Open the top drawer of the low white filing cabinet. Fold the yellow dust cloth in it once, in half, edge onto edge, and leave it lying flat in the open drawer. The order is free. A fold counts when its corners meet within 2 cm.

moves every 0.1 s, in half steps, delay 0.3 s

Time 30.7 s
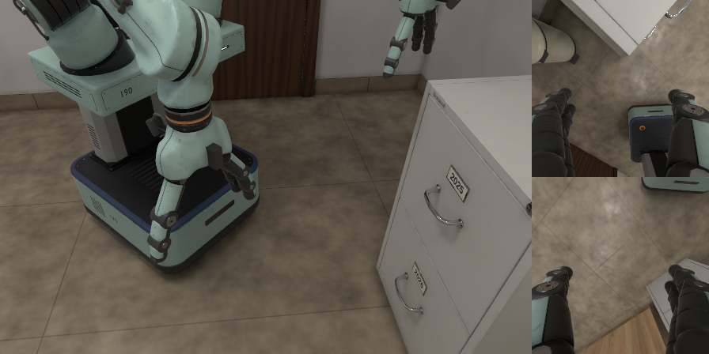C541 R478615363500600500564500577152t500408677i515590678m485590678e419500411 L587602482500600500436500423153t500592677i515409678m485409678e528498537

hold
Rt500502500i500499500m500499500
R504502502501500499500t500507503i500495502m500495502
R508506503502502496500t500501500i500499500m500499500
R513508505503504494500t500503499i500496499m500496499
R520506509503504492500
R525508512506504489500t500503499i500497499m500497499
R532510514507506487500t500504500i500496500m500496500
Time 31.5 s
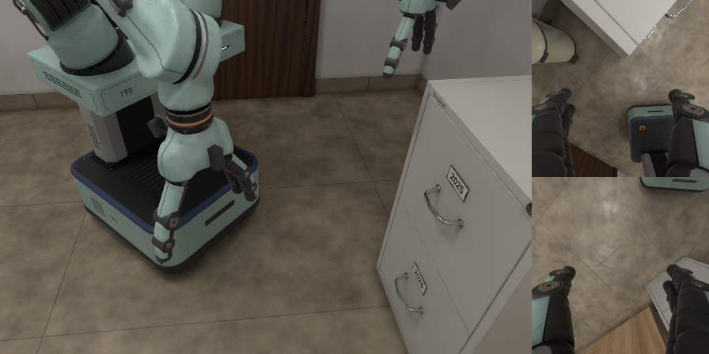C541 R479616363502600501565498576152t500412678i515587679m485587679e419500411 L587602482500600500436500423153t500592677i515409678m485409678e528498537

R538514514507508485500t500504500i500495500m500495500
R546516520509508480500t500504500i500495500m500495500
R549520525510510479500t500503500i500495500m500495500
R553522527512510478500t500505500i500495500m500495500
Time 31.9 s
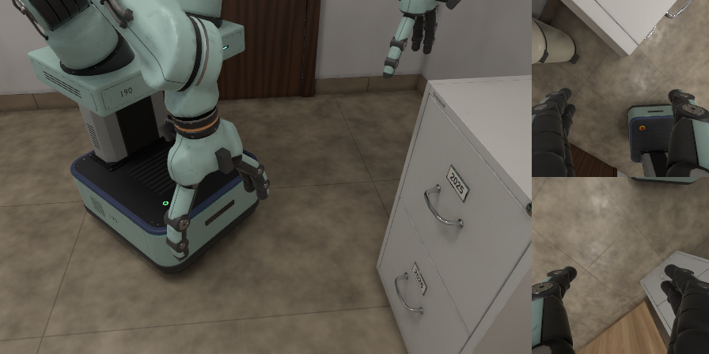C541 R485618366510599505568490573143t500416677i515582678m485582678e418502409 L587602482500600500436500423153t500592677i515409678m485409678e528498537

R557522526512510475500i500495500m500495500
R557524526513512473500t500505500i500495500m500495500
R556528530513512473500t500506500i500495500m500495500
R556526530512512475500t500509500i500495500m500495500
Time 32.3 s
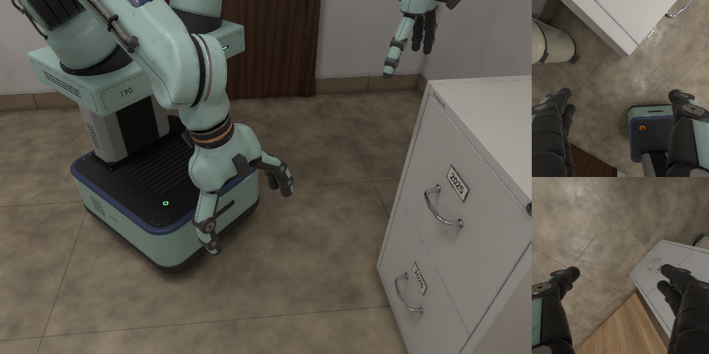C541 R496622371524596511570475567131t500422677i515575678m485575678e418506406 L587602482500600500436500423153t500592677i515409678m485409678e528498537

R553524527512512475500i500495500m500495500
R554522526513512473500t500507500i500495500m500495500
R554524526513512473500t500505500i500495500m500495500
R559524527512512472500t500506500i500495500m500495500
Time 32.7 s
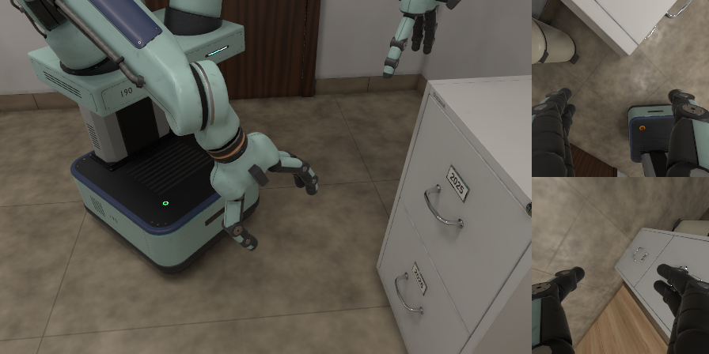C541 R509627377542589517569457558117t500430677i515570678m485570678e416513401 L587602482500600500436500423153t500592677i515409678m485409678e528498537

R560526526512512472500t500500499i500495500m500495500
R559528527512512475500t500502500i500495500m500495500
R557528528512512475500i500495500m500495500
R559526530512512472500t500505500i500495500m500495500
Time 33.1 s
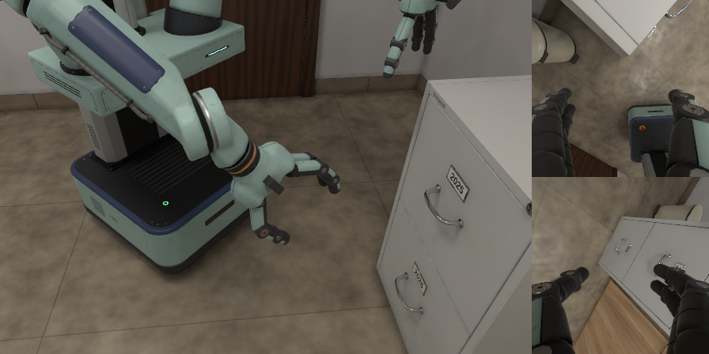C541 R523633384561577521563438546103t500437677i515563678m485563678e413526392 L587602482500600500436500423153t500592677i515409678m485409678e528498537

R560524528512512472500t500508500i500495500m500495500
R562524527513512473500t500510500i500495500m500495500
R562526527513512473500t500508500i500495500m500495500
R559528527512512472500t500507500i500495500m500495500
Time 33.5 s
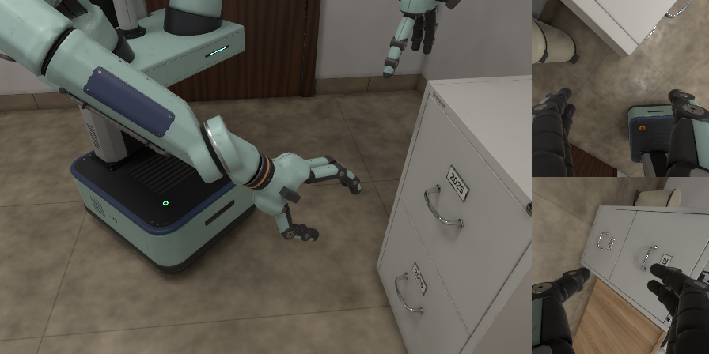C541 R534638389573565521556425536096t500439677i515558678m485558678e412539388 L587602482500600500436500423153t500592677i515409678m485409678e528498537

R557528531511512473500t500503500i500495500m500495500
R557528531512512475500t500504500i500495500m500495500
R556526527512512475500t500504500i500495500m500495500
R552526525512512475500t500505500i500495500m500495500
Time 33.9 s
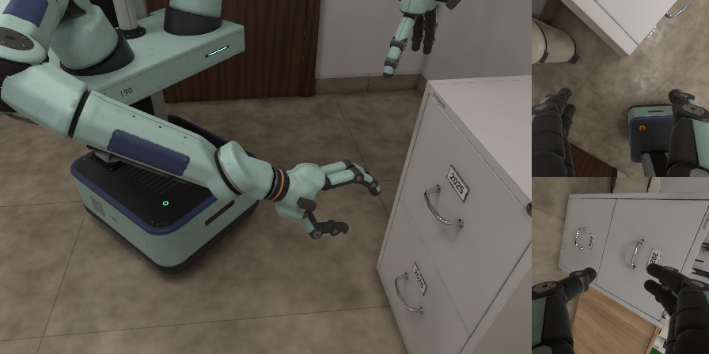C541 R547643395585549520544413524080t500449677i515552678m485552678e410563384 L587602482500600500436500423153t500592677i515409678m485409678e528498537

R550524527511512476500t500505500i500495500m500495500
R550522527509512478500t500505500i500495500m500495500
R547520527509510480500t500505500i500495500m500495500
R542518524509510480500t500505500i500495500m500495500
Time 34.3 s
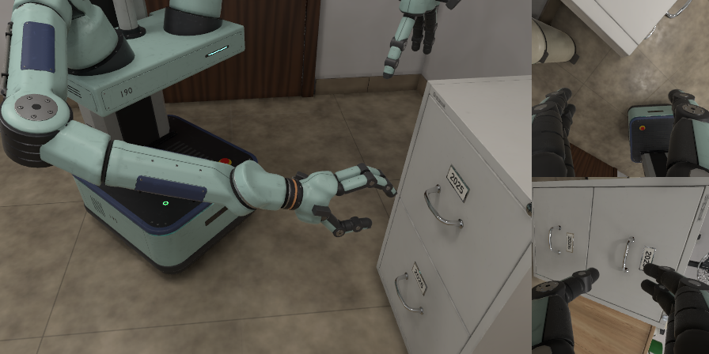C541 R559647400593532517530406513070t500454677i515547678m485547678e411590387 L587602482500600500436500423153t500592677i515409678m485409678e528498537

R536516521506508483500t500505500i500495500m500495500
R531516515506506486500t500505500i500495500m500495500
R524512511506506489500t500505500i500495500m500495500
R514512509503506492500i500495500m500495500
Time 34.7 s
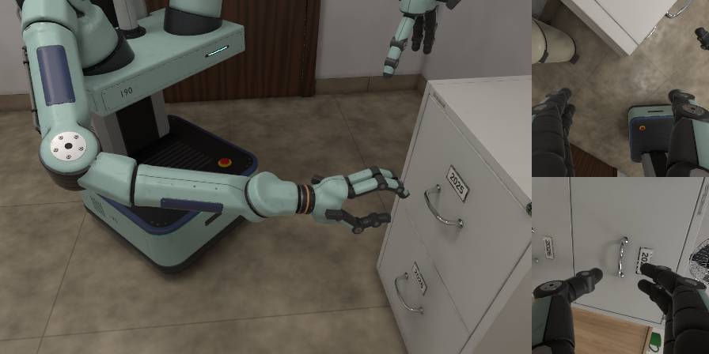C541 R568651405598518512518402505058t500460677i515541678m485541678e414613398 L587602482500600500436500423153t500592677i515409678m485409678e528498537

R508508506502504496500t500503500i500498500m500498500
R504504504502502496500t500509498i500494499m500494499
R503500503t500500499i500498500m500498500
Rt500498500
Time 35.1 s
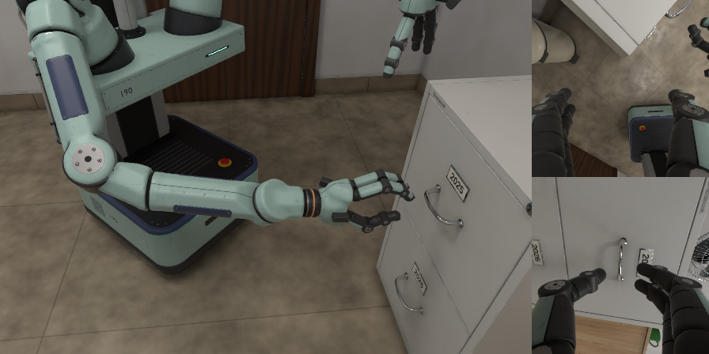C541 R573653407599512509511401502047t500465677i515535678m485535678e417625407 L587602482500600500436500423153t500592677i515409678m485409678e528498537

hold
hold
R503500500
R506500500
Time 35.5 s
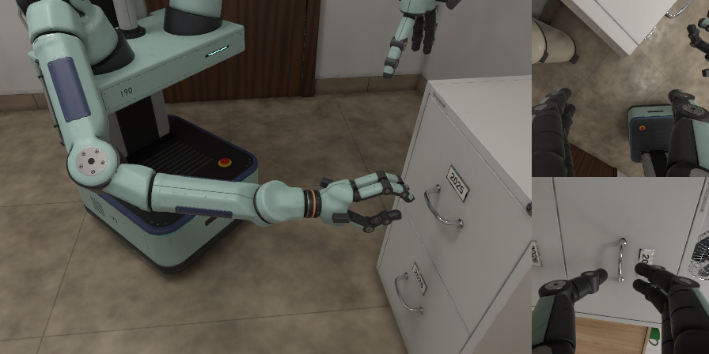C541 R573654408599510508510401501044t500467676i515533678m485533678e418627410 L587602482500600500436500423153t500592677i515409678m485409678e528498537

R513502499i500499500m500499500
R518502499t500501500
R524502499t500503500i500498500m500498500
R527502499t500501500i500499500m500499500
R528504501t500502500i500498500m500498500
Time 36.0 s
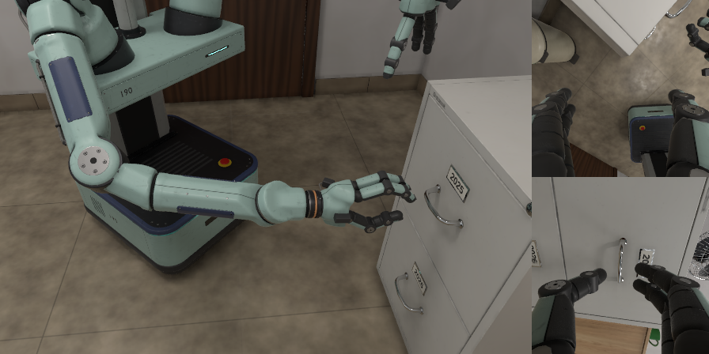C541 R574654407599510508510401501044t500466676i515533678m485533678e419627410 L587602482500600500436500423153t500592677i515409678m485409678e528498537

R528504501t500506499i500495499m500495499
R530502499t500501500i500499500m500499500
R531502501t500504499i500497499m500497499e538482508
R530502499t500499501i500500501m500500501e537482507
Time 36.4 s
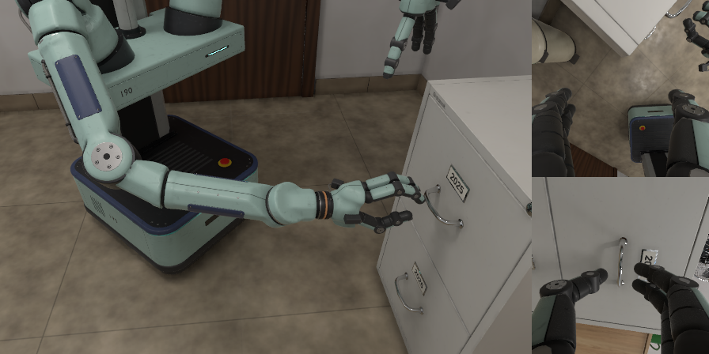C541 R580655407599510509510401501041t500468676i515531678m485531678e426627413 L587602482500600500436500423153t500592677i515409678m485409678e528498537

R528500498500500503500e534486512
R525502501t500501500i500499500m500499500e529492514
R521500502500500500500t500499500i500499500m500499500e527490513
R516502502t500499500e520492509
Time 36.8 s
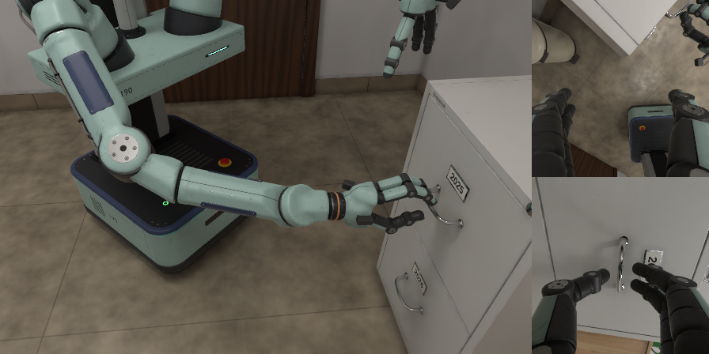C541 R586655407599510509510400501034t500471676i515528677m485528677e433624415 L587602482500600500436500423153t500592677i515409678m485409678e528498537

R511500500t500499500
hold
hold
R500500500
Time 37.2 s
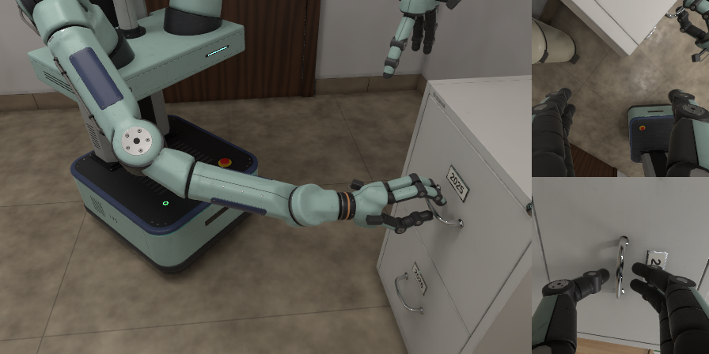C541 R591655408599510509510401501035t500470676i515528678m485528678e439622418 L587602482500600500436500423153t500592677i515409678m485409678e528497537

Rt500501500i500498500m500498500
Rt500504500i500495500m500495500
hold
Rt500504500i500495500m500495500
Rt500504500i500495500m500495500
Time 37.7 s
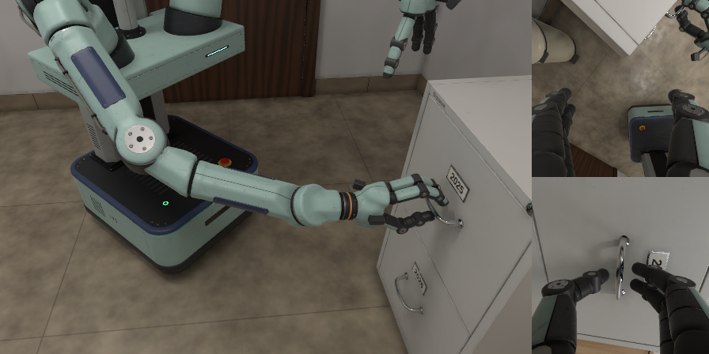C541 R592656408599511509511401501035t500470676i515528678m485528678e440621418 L587602482500600500436500423153t500592677i515409678m485409678e528498537

Rt500504500i500495500m500495500
Rt500504500i500495500m500495500
Rt500504500i500495500m500495500
Rt500504500i500495500m500495500
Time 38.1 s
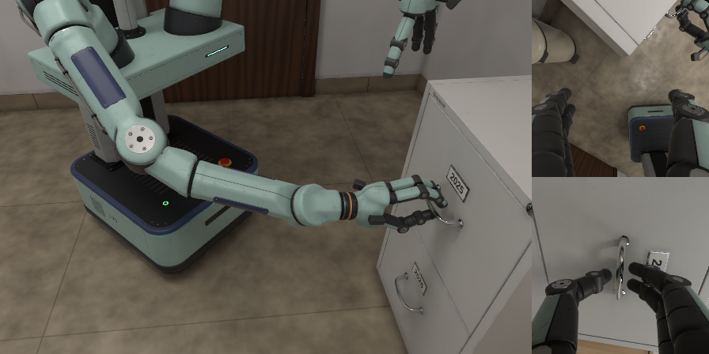C541 R592656408599511509511401501024t500475676i515522678m485522678e440621418 L587602482500600500436500423153t500592677i515409678m485409678e528498537

Rt500504500i500495500m500495500
Rt500504500i500495500m500495500
Rt500504500i500495500m500495500
Rt500504500i500495500m500495500
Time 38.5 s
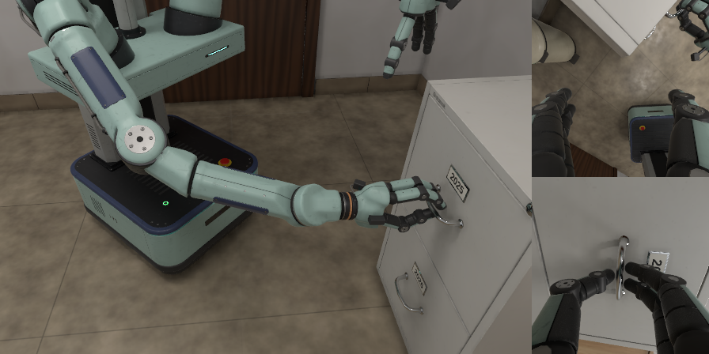C541 R592656408599511509511401501013t500480676i515516678m485516678e440621418 L587602482500600500436500423153t500592677i515409678m485409678e528498537

Rt500504498i500496498m500496498
Rt500514493i500489494m500489494
Rt500523487i500482490m500482490
Rt500525487i500480490m500480490
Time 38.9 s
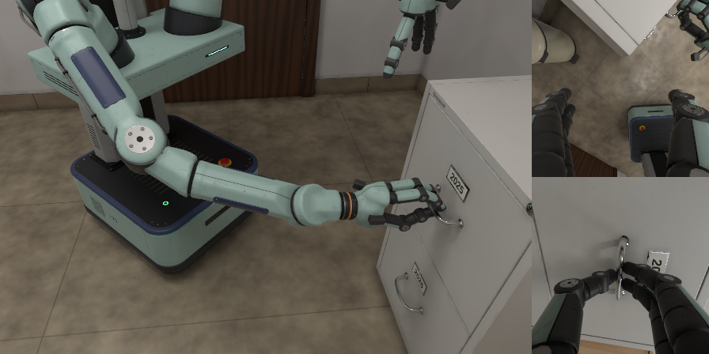C541 R592655408599511509511401501005t500484677i515512679m485512679e440621418 L587602482500600500436500423153t500592677i515409678m485409678e528498537

hold
hold
hold
R493498498
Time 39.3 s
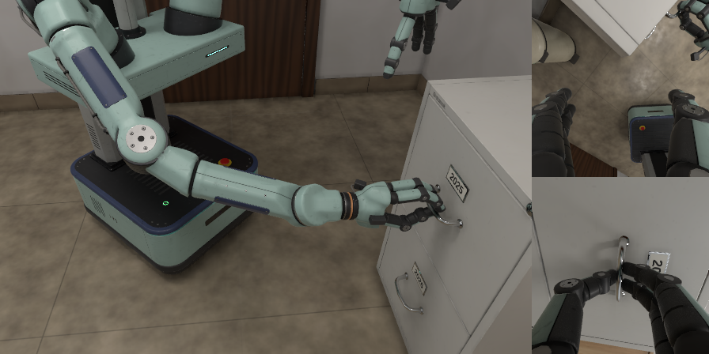C541 R592656408599511509511401501001t500486675i515509677m485510677e440621418 L587602482500600500436500423153t500592677i515409678m485409678e528498537

R489494497
R487494498t500518491i500487494m500487494
R483494497
R480494497
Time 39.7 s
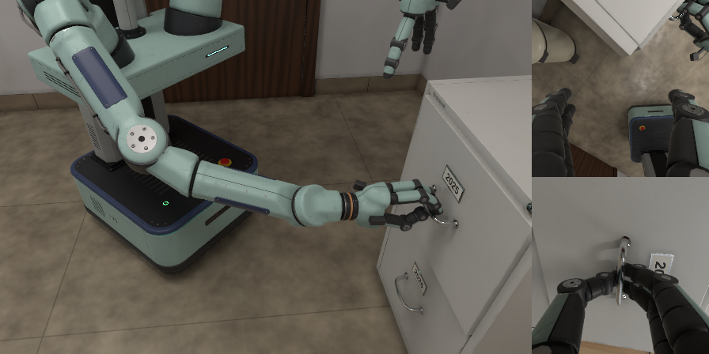C541 R592656408599511509511401501000t500492673i515503674m485503674e440622418 L587602482500600500436500423153t500592677i515409678m485409678e528498537

R477494497t500519490i500486493m500486493
R473494495
R470494495
R468494495
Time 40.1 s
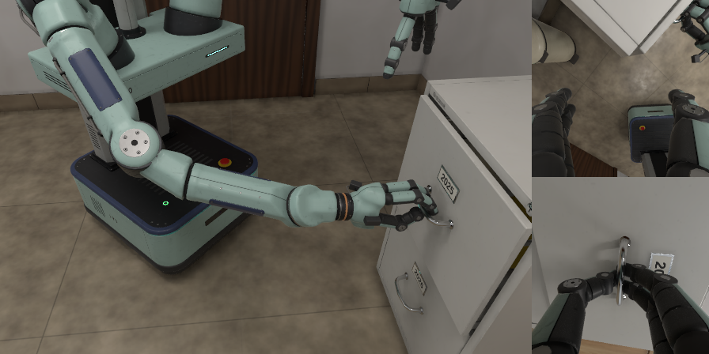C541 R589656408599511509511401501000t500493673i515503675m485503675e437623417 L587602481500600500436500423153t500592677i515409678m485409678e528498537

R463494496
R459494495
R458494493
R456494495
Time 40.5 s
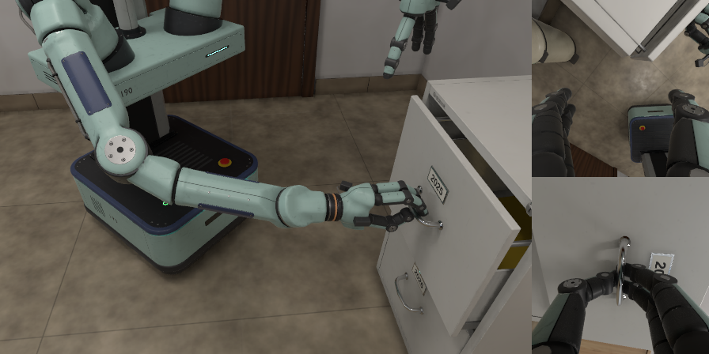C541 R583656407599511509511401501000t500493673i515502675m485502675e431624414 L587602482500600500436500423153t500592677i515409678m485409678e528498537

R456494495
R456494495
R456494495
R456494495
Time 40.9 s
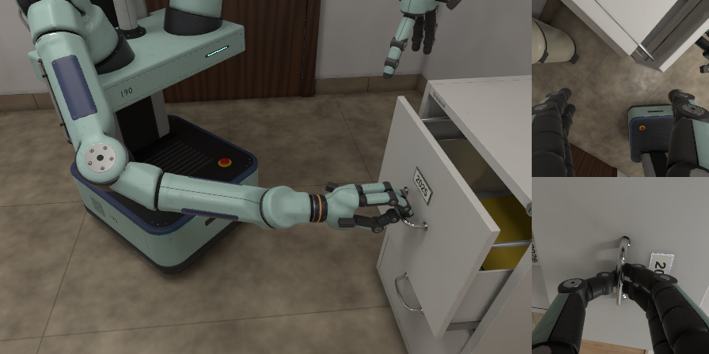C541 R575656406599511509511401501000t500493673i515502675m485502675e422626411 L587602482500600500436500423153t500592677i515409678m485409678e528498537

R458494496
R459494495
R458494493
R456494495
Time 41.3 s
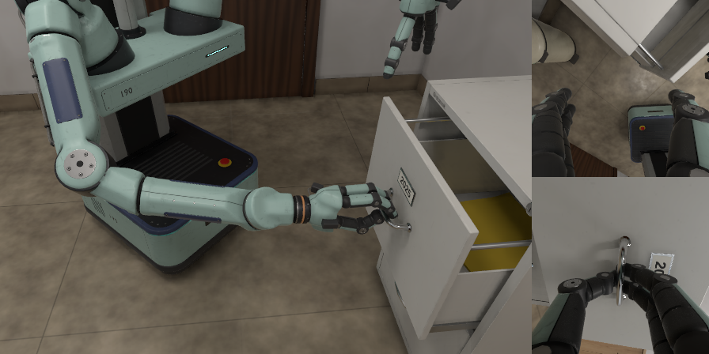C541 R567656406599511509511401501000t500493673i515502675m485502675e413628408 L587602482500600500436500423153t500592677i515409678m485409678e528498537

R456494495
R456494495
R456494495
R456494495
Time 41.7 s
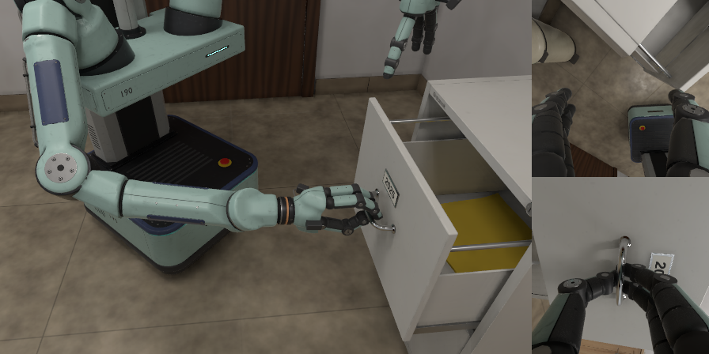C541 R558656405599511509511401501000t500493673i515502675m485502675e404628406 L587602482500600500436500423153t500592677i515409678m485409678e528498537

R458494496
R458494496
R456494495
R456494495
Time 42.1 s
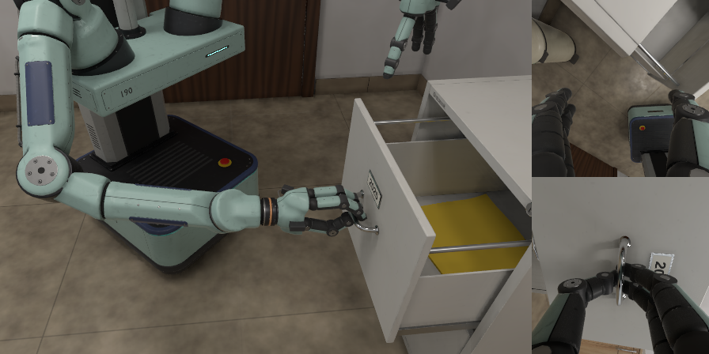C541 R550656404599511509511401501000t500493673i515502675m485502675e395629405 L587602482500600500436500423153t500592677i515409678m485409678e528498537

R456494495
R459494495
R458494496
R456494495
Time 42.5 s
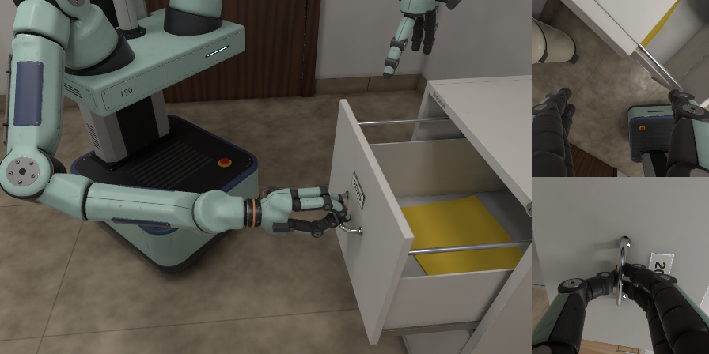C541 R541656403599511509511401501000t500493673i515502675m485502675e387629404 L587602482500600500436500423153t500592677i515409678m485409678e528498537

R458494496
R462494495
R466494496
R469494496
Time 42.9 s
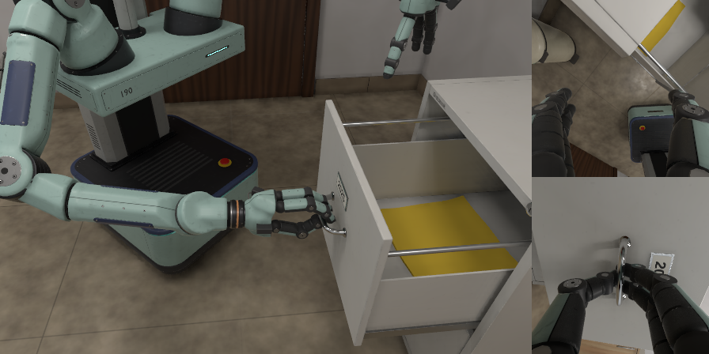C541 R533656403599511509511401501000t500493673i515502675m485502675e379628404 L587602482500600500436500423153t500592677i515409678m485409678e528498537

R472494496
R477494497
R480494497
R483492497t500519490
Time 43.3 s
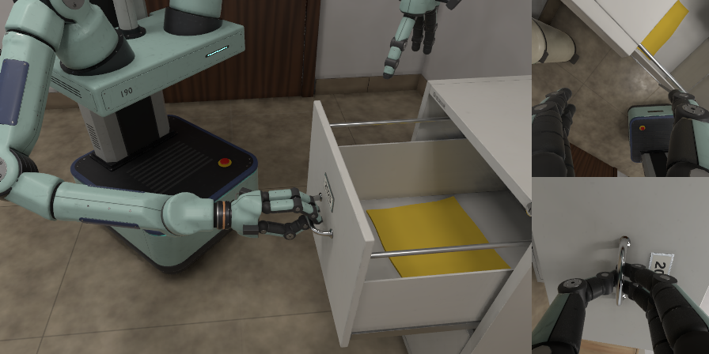C541 R526656402599511509511401501000t500493673i515502675m485502675e372627404 L587602482500600500436500423153t500592677i515409678m485409678e528498537

R487492498
R490494498
hold
hold
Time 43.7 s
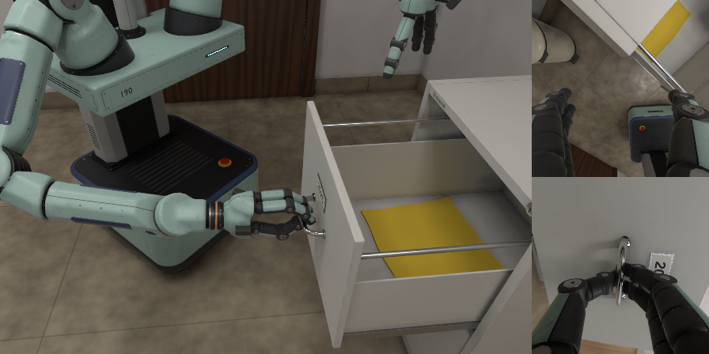C541 R523656402599511509511401501000t500492673i515502675m485502675e368627405 L587602482500600500436500423153t500592677i515409678m485409678e528498537

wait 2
R493494498
R489494497
R486494497
R484494498
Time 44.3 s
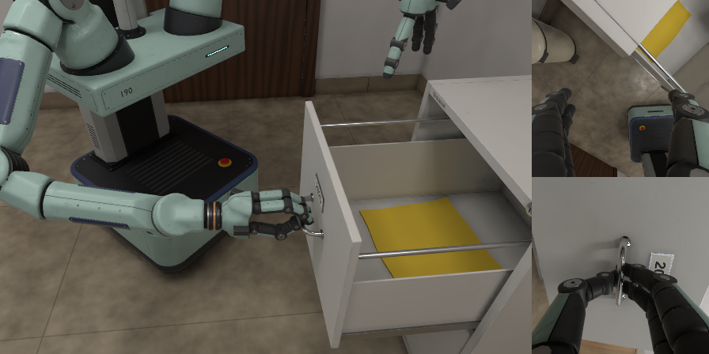C541 R522656402599511509511401501000t500493673i515502675m485502675e368627405 L587602482500600500436500423153t500592677i515409678m485409678e528498537

R484494498
R486494497
R486494497
R486494497
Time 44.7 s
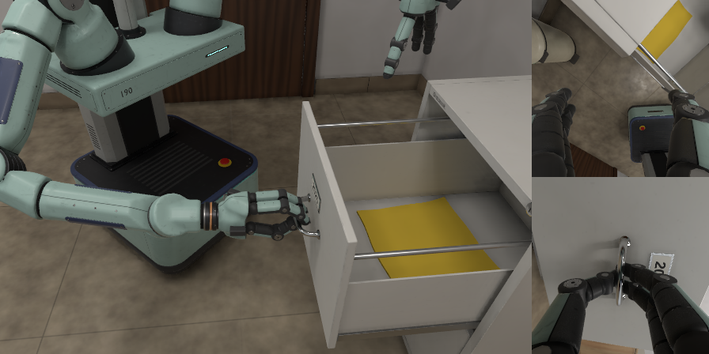C541 R520656401599511509511401501000t500493673i515502675m485502675e366626405 L587602482500600500436500423153t500592677i515409678m485409678e528498537

R484494498
R484494498
R486494497
R486494497
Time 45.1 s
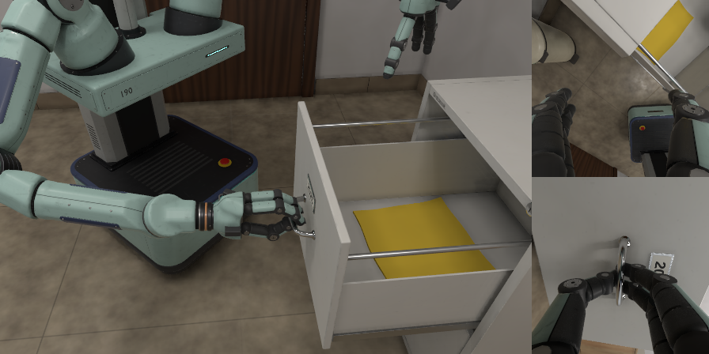C541 R517656401599511509511401501000t500493673i515502675m485502675e363626406 L587602482500600500436500423153t500592677i515409678m485409678e528498537

R486494497
R484494498
R484494498
R486494497
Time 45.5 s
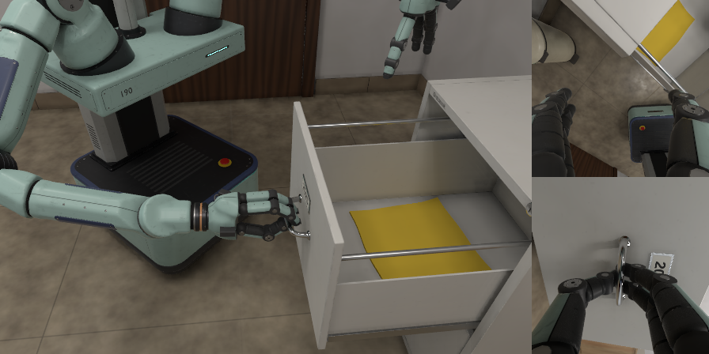C541 R515656401599511509511401501000t500493673i515502675m485502675e361626406 L587602482500600500436500423153t500592677i515409678m485409678e528498537

R486494497
R486494497
R486494497
R486494497
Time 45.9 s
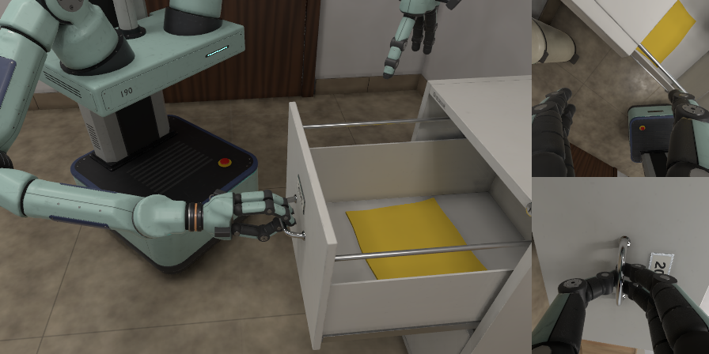C541 R513656401599511509511401501000t500493673i515502675m485502675e359625406 L587602482500600500436500423153t500592677i515409678m485409678e528498537

R486494497
R484494498
R484494498
R486492497
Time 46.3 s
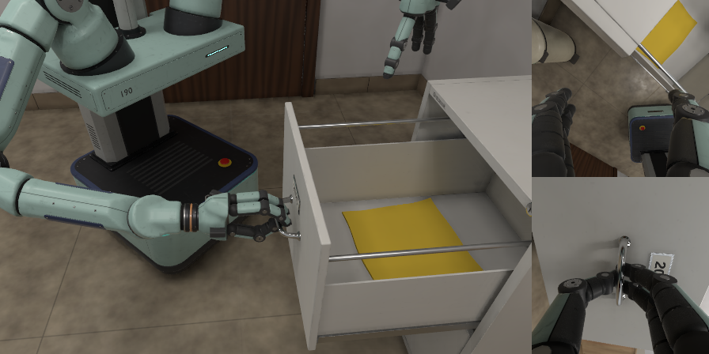C541 R510656400599511509511401501000t500493673i515502675m485502675e356625407 L587602482500600500436500423153t500592677i515409678m485409678e528498537

R486492497
R486494497
R486494497
R486494497
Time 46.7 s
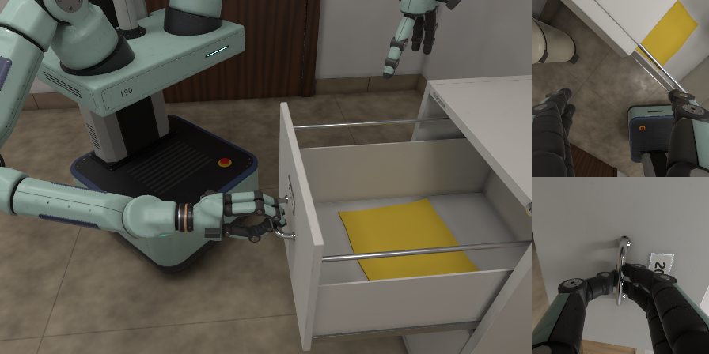C541 R507656400599511509511401501000t500492673i515502675m485502675e354624407 L587602482500600500436500423153t500592677i515409678m485409678e528498537

R484494498
R484494498
R486494497
R486494497
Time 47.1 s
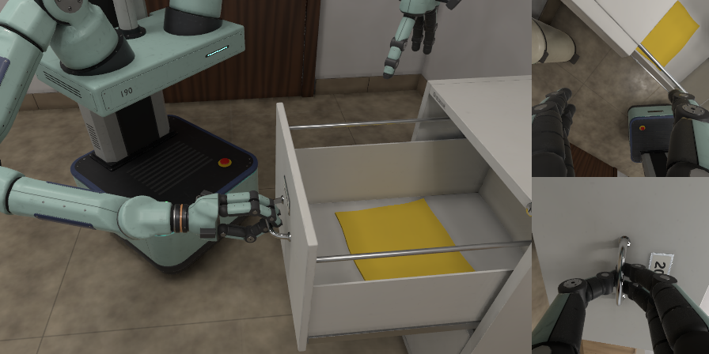C541 R505656400599511509510401501000t500492673i515502675m485502675e352624408 L587602482500600500436500423153t500592677i515409678m485409678e528498537

R486494497
R484494498
R484494498
R486494497
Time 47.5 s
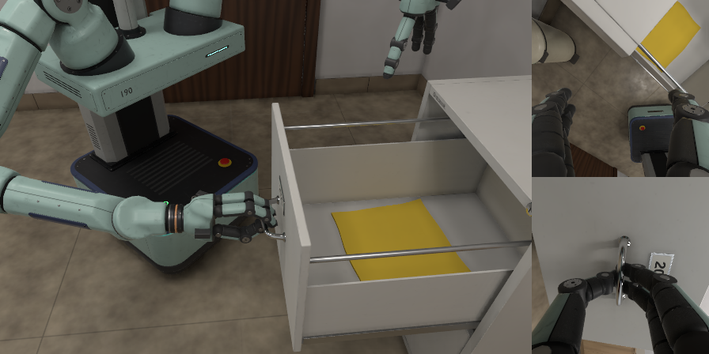C541 R503656400599511509511401501000t500492673i515502675m485502675e350623409 L587602482500600500436500423153t500592677i515409678m485409678e528498537

R486494497
R486494497
R486494497
R486494497
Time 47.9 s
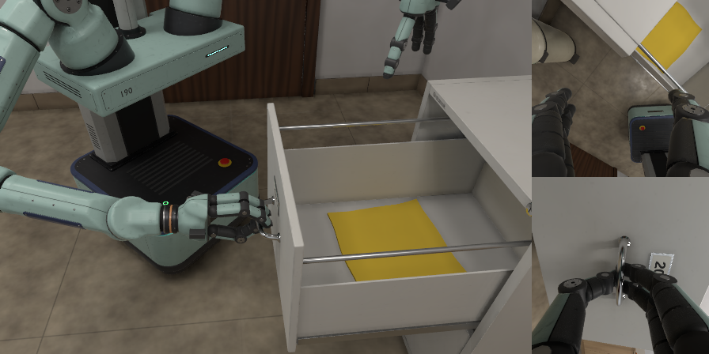C541 R500656400599511509511401501000t500492673i515502675m485502675e348623409 L587602482500600500436500423153t500592677i515409678m485409678e528498537

R484494498
R484494498
R484492498
R486492497
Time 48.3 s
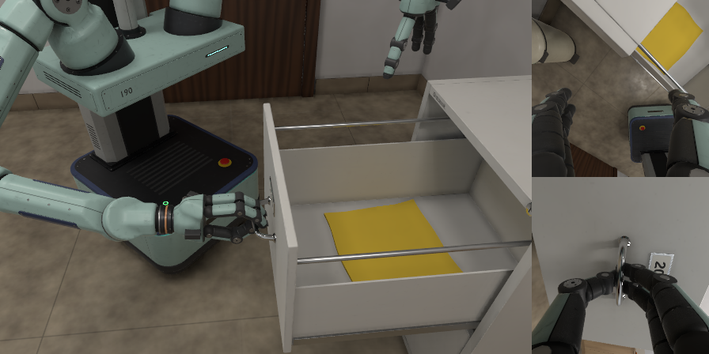C541 R498656399599511509510401501000t500492673i515502675m485502675e346622410 L587602482500600500436500423153t500592677i515409678m485409678e528498537

R486494497
R486494497m500487493
R486492497
R486492497
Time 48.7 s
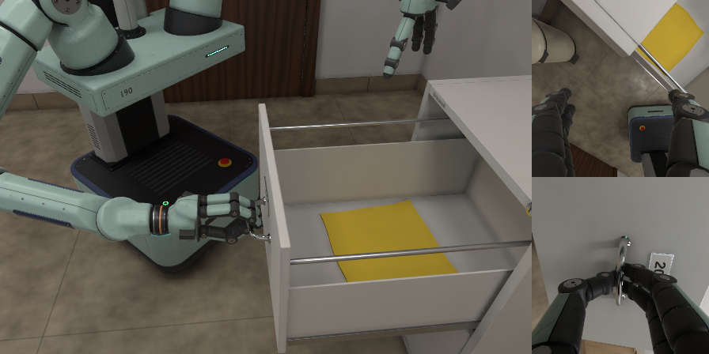C541 R495656399599511509511401501000t500492673i515502675m485502675e344621411 L587602482500600500436500423153t500592677i515409678m485409678e528498537

R486494497
R486494497
R486494497
R484494498
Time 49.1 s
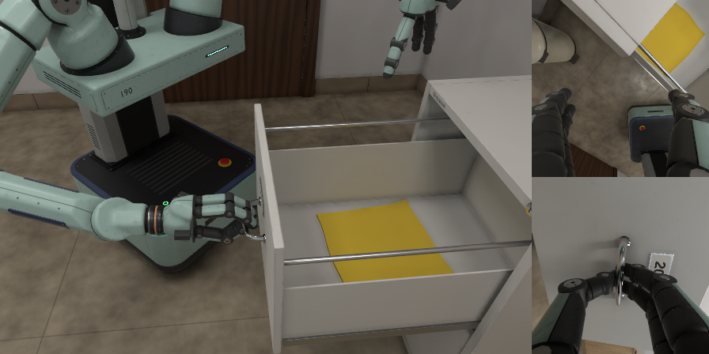C541 R493656399599511509511401501000t500492673i515502675m485502675e342621411 L587602482500600500436500423153t500592677i515409678m485409678e528498537

R484492498
R486492497
R486494497
R486494497
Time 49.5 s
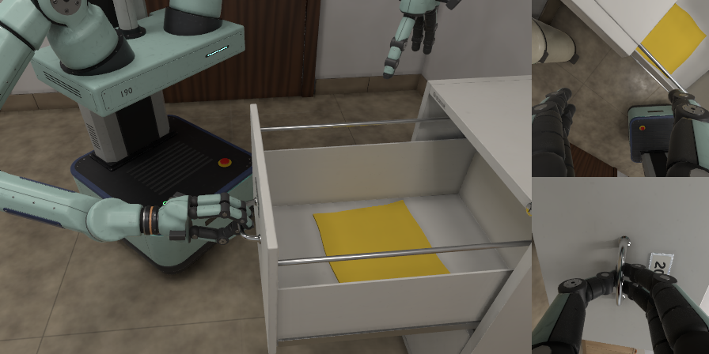C541 R490656399599511509510401501000t500492673i515502675m485502675e340620412 L587602482500600500436500423153t500592677i515409678m485409678e528498537

R486494497
R486494497
R484492498
R484492498
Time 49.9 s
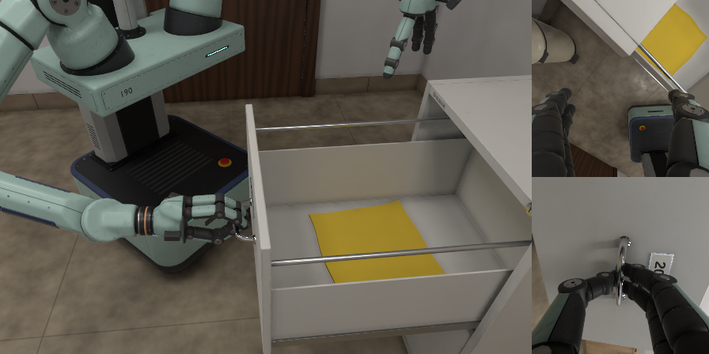C541 R488656398599511509511401501000t500492673i515502675m485502675e338620413 L587602482500600500436500423153t500592677i515409678m485409678e528498537

R486494497
R487494498
R486492497
R484492498
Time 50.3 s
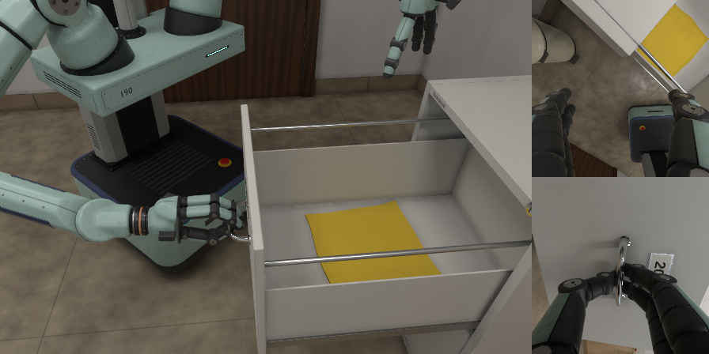C541 R485656398599511509511401501000t500492673i515502675m485502675e335619414 L587602482500600500436500423153t500592677i515409678m485409678e528498537

R484494498t500520489
R486494497
R486494497
R486492497
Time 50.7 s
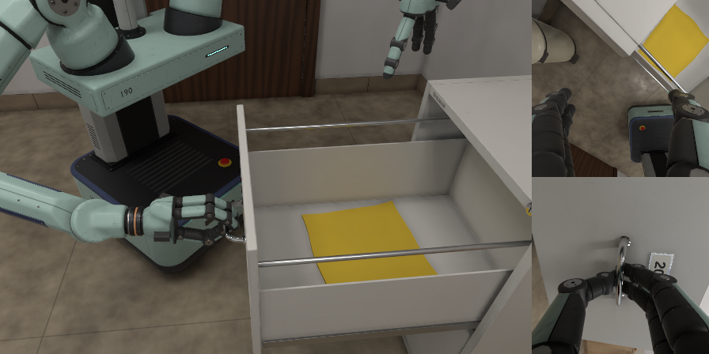C541 R483656398599511509511401501000t500492673i515502675m485502675e334618415 L587602482500600500436500423153t500592677i515409678m485409678e528498537

R486492497
R486494497
R486494497
R484492498
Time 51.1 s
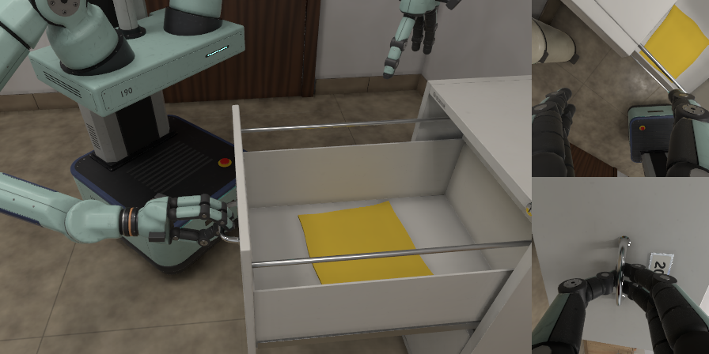C541 R480656398599511509511401501000t500492673i515502675m485502675e332617416 L587602482500600500436500423153t500592677i515409678m485409678e528498537

R484492498
R486494497
R486494497
R486494497
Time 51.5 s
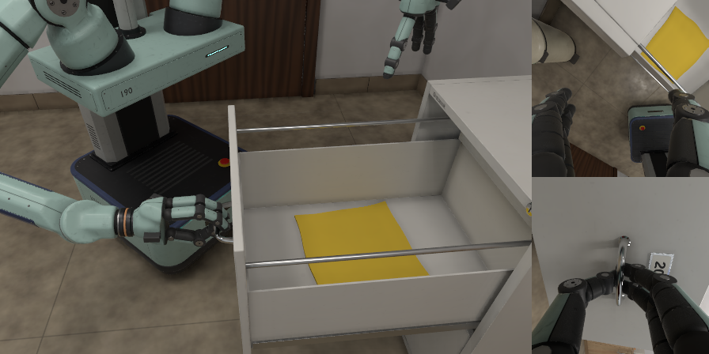C541 R478656398599511509511401501000t500492673i515502675m485502675e330617417 L587602482500600500436500423153t500592677i515409678m485409678e528498537

R486492497
R486492497
R484494498
R484494498
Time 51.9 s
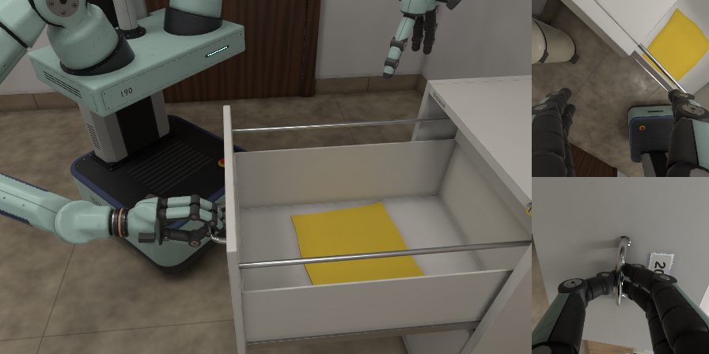C541 R475656397599511509510401501000t500492673i515502675m485502675e328616418 L587602482500600500436500423153t500592677i515409678m485409678e528498537

R486492497
R486492497
R486494497
R484494498
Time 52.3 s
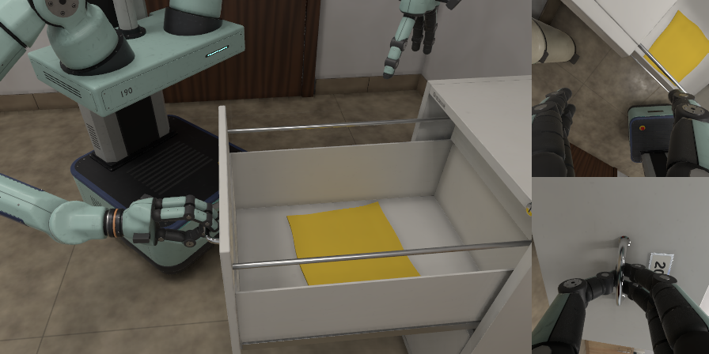C541 R473656397599510509510401501000t500492673i515502675m485502675e326615419 L587602482500600500436500423153t500592677i515409678m485409678e528498537

R486492497
R486492497
R486494497
R486494497
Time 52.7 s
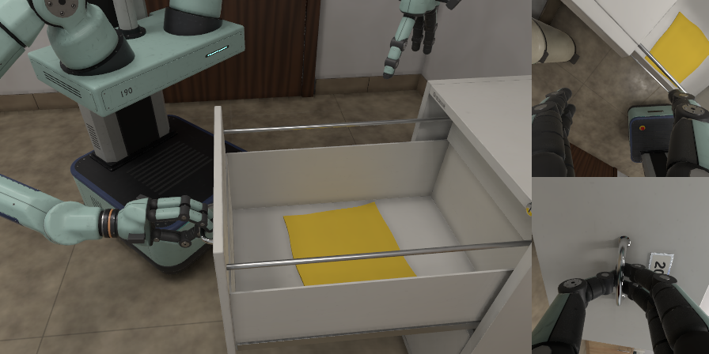C541 R470656397599510509510401501000t500492673i515502675m485502675e325614420 L587602482500600500436500423153t500592677i515409678m485409678e528498537

R486492497
R484492498
R484494498
R486494497
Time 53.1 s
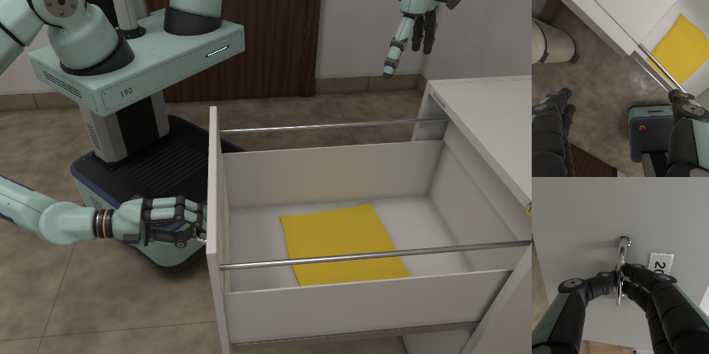C541 R468656397599511509510401501000t500492673i515502675m485502675e323613421 L587602482500600500436500423153t500592677i515409678m485409678e528498537

R487492498
R486492497
R486494497
R486494497
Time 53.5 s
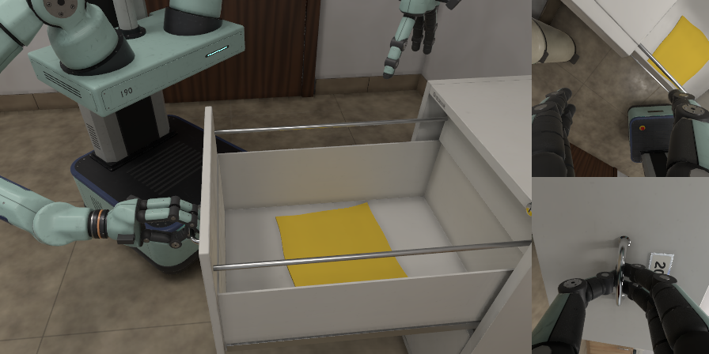C541 R465656396599511509510401501000t500493673i515502674m485502675e321613422 L587602482500600500436500423153t500592677i515409678m485409678e528498537

hold
hold
hold
R500500500
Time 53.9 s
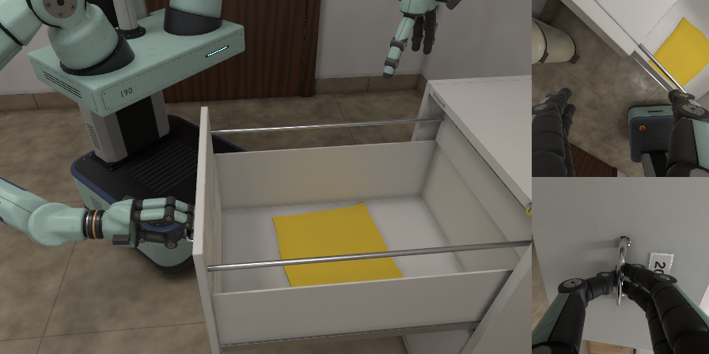C541 R463656396599510509510401501000t500492673i515502674m485502675e320612423 L587602482500600500436500423153t500592677i515409678m485409678e528498537

hold
Ri500487494
hold
Rt500515492i500490495m500490495
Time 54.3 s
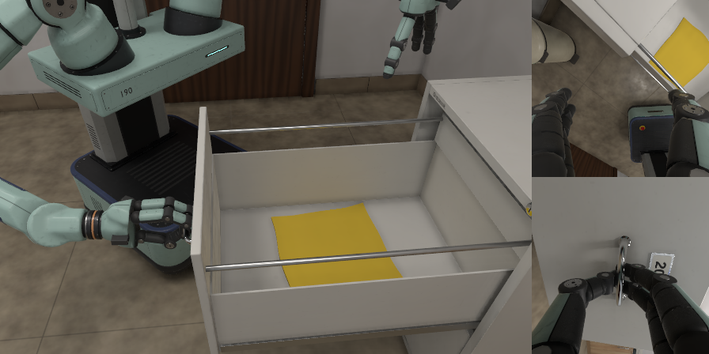C541 R463656396599510509510401501000t500493673i515502675m485502675e320612423 L587602482500600500436500423153t500592677i515409678m485409678e528498537

Rt500503499i500501500m500501500
Rt500494503i500508503m500508503
Rt500489503i500512503m500512503
Rt500486502i500515502m500514502
Rt500487501i500514501m500514501
Rt500488500i500513500m500513500
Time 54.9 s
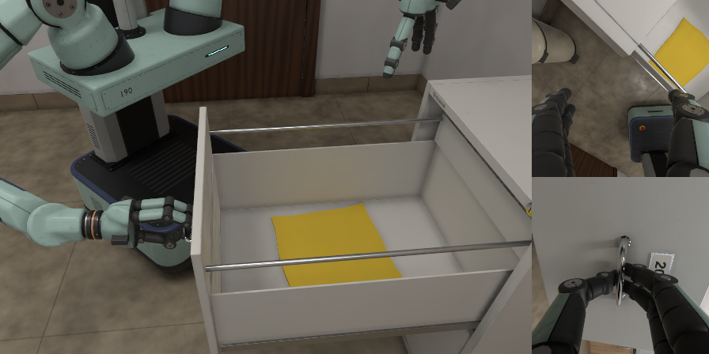C541 R463656396599510509510401501000t500490675i515506676m485506676e320612423 L587602482500600500436500423153t500592677i515409678m485409678e528498537

Ri500509500m500510500
Rt500496500i500506500
hold
hold
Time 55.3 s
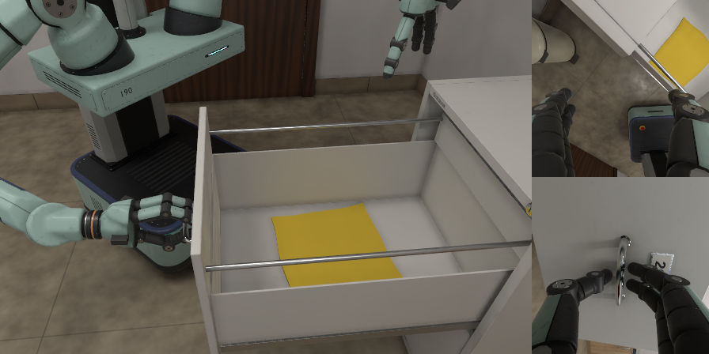C541 R463656396599511509510401501026t500474676i515522678m485522678e320612423 L587602482500600500436500423153t500592677i515409678m485409678e528498537

R492496500
R480492499
R468492498
R459494497
R455496496
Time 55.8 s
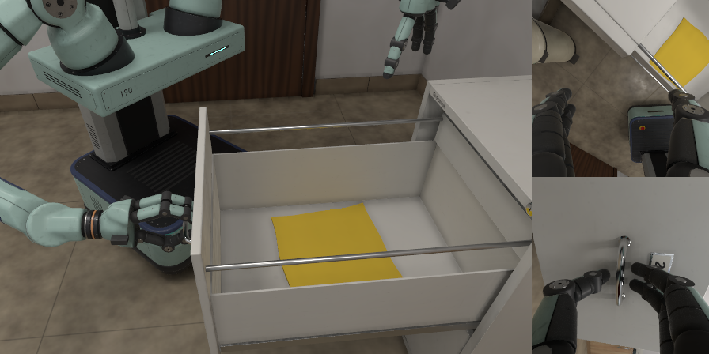C541 R462656396599511509511401501032t500472676i515527678m485527678e319612423 L587602482500600500436500423153t500592677i515409678m485409678e528498537

R455496496
R462496495
R470496498
R483498500
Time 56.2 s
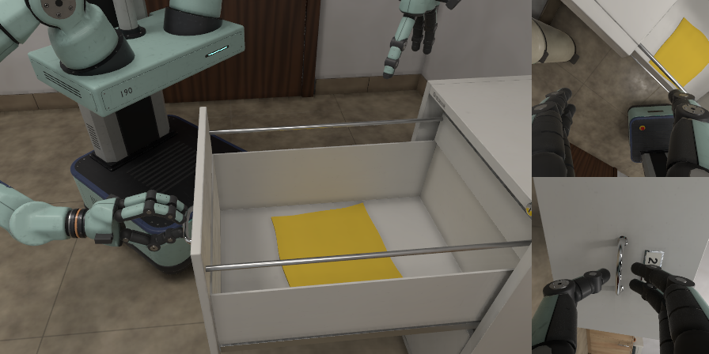C541 R454655396599511509511401501032t500472676i515527678m485527678e314608426 L587602482500600500436500423153t500592677i515409678m485409678e528498537

hold
hold
R500496500501500501500 L499500499
R499490499500500503500 L496500498t500498500i500502500m500502500
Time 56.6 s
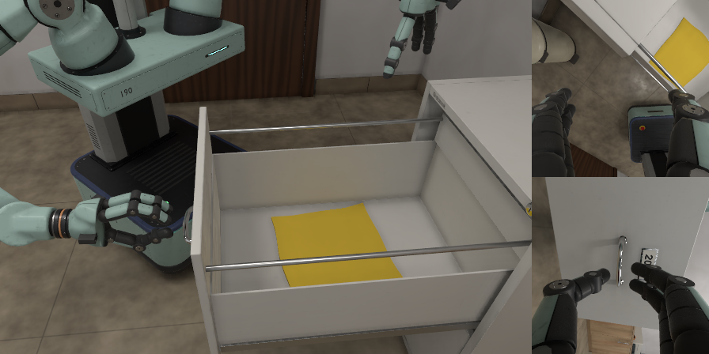C541 R448654395599511509511401501032t500472676i515527678m485527678e311605429 L587602482500600500436500423153t500592677i515409678m485409678e528498537

R499484499498500504500 L492500494500502500500t500497501i500502501m500502501
R500478497498500507500 L489498491500504500500t500492503i500506502m500506502
R500470497500500508500 L483498488500506500500t500498500i500502500m500502500
R500464497500500511500 L478500488500506500500t500497501i500503501m500503501
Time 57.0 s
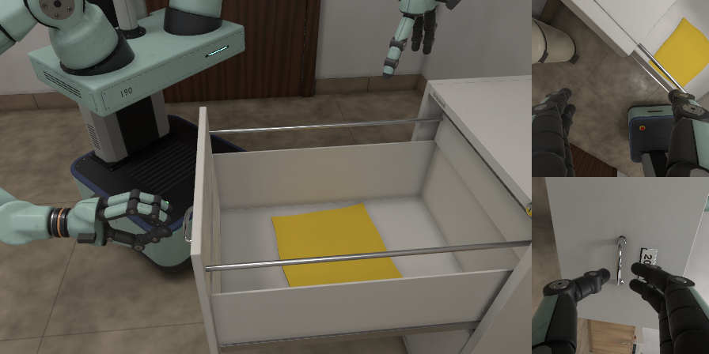C541 R447653395599512509512401501032t500472676i515527678m485527678e310603428 L587602481500600500436500423153t500591677i515411678m485411678e527497537

R499456496498500516500 L474500484500506500500t500489503i500509503m500509503
R499450493498500518500 L472498479500506500500t500501499i500500499m500500499
R502444493498500518500 L470498477500508500500t500500498i500502498m500502498
R503440494498500521500 L465500475500510500500t500502497i500503497m500503497
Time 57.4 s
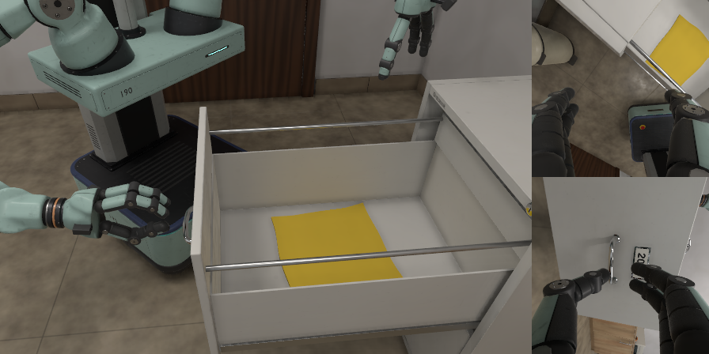C541 R447648394598518509518402501032t500472676i515527678m485527678e309595425 L584602479500600500433500426150t500587678i515414679m485414679e526497536

R503438494498500524500 L462500475500512500500t500495499i500507499m500507499
R503438494498500524500 L461502476500512500500t500492499i500509499m500509499
R502438493498500524500 L461498476500510500500t500490500i500504500m500504500
R502438493498500524500e541362486 L461496476500510500500t500491500i500505500m500505500
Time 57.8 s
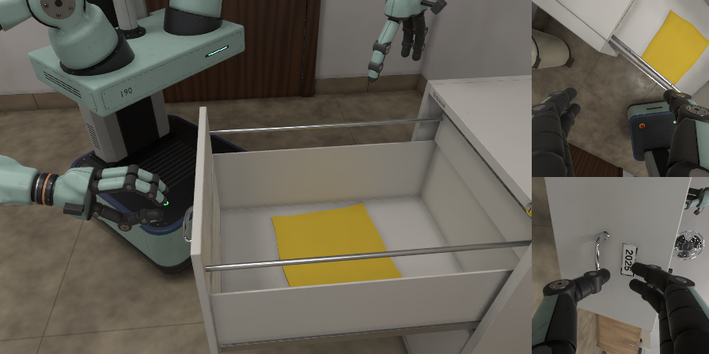C541 R447635393594534508534406503032t500472676i515527678m485527678e310566416 L576602474500600500428500430140t500583677i515421678m485421678e523495534

R503440492496498525500e547368494 L461496476500510500500t500493500i500505500m500505500
R505442490496498525500e554372501 L461496476500510500500t500494500i500507500m500507500
R510442493499500525500e564376506 L461498473500510500500t500494499i500508500m500508500
R519440493498500527500e570380510 L461500473500510500500t500494499
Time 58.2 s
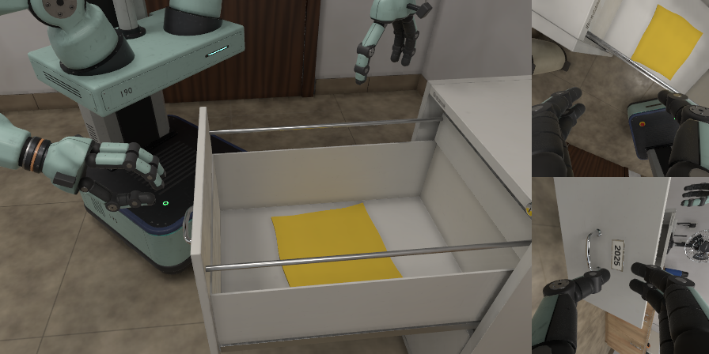C541 R447624392587548508548412504032t500472676i515527678m485527678e316544413 L569602469500600500424500436124t500573677i515427678m485427678e521493533

R529440489498500527500e580388512 L461502473500510500500t500494500i500505500m500505500
R536440488498500527500e592392515 L463500472500510500500t500494500i500506500m500506500
R543442490498500527500e604396520 L464498474500510500500t500493500
R547446491498500527500e603412521 L467500476501510501500t500493500i500506500m500506500
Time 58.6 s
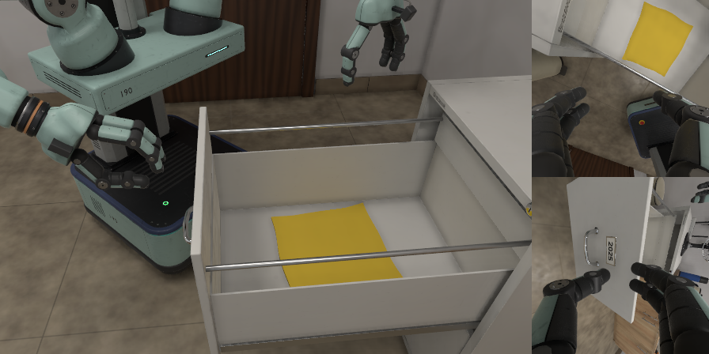C541 R450611390575566507566425506032t500472676i515527678m485527678e333511415 L560602463501600500418501442106t500564676i515436678m485436678e517492530

R550454494496500525500e589440512 L467502479501508501500t500493500i500505500m500505500
R551464493498500524500e575464501 L468502478500508500500t500495500i500505500m500505500
R550474491498500524500e567482492 L468502478500508500500t500494500i500505500m500505500
R547484491498500521500e561494483 L468502478499508501500t500496500i500505500m500505500
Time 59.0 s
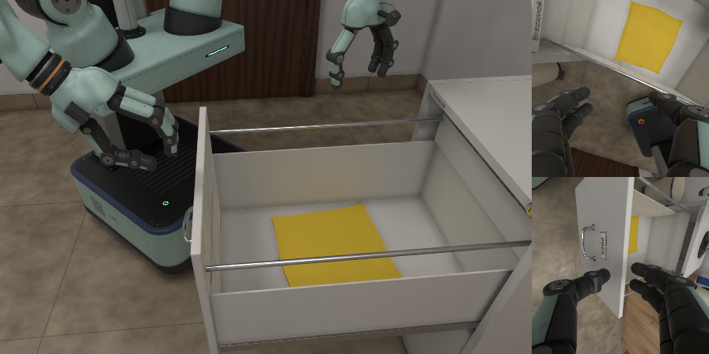C541 R458600388562578506578437507032t500472676i515527678m485527678e349496418 L553602458500600500415501448094t500557676i515441678m485441678e515491528

R547492491497500520500e557506473 L468502478499508501500t500496500i500505500m500505500
R554498490495498521500e559520461 L468502478500510500500t500496500i500505500m500505500
R561502489497496523500e565534452 L468506478500510500500t500495500i500505500m500505500
R567504489497496520500e572536454 L467508479500510500500t500495500i500505500m500505500
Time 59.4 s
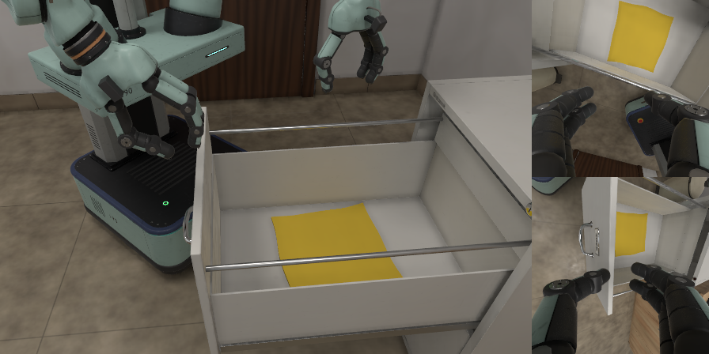C541 R468595386548587505587451507032t500472676i515527678m485527678e363491416 L546602454500600500412500452081t500550677i515447678m485447678e513491525

R568504491497496520500e583532463 L467512479500508500500t500495500i500505500m500505500
R571502493494496520500e593526473 L465514478500508500500t500495500i500505500m500505500
R574504496495496518500 L464514476500510500500t500495500i500505500m500505500
R574504496497494517500 L464512476500510500500t500495500i500505500m500505500
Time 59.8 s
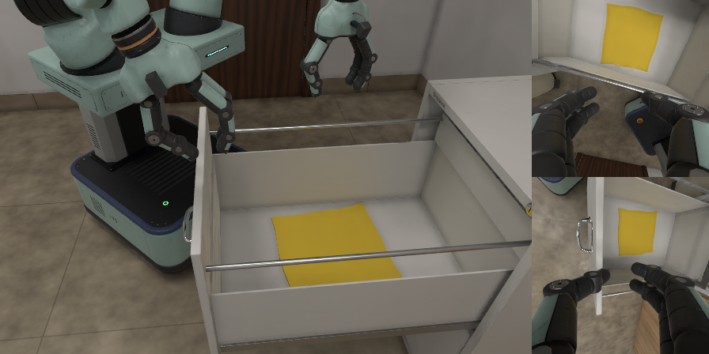C541 R479595384535594504593465510032t500472676i515527678m485527678e377498407 L539603449500600500409500459070t500545677i515453678m485453678e511492522

R569506495495494515500 L467512476500508500500t500495500i500505500m500505500
R564510495495496515500 L468516475500508500500t500496500i500505500m500505500
R558516497497498514500 L468518475500508500500t500495500i500505500m500505500
R555526500497498511500 L468518475500508500500i500505500m500505500
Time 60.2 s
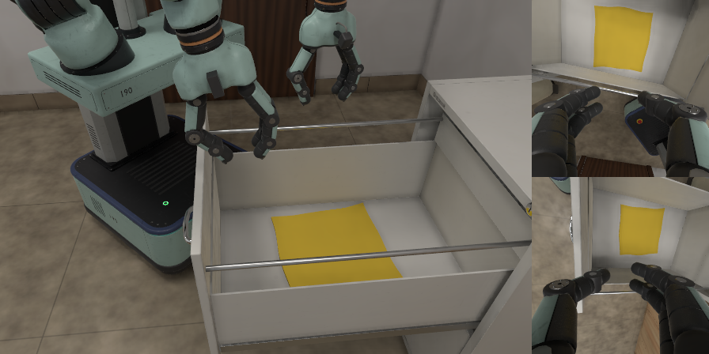C541 R494596382521598503597478514032t500472676i515527678m485527678e397504402 L532606444500600500406500465059t500539677i515459678m485459678e509493518

R552534503497498511500 L468520478500510500500t500496500i500505500m500505500
R548538501497498511500 L471520478499510501500t500497500i500505500m500505500
R545542501498498510500 L471520478499508501500t500497500i500505500m500505500
R540542501498498507500 L472518479500506500500t500497500i500502500m500502500
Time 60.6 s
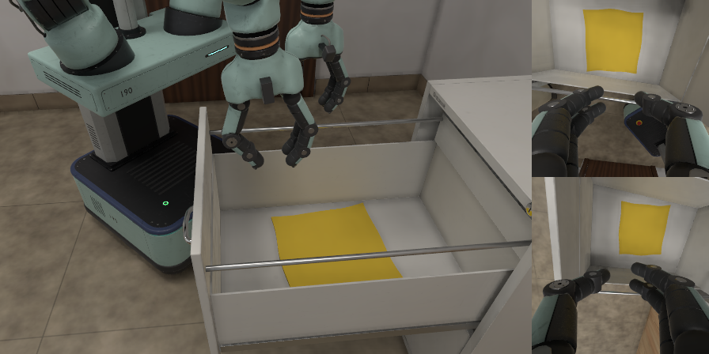C541 R507600382511599502598489517032t500472676i515527678m485527678e415510402 L525610439500600500404500471047t500534677i515464678m485464678e507495513

R534538501497498506500 L475514482500506500500t500491498i500506499m500506499
R527534499498498504500 L481512488500506500500t500499500i500502500m500502500
R521532499498500504500 L485510490t500498500i500502500m500502500
R517526500 L486508491500502500500t500503501
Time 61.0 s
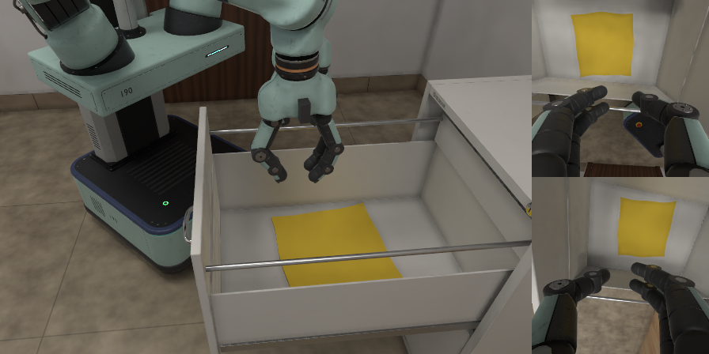C541 R516608382503600501598496518032t500472676i515527678m485527678e430519403 L519614435500600500403500476038t500530677i515470678m485470678e505498509

R516520502499500501500 L489508494500502500500i500501500m500501500
R510512502 L493506498t500501500
R506508500 L496504498500502500500
R501502499500500500500
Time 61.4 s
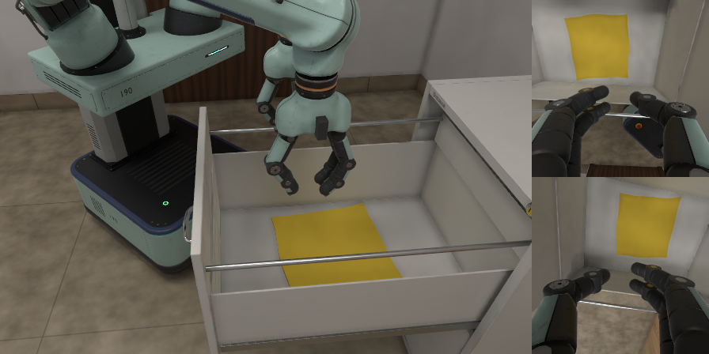C541 R521615382500600500598500519032t500472676i515527678m485527678e437525404 L516616432500600500402500479033t500527676i515472678m485472678e504499506

R500500500
hold
hold
R499504499e497508494 L500502500
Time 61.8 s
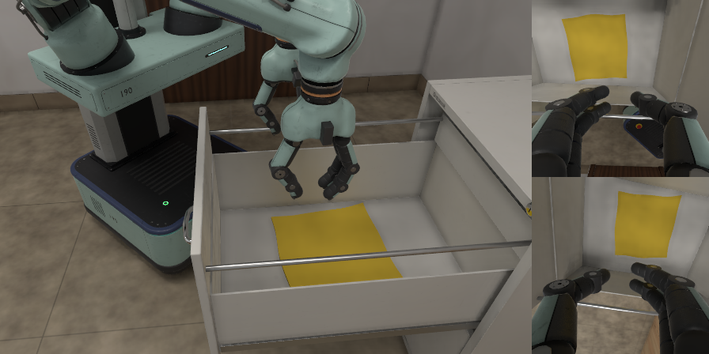C541 R522617382500600500598500519032t500472676i515527678m485527678e439526405 L514617432500600500402500481033t500528676i515473678m485473678e504500505

R499510499 L501508499
R499520499 L499516499
R501526501 L500526500e510512493
R501534501 L500538503
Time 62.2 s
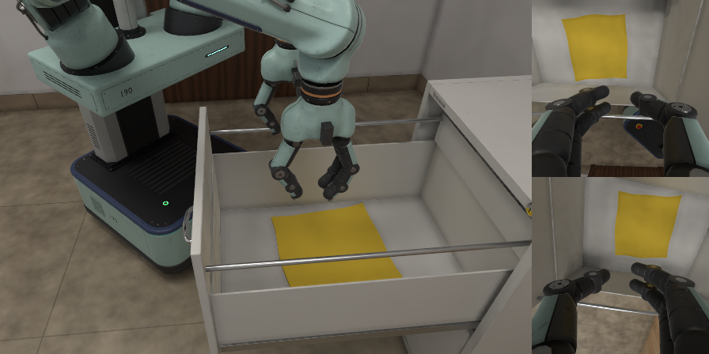C541 R522618382500600500598500519032t500472676i515527678m485527678e439527404 L515618432500600500402500481033t500528676i515473678m485473678e504500505

R503542500 L500548503
R501552499 L501552501
R500556497 L501552499
R500560500 L503556497
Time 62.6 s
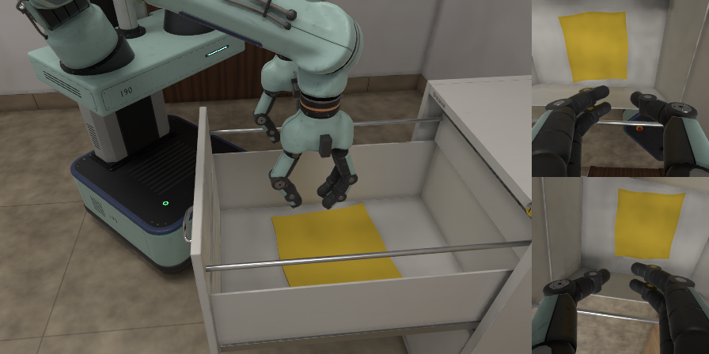C541 R522624382500600500598500519032t500472676i515527678m485527678e439530403 L514624432500600501402500481033t500528676i515473678m485473678e505502503

R501558504 L502558496497500500500
R501558504e503536492 L500558500
R501556501e503538492 L500558503
R503558500 L500558500
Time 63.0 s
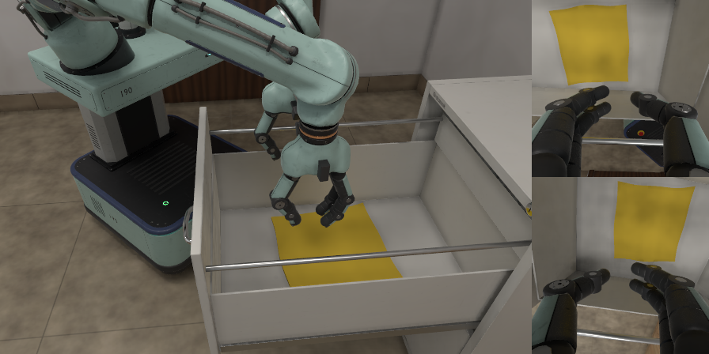C541 R522636382499600500598501519032t500472676i515527678m485527678e441536402 L515636431500600501402500481033t500528676i515473678m485473678e506508499

R504558504 L500560497
R503556503 L499560499
R503556500 L500556500
R503556500 L500554500
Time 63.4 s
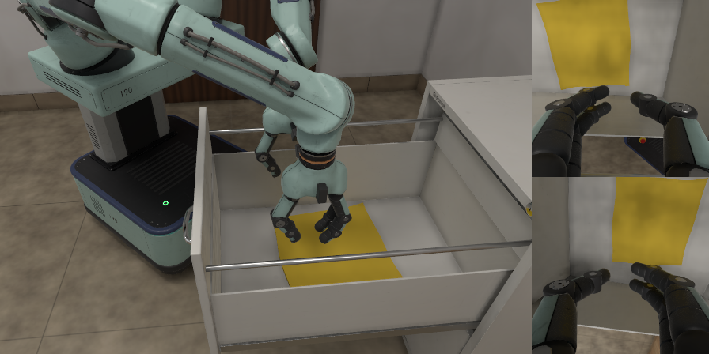C541 R523648382499600500598501519032t500472676i515527678m485527678e443544401 L515648431500600500402500481033t500528676i515473678m485473678e508515495

R503556500 L501552499
R501552499 L501550501e507536487
R503546500 L501544501e507532490
R504538502 L501538499e506530492
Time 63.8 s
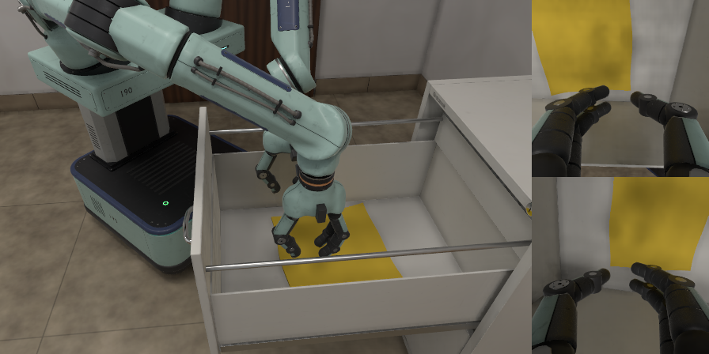C541 R524660383499600500598501519032t500472676i515527678m485527678e446551401 L515660431500600500402500481033t500528676i515473678m485473678e508524490

R503530503 L503532497
R501520501 L501524499
R500514500 L500512500
L500504500
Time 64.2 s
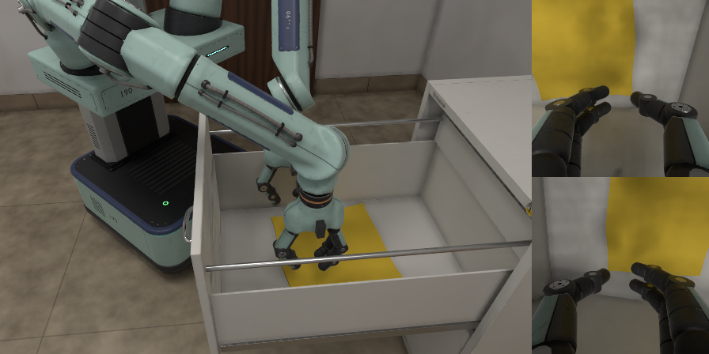C541 R524670383500600500598500519032t500472676i515527678m485527678e448560402 L515670431500600500402500481033t500528676i515473678m485473678e510532487

L500502500
hold
hold
hold
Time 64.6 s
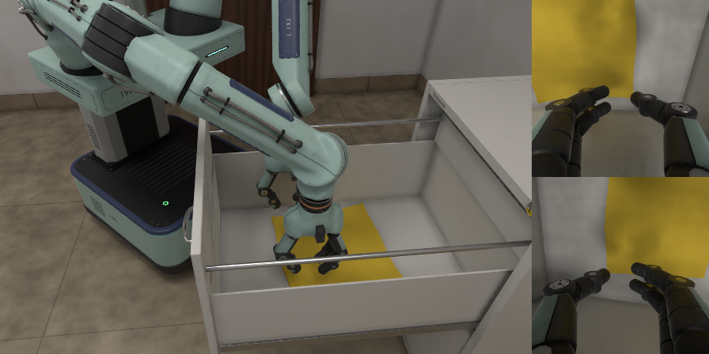C541 R524672383500600500598500519032t500472676i515527678m485527678e448561402 L515672431500600500402500481033t500528676i515473678m485473678e510534487

R501504501 L500502500
R501508501 L500506500
R499516501 L501516501
R497522500 L501522501
R497530500 L500526500
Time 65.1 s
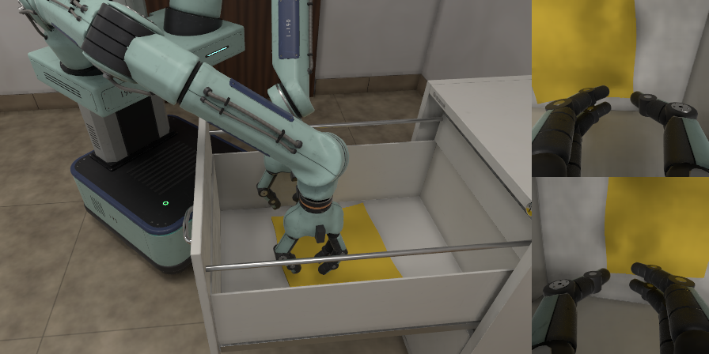C541 R524673383500600500598500519032t500472676i515527678m485527678e449562402 L515673431500600500402500481033t500528676i515473678m485473678e510534487

R499532501 L497528500
R499530501e500528500 L499530501
R500528500 L499530501
R500530500 L500530503
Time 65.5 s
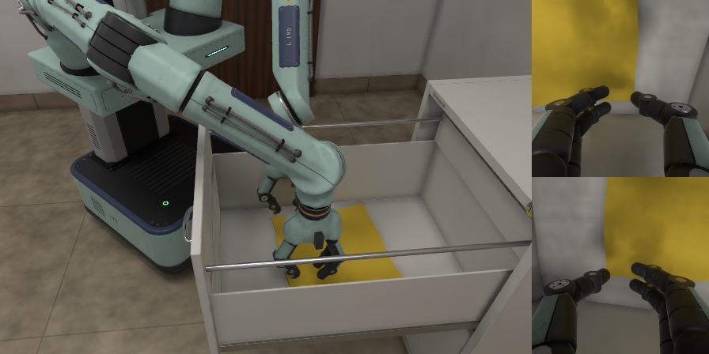C541 R524678383500600500598500519032t500472676i515527678m485527678e449564403 L515677431500600500402500481033t500528676i515473678m485473678e510537486

R501530501499498499500 L500528503
R500528503 L501528504
R499522501 L500526503
R499516501 L500520500
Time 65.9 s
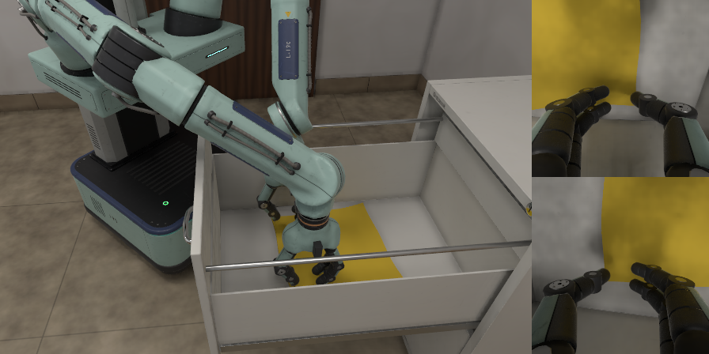C541 R524684383500600500598500519032t500472676i515527678m485527678e449570403 L515683431500600500402500481033t500528676i515473678m485473678e510542484

R497510503 L499514499
R499504501
R500500500
hold
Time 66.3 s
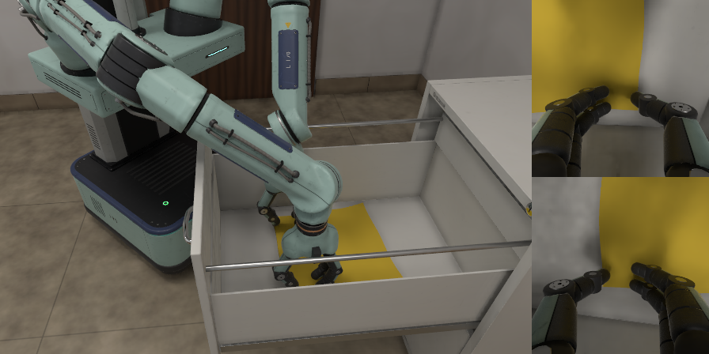C541 R524688383500600500598500520032t500472676i515527678m485527678e450573404 L515689431500600500402500481033t500528676i515473678m485473678e510546483

hold
R500502500 L500500500
R500504500 L501504501
R500506500 L501506501
R500506500 L500506500
R500506500 L500506500
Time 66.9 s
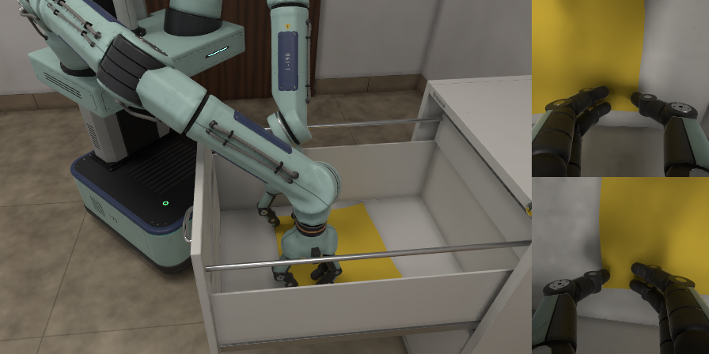C541 R524689383500600500598500520032t500472676i515527678m485527678e450574404 L515689431500600499402500481033t500528676i515473678m485473678e510547483

R500506500m500500501 L500506500
R500506500
L499506501t500500501
R500506500 Li500500501
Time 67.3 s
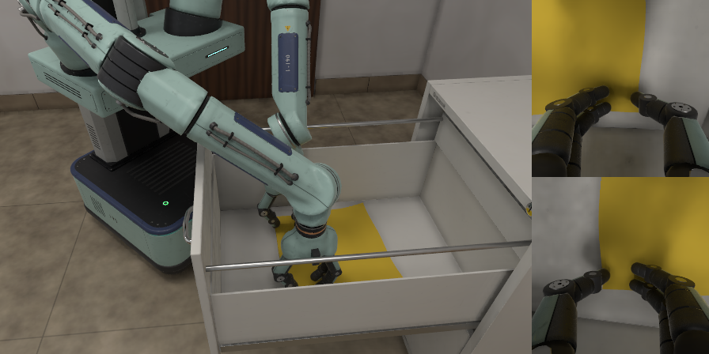C541 R524690383500600500598500520032t500472676i515526678m485526677e450574404 L515690431500600499402500481033t500528676i515473678m485473678e510548483

hold
Rt500501501m500501501
hold
Ri500501501m500502501 Lm500501501
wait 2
R500508500m500502501 Lt500501500
hold
Rt500500499
Rm500503501
Rt500502499i500499500m500501501 Lt500498500i500502500m500502500
Rt500501500 Lt500497499i500503499m500504499
R497506500t500505499i500497499m500497499 L499506501t500493498i500506498m500506498
R497506500t500508497i500494498m500494498 Lt500491497i500507498m500508497
Rt500511497i500491498m500491498 Lt500491498i500507499m500507498
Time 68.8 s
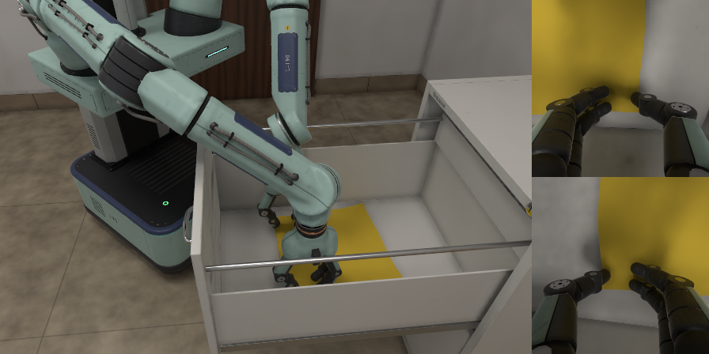C541 R524690383501600500598500520030t500473676i515525678m485525678e450575404 L515690431500600499402500481031t500528677i515474678m485474679e510548483

Rt500513496i500489497m500489497 Lt500489497i500509498m500509498
L499504501t500492498i500506499
R500506500t500505499i500495499m500495499 L499506501t500497500m500504500
R500506500t500499501i500498500m500499501 Lt500501501i500501501m500501501
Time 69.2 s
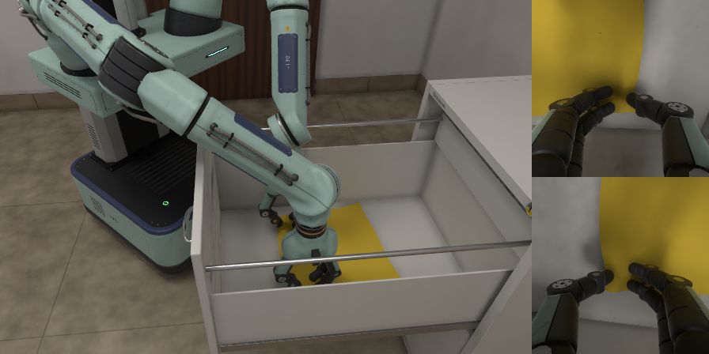C541 R524690384501600500598500520015t500482674i515520676m485519676e450575404 L515690431500600499402500481015t500519674i515481676m485482676e510548483

Rt500497502i500501501m500502502 L500506500t500503502i500499501m500500501
Rt500496503i500502502m500503502 Lt500503502m500499501
Rt500496503m500503502 L499506501t500503502i500498501
R500508500i500502502 Lt500503502
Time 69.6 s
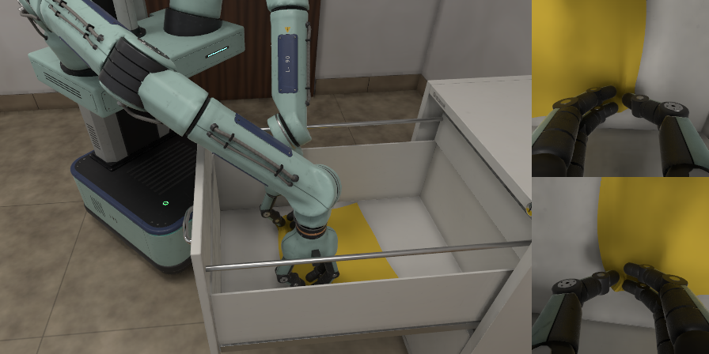C541 R524690384500600500598500520005t500487673i515514675m485514675e450575405 L515690431500600499402500481007t500514673i515485676m485486676e510548483

Rt500496501i500503501m500503501 Lt500504502i500497502m500497502
R499508501t500495501i500505501m500505501 Lt500506502i500495502m500495502
Rt500494502i500506502m500506502 Lt500507502i500494502m500494502
Rt500494502i500506502m500506502 Lt500507502m500493501
R499506501t500494502i500507502m500506502 L500506503t500507502i500494501m500493501
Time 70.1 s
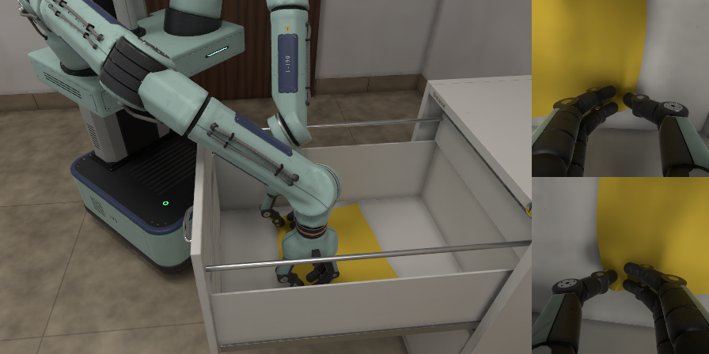C541 R524690383500600500598500520008t500484675i515515676m485515676e450575405 L515690431500600499402500481008t500515675i515484676m485485677e510548483

Rt500495502i500505502m500504502 Lt500505502i500496502m500496501
Ri500505502m500504502 Lm500497501
Rt500498501 Lt500500501i500500501m500501500
Rt500502499i500499500m500499500 Lt500495499i500504499m500504499
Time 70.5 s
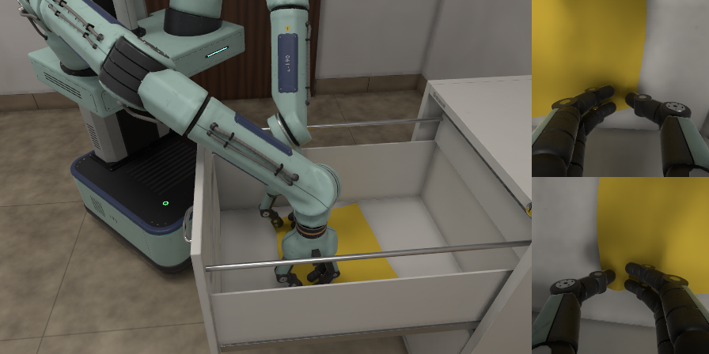C541 R524690383500600500598500520015t500480676i515518677m485518677e450575405 L515690431500600499402500481016t500520675i515481677m485481677e510548483

Rt500506498i500496499m500496499 L499506501t500490497i500507498m500508498
Rt500512496i500492498m500492498 Lt500485494i500511496m500512496
Rt500515494i500489496m500489496 Lt500487495i500510497m500511497
Ri500490497m500490497 Li500508497m500509497
Rt500509497 L500504500t500496499i500505499m500505499
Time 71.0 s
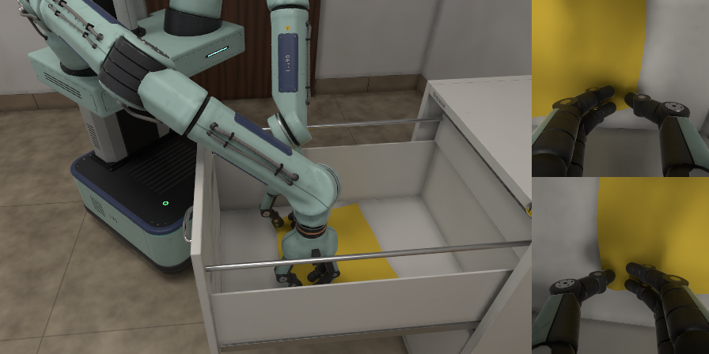C541 R524690383500600500598500520011t500483675i515516677m485517677e450575405 L515690431500600499402500481007t500514674i515485676m485485676e510548483

Rt500506498 L500506500t500499501i500503500m500501501
Rt500505499i500495499m500495499 Lt500502502i500501501m500498502
R499508499t500503499i500496499m500496499 Lt500504502i500499501m500497502
Rt500501500i500498500m500498500 Lt500504503m500496502
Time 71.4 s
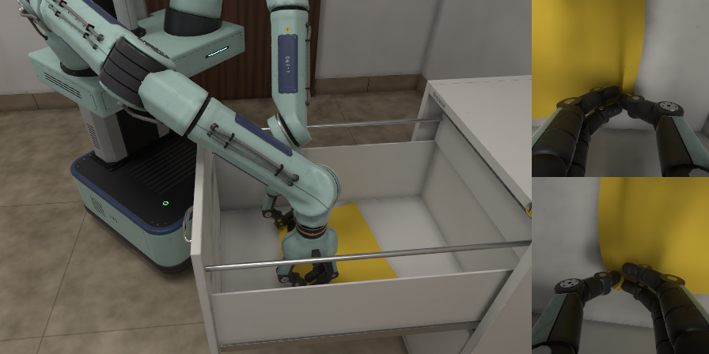C541 R524690384500600500598500520000t500490672i515511675m485511675e450575405 L515691431500600499402500481000t500506671i515490675m485493674e510548483

Rt500500501i500499501m500500501 Lt500505503i500498502
R497506500i500499500m500499500 Lm500496502
Rt500504499i500496499m500496499 Lt500505502i500497502m500496502
Rt500507498i500494498m500494498 Lt500505503m500496503
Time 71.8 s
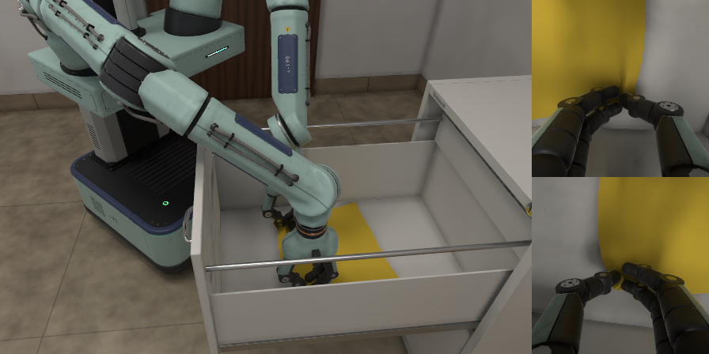C541 R524690384500600500598500520000t500489673i515511676m485511676e450575405 L515690431500600499402500480000t500508673i515490676m485492675e510548483

Rt500510496i500491497m500491497 Lt500506503i500497502m500495503
Rt500511495 Lt500504503i500498502m500496503
Rt500511495i500490496m500490496 Lt500500502i500502501m500501501
L500506503t500499502i500503501m500503501
Lt500498501i500503501m500503501
Rt500511495 Lt500496500i500504500m500504500
L499506501t500496500i500505500m500505500
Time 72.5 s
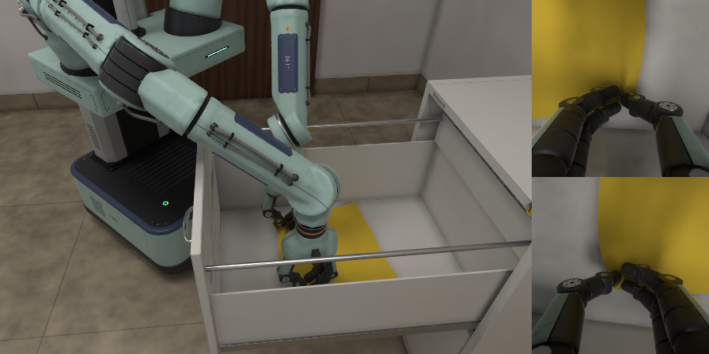C541 R524690384501600500598500520000t500491674i515510676m485511676e450575405 L515690431500600499402500481000t500510676i515490678m485491677e510548483

Lt500496500i500505500
Lt500494498i500506498m500505498
Rm500489496 Lt500487494i500511495m500511495
L500506503t500482491i500516493m500515493
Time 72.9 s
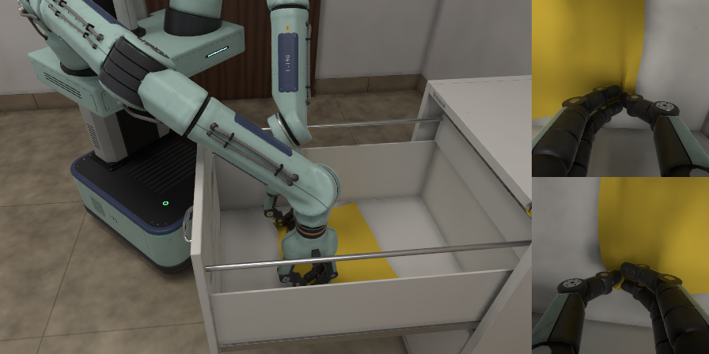C541 R524690384500600500598500520000t500491674i515509676m485511676e450575405 L515690431500600499402500481000t500508677i515492678m485494678e510548483

R499508499
Li500512494m500513494
L499506501
R497506500
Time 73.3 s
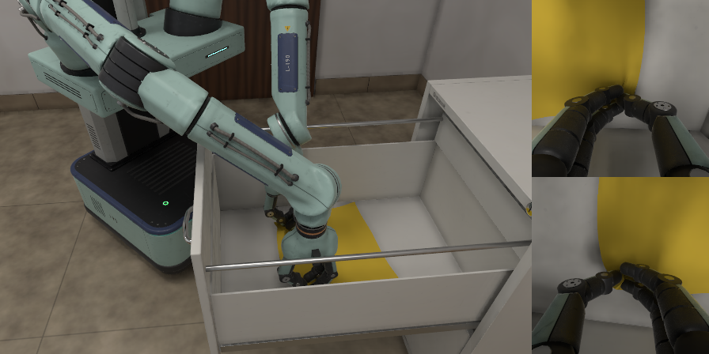C541 R524690384500600500598500520000t500491674i515508676m485511676e450575405 L515690431500600499402500481000t500503675i515497677m485497678e509548483

hold
hold
R499508499
Ri500494498
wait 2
Rt500511495 L500502503
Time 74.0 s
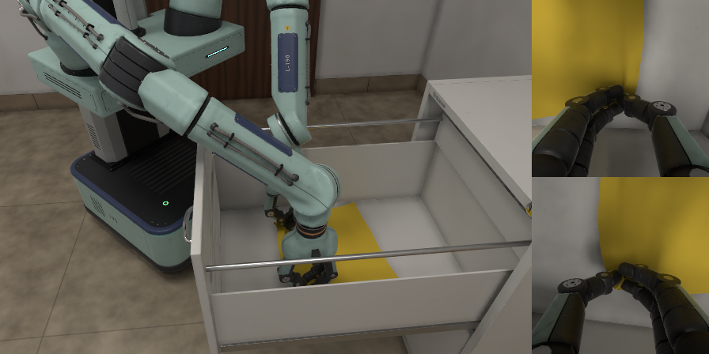C541 R524690384500600500598500520000t500491674i515505675m485511676e450575405 L515690431500600499402500481000t500503675i515497677m485497678e509548483

L500496503
L500488503
L500482500
L501480499
L500486497
L500492497
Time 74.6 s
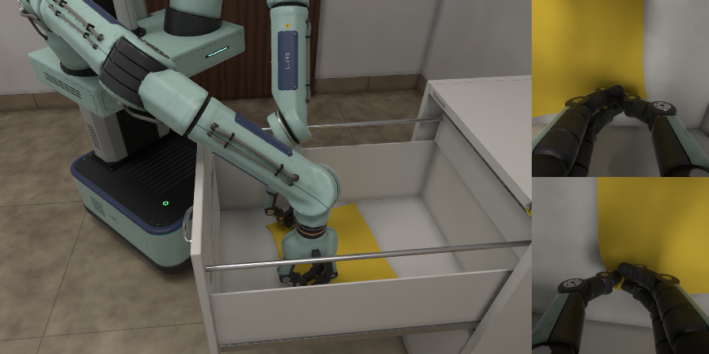C541 R524690383500600500598500520000t500492674i515504675m485511676e450575405 L515688432500600499402500481000t500503675i515497677m485497678e509547483

Lt500505501i500497500m500496500
hold
Lt500504501m500497500
Lt500497499i500503499m500503499
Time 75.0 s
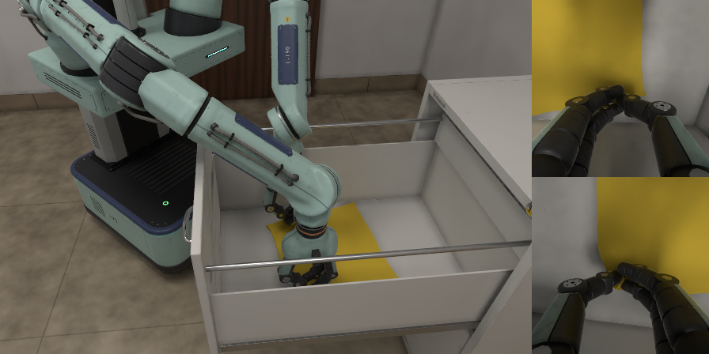C541 R524690383500600500598500520000t500492674i515504675m485511676e450575405 L515685431500600499402500481000t500503675i515497677m485497678e509544483

Lt500498499i500502499m500503499
Lt500502501i500499501m500499501
Lt500504501i500498501m500498501
hold
Li500498500m500498500
hold
Lt500502500
Lt500501500i500499500m500499500
Lt500499500i500501500m500501500
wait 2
Lt500502500i500499500m500499500
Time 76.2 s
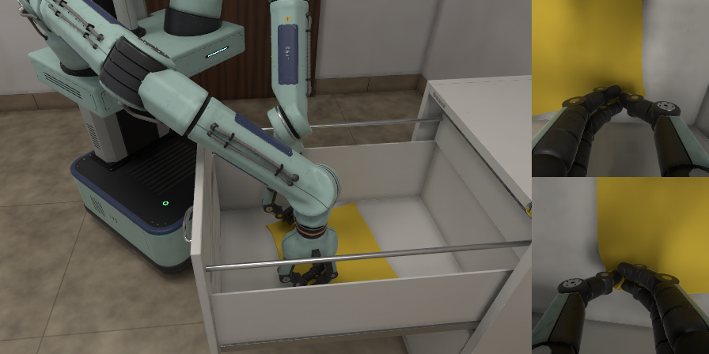C541 R524690383500600500598500520000t500492674i515504675m485511676e450575405 L515685431500600499402500481000t500507675i515493678m485494678e509544483

L501498499t500503500i500498500m500498500
L501498499500498500500t500507501i500494500m500494500
Lt500503501i500497500m500497500
L500498497500498500500t500505500i500495500m500495500
L500498497500498500500t500502500
L500498497500498500500t500505500i500495500m500495500
L500500500500498500500t500502500i500498500m500498500
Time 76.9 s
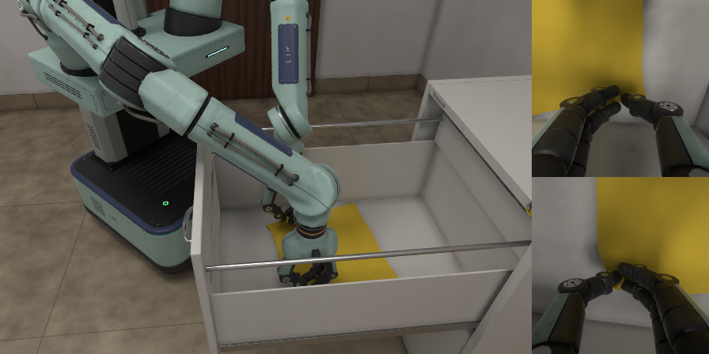C541 R524690383500600500598500520000t500492674i515504675m485511676e450575405 L515685431500600499402500480000t500512676i515490678m485490678e509544483

L499500499500498500500t500505500i500495500m500495500
L500500497500498500500t500502500i500498500m500498500
L500500497500498500500t500505500i500495500m500495500
L501498499500498500500t500502500i500498500m500498500
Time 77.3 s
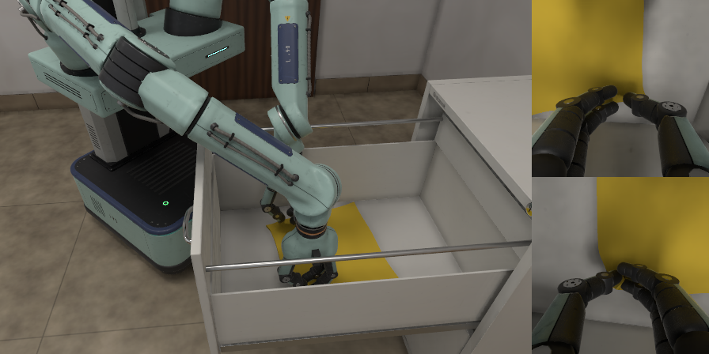C541 R524690383500600500598500520000t500492674i515504675m485511676e450575405 L515685431500600499402500478008t500516676i515486678m485486678e509544483

L501498499500498500500t500505500i500495500m500495500
Lt500502500i500498500m500498500
Lt500505500i500495500m500495500
Lt500507500i500493500m500493500
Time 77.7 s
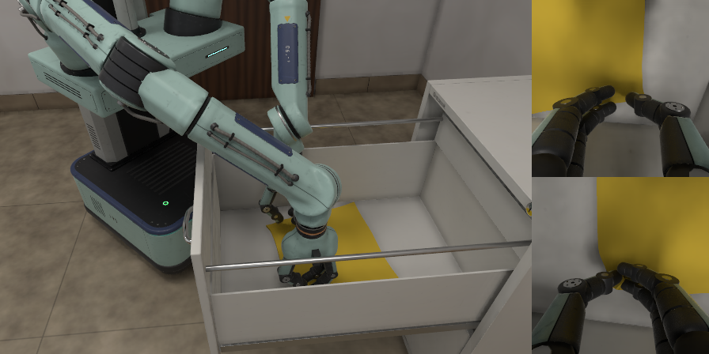C541 R524690383500600500598500520000t500492674i515504675m485511676e450575405 L515685430500600499403500477017t500520676i515482678m485482678e509544483

L500502500t500510500i500490500m500490500
Lt500509500i500490500m500490500
hold
hold
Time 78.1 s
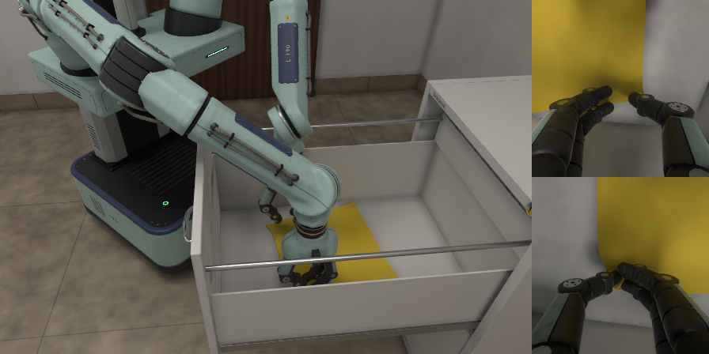C541 R524690383500600500598500520000t500492674i515504675m485511676e450575405 L515684430500600499403500476027t500526676i515477678m485477678e509544483

hold
L501504499501496501500
L501510499
L501514499500494500500
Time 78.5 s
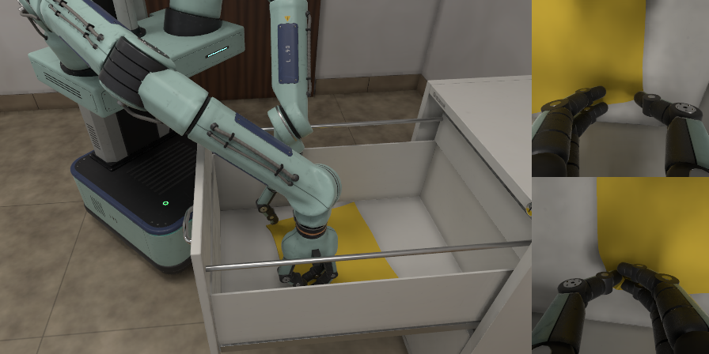C541 R524690383500600500598500520000t500492674i515504675m485511676e450575405 L515685430500600499403500476045t500534676i515467678m485467678e509544483

L501516499500494500500
L504516499500494500500
L503514500500494500500
L501508499
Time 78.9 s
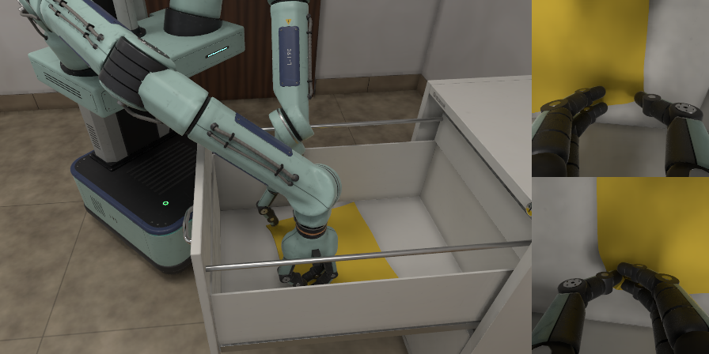C541 R524690383500600500598500520000t500492674i515504675m485511676e450575405 L516686430500600500404500473046t500534676i515467678m485467678e509546483

L500504500
hold
hold
hold
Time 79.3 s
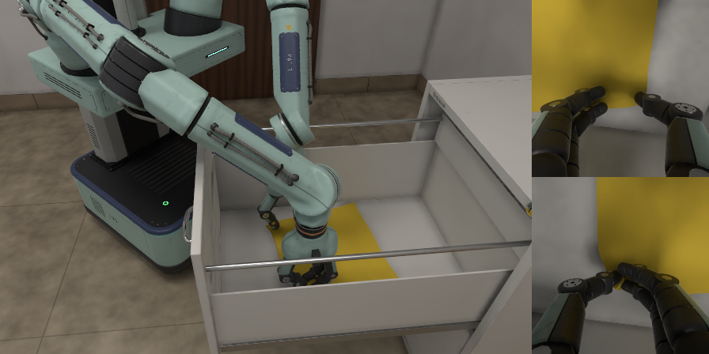C541 R524690383500600500598500520000t500492674i515504675m485511676e450575405 L516689430500600500405500470046t500534676i515467678m485467678e509548482

hold
L500504500
L500506500
L500506500
L500506500
hold
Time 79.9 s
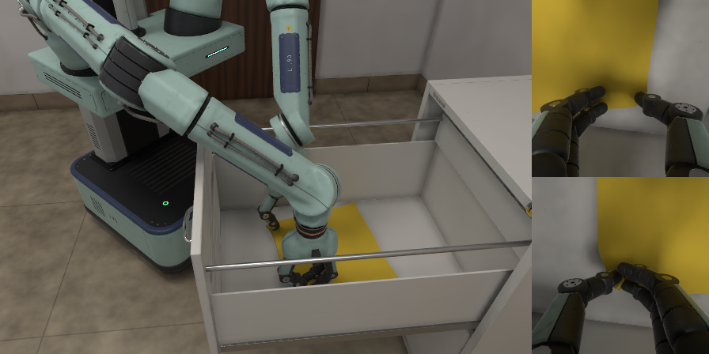C541 R524690383500600500598500520000t500492674i515504675m485511676e450575405 L516689430500600500405500470046t500534676i515467678m485467678e509548482

hold
Lt500501501m500499501
Lt500500501
Lt500495499i500504500m500504500
Lt500489497i500508498m500508498
Lt500488497i500509498m500509498
Lt500490497i500508498m500509498
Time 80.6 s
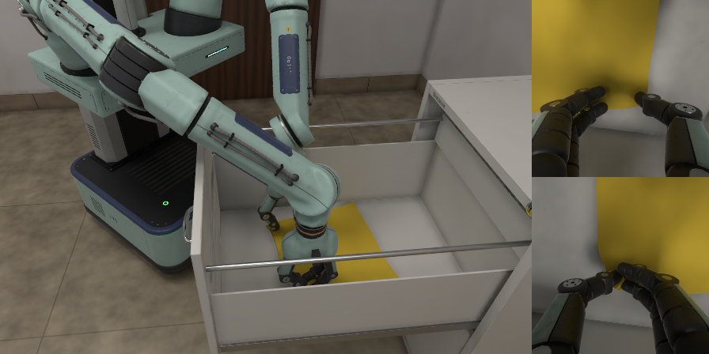C541 R524690383500600500598500520000t500492674i515504675m485511676e450575405 L516690430500600500405500470045t500534677i515467678m485467678e509549482

L500504500t500496500i500505500m500505500
Lt500500501i500502501m500502501
L499504499m500500501
Lt500502501m500499501
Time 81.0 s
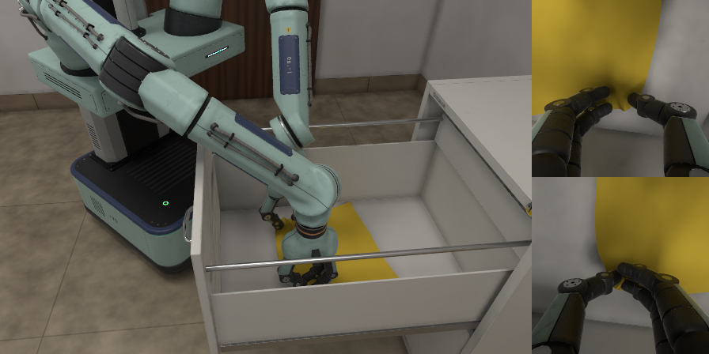C541 R524690383500600500598500520000t500492674i515504675m485511676e450575405 L516690430500600500405500470024t500522673i515476676m485477676e509549482

Lt500502501i500499501
Lt500503501m500498501
Lt500504501i500497501m500497501
Lt500506501i500495501m500495501
Lt500506501i500495501m500494501
Lt500506502i500494502m500494502
L501504501t500505502m500494502
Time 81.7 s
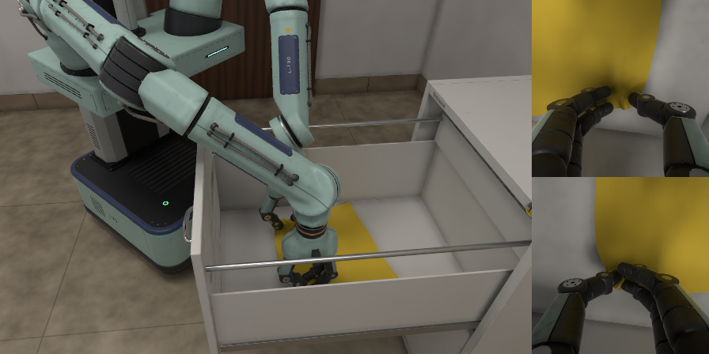C541 R524690383500600500598500520000t500492674i515504675m485511676e450575405 L516690430500600500405500470026t500525675i515476677m485477677e509549482

Lt500501501i500499501m500499501
Lt500496499i500503500m500502500
Lt500491497i500506498m500507498
Lt500486495i500510497m500510497
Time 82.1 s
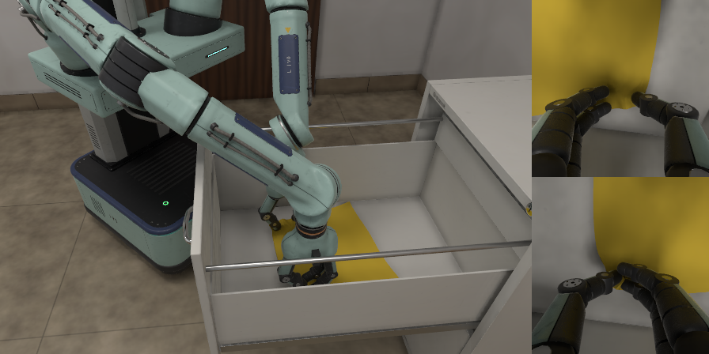C541 R524690383500600500598500520000t500492674i515504675m485511676e450575405 L516690430500600500405500470035t500530677i515473678m485473678e509549482

Lt500485496i500511497m500512497
Li500509498
Lt500496500i500505500m500504500
L500504500t500501501i500502501m500501501
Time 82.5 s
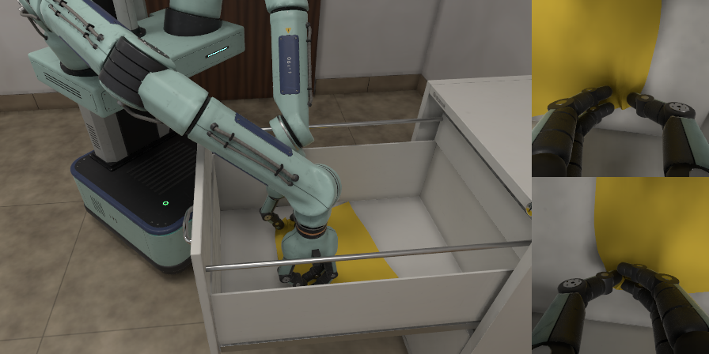C541 R524690383500600500598500520000t500492674i515504675m485511676e450575405 L516690430500600500405500470013t500517672i515481675m485482675e509549482

Lt500502502i500500502m500499502
Lt500503502
Lt500503502i500499501m500498501
L500506500m500498501
Lt500503501i500498501m500497501
Lt500505502i500496502m500495502
L500504500t500507502i500493502m500493502
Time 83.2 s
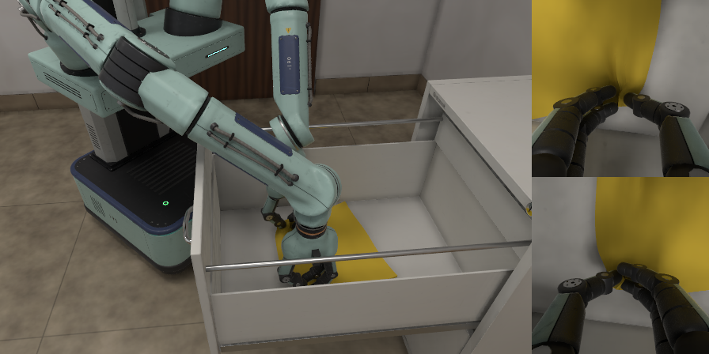C541 R524690383500600499598500520000t500492674i515504675m485511676e450575405 L516690430500600500405500470010t500517674i515484676m485485676e509549482

Lt500507502m500492502
Lt500507502i500493502m500492502
Li500493501m500493501
Lt500503501i500495501m500496501
Lm500497501
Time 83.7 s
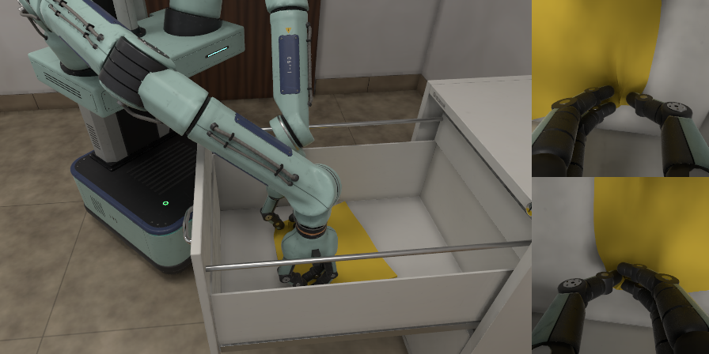C541 R524690383500600500598500520000t500492674i515504675m485511676e450575405 L516690430500600500405500470019t500522676i515481677m485481677e509549482

L500506503t500501501i500498501
L500504503t500494498i500504499m500503499
Lt500488496i500509498m500509498
L501506501t500483493i500513496m500513496
Lt500487495i500511497
Lt500491497i500508498m500508498
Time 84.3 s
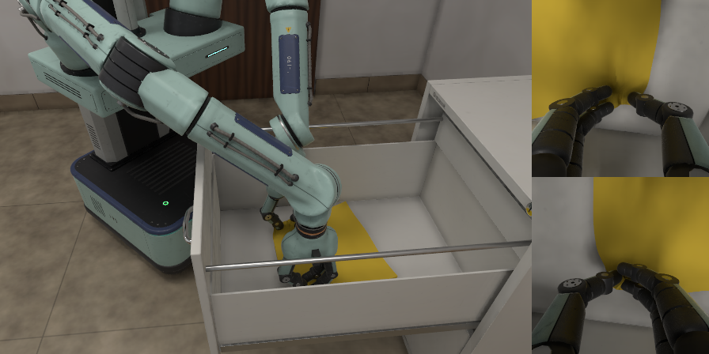C541 R524690383500600500598500520000t500492674i515504675m485511676e450575405 L516690430500600500405500470022t500522676i515478678m485478677e509549482

L500504500t500493498i500506498m500505499
Lt500495499i500505499
Lt500497500i500504500m500502500
Lt500499500i500502500m500501500
L499506501t500500501i500501501m500500501
Lt500501501m500499501
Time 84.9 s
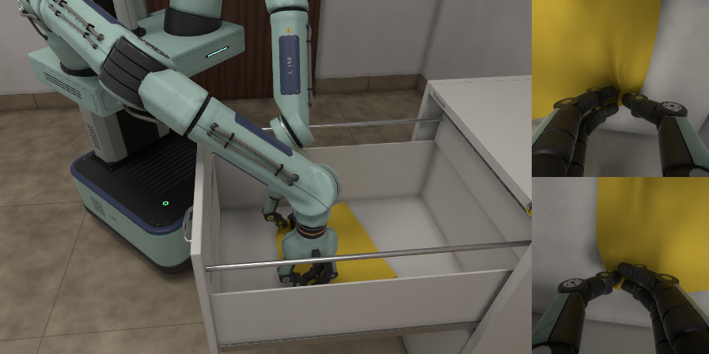C541 R524690383500600500598500520000t500492674i515504675m485511676e450575405 L516690430500600500405500470005t500513674i515485676m485486676e509549482

Lt500502501i500500501
hold
Li500499501m500499501
Lt500501501m500498501
L500506500t500502501
Lm500499501
L500506500t500500501i500501500m500500501
L499504501t500494498i500505499m500505499
Lt500488495i500509497m500509497
Lt500486494i500511496m500511496
Lt500486494i500511496m500511496
L500506500i500511496
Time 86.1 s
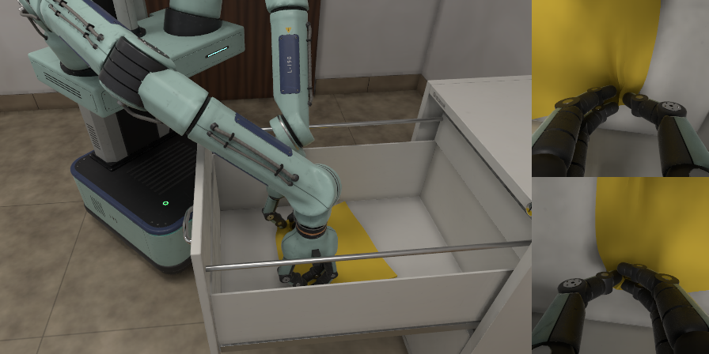C541 R524690383500600500598500520000t500492674i515504675m485511676e450575405 L516690430500600500405500470005t500514675i515486677m485487677e509549482

Li500511496m500510496
hold
Lt500486494
hold
L500504500
Li500511496
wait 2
R497506500 L499504501
R497504500
R496498498500502500500 L497500503503502500500
R496492498i500496498 L497498503
R497486497501502501500t500511495 L499494501500502500500
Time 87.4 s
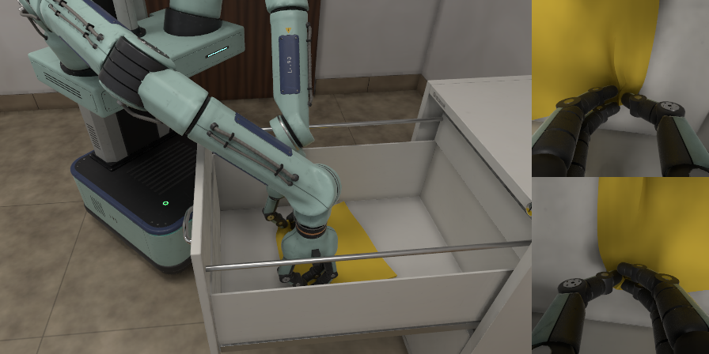C541 R524690383500600499598500520000t500492674i515504675m485511676e450575405 L516690430500600500405500470002t500512675i515487677m485489677e509549482

R497478497501502501500m500488496 L500488500500504500500i500511496
R496474498500502500500 L499486499500504500500m500511496
R493472498500504500500t500511495 L497488497500504500500
R494472497i500496499 L497488497
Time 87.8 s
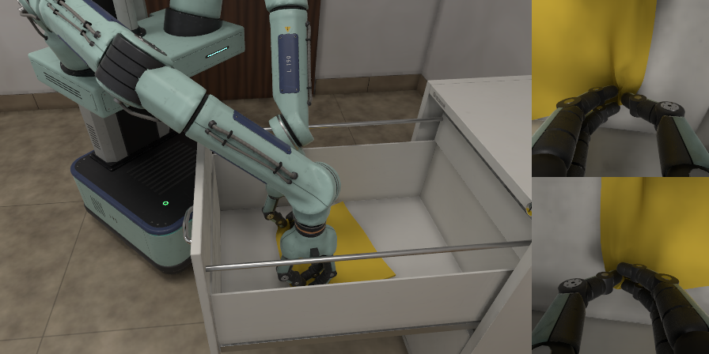C541 R523688383500600500598500518000t500492674i515503674m485511677e450573404 L516689430500600500404500471002t500512675i515487677m485489677e508548482

R496472498501502501500t500512494 L497486497500504500500i500511496
R494472497501502501500m500487495 L499486499500504500500
R492472500500504500500 L499486499500504500500
R492474500 L499484499500504500500t500486494
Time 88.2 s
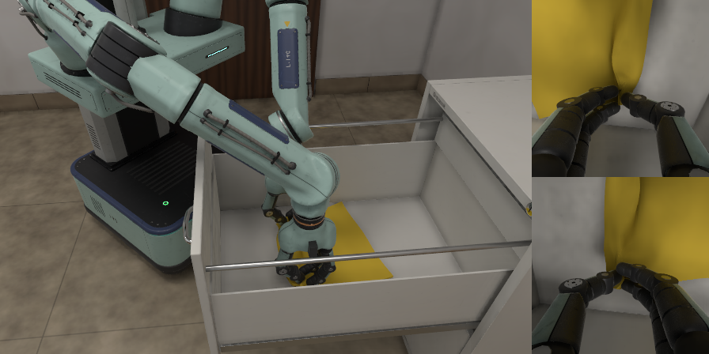C541 R522682383500600500599500516000t500492674i515502674m485511677e448568402 L515686429500600500404500473001t500512675i515488677m485489677e508546482

R492474500500502500500 L497482500500504500500
R492472497501502501500 L497482500500504500500
R492470497501504501500 L497484500500504500500
R493470498 L497484500500504500500
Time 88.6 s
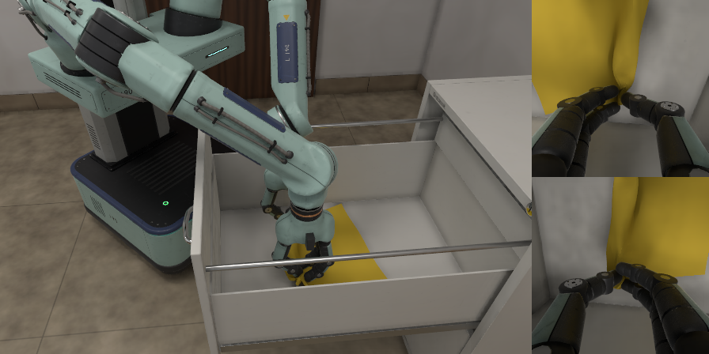C541 R520676383500600500599500514000t500492674i515502674m485511677e446561400 L515682429500600500403500476001t500512675i515488677m485489677e508543483

R494474500500502500500 L496482501501504501500
R494476500500502500500 L496480501500504500500
R493474498500502500500 L497480500500504500500
R492474497500502500500 L496480501500506500500
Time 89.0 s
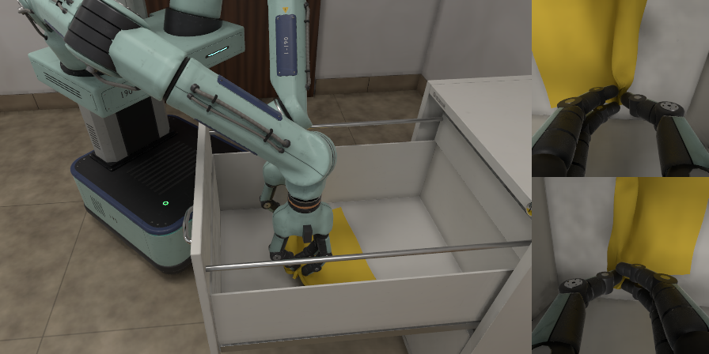C541 R519670382500600500599500512000t500492674i515502674m485511677e444556399 L514679429500600500402500479001t500512675i515488677m485489677e508540484

R492474497500504500500e486486491 L493480501
R494476497e487490493 L493478501501506499500
R494478494e490488495 L494480500
R494482497500502500500e493484498 L494484500501504501500
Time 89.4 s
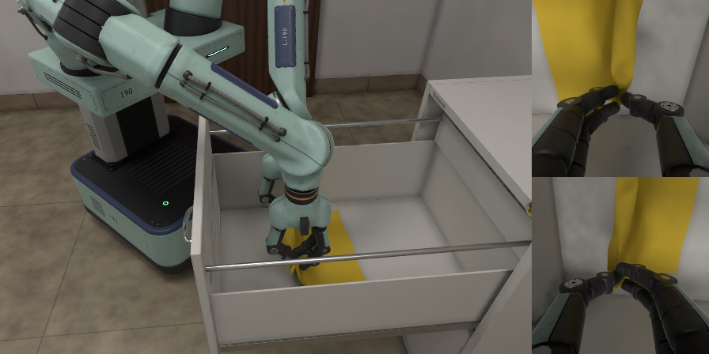C541 R517665382500600500599500511000t500492674i515502674m485511677e442553399 L513675429500600500402500482001t500512675i515488677m485489677e508537484

R494484497 L496488501
R496488498 L497492500500502500500t500486493
R499492499
R499496499 L499498499500502500500
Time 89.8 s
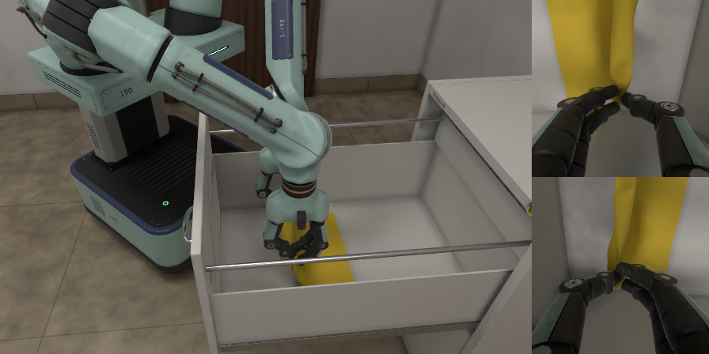C541 R516661381500600500600500509000t500492674i515502674m485511677e440550397 L512671429500600501401500485001t500512675i515488677m485489677e507533485

hold
hold
hold
R500498500 L500498500
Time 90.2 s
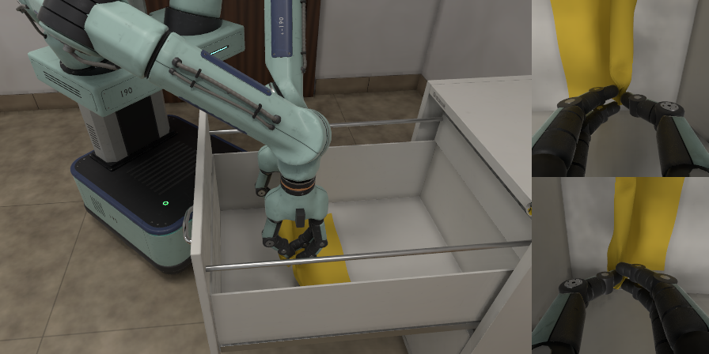C541 R516660381500600500600500509000t500492674i515502674m485511677e439548397 L512670429500600500401500486001t500512675i515488677m485489677e506533485

R499494499 L500494500
R496488498 L496490501
R493484498 L493486501
R492480500 L490482501
R489474500 L489478500500502500500
R487468498 L487474501
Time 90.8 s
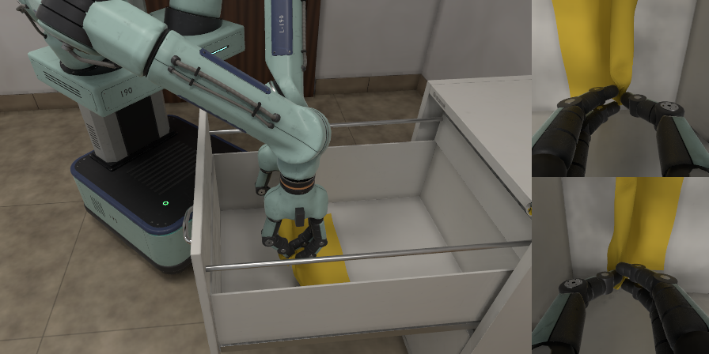C541 R515658381500600500600500509000t500492674i515502674m485511677e439547397 L512669429500600500401500486001t500512675i515488677m485489677e506532485

R486468500 L487470501
R486470500 L486470500500502500500
R486470500 L487472498
R489470500 L489472500
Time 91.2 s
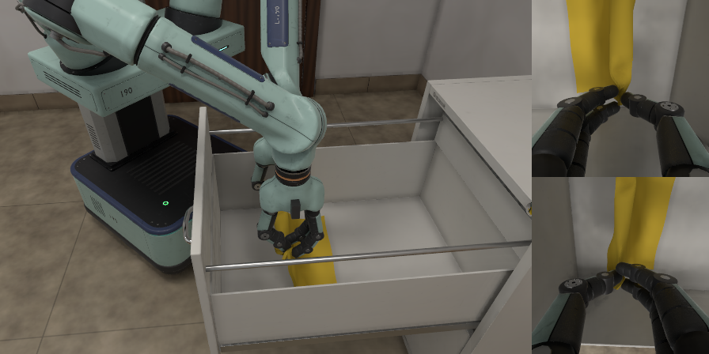C541 R513653381500600500600500509000t500492674i515502674m485511677e436542397 L509665429500600500401500487001t500512675i515488677m485489677e505528486

R489470500 L487470501503502500500
R487470498 L486468500
R486468497 L484470498500502500500
R487468498e483482500 L486470500e498480510
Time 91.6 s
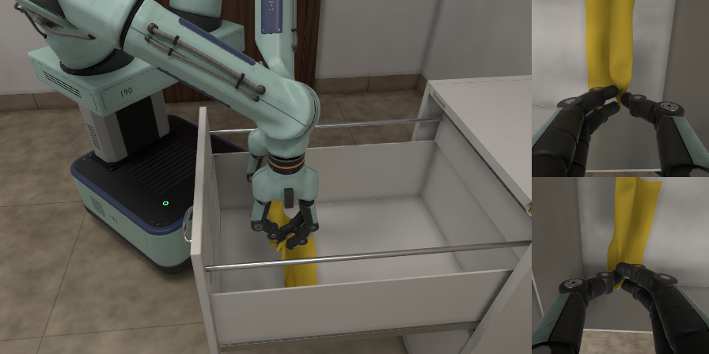C541 R510647381500600500600500509000t500492674i515502674m485511677e433537396 L507659429500600500401500488001t500512675i515488677m485489677e503523488

R489468500e483480500 L487470501500502500500
R489470500e486482500 L487470501
R487472498 L484472501
R486472497 L486474502
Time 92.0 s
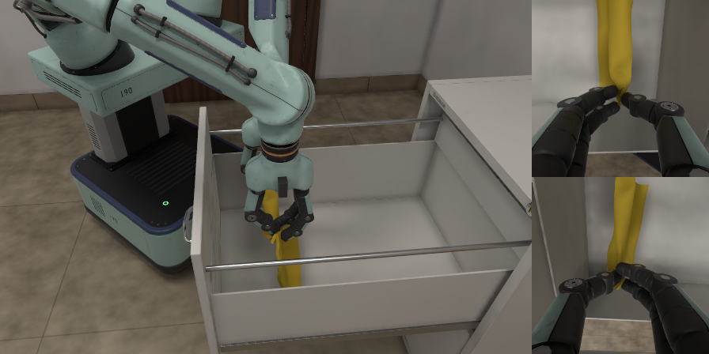C541 R508640380500600500600500509000t500492674i515502674m485511677e429532396 L504652428500600500401500489001t500512675i515488677m485489677e501518489

R487472498 L489476503501502501500
R489476500 L493478501
R492482500 L494484500500502500500
R496488498 L494490500
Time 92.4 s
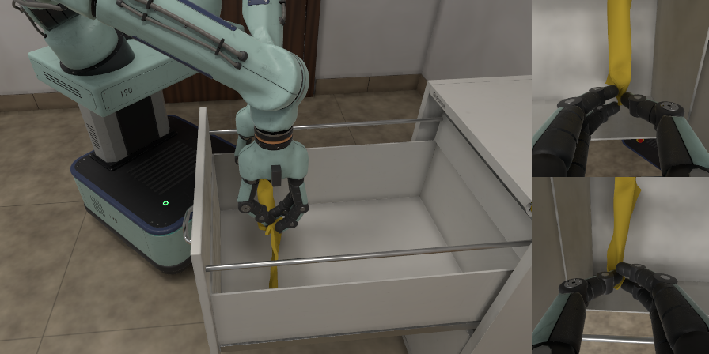C541 R505634380500600500600500509000t500492674i515502674m485511677e426528396 L501646429500600500401500489001t500512675i515488677m485489677e500514491

R497492500 L497494500
hold
R500498500
hold
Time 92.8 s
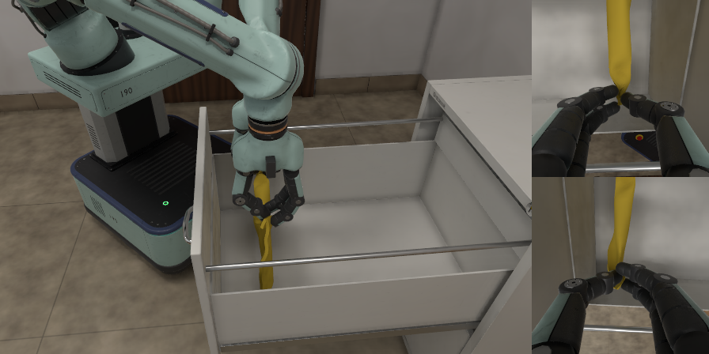C541 R503630380500600500600500509000t500492674i515502674m485511677e424525397 L499642428500600500400500491001t500512675i515488677m485489677e499511492

Rt500512494
hold
hold
hold
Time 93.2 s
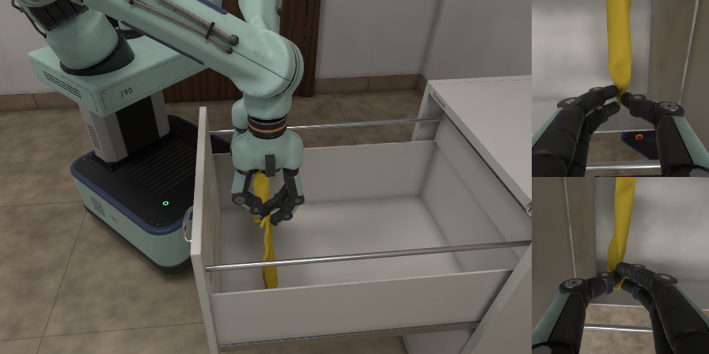C541 R503630380500600500600500509000t500492674i515502674m485511677e423525397 L499642428500600500400500491001t500512675i515488677m485489677e499511493

hold
hold
hold
hold
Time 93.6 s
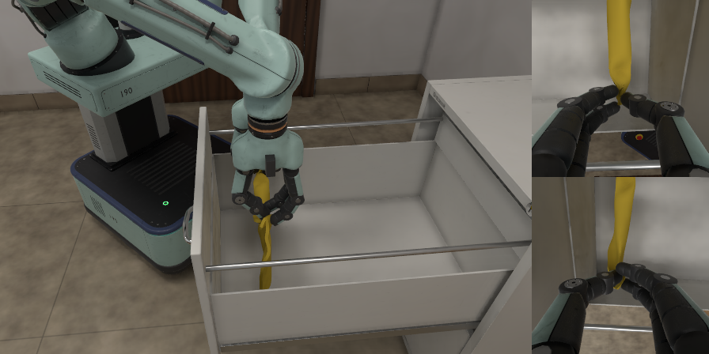C541 R503630380500600500600500509000t500492674i515502674m485511677e424525397 L499642428500600500400500491001t500512675i515488677m485489677e499511493

hold
hold
hold
hold
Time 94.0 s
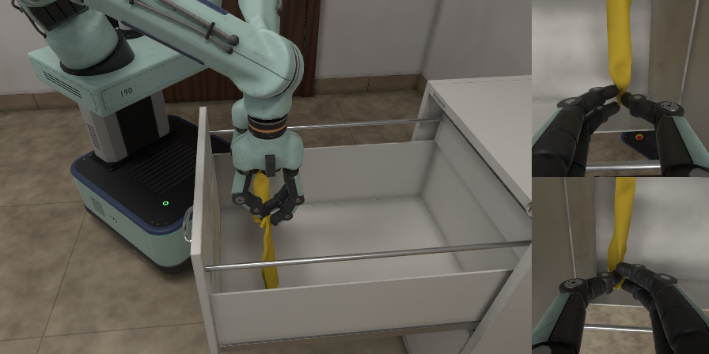C541 R503630380500600500600500509000t500492674i515502674m485511677e424525397 L499642428500600500400500491001t500512675i515488677m485489677e499511493

R503500500 L503500500
R506500500 L506502500
R510502502 L507504502
R513506502 L510504502
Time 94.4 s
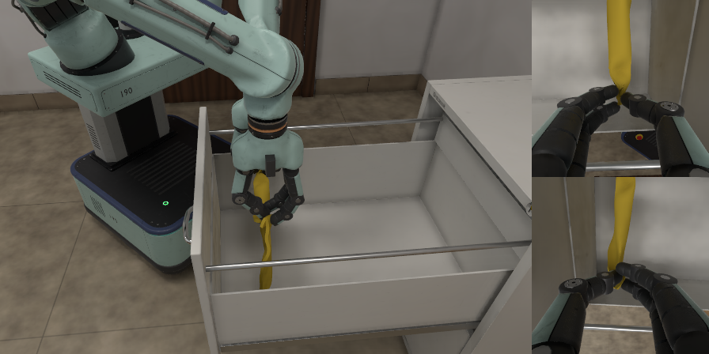C541 R503630380500600500600500509000t500492674i515502674m485511677e424525397 L499642428500600500400500491001t500512675i515488677m485489677e499511493

R514510500 L514504500
R517510500 L517508500
R520510501 L518512502
R521510502 L520514503
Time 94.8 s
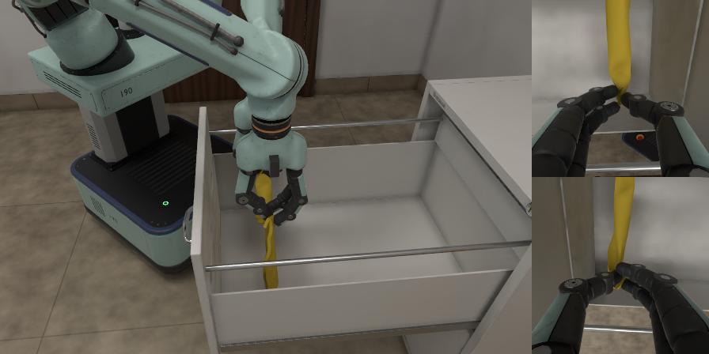C541 R505631380500600500600500509000t500492674i515502674m485511677e425526397 L501643428500600500400500491001t500512675i515488677m485489677e500512493

R523510501499500499500 L520514503
R523510501 L520514503
R523514501 L521514502
R523514501 L521514502
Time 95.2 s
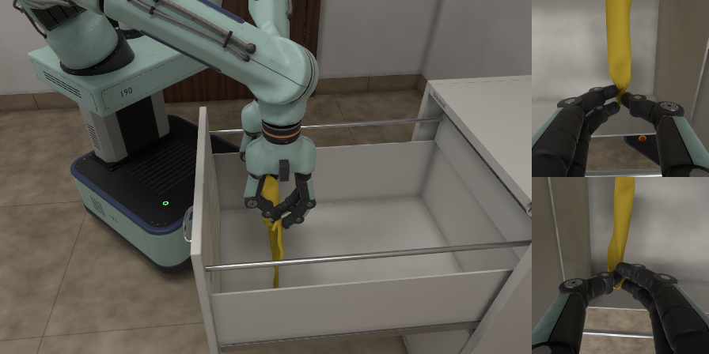C541 R509633381500600500600500509000t500492674i515502674m485511677e429529398 L505645429500600500400500491001t500512675i515488677m485489677e502514492

R521514502 L523514503
R520514503 L523514503
R521514502500500497500 L523516503
R521512502 L518516502
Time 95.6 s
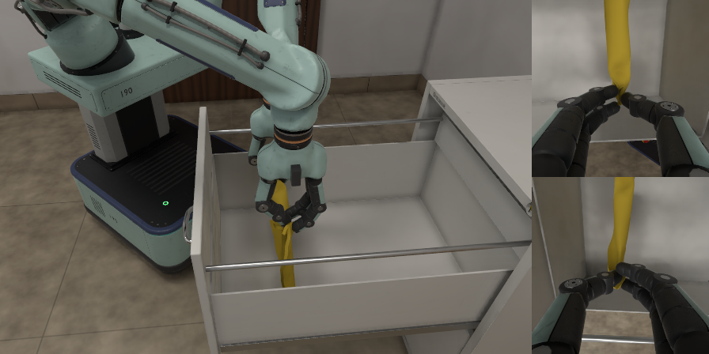C541 R514636381500600500600500509000t500492674i515502674m485511677e434533399 L510648429500600500400500491001t500512675i515488677m485489677e505517492

R521512502 L518516502
R521514502 L520514503
R521516502499500499500 L520514503
R520514501 L518514502
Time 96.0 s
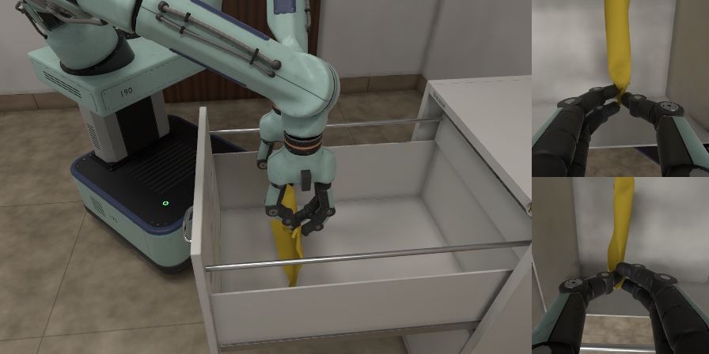C541 R518639381501600500600499509000t500492674i515502674m485511677e437535400 L514651430500600500400500491001t500512675i515488677m485489677e507519492

R518514502 L518514502
R518516502 L520516503
R518516502500500497500 L520516503
R518516502 L518516502
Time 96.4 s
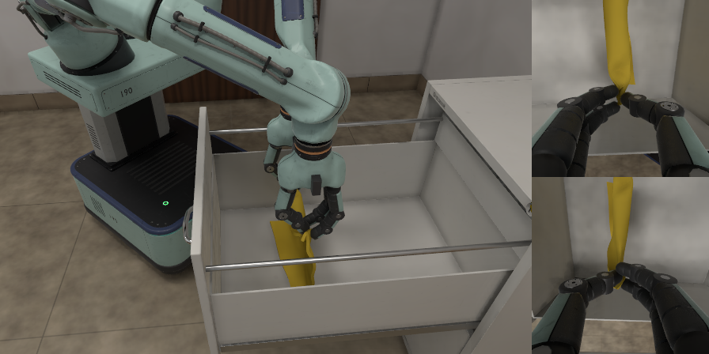C541 R522642382502600500600498509000t500492674i515502674m485511677e441539401 L518654430500600500400500491001t500512675i515488677m485489677e509522492

R518514499 L518518502
R518514499499500499500 L520518503
R520516501500500497500 L520516506
R520516501 L517516503
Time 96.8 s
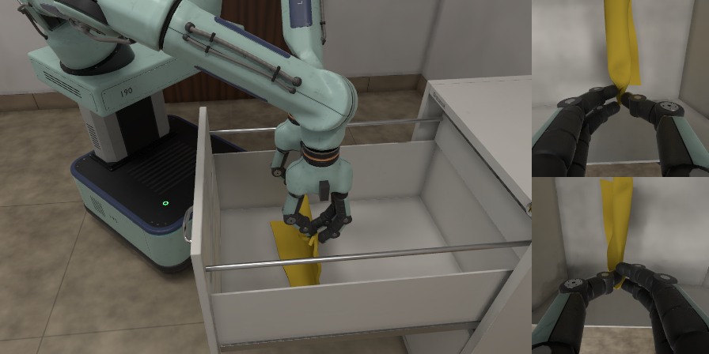C541 R526646382503600500600497509000t500492674i515502674m485511677e444543402 L522658430500600500400500491001t500512675i515488677m485489677e512525492

R520516501 L517518500
R518518502499500499500e510524505 L517520500
R518518502499500496500 L517518503
R517518500 L517516503
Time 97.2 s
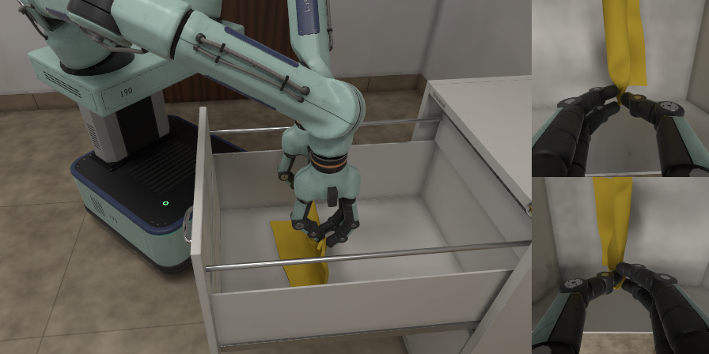C541 R530649382504600501600496509000t500492674i515502674m485511677e448547404 L526661431500600500400500491001t500512675i515488677m485489677e514528492

R517514500 L517514500
R514514503 L516514502
R508512500499500499500 L513512502
R506510500 L511508500
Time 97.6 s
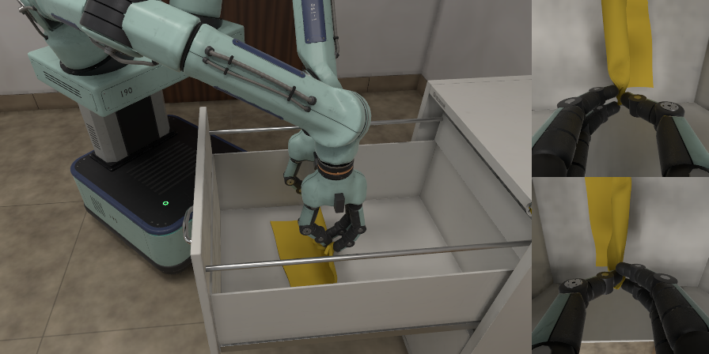C541 R534653383505600501599495509000t500492674i515502674m485511677e450552405 L529665431500600500400500491001t500512675i515488677m485489677e516532492

R504506499500500497500 L508506500
R506504500 L504506502
R503502500
hold
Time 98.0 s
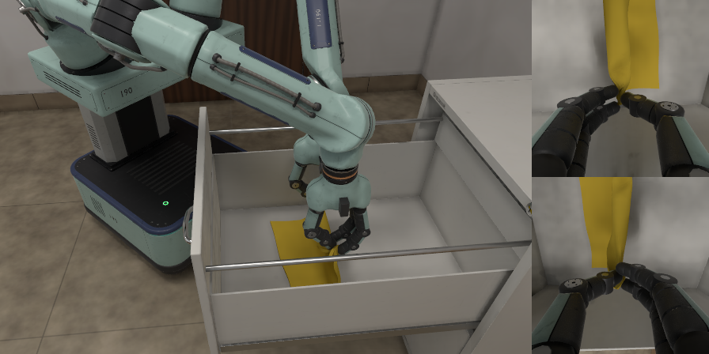C541 R536655383506600500599494509000t500492674i515502674m485511677e452555406 L532668431500600500400500491001t500512675i515488677m485489677e517535492

hold
hold
R501502499
L500502500
R500506500 L500504503
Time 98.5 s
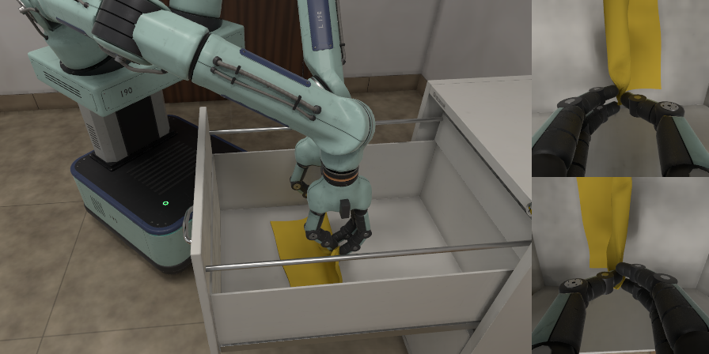C541 R537656383507600501599493509000t500492674i515502674m485511677e452556406 L533668431500600500400500491001t500512675i515488677m485489677e518535492

R500510500 L500506503
R501512499 L500506503503500500500
R501512499499498501500 L500506503
R500512497 L497506503
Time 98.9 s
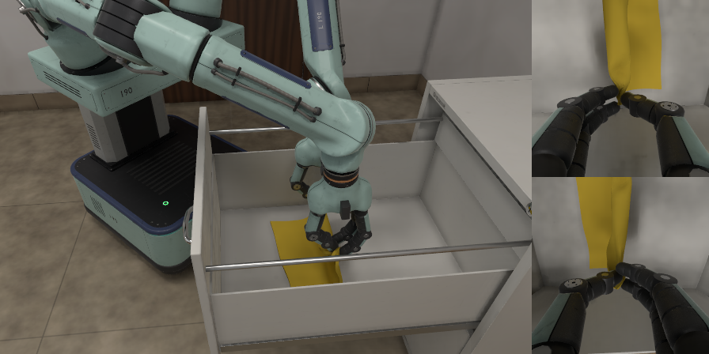C541 R537657383507600501599493509000t500492674i515502674m485511677e453556406 L533669432500600500400500491001t500512675i515488677m485489677e518535492

R499512499 L499506501
R499512499 L499506501
R499512499500498500500 L500504503500498500500
R500510497 L498504504
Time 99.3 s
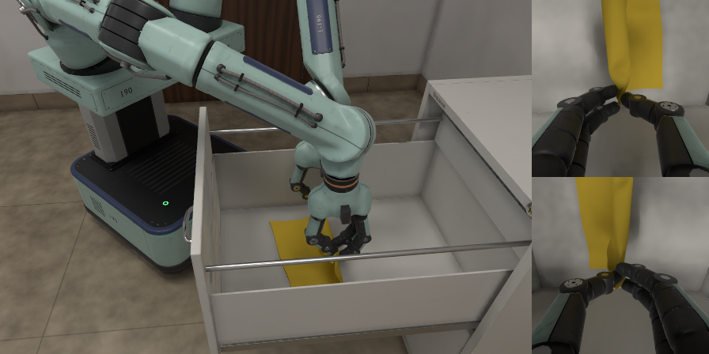C541 R537660383506600500599494510000t500492674i515502674m485511677e454558407 L532670432500600501400500491001t500512675i515488677m485489677e517537491

R499510499 L497504503
R497512497 L497506503
R497512497 L497506503
R497512497 L497506503
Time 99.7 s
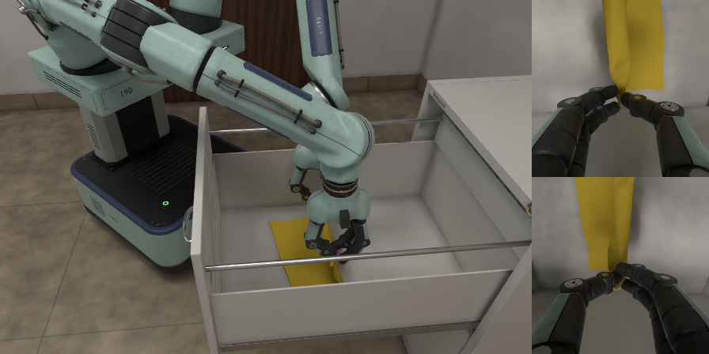C541 R537663383506600501599494510000t500492674i515502674m485511677e454561407 L532671432500600501401500490001t500512675i515488677m485489677e517537491

R497510497499498501500 L497506503503498500500
R497510497 L497508503
R499510496 L499508501
R497510497 L499506501
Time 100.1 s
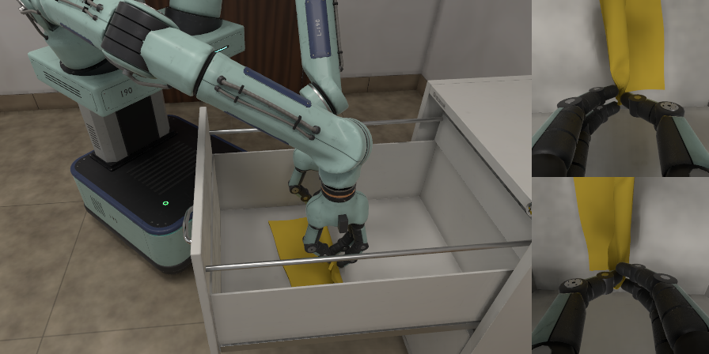C541 R537665382506600501599494511000t500492674i515502674m485511677e454562407 L532673433500600501401500489001t500512675i515488677m485489677e517538491

R499512499500498500500 L497506503
R499512499 L497506503
R499512499 L497506503500498500500
R497510497499500501500 L497506503e506508500
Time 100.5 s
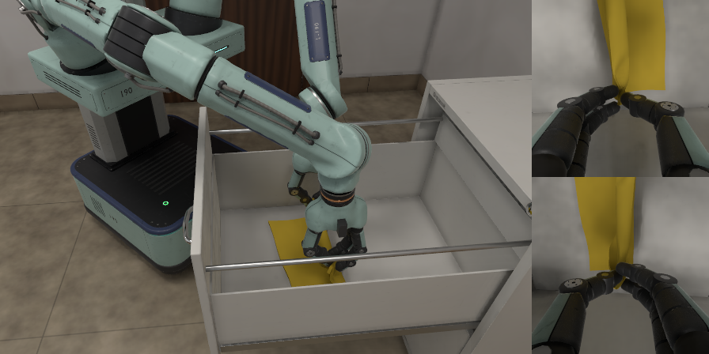C541 R536667382505600500599495512000t500492674i515502674m485511677e454563407 L531674433500600502401500489001t500511675i515488677m485489677e517539490

R494510497 L496506501
R496510496 L497506503
R496510496500498500500 L496504501
R497510497 L494506503503498500500
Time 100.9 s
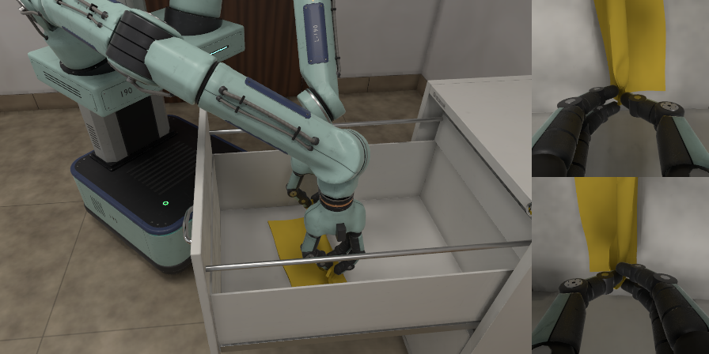C541 R536670381505600500599495512000t500492674i515502674m485511677e455565408 L531675433500600502401500488001t500511675i515488677m485489677e517540490

R496510498 L494506503
R496508496499500501500 L494506503
R496508496 L494506503i500511496
R494508497499498501500 L493506504
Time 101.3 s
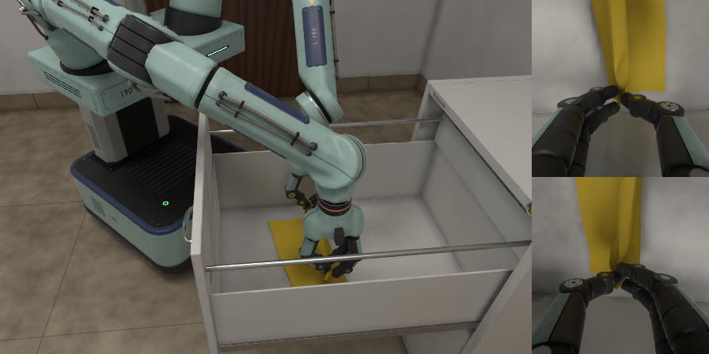C541 R535672381505600501599495513000t500492674i515502674m485511677e455567408 L530677433500600503401500487000t500511675i515488677m485489677e517541489

R490508495 L493506504
R492508494 L493506504
R493508496 L491506503
R493506496499498501500 L491506503503498500500
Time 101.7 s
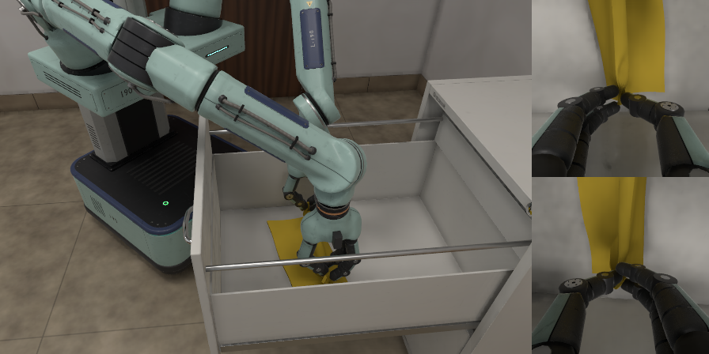C541 R534674381504600500599496514000t500492674i515502674m485511677e455568408 L528678433500600503401500487000t500512675i515489677m485489677e516541489

R493506496 L491506503
R494506494 L490506504
R492508494 L491504505
R489506494499500501500 L491504505500498500500
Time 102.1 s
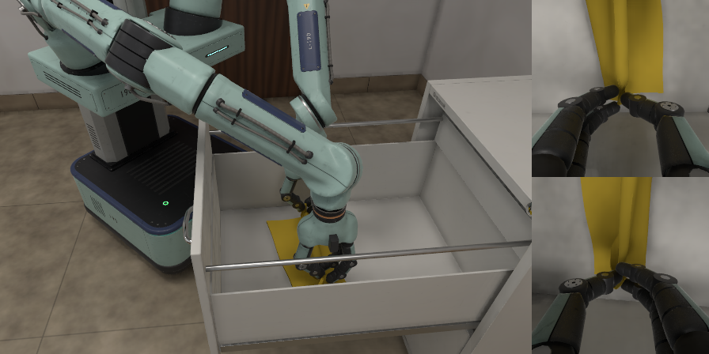C541 R532676380503600500599497515000t500492674i515502674m485511677e454569407 L527679433500600504401500486000t500511675i515489677m485489677e515542488

R489506494 L491506505
R490506493 L490506504
R490508493499498501500 L490506504m500512495
R493506493 L491504505
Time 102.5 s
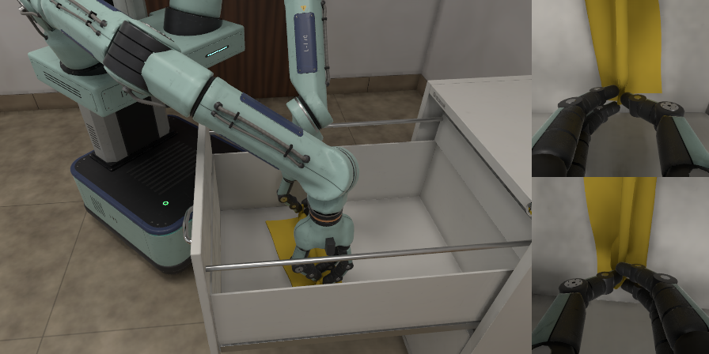C541 R530678380502600500599498515000t500492674i515502674m485511677e453569406 L525680434500600503401500485000t500511675i515489677m485489677e514542487

R496504496 L494504506
R500500500 L500500500500500500500
R502496496 L503500503
R502496496
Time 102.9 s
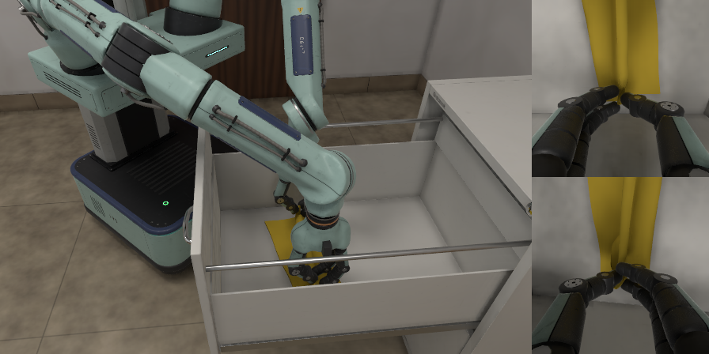C541 R528679380501600500599499516000t500492674i515502674m485511677e452570406 L523681434500600503401500485000t500511675i515489677m485489677e513542486

L501500504
hold
hold
R500498494 L501500504503500500500
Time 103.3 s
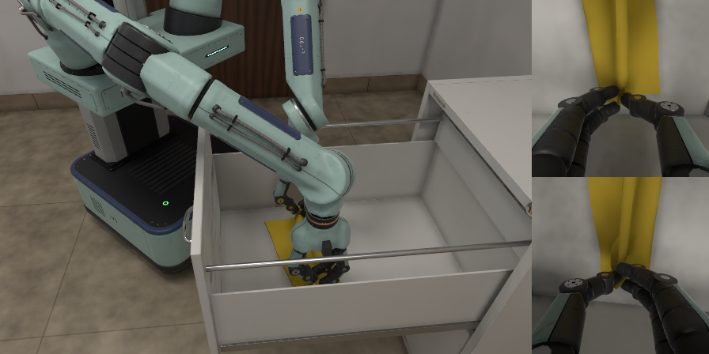C541 R528679380501600500599499516000t500492674i515502674m485511677e452570406 L523681434500600503401500485000t500511675i515489677m485489677e513542486

L498500504
R499498496 L498502504501498501500
R499498499 L497502503501498504500
R499500499 L497502503501498507500
R497500500500498500500 L493500501501498510500
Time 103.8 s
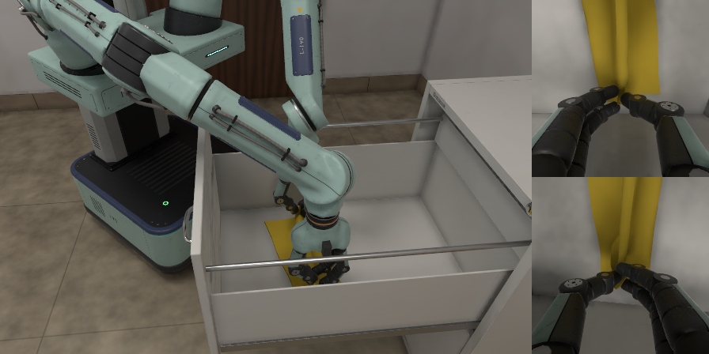C541 R528679380501600500599499516000t500492674i515502674m485511677e452570406 L523681433500600504401500485000t500511675i515489677m485489677e513542486

R497500500500496500500 L492502500500496511500
R497500500497496500500 L492502500500496511500
R499502501 L492504500500496511500
R498502504500498500500 L489502500500496511500
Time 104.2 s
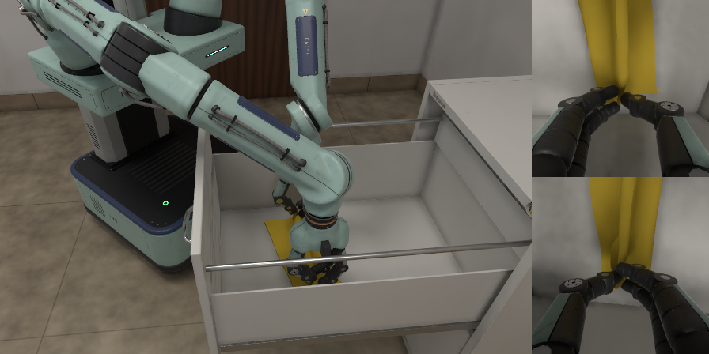C541 R528679380501600501599499517000t500492674i515502674m485511677e452569405 L521681433494600504402495483000t500512675i515489677m485489677e515544487

R498504504500496500500 L489502500500496511500
R498504504 L492500497498498510500
R497502503499498501500 L494500497500496511500
R497502503499496501500 L492500497500496511500
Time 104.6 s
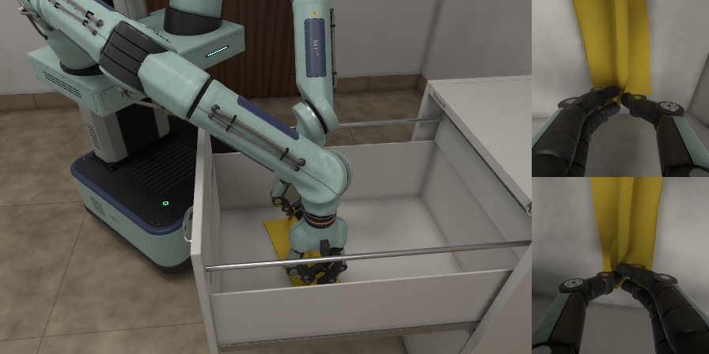C541 R527680381501600500598499519000t500492674i515502674m485511677e452569405 L519681433487599503403488480000t500512675i515489677m485489677e519546489

R497502503 L492500497500496511500
R497502503500498500500 L493502498498498510500
Ri500496498 L493502498498498507500
R500502503500498500500 L494502500500498506500
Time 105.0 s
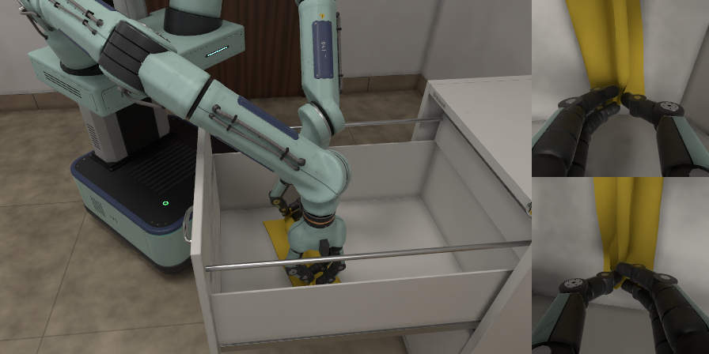C541 R527681381501600499598500522000t500492674i515502674m485511677e452569405 L517682432479598502405480477000t500512675i515489677m485489677e522549491

hold
hold
hold
hold
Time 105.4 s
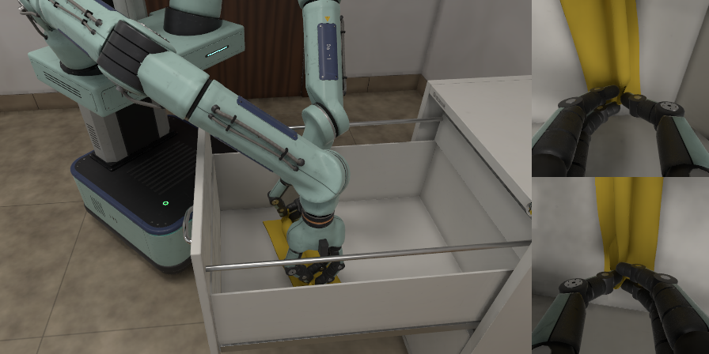C541 R526681382501600499597500523000t500492674i515502674m485511677e451568405 L516682432474597501406475476000t500512675i515489677m485489677e524552493

R500500500501500501500 L500502500
R503504500 L500504500
R504506502 L500506503500498497500
R503508503500498500500 L503506503
R503508503 L501504501500500497500
R504510502500498500500 L503508503499500496500
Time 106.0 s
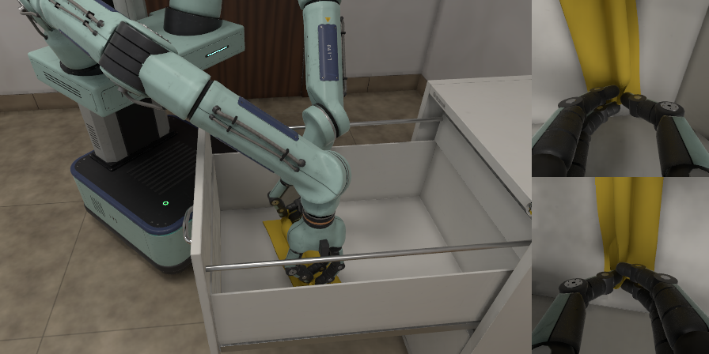C541 R527681382500600500597500523000t500492674i515502674m485511677e452569405 L516682432474597501406475476000t500512675i515489677m485489677e524552492

R504508502 L501508501500498494500
R504508502 L503508503
R504508502500498500500 L501508501500500497500
R503508503 L501508501500500497500
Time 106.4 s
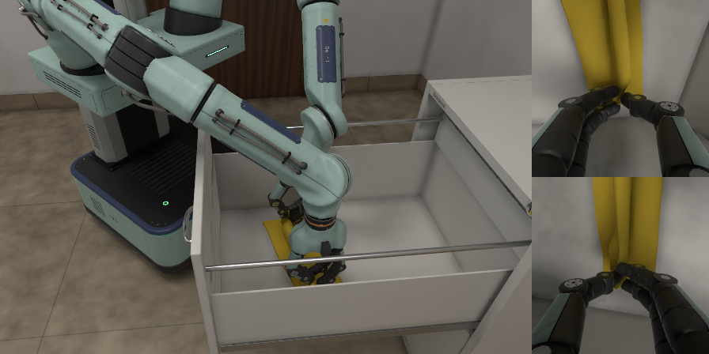C541 R527683382500600500597500524000t500492674i515502674m485511677e453571407 L516684432477597501406478475000t500512675i515489677m485489677e524552492

R504508504 L500506500502498496500
R506508503500498500500 L503506500500498494500
R504508502 L501506501
R501506501 L501504501
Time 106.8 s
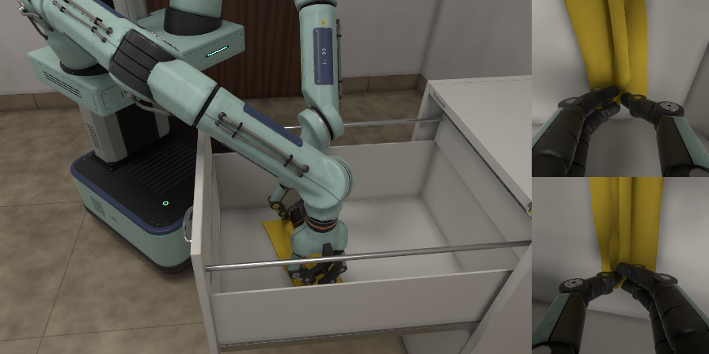C541 R528685383500600500597500525000t500492674i515502674m485511677e454573408 L517686432479598501405480474000t500512675i515489677m485489677e522552491

R500504500
R500504500
hold
hold
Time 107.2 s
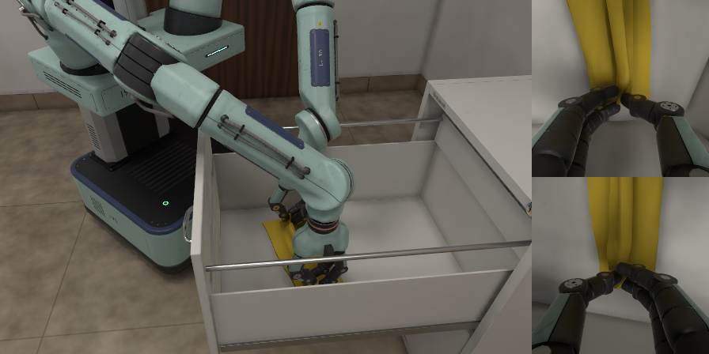C541 R529686383500600501597500526000t500492674i515502674m485511677e455575409 L517687432482598501405483473000t500511675i515489677m485489677e521552490

hold
R501500499 L500498500
R501498499 L501498501501500499500
R503494500 L501496501
R504490502 L500492500500500497500
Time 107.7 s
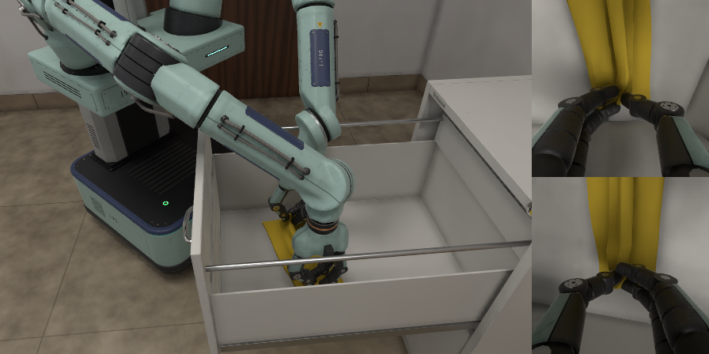C541 R529687383500600501597500526000t500492674i515502674m485511677e455575409 L517687432482598501405483473000t500511675i515489677m485489677e521552490

R506486503499500499500 L503488500
R506482503500498497500 L504484499500500497500
R507480502500498497500 L506484500
R508480503500500497500 L506484503503500497500
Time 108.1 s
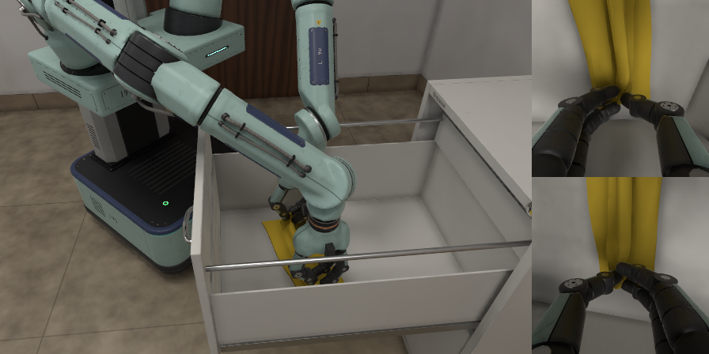C541 R530685384500600500597500526000t500492674i515502674m485511677e455573409 L518685433483599501405484473000t500511675i515489677m485489677e521550490

R513480505499500496500 L508486503502498496500
R513480505 L510486502502498496500
R514480503502498496500 L510488502
R515480505502498496500 L511490503503500497500t500486494
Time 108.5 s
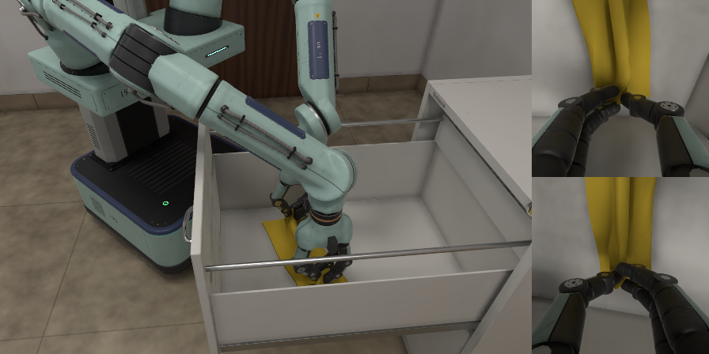C541 R531681384502600500596498526000t500492674i515502674m485511677e455571408 L519682433485599502405486473000t500511675i515489677m485489677e520548490

R515482505500500494500 L511492503502500496500
R518484505500500494500 L511492503
R516486502 L511494503500500497500
R516488502502498496500 L514494503503500497500i500511495
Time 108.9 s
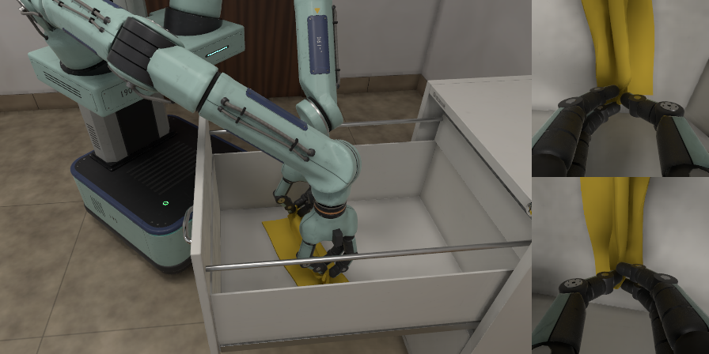C541 R535676385506600500596494527000t500492674i515502674m485511677e454567408 L522680433488599503405489472000t500511675i515489677m485489677e519545490

R517492503500498494500 L511494503503498497500
R518494502500498494500 L511496503
R520494503500498494500 L513498505500500497500
R520492503 L515498505502500496500
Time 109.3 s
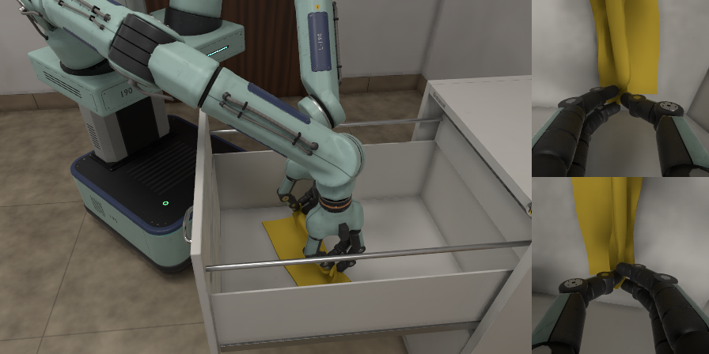C541 R538674386508600501596492528000t500492674i515502674m485511677e455567408 L524679434489599504405491472000t500511675i515489677m485489677e519544490

R520492506500498494500 L514498503
R521492508499498493500 L515498505501498499500
R524492505499498493500 L517500506503498497500
R525492506500498494500 L518498505
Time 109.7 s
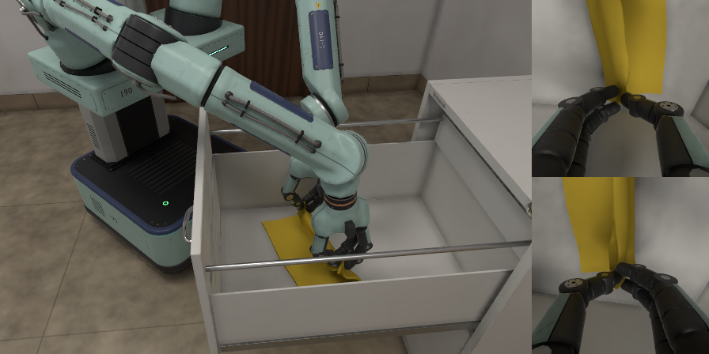C541 R543673387512599501595488529000t500492674i515502674m485511677e456567409 L527678435491600504405493471000t500511675i515489677m485489677e519543490

R525494506500498494500 L518500505
R524496505499500493500 L518500505501498499500
R525498506500500492500 L517500503
R524500505502498493500 L514498503500498497500
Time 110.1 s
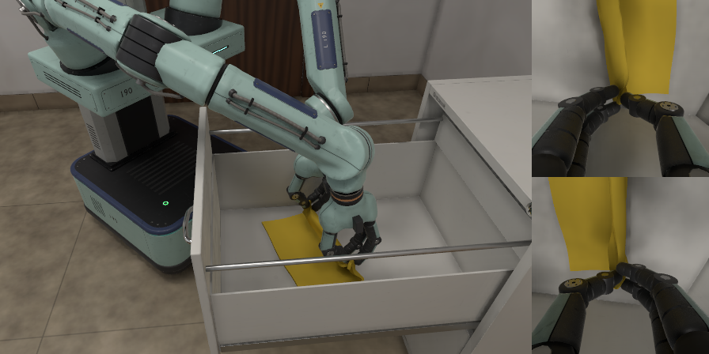C541 R547671388516599501594484530000t500492674i515502674m485511677e457568410 L530678436493600505405495470000t500511675i515489677m485489677e519544490

R520500506500498494500 L513498505
R515498505 L510498505501500499500
R510498502 L508500503
R507500502 L506500500
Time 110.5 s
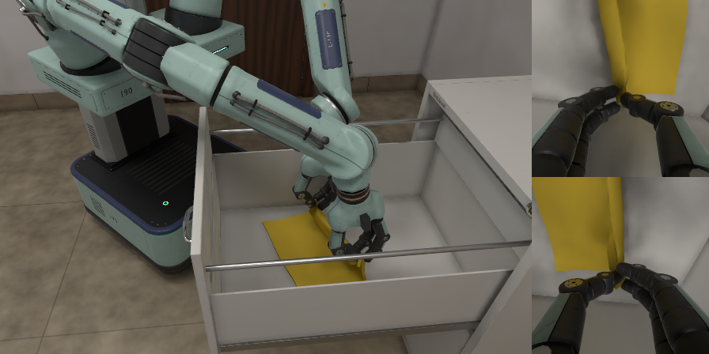C541 R553671390521598502593479531000t500492674i515502674m485511677e459570412 L534678437494600506405496469000t500511675i515489677m485489677e520544491

hold
hold
hold
hold
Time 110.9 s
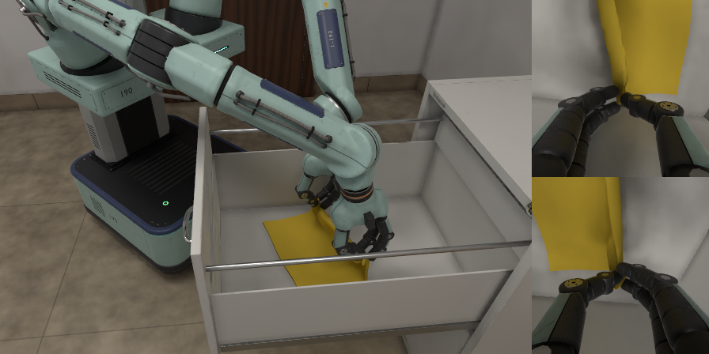C541 R554671390522598502593479531000t500492674i515502674m485511677e460570413 L535678437494600506405496469000t500511675i515489677m485489677e520544491

R499502501 L499502501
R497502500
R496504498 L497502500
R493506498 L499502499500500503500
R492508500 L497502497498500504500
R493508498500500503500e499512499 L497504497498500504500
R493510498 L494504497498500504500
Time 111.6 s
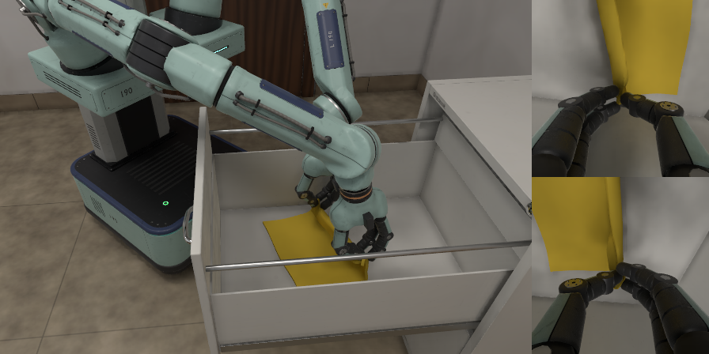C541 R554671390522598502593479531000t500492674i515502674m485511677e460570413 L535678437494600506405496469000t500511675i515489677m485489677e520544491

R493512498500500503500 L494506497
R492510497498500504500 L494506500497500503500
R490508498 L494504500498500504500
R487508498500500503500 L494504500498500504500
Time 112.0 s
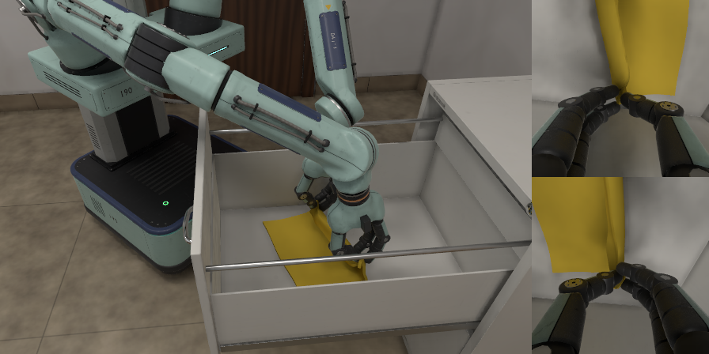C541 R552673390520598502593480531000t500492674i515502674m485511677e459572412 L534679436491599505405493469000t500511675i515489677m485489677e521546491

R487508498501502504500 L493504498
R489508497500502506500 L493504498498500504500
R490508498500500506500 L494504497
R489510497 L494504497498500504500
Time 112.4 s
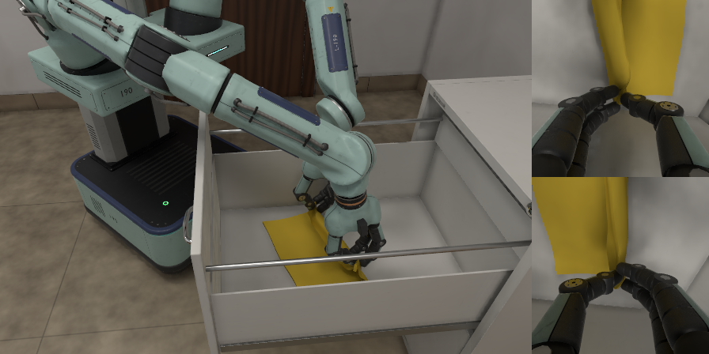C541 R550675389518598501593482531000t500492674i515502674m485511677e459573412 L533680436489599504406491468000t500511675i515489677m485489677e523547492

R489510497498500504500 L490504495
R487510495498500504500 L492504497497500503500
R487508495500500506500 L490502498
R486506494500502506500 L492502500500500503500
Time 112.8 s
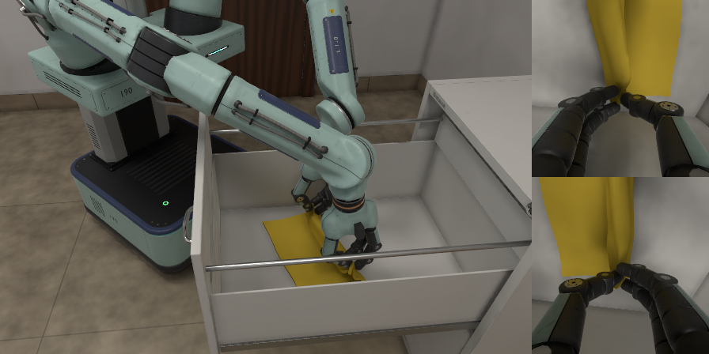C541 R547677389515599501594485531000t500492674i515502674m485511677e459574413 L532681435486599503406488469000t500511675i515489677m485489677e523548492

R487506498500500506500 L490502498498500504500
R487506498500500506500 L490502498498500504500
R486506497500500506500 L490502498e508506506
R485506495498500507500 L490502498500502503500e507508504
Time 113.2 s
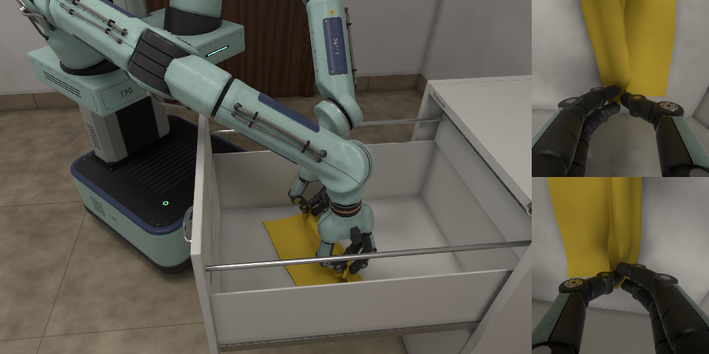C541 R545679388511599501595489530000t500492674i515502674m485511677e460575413 L530681435485599503406486469000t500511675i515489677m485489677e524549492

R485508495498500507500 L490502498498500504500
R486508497498500507500 L489500497
R487506495500502506500 L490502495499500501500
R490504495500502506500 L490502495
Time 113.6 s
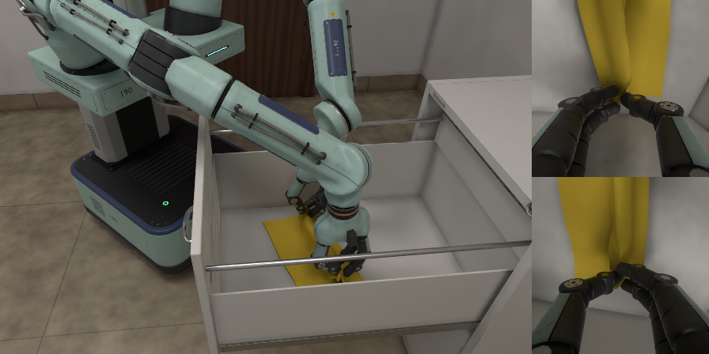C541 R541681387507600500595493530000t500492674i515502674m485511677e460575414 L528682434482598502406484469000t500511675i515489677m485489677e525550493

R490504495500500506500 L492502497500500503500
R492504497 L493502498
R494502497500500503500
R496500498 L499500499
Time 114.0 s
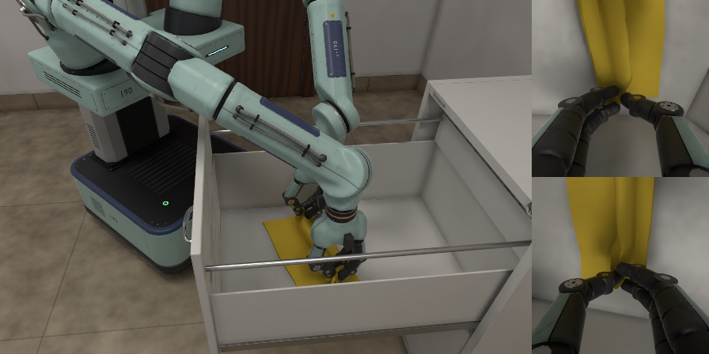C541 R539682386502600500596498529000t500492674i515502674m485511677e461577415 L525682433481598501407482469000t500511675i515489677m485489677e525551493

hold
L499500499
hold
hold
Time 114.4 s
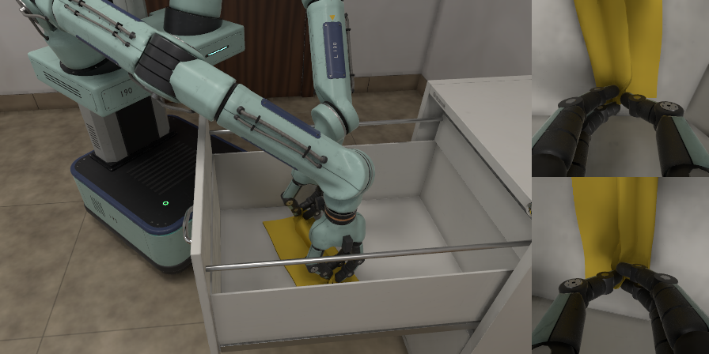C541 R537683386501600500595499530000t500492674i515502674m485511677e461578416 L525683433480598501407481469000t500511675i515489677m485489677e525551493

hold
R499498499 L500498500499502501500
R497496500 L499496501
R494494500 L499492501498500504500
R494492500 L496490501500500506500
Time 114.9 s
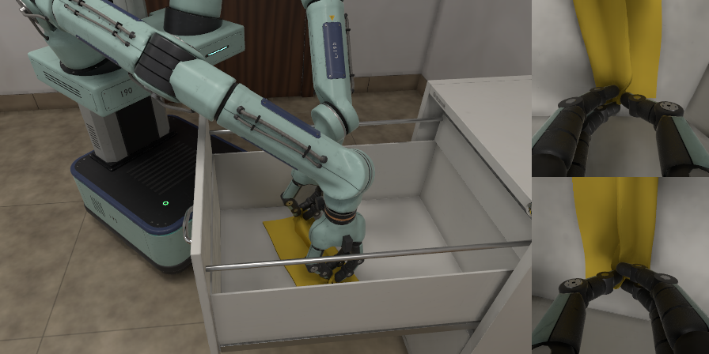C541 R537683385500600500596500530000t500492674i515502674m485511677e461578416 L525683433480598501407481469000t500511675i515489677m485489677e525551493

R494492500 L499490501500500506500
R493492498500502500500 L497492500498500504500
R492494497 L496494498498500504500
R492496497 L493496498500502506500
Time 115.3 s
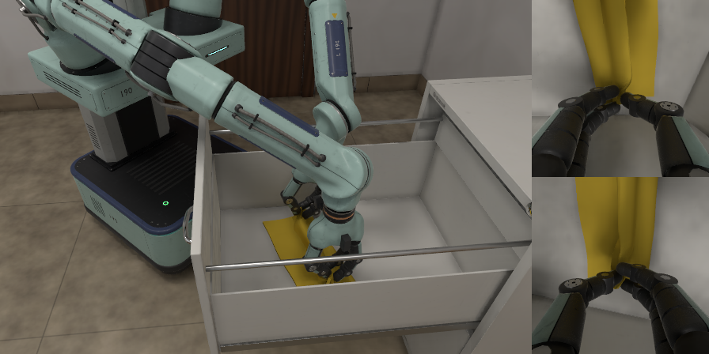C541 R536681385500600500596500530000t500492674i515502674m485511677e460575414 L524681433477597501407478470000t500511675i515489677m485489677e526551495

R492498497500500503500 L493498498
R492498497 L493498498498500504500
R490498498500502503500 L490496498498500504500
R489500497 L490496498
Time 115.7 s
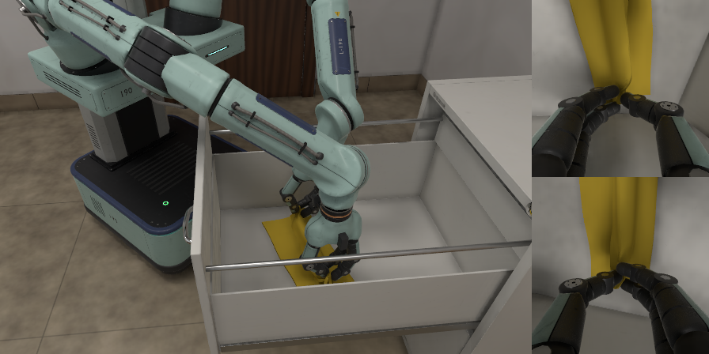C541 R535680385501600500596499529000t500492674i515502674m485511677e459573412 L523680433474597500408475470000t500511675i515489677m485489677e527551495

R489500497500500503500 L487498498500500503500
R489502497498500504500 L489500500
R492502497 L492500500
L494500497499502501500
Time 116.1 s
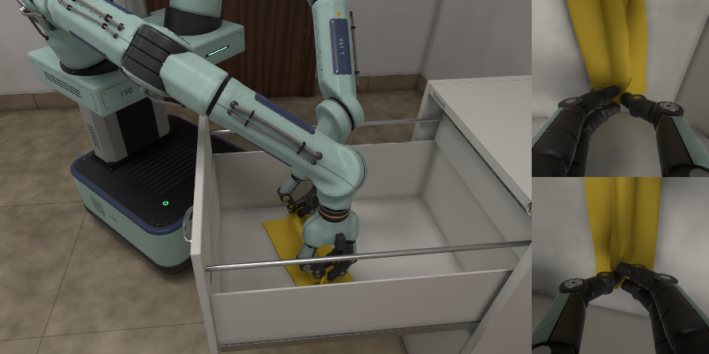C541 R533680384499600500596501528000t500492674i515502674m485511677e458572411 L521679432472596500408473471000t500511675i515489677m485489677e528551496

L497500497
hold
hold
R499500501 L500502500
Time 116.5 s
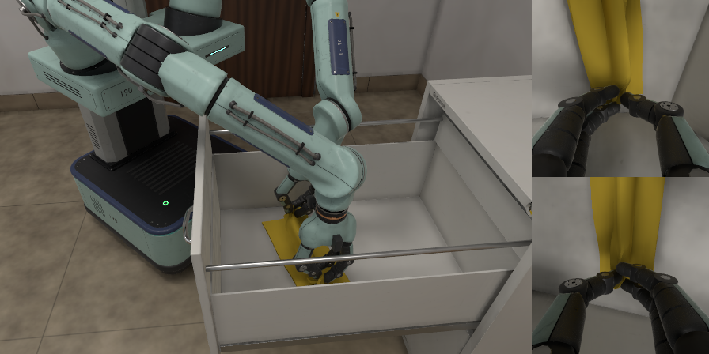C541 R531680384497600499596503528000t500492674i515502674m485511677e458572411 L519679432470596499408471472000t500511675i515489677m485489677e528552495

hold
R500502500 L501506501
R501506499 L503510503501498499500
R501508501 L503512503
R501508501501500499500 L501512501500500497500
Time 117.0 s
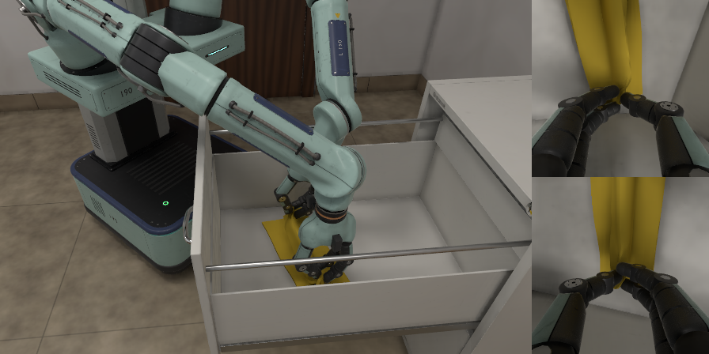C541 R531681384497600499596503528000t500492674i515502674m485511677e458572411 L519680432470595499408471472000t500511675i515489677m485489677e528552495

R503506500 L503512503502500496500
R501508499 L501512501502500496500
R501506499 L501510501502500496500
R501506499500500497500 L501508501500502494500
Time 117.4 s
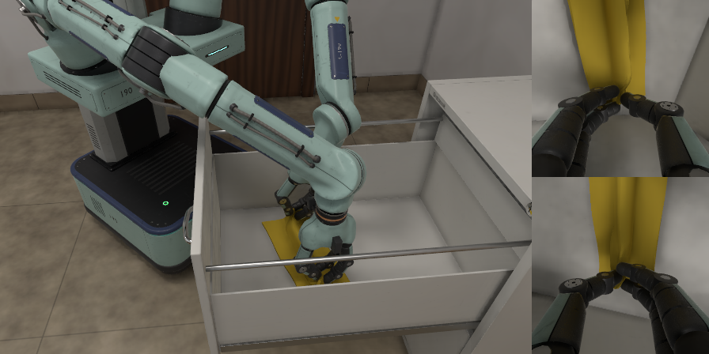C541 R531682384497600500596503528000t500492674i515502674m485511677e458573411 L520682432471596500408472471000t500511675i515489677m485489677e527553495

R501506499 L501508501500502494500
R500508500 L503508500500500492500
R503508503 L503508500502500490500
R503510500 L500506500500500489500
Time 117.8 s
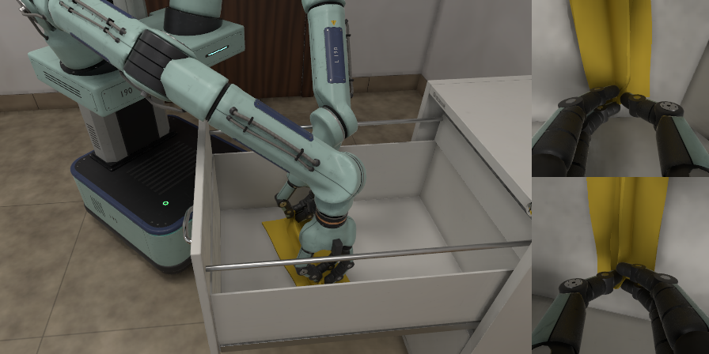C541 R532683384498600500596502528000t500492674i515502674m485511677e458575412 L520684433474597501407476471000t500511675i515489677m485489677e526554493

R503508500 L501506501500502489500
R501506501500500497500 L503504500500502489500
L500502500502500490500
L499502501
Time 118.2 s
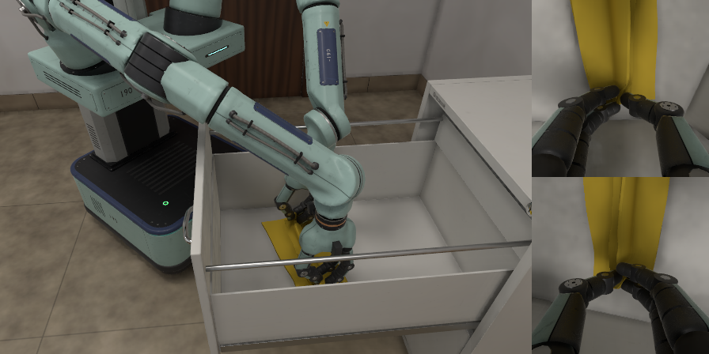C541 R532685384499600500596501528000t500492674i515502674m485511677e458576412 L521686433481598501406482471000t500511675i515489677m485489677e523552491

L500502500500500497500
R500502500
hold
hold
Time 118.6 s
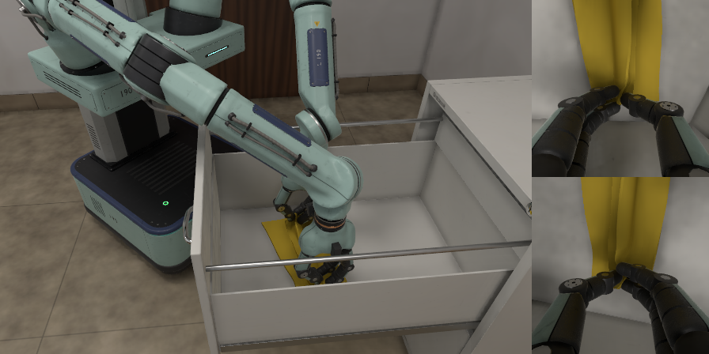C541 R532686384500600500596500528000t500492674i515502674m485511677e458577412 L521687433487599502405488471000t500511675i515489677m485489677e519551489

hold
L499500501501500499500
R500502500 L499500501502502496500
R500506500 L499502501500502494500
R500508500 L497504500500502492500
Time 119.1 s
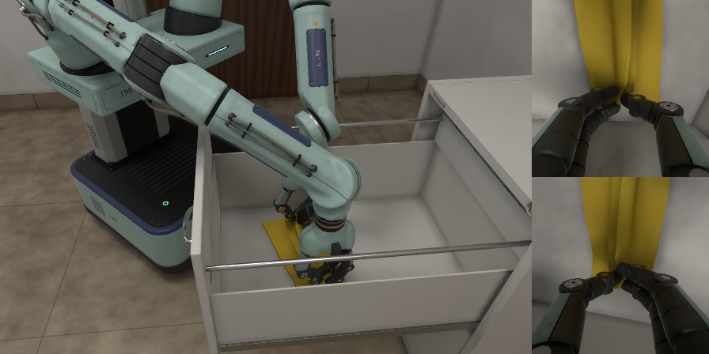C541 R532686384500600500596500528000t500492674i515502674m485511677e458577412 L521687433488599502405489471000t500511675i515489677m485489677e519551488

L497504500500502489500
R500506500 L500504500500504489500
R500506500 L500504500
R500508500 L499504501500502494500
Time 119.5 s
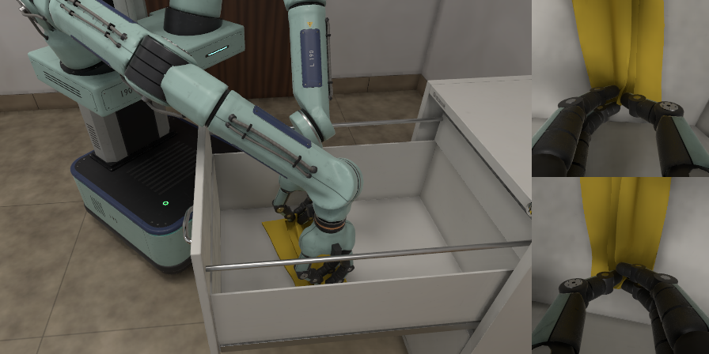C541 R532687384500600500596500528000t500492674i515502674m485511677e458577412 L521688433494600502404495472000t500511675i515489677m485489677e515549486

hold
hold
hold
hold
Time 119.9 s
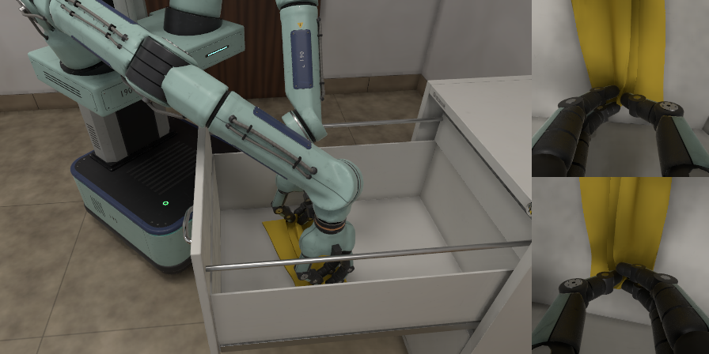C541 R532687384500600500596500528000t500492674i515502674m485511677e458578412 L521688433498600502403499474000t500511675i515489677m485489677e513548484

R500502500
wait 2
L500502500i500510496
R497504500 Lt500492497i500506498m500507498
R496504498i500497498 L497502500t500501500i500499500m500500499
R494504497t500506497i500501500m500492497 L494502500t500506501i500495501m500496500
R494504500t500498501i500508503m500499500 L493502498t500506501m500496500
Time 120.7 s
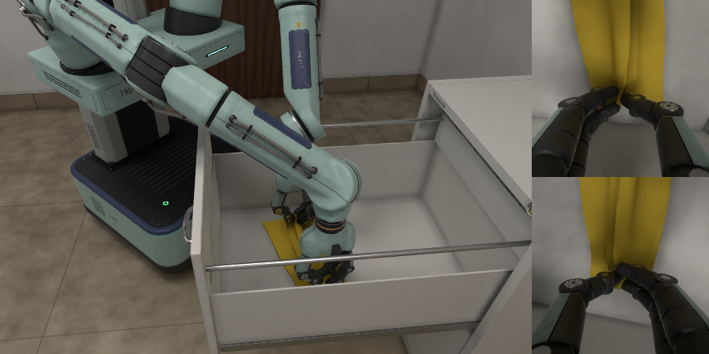C541 R533687384500600500596500528000t500492674i515502674m485511677e458578412 L521688433498600502403499474000t500511675i515489677m485489677e512548484

R493504498t500491502i500513504m500505501 Lt500509501i500493501m500493501
R493504498t500492502m500503501 L496500498t500506501i500495501m500496501
Rt500490502i500513503m500507501 L496502498t500505501i500492501m500495501
R496502498t500497501i500508502m500504501 L494502497t500502500m500497500
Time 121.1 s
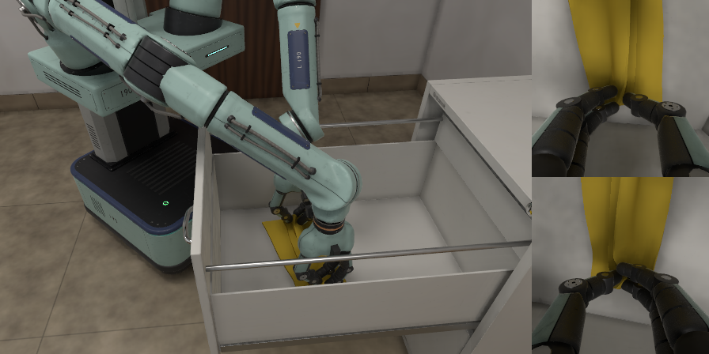C541 R532687384500600500596500528000t500492675i515504674m485511677e458577412 L520688433498600502403499474007t500515676i515486677m485486677e511548484

R494502497t500496500i500509501m500508500 L494500497t500503500i500492500m500495500
R494500497t500499500i500502500m500505500 L494500500t500502500
R496500498t500495500i500502500m500508500 L494502500t500505500i500492500m500493500
R494500500t500498500i500499499m500505500 L496502498t500503500i500495501
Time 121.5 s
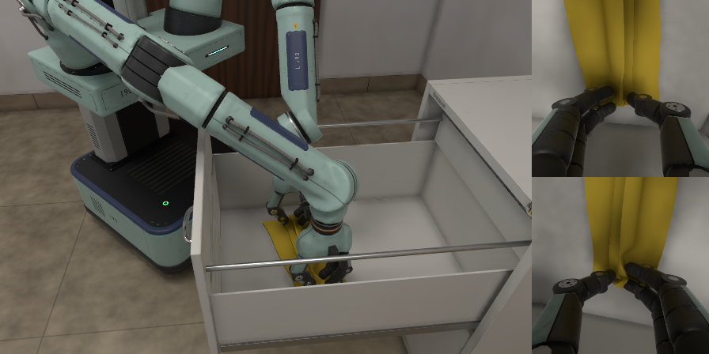C541 R531688383500600500596500528014t500482677i515519679m485517678e457577411 L519688432498600502403499474019t500521677i515479678m485481678e511548483

Rt500495500i500502500m500507500 L496502498t500505500i500493501m500493500
R496500498m500503500 L496502498t500504500m500494500
Ri500502500m500500499 L497502500t500502500
Rm500498500 Lt500501500i500498500
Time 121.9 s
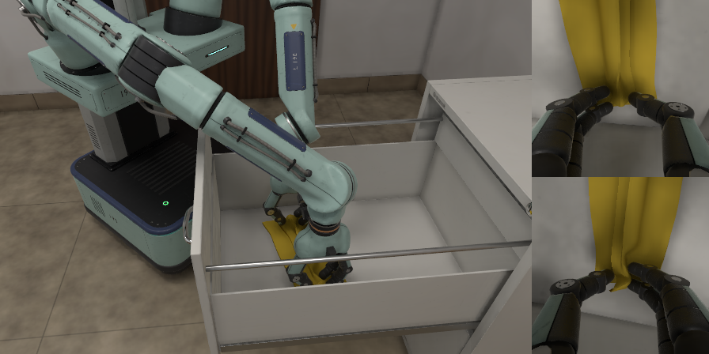C541 R530688383500600500596500528022t500478677i515522679m485523678e456576410 L518688432498600502403499474028t500525676i515473678m485475678e510548483

Lt500498500i500500499m500499500
Lt500493498i500505499m500505499
Ri500501500 Lt500489496i500509498m500508498
R499500501t500497500i500503500m500502500 Lt500493498i500507499m500507499
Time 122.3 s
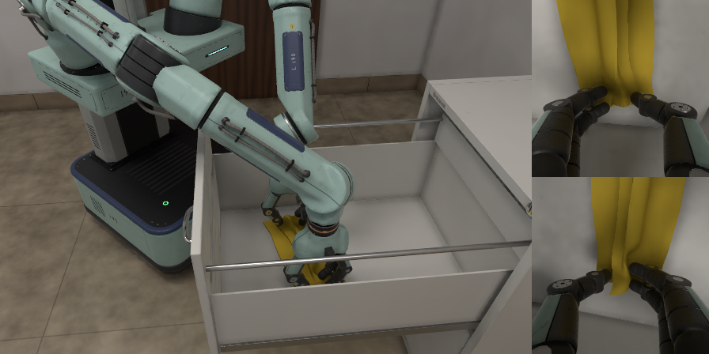C541 R529688383500600500596500528027t500475677i515523678m485525678e456576409 L517689432498600502403499474035t500528676i515470678m485471678e510548483

R496502498t500499500i500501500m500499500 L497502500t500502500i500502500m500501500
R493502498t500497500i500503500m500503500 L494500500t500511503i500494502m500494502
R493502498t500500499i500500499m500500499 L493500498t500508503i500497502m500497502
R493502498t500497500i500504500m500504500 L496502498t500508502i500494502m500494502
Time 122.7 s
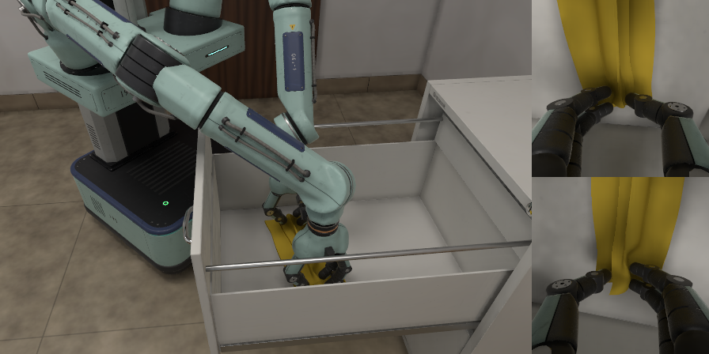C541 R529688383500600500596500528029t500474677i515525678m485525678e455576409 L517689432498600502403499474020t500519674i515477676m485477676e510548483

R494502497t500499500i500501500m500502500 L496504498t500502501i500497501m500497501
R494502497t500496500i500504500m500505500 L496502498t500505500i500493500m500493500
R494502497t500499500i500502500m500503500 L496502498t500502500i500496500m500496500
R493502498t500496500i500505500m500506500 L497502500t500506500i500493500m500494500
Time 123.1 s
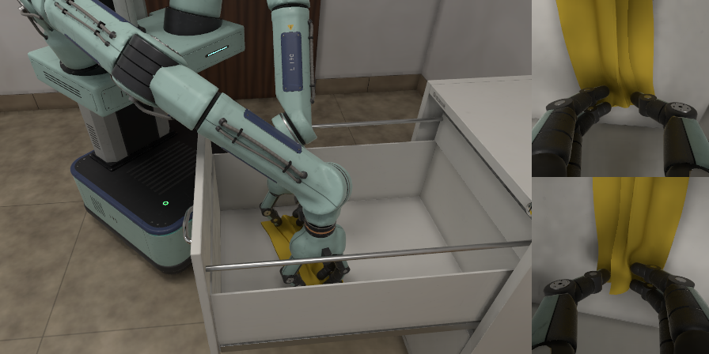C541 R527688383500600500596500528033t500471677i515527678m485528678e454575408 L516689432498600502403499474034t500529677i515472678m485472678e509548482

R493502498t500499500i500503500m500504501 L497502500t500504500
R492502497t500496500i500506500m500506500 L496502498t500508500i500492500m500492500
R493502498t500498500i500504500m500504500 L496502498
R493502498t500495500i500506500m500506500 L496502498t500508500i500492501m500491501
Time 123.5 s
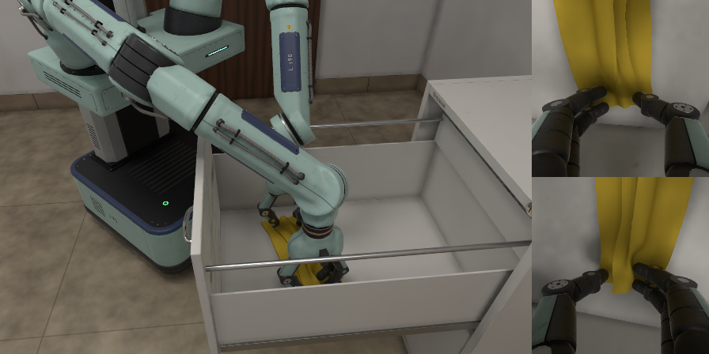C541 R526688382500600500596500528040t500469677i515531678m485532678e453575407 L515689432498600502403499474042t500532677i515468678m485468678e508548482

R493502498t500493500i500509500m500508500 L497502500t500509500i500490501m500490501
Rt500490500i500512500m500512500 L497502500t500508500m500491501
Rt500492500i500512499m500512500 Li500493500m500493500
Ri500510499 Lt500499500i500500499m500500499
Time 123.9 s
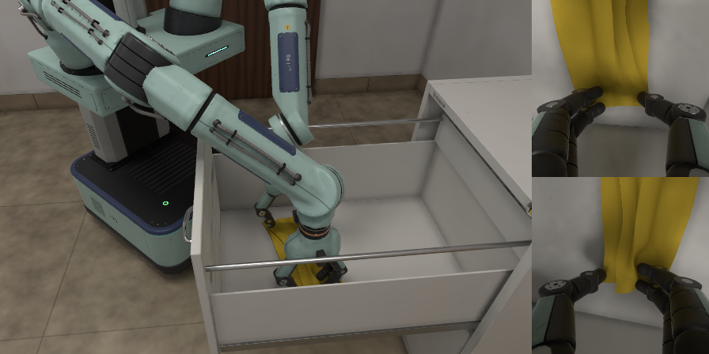C541 R525689382500600500596500528050t500465677i515537678m485538678e452574406 L514689431498600502403499474056t500540676i515462678m485461678e508548482

Ri500506500 Lt500489499i500509499m500509499
Ri500503500 Lt500482497i500515498m500515498
Ri500500501m500500501 Lt500481496i500515498m500516498
Ri500498501m500499501 Lt500484497i500514498m500514498
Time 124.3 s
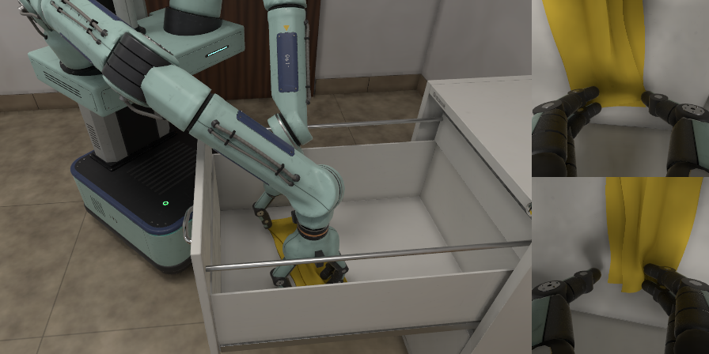C541 R524689382500600500596500528070t500456677i515549677m485549678e452574406 L514689431498600502403499474066t500545676i515457677m485456678e507547481

Ri500497501m500498501 Lt500491499i500510499m500509499
Ri500497500m500497500 Lt500498501i500505500m500505500
Ri500496500m500496500 Lt500501502i500503501
Ri500496500m500496500 Lt500500501i500502501m500502501
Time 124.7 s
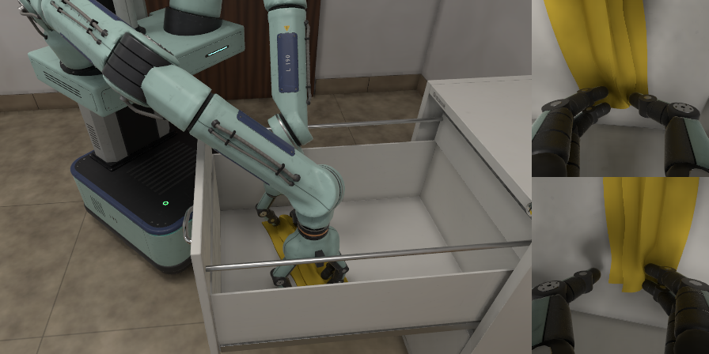C541 R524689382500600500596500528070t500456677i515549678m485549678e452574406 L514689431498600502403499474028t500523673i515473675m485474676e508548481

Ri500496500m500496500 Lt500500501
Rm500496500 Li500501501m500501501
Ri500497500 Lt500502501i500500501m500500501
Rm500497500 Lt500501501
hold
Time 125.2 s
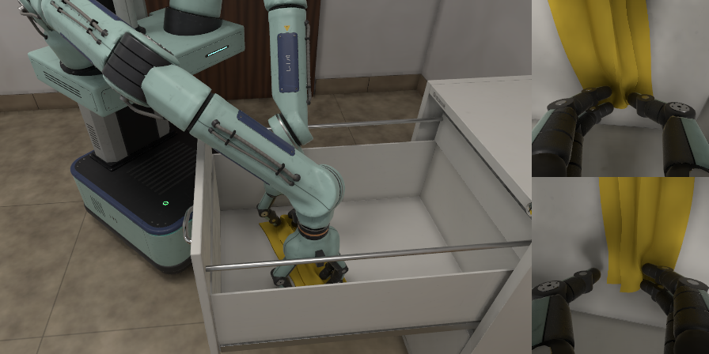C541 R525689382500600500596500528065t500456677i515544678m485544678e452574406 L514689431498600502403499474023t500523675i515477677m485478677e508548482

Rt500497500i500501500m500501500 Lt500501501
R500500500t500496500i500503500m500502500
R500496500t500497500i500504500m500503500
R500492500m500503500
R501488501i500503500m500503500 Lm500499501
R501484501499500501500 Li500499501
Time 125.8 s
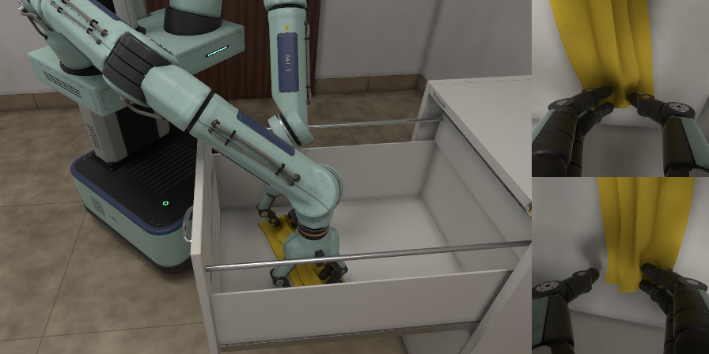C541 R524688382500600500596500528069t500453677i515544678m485544678e452573406 L514689431498600502403499474025t500525676i515477677m485477677e508548481

R503482500i500501500m500501500
R504484502i500499500 Lt500501500
R504488502
R501492501
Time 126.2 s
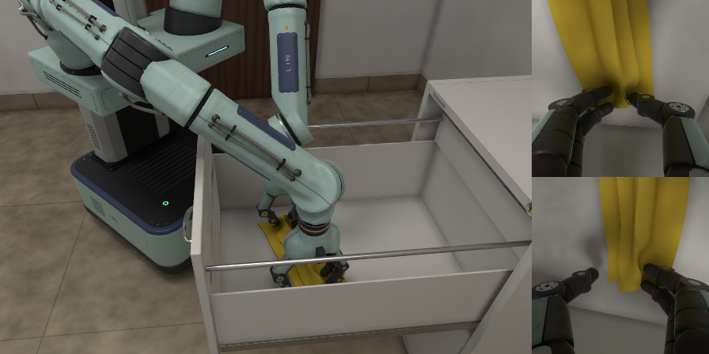C541 R525686382500600500596500528072t500452677i515547678m485547678e452572405 L514689431498600502403499474025t500525676i515477677m485477678e508548481

R501494501
R501496501t500504500i500497500m500497500
R504496502t500502500i500498500m500498500
R506498500i500499500m500499500
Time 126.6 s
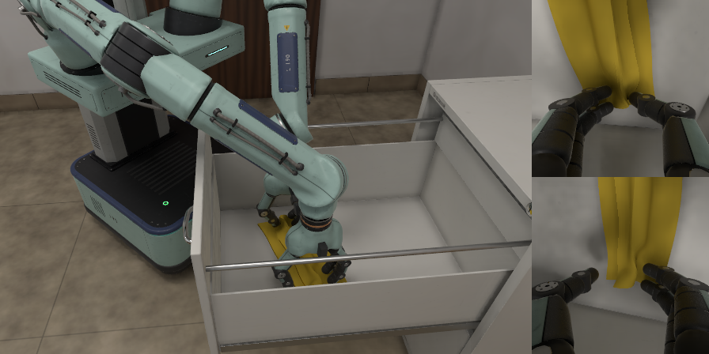C541 R525684382499600500596501528071t500452677i515546678m485547678e452570406 L514689431498600502403499474026t500525676i515477678m485477678e508548481

R507498502t500509498i500493499m500493499
R508498503t500502500i500498500m500498500
R511498503t500504500i500496500m500495500
R513500505t500504501i500496501m500496501
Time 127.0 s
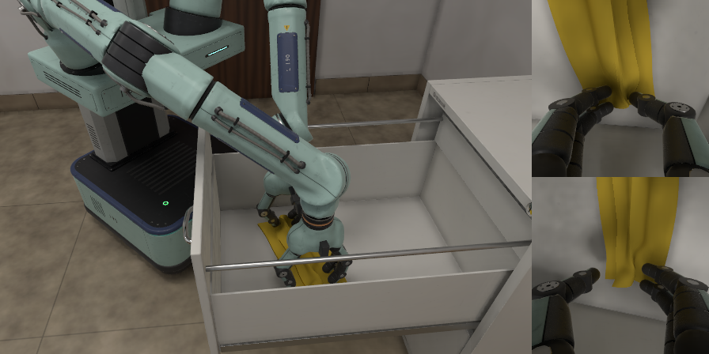C541 R526683382499600500596501528067t500455677i515545678m485545678e453569406 L514689431498600502403499474026t500525676i515477678m485477678e508548481

R513500505t500507500i500493500m500493500
R513500505t500505500i500491500m500491500
R513500505t500505500i500490500m500490500
R511498503t500505500i500495500m500495500
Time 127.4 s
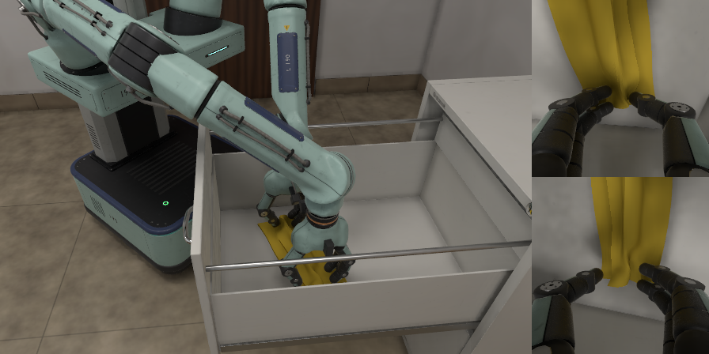C541 R528683383499600500596501528055t500461676i515539678m485539678e454570408 L514689431498600502403499474026t500525676i515477678m485477678e508548481

R510498502t500505500i500495500m500495500
Rt500505500i500495500m500495500
R503500500t500505500i500495500m500495500
Rt500503499i500497499m500497499
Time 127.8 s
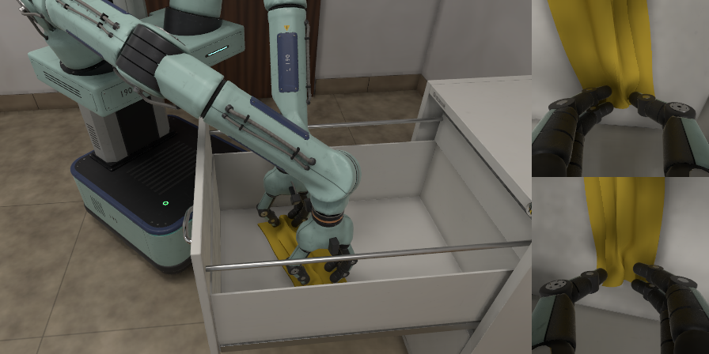C541 R531682384499600500596501528039t500468676i515530678m485530678e456572410 L514689431498600502403499474026t500525676i515477678m485477678e508548481

R501500501t500510497i500493498m500492498
Rt500501500i500499500m500499500
Rt500503500i500497500m500497500
Rt500497502i500503501m500503501
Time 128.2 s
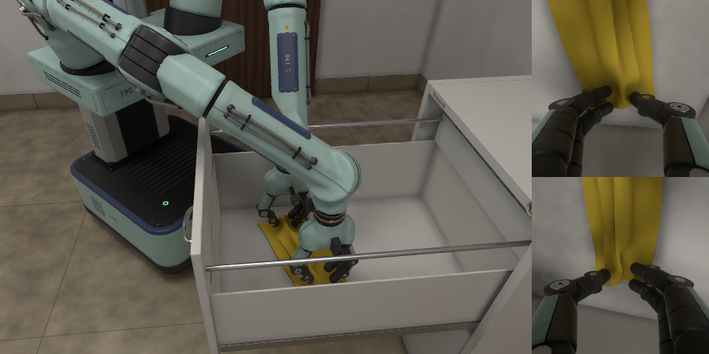C541 R532682384499600500596501528029t500473676i515525678m485525678e457572410 L514689431498600502403499474026t500525676i515477678m485477678e508548481

R500502500t500498501i500502501
R499504499
R497508500500502497500t500498500
R497512500i500501500
R499514501i500501500m500501500
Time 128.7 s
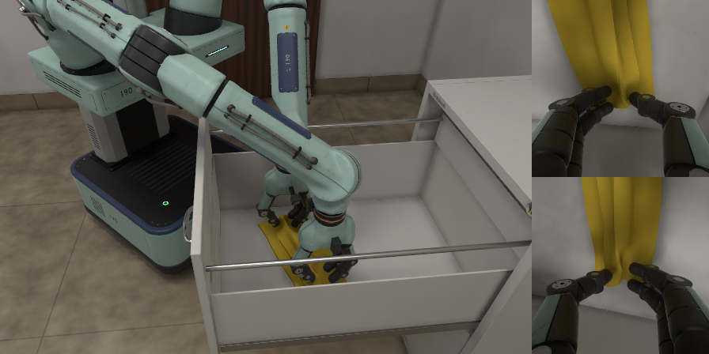C541 R532682384499600500596501528026t500475676i515524678m485523678e457573411 L514689431498600502403499474026t500525676i515477678m485477678e508548481

R500516500501502499500
R499516499500502497500t500499500i500501500m500502500
R499516499
R500514500
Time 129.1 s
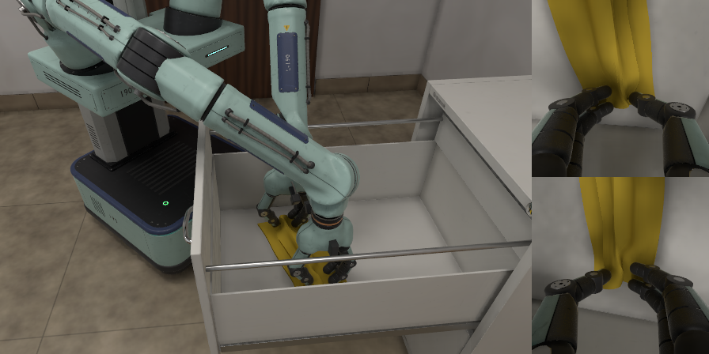C541 R531685384501600500596499527029t500473676i515525678m485524678e457574410 L514689431498600502403499474026t500525676i515477678m485477678e508548481

R500512500t500499500i500501500
R497508500501500499500t500498500i500502500m500502500 Lt500503500i500497500m500497500
R494502500m500501500 Lt500510501i500489501m500489501
Rt500495501i500505500m500504501 Lt500517501i500482501m500482501
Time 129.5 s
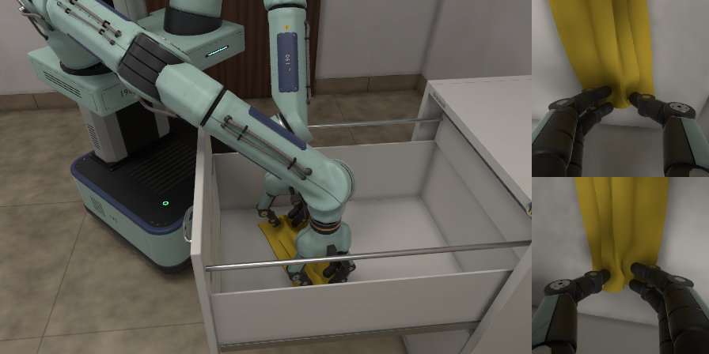C541 R531688384502600500596498526031t500473676i515526678m485526678e456576410 L514689431498600502403499474026t500525676i515477678m485477678e508548481

R494502500t500497501i500503500m500502501 Lt500516500i500482500m500482500
R494502500t500493501i500506500m500506500 Li500484500m500484500
Rt500497500i500503500m500503500 Li500488500m500489499
R496500498t500494500i500506500m500506500 Lt500501500i500491500m500492499
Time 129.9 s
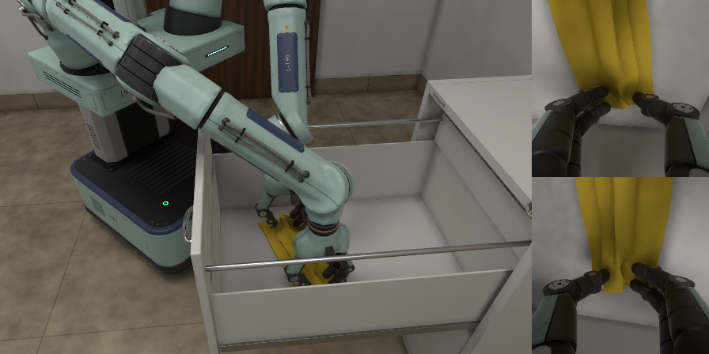C541 R530689384502600500596498526034t500471676i515528678m485528678e455576409 L514689431498600502403499474043t500534677i515469678m485469678e508548481

R496500498t500498500i500504500m500504500
R496500498t500497500i500507500m500508500
R496500498t500499500m500505500 Li500499500m500500501
Rt500497500i500507500m500507500 Lm500501501
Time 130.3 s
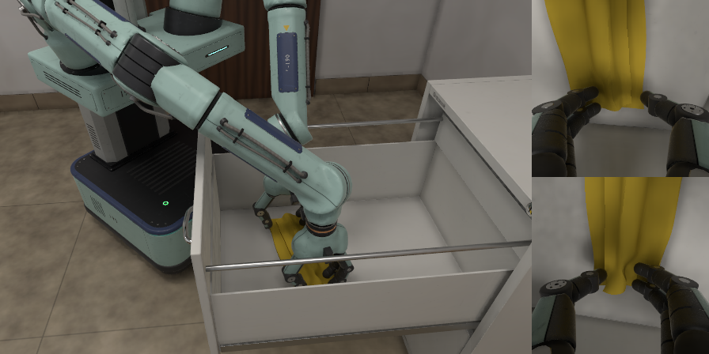C541 R530689384503600500596497526043t500466677i515532678m485532678e455575408 L514689431498600502403499474068t500544676i515455678m485454678e507547481

R496502498t500499500i500504500 Li500501501m500502501
R496502498t500496500i500506500m500506500 Li500502501m500503500
R496502498t500498500i500504500m500504500 Li500502501m500503500
R496502498t500496500i500505500m500505500 Li500502500m500504500
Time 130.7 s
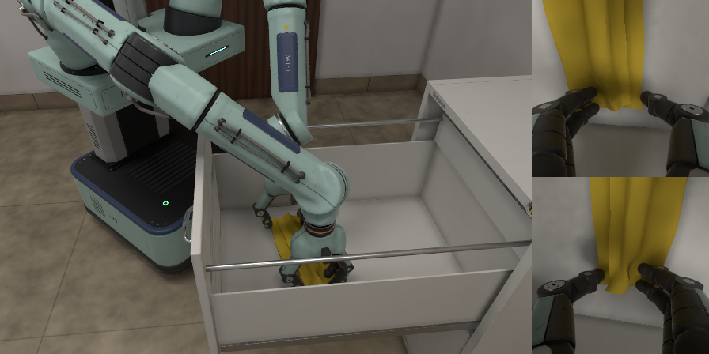C541 R529689383503600500596497526052t500463677i515538678m485538678e454575408 L514689431498600502403499474070t500544676i515453677m485452678e507548481

R494502500t500497500 Li500503500
Ri500502500 Lm500503500
Rm500501500 Lm500503500
R500500500i500499500m500499500 Li500503500
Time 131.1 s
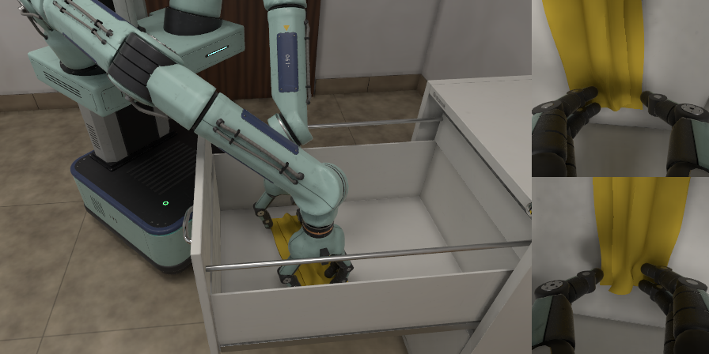C541 R528689383503600500596497526060t500460677i515543678m485543678e453574407 L514689431499600502403499474068t500544676i515454678m485455678e507547481

hold
Ri500498501m500498501 Lm500502500
Rt500498500i500499501
R500498500 L499500501
R499494499i500499500m500499500 L499496501m500501500
R497488500 L500490500i500501501
R497482500 L500486500
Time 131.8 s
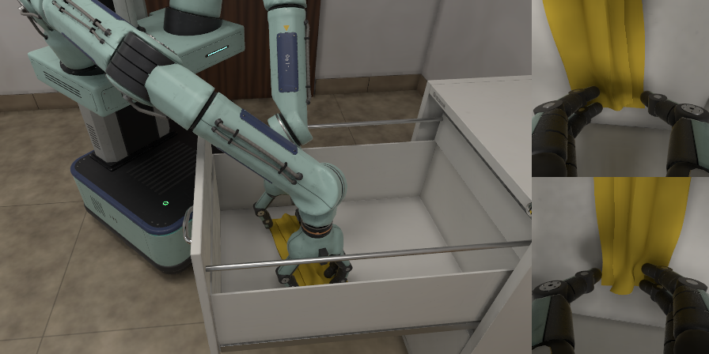C541 R527689383503600500596497526064t500457677i515544678m485544679e453574407 L514689431499600502403499474065t500544676i515457678m485458678e507547481

R499476501 L500482500m500499500
R500476500m500499500 L497480500i500499499
R501482501i500499500 L499484499i500499499
R500488500t500501500i500498500m500498500 L500490500t500499500i500500499m500501500
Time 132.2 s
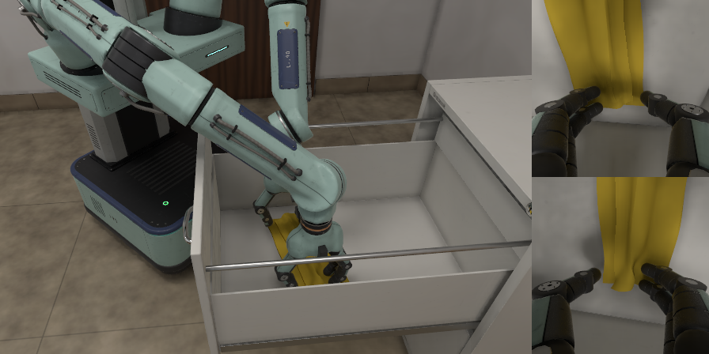C541 R527686383503600500596497526064t500456677i515543678m485543678e452572406 L514687431498600502403499474064t500544676i515458679m485458678e508546482

R501494501 L501494501m500501500
R503496500t500502500 L501496501i500501500
R507498502499500499500i500498500m500498500 L504498499501498499500t500499500m500501500
R510498502t500507499i500494499m500494499 L507500499t500492499i500506500m500506499
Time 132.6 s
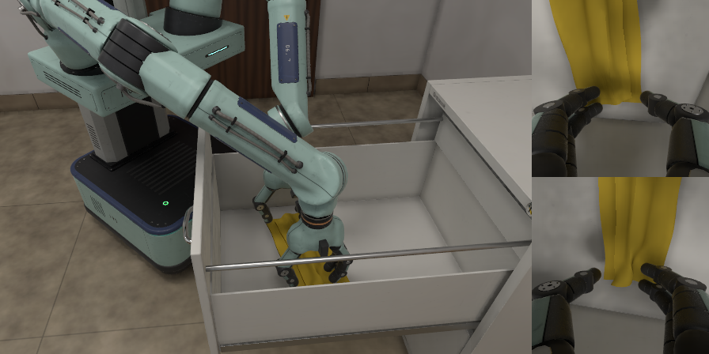C541 R527683383503600500596498526063t500457677i515542678m485542679e452568405 L514684431498600502403499474064t500544677i515458678m485458678e507543482

R511498500t500503500i500497500m500497500 L507500499500500497500t500497500i500502500m500503500
R513498502500500497500t500505500i500495500m500495500 L508500500499500496500t500496500i500505500m500505500
R513498502t500504500i500495500m500495500e500510500 L506498500499500496500t500496500i500505500m500504500
R511498500500500497500t500505500i500495500m500495500 L506498500500500497500i500506500m500505500
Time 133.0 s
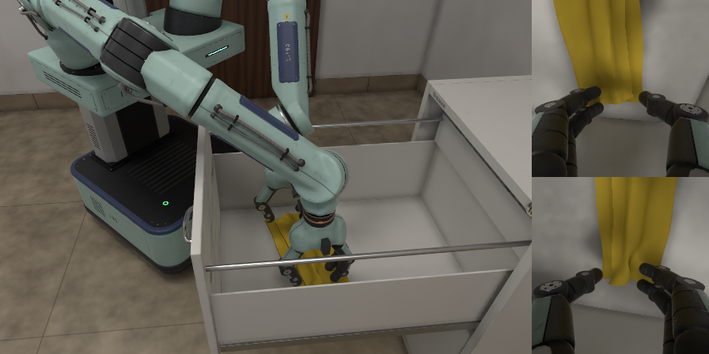C541 R529682383503600500596497526055t500461676i515539678m485539678e452568406 L515683431499600503404500473057t500540676i515461678m485461678e507543482

R511500500500500497500t500505500i500495500m500495500 L506500500502500496500t500496500i500505500m500505500
R511498500t500505500i500495500m500495500 L507500499t500496500i500505500m500505500
R510500502500500497500t500505500i500495500m500495500 L506500500500500497500t500496500i500505500m500504500
R510500502t500505500i500495500m500495500 L508500503500500497500t500496500i500505500m500504500
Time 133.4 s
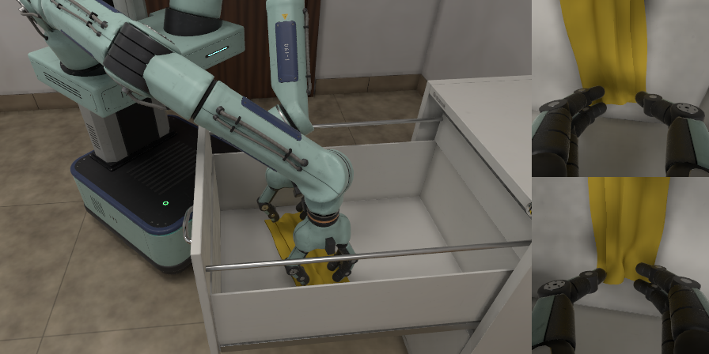C541 R531682383505600500596495526044t500466676i515533678m485533678e453570406 L517683431502600503404503473047t500535676i515467678m485467678e506542482

R507500502499500499500t500502499i500498499m500498499 L504500502500500497500t500496500i500504500m500504500
Rt500510497i500492498m500492498 L501500499t500496500i500503500m500504500
R503502500t500501500i500498500m500498500 Lm500502500
Rt500505499i500496499m500496499 Lt500490497i500508498m500508498
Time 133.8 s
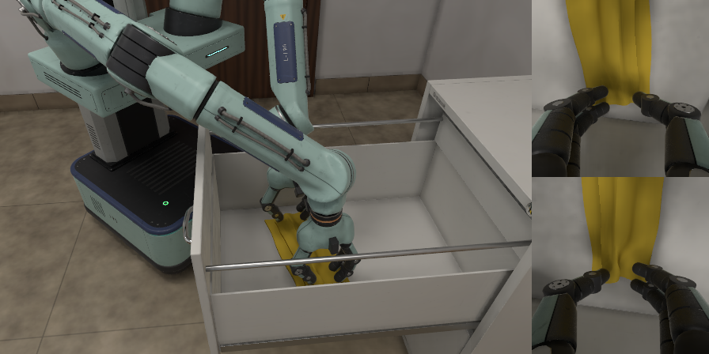C541 R533682384506600500596494526033t500472676i515528678m485528678e454571407 L518683431504600503404504473038t500531676i515472678m485471678e505542481

R501504501t500496502i500502501m500502501 L499504501t500499500i500501500m500501500
R500506500i500501501 L499506501t500496499i500504499m500504499
R500510500 L500506500t500504502i500497501m500497501
R501510499 L501506499
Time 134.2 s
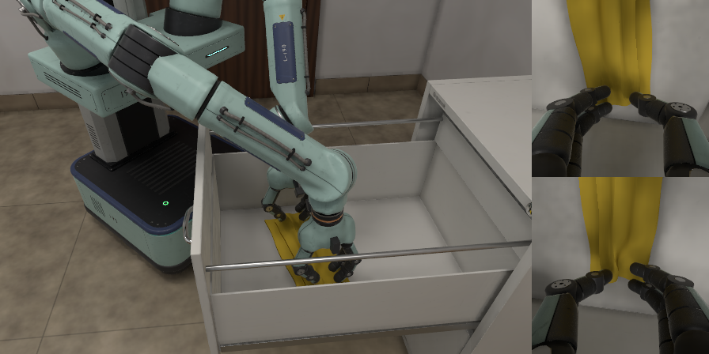C541 R534682384507600499596494526025t500476675i515524677m485524677e454571408 L518683431504600503404505473025t500524675i515477677m485477677e505542481

R500508500 L500508500
R500508500 L499508501
R499510501 L501508501
R499512501 L501508501
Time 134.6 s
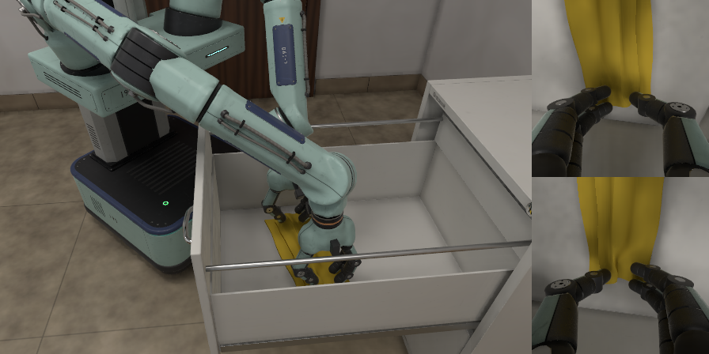C541 R534684384507600499596494526030t500473677i515526678m485525678e455572408 L518685431504600503404505473029t500527676i515475678m485475678e505544481

R497512500 L500510500
R499510499 L500508500
R500508500 L500508500
R500506500
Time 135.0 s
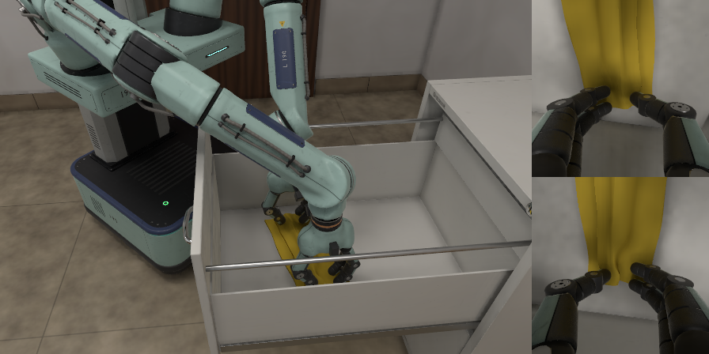C541 R534686384506600499596494526030t500473677i515526678m485526678e455574408 L518687432504600503404505473030t500527677i515475678m485475678e505545481

hold
hold
hold
R500502500 L500502500
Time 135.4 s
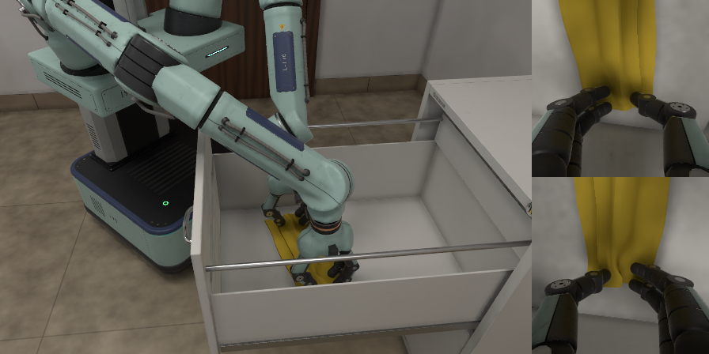C541 R534688384507600499596494526030t500473677i515526678m485526678e455575409 L518688431504600503404505473030t500527677i515475678m485475678e505546480

R500504500 L500504500
R500506500 L500506500
R500506500 L500506500
R500506500 L500506500
hold
R500506500
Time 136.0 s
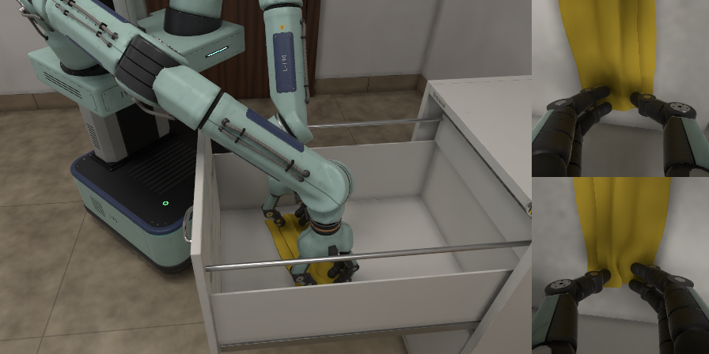C541 R534688384507600499596494526030t500473677i515526678m485526678e455576409 L518688431504600503404505473030t500527677i515475678m485475678e505547480

hold
L500506500
R500506500t500499500
L500504500i500500501m500500501
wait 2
R500506500
Rt500499501
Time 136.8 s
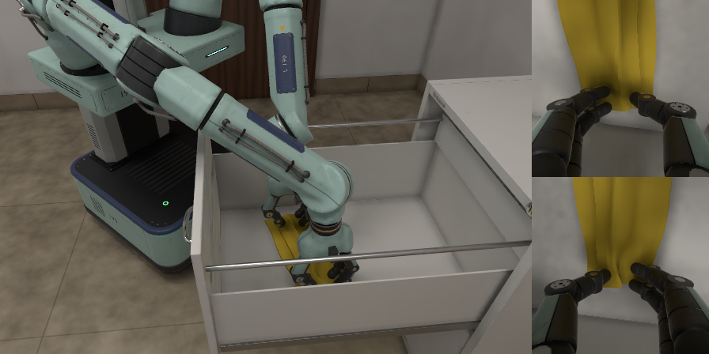C541 R534689384506600499596494526030t500473676i515526678m485526678e455577409 L518689431504600503404504473030t500526676i515474678m485474678e505547480

Lt500502501
hold
Li500499500
R500506500500500500500 L500506500500500500500m500500499
R501506501500500503500 L500506500499500501500i500499499
R501508501498500504500 L500506500498500504500
R500506500498500504500 L500504500
R500506500i500501500m500500501 L500504500500500503500
Rt500497501i500502500m500502501 Lt500504501i500498500m500498500
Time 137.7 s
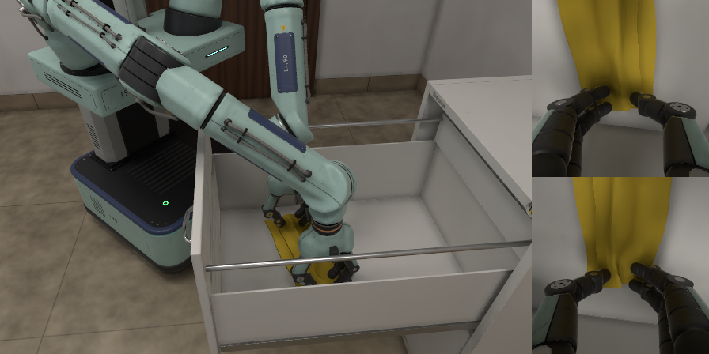C541 R534689384505600499596496526030t500473677i515525678m485525678e456577410 L518689431503600502404503473030t500527676i515474678m485475678e505547480

Ri500503500 L499506501i500498501
R497506500t500496500m500503500 Lt500504501
Ri500503500 L497506500t500504501i500498501m500498501
R497508500 Lt500506501i500497501m500497501
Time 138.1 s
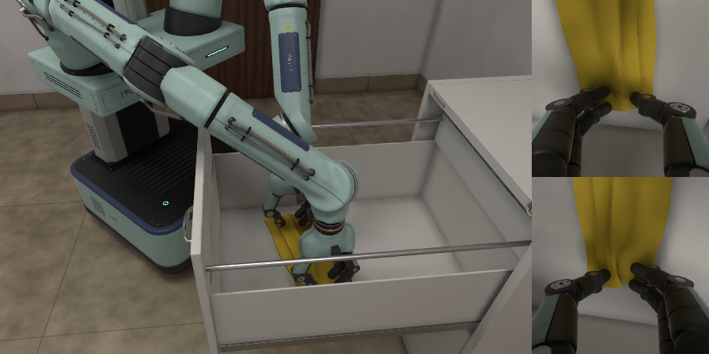C541 R534689384504600498596497526030t500473677i515525678m485526678e458578412 L518689431501600502404502474031t500527677i515474677m485474677e507548481

R497506500t500495501i500504500m500504500 L497506500t500507501i500496501m500496501
R496506498i500505501m500505500 Li500496501
Rt500494501 L497506500t500506501i500496501m500496501
R497506500t500493501i500506501m500505501 Lt500507501i500495501
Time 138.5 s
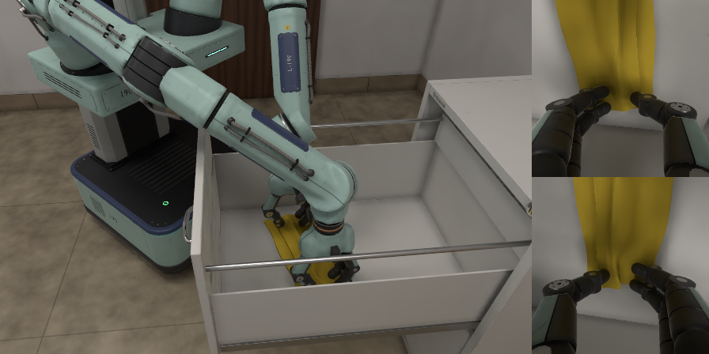C541 R534689384504600498596497526033t500472676i515527677m485527678e457578411 L518689431501600502404502474033t500528677i515473678m485473678e507548481

R497506500t500493501i500506501m500505501 L496506501t500508501i500494501m500495501
R496508498t500493501i500506501
L497506500i500494500m500496500
R496506498t500493501i500507501m500504500 Lt500506501i500494500m500495500
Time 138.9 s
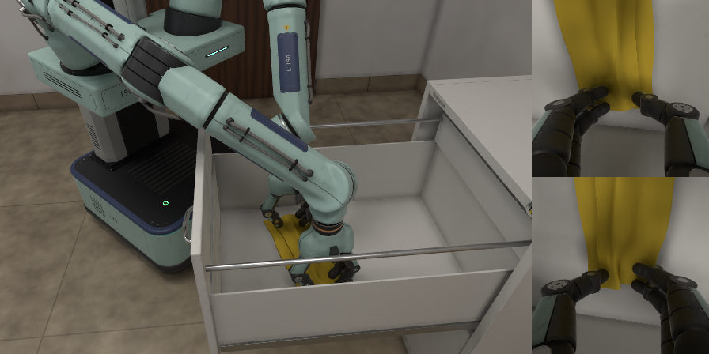C541 R533689384504600498596497526038t500469676i515529677m485530678e457577411 L517689431501600502404502474038t500531677i515471678m485471678e507548481

Rt500492501 L497506500t500507501i500494500m500495500
R496508498 L496506501i500494501
Li500496501
R496506498t500495501i500505501m500503500 Lt500507501i500495501m500496501
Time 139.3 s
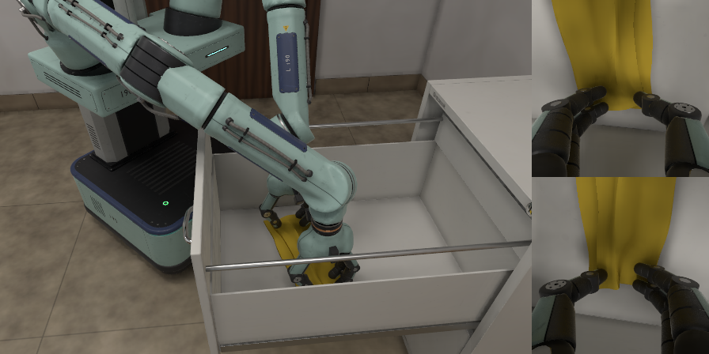C541 R533689383504600498596497526043t500467676i515532678m485533678e457577411 L517689431501600502404502474043t500533677i515468678m485468678e507548481

R494506500t500497501i500503501m500501500 L497508500m500496500
R494508500t500498501i500501501 L496506501
R496508498t500499500m500499500 L496506501t500508501
Rt500497500i500501500m500501500 Lt500510501i500495501m500496501
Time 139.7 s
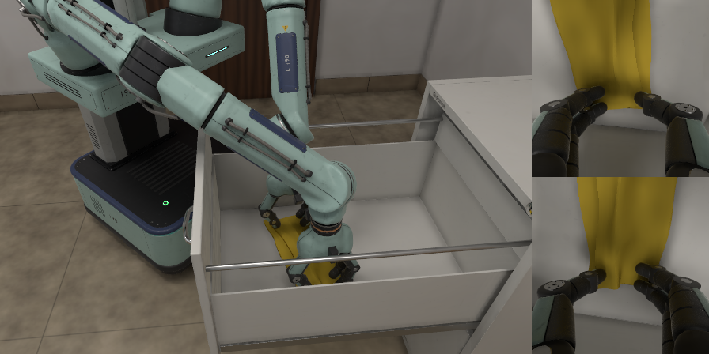C541 R533689383504600498596497526047t500465676i515534678m485535678e457577410 L517689431501600501404502474047t500534676i515465678m485466678e506547481

R494508500i500502500 L497506500
Rt500496501
R494508500t500495501 L497506500t500499500i500501500m500501500
R494508500t500494501i500503500m500502500 Lt500495499i500504499m500503499
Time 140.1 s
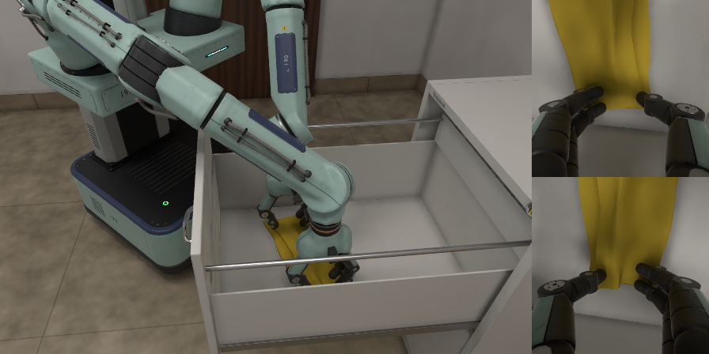C541 R532689383504600498596497526046t500466676i515534678m485535678e456577410 L516689431501600501404502474052t500539677i515464678m485464678e506547481

Rt500492502i500504501m500503501 L499506501t500499500i500501500m500501500
R493508498 L497506503t500497500i500503500m500503500
Rt500492502i500504501 L496506501t500496500i500504500m500504500
Rt500492501 Lt500497500
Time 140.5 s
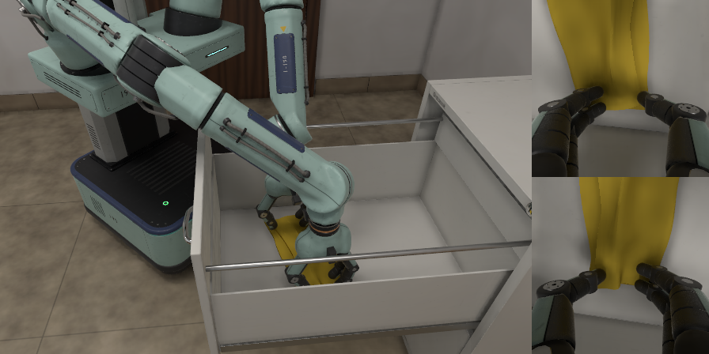C541 R532689383504600498596497526049t500465676i515536678m485536678e456576410 L516689431502600502404502474052t500538676i515464678m485465678e506548480

R496508498t500491500i500505500m500503500 L497504500t500499500i500502500m500501500
Rt500491500m500504500 Lt500502500i500498500m500497500
R494508500i500505500 L497504500t500504500i500495500m500495500
R494508500t500493501 Lt500505500m500495500
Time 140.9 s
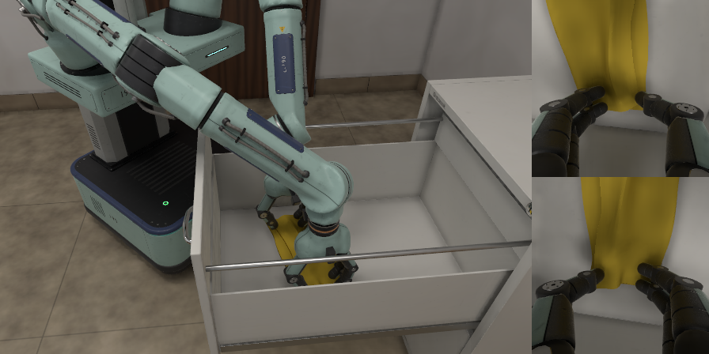C541 R531689383504600498596497526054t500461677i515537678m485538678e455576409 L515689431502600502404502474047t500536676i515466678m485467678e505548480

Ri500504501 Li500495501m500495501
Rt500500501i500499500m500498499 L499504501t500503501m500496501
Rt500508499i500494500m500493499 Lt500503501i500496501m500496501
Rt500513497i500490498m500489498
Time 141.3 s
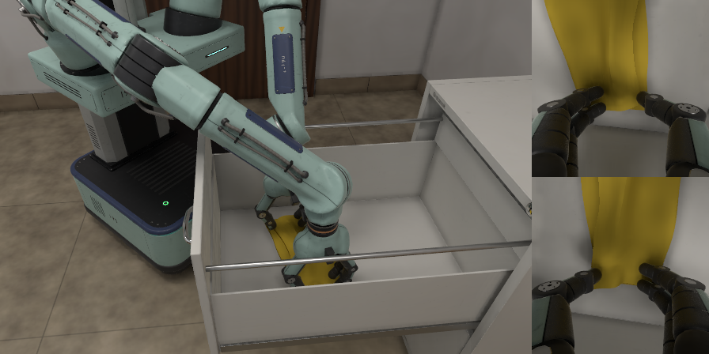C541 R531689383504600498596497526060t500458676i515540678m485540678e455576409 L515689430502600502404502474053t500539676i515463677m485464678e505547480

Rt500514497i500490498m500489498 Lm500497500
Ri500492499m500492499
Rt500506500i500493500m500493500
Rt500502501i500496501m500496501 Lt500501500
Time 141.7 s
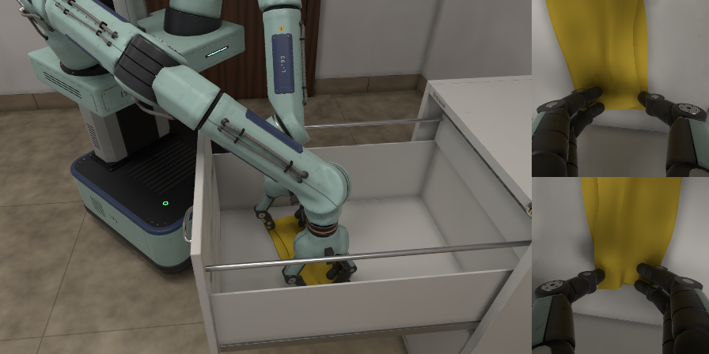C541 R531689383504600498596497526044t500466675i515534677m485533677e455576409 L515689430502600502404502474057t500540677i515462678m485461678e505547480

Rt500500502i500498501m500498501 Li500497501
Ri500499501m500499500
Rt500503500i500496500m500496500
Lm500499501
Rt500502500i500498500m500498500
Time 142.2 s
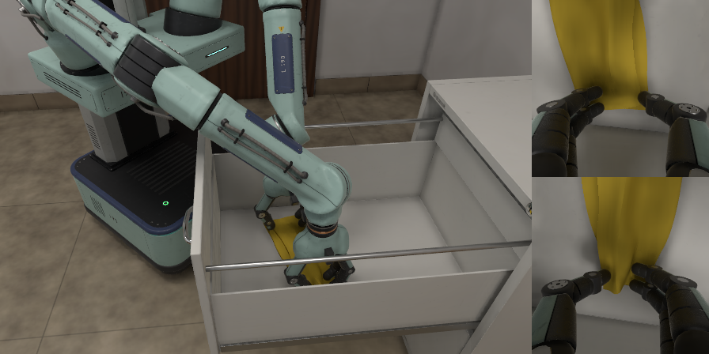C541 R531689383504600498596497526031t500473675i515527677m485527677e455576409 L515689430502600502404502474057t500540677i515461678m485461678e505547480

Rt500497501i500502501m500502501
Rt500493502i500505501m500506501 Lm500499500
Rt500493502i500506502m500507501
Rt500493502i500507502m500507501
Rt500494502i500506502m500506501
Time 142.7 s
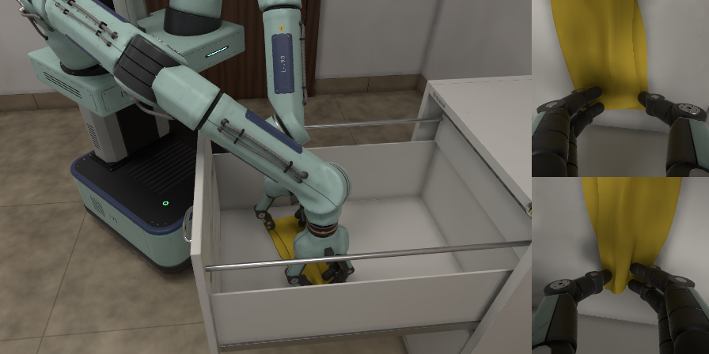C541 R531689383504600498596497526027t500475675i515525677m485524677e455576409 L515689430502600502404502474057t500540677i515461678m485461678e505547480

Rt500494501i500506501 Lm500499500
Lm500500501
Rt500493501i500507501m500504501 Li500497500m500500501
Lm500500501
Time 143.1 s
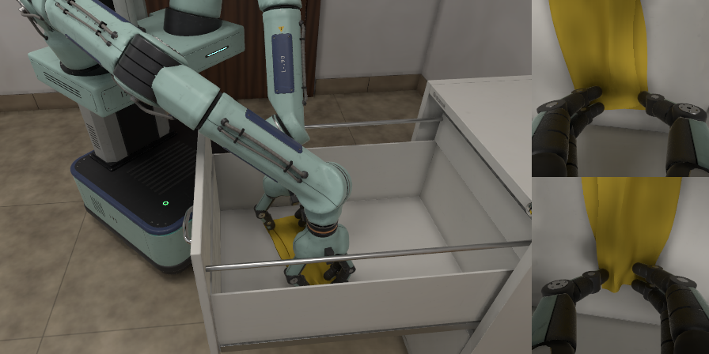C541 R531689383504600498596497526038t500469676i515529678m485531678e455576409 L515689430502600502404502474057t500540677i515461678m485461678e505547480

Rt500492501i500508501m500505500 Lm500500499
Rt500494501i500506501m500503500
Rt500492500i500508500m500506499 Lt500501500
Rt500494500m500504500 Lt500501500
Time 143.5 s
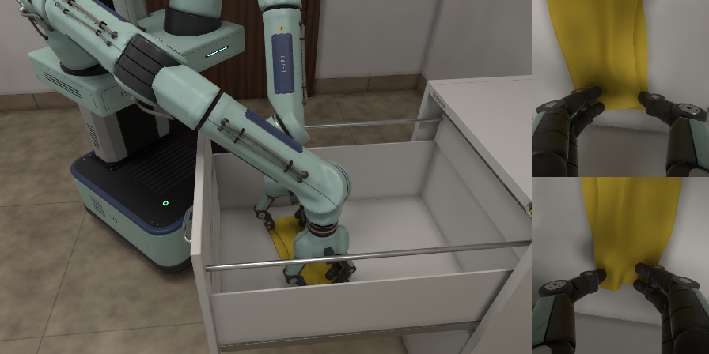C541 R531689383504600498596497526046t500465677i515533678m485534679e455576409 L515689430502600502404502474057t500540677i515461678m485461679e505547480

Rt500492500i500508500m500506500 Lt500500499
Rt500493500i500507500m500505500 Lt500501500i500496501m500499501
Ri500506501m500505500 Lt500502500i500495501m500498501
R500506500t500494501i500507501m500504500 L501502501
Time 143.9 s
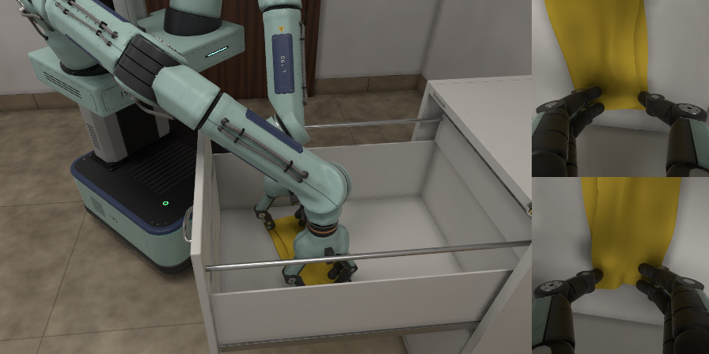C541 R531689383504600498596497526056t500460676i515539678m485539678e455576409 L515689430502600502404502474057t500540676i515461678m485461678e505547480

R500502500t500497501i500503501m500501500 L501498501t500505501i500493501m500496501
R500500500i500502500 L500496500t500503501i500495501m500497501
R499494501t500499500i500501500 L500492500t500505500i500493500m500494500
R499488501 L500486500t500501500i500496500m500497499
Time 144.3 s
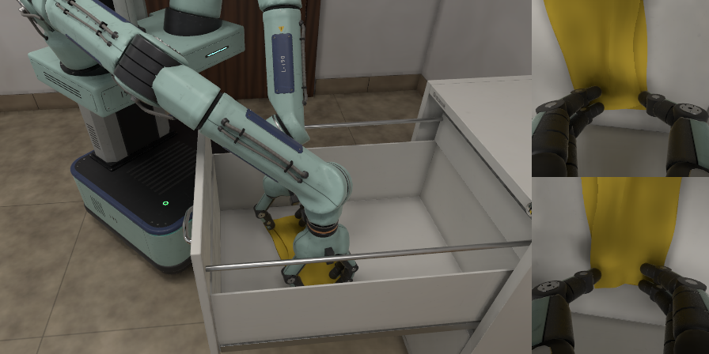C541 R531689383504600498596497526063t500457676i515542678m485543678e455576409 L515689430502600502404502474059t500541676i515460678m485460678e505547480

R497480500t500497500i500503500m500502500 L500478500t500503499i500494499m500496499
R497474500 L500474500t500501500i500499500m500498500
R497468500 L500468500i500502500m500499500
R496464498 L500464500i500503500
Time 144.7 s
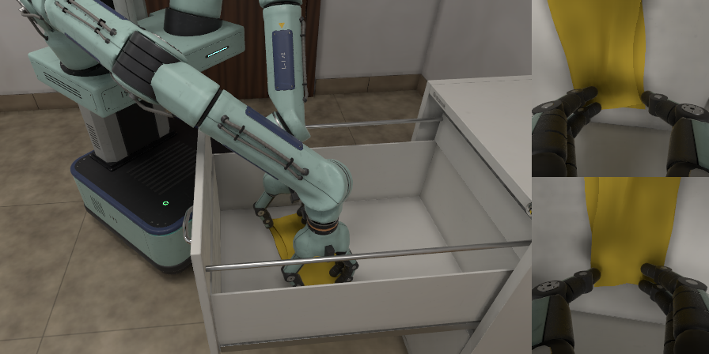C541 R531687383504600498596497526065t500455676i515543678m485543678e454573408 L515686431501600502404502474070t500546677i515453678m485455678e505545481

R496462501 L499460499
R497460503 L499460499
R500460506 L499464501
R500464503 L499466501
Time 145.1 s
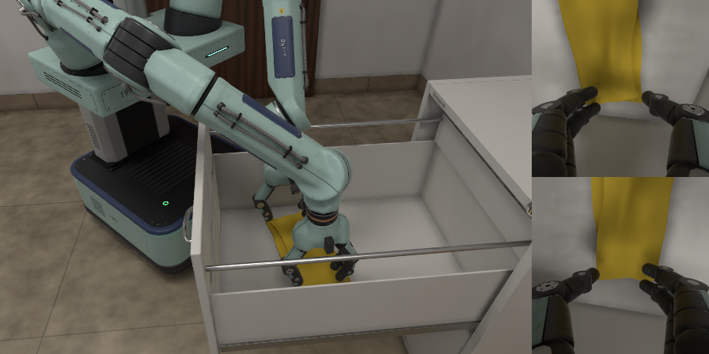C541 R530680383504600498596497526068t500454677i515545678m485544678e453568406 L515680430501600502404502474071t500547677i515454678m485454678e505540482

R501470501 L500470500
R501478499 L499478499
R501486499 L500486497
R501494499
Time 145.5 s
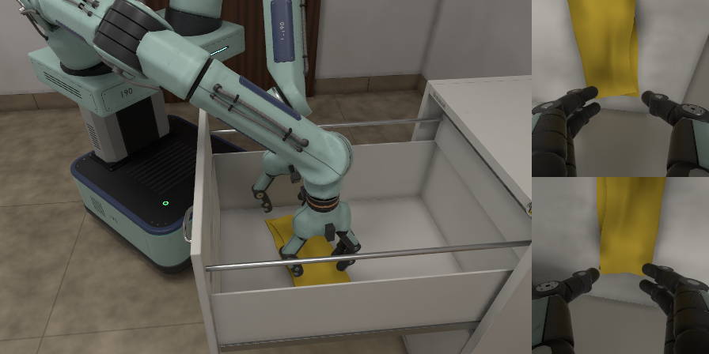C541 R530673383504600498596497526068t500454677i515545678m485544678e452561405 L514672430501600501404502473071t500547677i515454678m485454678e504534484

hold
hold
hold
Rm500501500 L501500501500502500500
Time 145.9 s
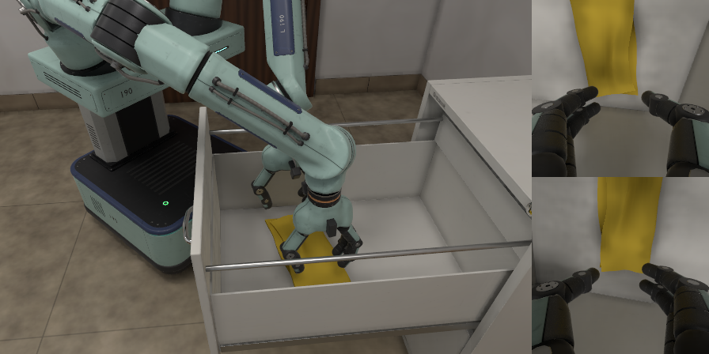C541 R530670383504600498596497526068t500454677i515545678m485544678e452559405 L514669430501600502404502474071t500547677i515454678m485454678e504531484

R499498499t500499500i500501500m500502500 L500500500500504500500t500499500
R499494499 L500500500500508500500i500501500m500501500
R500492500t500498500i500502500 L499500499500512500500i500502500
R500488500t500498500i500502500m500502500 L497500500500518500500
R499484499 L497502500500522500500t500499500m500502500
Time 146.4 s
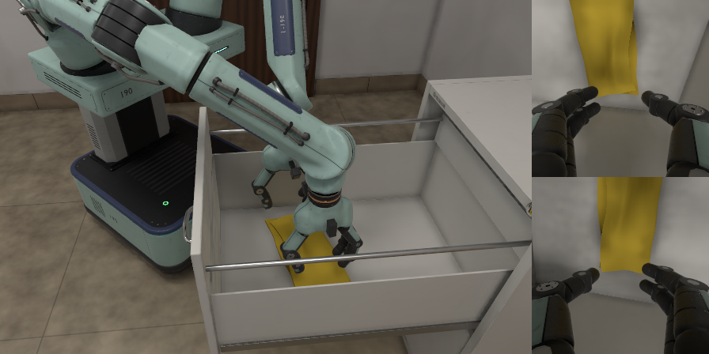C541 R530670383504600498596497526069t500453677i515545678m485545678e452558405 L514669430501600502403502476070t500546677i515454678m485454678e504531484

R499480499501500501500t500497500i500503500m500504500 L499502499500528500500t500497500i500502500
R501478499t500498500i500502500m500502500 L499504496501532501500t500494499i500504499m500505499
R503474497t500495500i500505500m500504500 L497504497501534501500t500499500i500501500m500501500
R502472493t500498500i500502500m500501500 L496504498500534503500t500496500i500504500m500504500
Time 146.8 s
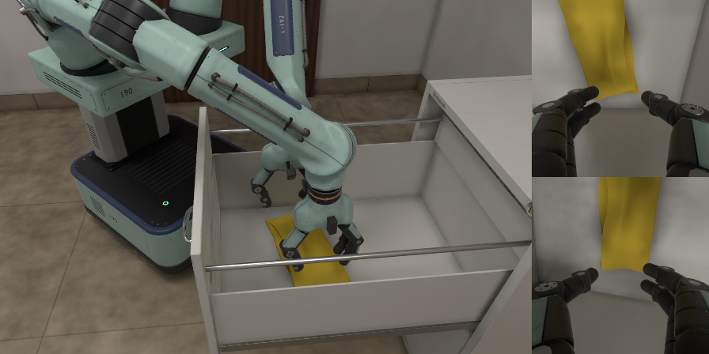C541 R530667383504600498596497526072t500452676i515547678m485547678e451557405 L514670430502600502401502487069t500546677i515455678m485455678e505531485

R500470494t500496500i500504500m500504500 L496502498499536501500t500501500i500501500m500501500
R500468494t500499500i500501500m500502500 L497504497500536500500t500500501
R500466497t500496500i500505500m500505500e492486494 L496504496501536501500t500501500
R499468496503500500500t500499500i500502500m500501500e492486494 L496506496501534501500e515514505
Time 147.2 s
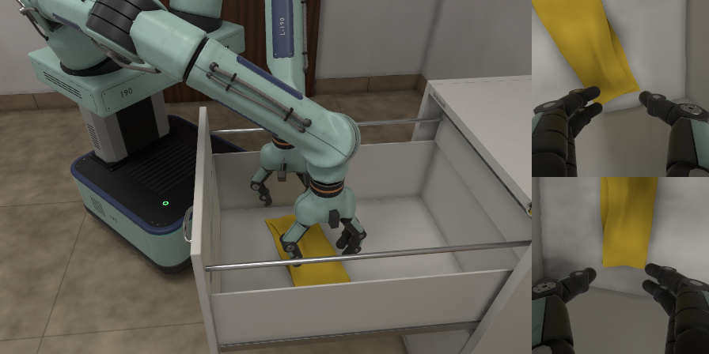C541 R530662382503600499596497526080t500448676i515550678m485550678e451553405 L514671429501600502401500514061t500542677i515459678m485459678e507533485

R497466494t500496500i500504500m500504500e492482497 L496506496501534501500t500499499i500501500m500501500
R497464494t500499500i500501500m500501500e492478500 L496506498501534501500t500498500
R499460496t500495500i500504500m500505500e494478500 L496504496499534501500t500498500i500502500
R499462496t500499500i500501500m500501500 L496508496499534501500t500494499i500505499m500505499
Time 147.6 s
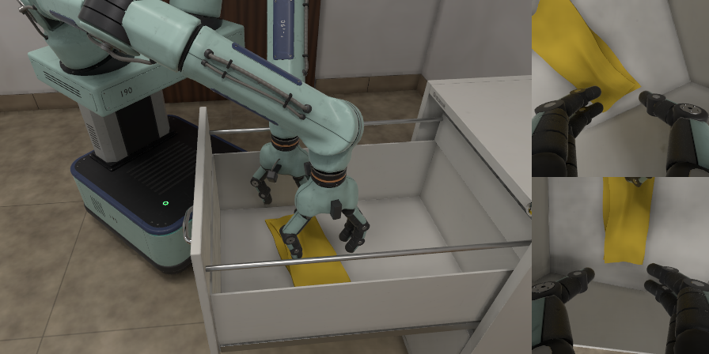C541 R530655381503600500596497526086t500445676i515554678m485553678e450550404 L513671429501600502407500537061t500542677i515459678m485459678e509535486

R499460496t500496500i500504500m500504500 L496508496501534501500t500499500i500500501m500500501
R500462497t500499500i500502500m500501500 L497506494501534501500t500496500i500503500m500503500
R500458494t500496500i500505500m500505500 L499504496500532500500t500501501i500500501m500500501
R499456493t500499500i500501500m500501500 L496506496499532501500i500501500m500502500
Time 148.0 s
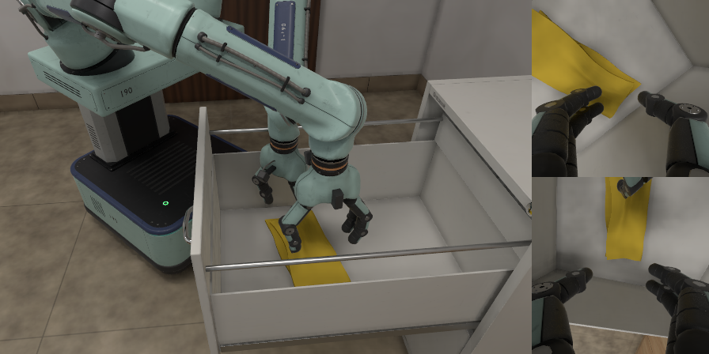C541 R530647380503600500596497526092t500442677i515556678m485556678e448546404 L512673428500600502419499559057t500540676i515461678m485461678e511537486

R497454491t500496500i500504500m500504500 L493506496500532503500
R497452491501500501500t500499500i500501500m500501500 L496508496501532501500t500500499i500501500
R496450490t500496500i500504500m500504500 L497508494501532501500t500499500
R495452491t500499500i500501500m500501500 L496508493500532500500i500502500m500501500
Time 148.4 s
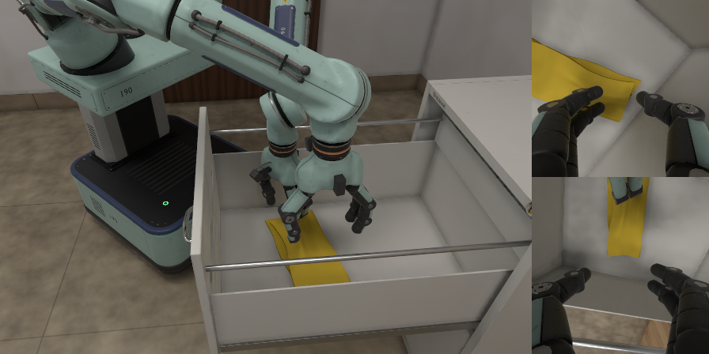C541 R529639379503600500596497526098t500439677i515560678m485559678e447541405 L511674427500600502436498577054t500538677i515462678m485462678e512540486

R495450491t500496500i500504500m500504500 L496510493500530500500t500497500m500502500
R492448491500500503500t500499500i500501500m500501500 L496512493501530501500t500499500
R492446488t500496500i500504500m500504500 L497512491501530501500
R492446488500500503500t500499500i500501500m500501500 L496510490501530501500
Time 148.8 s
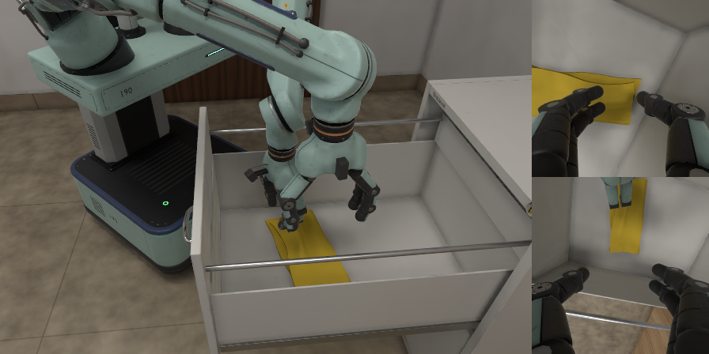C541 R529629377503600500596497526103t500436677i515562678m485562678e446535406 L510676425500600503456497590053t500538677i515463678m485463678e513543486

R492446486t500496500i500504500m500504500 L495512491501530501500i500501500
R491446484t500499500i500501500m500501500e496484504 L496514490499530501500
R490448487500500503500t500496500i500504500m500504500e496488504 L496514490499528501500t500499500i500501500m500501500
R489448488t500499500i500501500m500501500 L496512490500526500500
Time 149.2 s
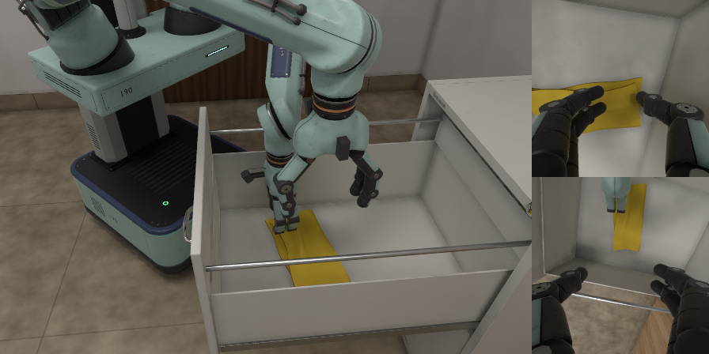C541 R527616375502600500597498526108t500434677i515565678m485565678e445529408 L509678423499600505480495598050t500537677i515464678m485464678e512548484

R490454490t500496500i500504500m500504500 L497510491500522500500
R492460488500500503500t500499500i500501500m500501500 L497508491501520501500
R495468491t500496500i500504500m500504500 L497508494501516501500i500501500m500501500
R497476497t500499500i500501500m500501500 L499506499500512500500
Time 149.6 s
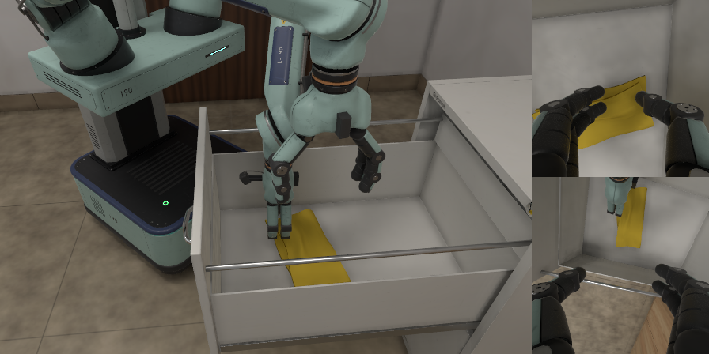C541 R525606372501600500597499526114t500431677i515568678m485567678e444526408 L509681422499600504498495600049t500536677i515465678m485465678e512551484

R496484498t500496500i500504500m500504500 L500502497
R496488498t500494500i500506500m500507500 L500500497500504500500
Rt500491500i500510500m500510500
Rt500489500i500511500m500511500
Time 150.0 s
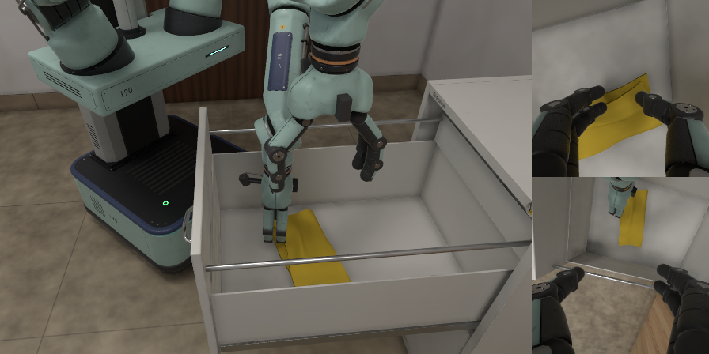C541 R524599370500600500597500526120t500428677i515570678m485570678e444524410 L508683421499600505510495599048t500536677i515465678m485466678e512554483

R500500500t500489500i500511500m500511500
Rt500492501i500510500m500510500
hold
Rt500496500i500503500
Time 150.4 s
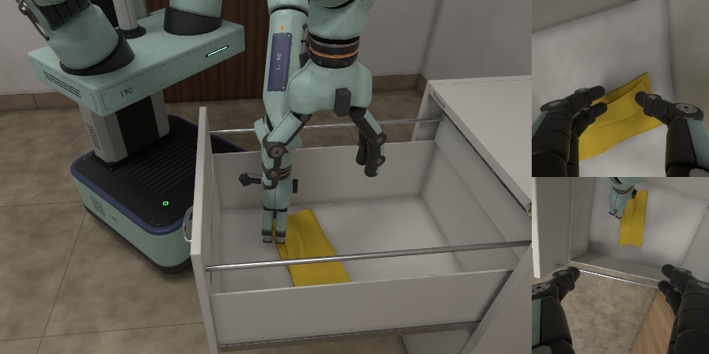C541 R523598370500600500597500526139t500418677i515580678m485580678e444524410 L508683420500600505512495599048t500536677i515466678m485466678e512554483

hold
L500502500
L500506503
L500510503
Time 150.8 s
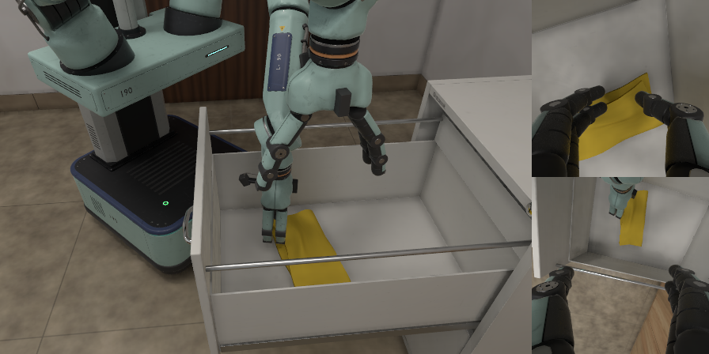C541 R523598370500600500597500526152t500410678i515590678m485590678e444524410 L508683420500600505512495599048t500536677i515466678m485466678e512554483

L499512501499500501500
L497514500500500503500
L499516501
L500516500
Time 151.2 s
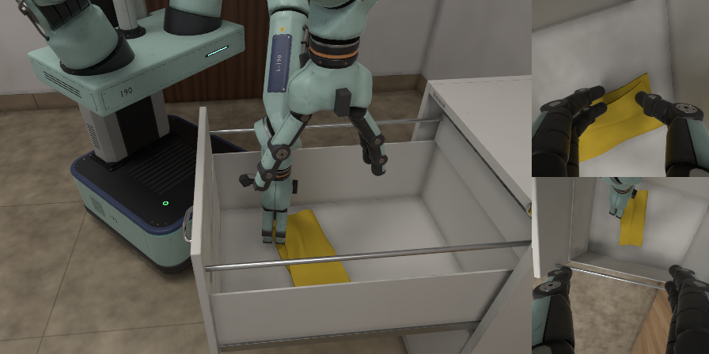C541 R523598370500600500597500526152t500407677i515591678m485590678e444524410 L508684420499600505512495599048t500536677i515466678m485466678e512555483

L500514500499500501500
L500510500
L500508500
L500504500
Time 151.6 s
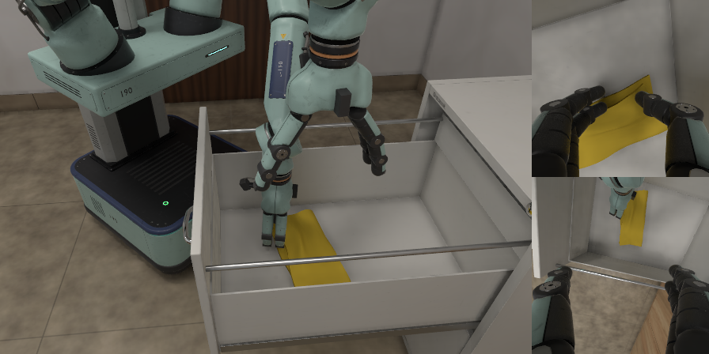C541 R523598370500600500597500526152t500407677i515591678m485590678e444524410 L508687420498600505512495599048t500536677i515466678m485466678e512558483

hold
hold
hold
L500502500
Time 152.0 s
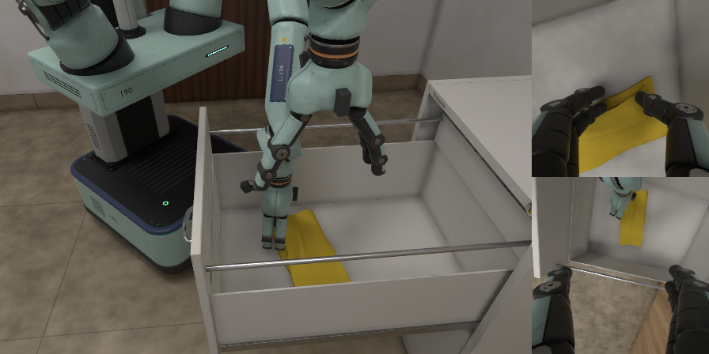C541 R523598370500600500597500526152t500407677i515591678m485590678e444524410 L508689420498600505512495599048t500536677i515466678m485466678e512559483

L500504500
L500506500
L500506500
hold
hold
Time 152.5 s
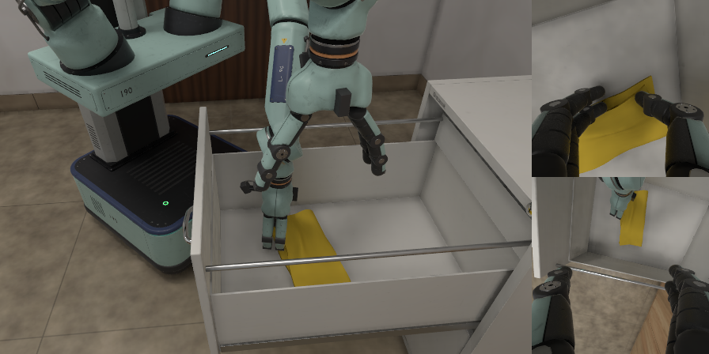C541 R523598370500600500597500526152t500407677i515591678m485590678e444524410 L508689420498600505512496599048t500536677i515466678m485466678e512560483

Lt500499500
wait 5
Lm500499500
hold
hold
L499506501t500501501i500499500m500498501
Lm500497501
L499506501500498500500t500501500
Li500499500
L497506503499498501500t500503500i500498500m500495501
L498504504t500504500i500498500m500494501
L498504504501498501500
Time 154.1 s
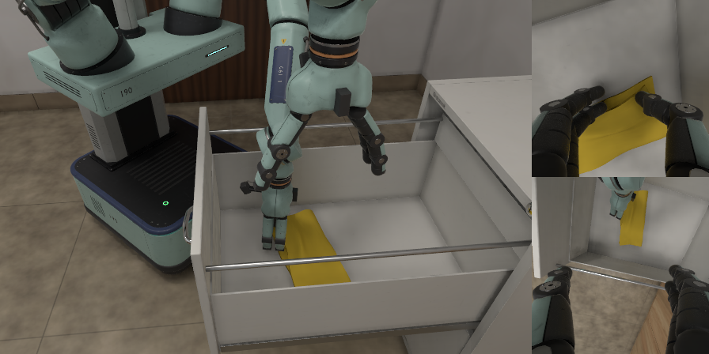C541 R523598370500600500597500526152t500407677i515591678m485590678e444524410 L508689420498600505511495599048t500536677i515465678m485466678e512560482

L498506504501496501500t500504500m500494500
L498506504t500506501i500498500m500493500
L500504506500498500500m500492501
L500504506500498500500t500506501i500498500m500493501
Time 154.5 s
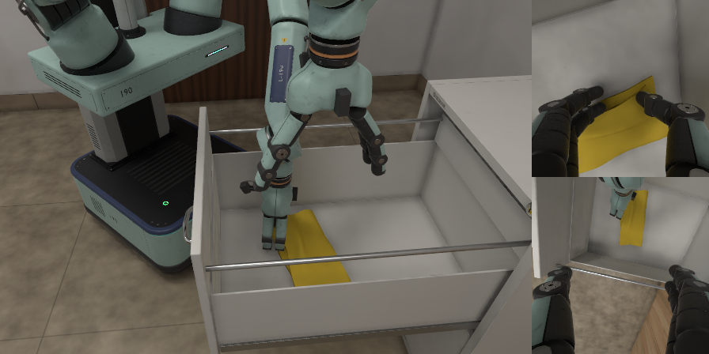C541 R523598370500600500597500526152t500407677i515591678m485590678e444524410 L508689421497600504510496599051t500537676i515463678m485464678e512559483

Lt500506501i500498500m500493501
L498504504500498500500t500506501i500498500m500492501
L498504504500498500500t500506500i500498500
L498506504500498500500
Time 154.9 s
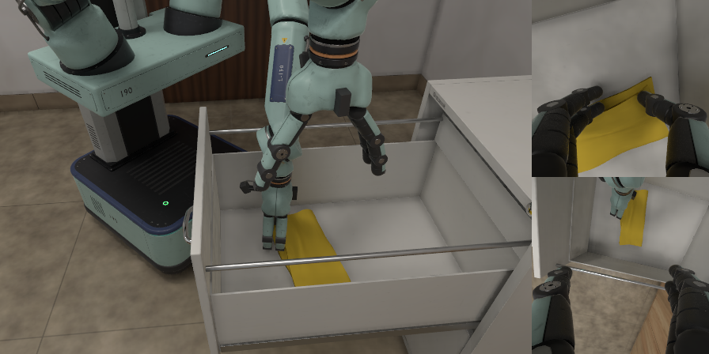C541 R523598370500600500597500526152t500407677i515591678m485590678e444524410 L508689421497600504508496600056t500540677i515462678m485461678e512559483

Lt500506500i500498500m500492500
L500504503500498500500i500498500
L501506504
L501506504500498500500t500502500
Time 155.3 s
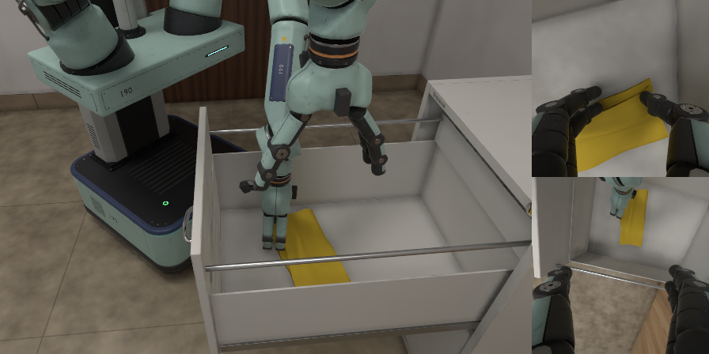C541 R523598370500600500597500526152t500407677i515591678m485590678e444524410 L507690422498600504507496600062t500544677i515460678m485459678e512558483

Lt500498500i500503500m500500501
L500504503501498501500t500493499i500506499m500506500
Lt500488498i500510498m500510499
Lm500510499
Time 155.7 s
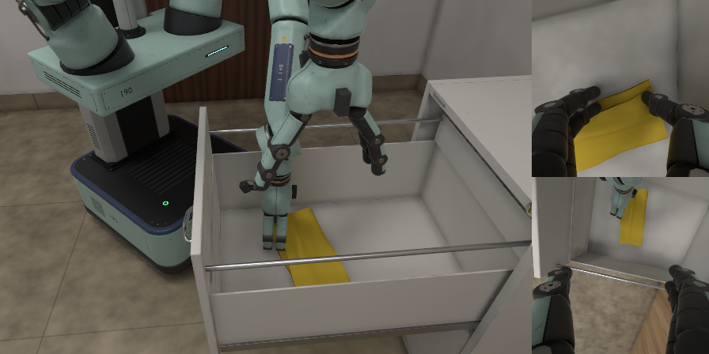C541 R523598370500600500597500526152t500407677i515591678m485590678e444524410 L507690422498600504506497600067t500546677i515458678m485456678e513558483

Lt500494500i500505500
L500504503500500500500i500503501
Lm500502501
hold
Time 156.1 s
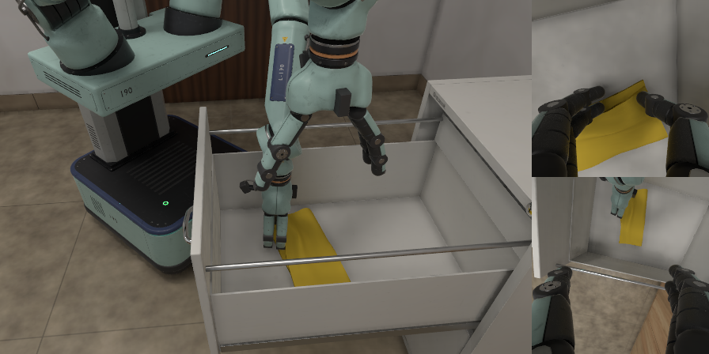C541 R523598370500600500597500526152t500407677i515591678m485590678e444524410 L507690422497600504505496600049t500536675i515467677m485463677e513558483

Lm500502501
Lm500501500
Lt500502501i500497500m500499500
Lt500503501i500495500m500498500
Li500494501
Lt500503501m500497501
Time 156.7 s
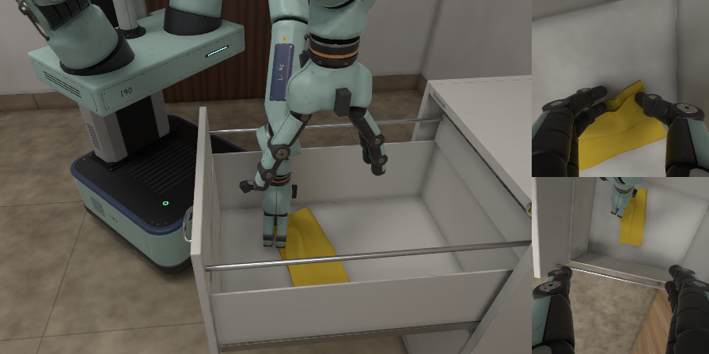C541 R523598370500600500597500526152t500407677i515591678m485590678e444524410 L507690422497600504505497600045t500535676i515470677m485466678e513558483

Li500499500m500498501
Lt500506501i500498500m500495501
Lt500506501i500498500m500494501
Lt500506501m500494501
hold
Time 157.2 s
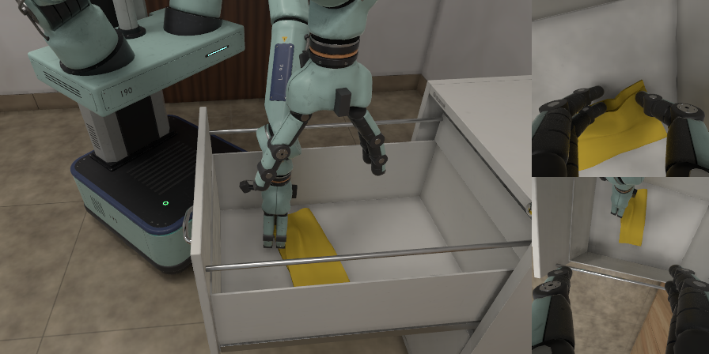C541 R523598370500600500597500526152t500407677i515591678m485590678e444524410 L507690422497600504505496600050t500536676i515464678m485465678e513558483

Lt500505500i500497500m500493501
Lt500503500i500499500m500495501
L501504501t500506500i500496500m500492501
L500502503t500504500i500498500m500494501
L500498503t500506500i500496500m500491500
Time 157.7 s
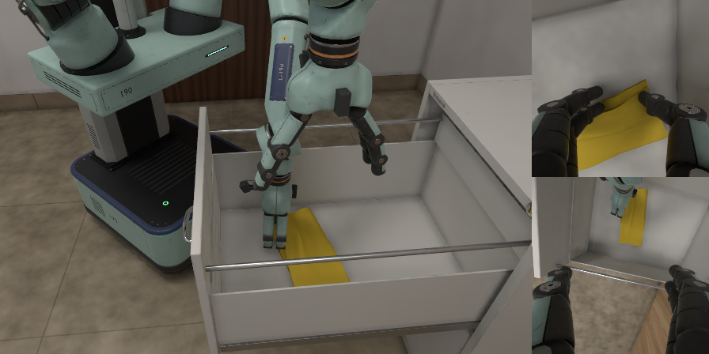C541 R523598370500600500597500526152t500407677i515591678m485590678e444524410 L507690422497600504505496600058t500542677i515462678m485461678e513558483

L501494501t500504500i500498500m500493500
L501486499t500505500i500496500m500491500
L501476499t500502500m500494500
L501468499t500499500m500501500
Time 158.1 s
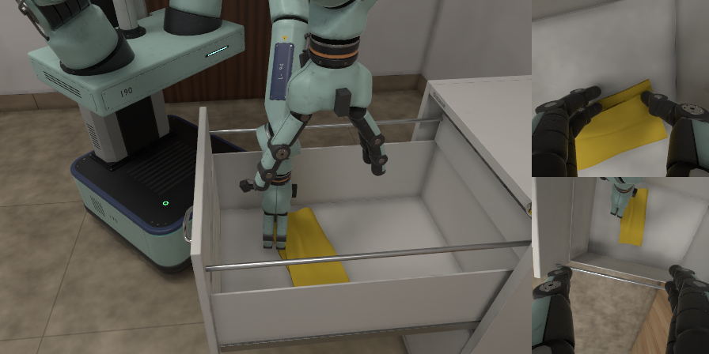C541 R523598370500600500597500526152t500407677i515591678m485590678e444524410 L507689423497600504505497600066t500546677i515459678m485457678e513557483

L500464500t500497500m500505500
L500462500
L500462500
L501464499m500502500
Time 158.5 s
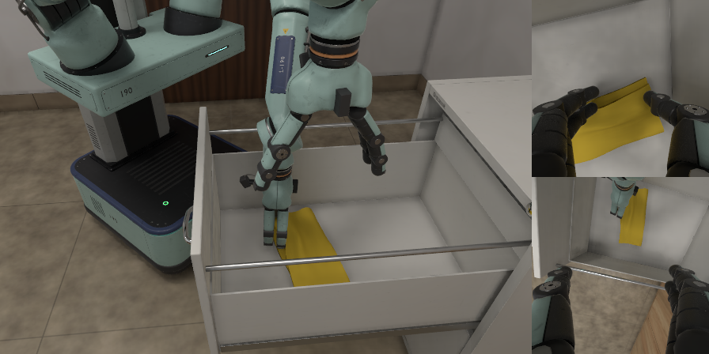C541 R523598370500600500597500526152t500407677i515591678m485590678e444524410 L508685422497600504505496600075t500550677i515456678m485449678e513554484

L501466499
L501470499
L501474499
L501484499
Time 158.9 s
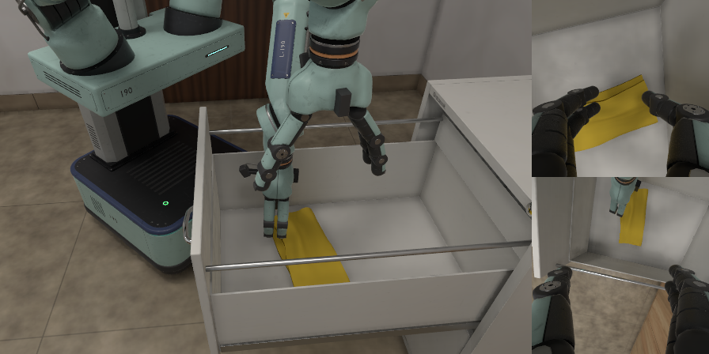C541 R523598370500600500597500526152t500407677i515591678m485590678e444524410 L508677422497600503505497600070t500547677i515455678m485454678e514547485

L500492500
hold
hold
hold
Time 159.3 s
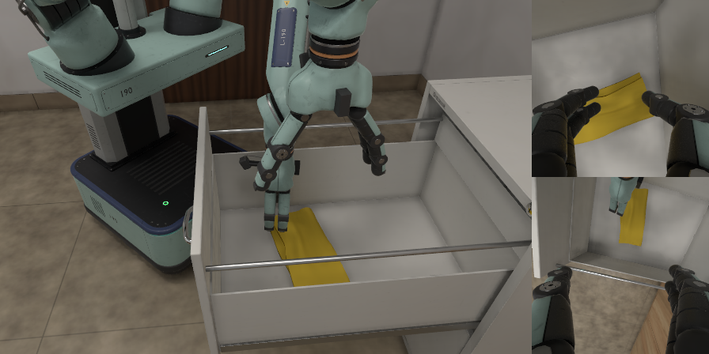C541 R523598370500600500597500526152t500407677i515591678m485590678e444524410 L508672422497600504505497600070t500547677i515455678m485455678e514544486

L501498499
L501494499i500499500m500499500
L504486499
L507478502t500501500i500498500
L513470502499498499500
L516464502t500502500i500498500m500499500
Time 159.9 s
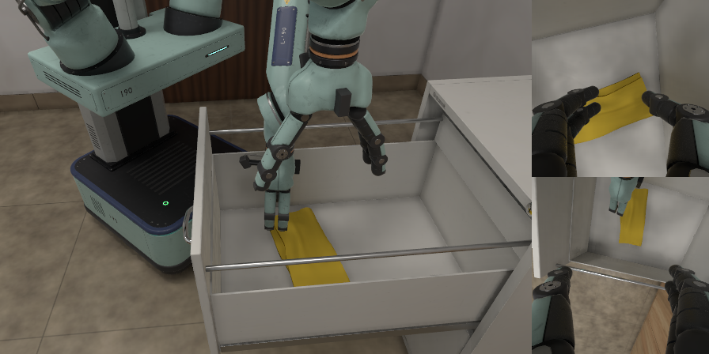C541 R523598370500600500597500526152t500407677i515591678m485590678e444524410 L508671422497600504505496600070t500547677i515455678m485454678e514543487

L518456502499498499500t500503500i500497500m500497500
L521448502499496499500t500501500i500498500m500498500
L523444501t500503500i500496500m500496500
L523446501500496500500t500502500i500498500m500498500
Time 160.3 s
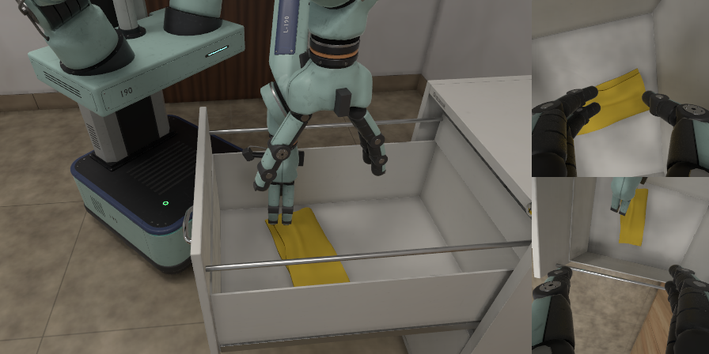C541 R523598370500600500597500526152t500407677i515591678m485590678e444524410 L511665422498600503504497600072t500548677i515454678m485454678e515539488

L523448501500496500500t500505500i500496500m500496500e514474523
L523448503499496499500t500502500i500499500m500499500e512470524
L524448502499496499500t500504500i500496500m500496500
L521446502500494500500t500501500i500498500m500498500
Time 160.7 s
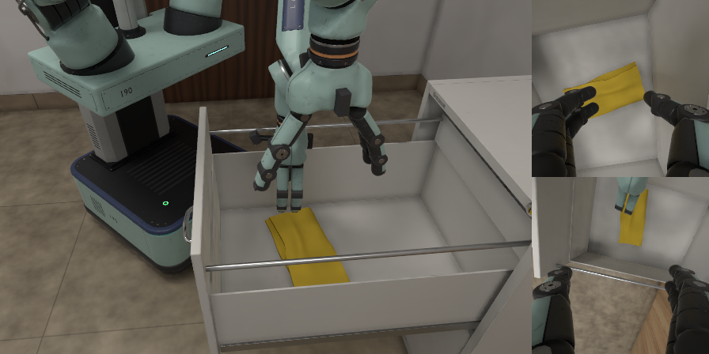C541 R523598370500600500597500526152t500407677i515591678m485590678e444524410 L515654422499600502502498600078t500551677i515450678m485451678e516531492

L521446502500494500500t500504500i500495500m500495500
L522446506499494499500t500501500i500498500m500498500
L522448506t500504500i500496500m500496500
L522448506500494500500t500502500i500499500m500498500
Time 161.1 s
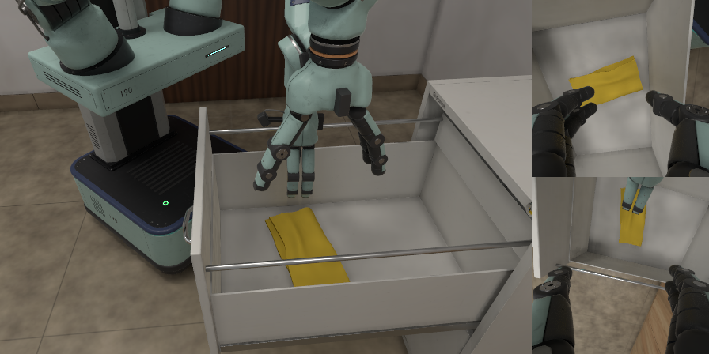C541 R523598370500600500597500526152t500407677i515591678m485590678e444524410 L520643423499600501498499600084t500554677i515447678m485448678e518525497

L521448505500494500500t500505500i500495500m500495500
L520446506500494500500t500502500i500498500m500499500
L518448508500494500500t500504500i500495500m500496500
L518450510500494500500t500501500i500499500m500499500
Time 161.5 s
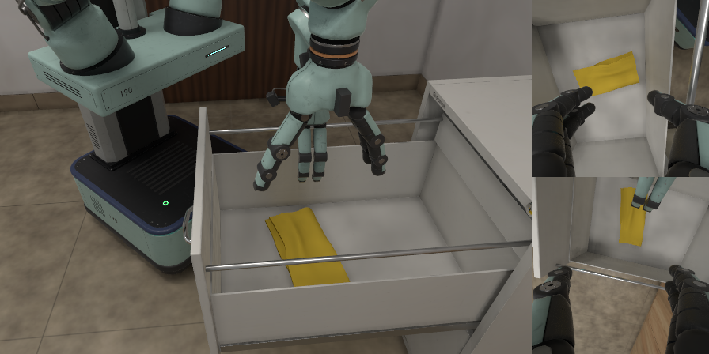C541 R523598370500600500597500526152t500407677i515591678m485590678e444524410 L525632424500600500495500600091t500557677i515444678m485444678e518518501

L519450512500494500500t500505500i500496500m500495500
L519450512503494500500t500501500i500499500m500498500
L519452515503492500500t500504500i500496500m500496500
L519454517500492500500t500501500i500499500m500499500
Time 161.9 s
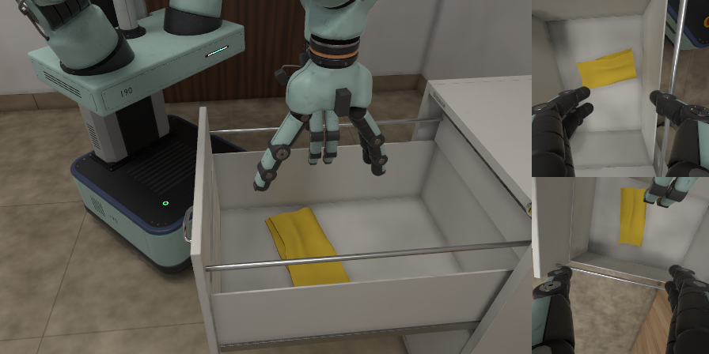C541 R523598370500600500597500526152t500407677i515591678m485590678e444524410 L529619426500600499490501599098t500561677i515440678m485441678e518511507

L519450523500492500500t500504500i500496500m500496500
L518448525500492500500t500501500i500499500m500499500
L518448527500492500500t500504500i500496500m500496500
L519452532500490500500t500501500i500499500m500499500
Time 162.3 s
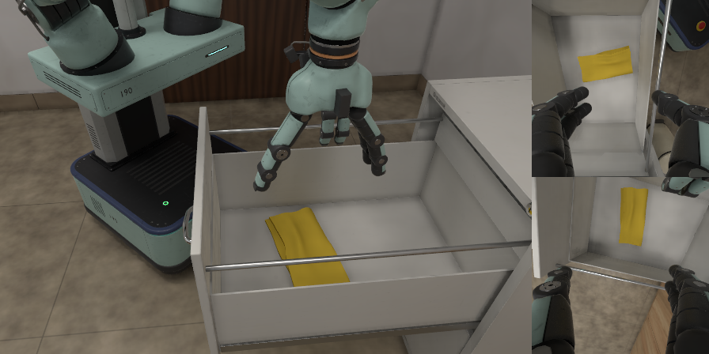C541 R523598370500600500597500526152t500407677i515591678m485590678e444524410 L533610429500600500485500599104t500564677i515438678m485438679e518507510

L518458530501492501500t500504500i500495500m500496500
L515464524503494500500t500501500i500499500m500499500
L511472517503494500500t500504500i500496500m500496500
L507476513500494500500t500501500i500499500m500499500
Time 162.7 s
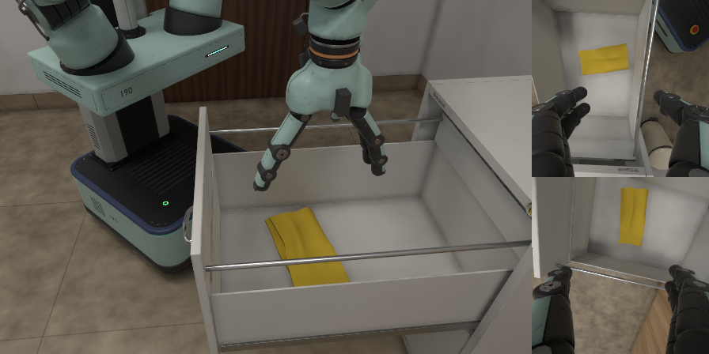C541 R523598370500600500597500526152t500407677i515591678m485590678e444524410 L537600434500600499479501598110t500567677i515435678m485435679e518501517

L504484510t500504500i500495500m500495500
L503492506t500507500i500493500m500493500
L501496501t500510500i500490500m500490500
Lt500510500i500489500m500489500
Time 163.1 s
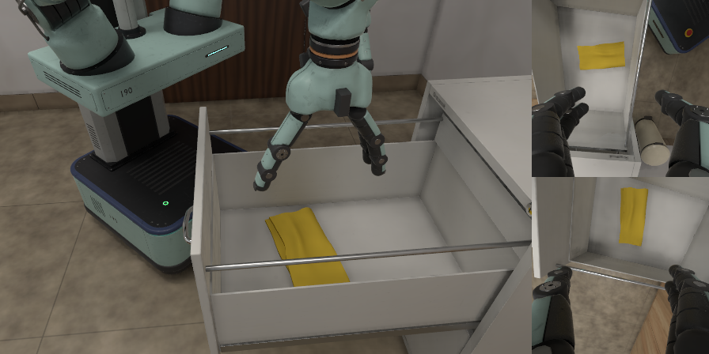C541 R523598370500600500597500526152t500407677i515591678m485590678e444524410 L539593438500600500474500597115t500570677i515432678m485432679e517497521

Lt500508500i500489499m500489499
Lt500510500i500489499m500489499
Lt500509500i500491500m500491500
hold
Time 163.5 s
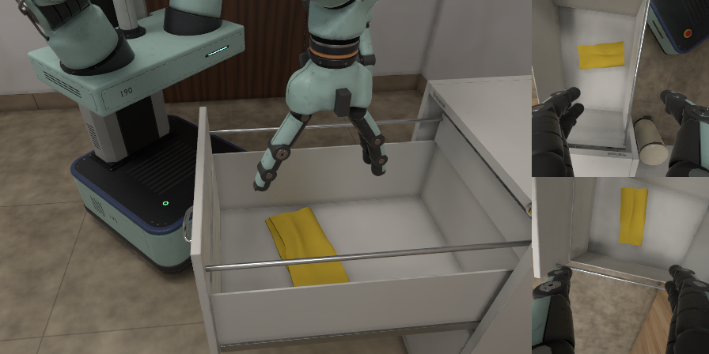C541 R523598370500600500597500526152t500407677i515591678m485590678e444524410 L540592439500600500474500597135t500579677i515422679m485422679e517497521

Lt500503500m500498500
Li500501500m500501500
L500502500500498500500
L499504499t500498500i500502500m500502500
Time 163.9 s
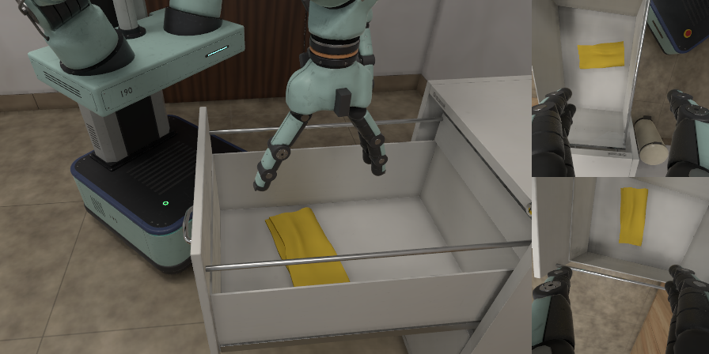C541 R523598370500600500597500526152t500407677i515591678m485590678e444524410 L540592439500600500474500597153t500591677i515409678m485409678e517497521

L497508497500496500500t500497501i500502501m500502501
L497512494500494500500t500492503i500506502m500506502
L497518491500492500500t500498500i500502500m500502500e506512492
L496522490500490500500t500497501i500502501m500502501e506514489
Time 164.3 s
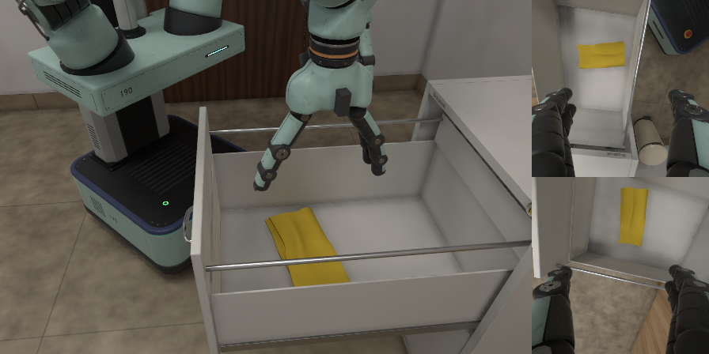C541 R523598370500600500597500526152t500407677i515591678m485590678e444524410 L540592439500600500473500596153t500591677i515411678m485411678e517497521

L495526489500488500500t500489502i500508502m500508502e503514486
L493528487500486500500t500501499i500500499m500500499
L493532484500484500500t500501498i500502498m500502498
L493538484500482500500t500501497i500500498m500502498
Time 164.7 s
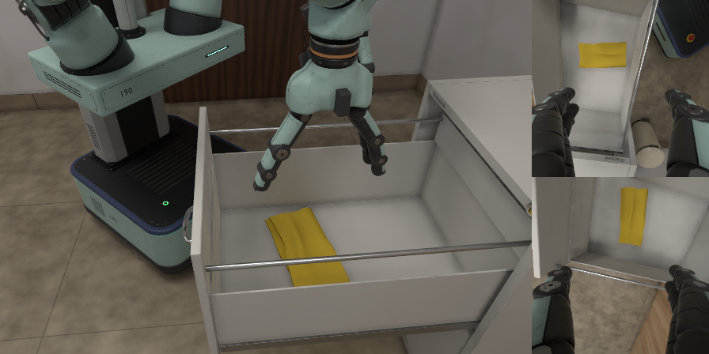C541 R523598370500600500597500526152t500407677i515591678m485590678e444524410 L539597437500600500466500594150t500586678i515414679m485414680e518500518

L491542481500480500500t500494499i500505499m500507499
L489548483499478499500t500491499i500507499m500509499
L491548484499476499500t500490499i500510499m500510499
L489548486500476500500t500492500i500510500m500503500
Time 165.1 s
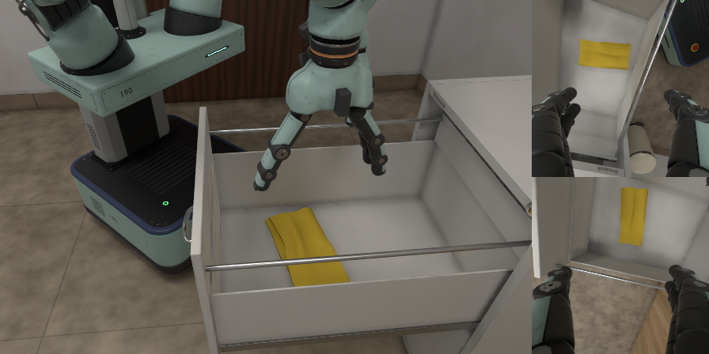C541 R523598370500600500597500526152t500407677i515591678m485590678e444524410 L538603434499600500457499590143t500584677i515418679m485419679e518502515

L491546484500476500500t500494500i500505500m500504500
L491546484500476500500t500495500i500506500m500505500
L491544484499476499500t500494500i500505500m500509500
L488544484499476499500t500493500i500506500m500505500
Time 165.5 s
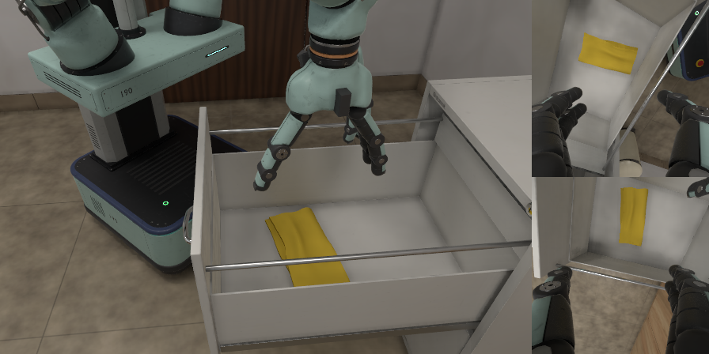C541 R523598370500600500597500526152t500407677i515591678m485590678e444524410 L535613431500600500442499581121t500572677i515429678m485429678e517507509

L489546486500476500500t500493500i500506500m500505500
L490550487500476500500t500493500i500507500m500506500
L488550487499472499500t500494500m500509500
L486548485499470499500t500494500i500506500m500506500
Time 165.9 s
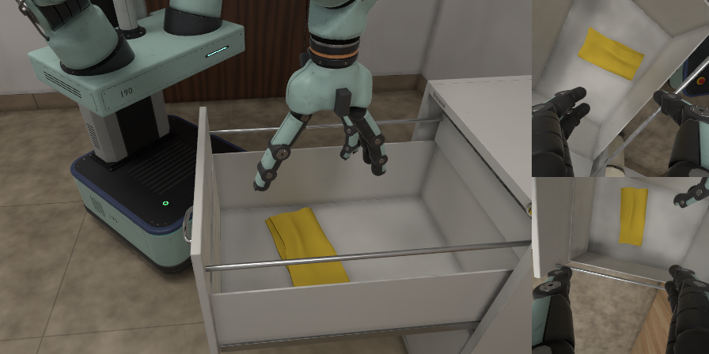C541 R523598370500600500597500526152t500407677i515591678m485590678e444524410 L533623427500600501428499570107t500565677i515435678m485436678e516512504

L486548488499468499500t500494500i500508500m500506500
L488548490499466499500t500494500i500510500m500506500
L488548490499464499500t500494500i500511500m500509500e495526480
L486548488499464499500t500493500i500505500m500510500
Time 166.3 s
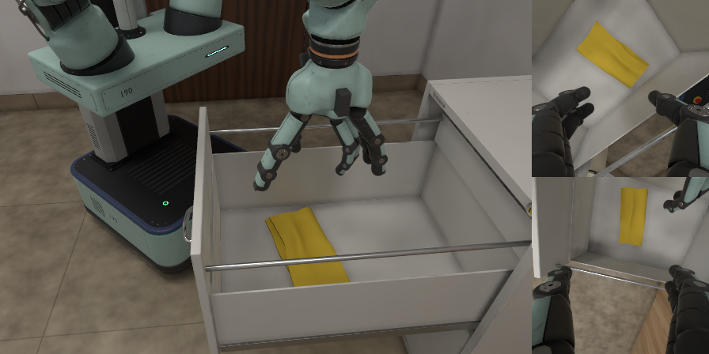C541 R523598370500600500597500526152t500407677i515591678m485590678e444524410 L530634424500600501414500551091t500556677i515443678m485444678e514519497

L488550490499464499500t500491500i500505500m500511500
L485550490499462499500t500490500i500506500m500505500
L483550491499462499500t500495500i500509500m500505500
L486548488497466497500t500495500i500511500m500505500
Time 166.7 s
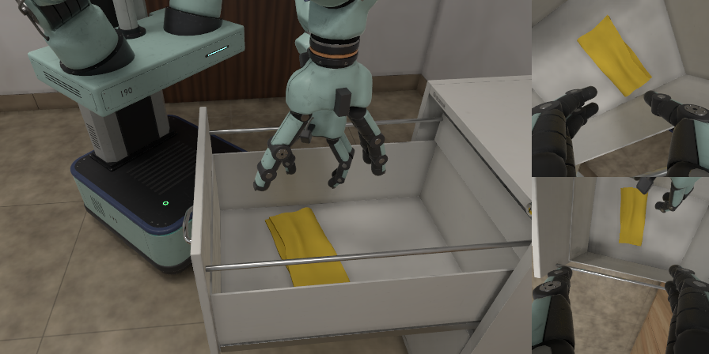C541 R523598370500600500597500526152t500407677i515591678m485590678e444524410 L528645422501600501404501527073t500548677i515453678m485454678e512525492

L486548488497468497500t500495500i500505500
L488546490499470499500t500495500i500505500m500506500
L489546491499472499500t500495500i500505500m500505500
L490544493499476499500t500494500m500505500
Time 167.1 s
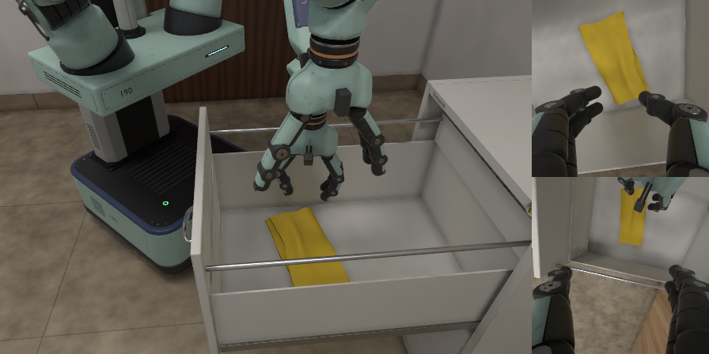C541 R523598370500600500597500526152t500407677i515591678m485590678e444524410 L525655420502600500400502501057t500540677i515463678m485460678e508531487

L492544494499480499500t500494500i500505500m500505500
L496542496500486500500i500504500m500505500
L499542499500492500500t500495498i500504499m500504499
L503540500499496499500t500489497i500508498m500508498
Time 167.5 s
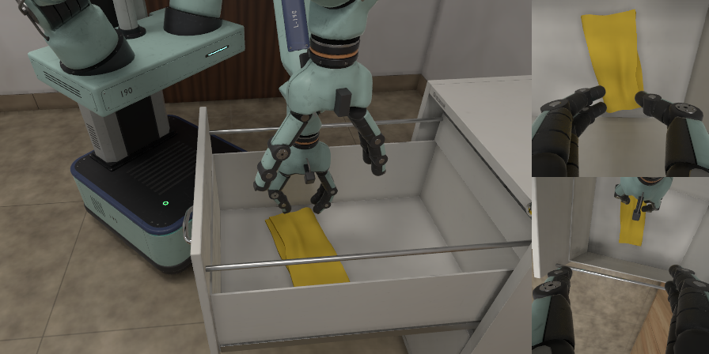C541 R523598370500600500597500526152t500407677i515591678m485590678e444524410 L523664418503600500401503483046t500535677i515467678m485466678e506536483

L503538500499498499500t500501500i500500501m500501500
L501536499t500503501i500498501
L500534500
L500534500
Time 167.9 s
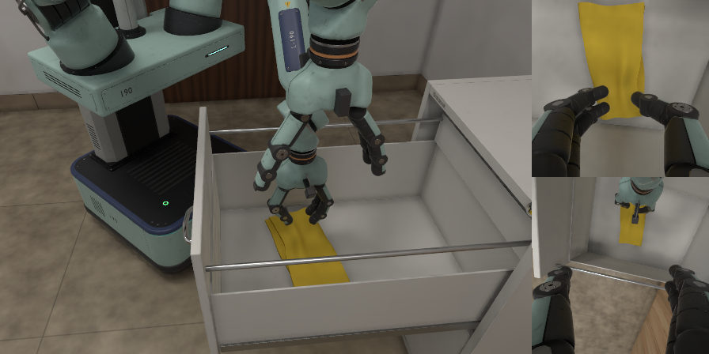C541 R523598370500600500597500526152t500407677i515591678m485590678e444524410 L522673418503600501403503476033t500527675i515473677m485472677e505544481

L499530499
L499528499
L499524499
L499522501
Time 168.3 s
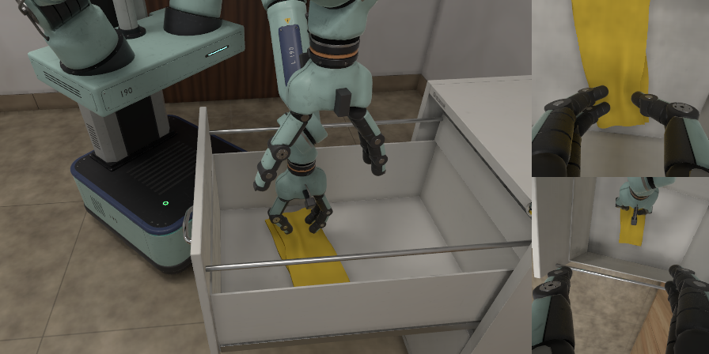C541 R523598370500600500597500526152t500407677i515591678m485590678e444524410 L522680417503600501403503475036t500530676i515471678m485471678e505550480

L499516501
L501510499
L500510500
L500508500
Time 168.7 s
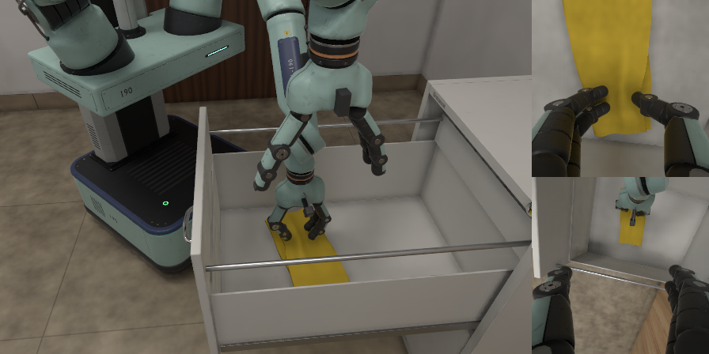C541 R523598370500600500597500526152t500407677i515591678m485590678e444524410 L522686417503600501403503475036t500530676i515471678m485471678e504555479

L500506500
L500504500
hold
Lt500501501
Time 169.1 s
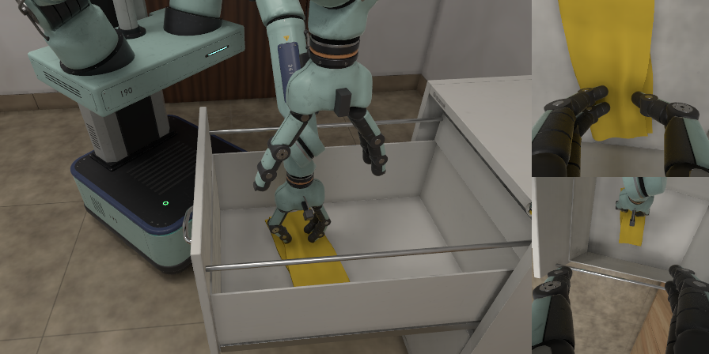C541 R523598370500600500597500526152t500407677i515591678m485590678e444524410 L522688417503600500403503475036t500530676i515471678m485471678e504556478

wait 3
L499504501
Lt500502500
L500504500
L500504500
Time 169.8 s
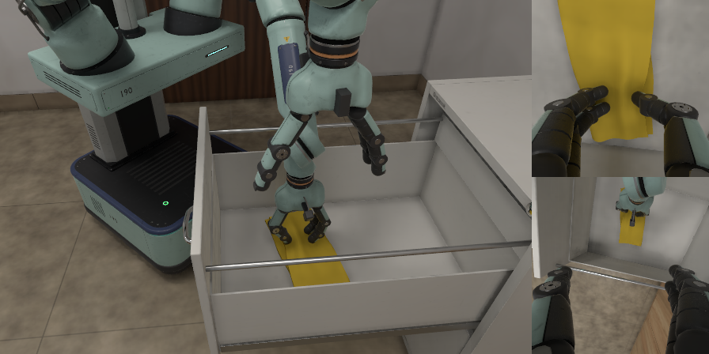C541 R523598370500600500597500526152t500407677i515591678m485590678e444524410 L522688417503600500403503475036t500530677i515471678m485471678e504557478

L500506500
hold
hold
hold
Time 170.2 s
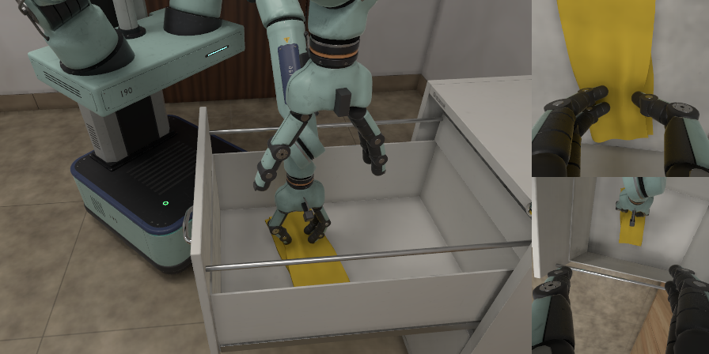C541 R523598370500600500597500526152t500407677i515591678m485590678e444524410 L522689417503600500403503475037t500530676i515471678m485471678e504557478

hold
hold
L499506501t500502501m500500501
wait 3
L500506500
L500506500500500503500i500501500
Lt500503501
L500506500500500503500t500504501i500499501m500498500
L497506500t500504501
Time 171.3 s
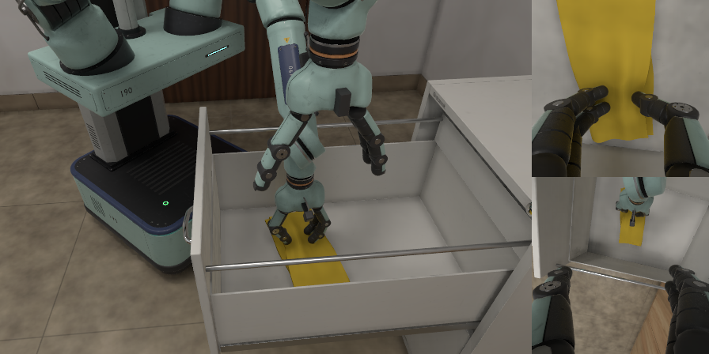C541 R523598370500600500597500526152t500407677i515591678m485590678e444524410 L522689417503600500403503475037t500530676i515471678m485471679e504557478

Lt500504501
L497506500t500504501i500498500m500497500
Lt500505501
L496506501t500507501i500496500m500495500
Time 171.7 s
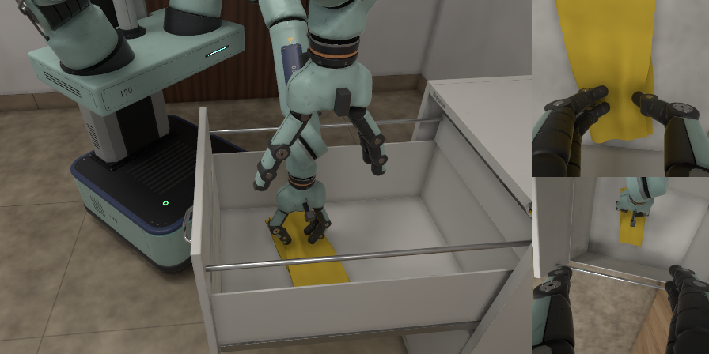C541 R523598370500600500597500526152t500407677i515591678m485590678e444524410 L522689417501600500403501475038t500531677i515471678m485471678e506558479

hold
L496506501t500507500i500496500
L496506501t500506500i500496500m500495500
L496506501t500507500i500495500m500495500
L496506501
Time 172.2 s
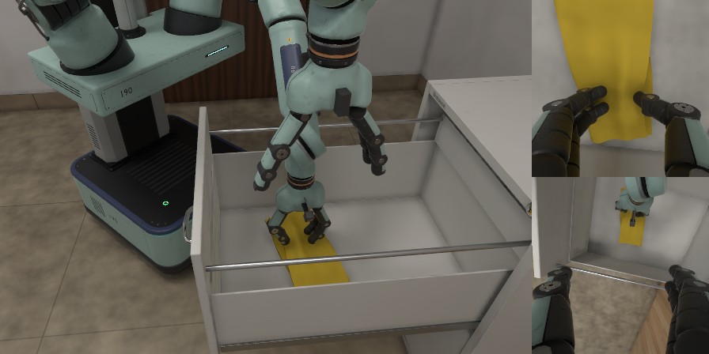C541 R523598370500600500597500526152t500407677i515591678m485590678e444524410 L522689417501600500403501475042t500533677i515469678m485469678e505558479

L497506500m500496501
L497506500
L497506500t500501501i500499501m500498501
Lt500499500m500500501
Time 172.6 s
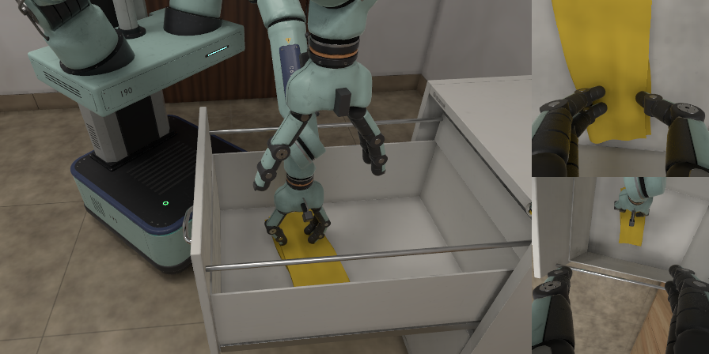C541 R523598370500600500597500526152t500407677i515591678m485590678e444524410 L521689417501600500403501476050t500537676i515466677m485466677e505558479

Lt500496500i500503500m500503500
L499506501t500495499i500504499m500504499
Lt500497500i500503500m500502500
L496506501t500502500i500499500m500499500
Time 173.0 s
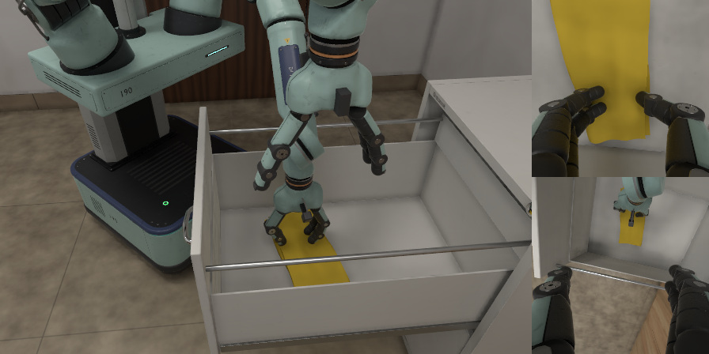C541 R523598370500600500597500526152t500407677i515591678m485590678e444524410 L521689417501600500403501475049t500536676i515465678m485465678e505558479

Lt500505501i500496501m500496501
L497506500t500504501i500497501m500497501
L497502500t500507501i500494501m500495501
L499496501t500505501i500496501m500496501
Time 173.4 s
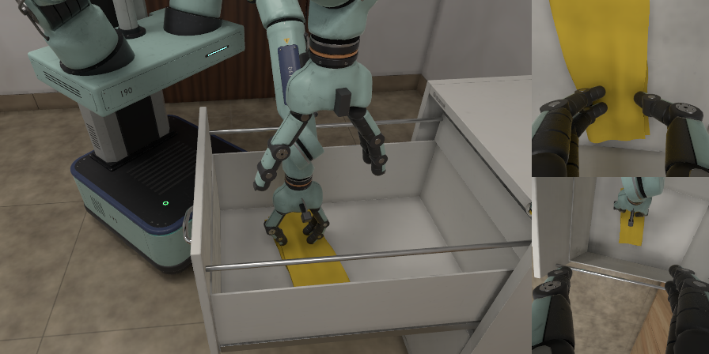C541 R523598370500600500597500526152t500407677i515591678m485590678e444524410 L520689417501600500403501475047t500535676i515466677m485466678e504558478

L500488500t500508500i500492500m500493500
L500478500t500505500i500496500m500495500
L500468500t500506500i500494500m500495500
L500464500t500502500i500498500m500498500
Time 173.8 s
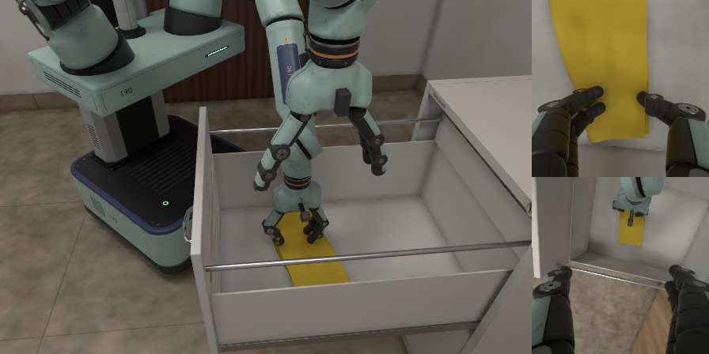C541 R523598370500600500597500526152t500407677i515591678m485590678e444524410 L520688417501600500403501475054t500539677i515463678m485463678e504557478

L499462499i500499500
L497460500t500499500
L499460499
L500464500
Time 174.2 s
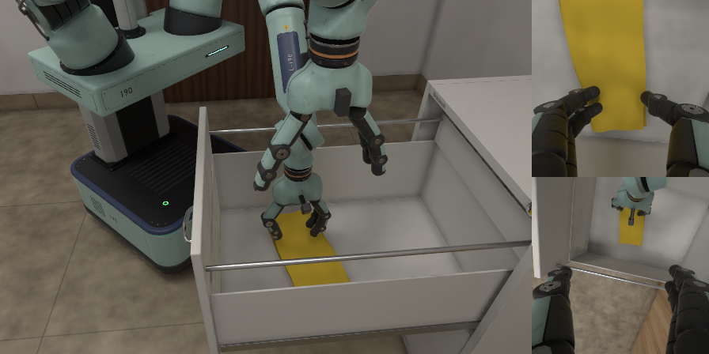C541 R523598370500600500597500526152t500407677i515591678m485590678e444524410 L520682417501600500403501475065t500545677i515457678m485458678e504552479

L500466500
L500472500
L500482500
hold
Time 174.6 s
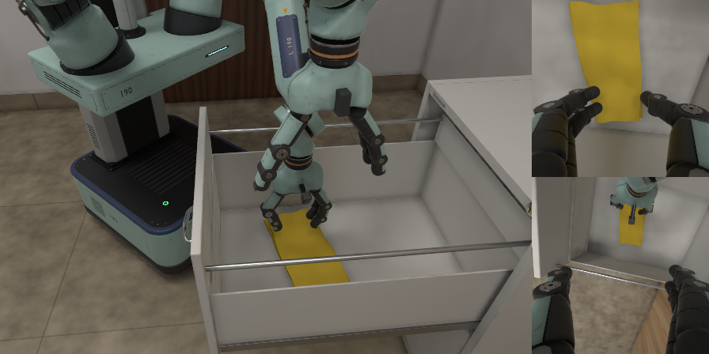C541 R523598370500600500597500526152t500407677i515591678m485590678e444524410 L519674416501600500403501475065t500544677i515457678m485458678e504545480

L500500500
hold
hold
L501498501
L503494503t500502500i500498500m500498500
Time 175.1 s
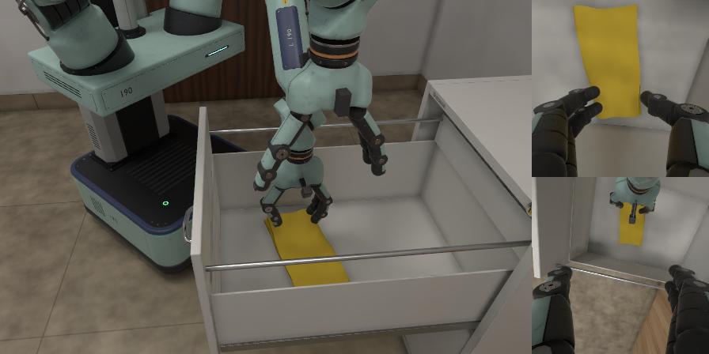C541 R523598370500600500597500526152t500407677i515591678m485590678e444524410 L519671416501600500403501475065t500544677i515457678m485458678e504542481

L506490506
L508486506
L511482506t500503500i500497500m500497500
L513476507t500501500i500498500m500498500
L515468510t500504500i500495500m500495500
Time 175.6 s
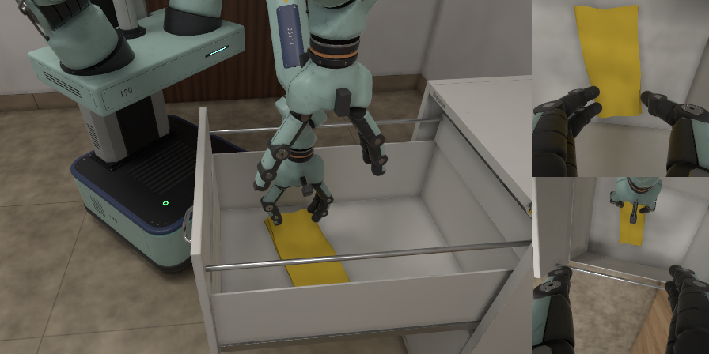C541 R523598370500600500597500526152t500407677i515591678m485590678e444524410 L520670417501600500403501475067t500545677i515456678m485457678e504541481

L518460510t500501500i500499500m500498500
L519456512t500505500i500496500m500496500
L522454512t500502500i500499500m500499500
L521454513t500505500i500495500m500495500
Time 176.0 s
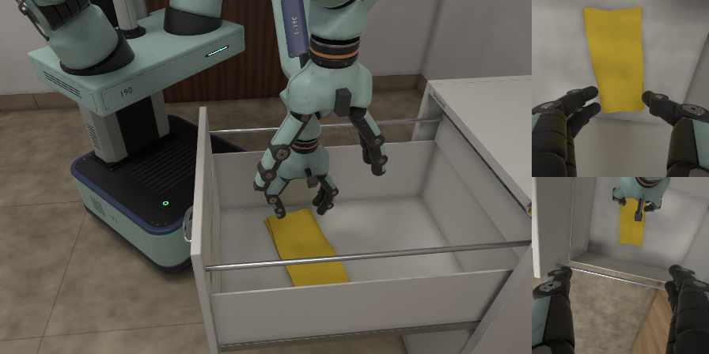C541 R523598370500600500597500526152t500407677i515591678m485590678e444524410 L523665419501600500403501476071t500547677i515454678m485454678e506536483

L519456515t500501500i500498500m500498500
L521456513t500504500i500495500m500495500
L519456515t500501500i500499500m500498500e515472524
L517456515t500505500i500496500m500495500
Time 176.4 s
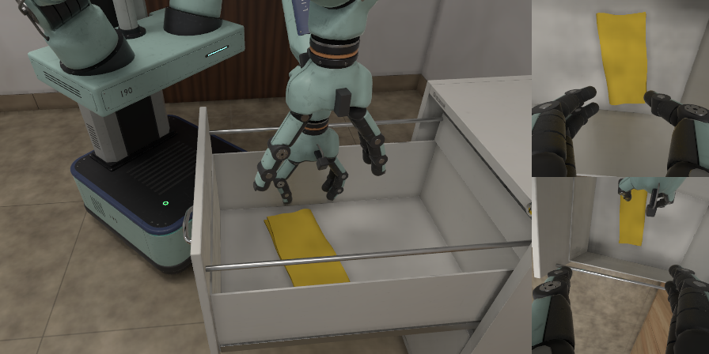C541 R523598370500600500597500526152t500407677i515591678m485590678e444524410 L527655421501600500403501475078t500551677i515451678m485451678e508529487

L515456516t500502500i500499500m500499500
L514454515t500505500i500495500m500496500
L514454515t500501500i500498500m500499500
L515452513t500504500i500495500m500495500
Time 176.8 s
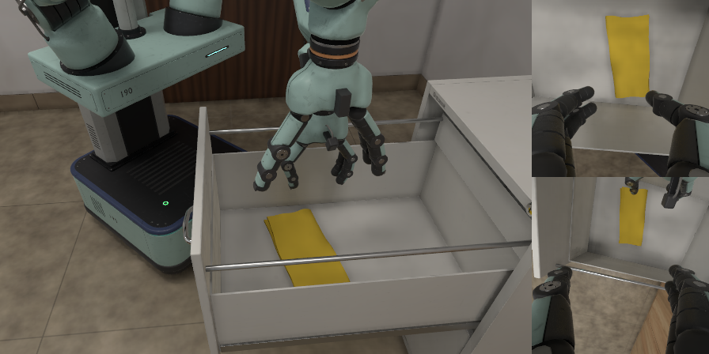C541 R523598370500600500597500526152t500407677i515591678m485590678e444524410 L531646424501600500403501475085t500554677i515447678m485447678e510523492

L514452515t500501500i500498500m500498500
L512454516t500505500i500495500m500495500
L511454517t500502500i500499500m500499500
L511454517t500505500i500496500m500496500
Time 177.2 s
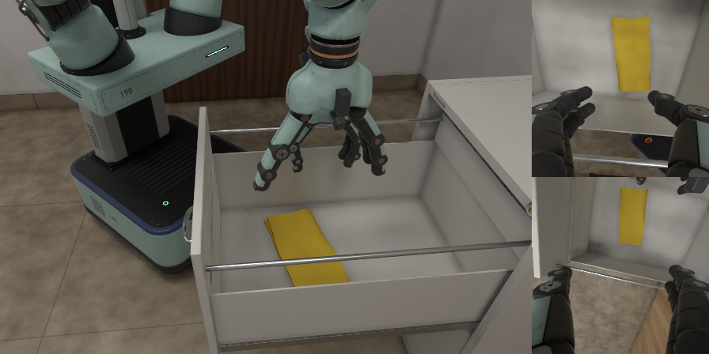C541 R523598370500600500597500526152t500407677i515591678m485590678e444524410 L534636427501600500403501475092t500558677i515444678m485444678e511516497

L511454517t500501500i500499500m500499500
L509454519t500504500i500495500m500495500
L508452517t500501500i500499500m500499500
L509448516t500504500i500496500m500496500
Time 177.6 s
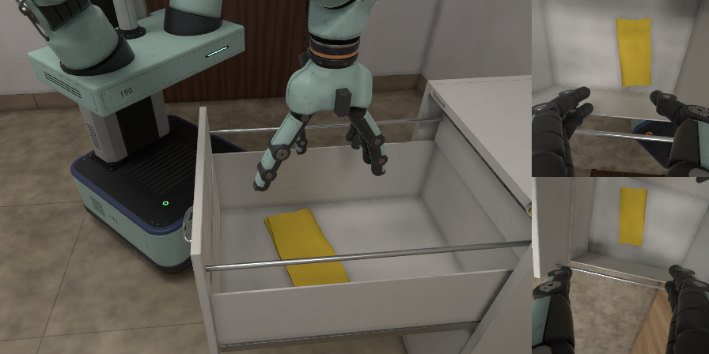C541 R523598370500600500597500526152t500407677i515591678m485590678e444524410 L536626431501600500403501476099t500561677i515441678m485441678e511509502

L509448516t500501500i500499500m500499500
L509450516t500504500i500496500m500496500
L508452517t500501500i500499500m500499500
L508454517t500504500i500496500m500496500
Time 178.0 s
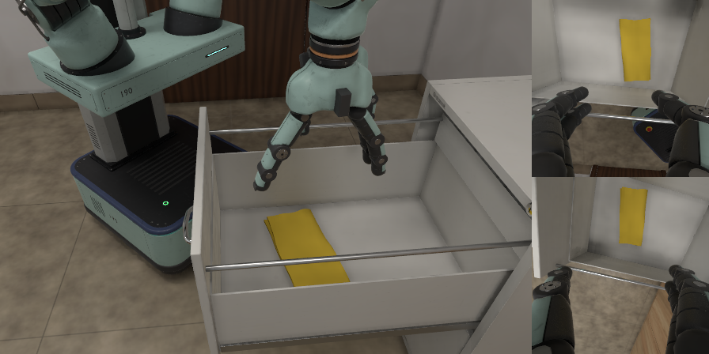C541 R523598370500600500597500526152t500407677i515591678m485590678e444524410 L539615435501600500403501475106t500565677i515437678m485437679e510502508

L507454519t500501500i500499500m500499500
L505456514t500504500i500496500m500495500
L504460513t500501500i500499500m500499500
L503464511t500504500i500495500m500496500
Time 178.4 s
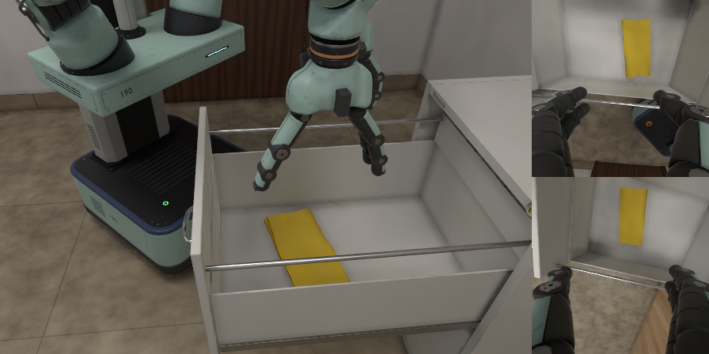C541 R523598370500600500597500526152t500407677i515591678m485590678e444524410 L540606438501600500403501475110t500567677i515435678m485435679e509498512

L503468511t500501500i500498500m500499500
L501472510t500504500i500495500m500495500
L501478507t500507500i500494500m500493500
L500484503t500510500i500491500m500490500
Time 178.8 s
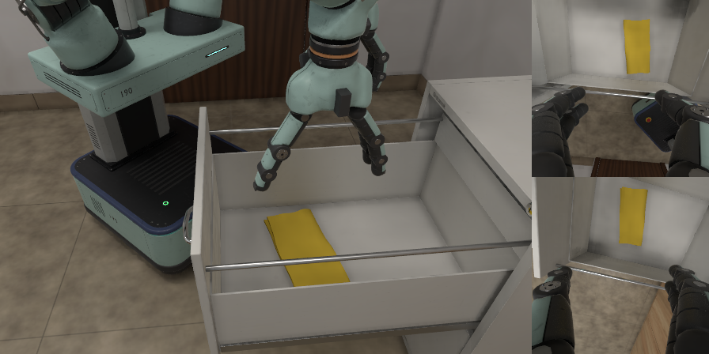C541 R523598370500600500597500526152t500407677i515591678m485590678e444524410 L541597441501600500403501475116t500570677i515432678m485432679e508494516

L500490503t500511499i500489499m500489499
Lt500511499i500489499m500489499
Lt500508501i500490500m500489500
Lt500504501i500492500m500493500
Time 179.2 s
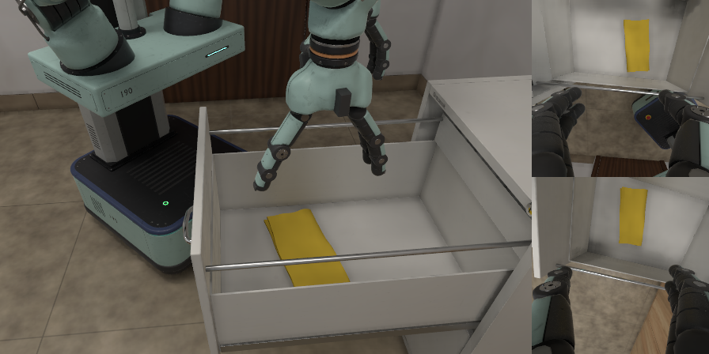C541 R523598370500600500597500526152t500407677i515591678m485590678e444524410 L541592442501600500403501475135t500579677i515423679m485422679e507491519

Lt500504500m500497500
Li500499500
hold
hold
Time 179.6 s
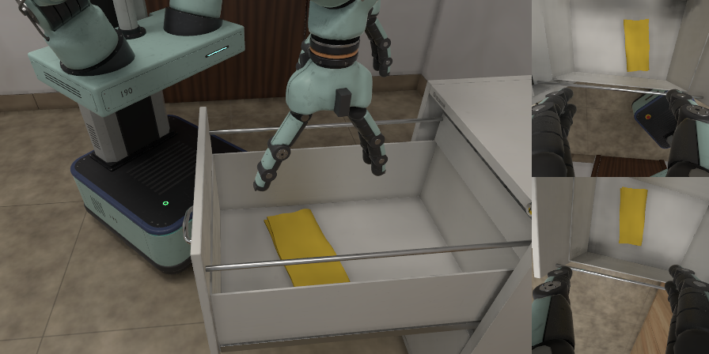C541 R523598370500600500597500526152t500407677i515591678m485590678e444524410 L541592443501600500403501475153t500589677i515410678m485410678e507491519

hold
hold
hold
hold
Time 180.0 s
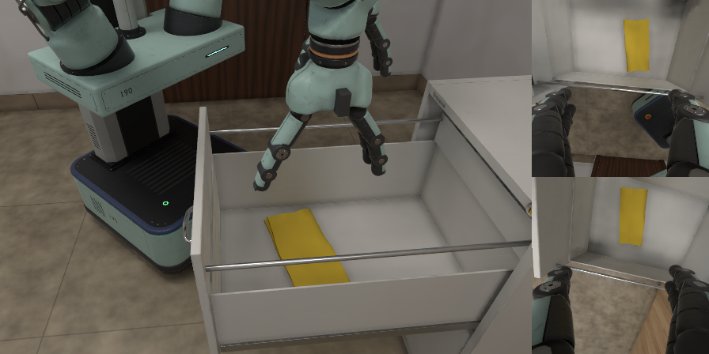C541 R523598370500600500597500526152t500407677i515591678m485590678e444524410 L541592443501600500403501475153t500592676i515410678m485410678e507491519

hold
hold
hold
hold
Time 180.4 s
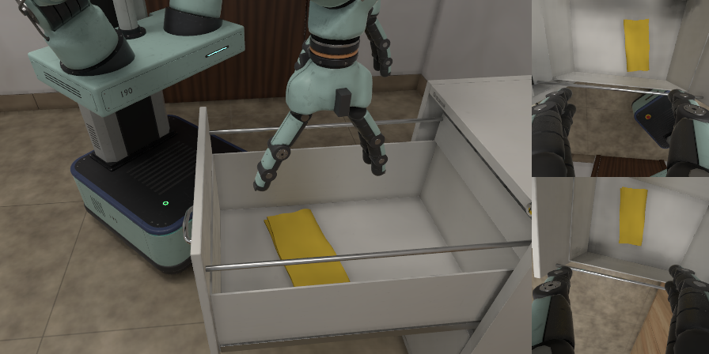C541 R523598370500600500597500526152t500407677i515591678m485590678e444524410 L541592443501600500403501475153t500592676i515410678m485410678e507491519

hold
hold
hold
hold
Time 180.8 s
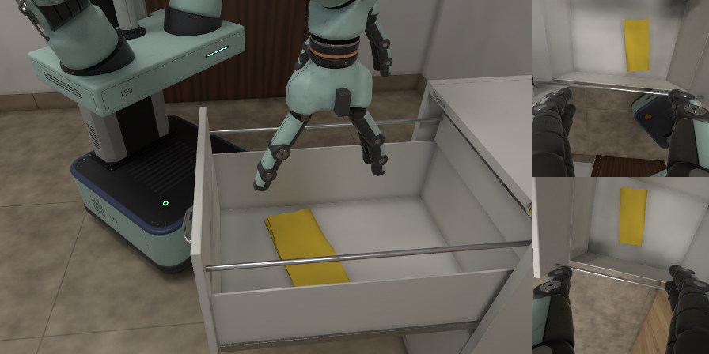C541 R523598370500600500597500526152t500407677i515591678m485590678e444524410 L541592443501600500403501475153t500592676i515410678m485410678e507491519

done
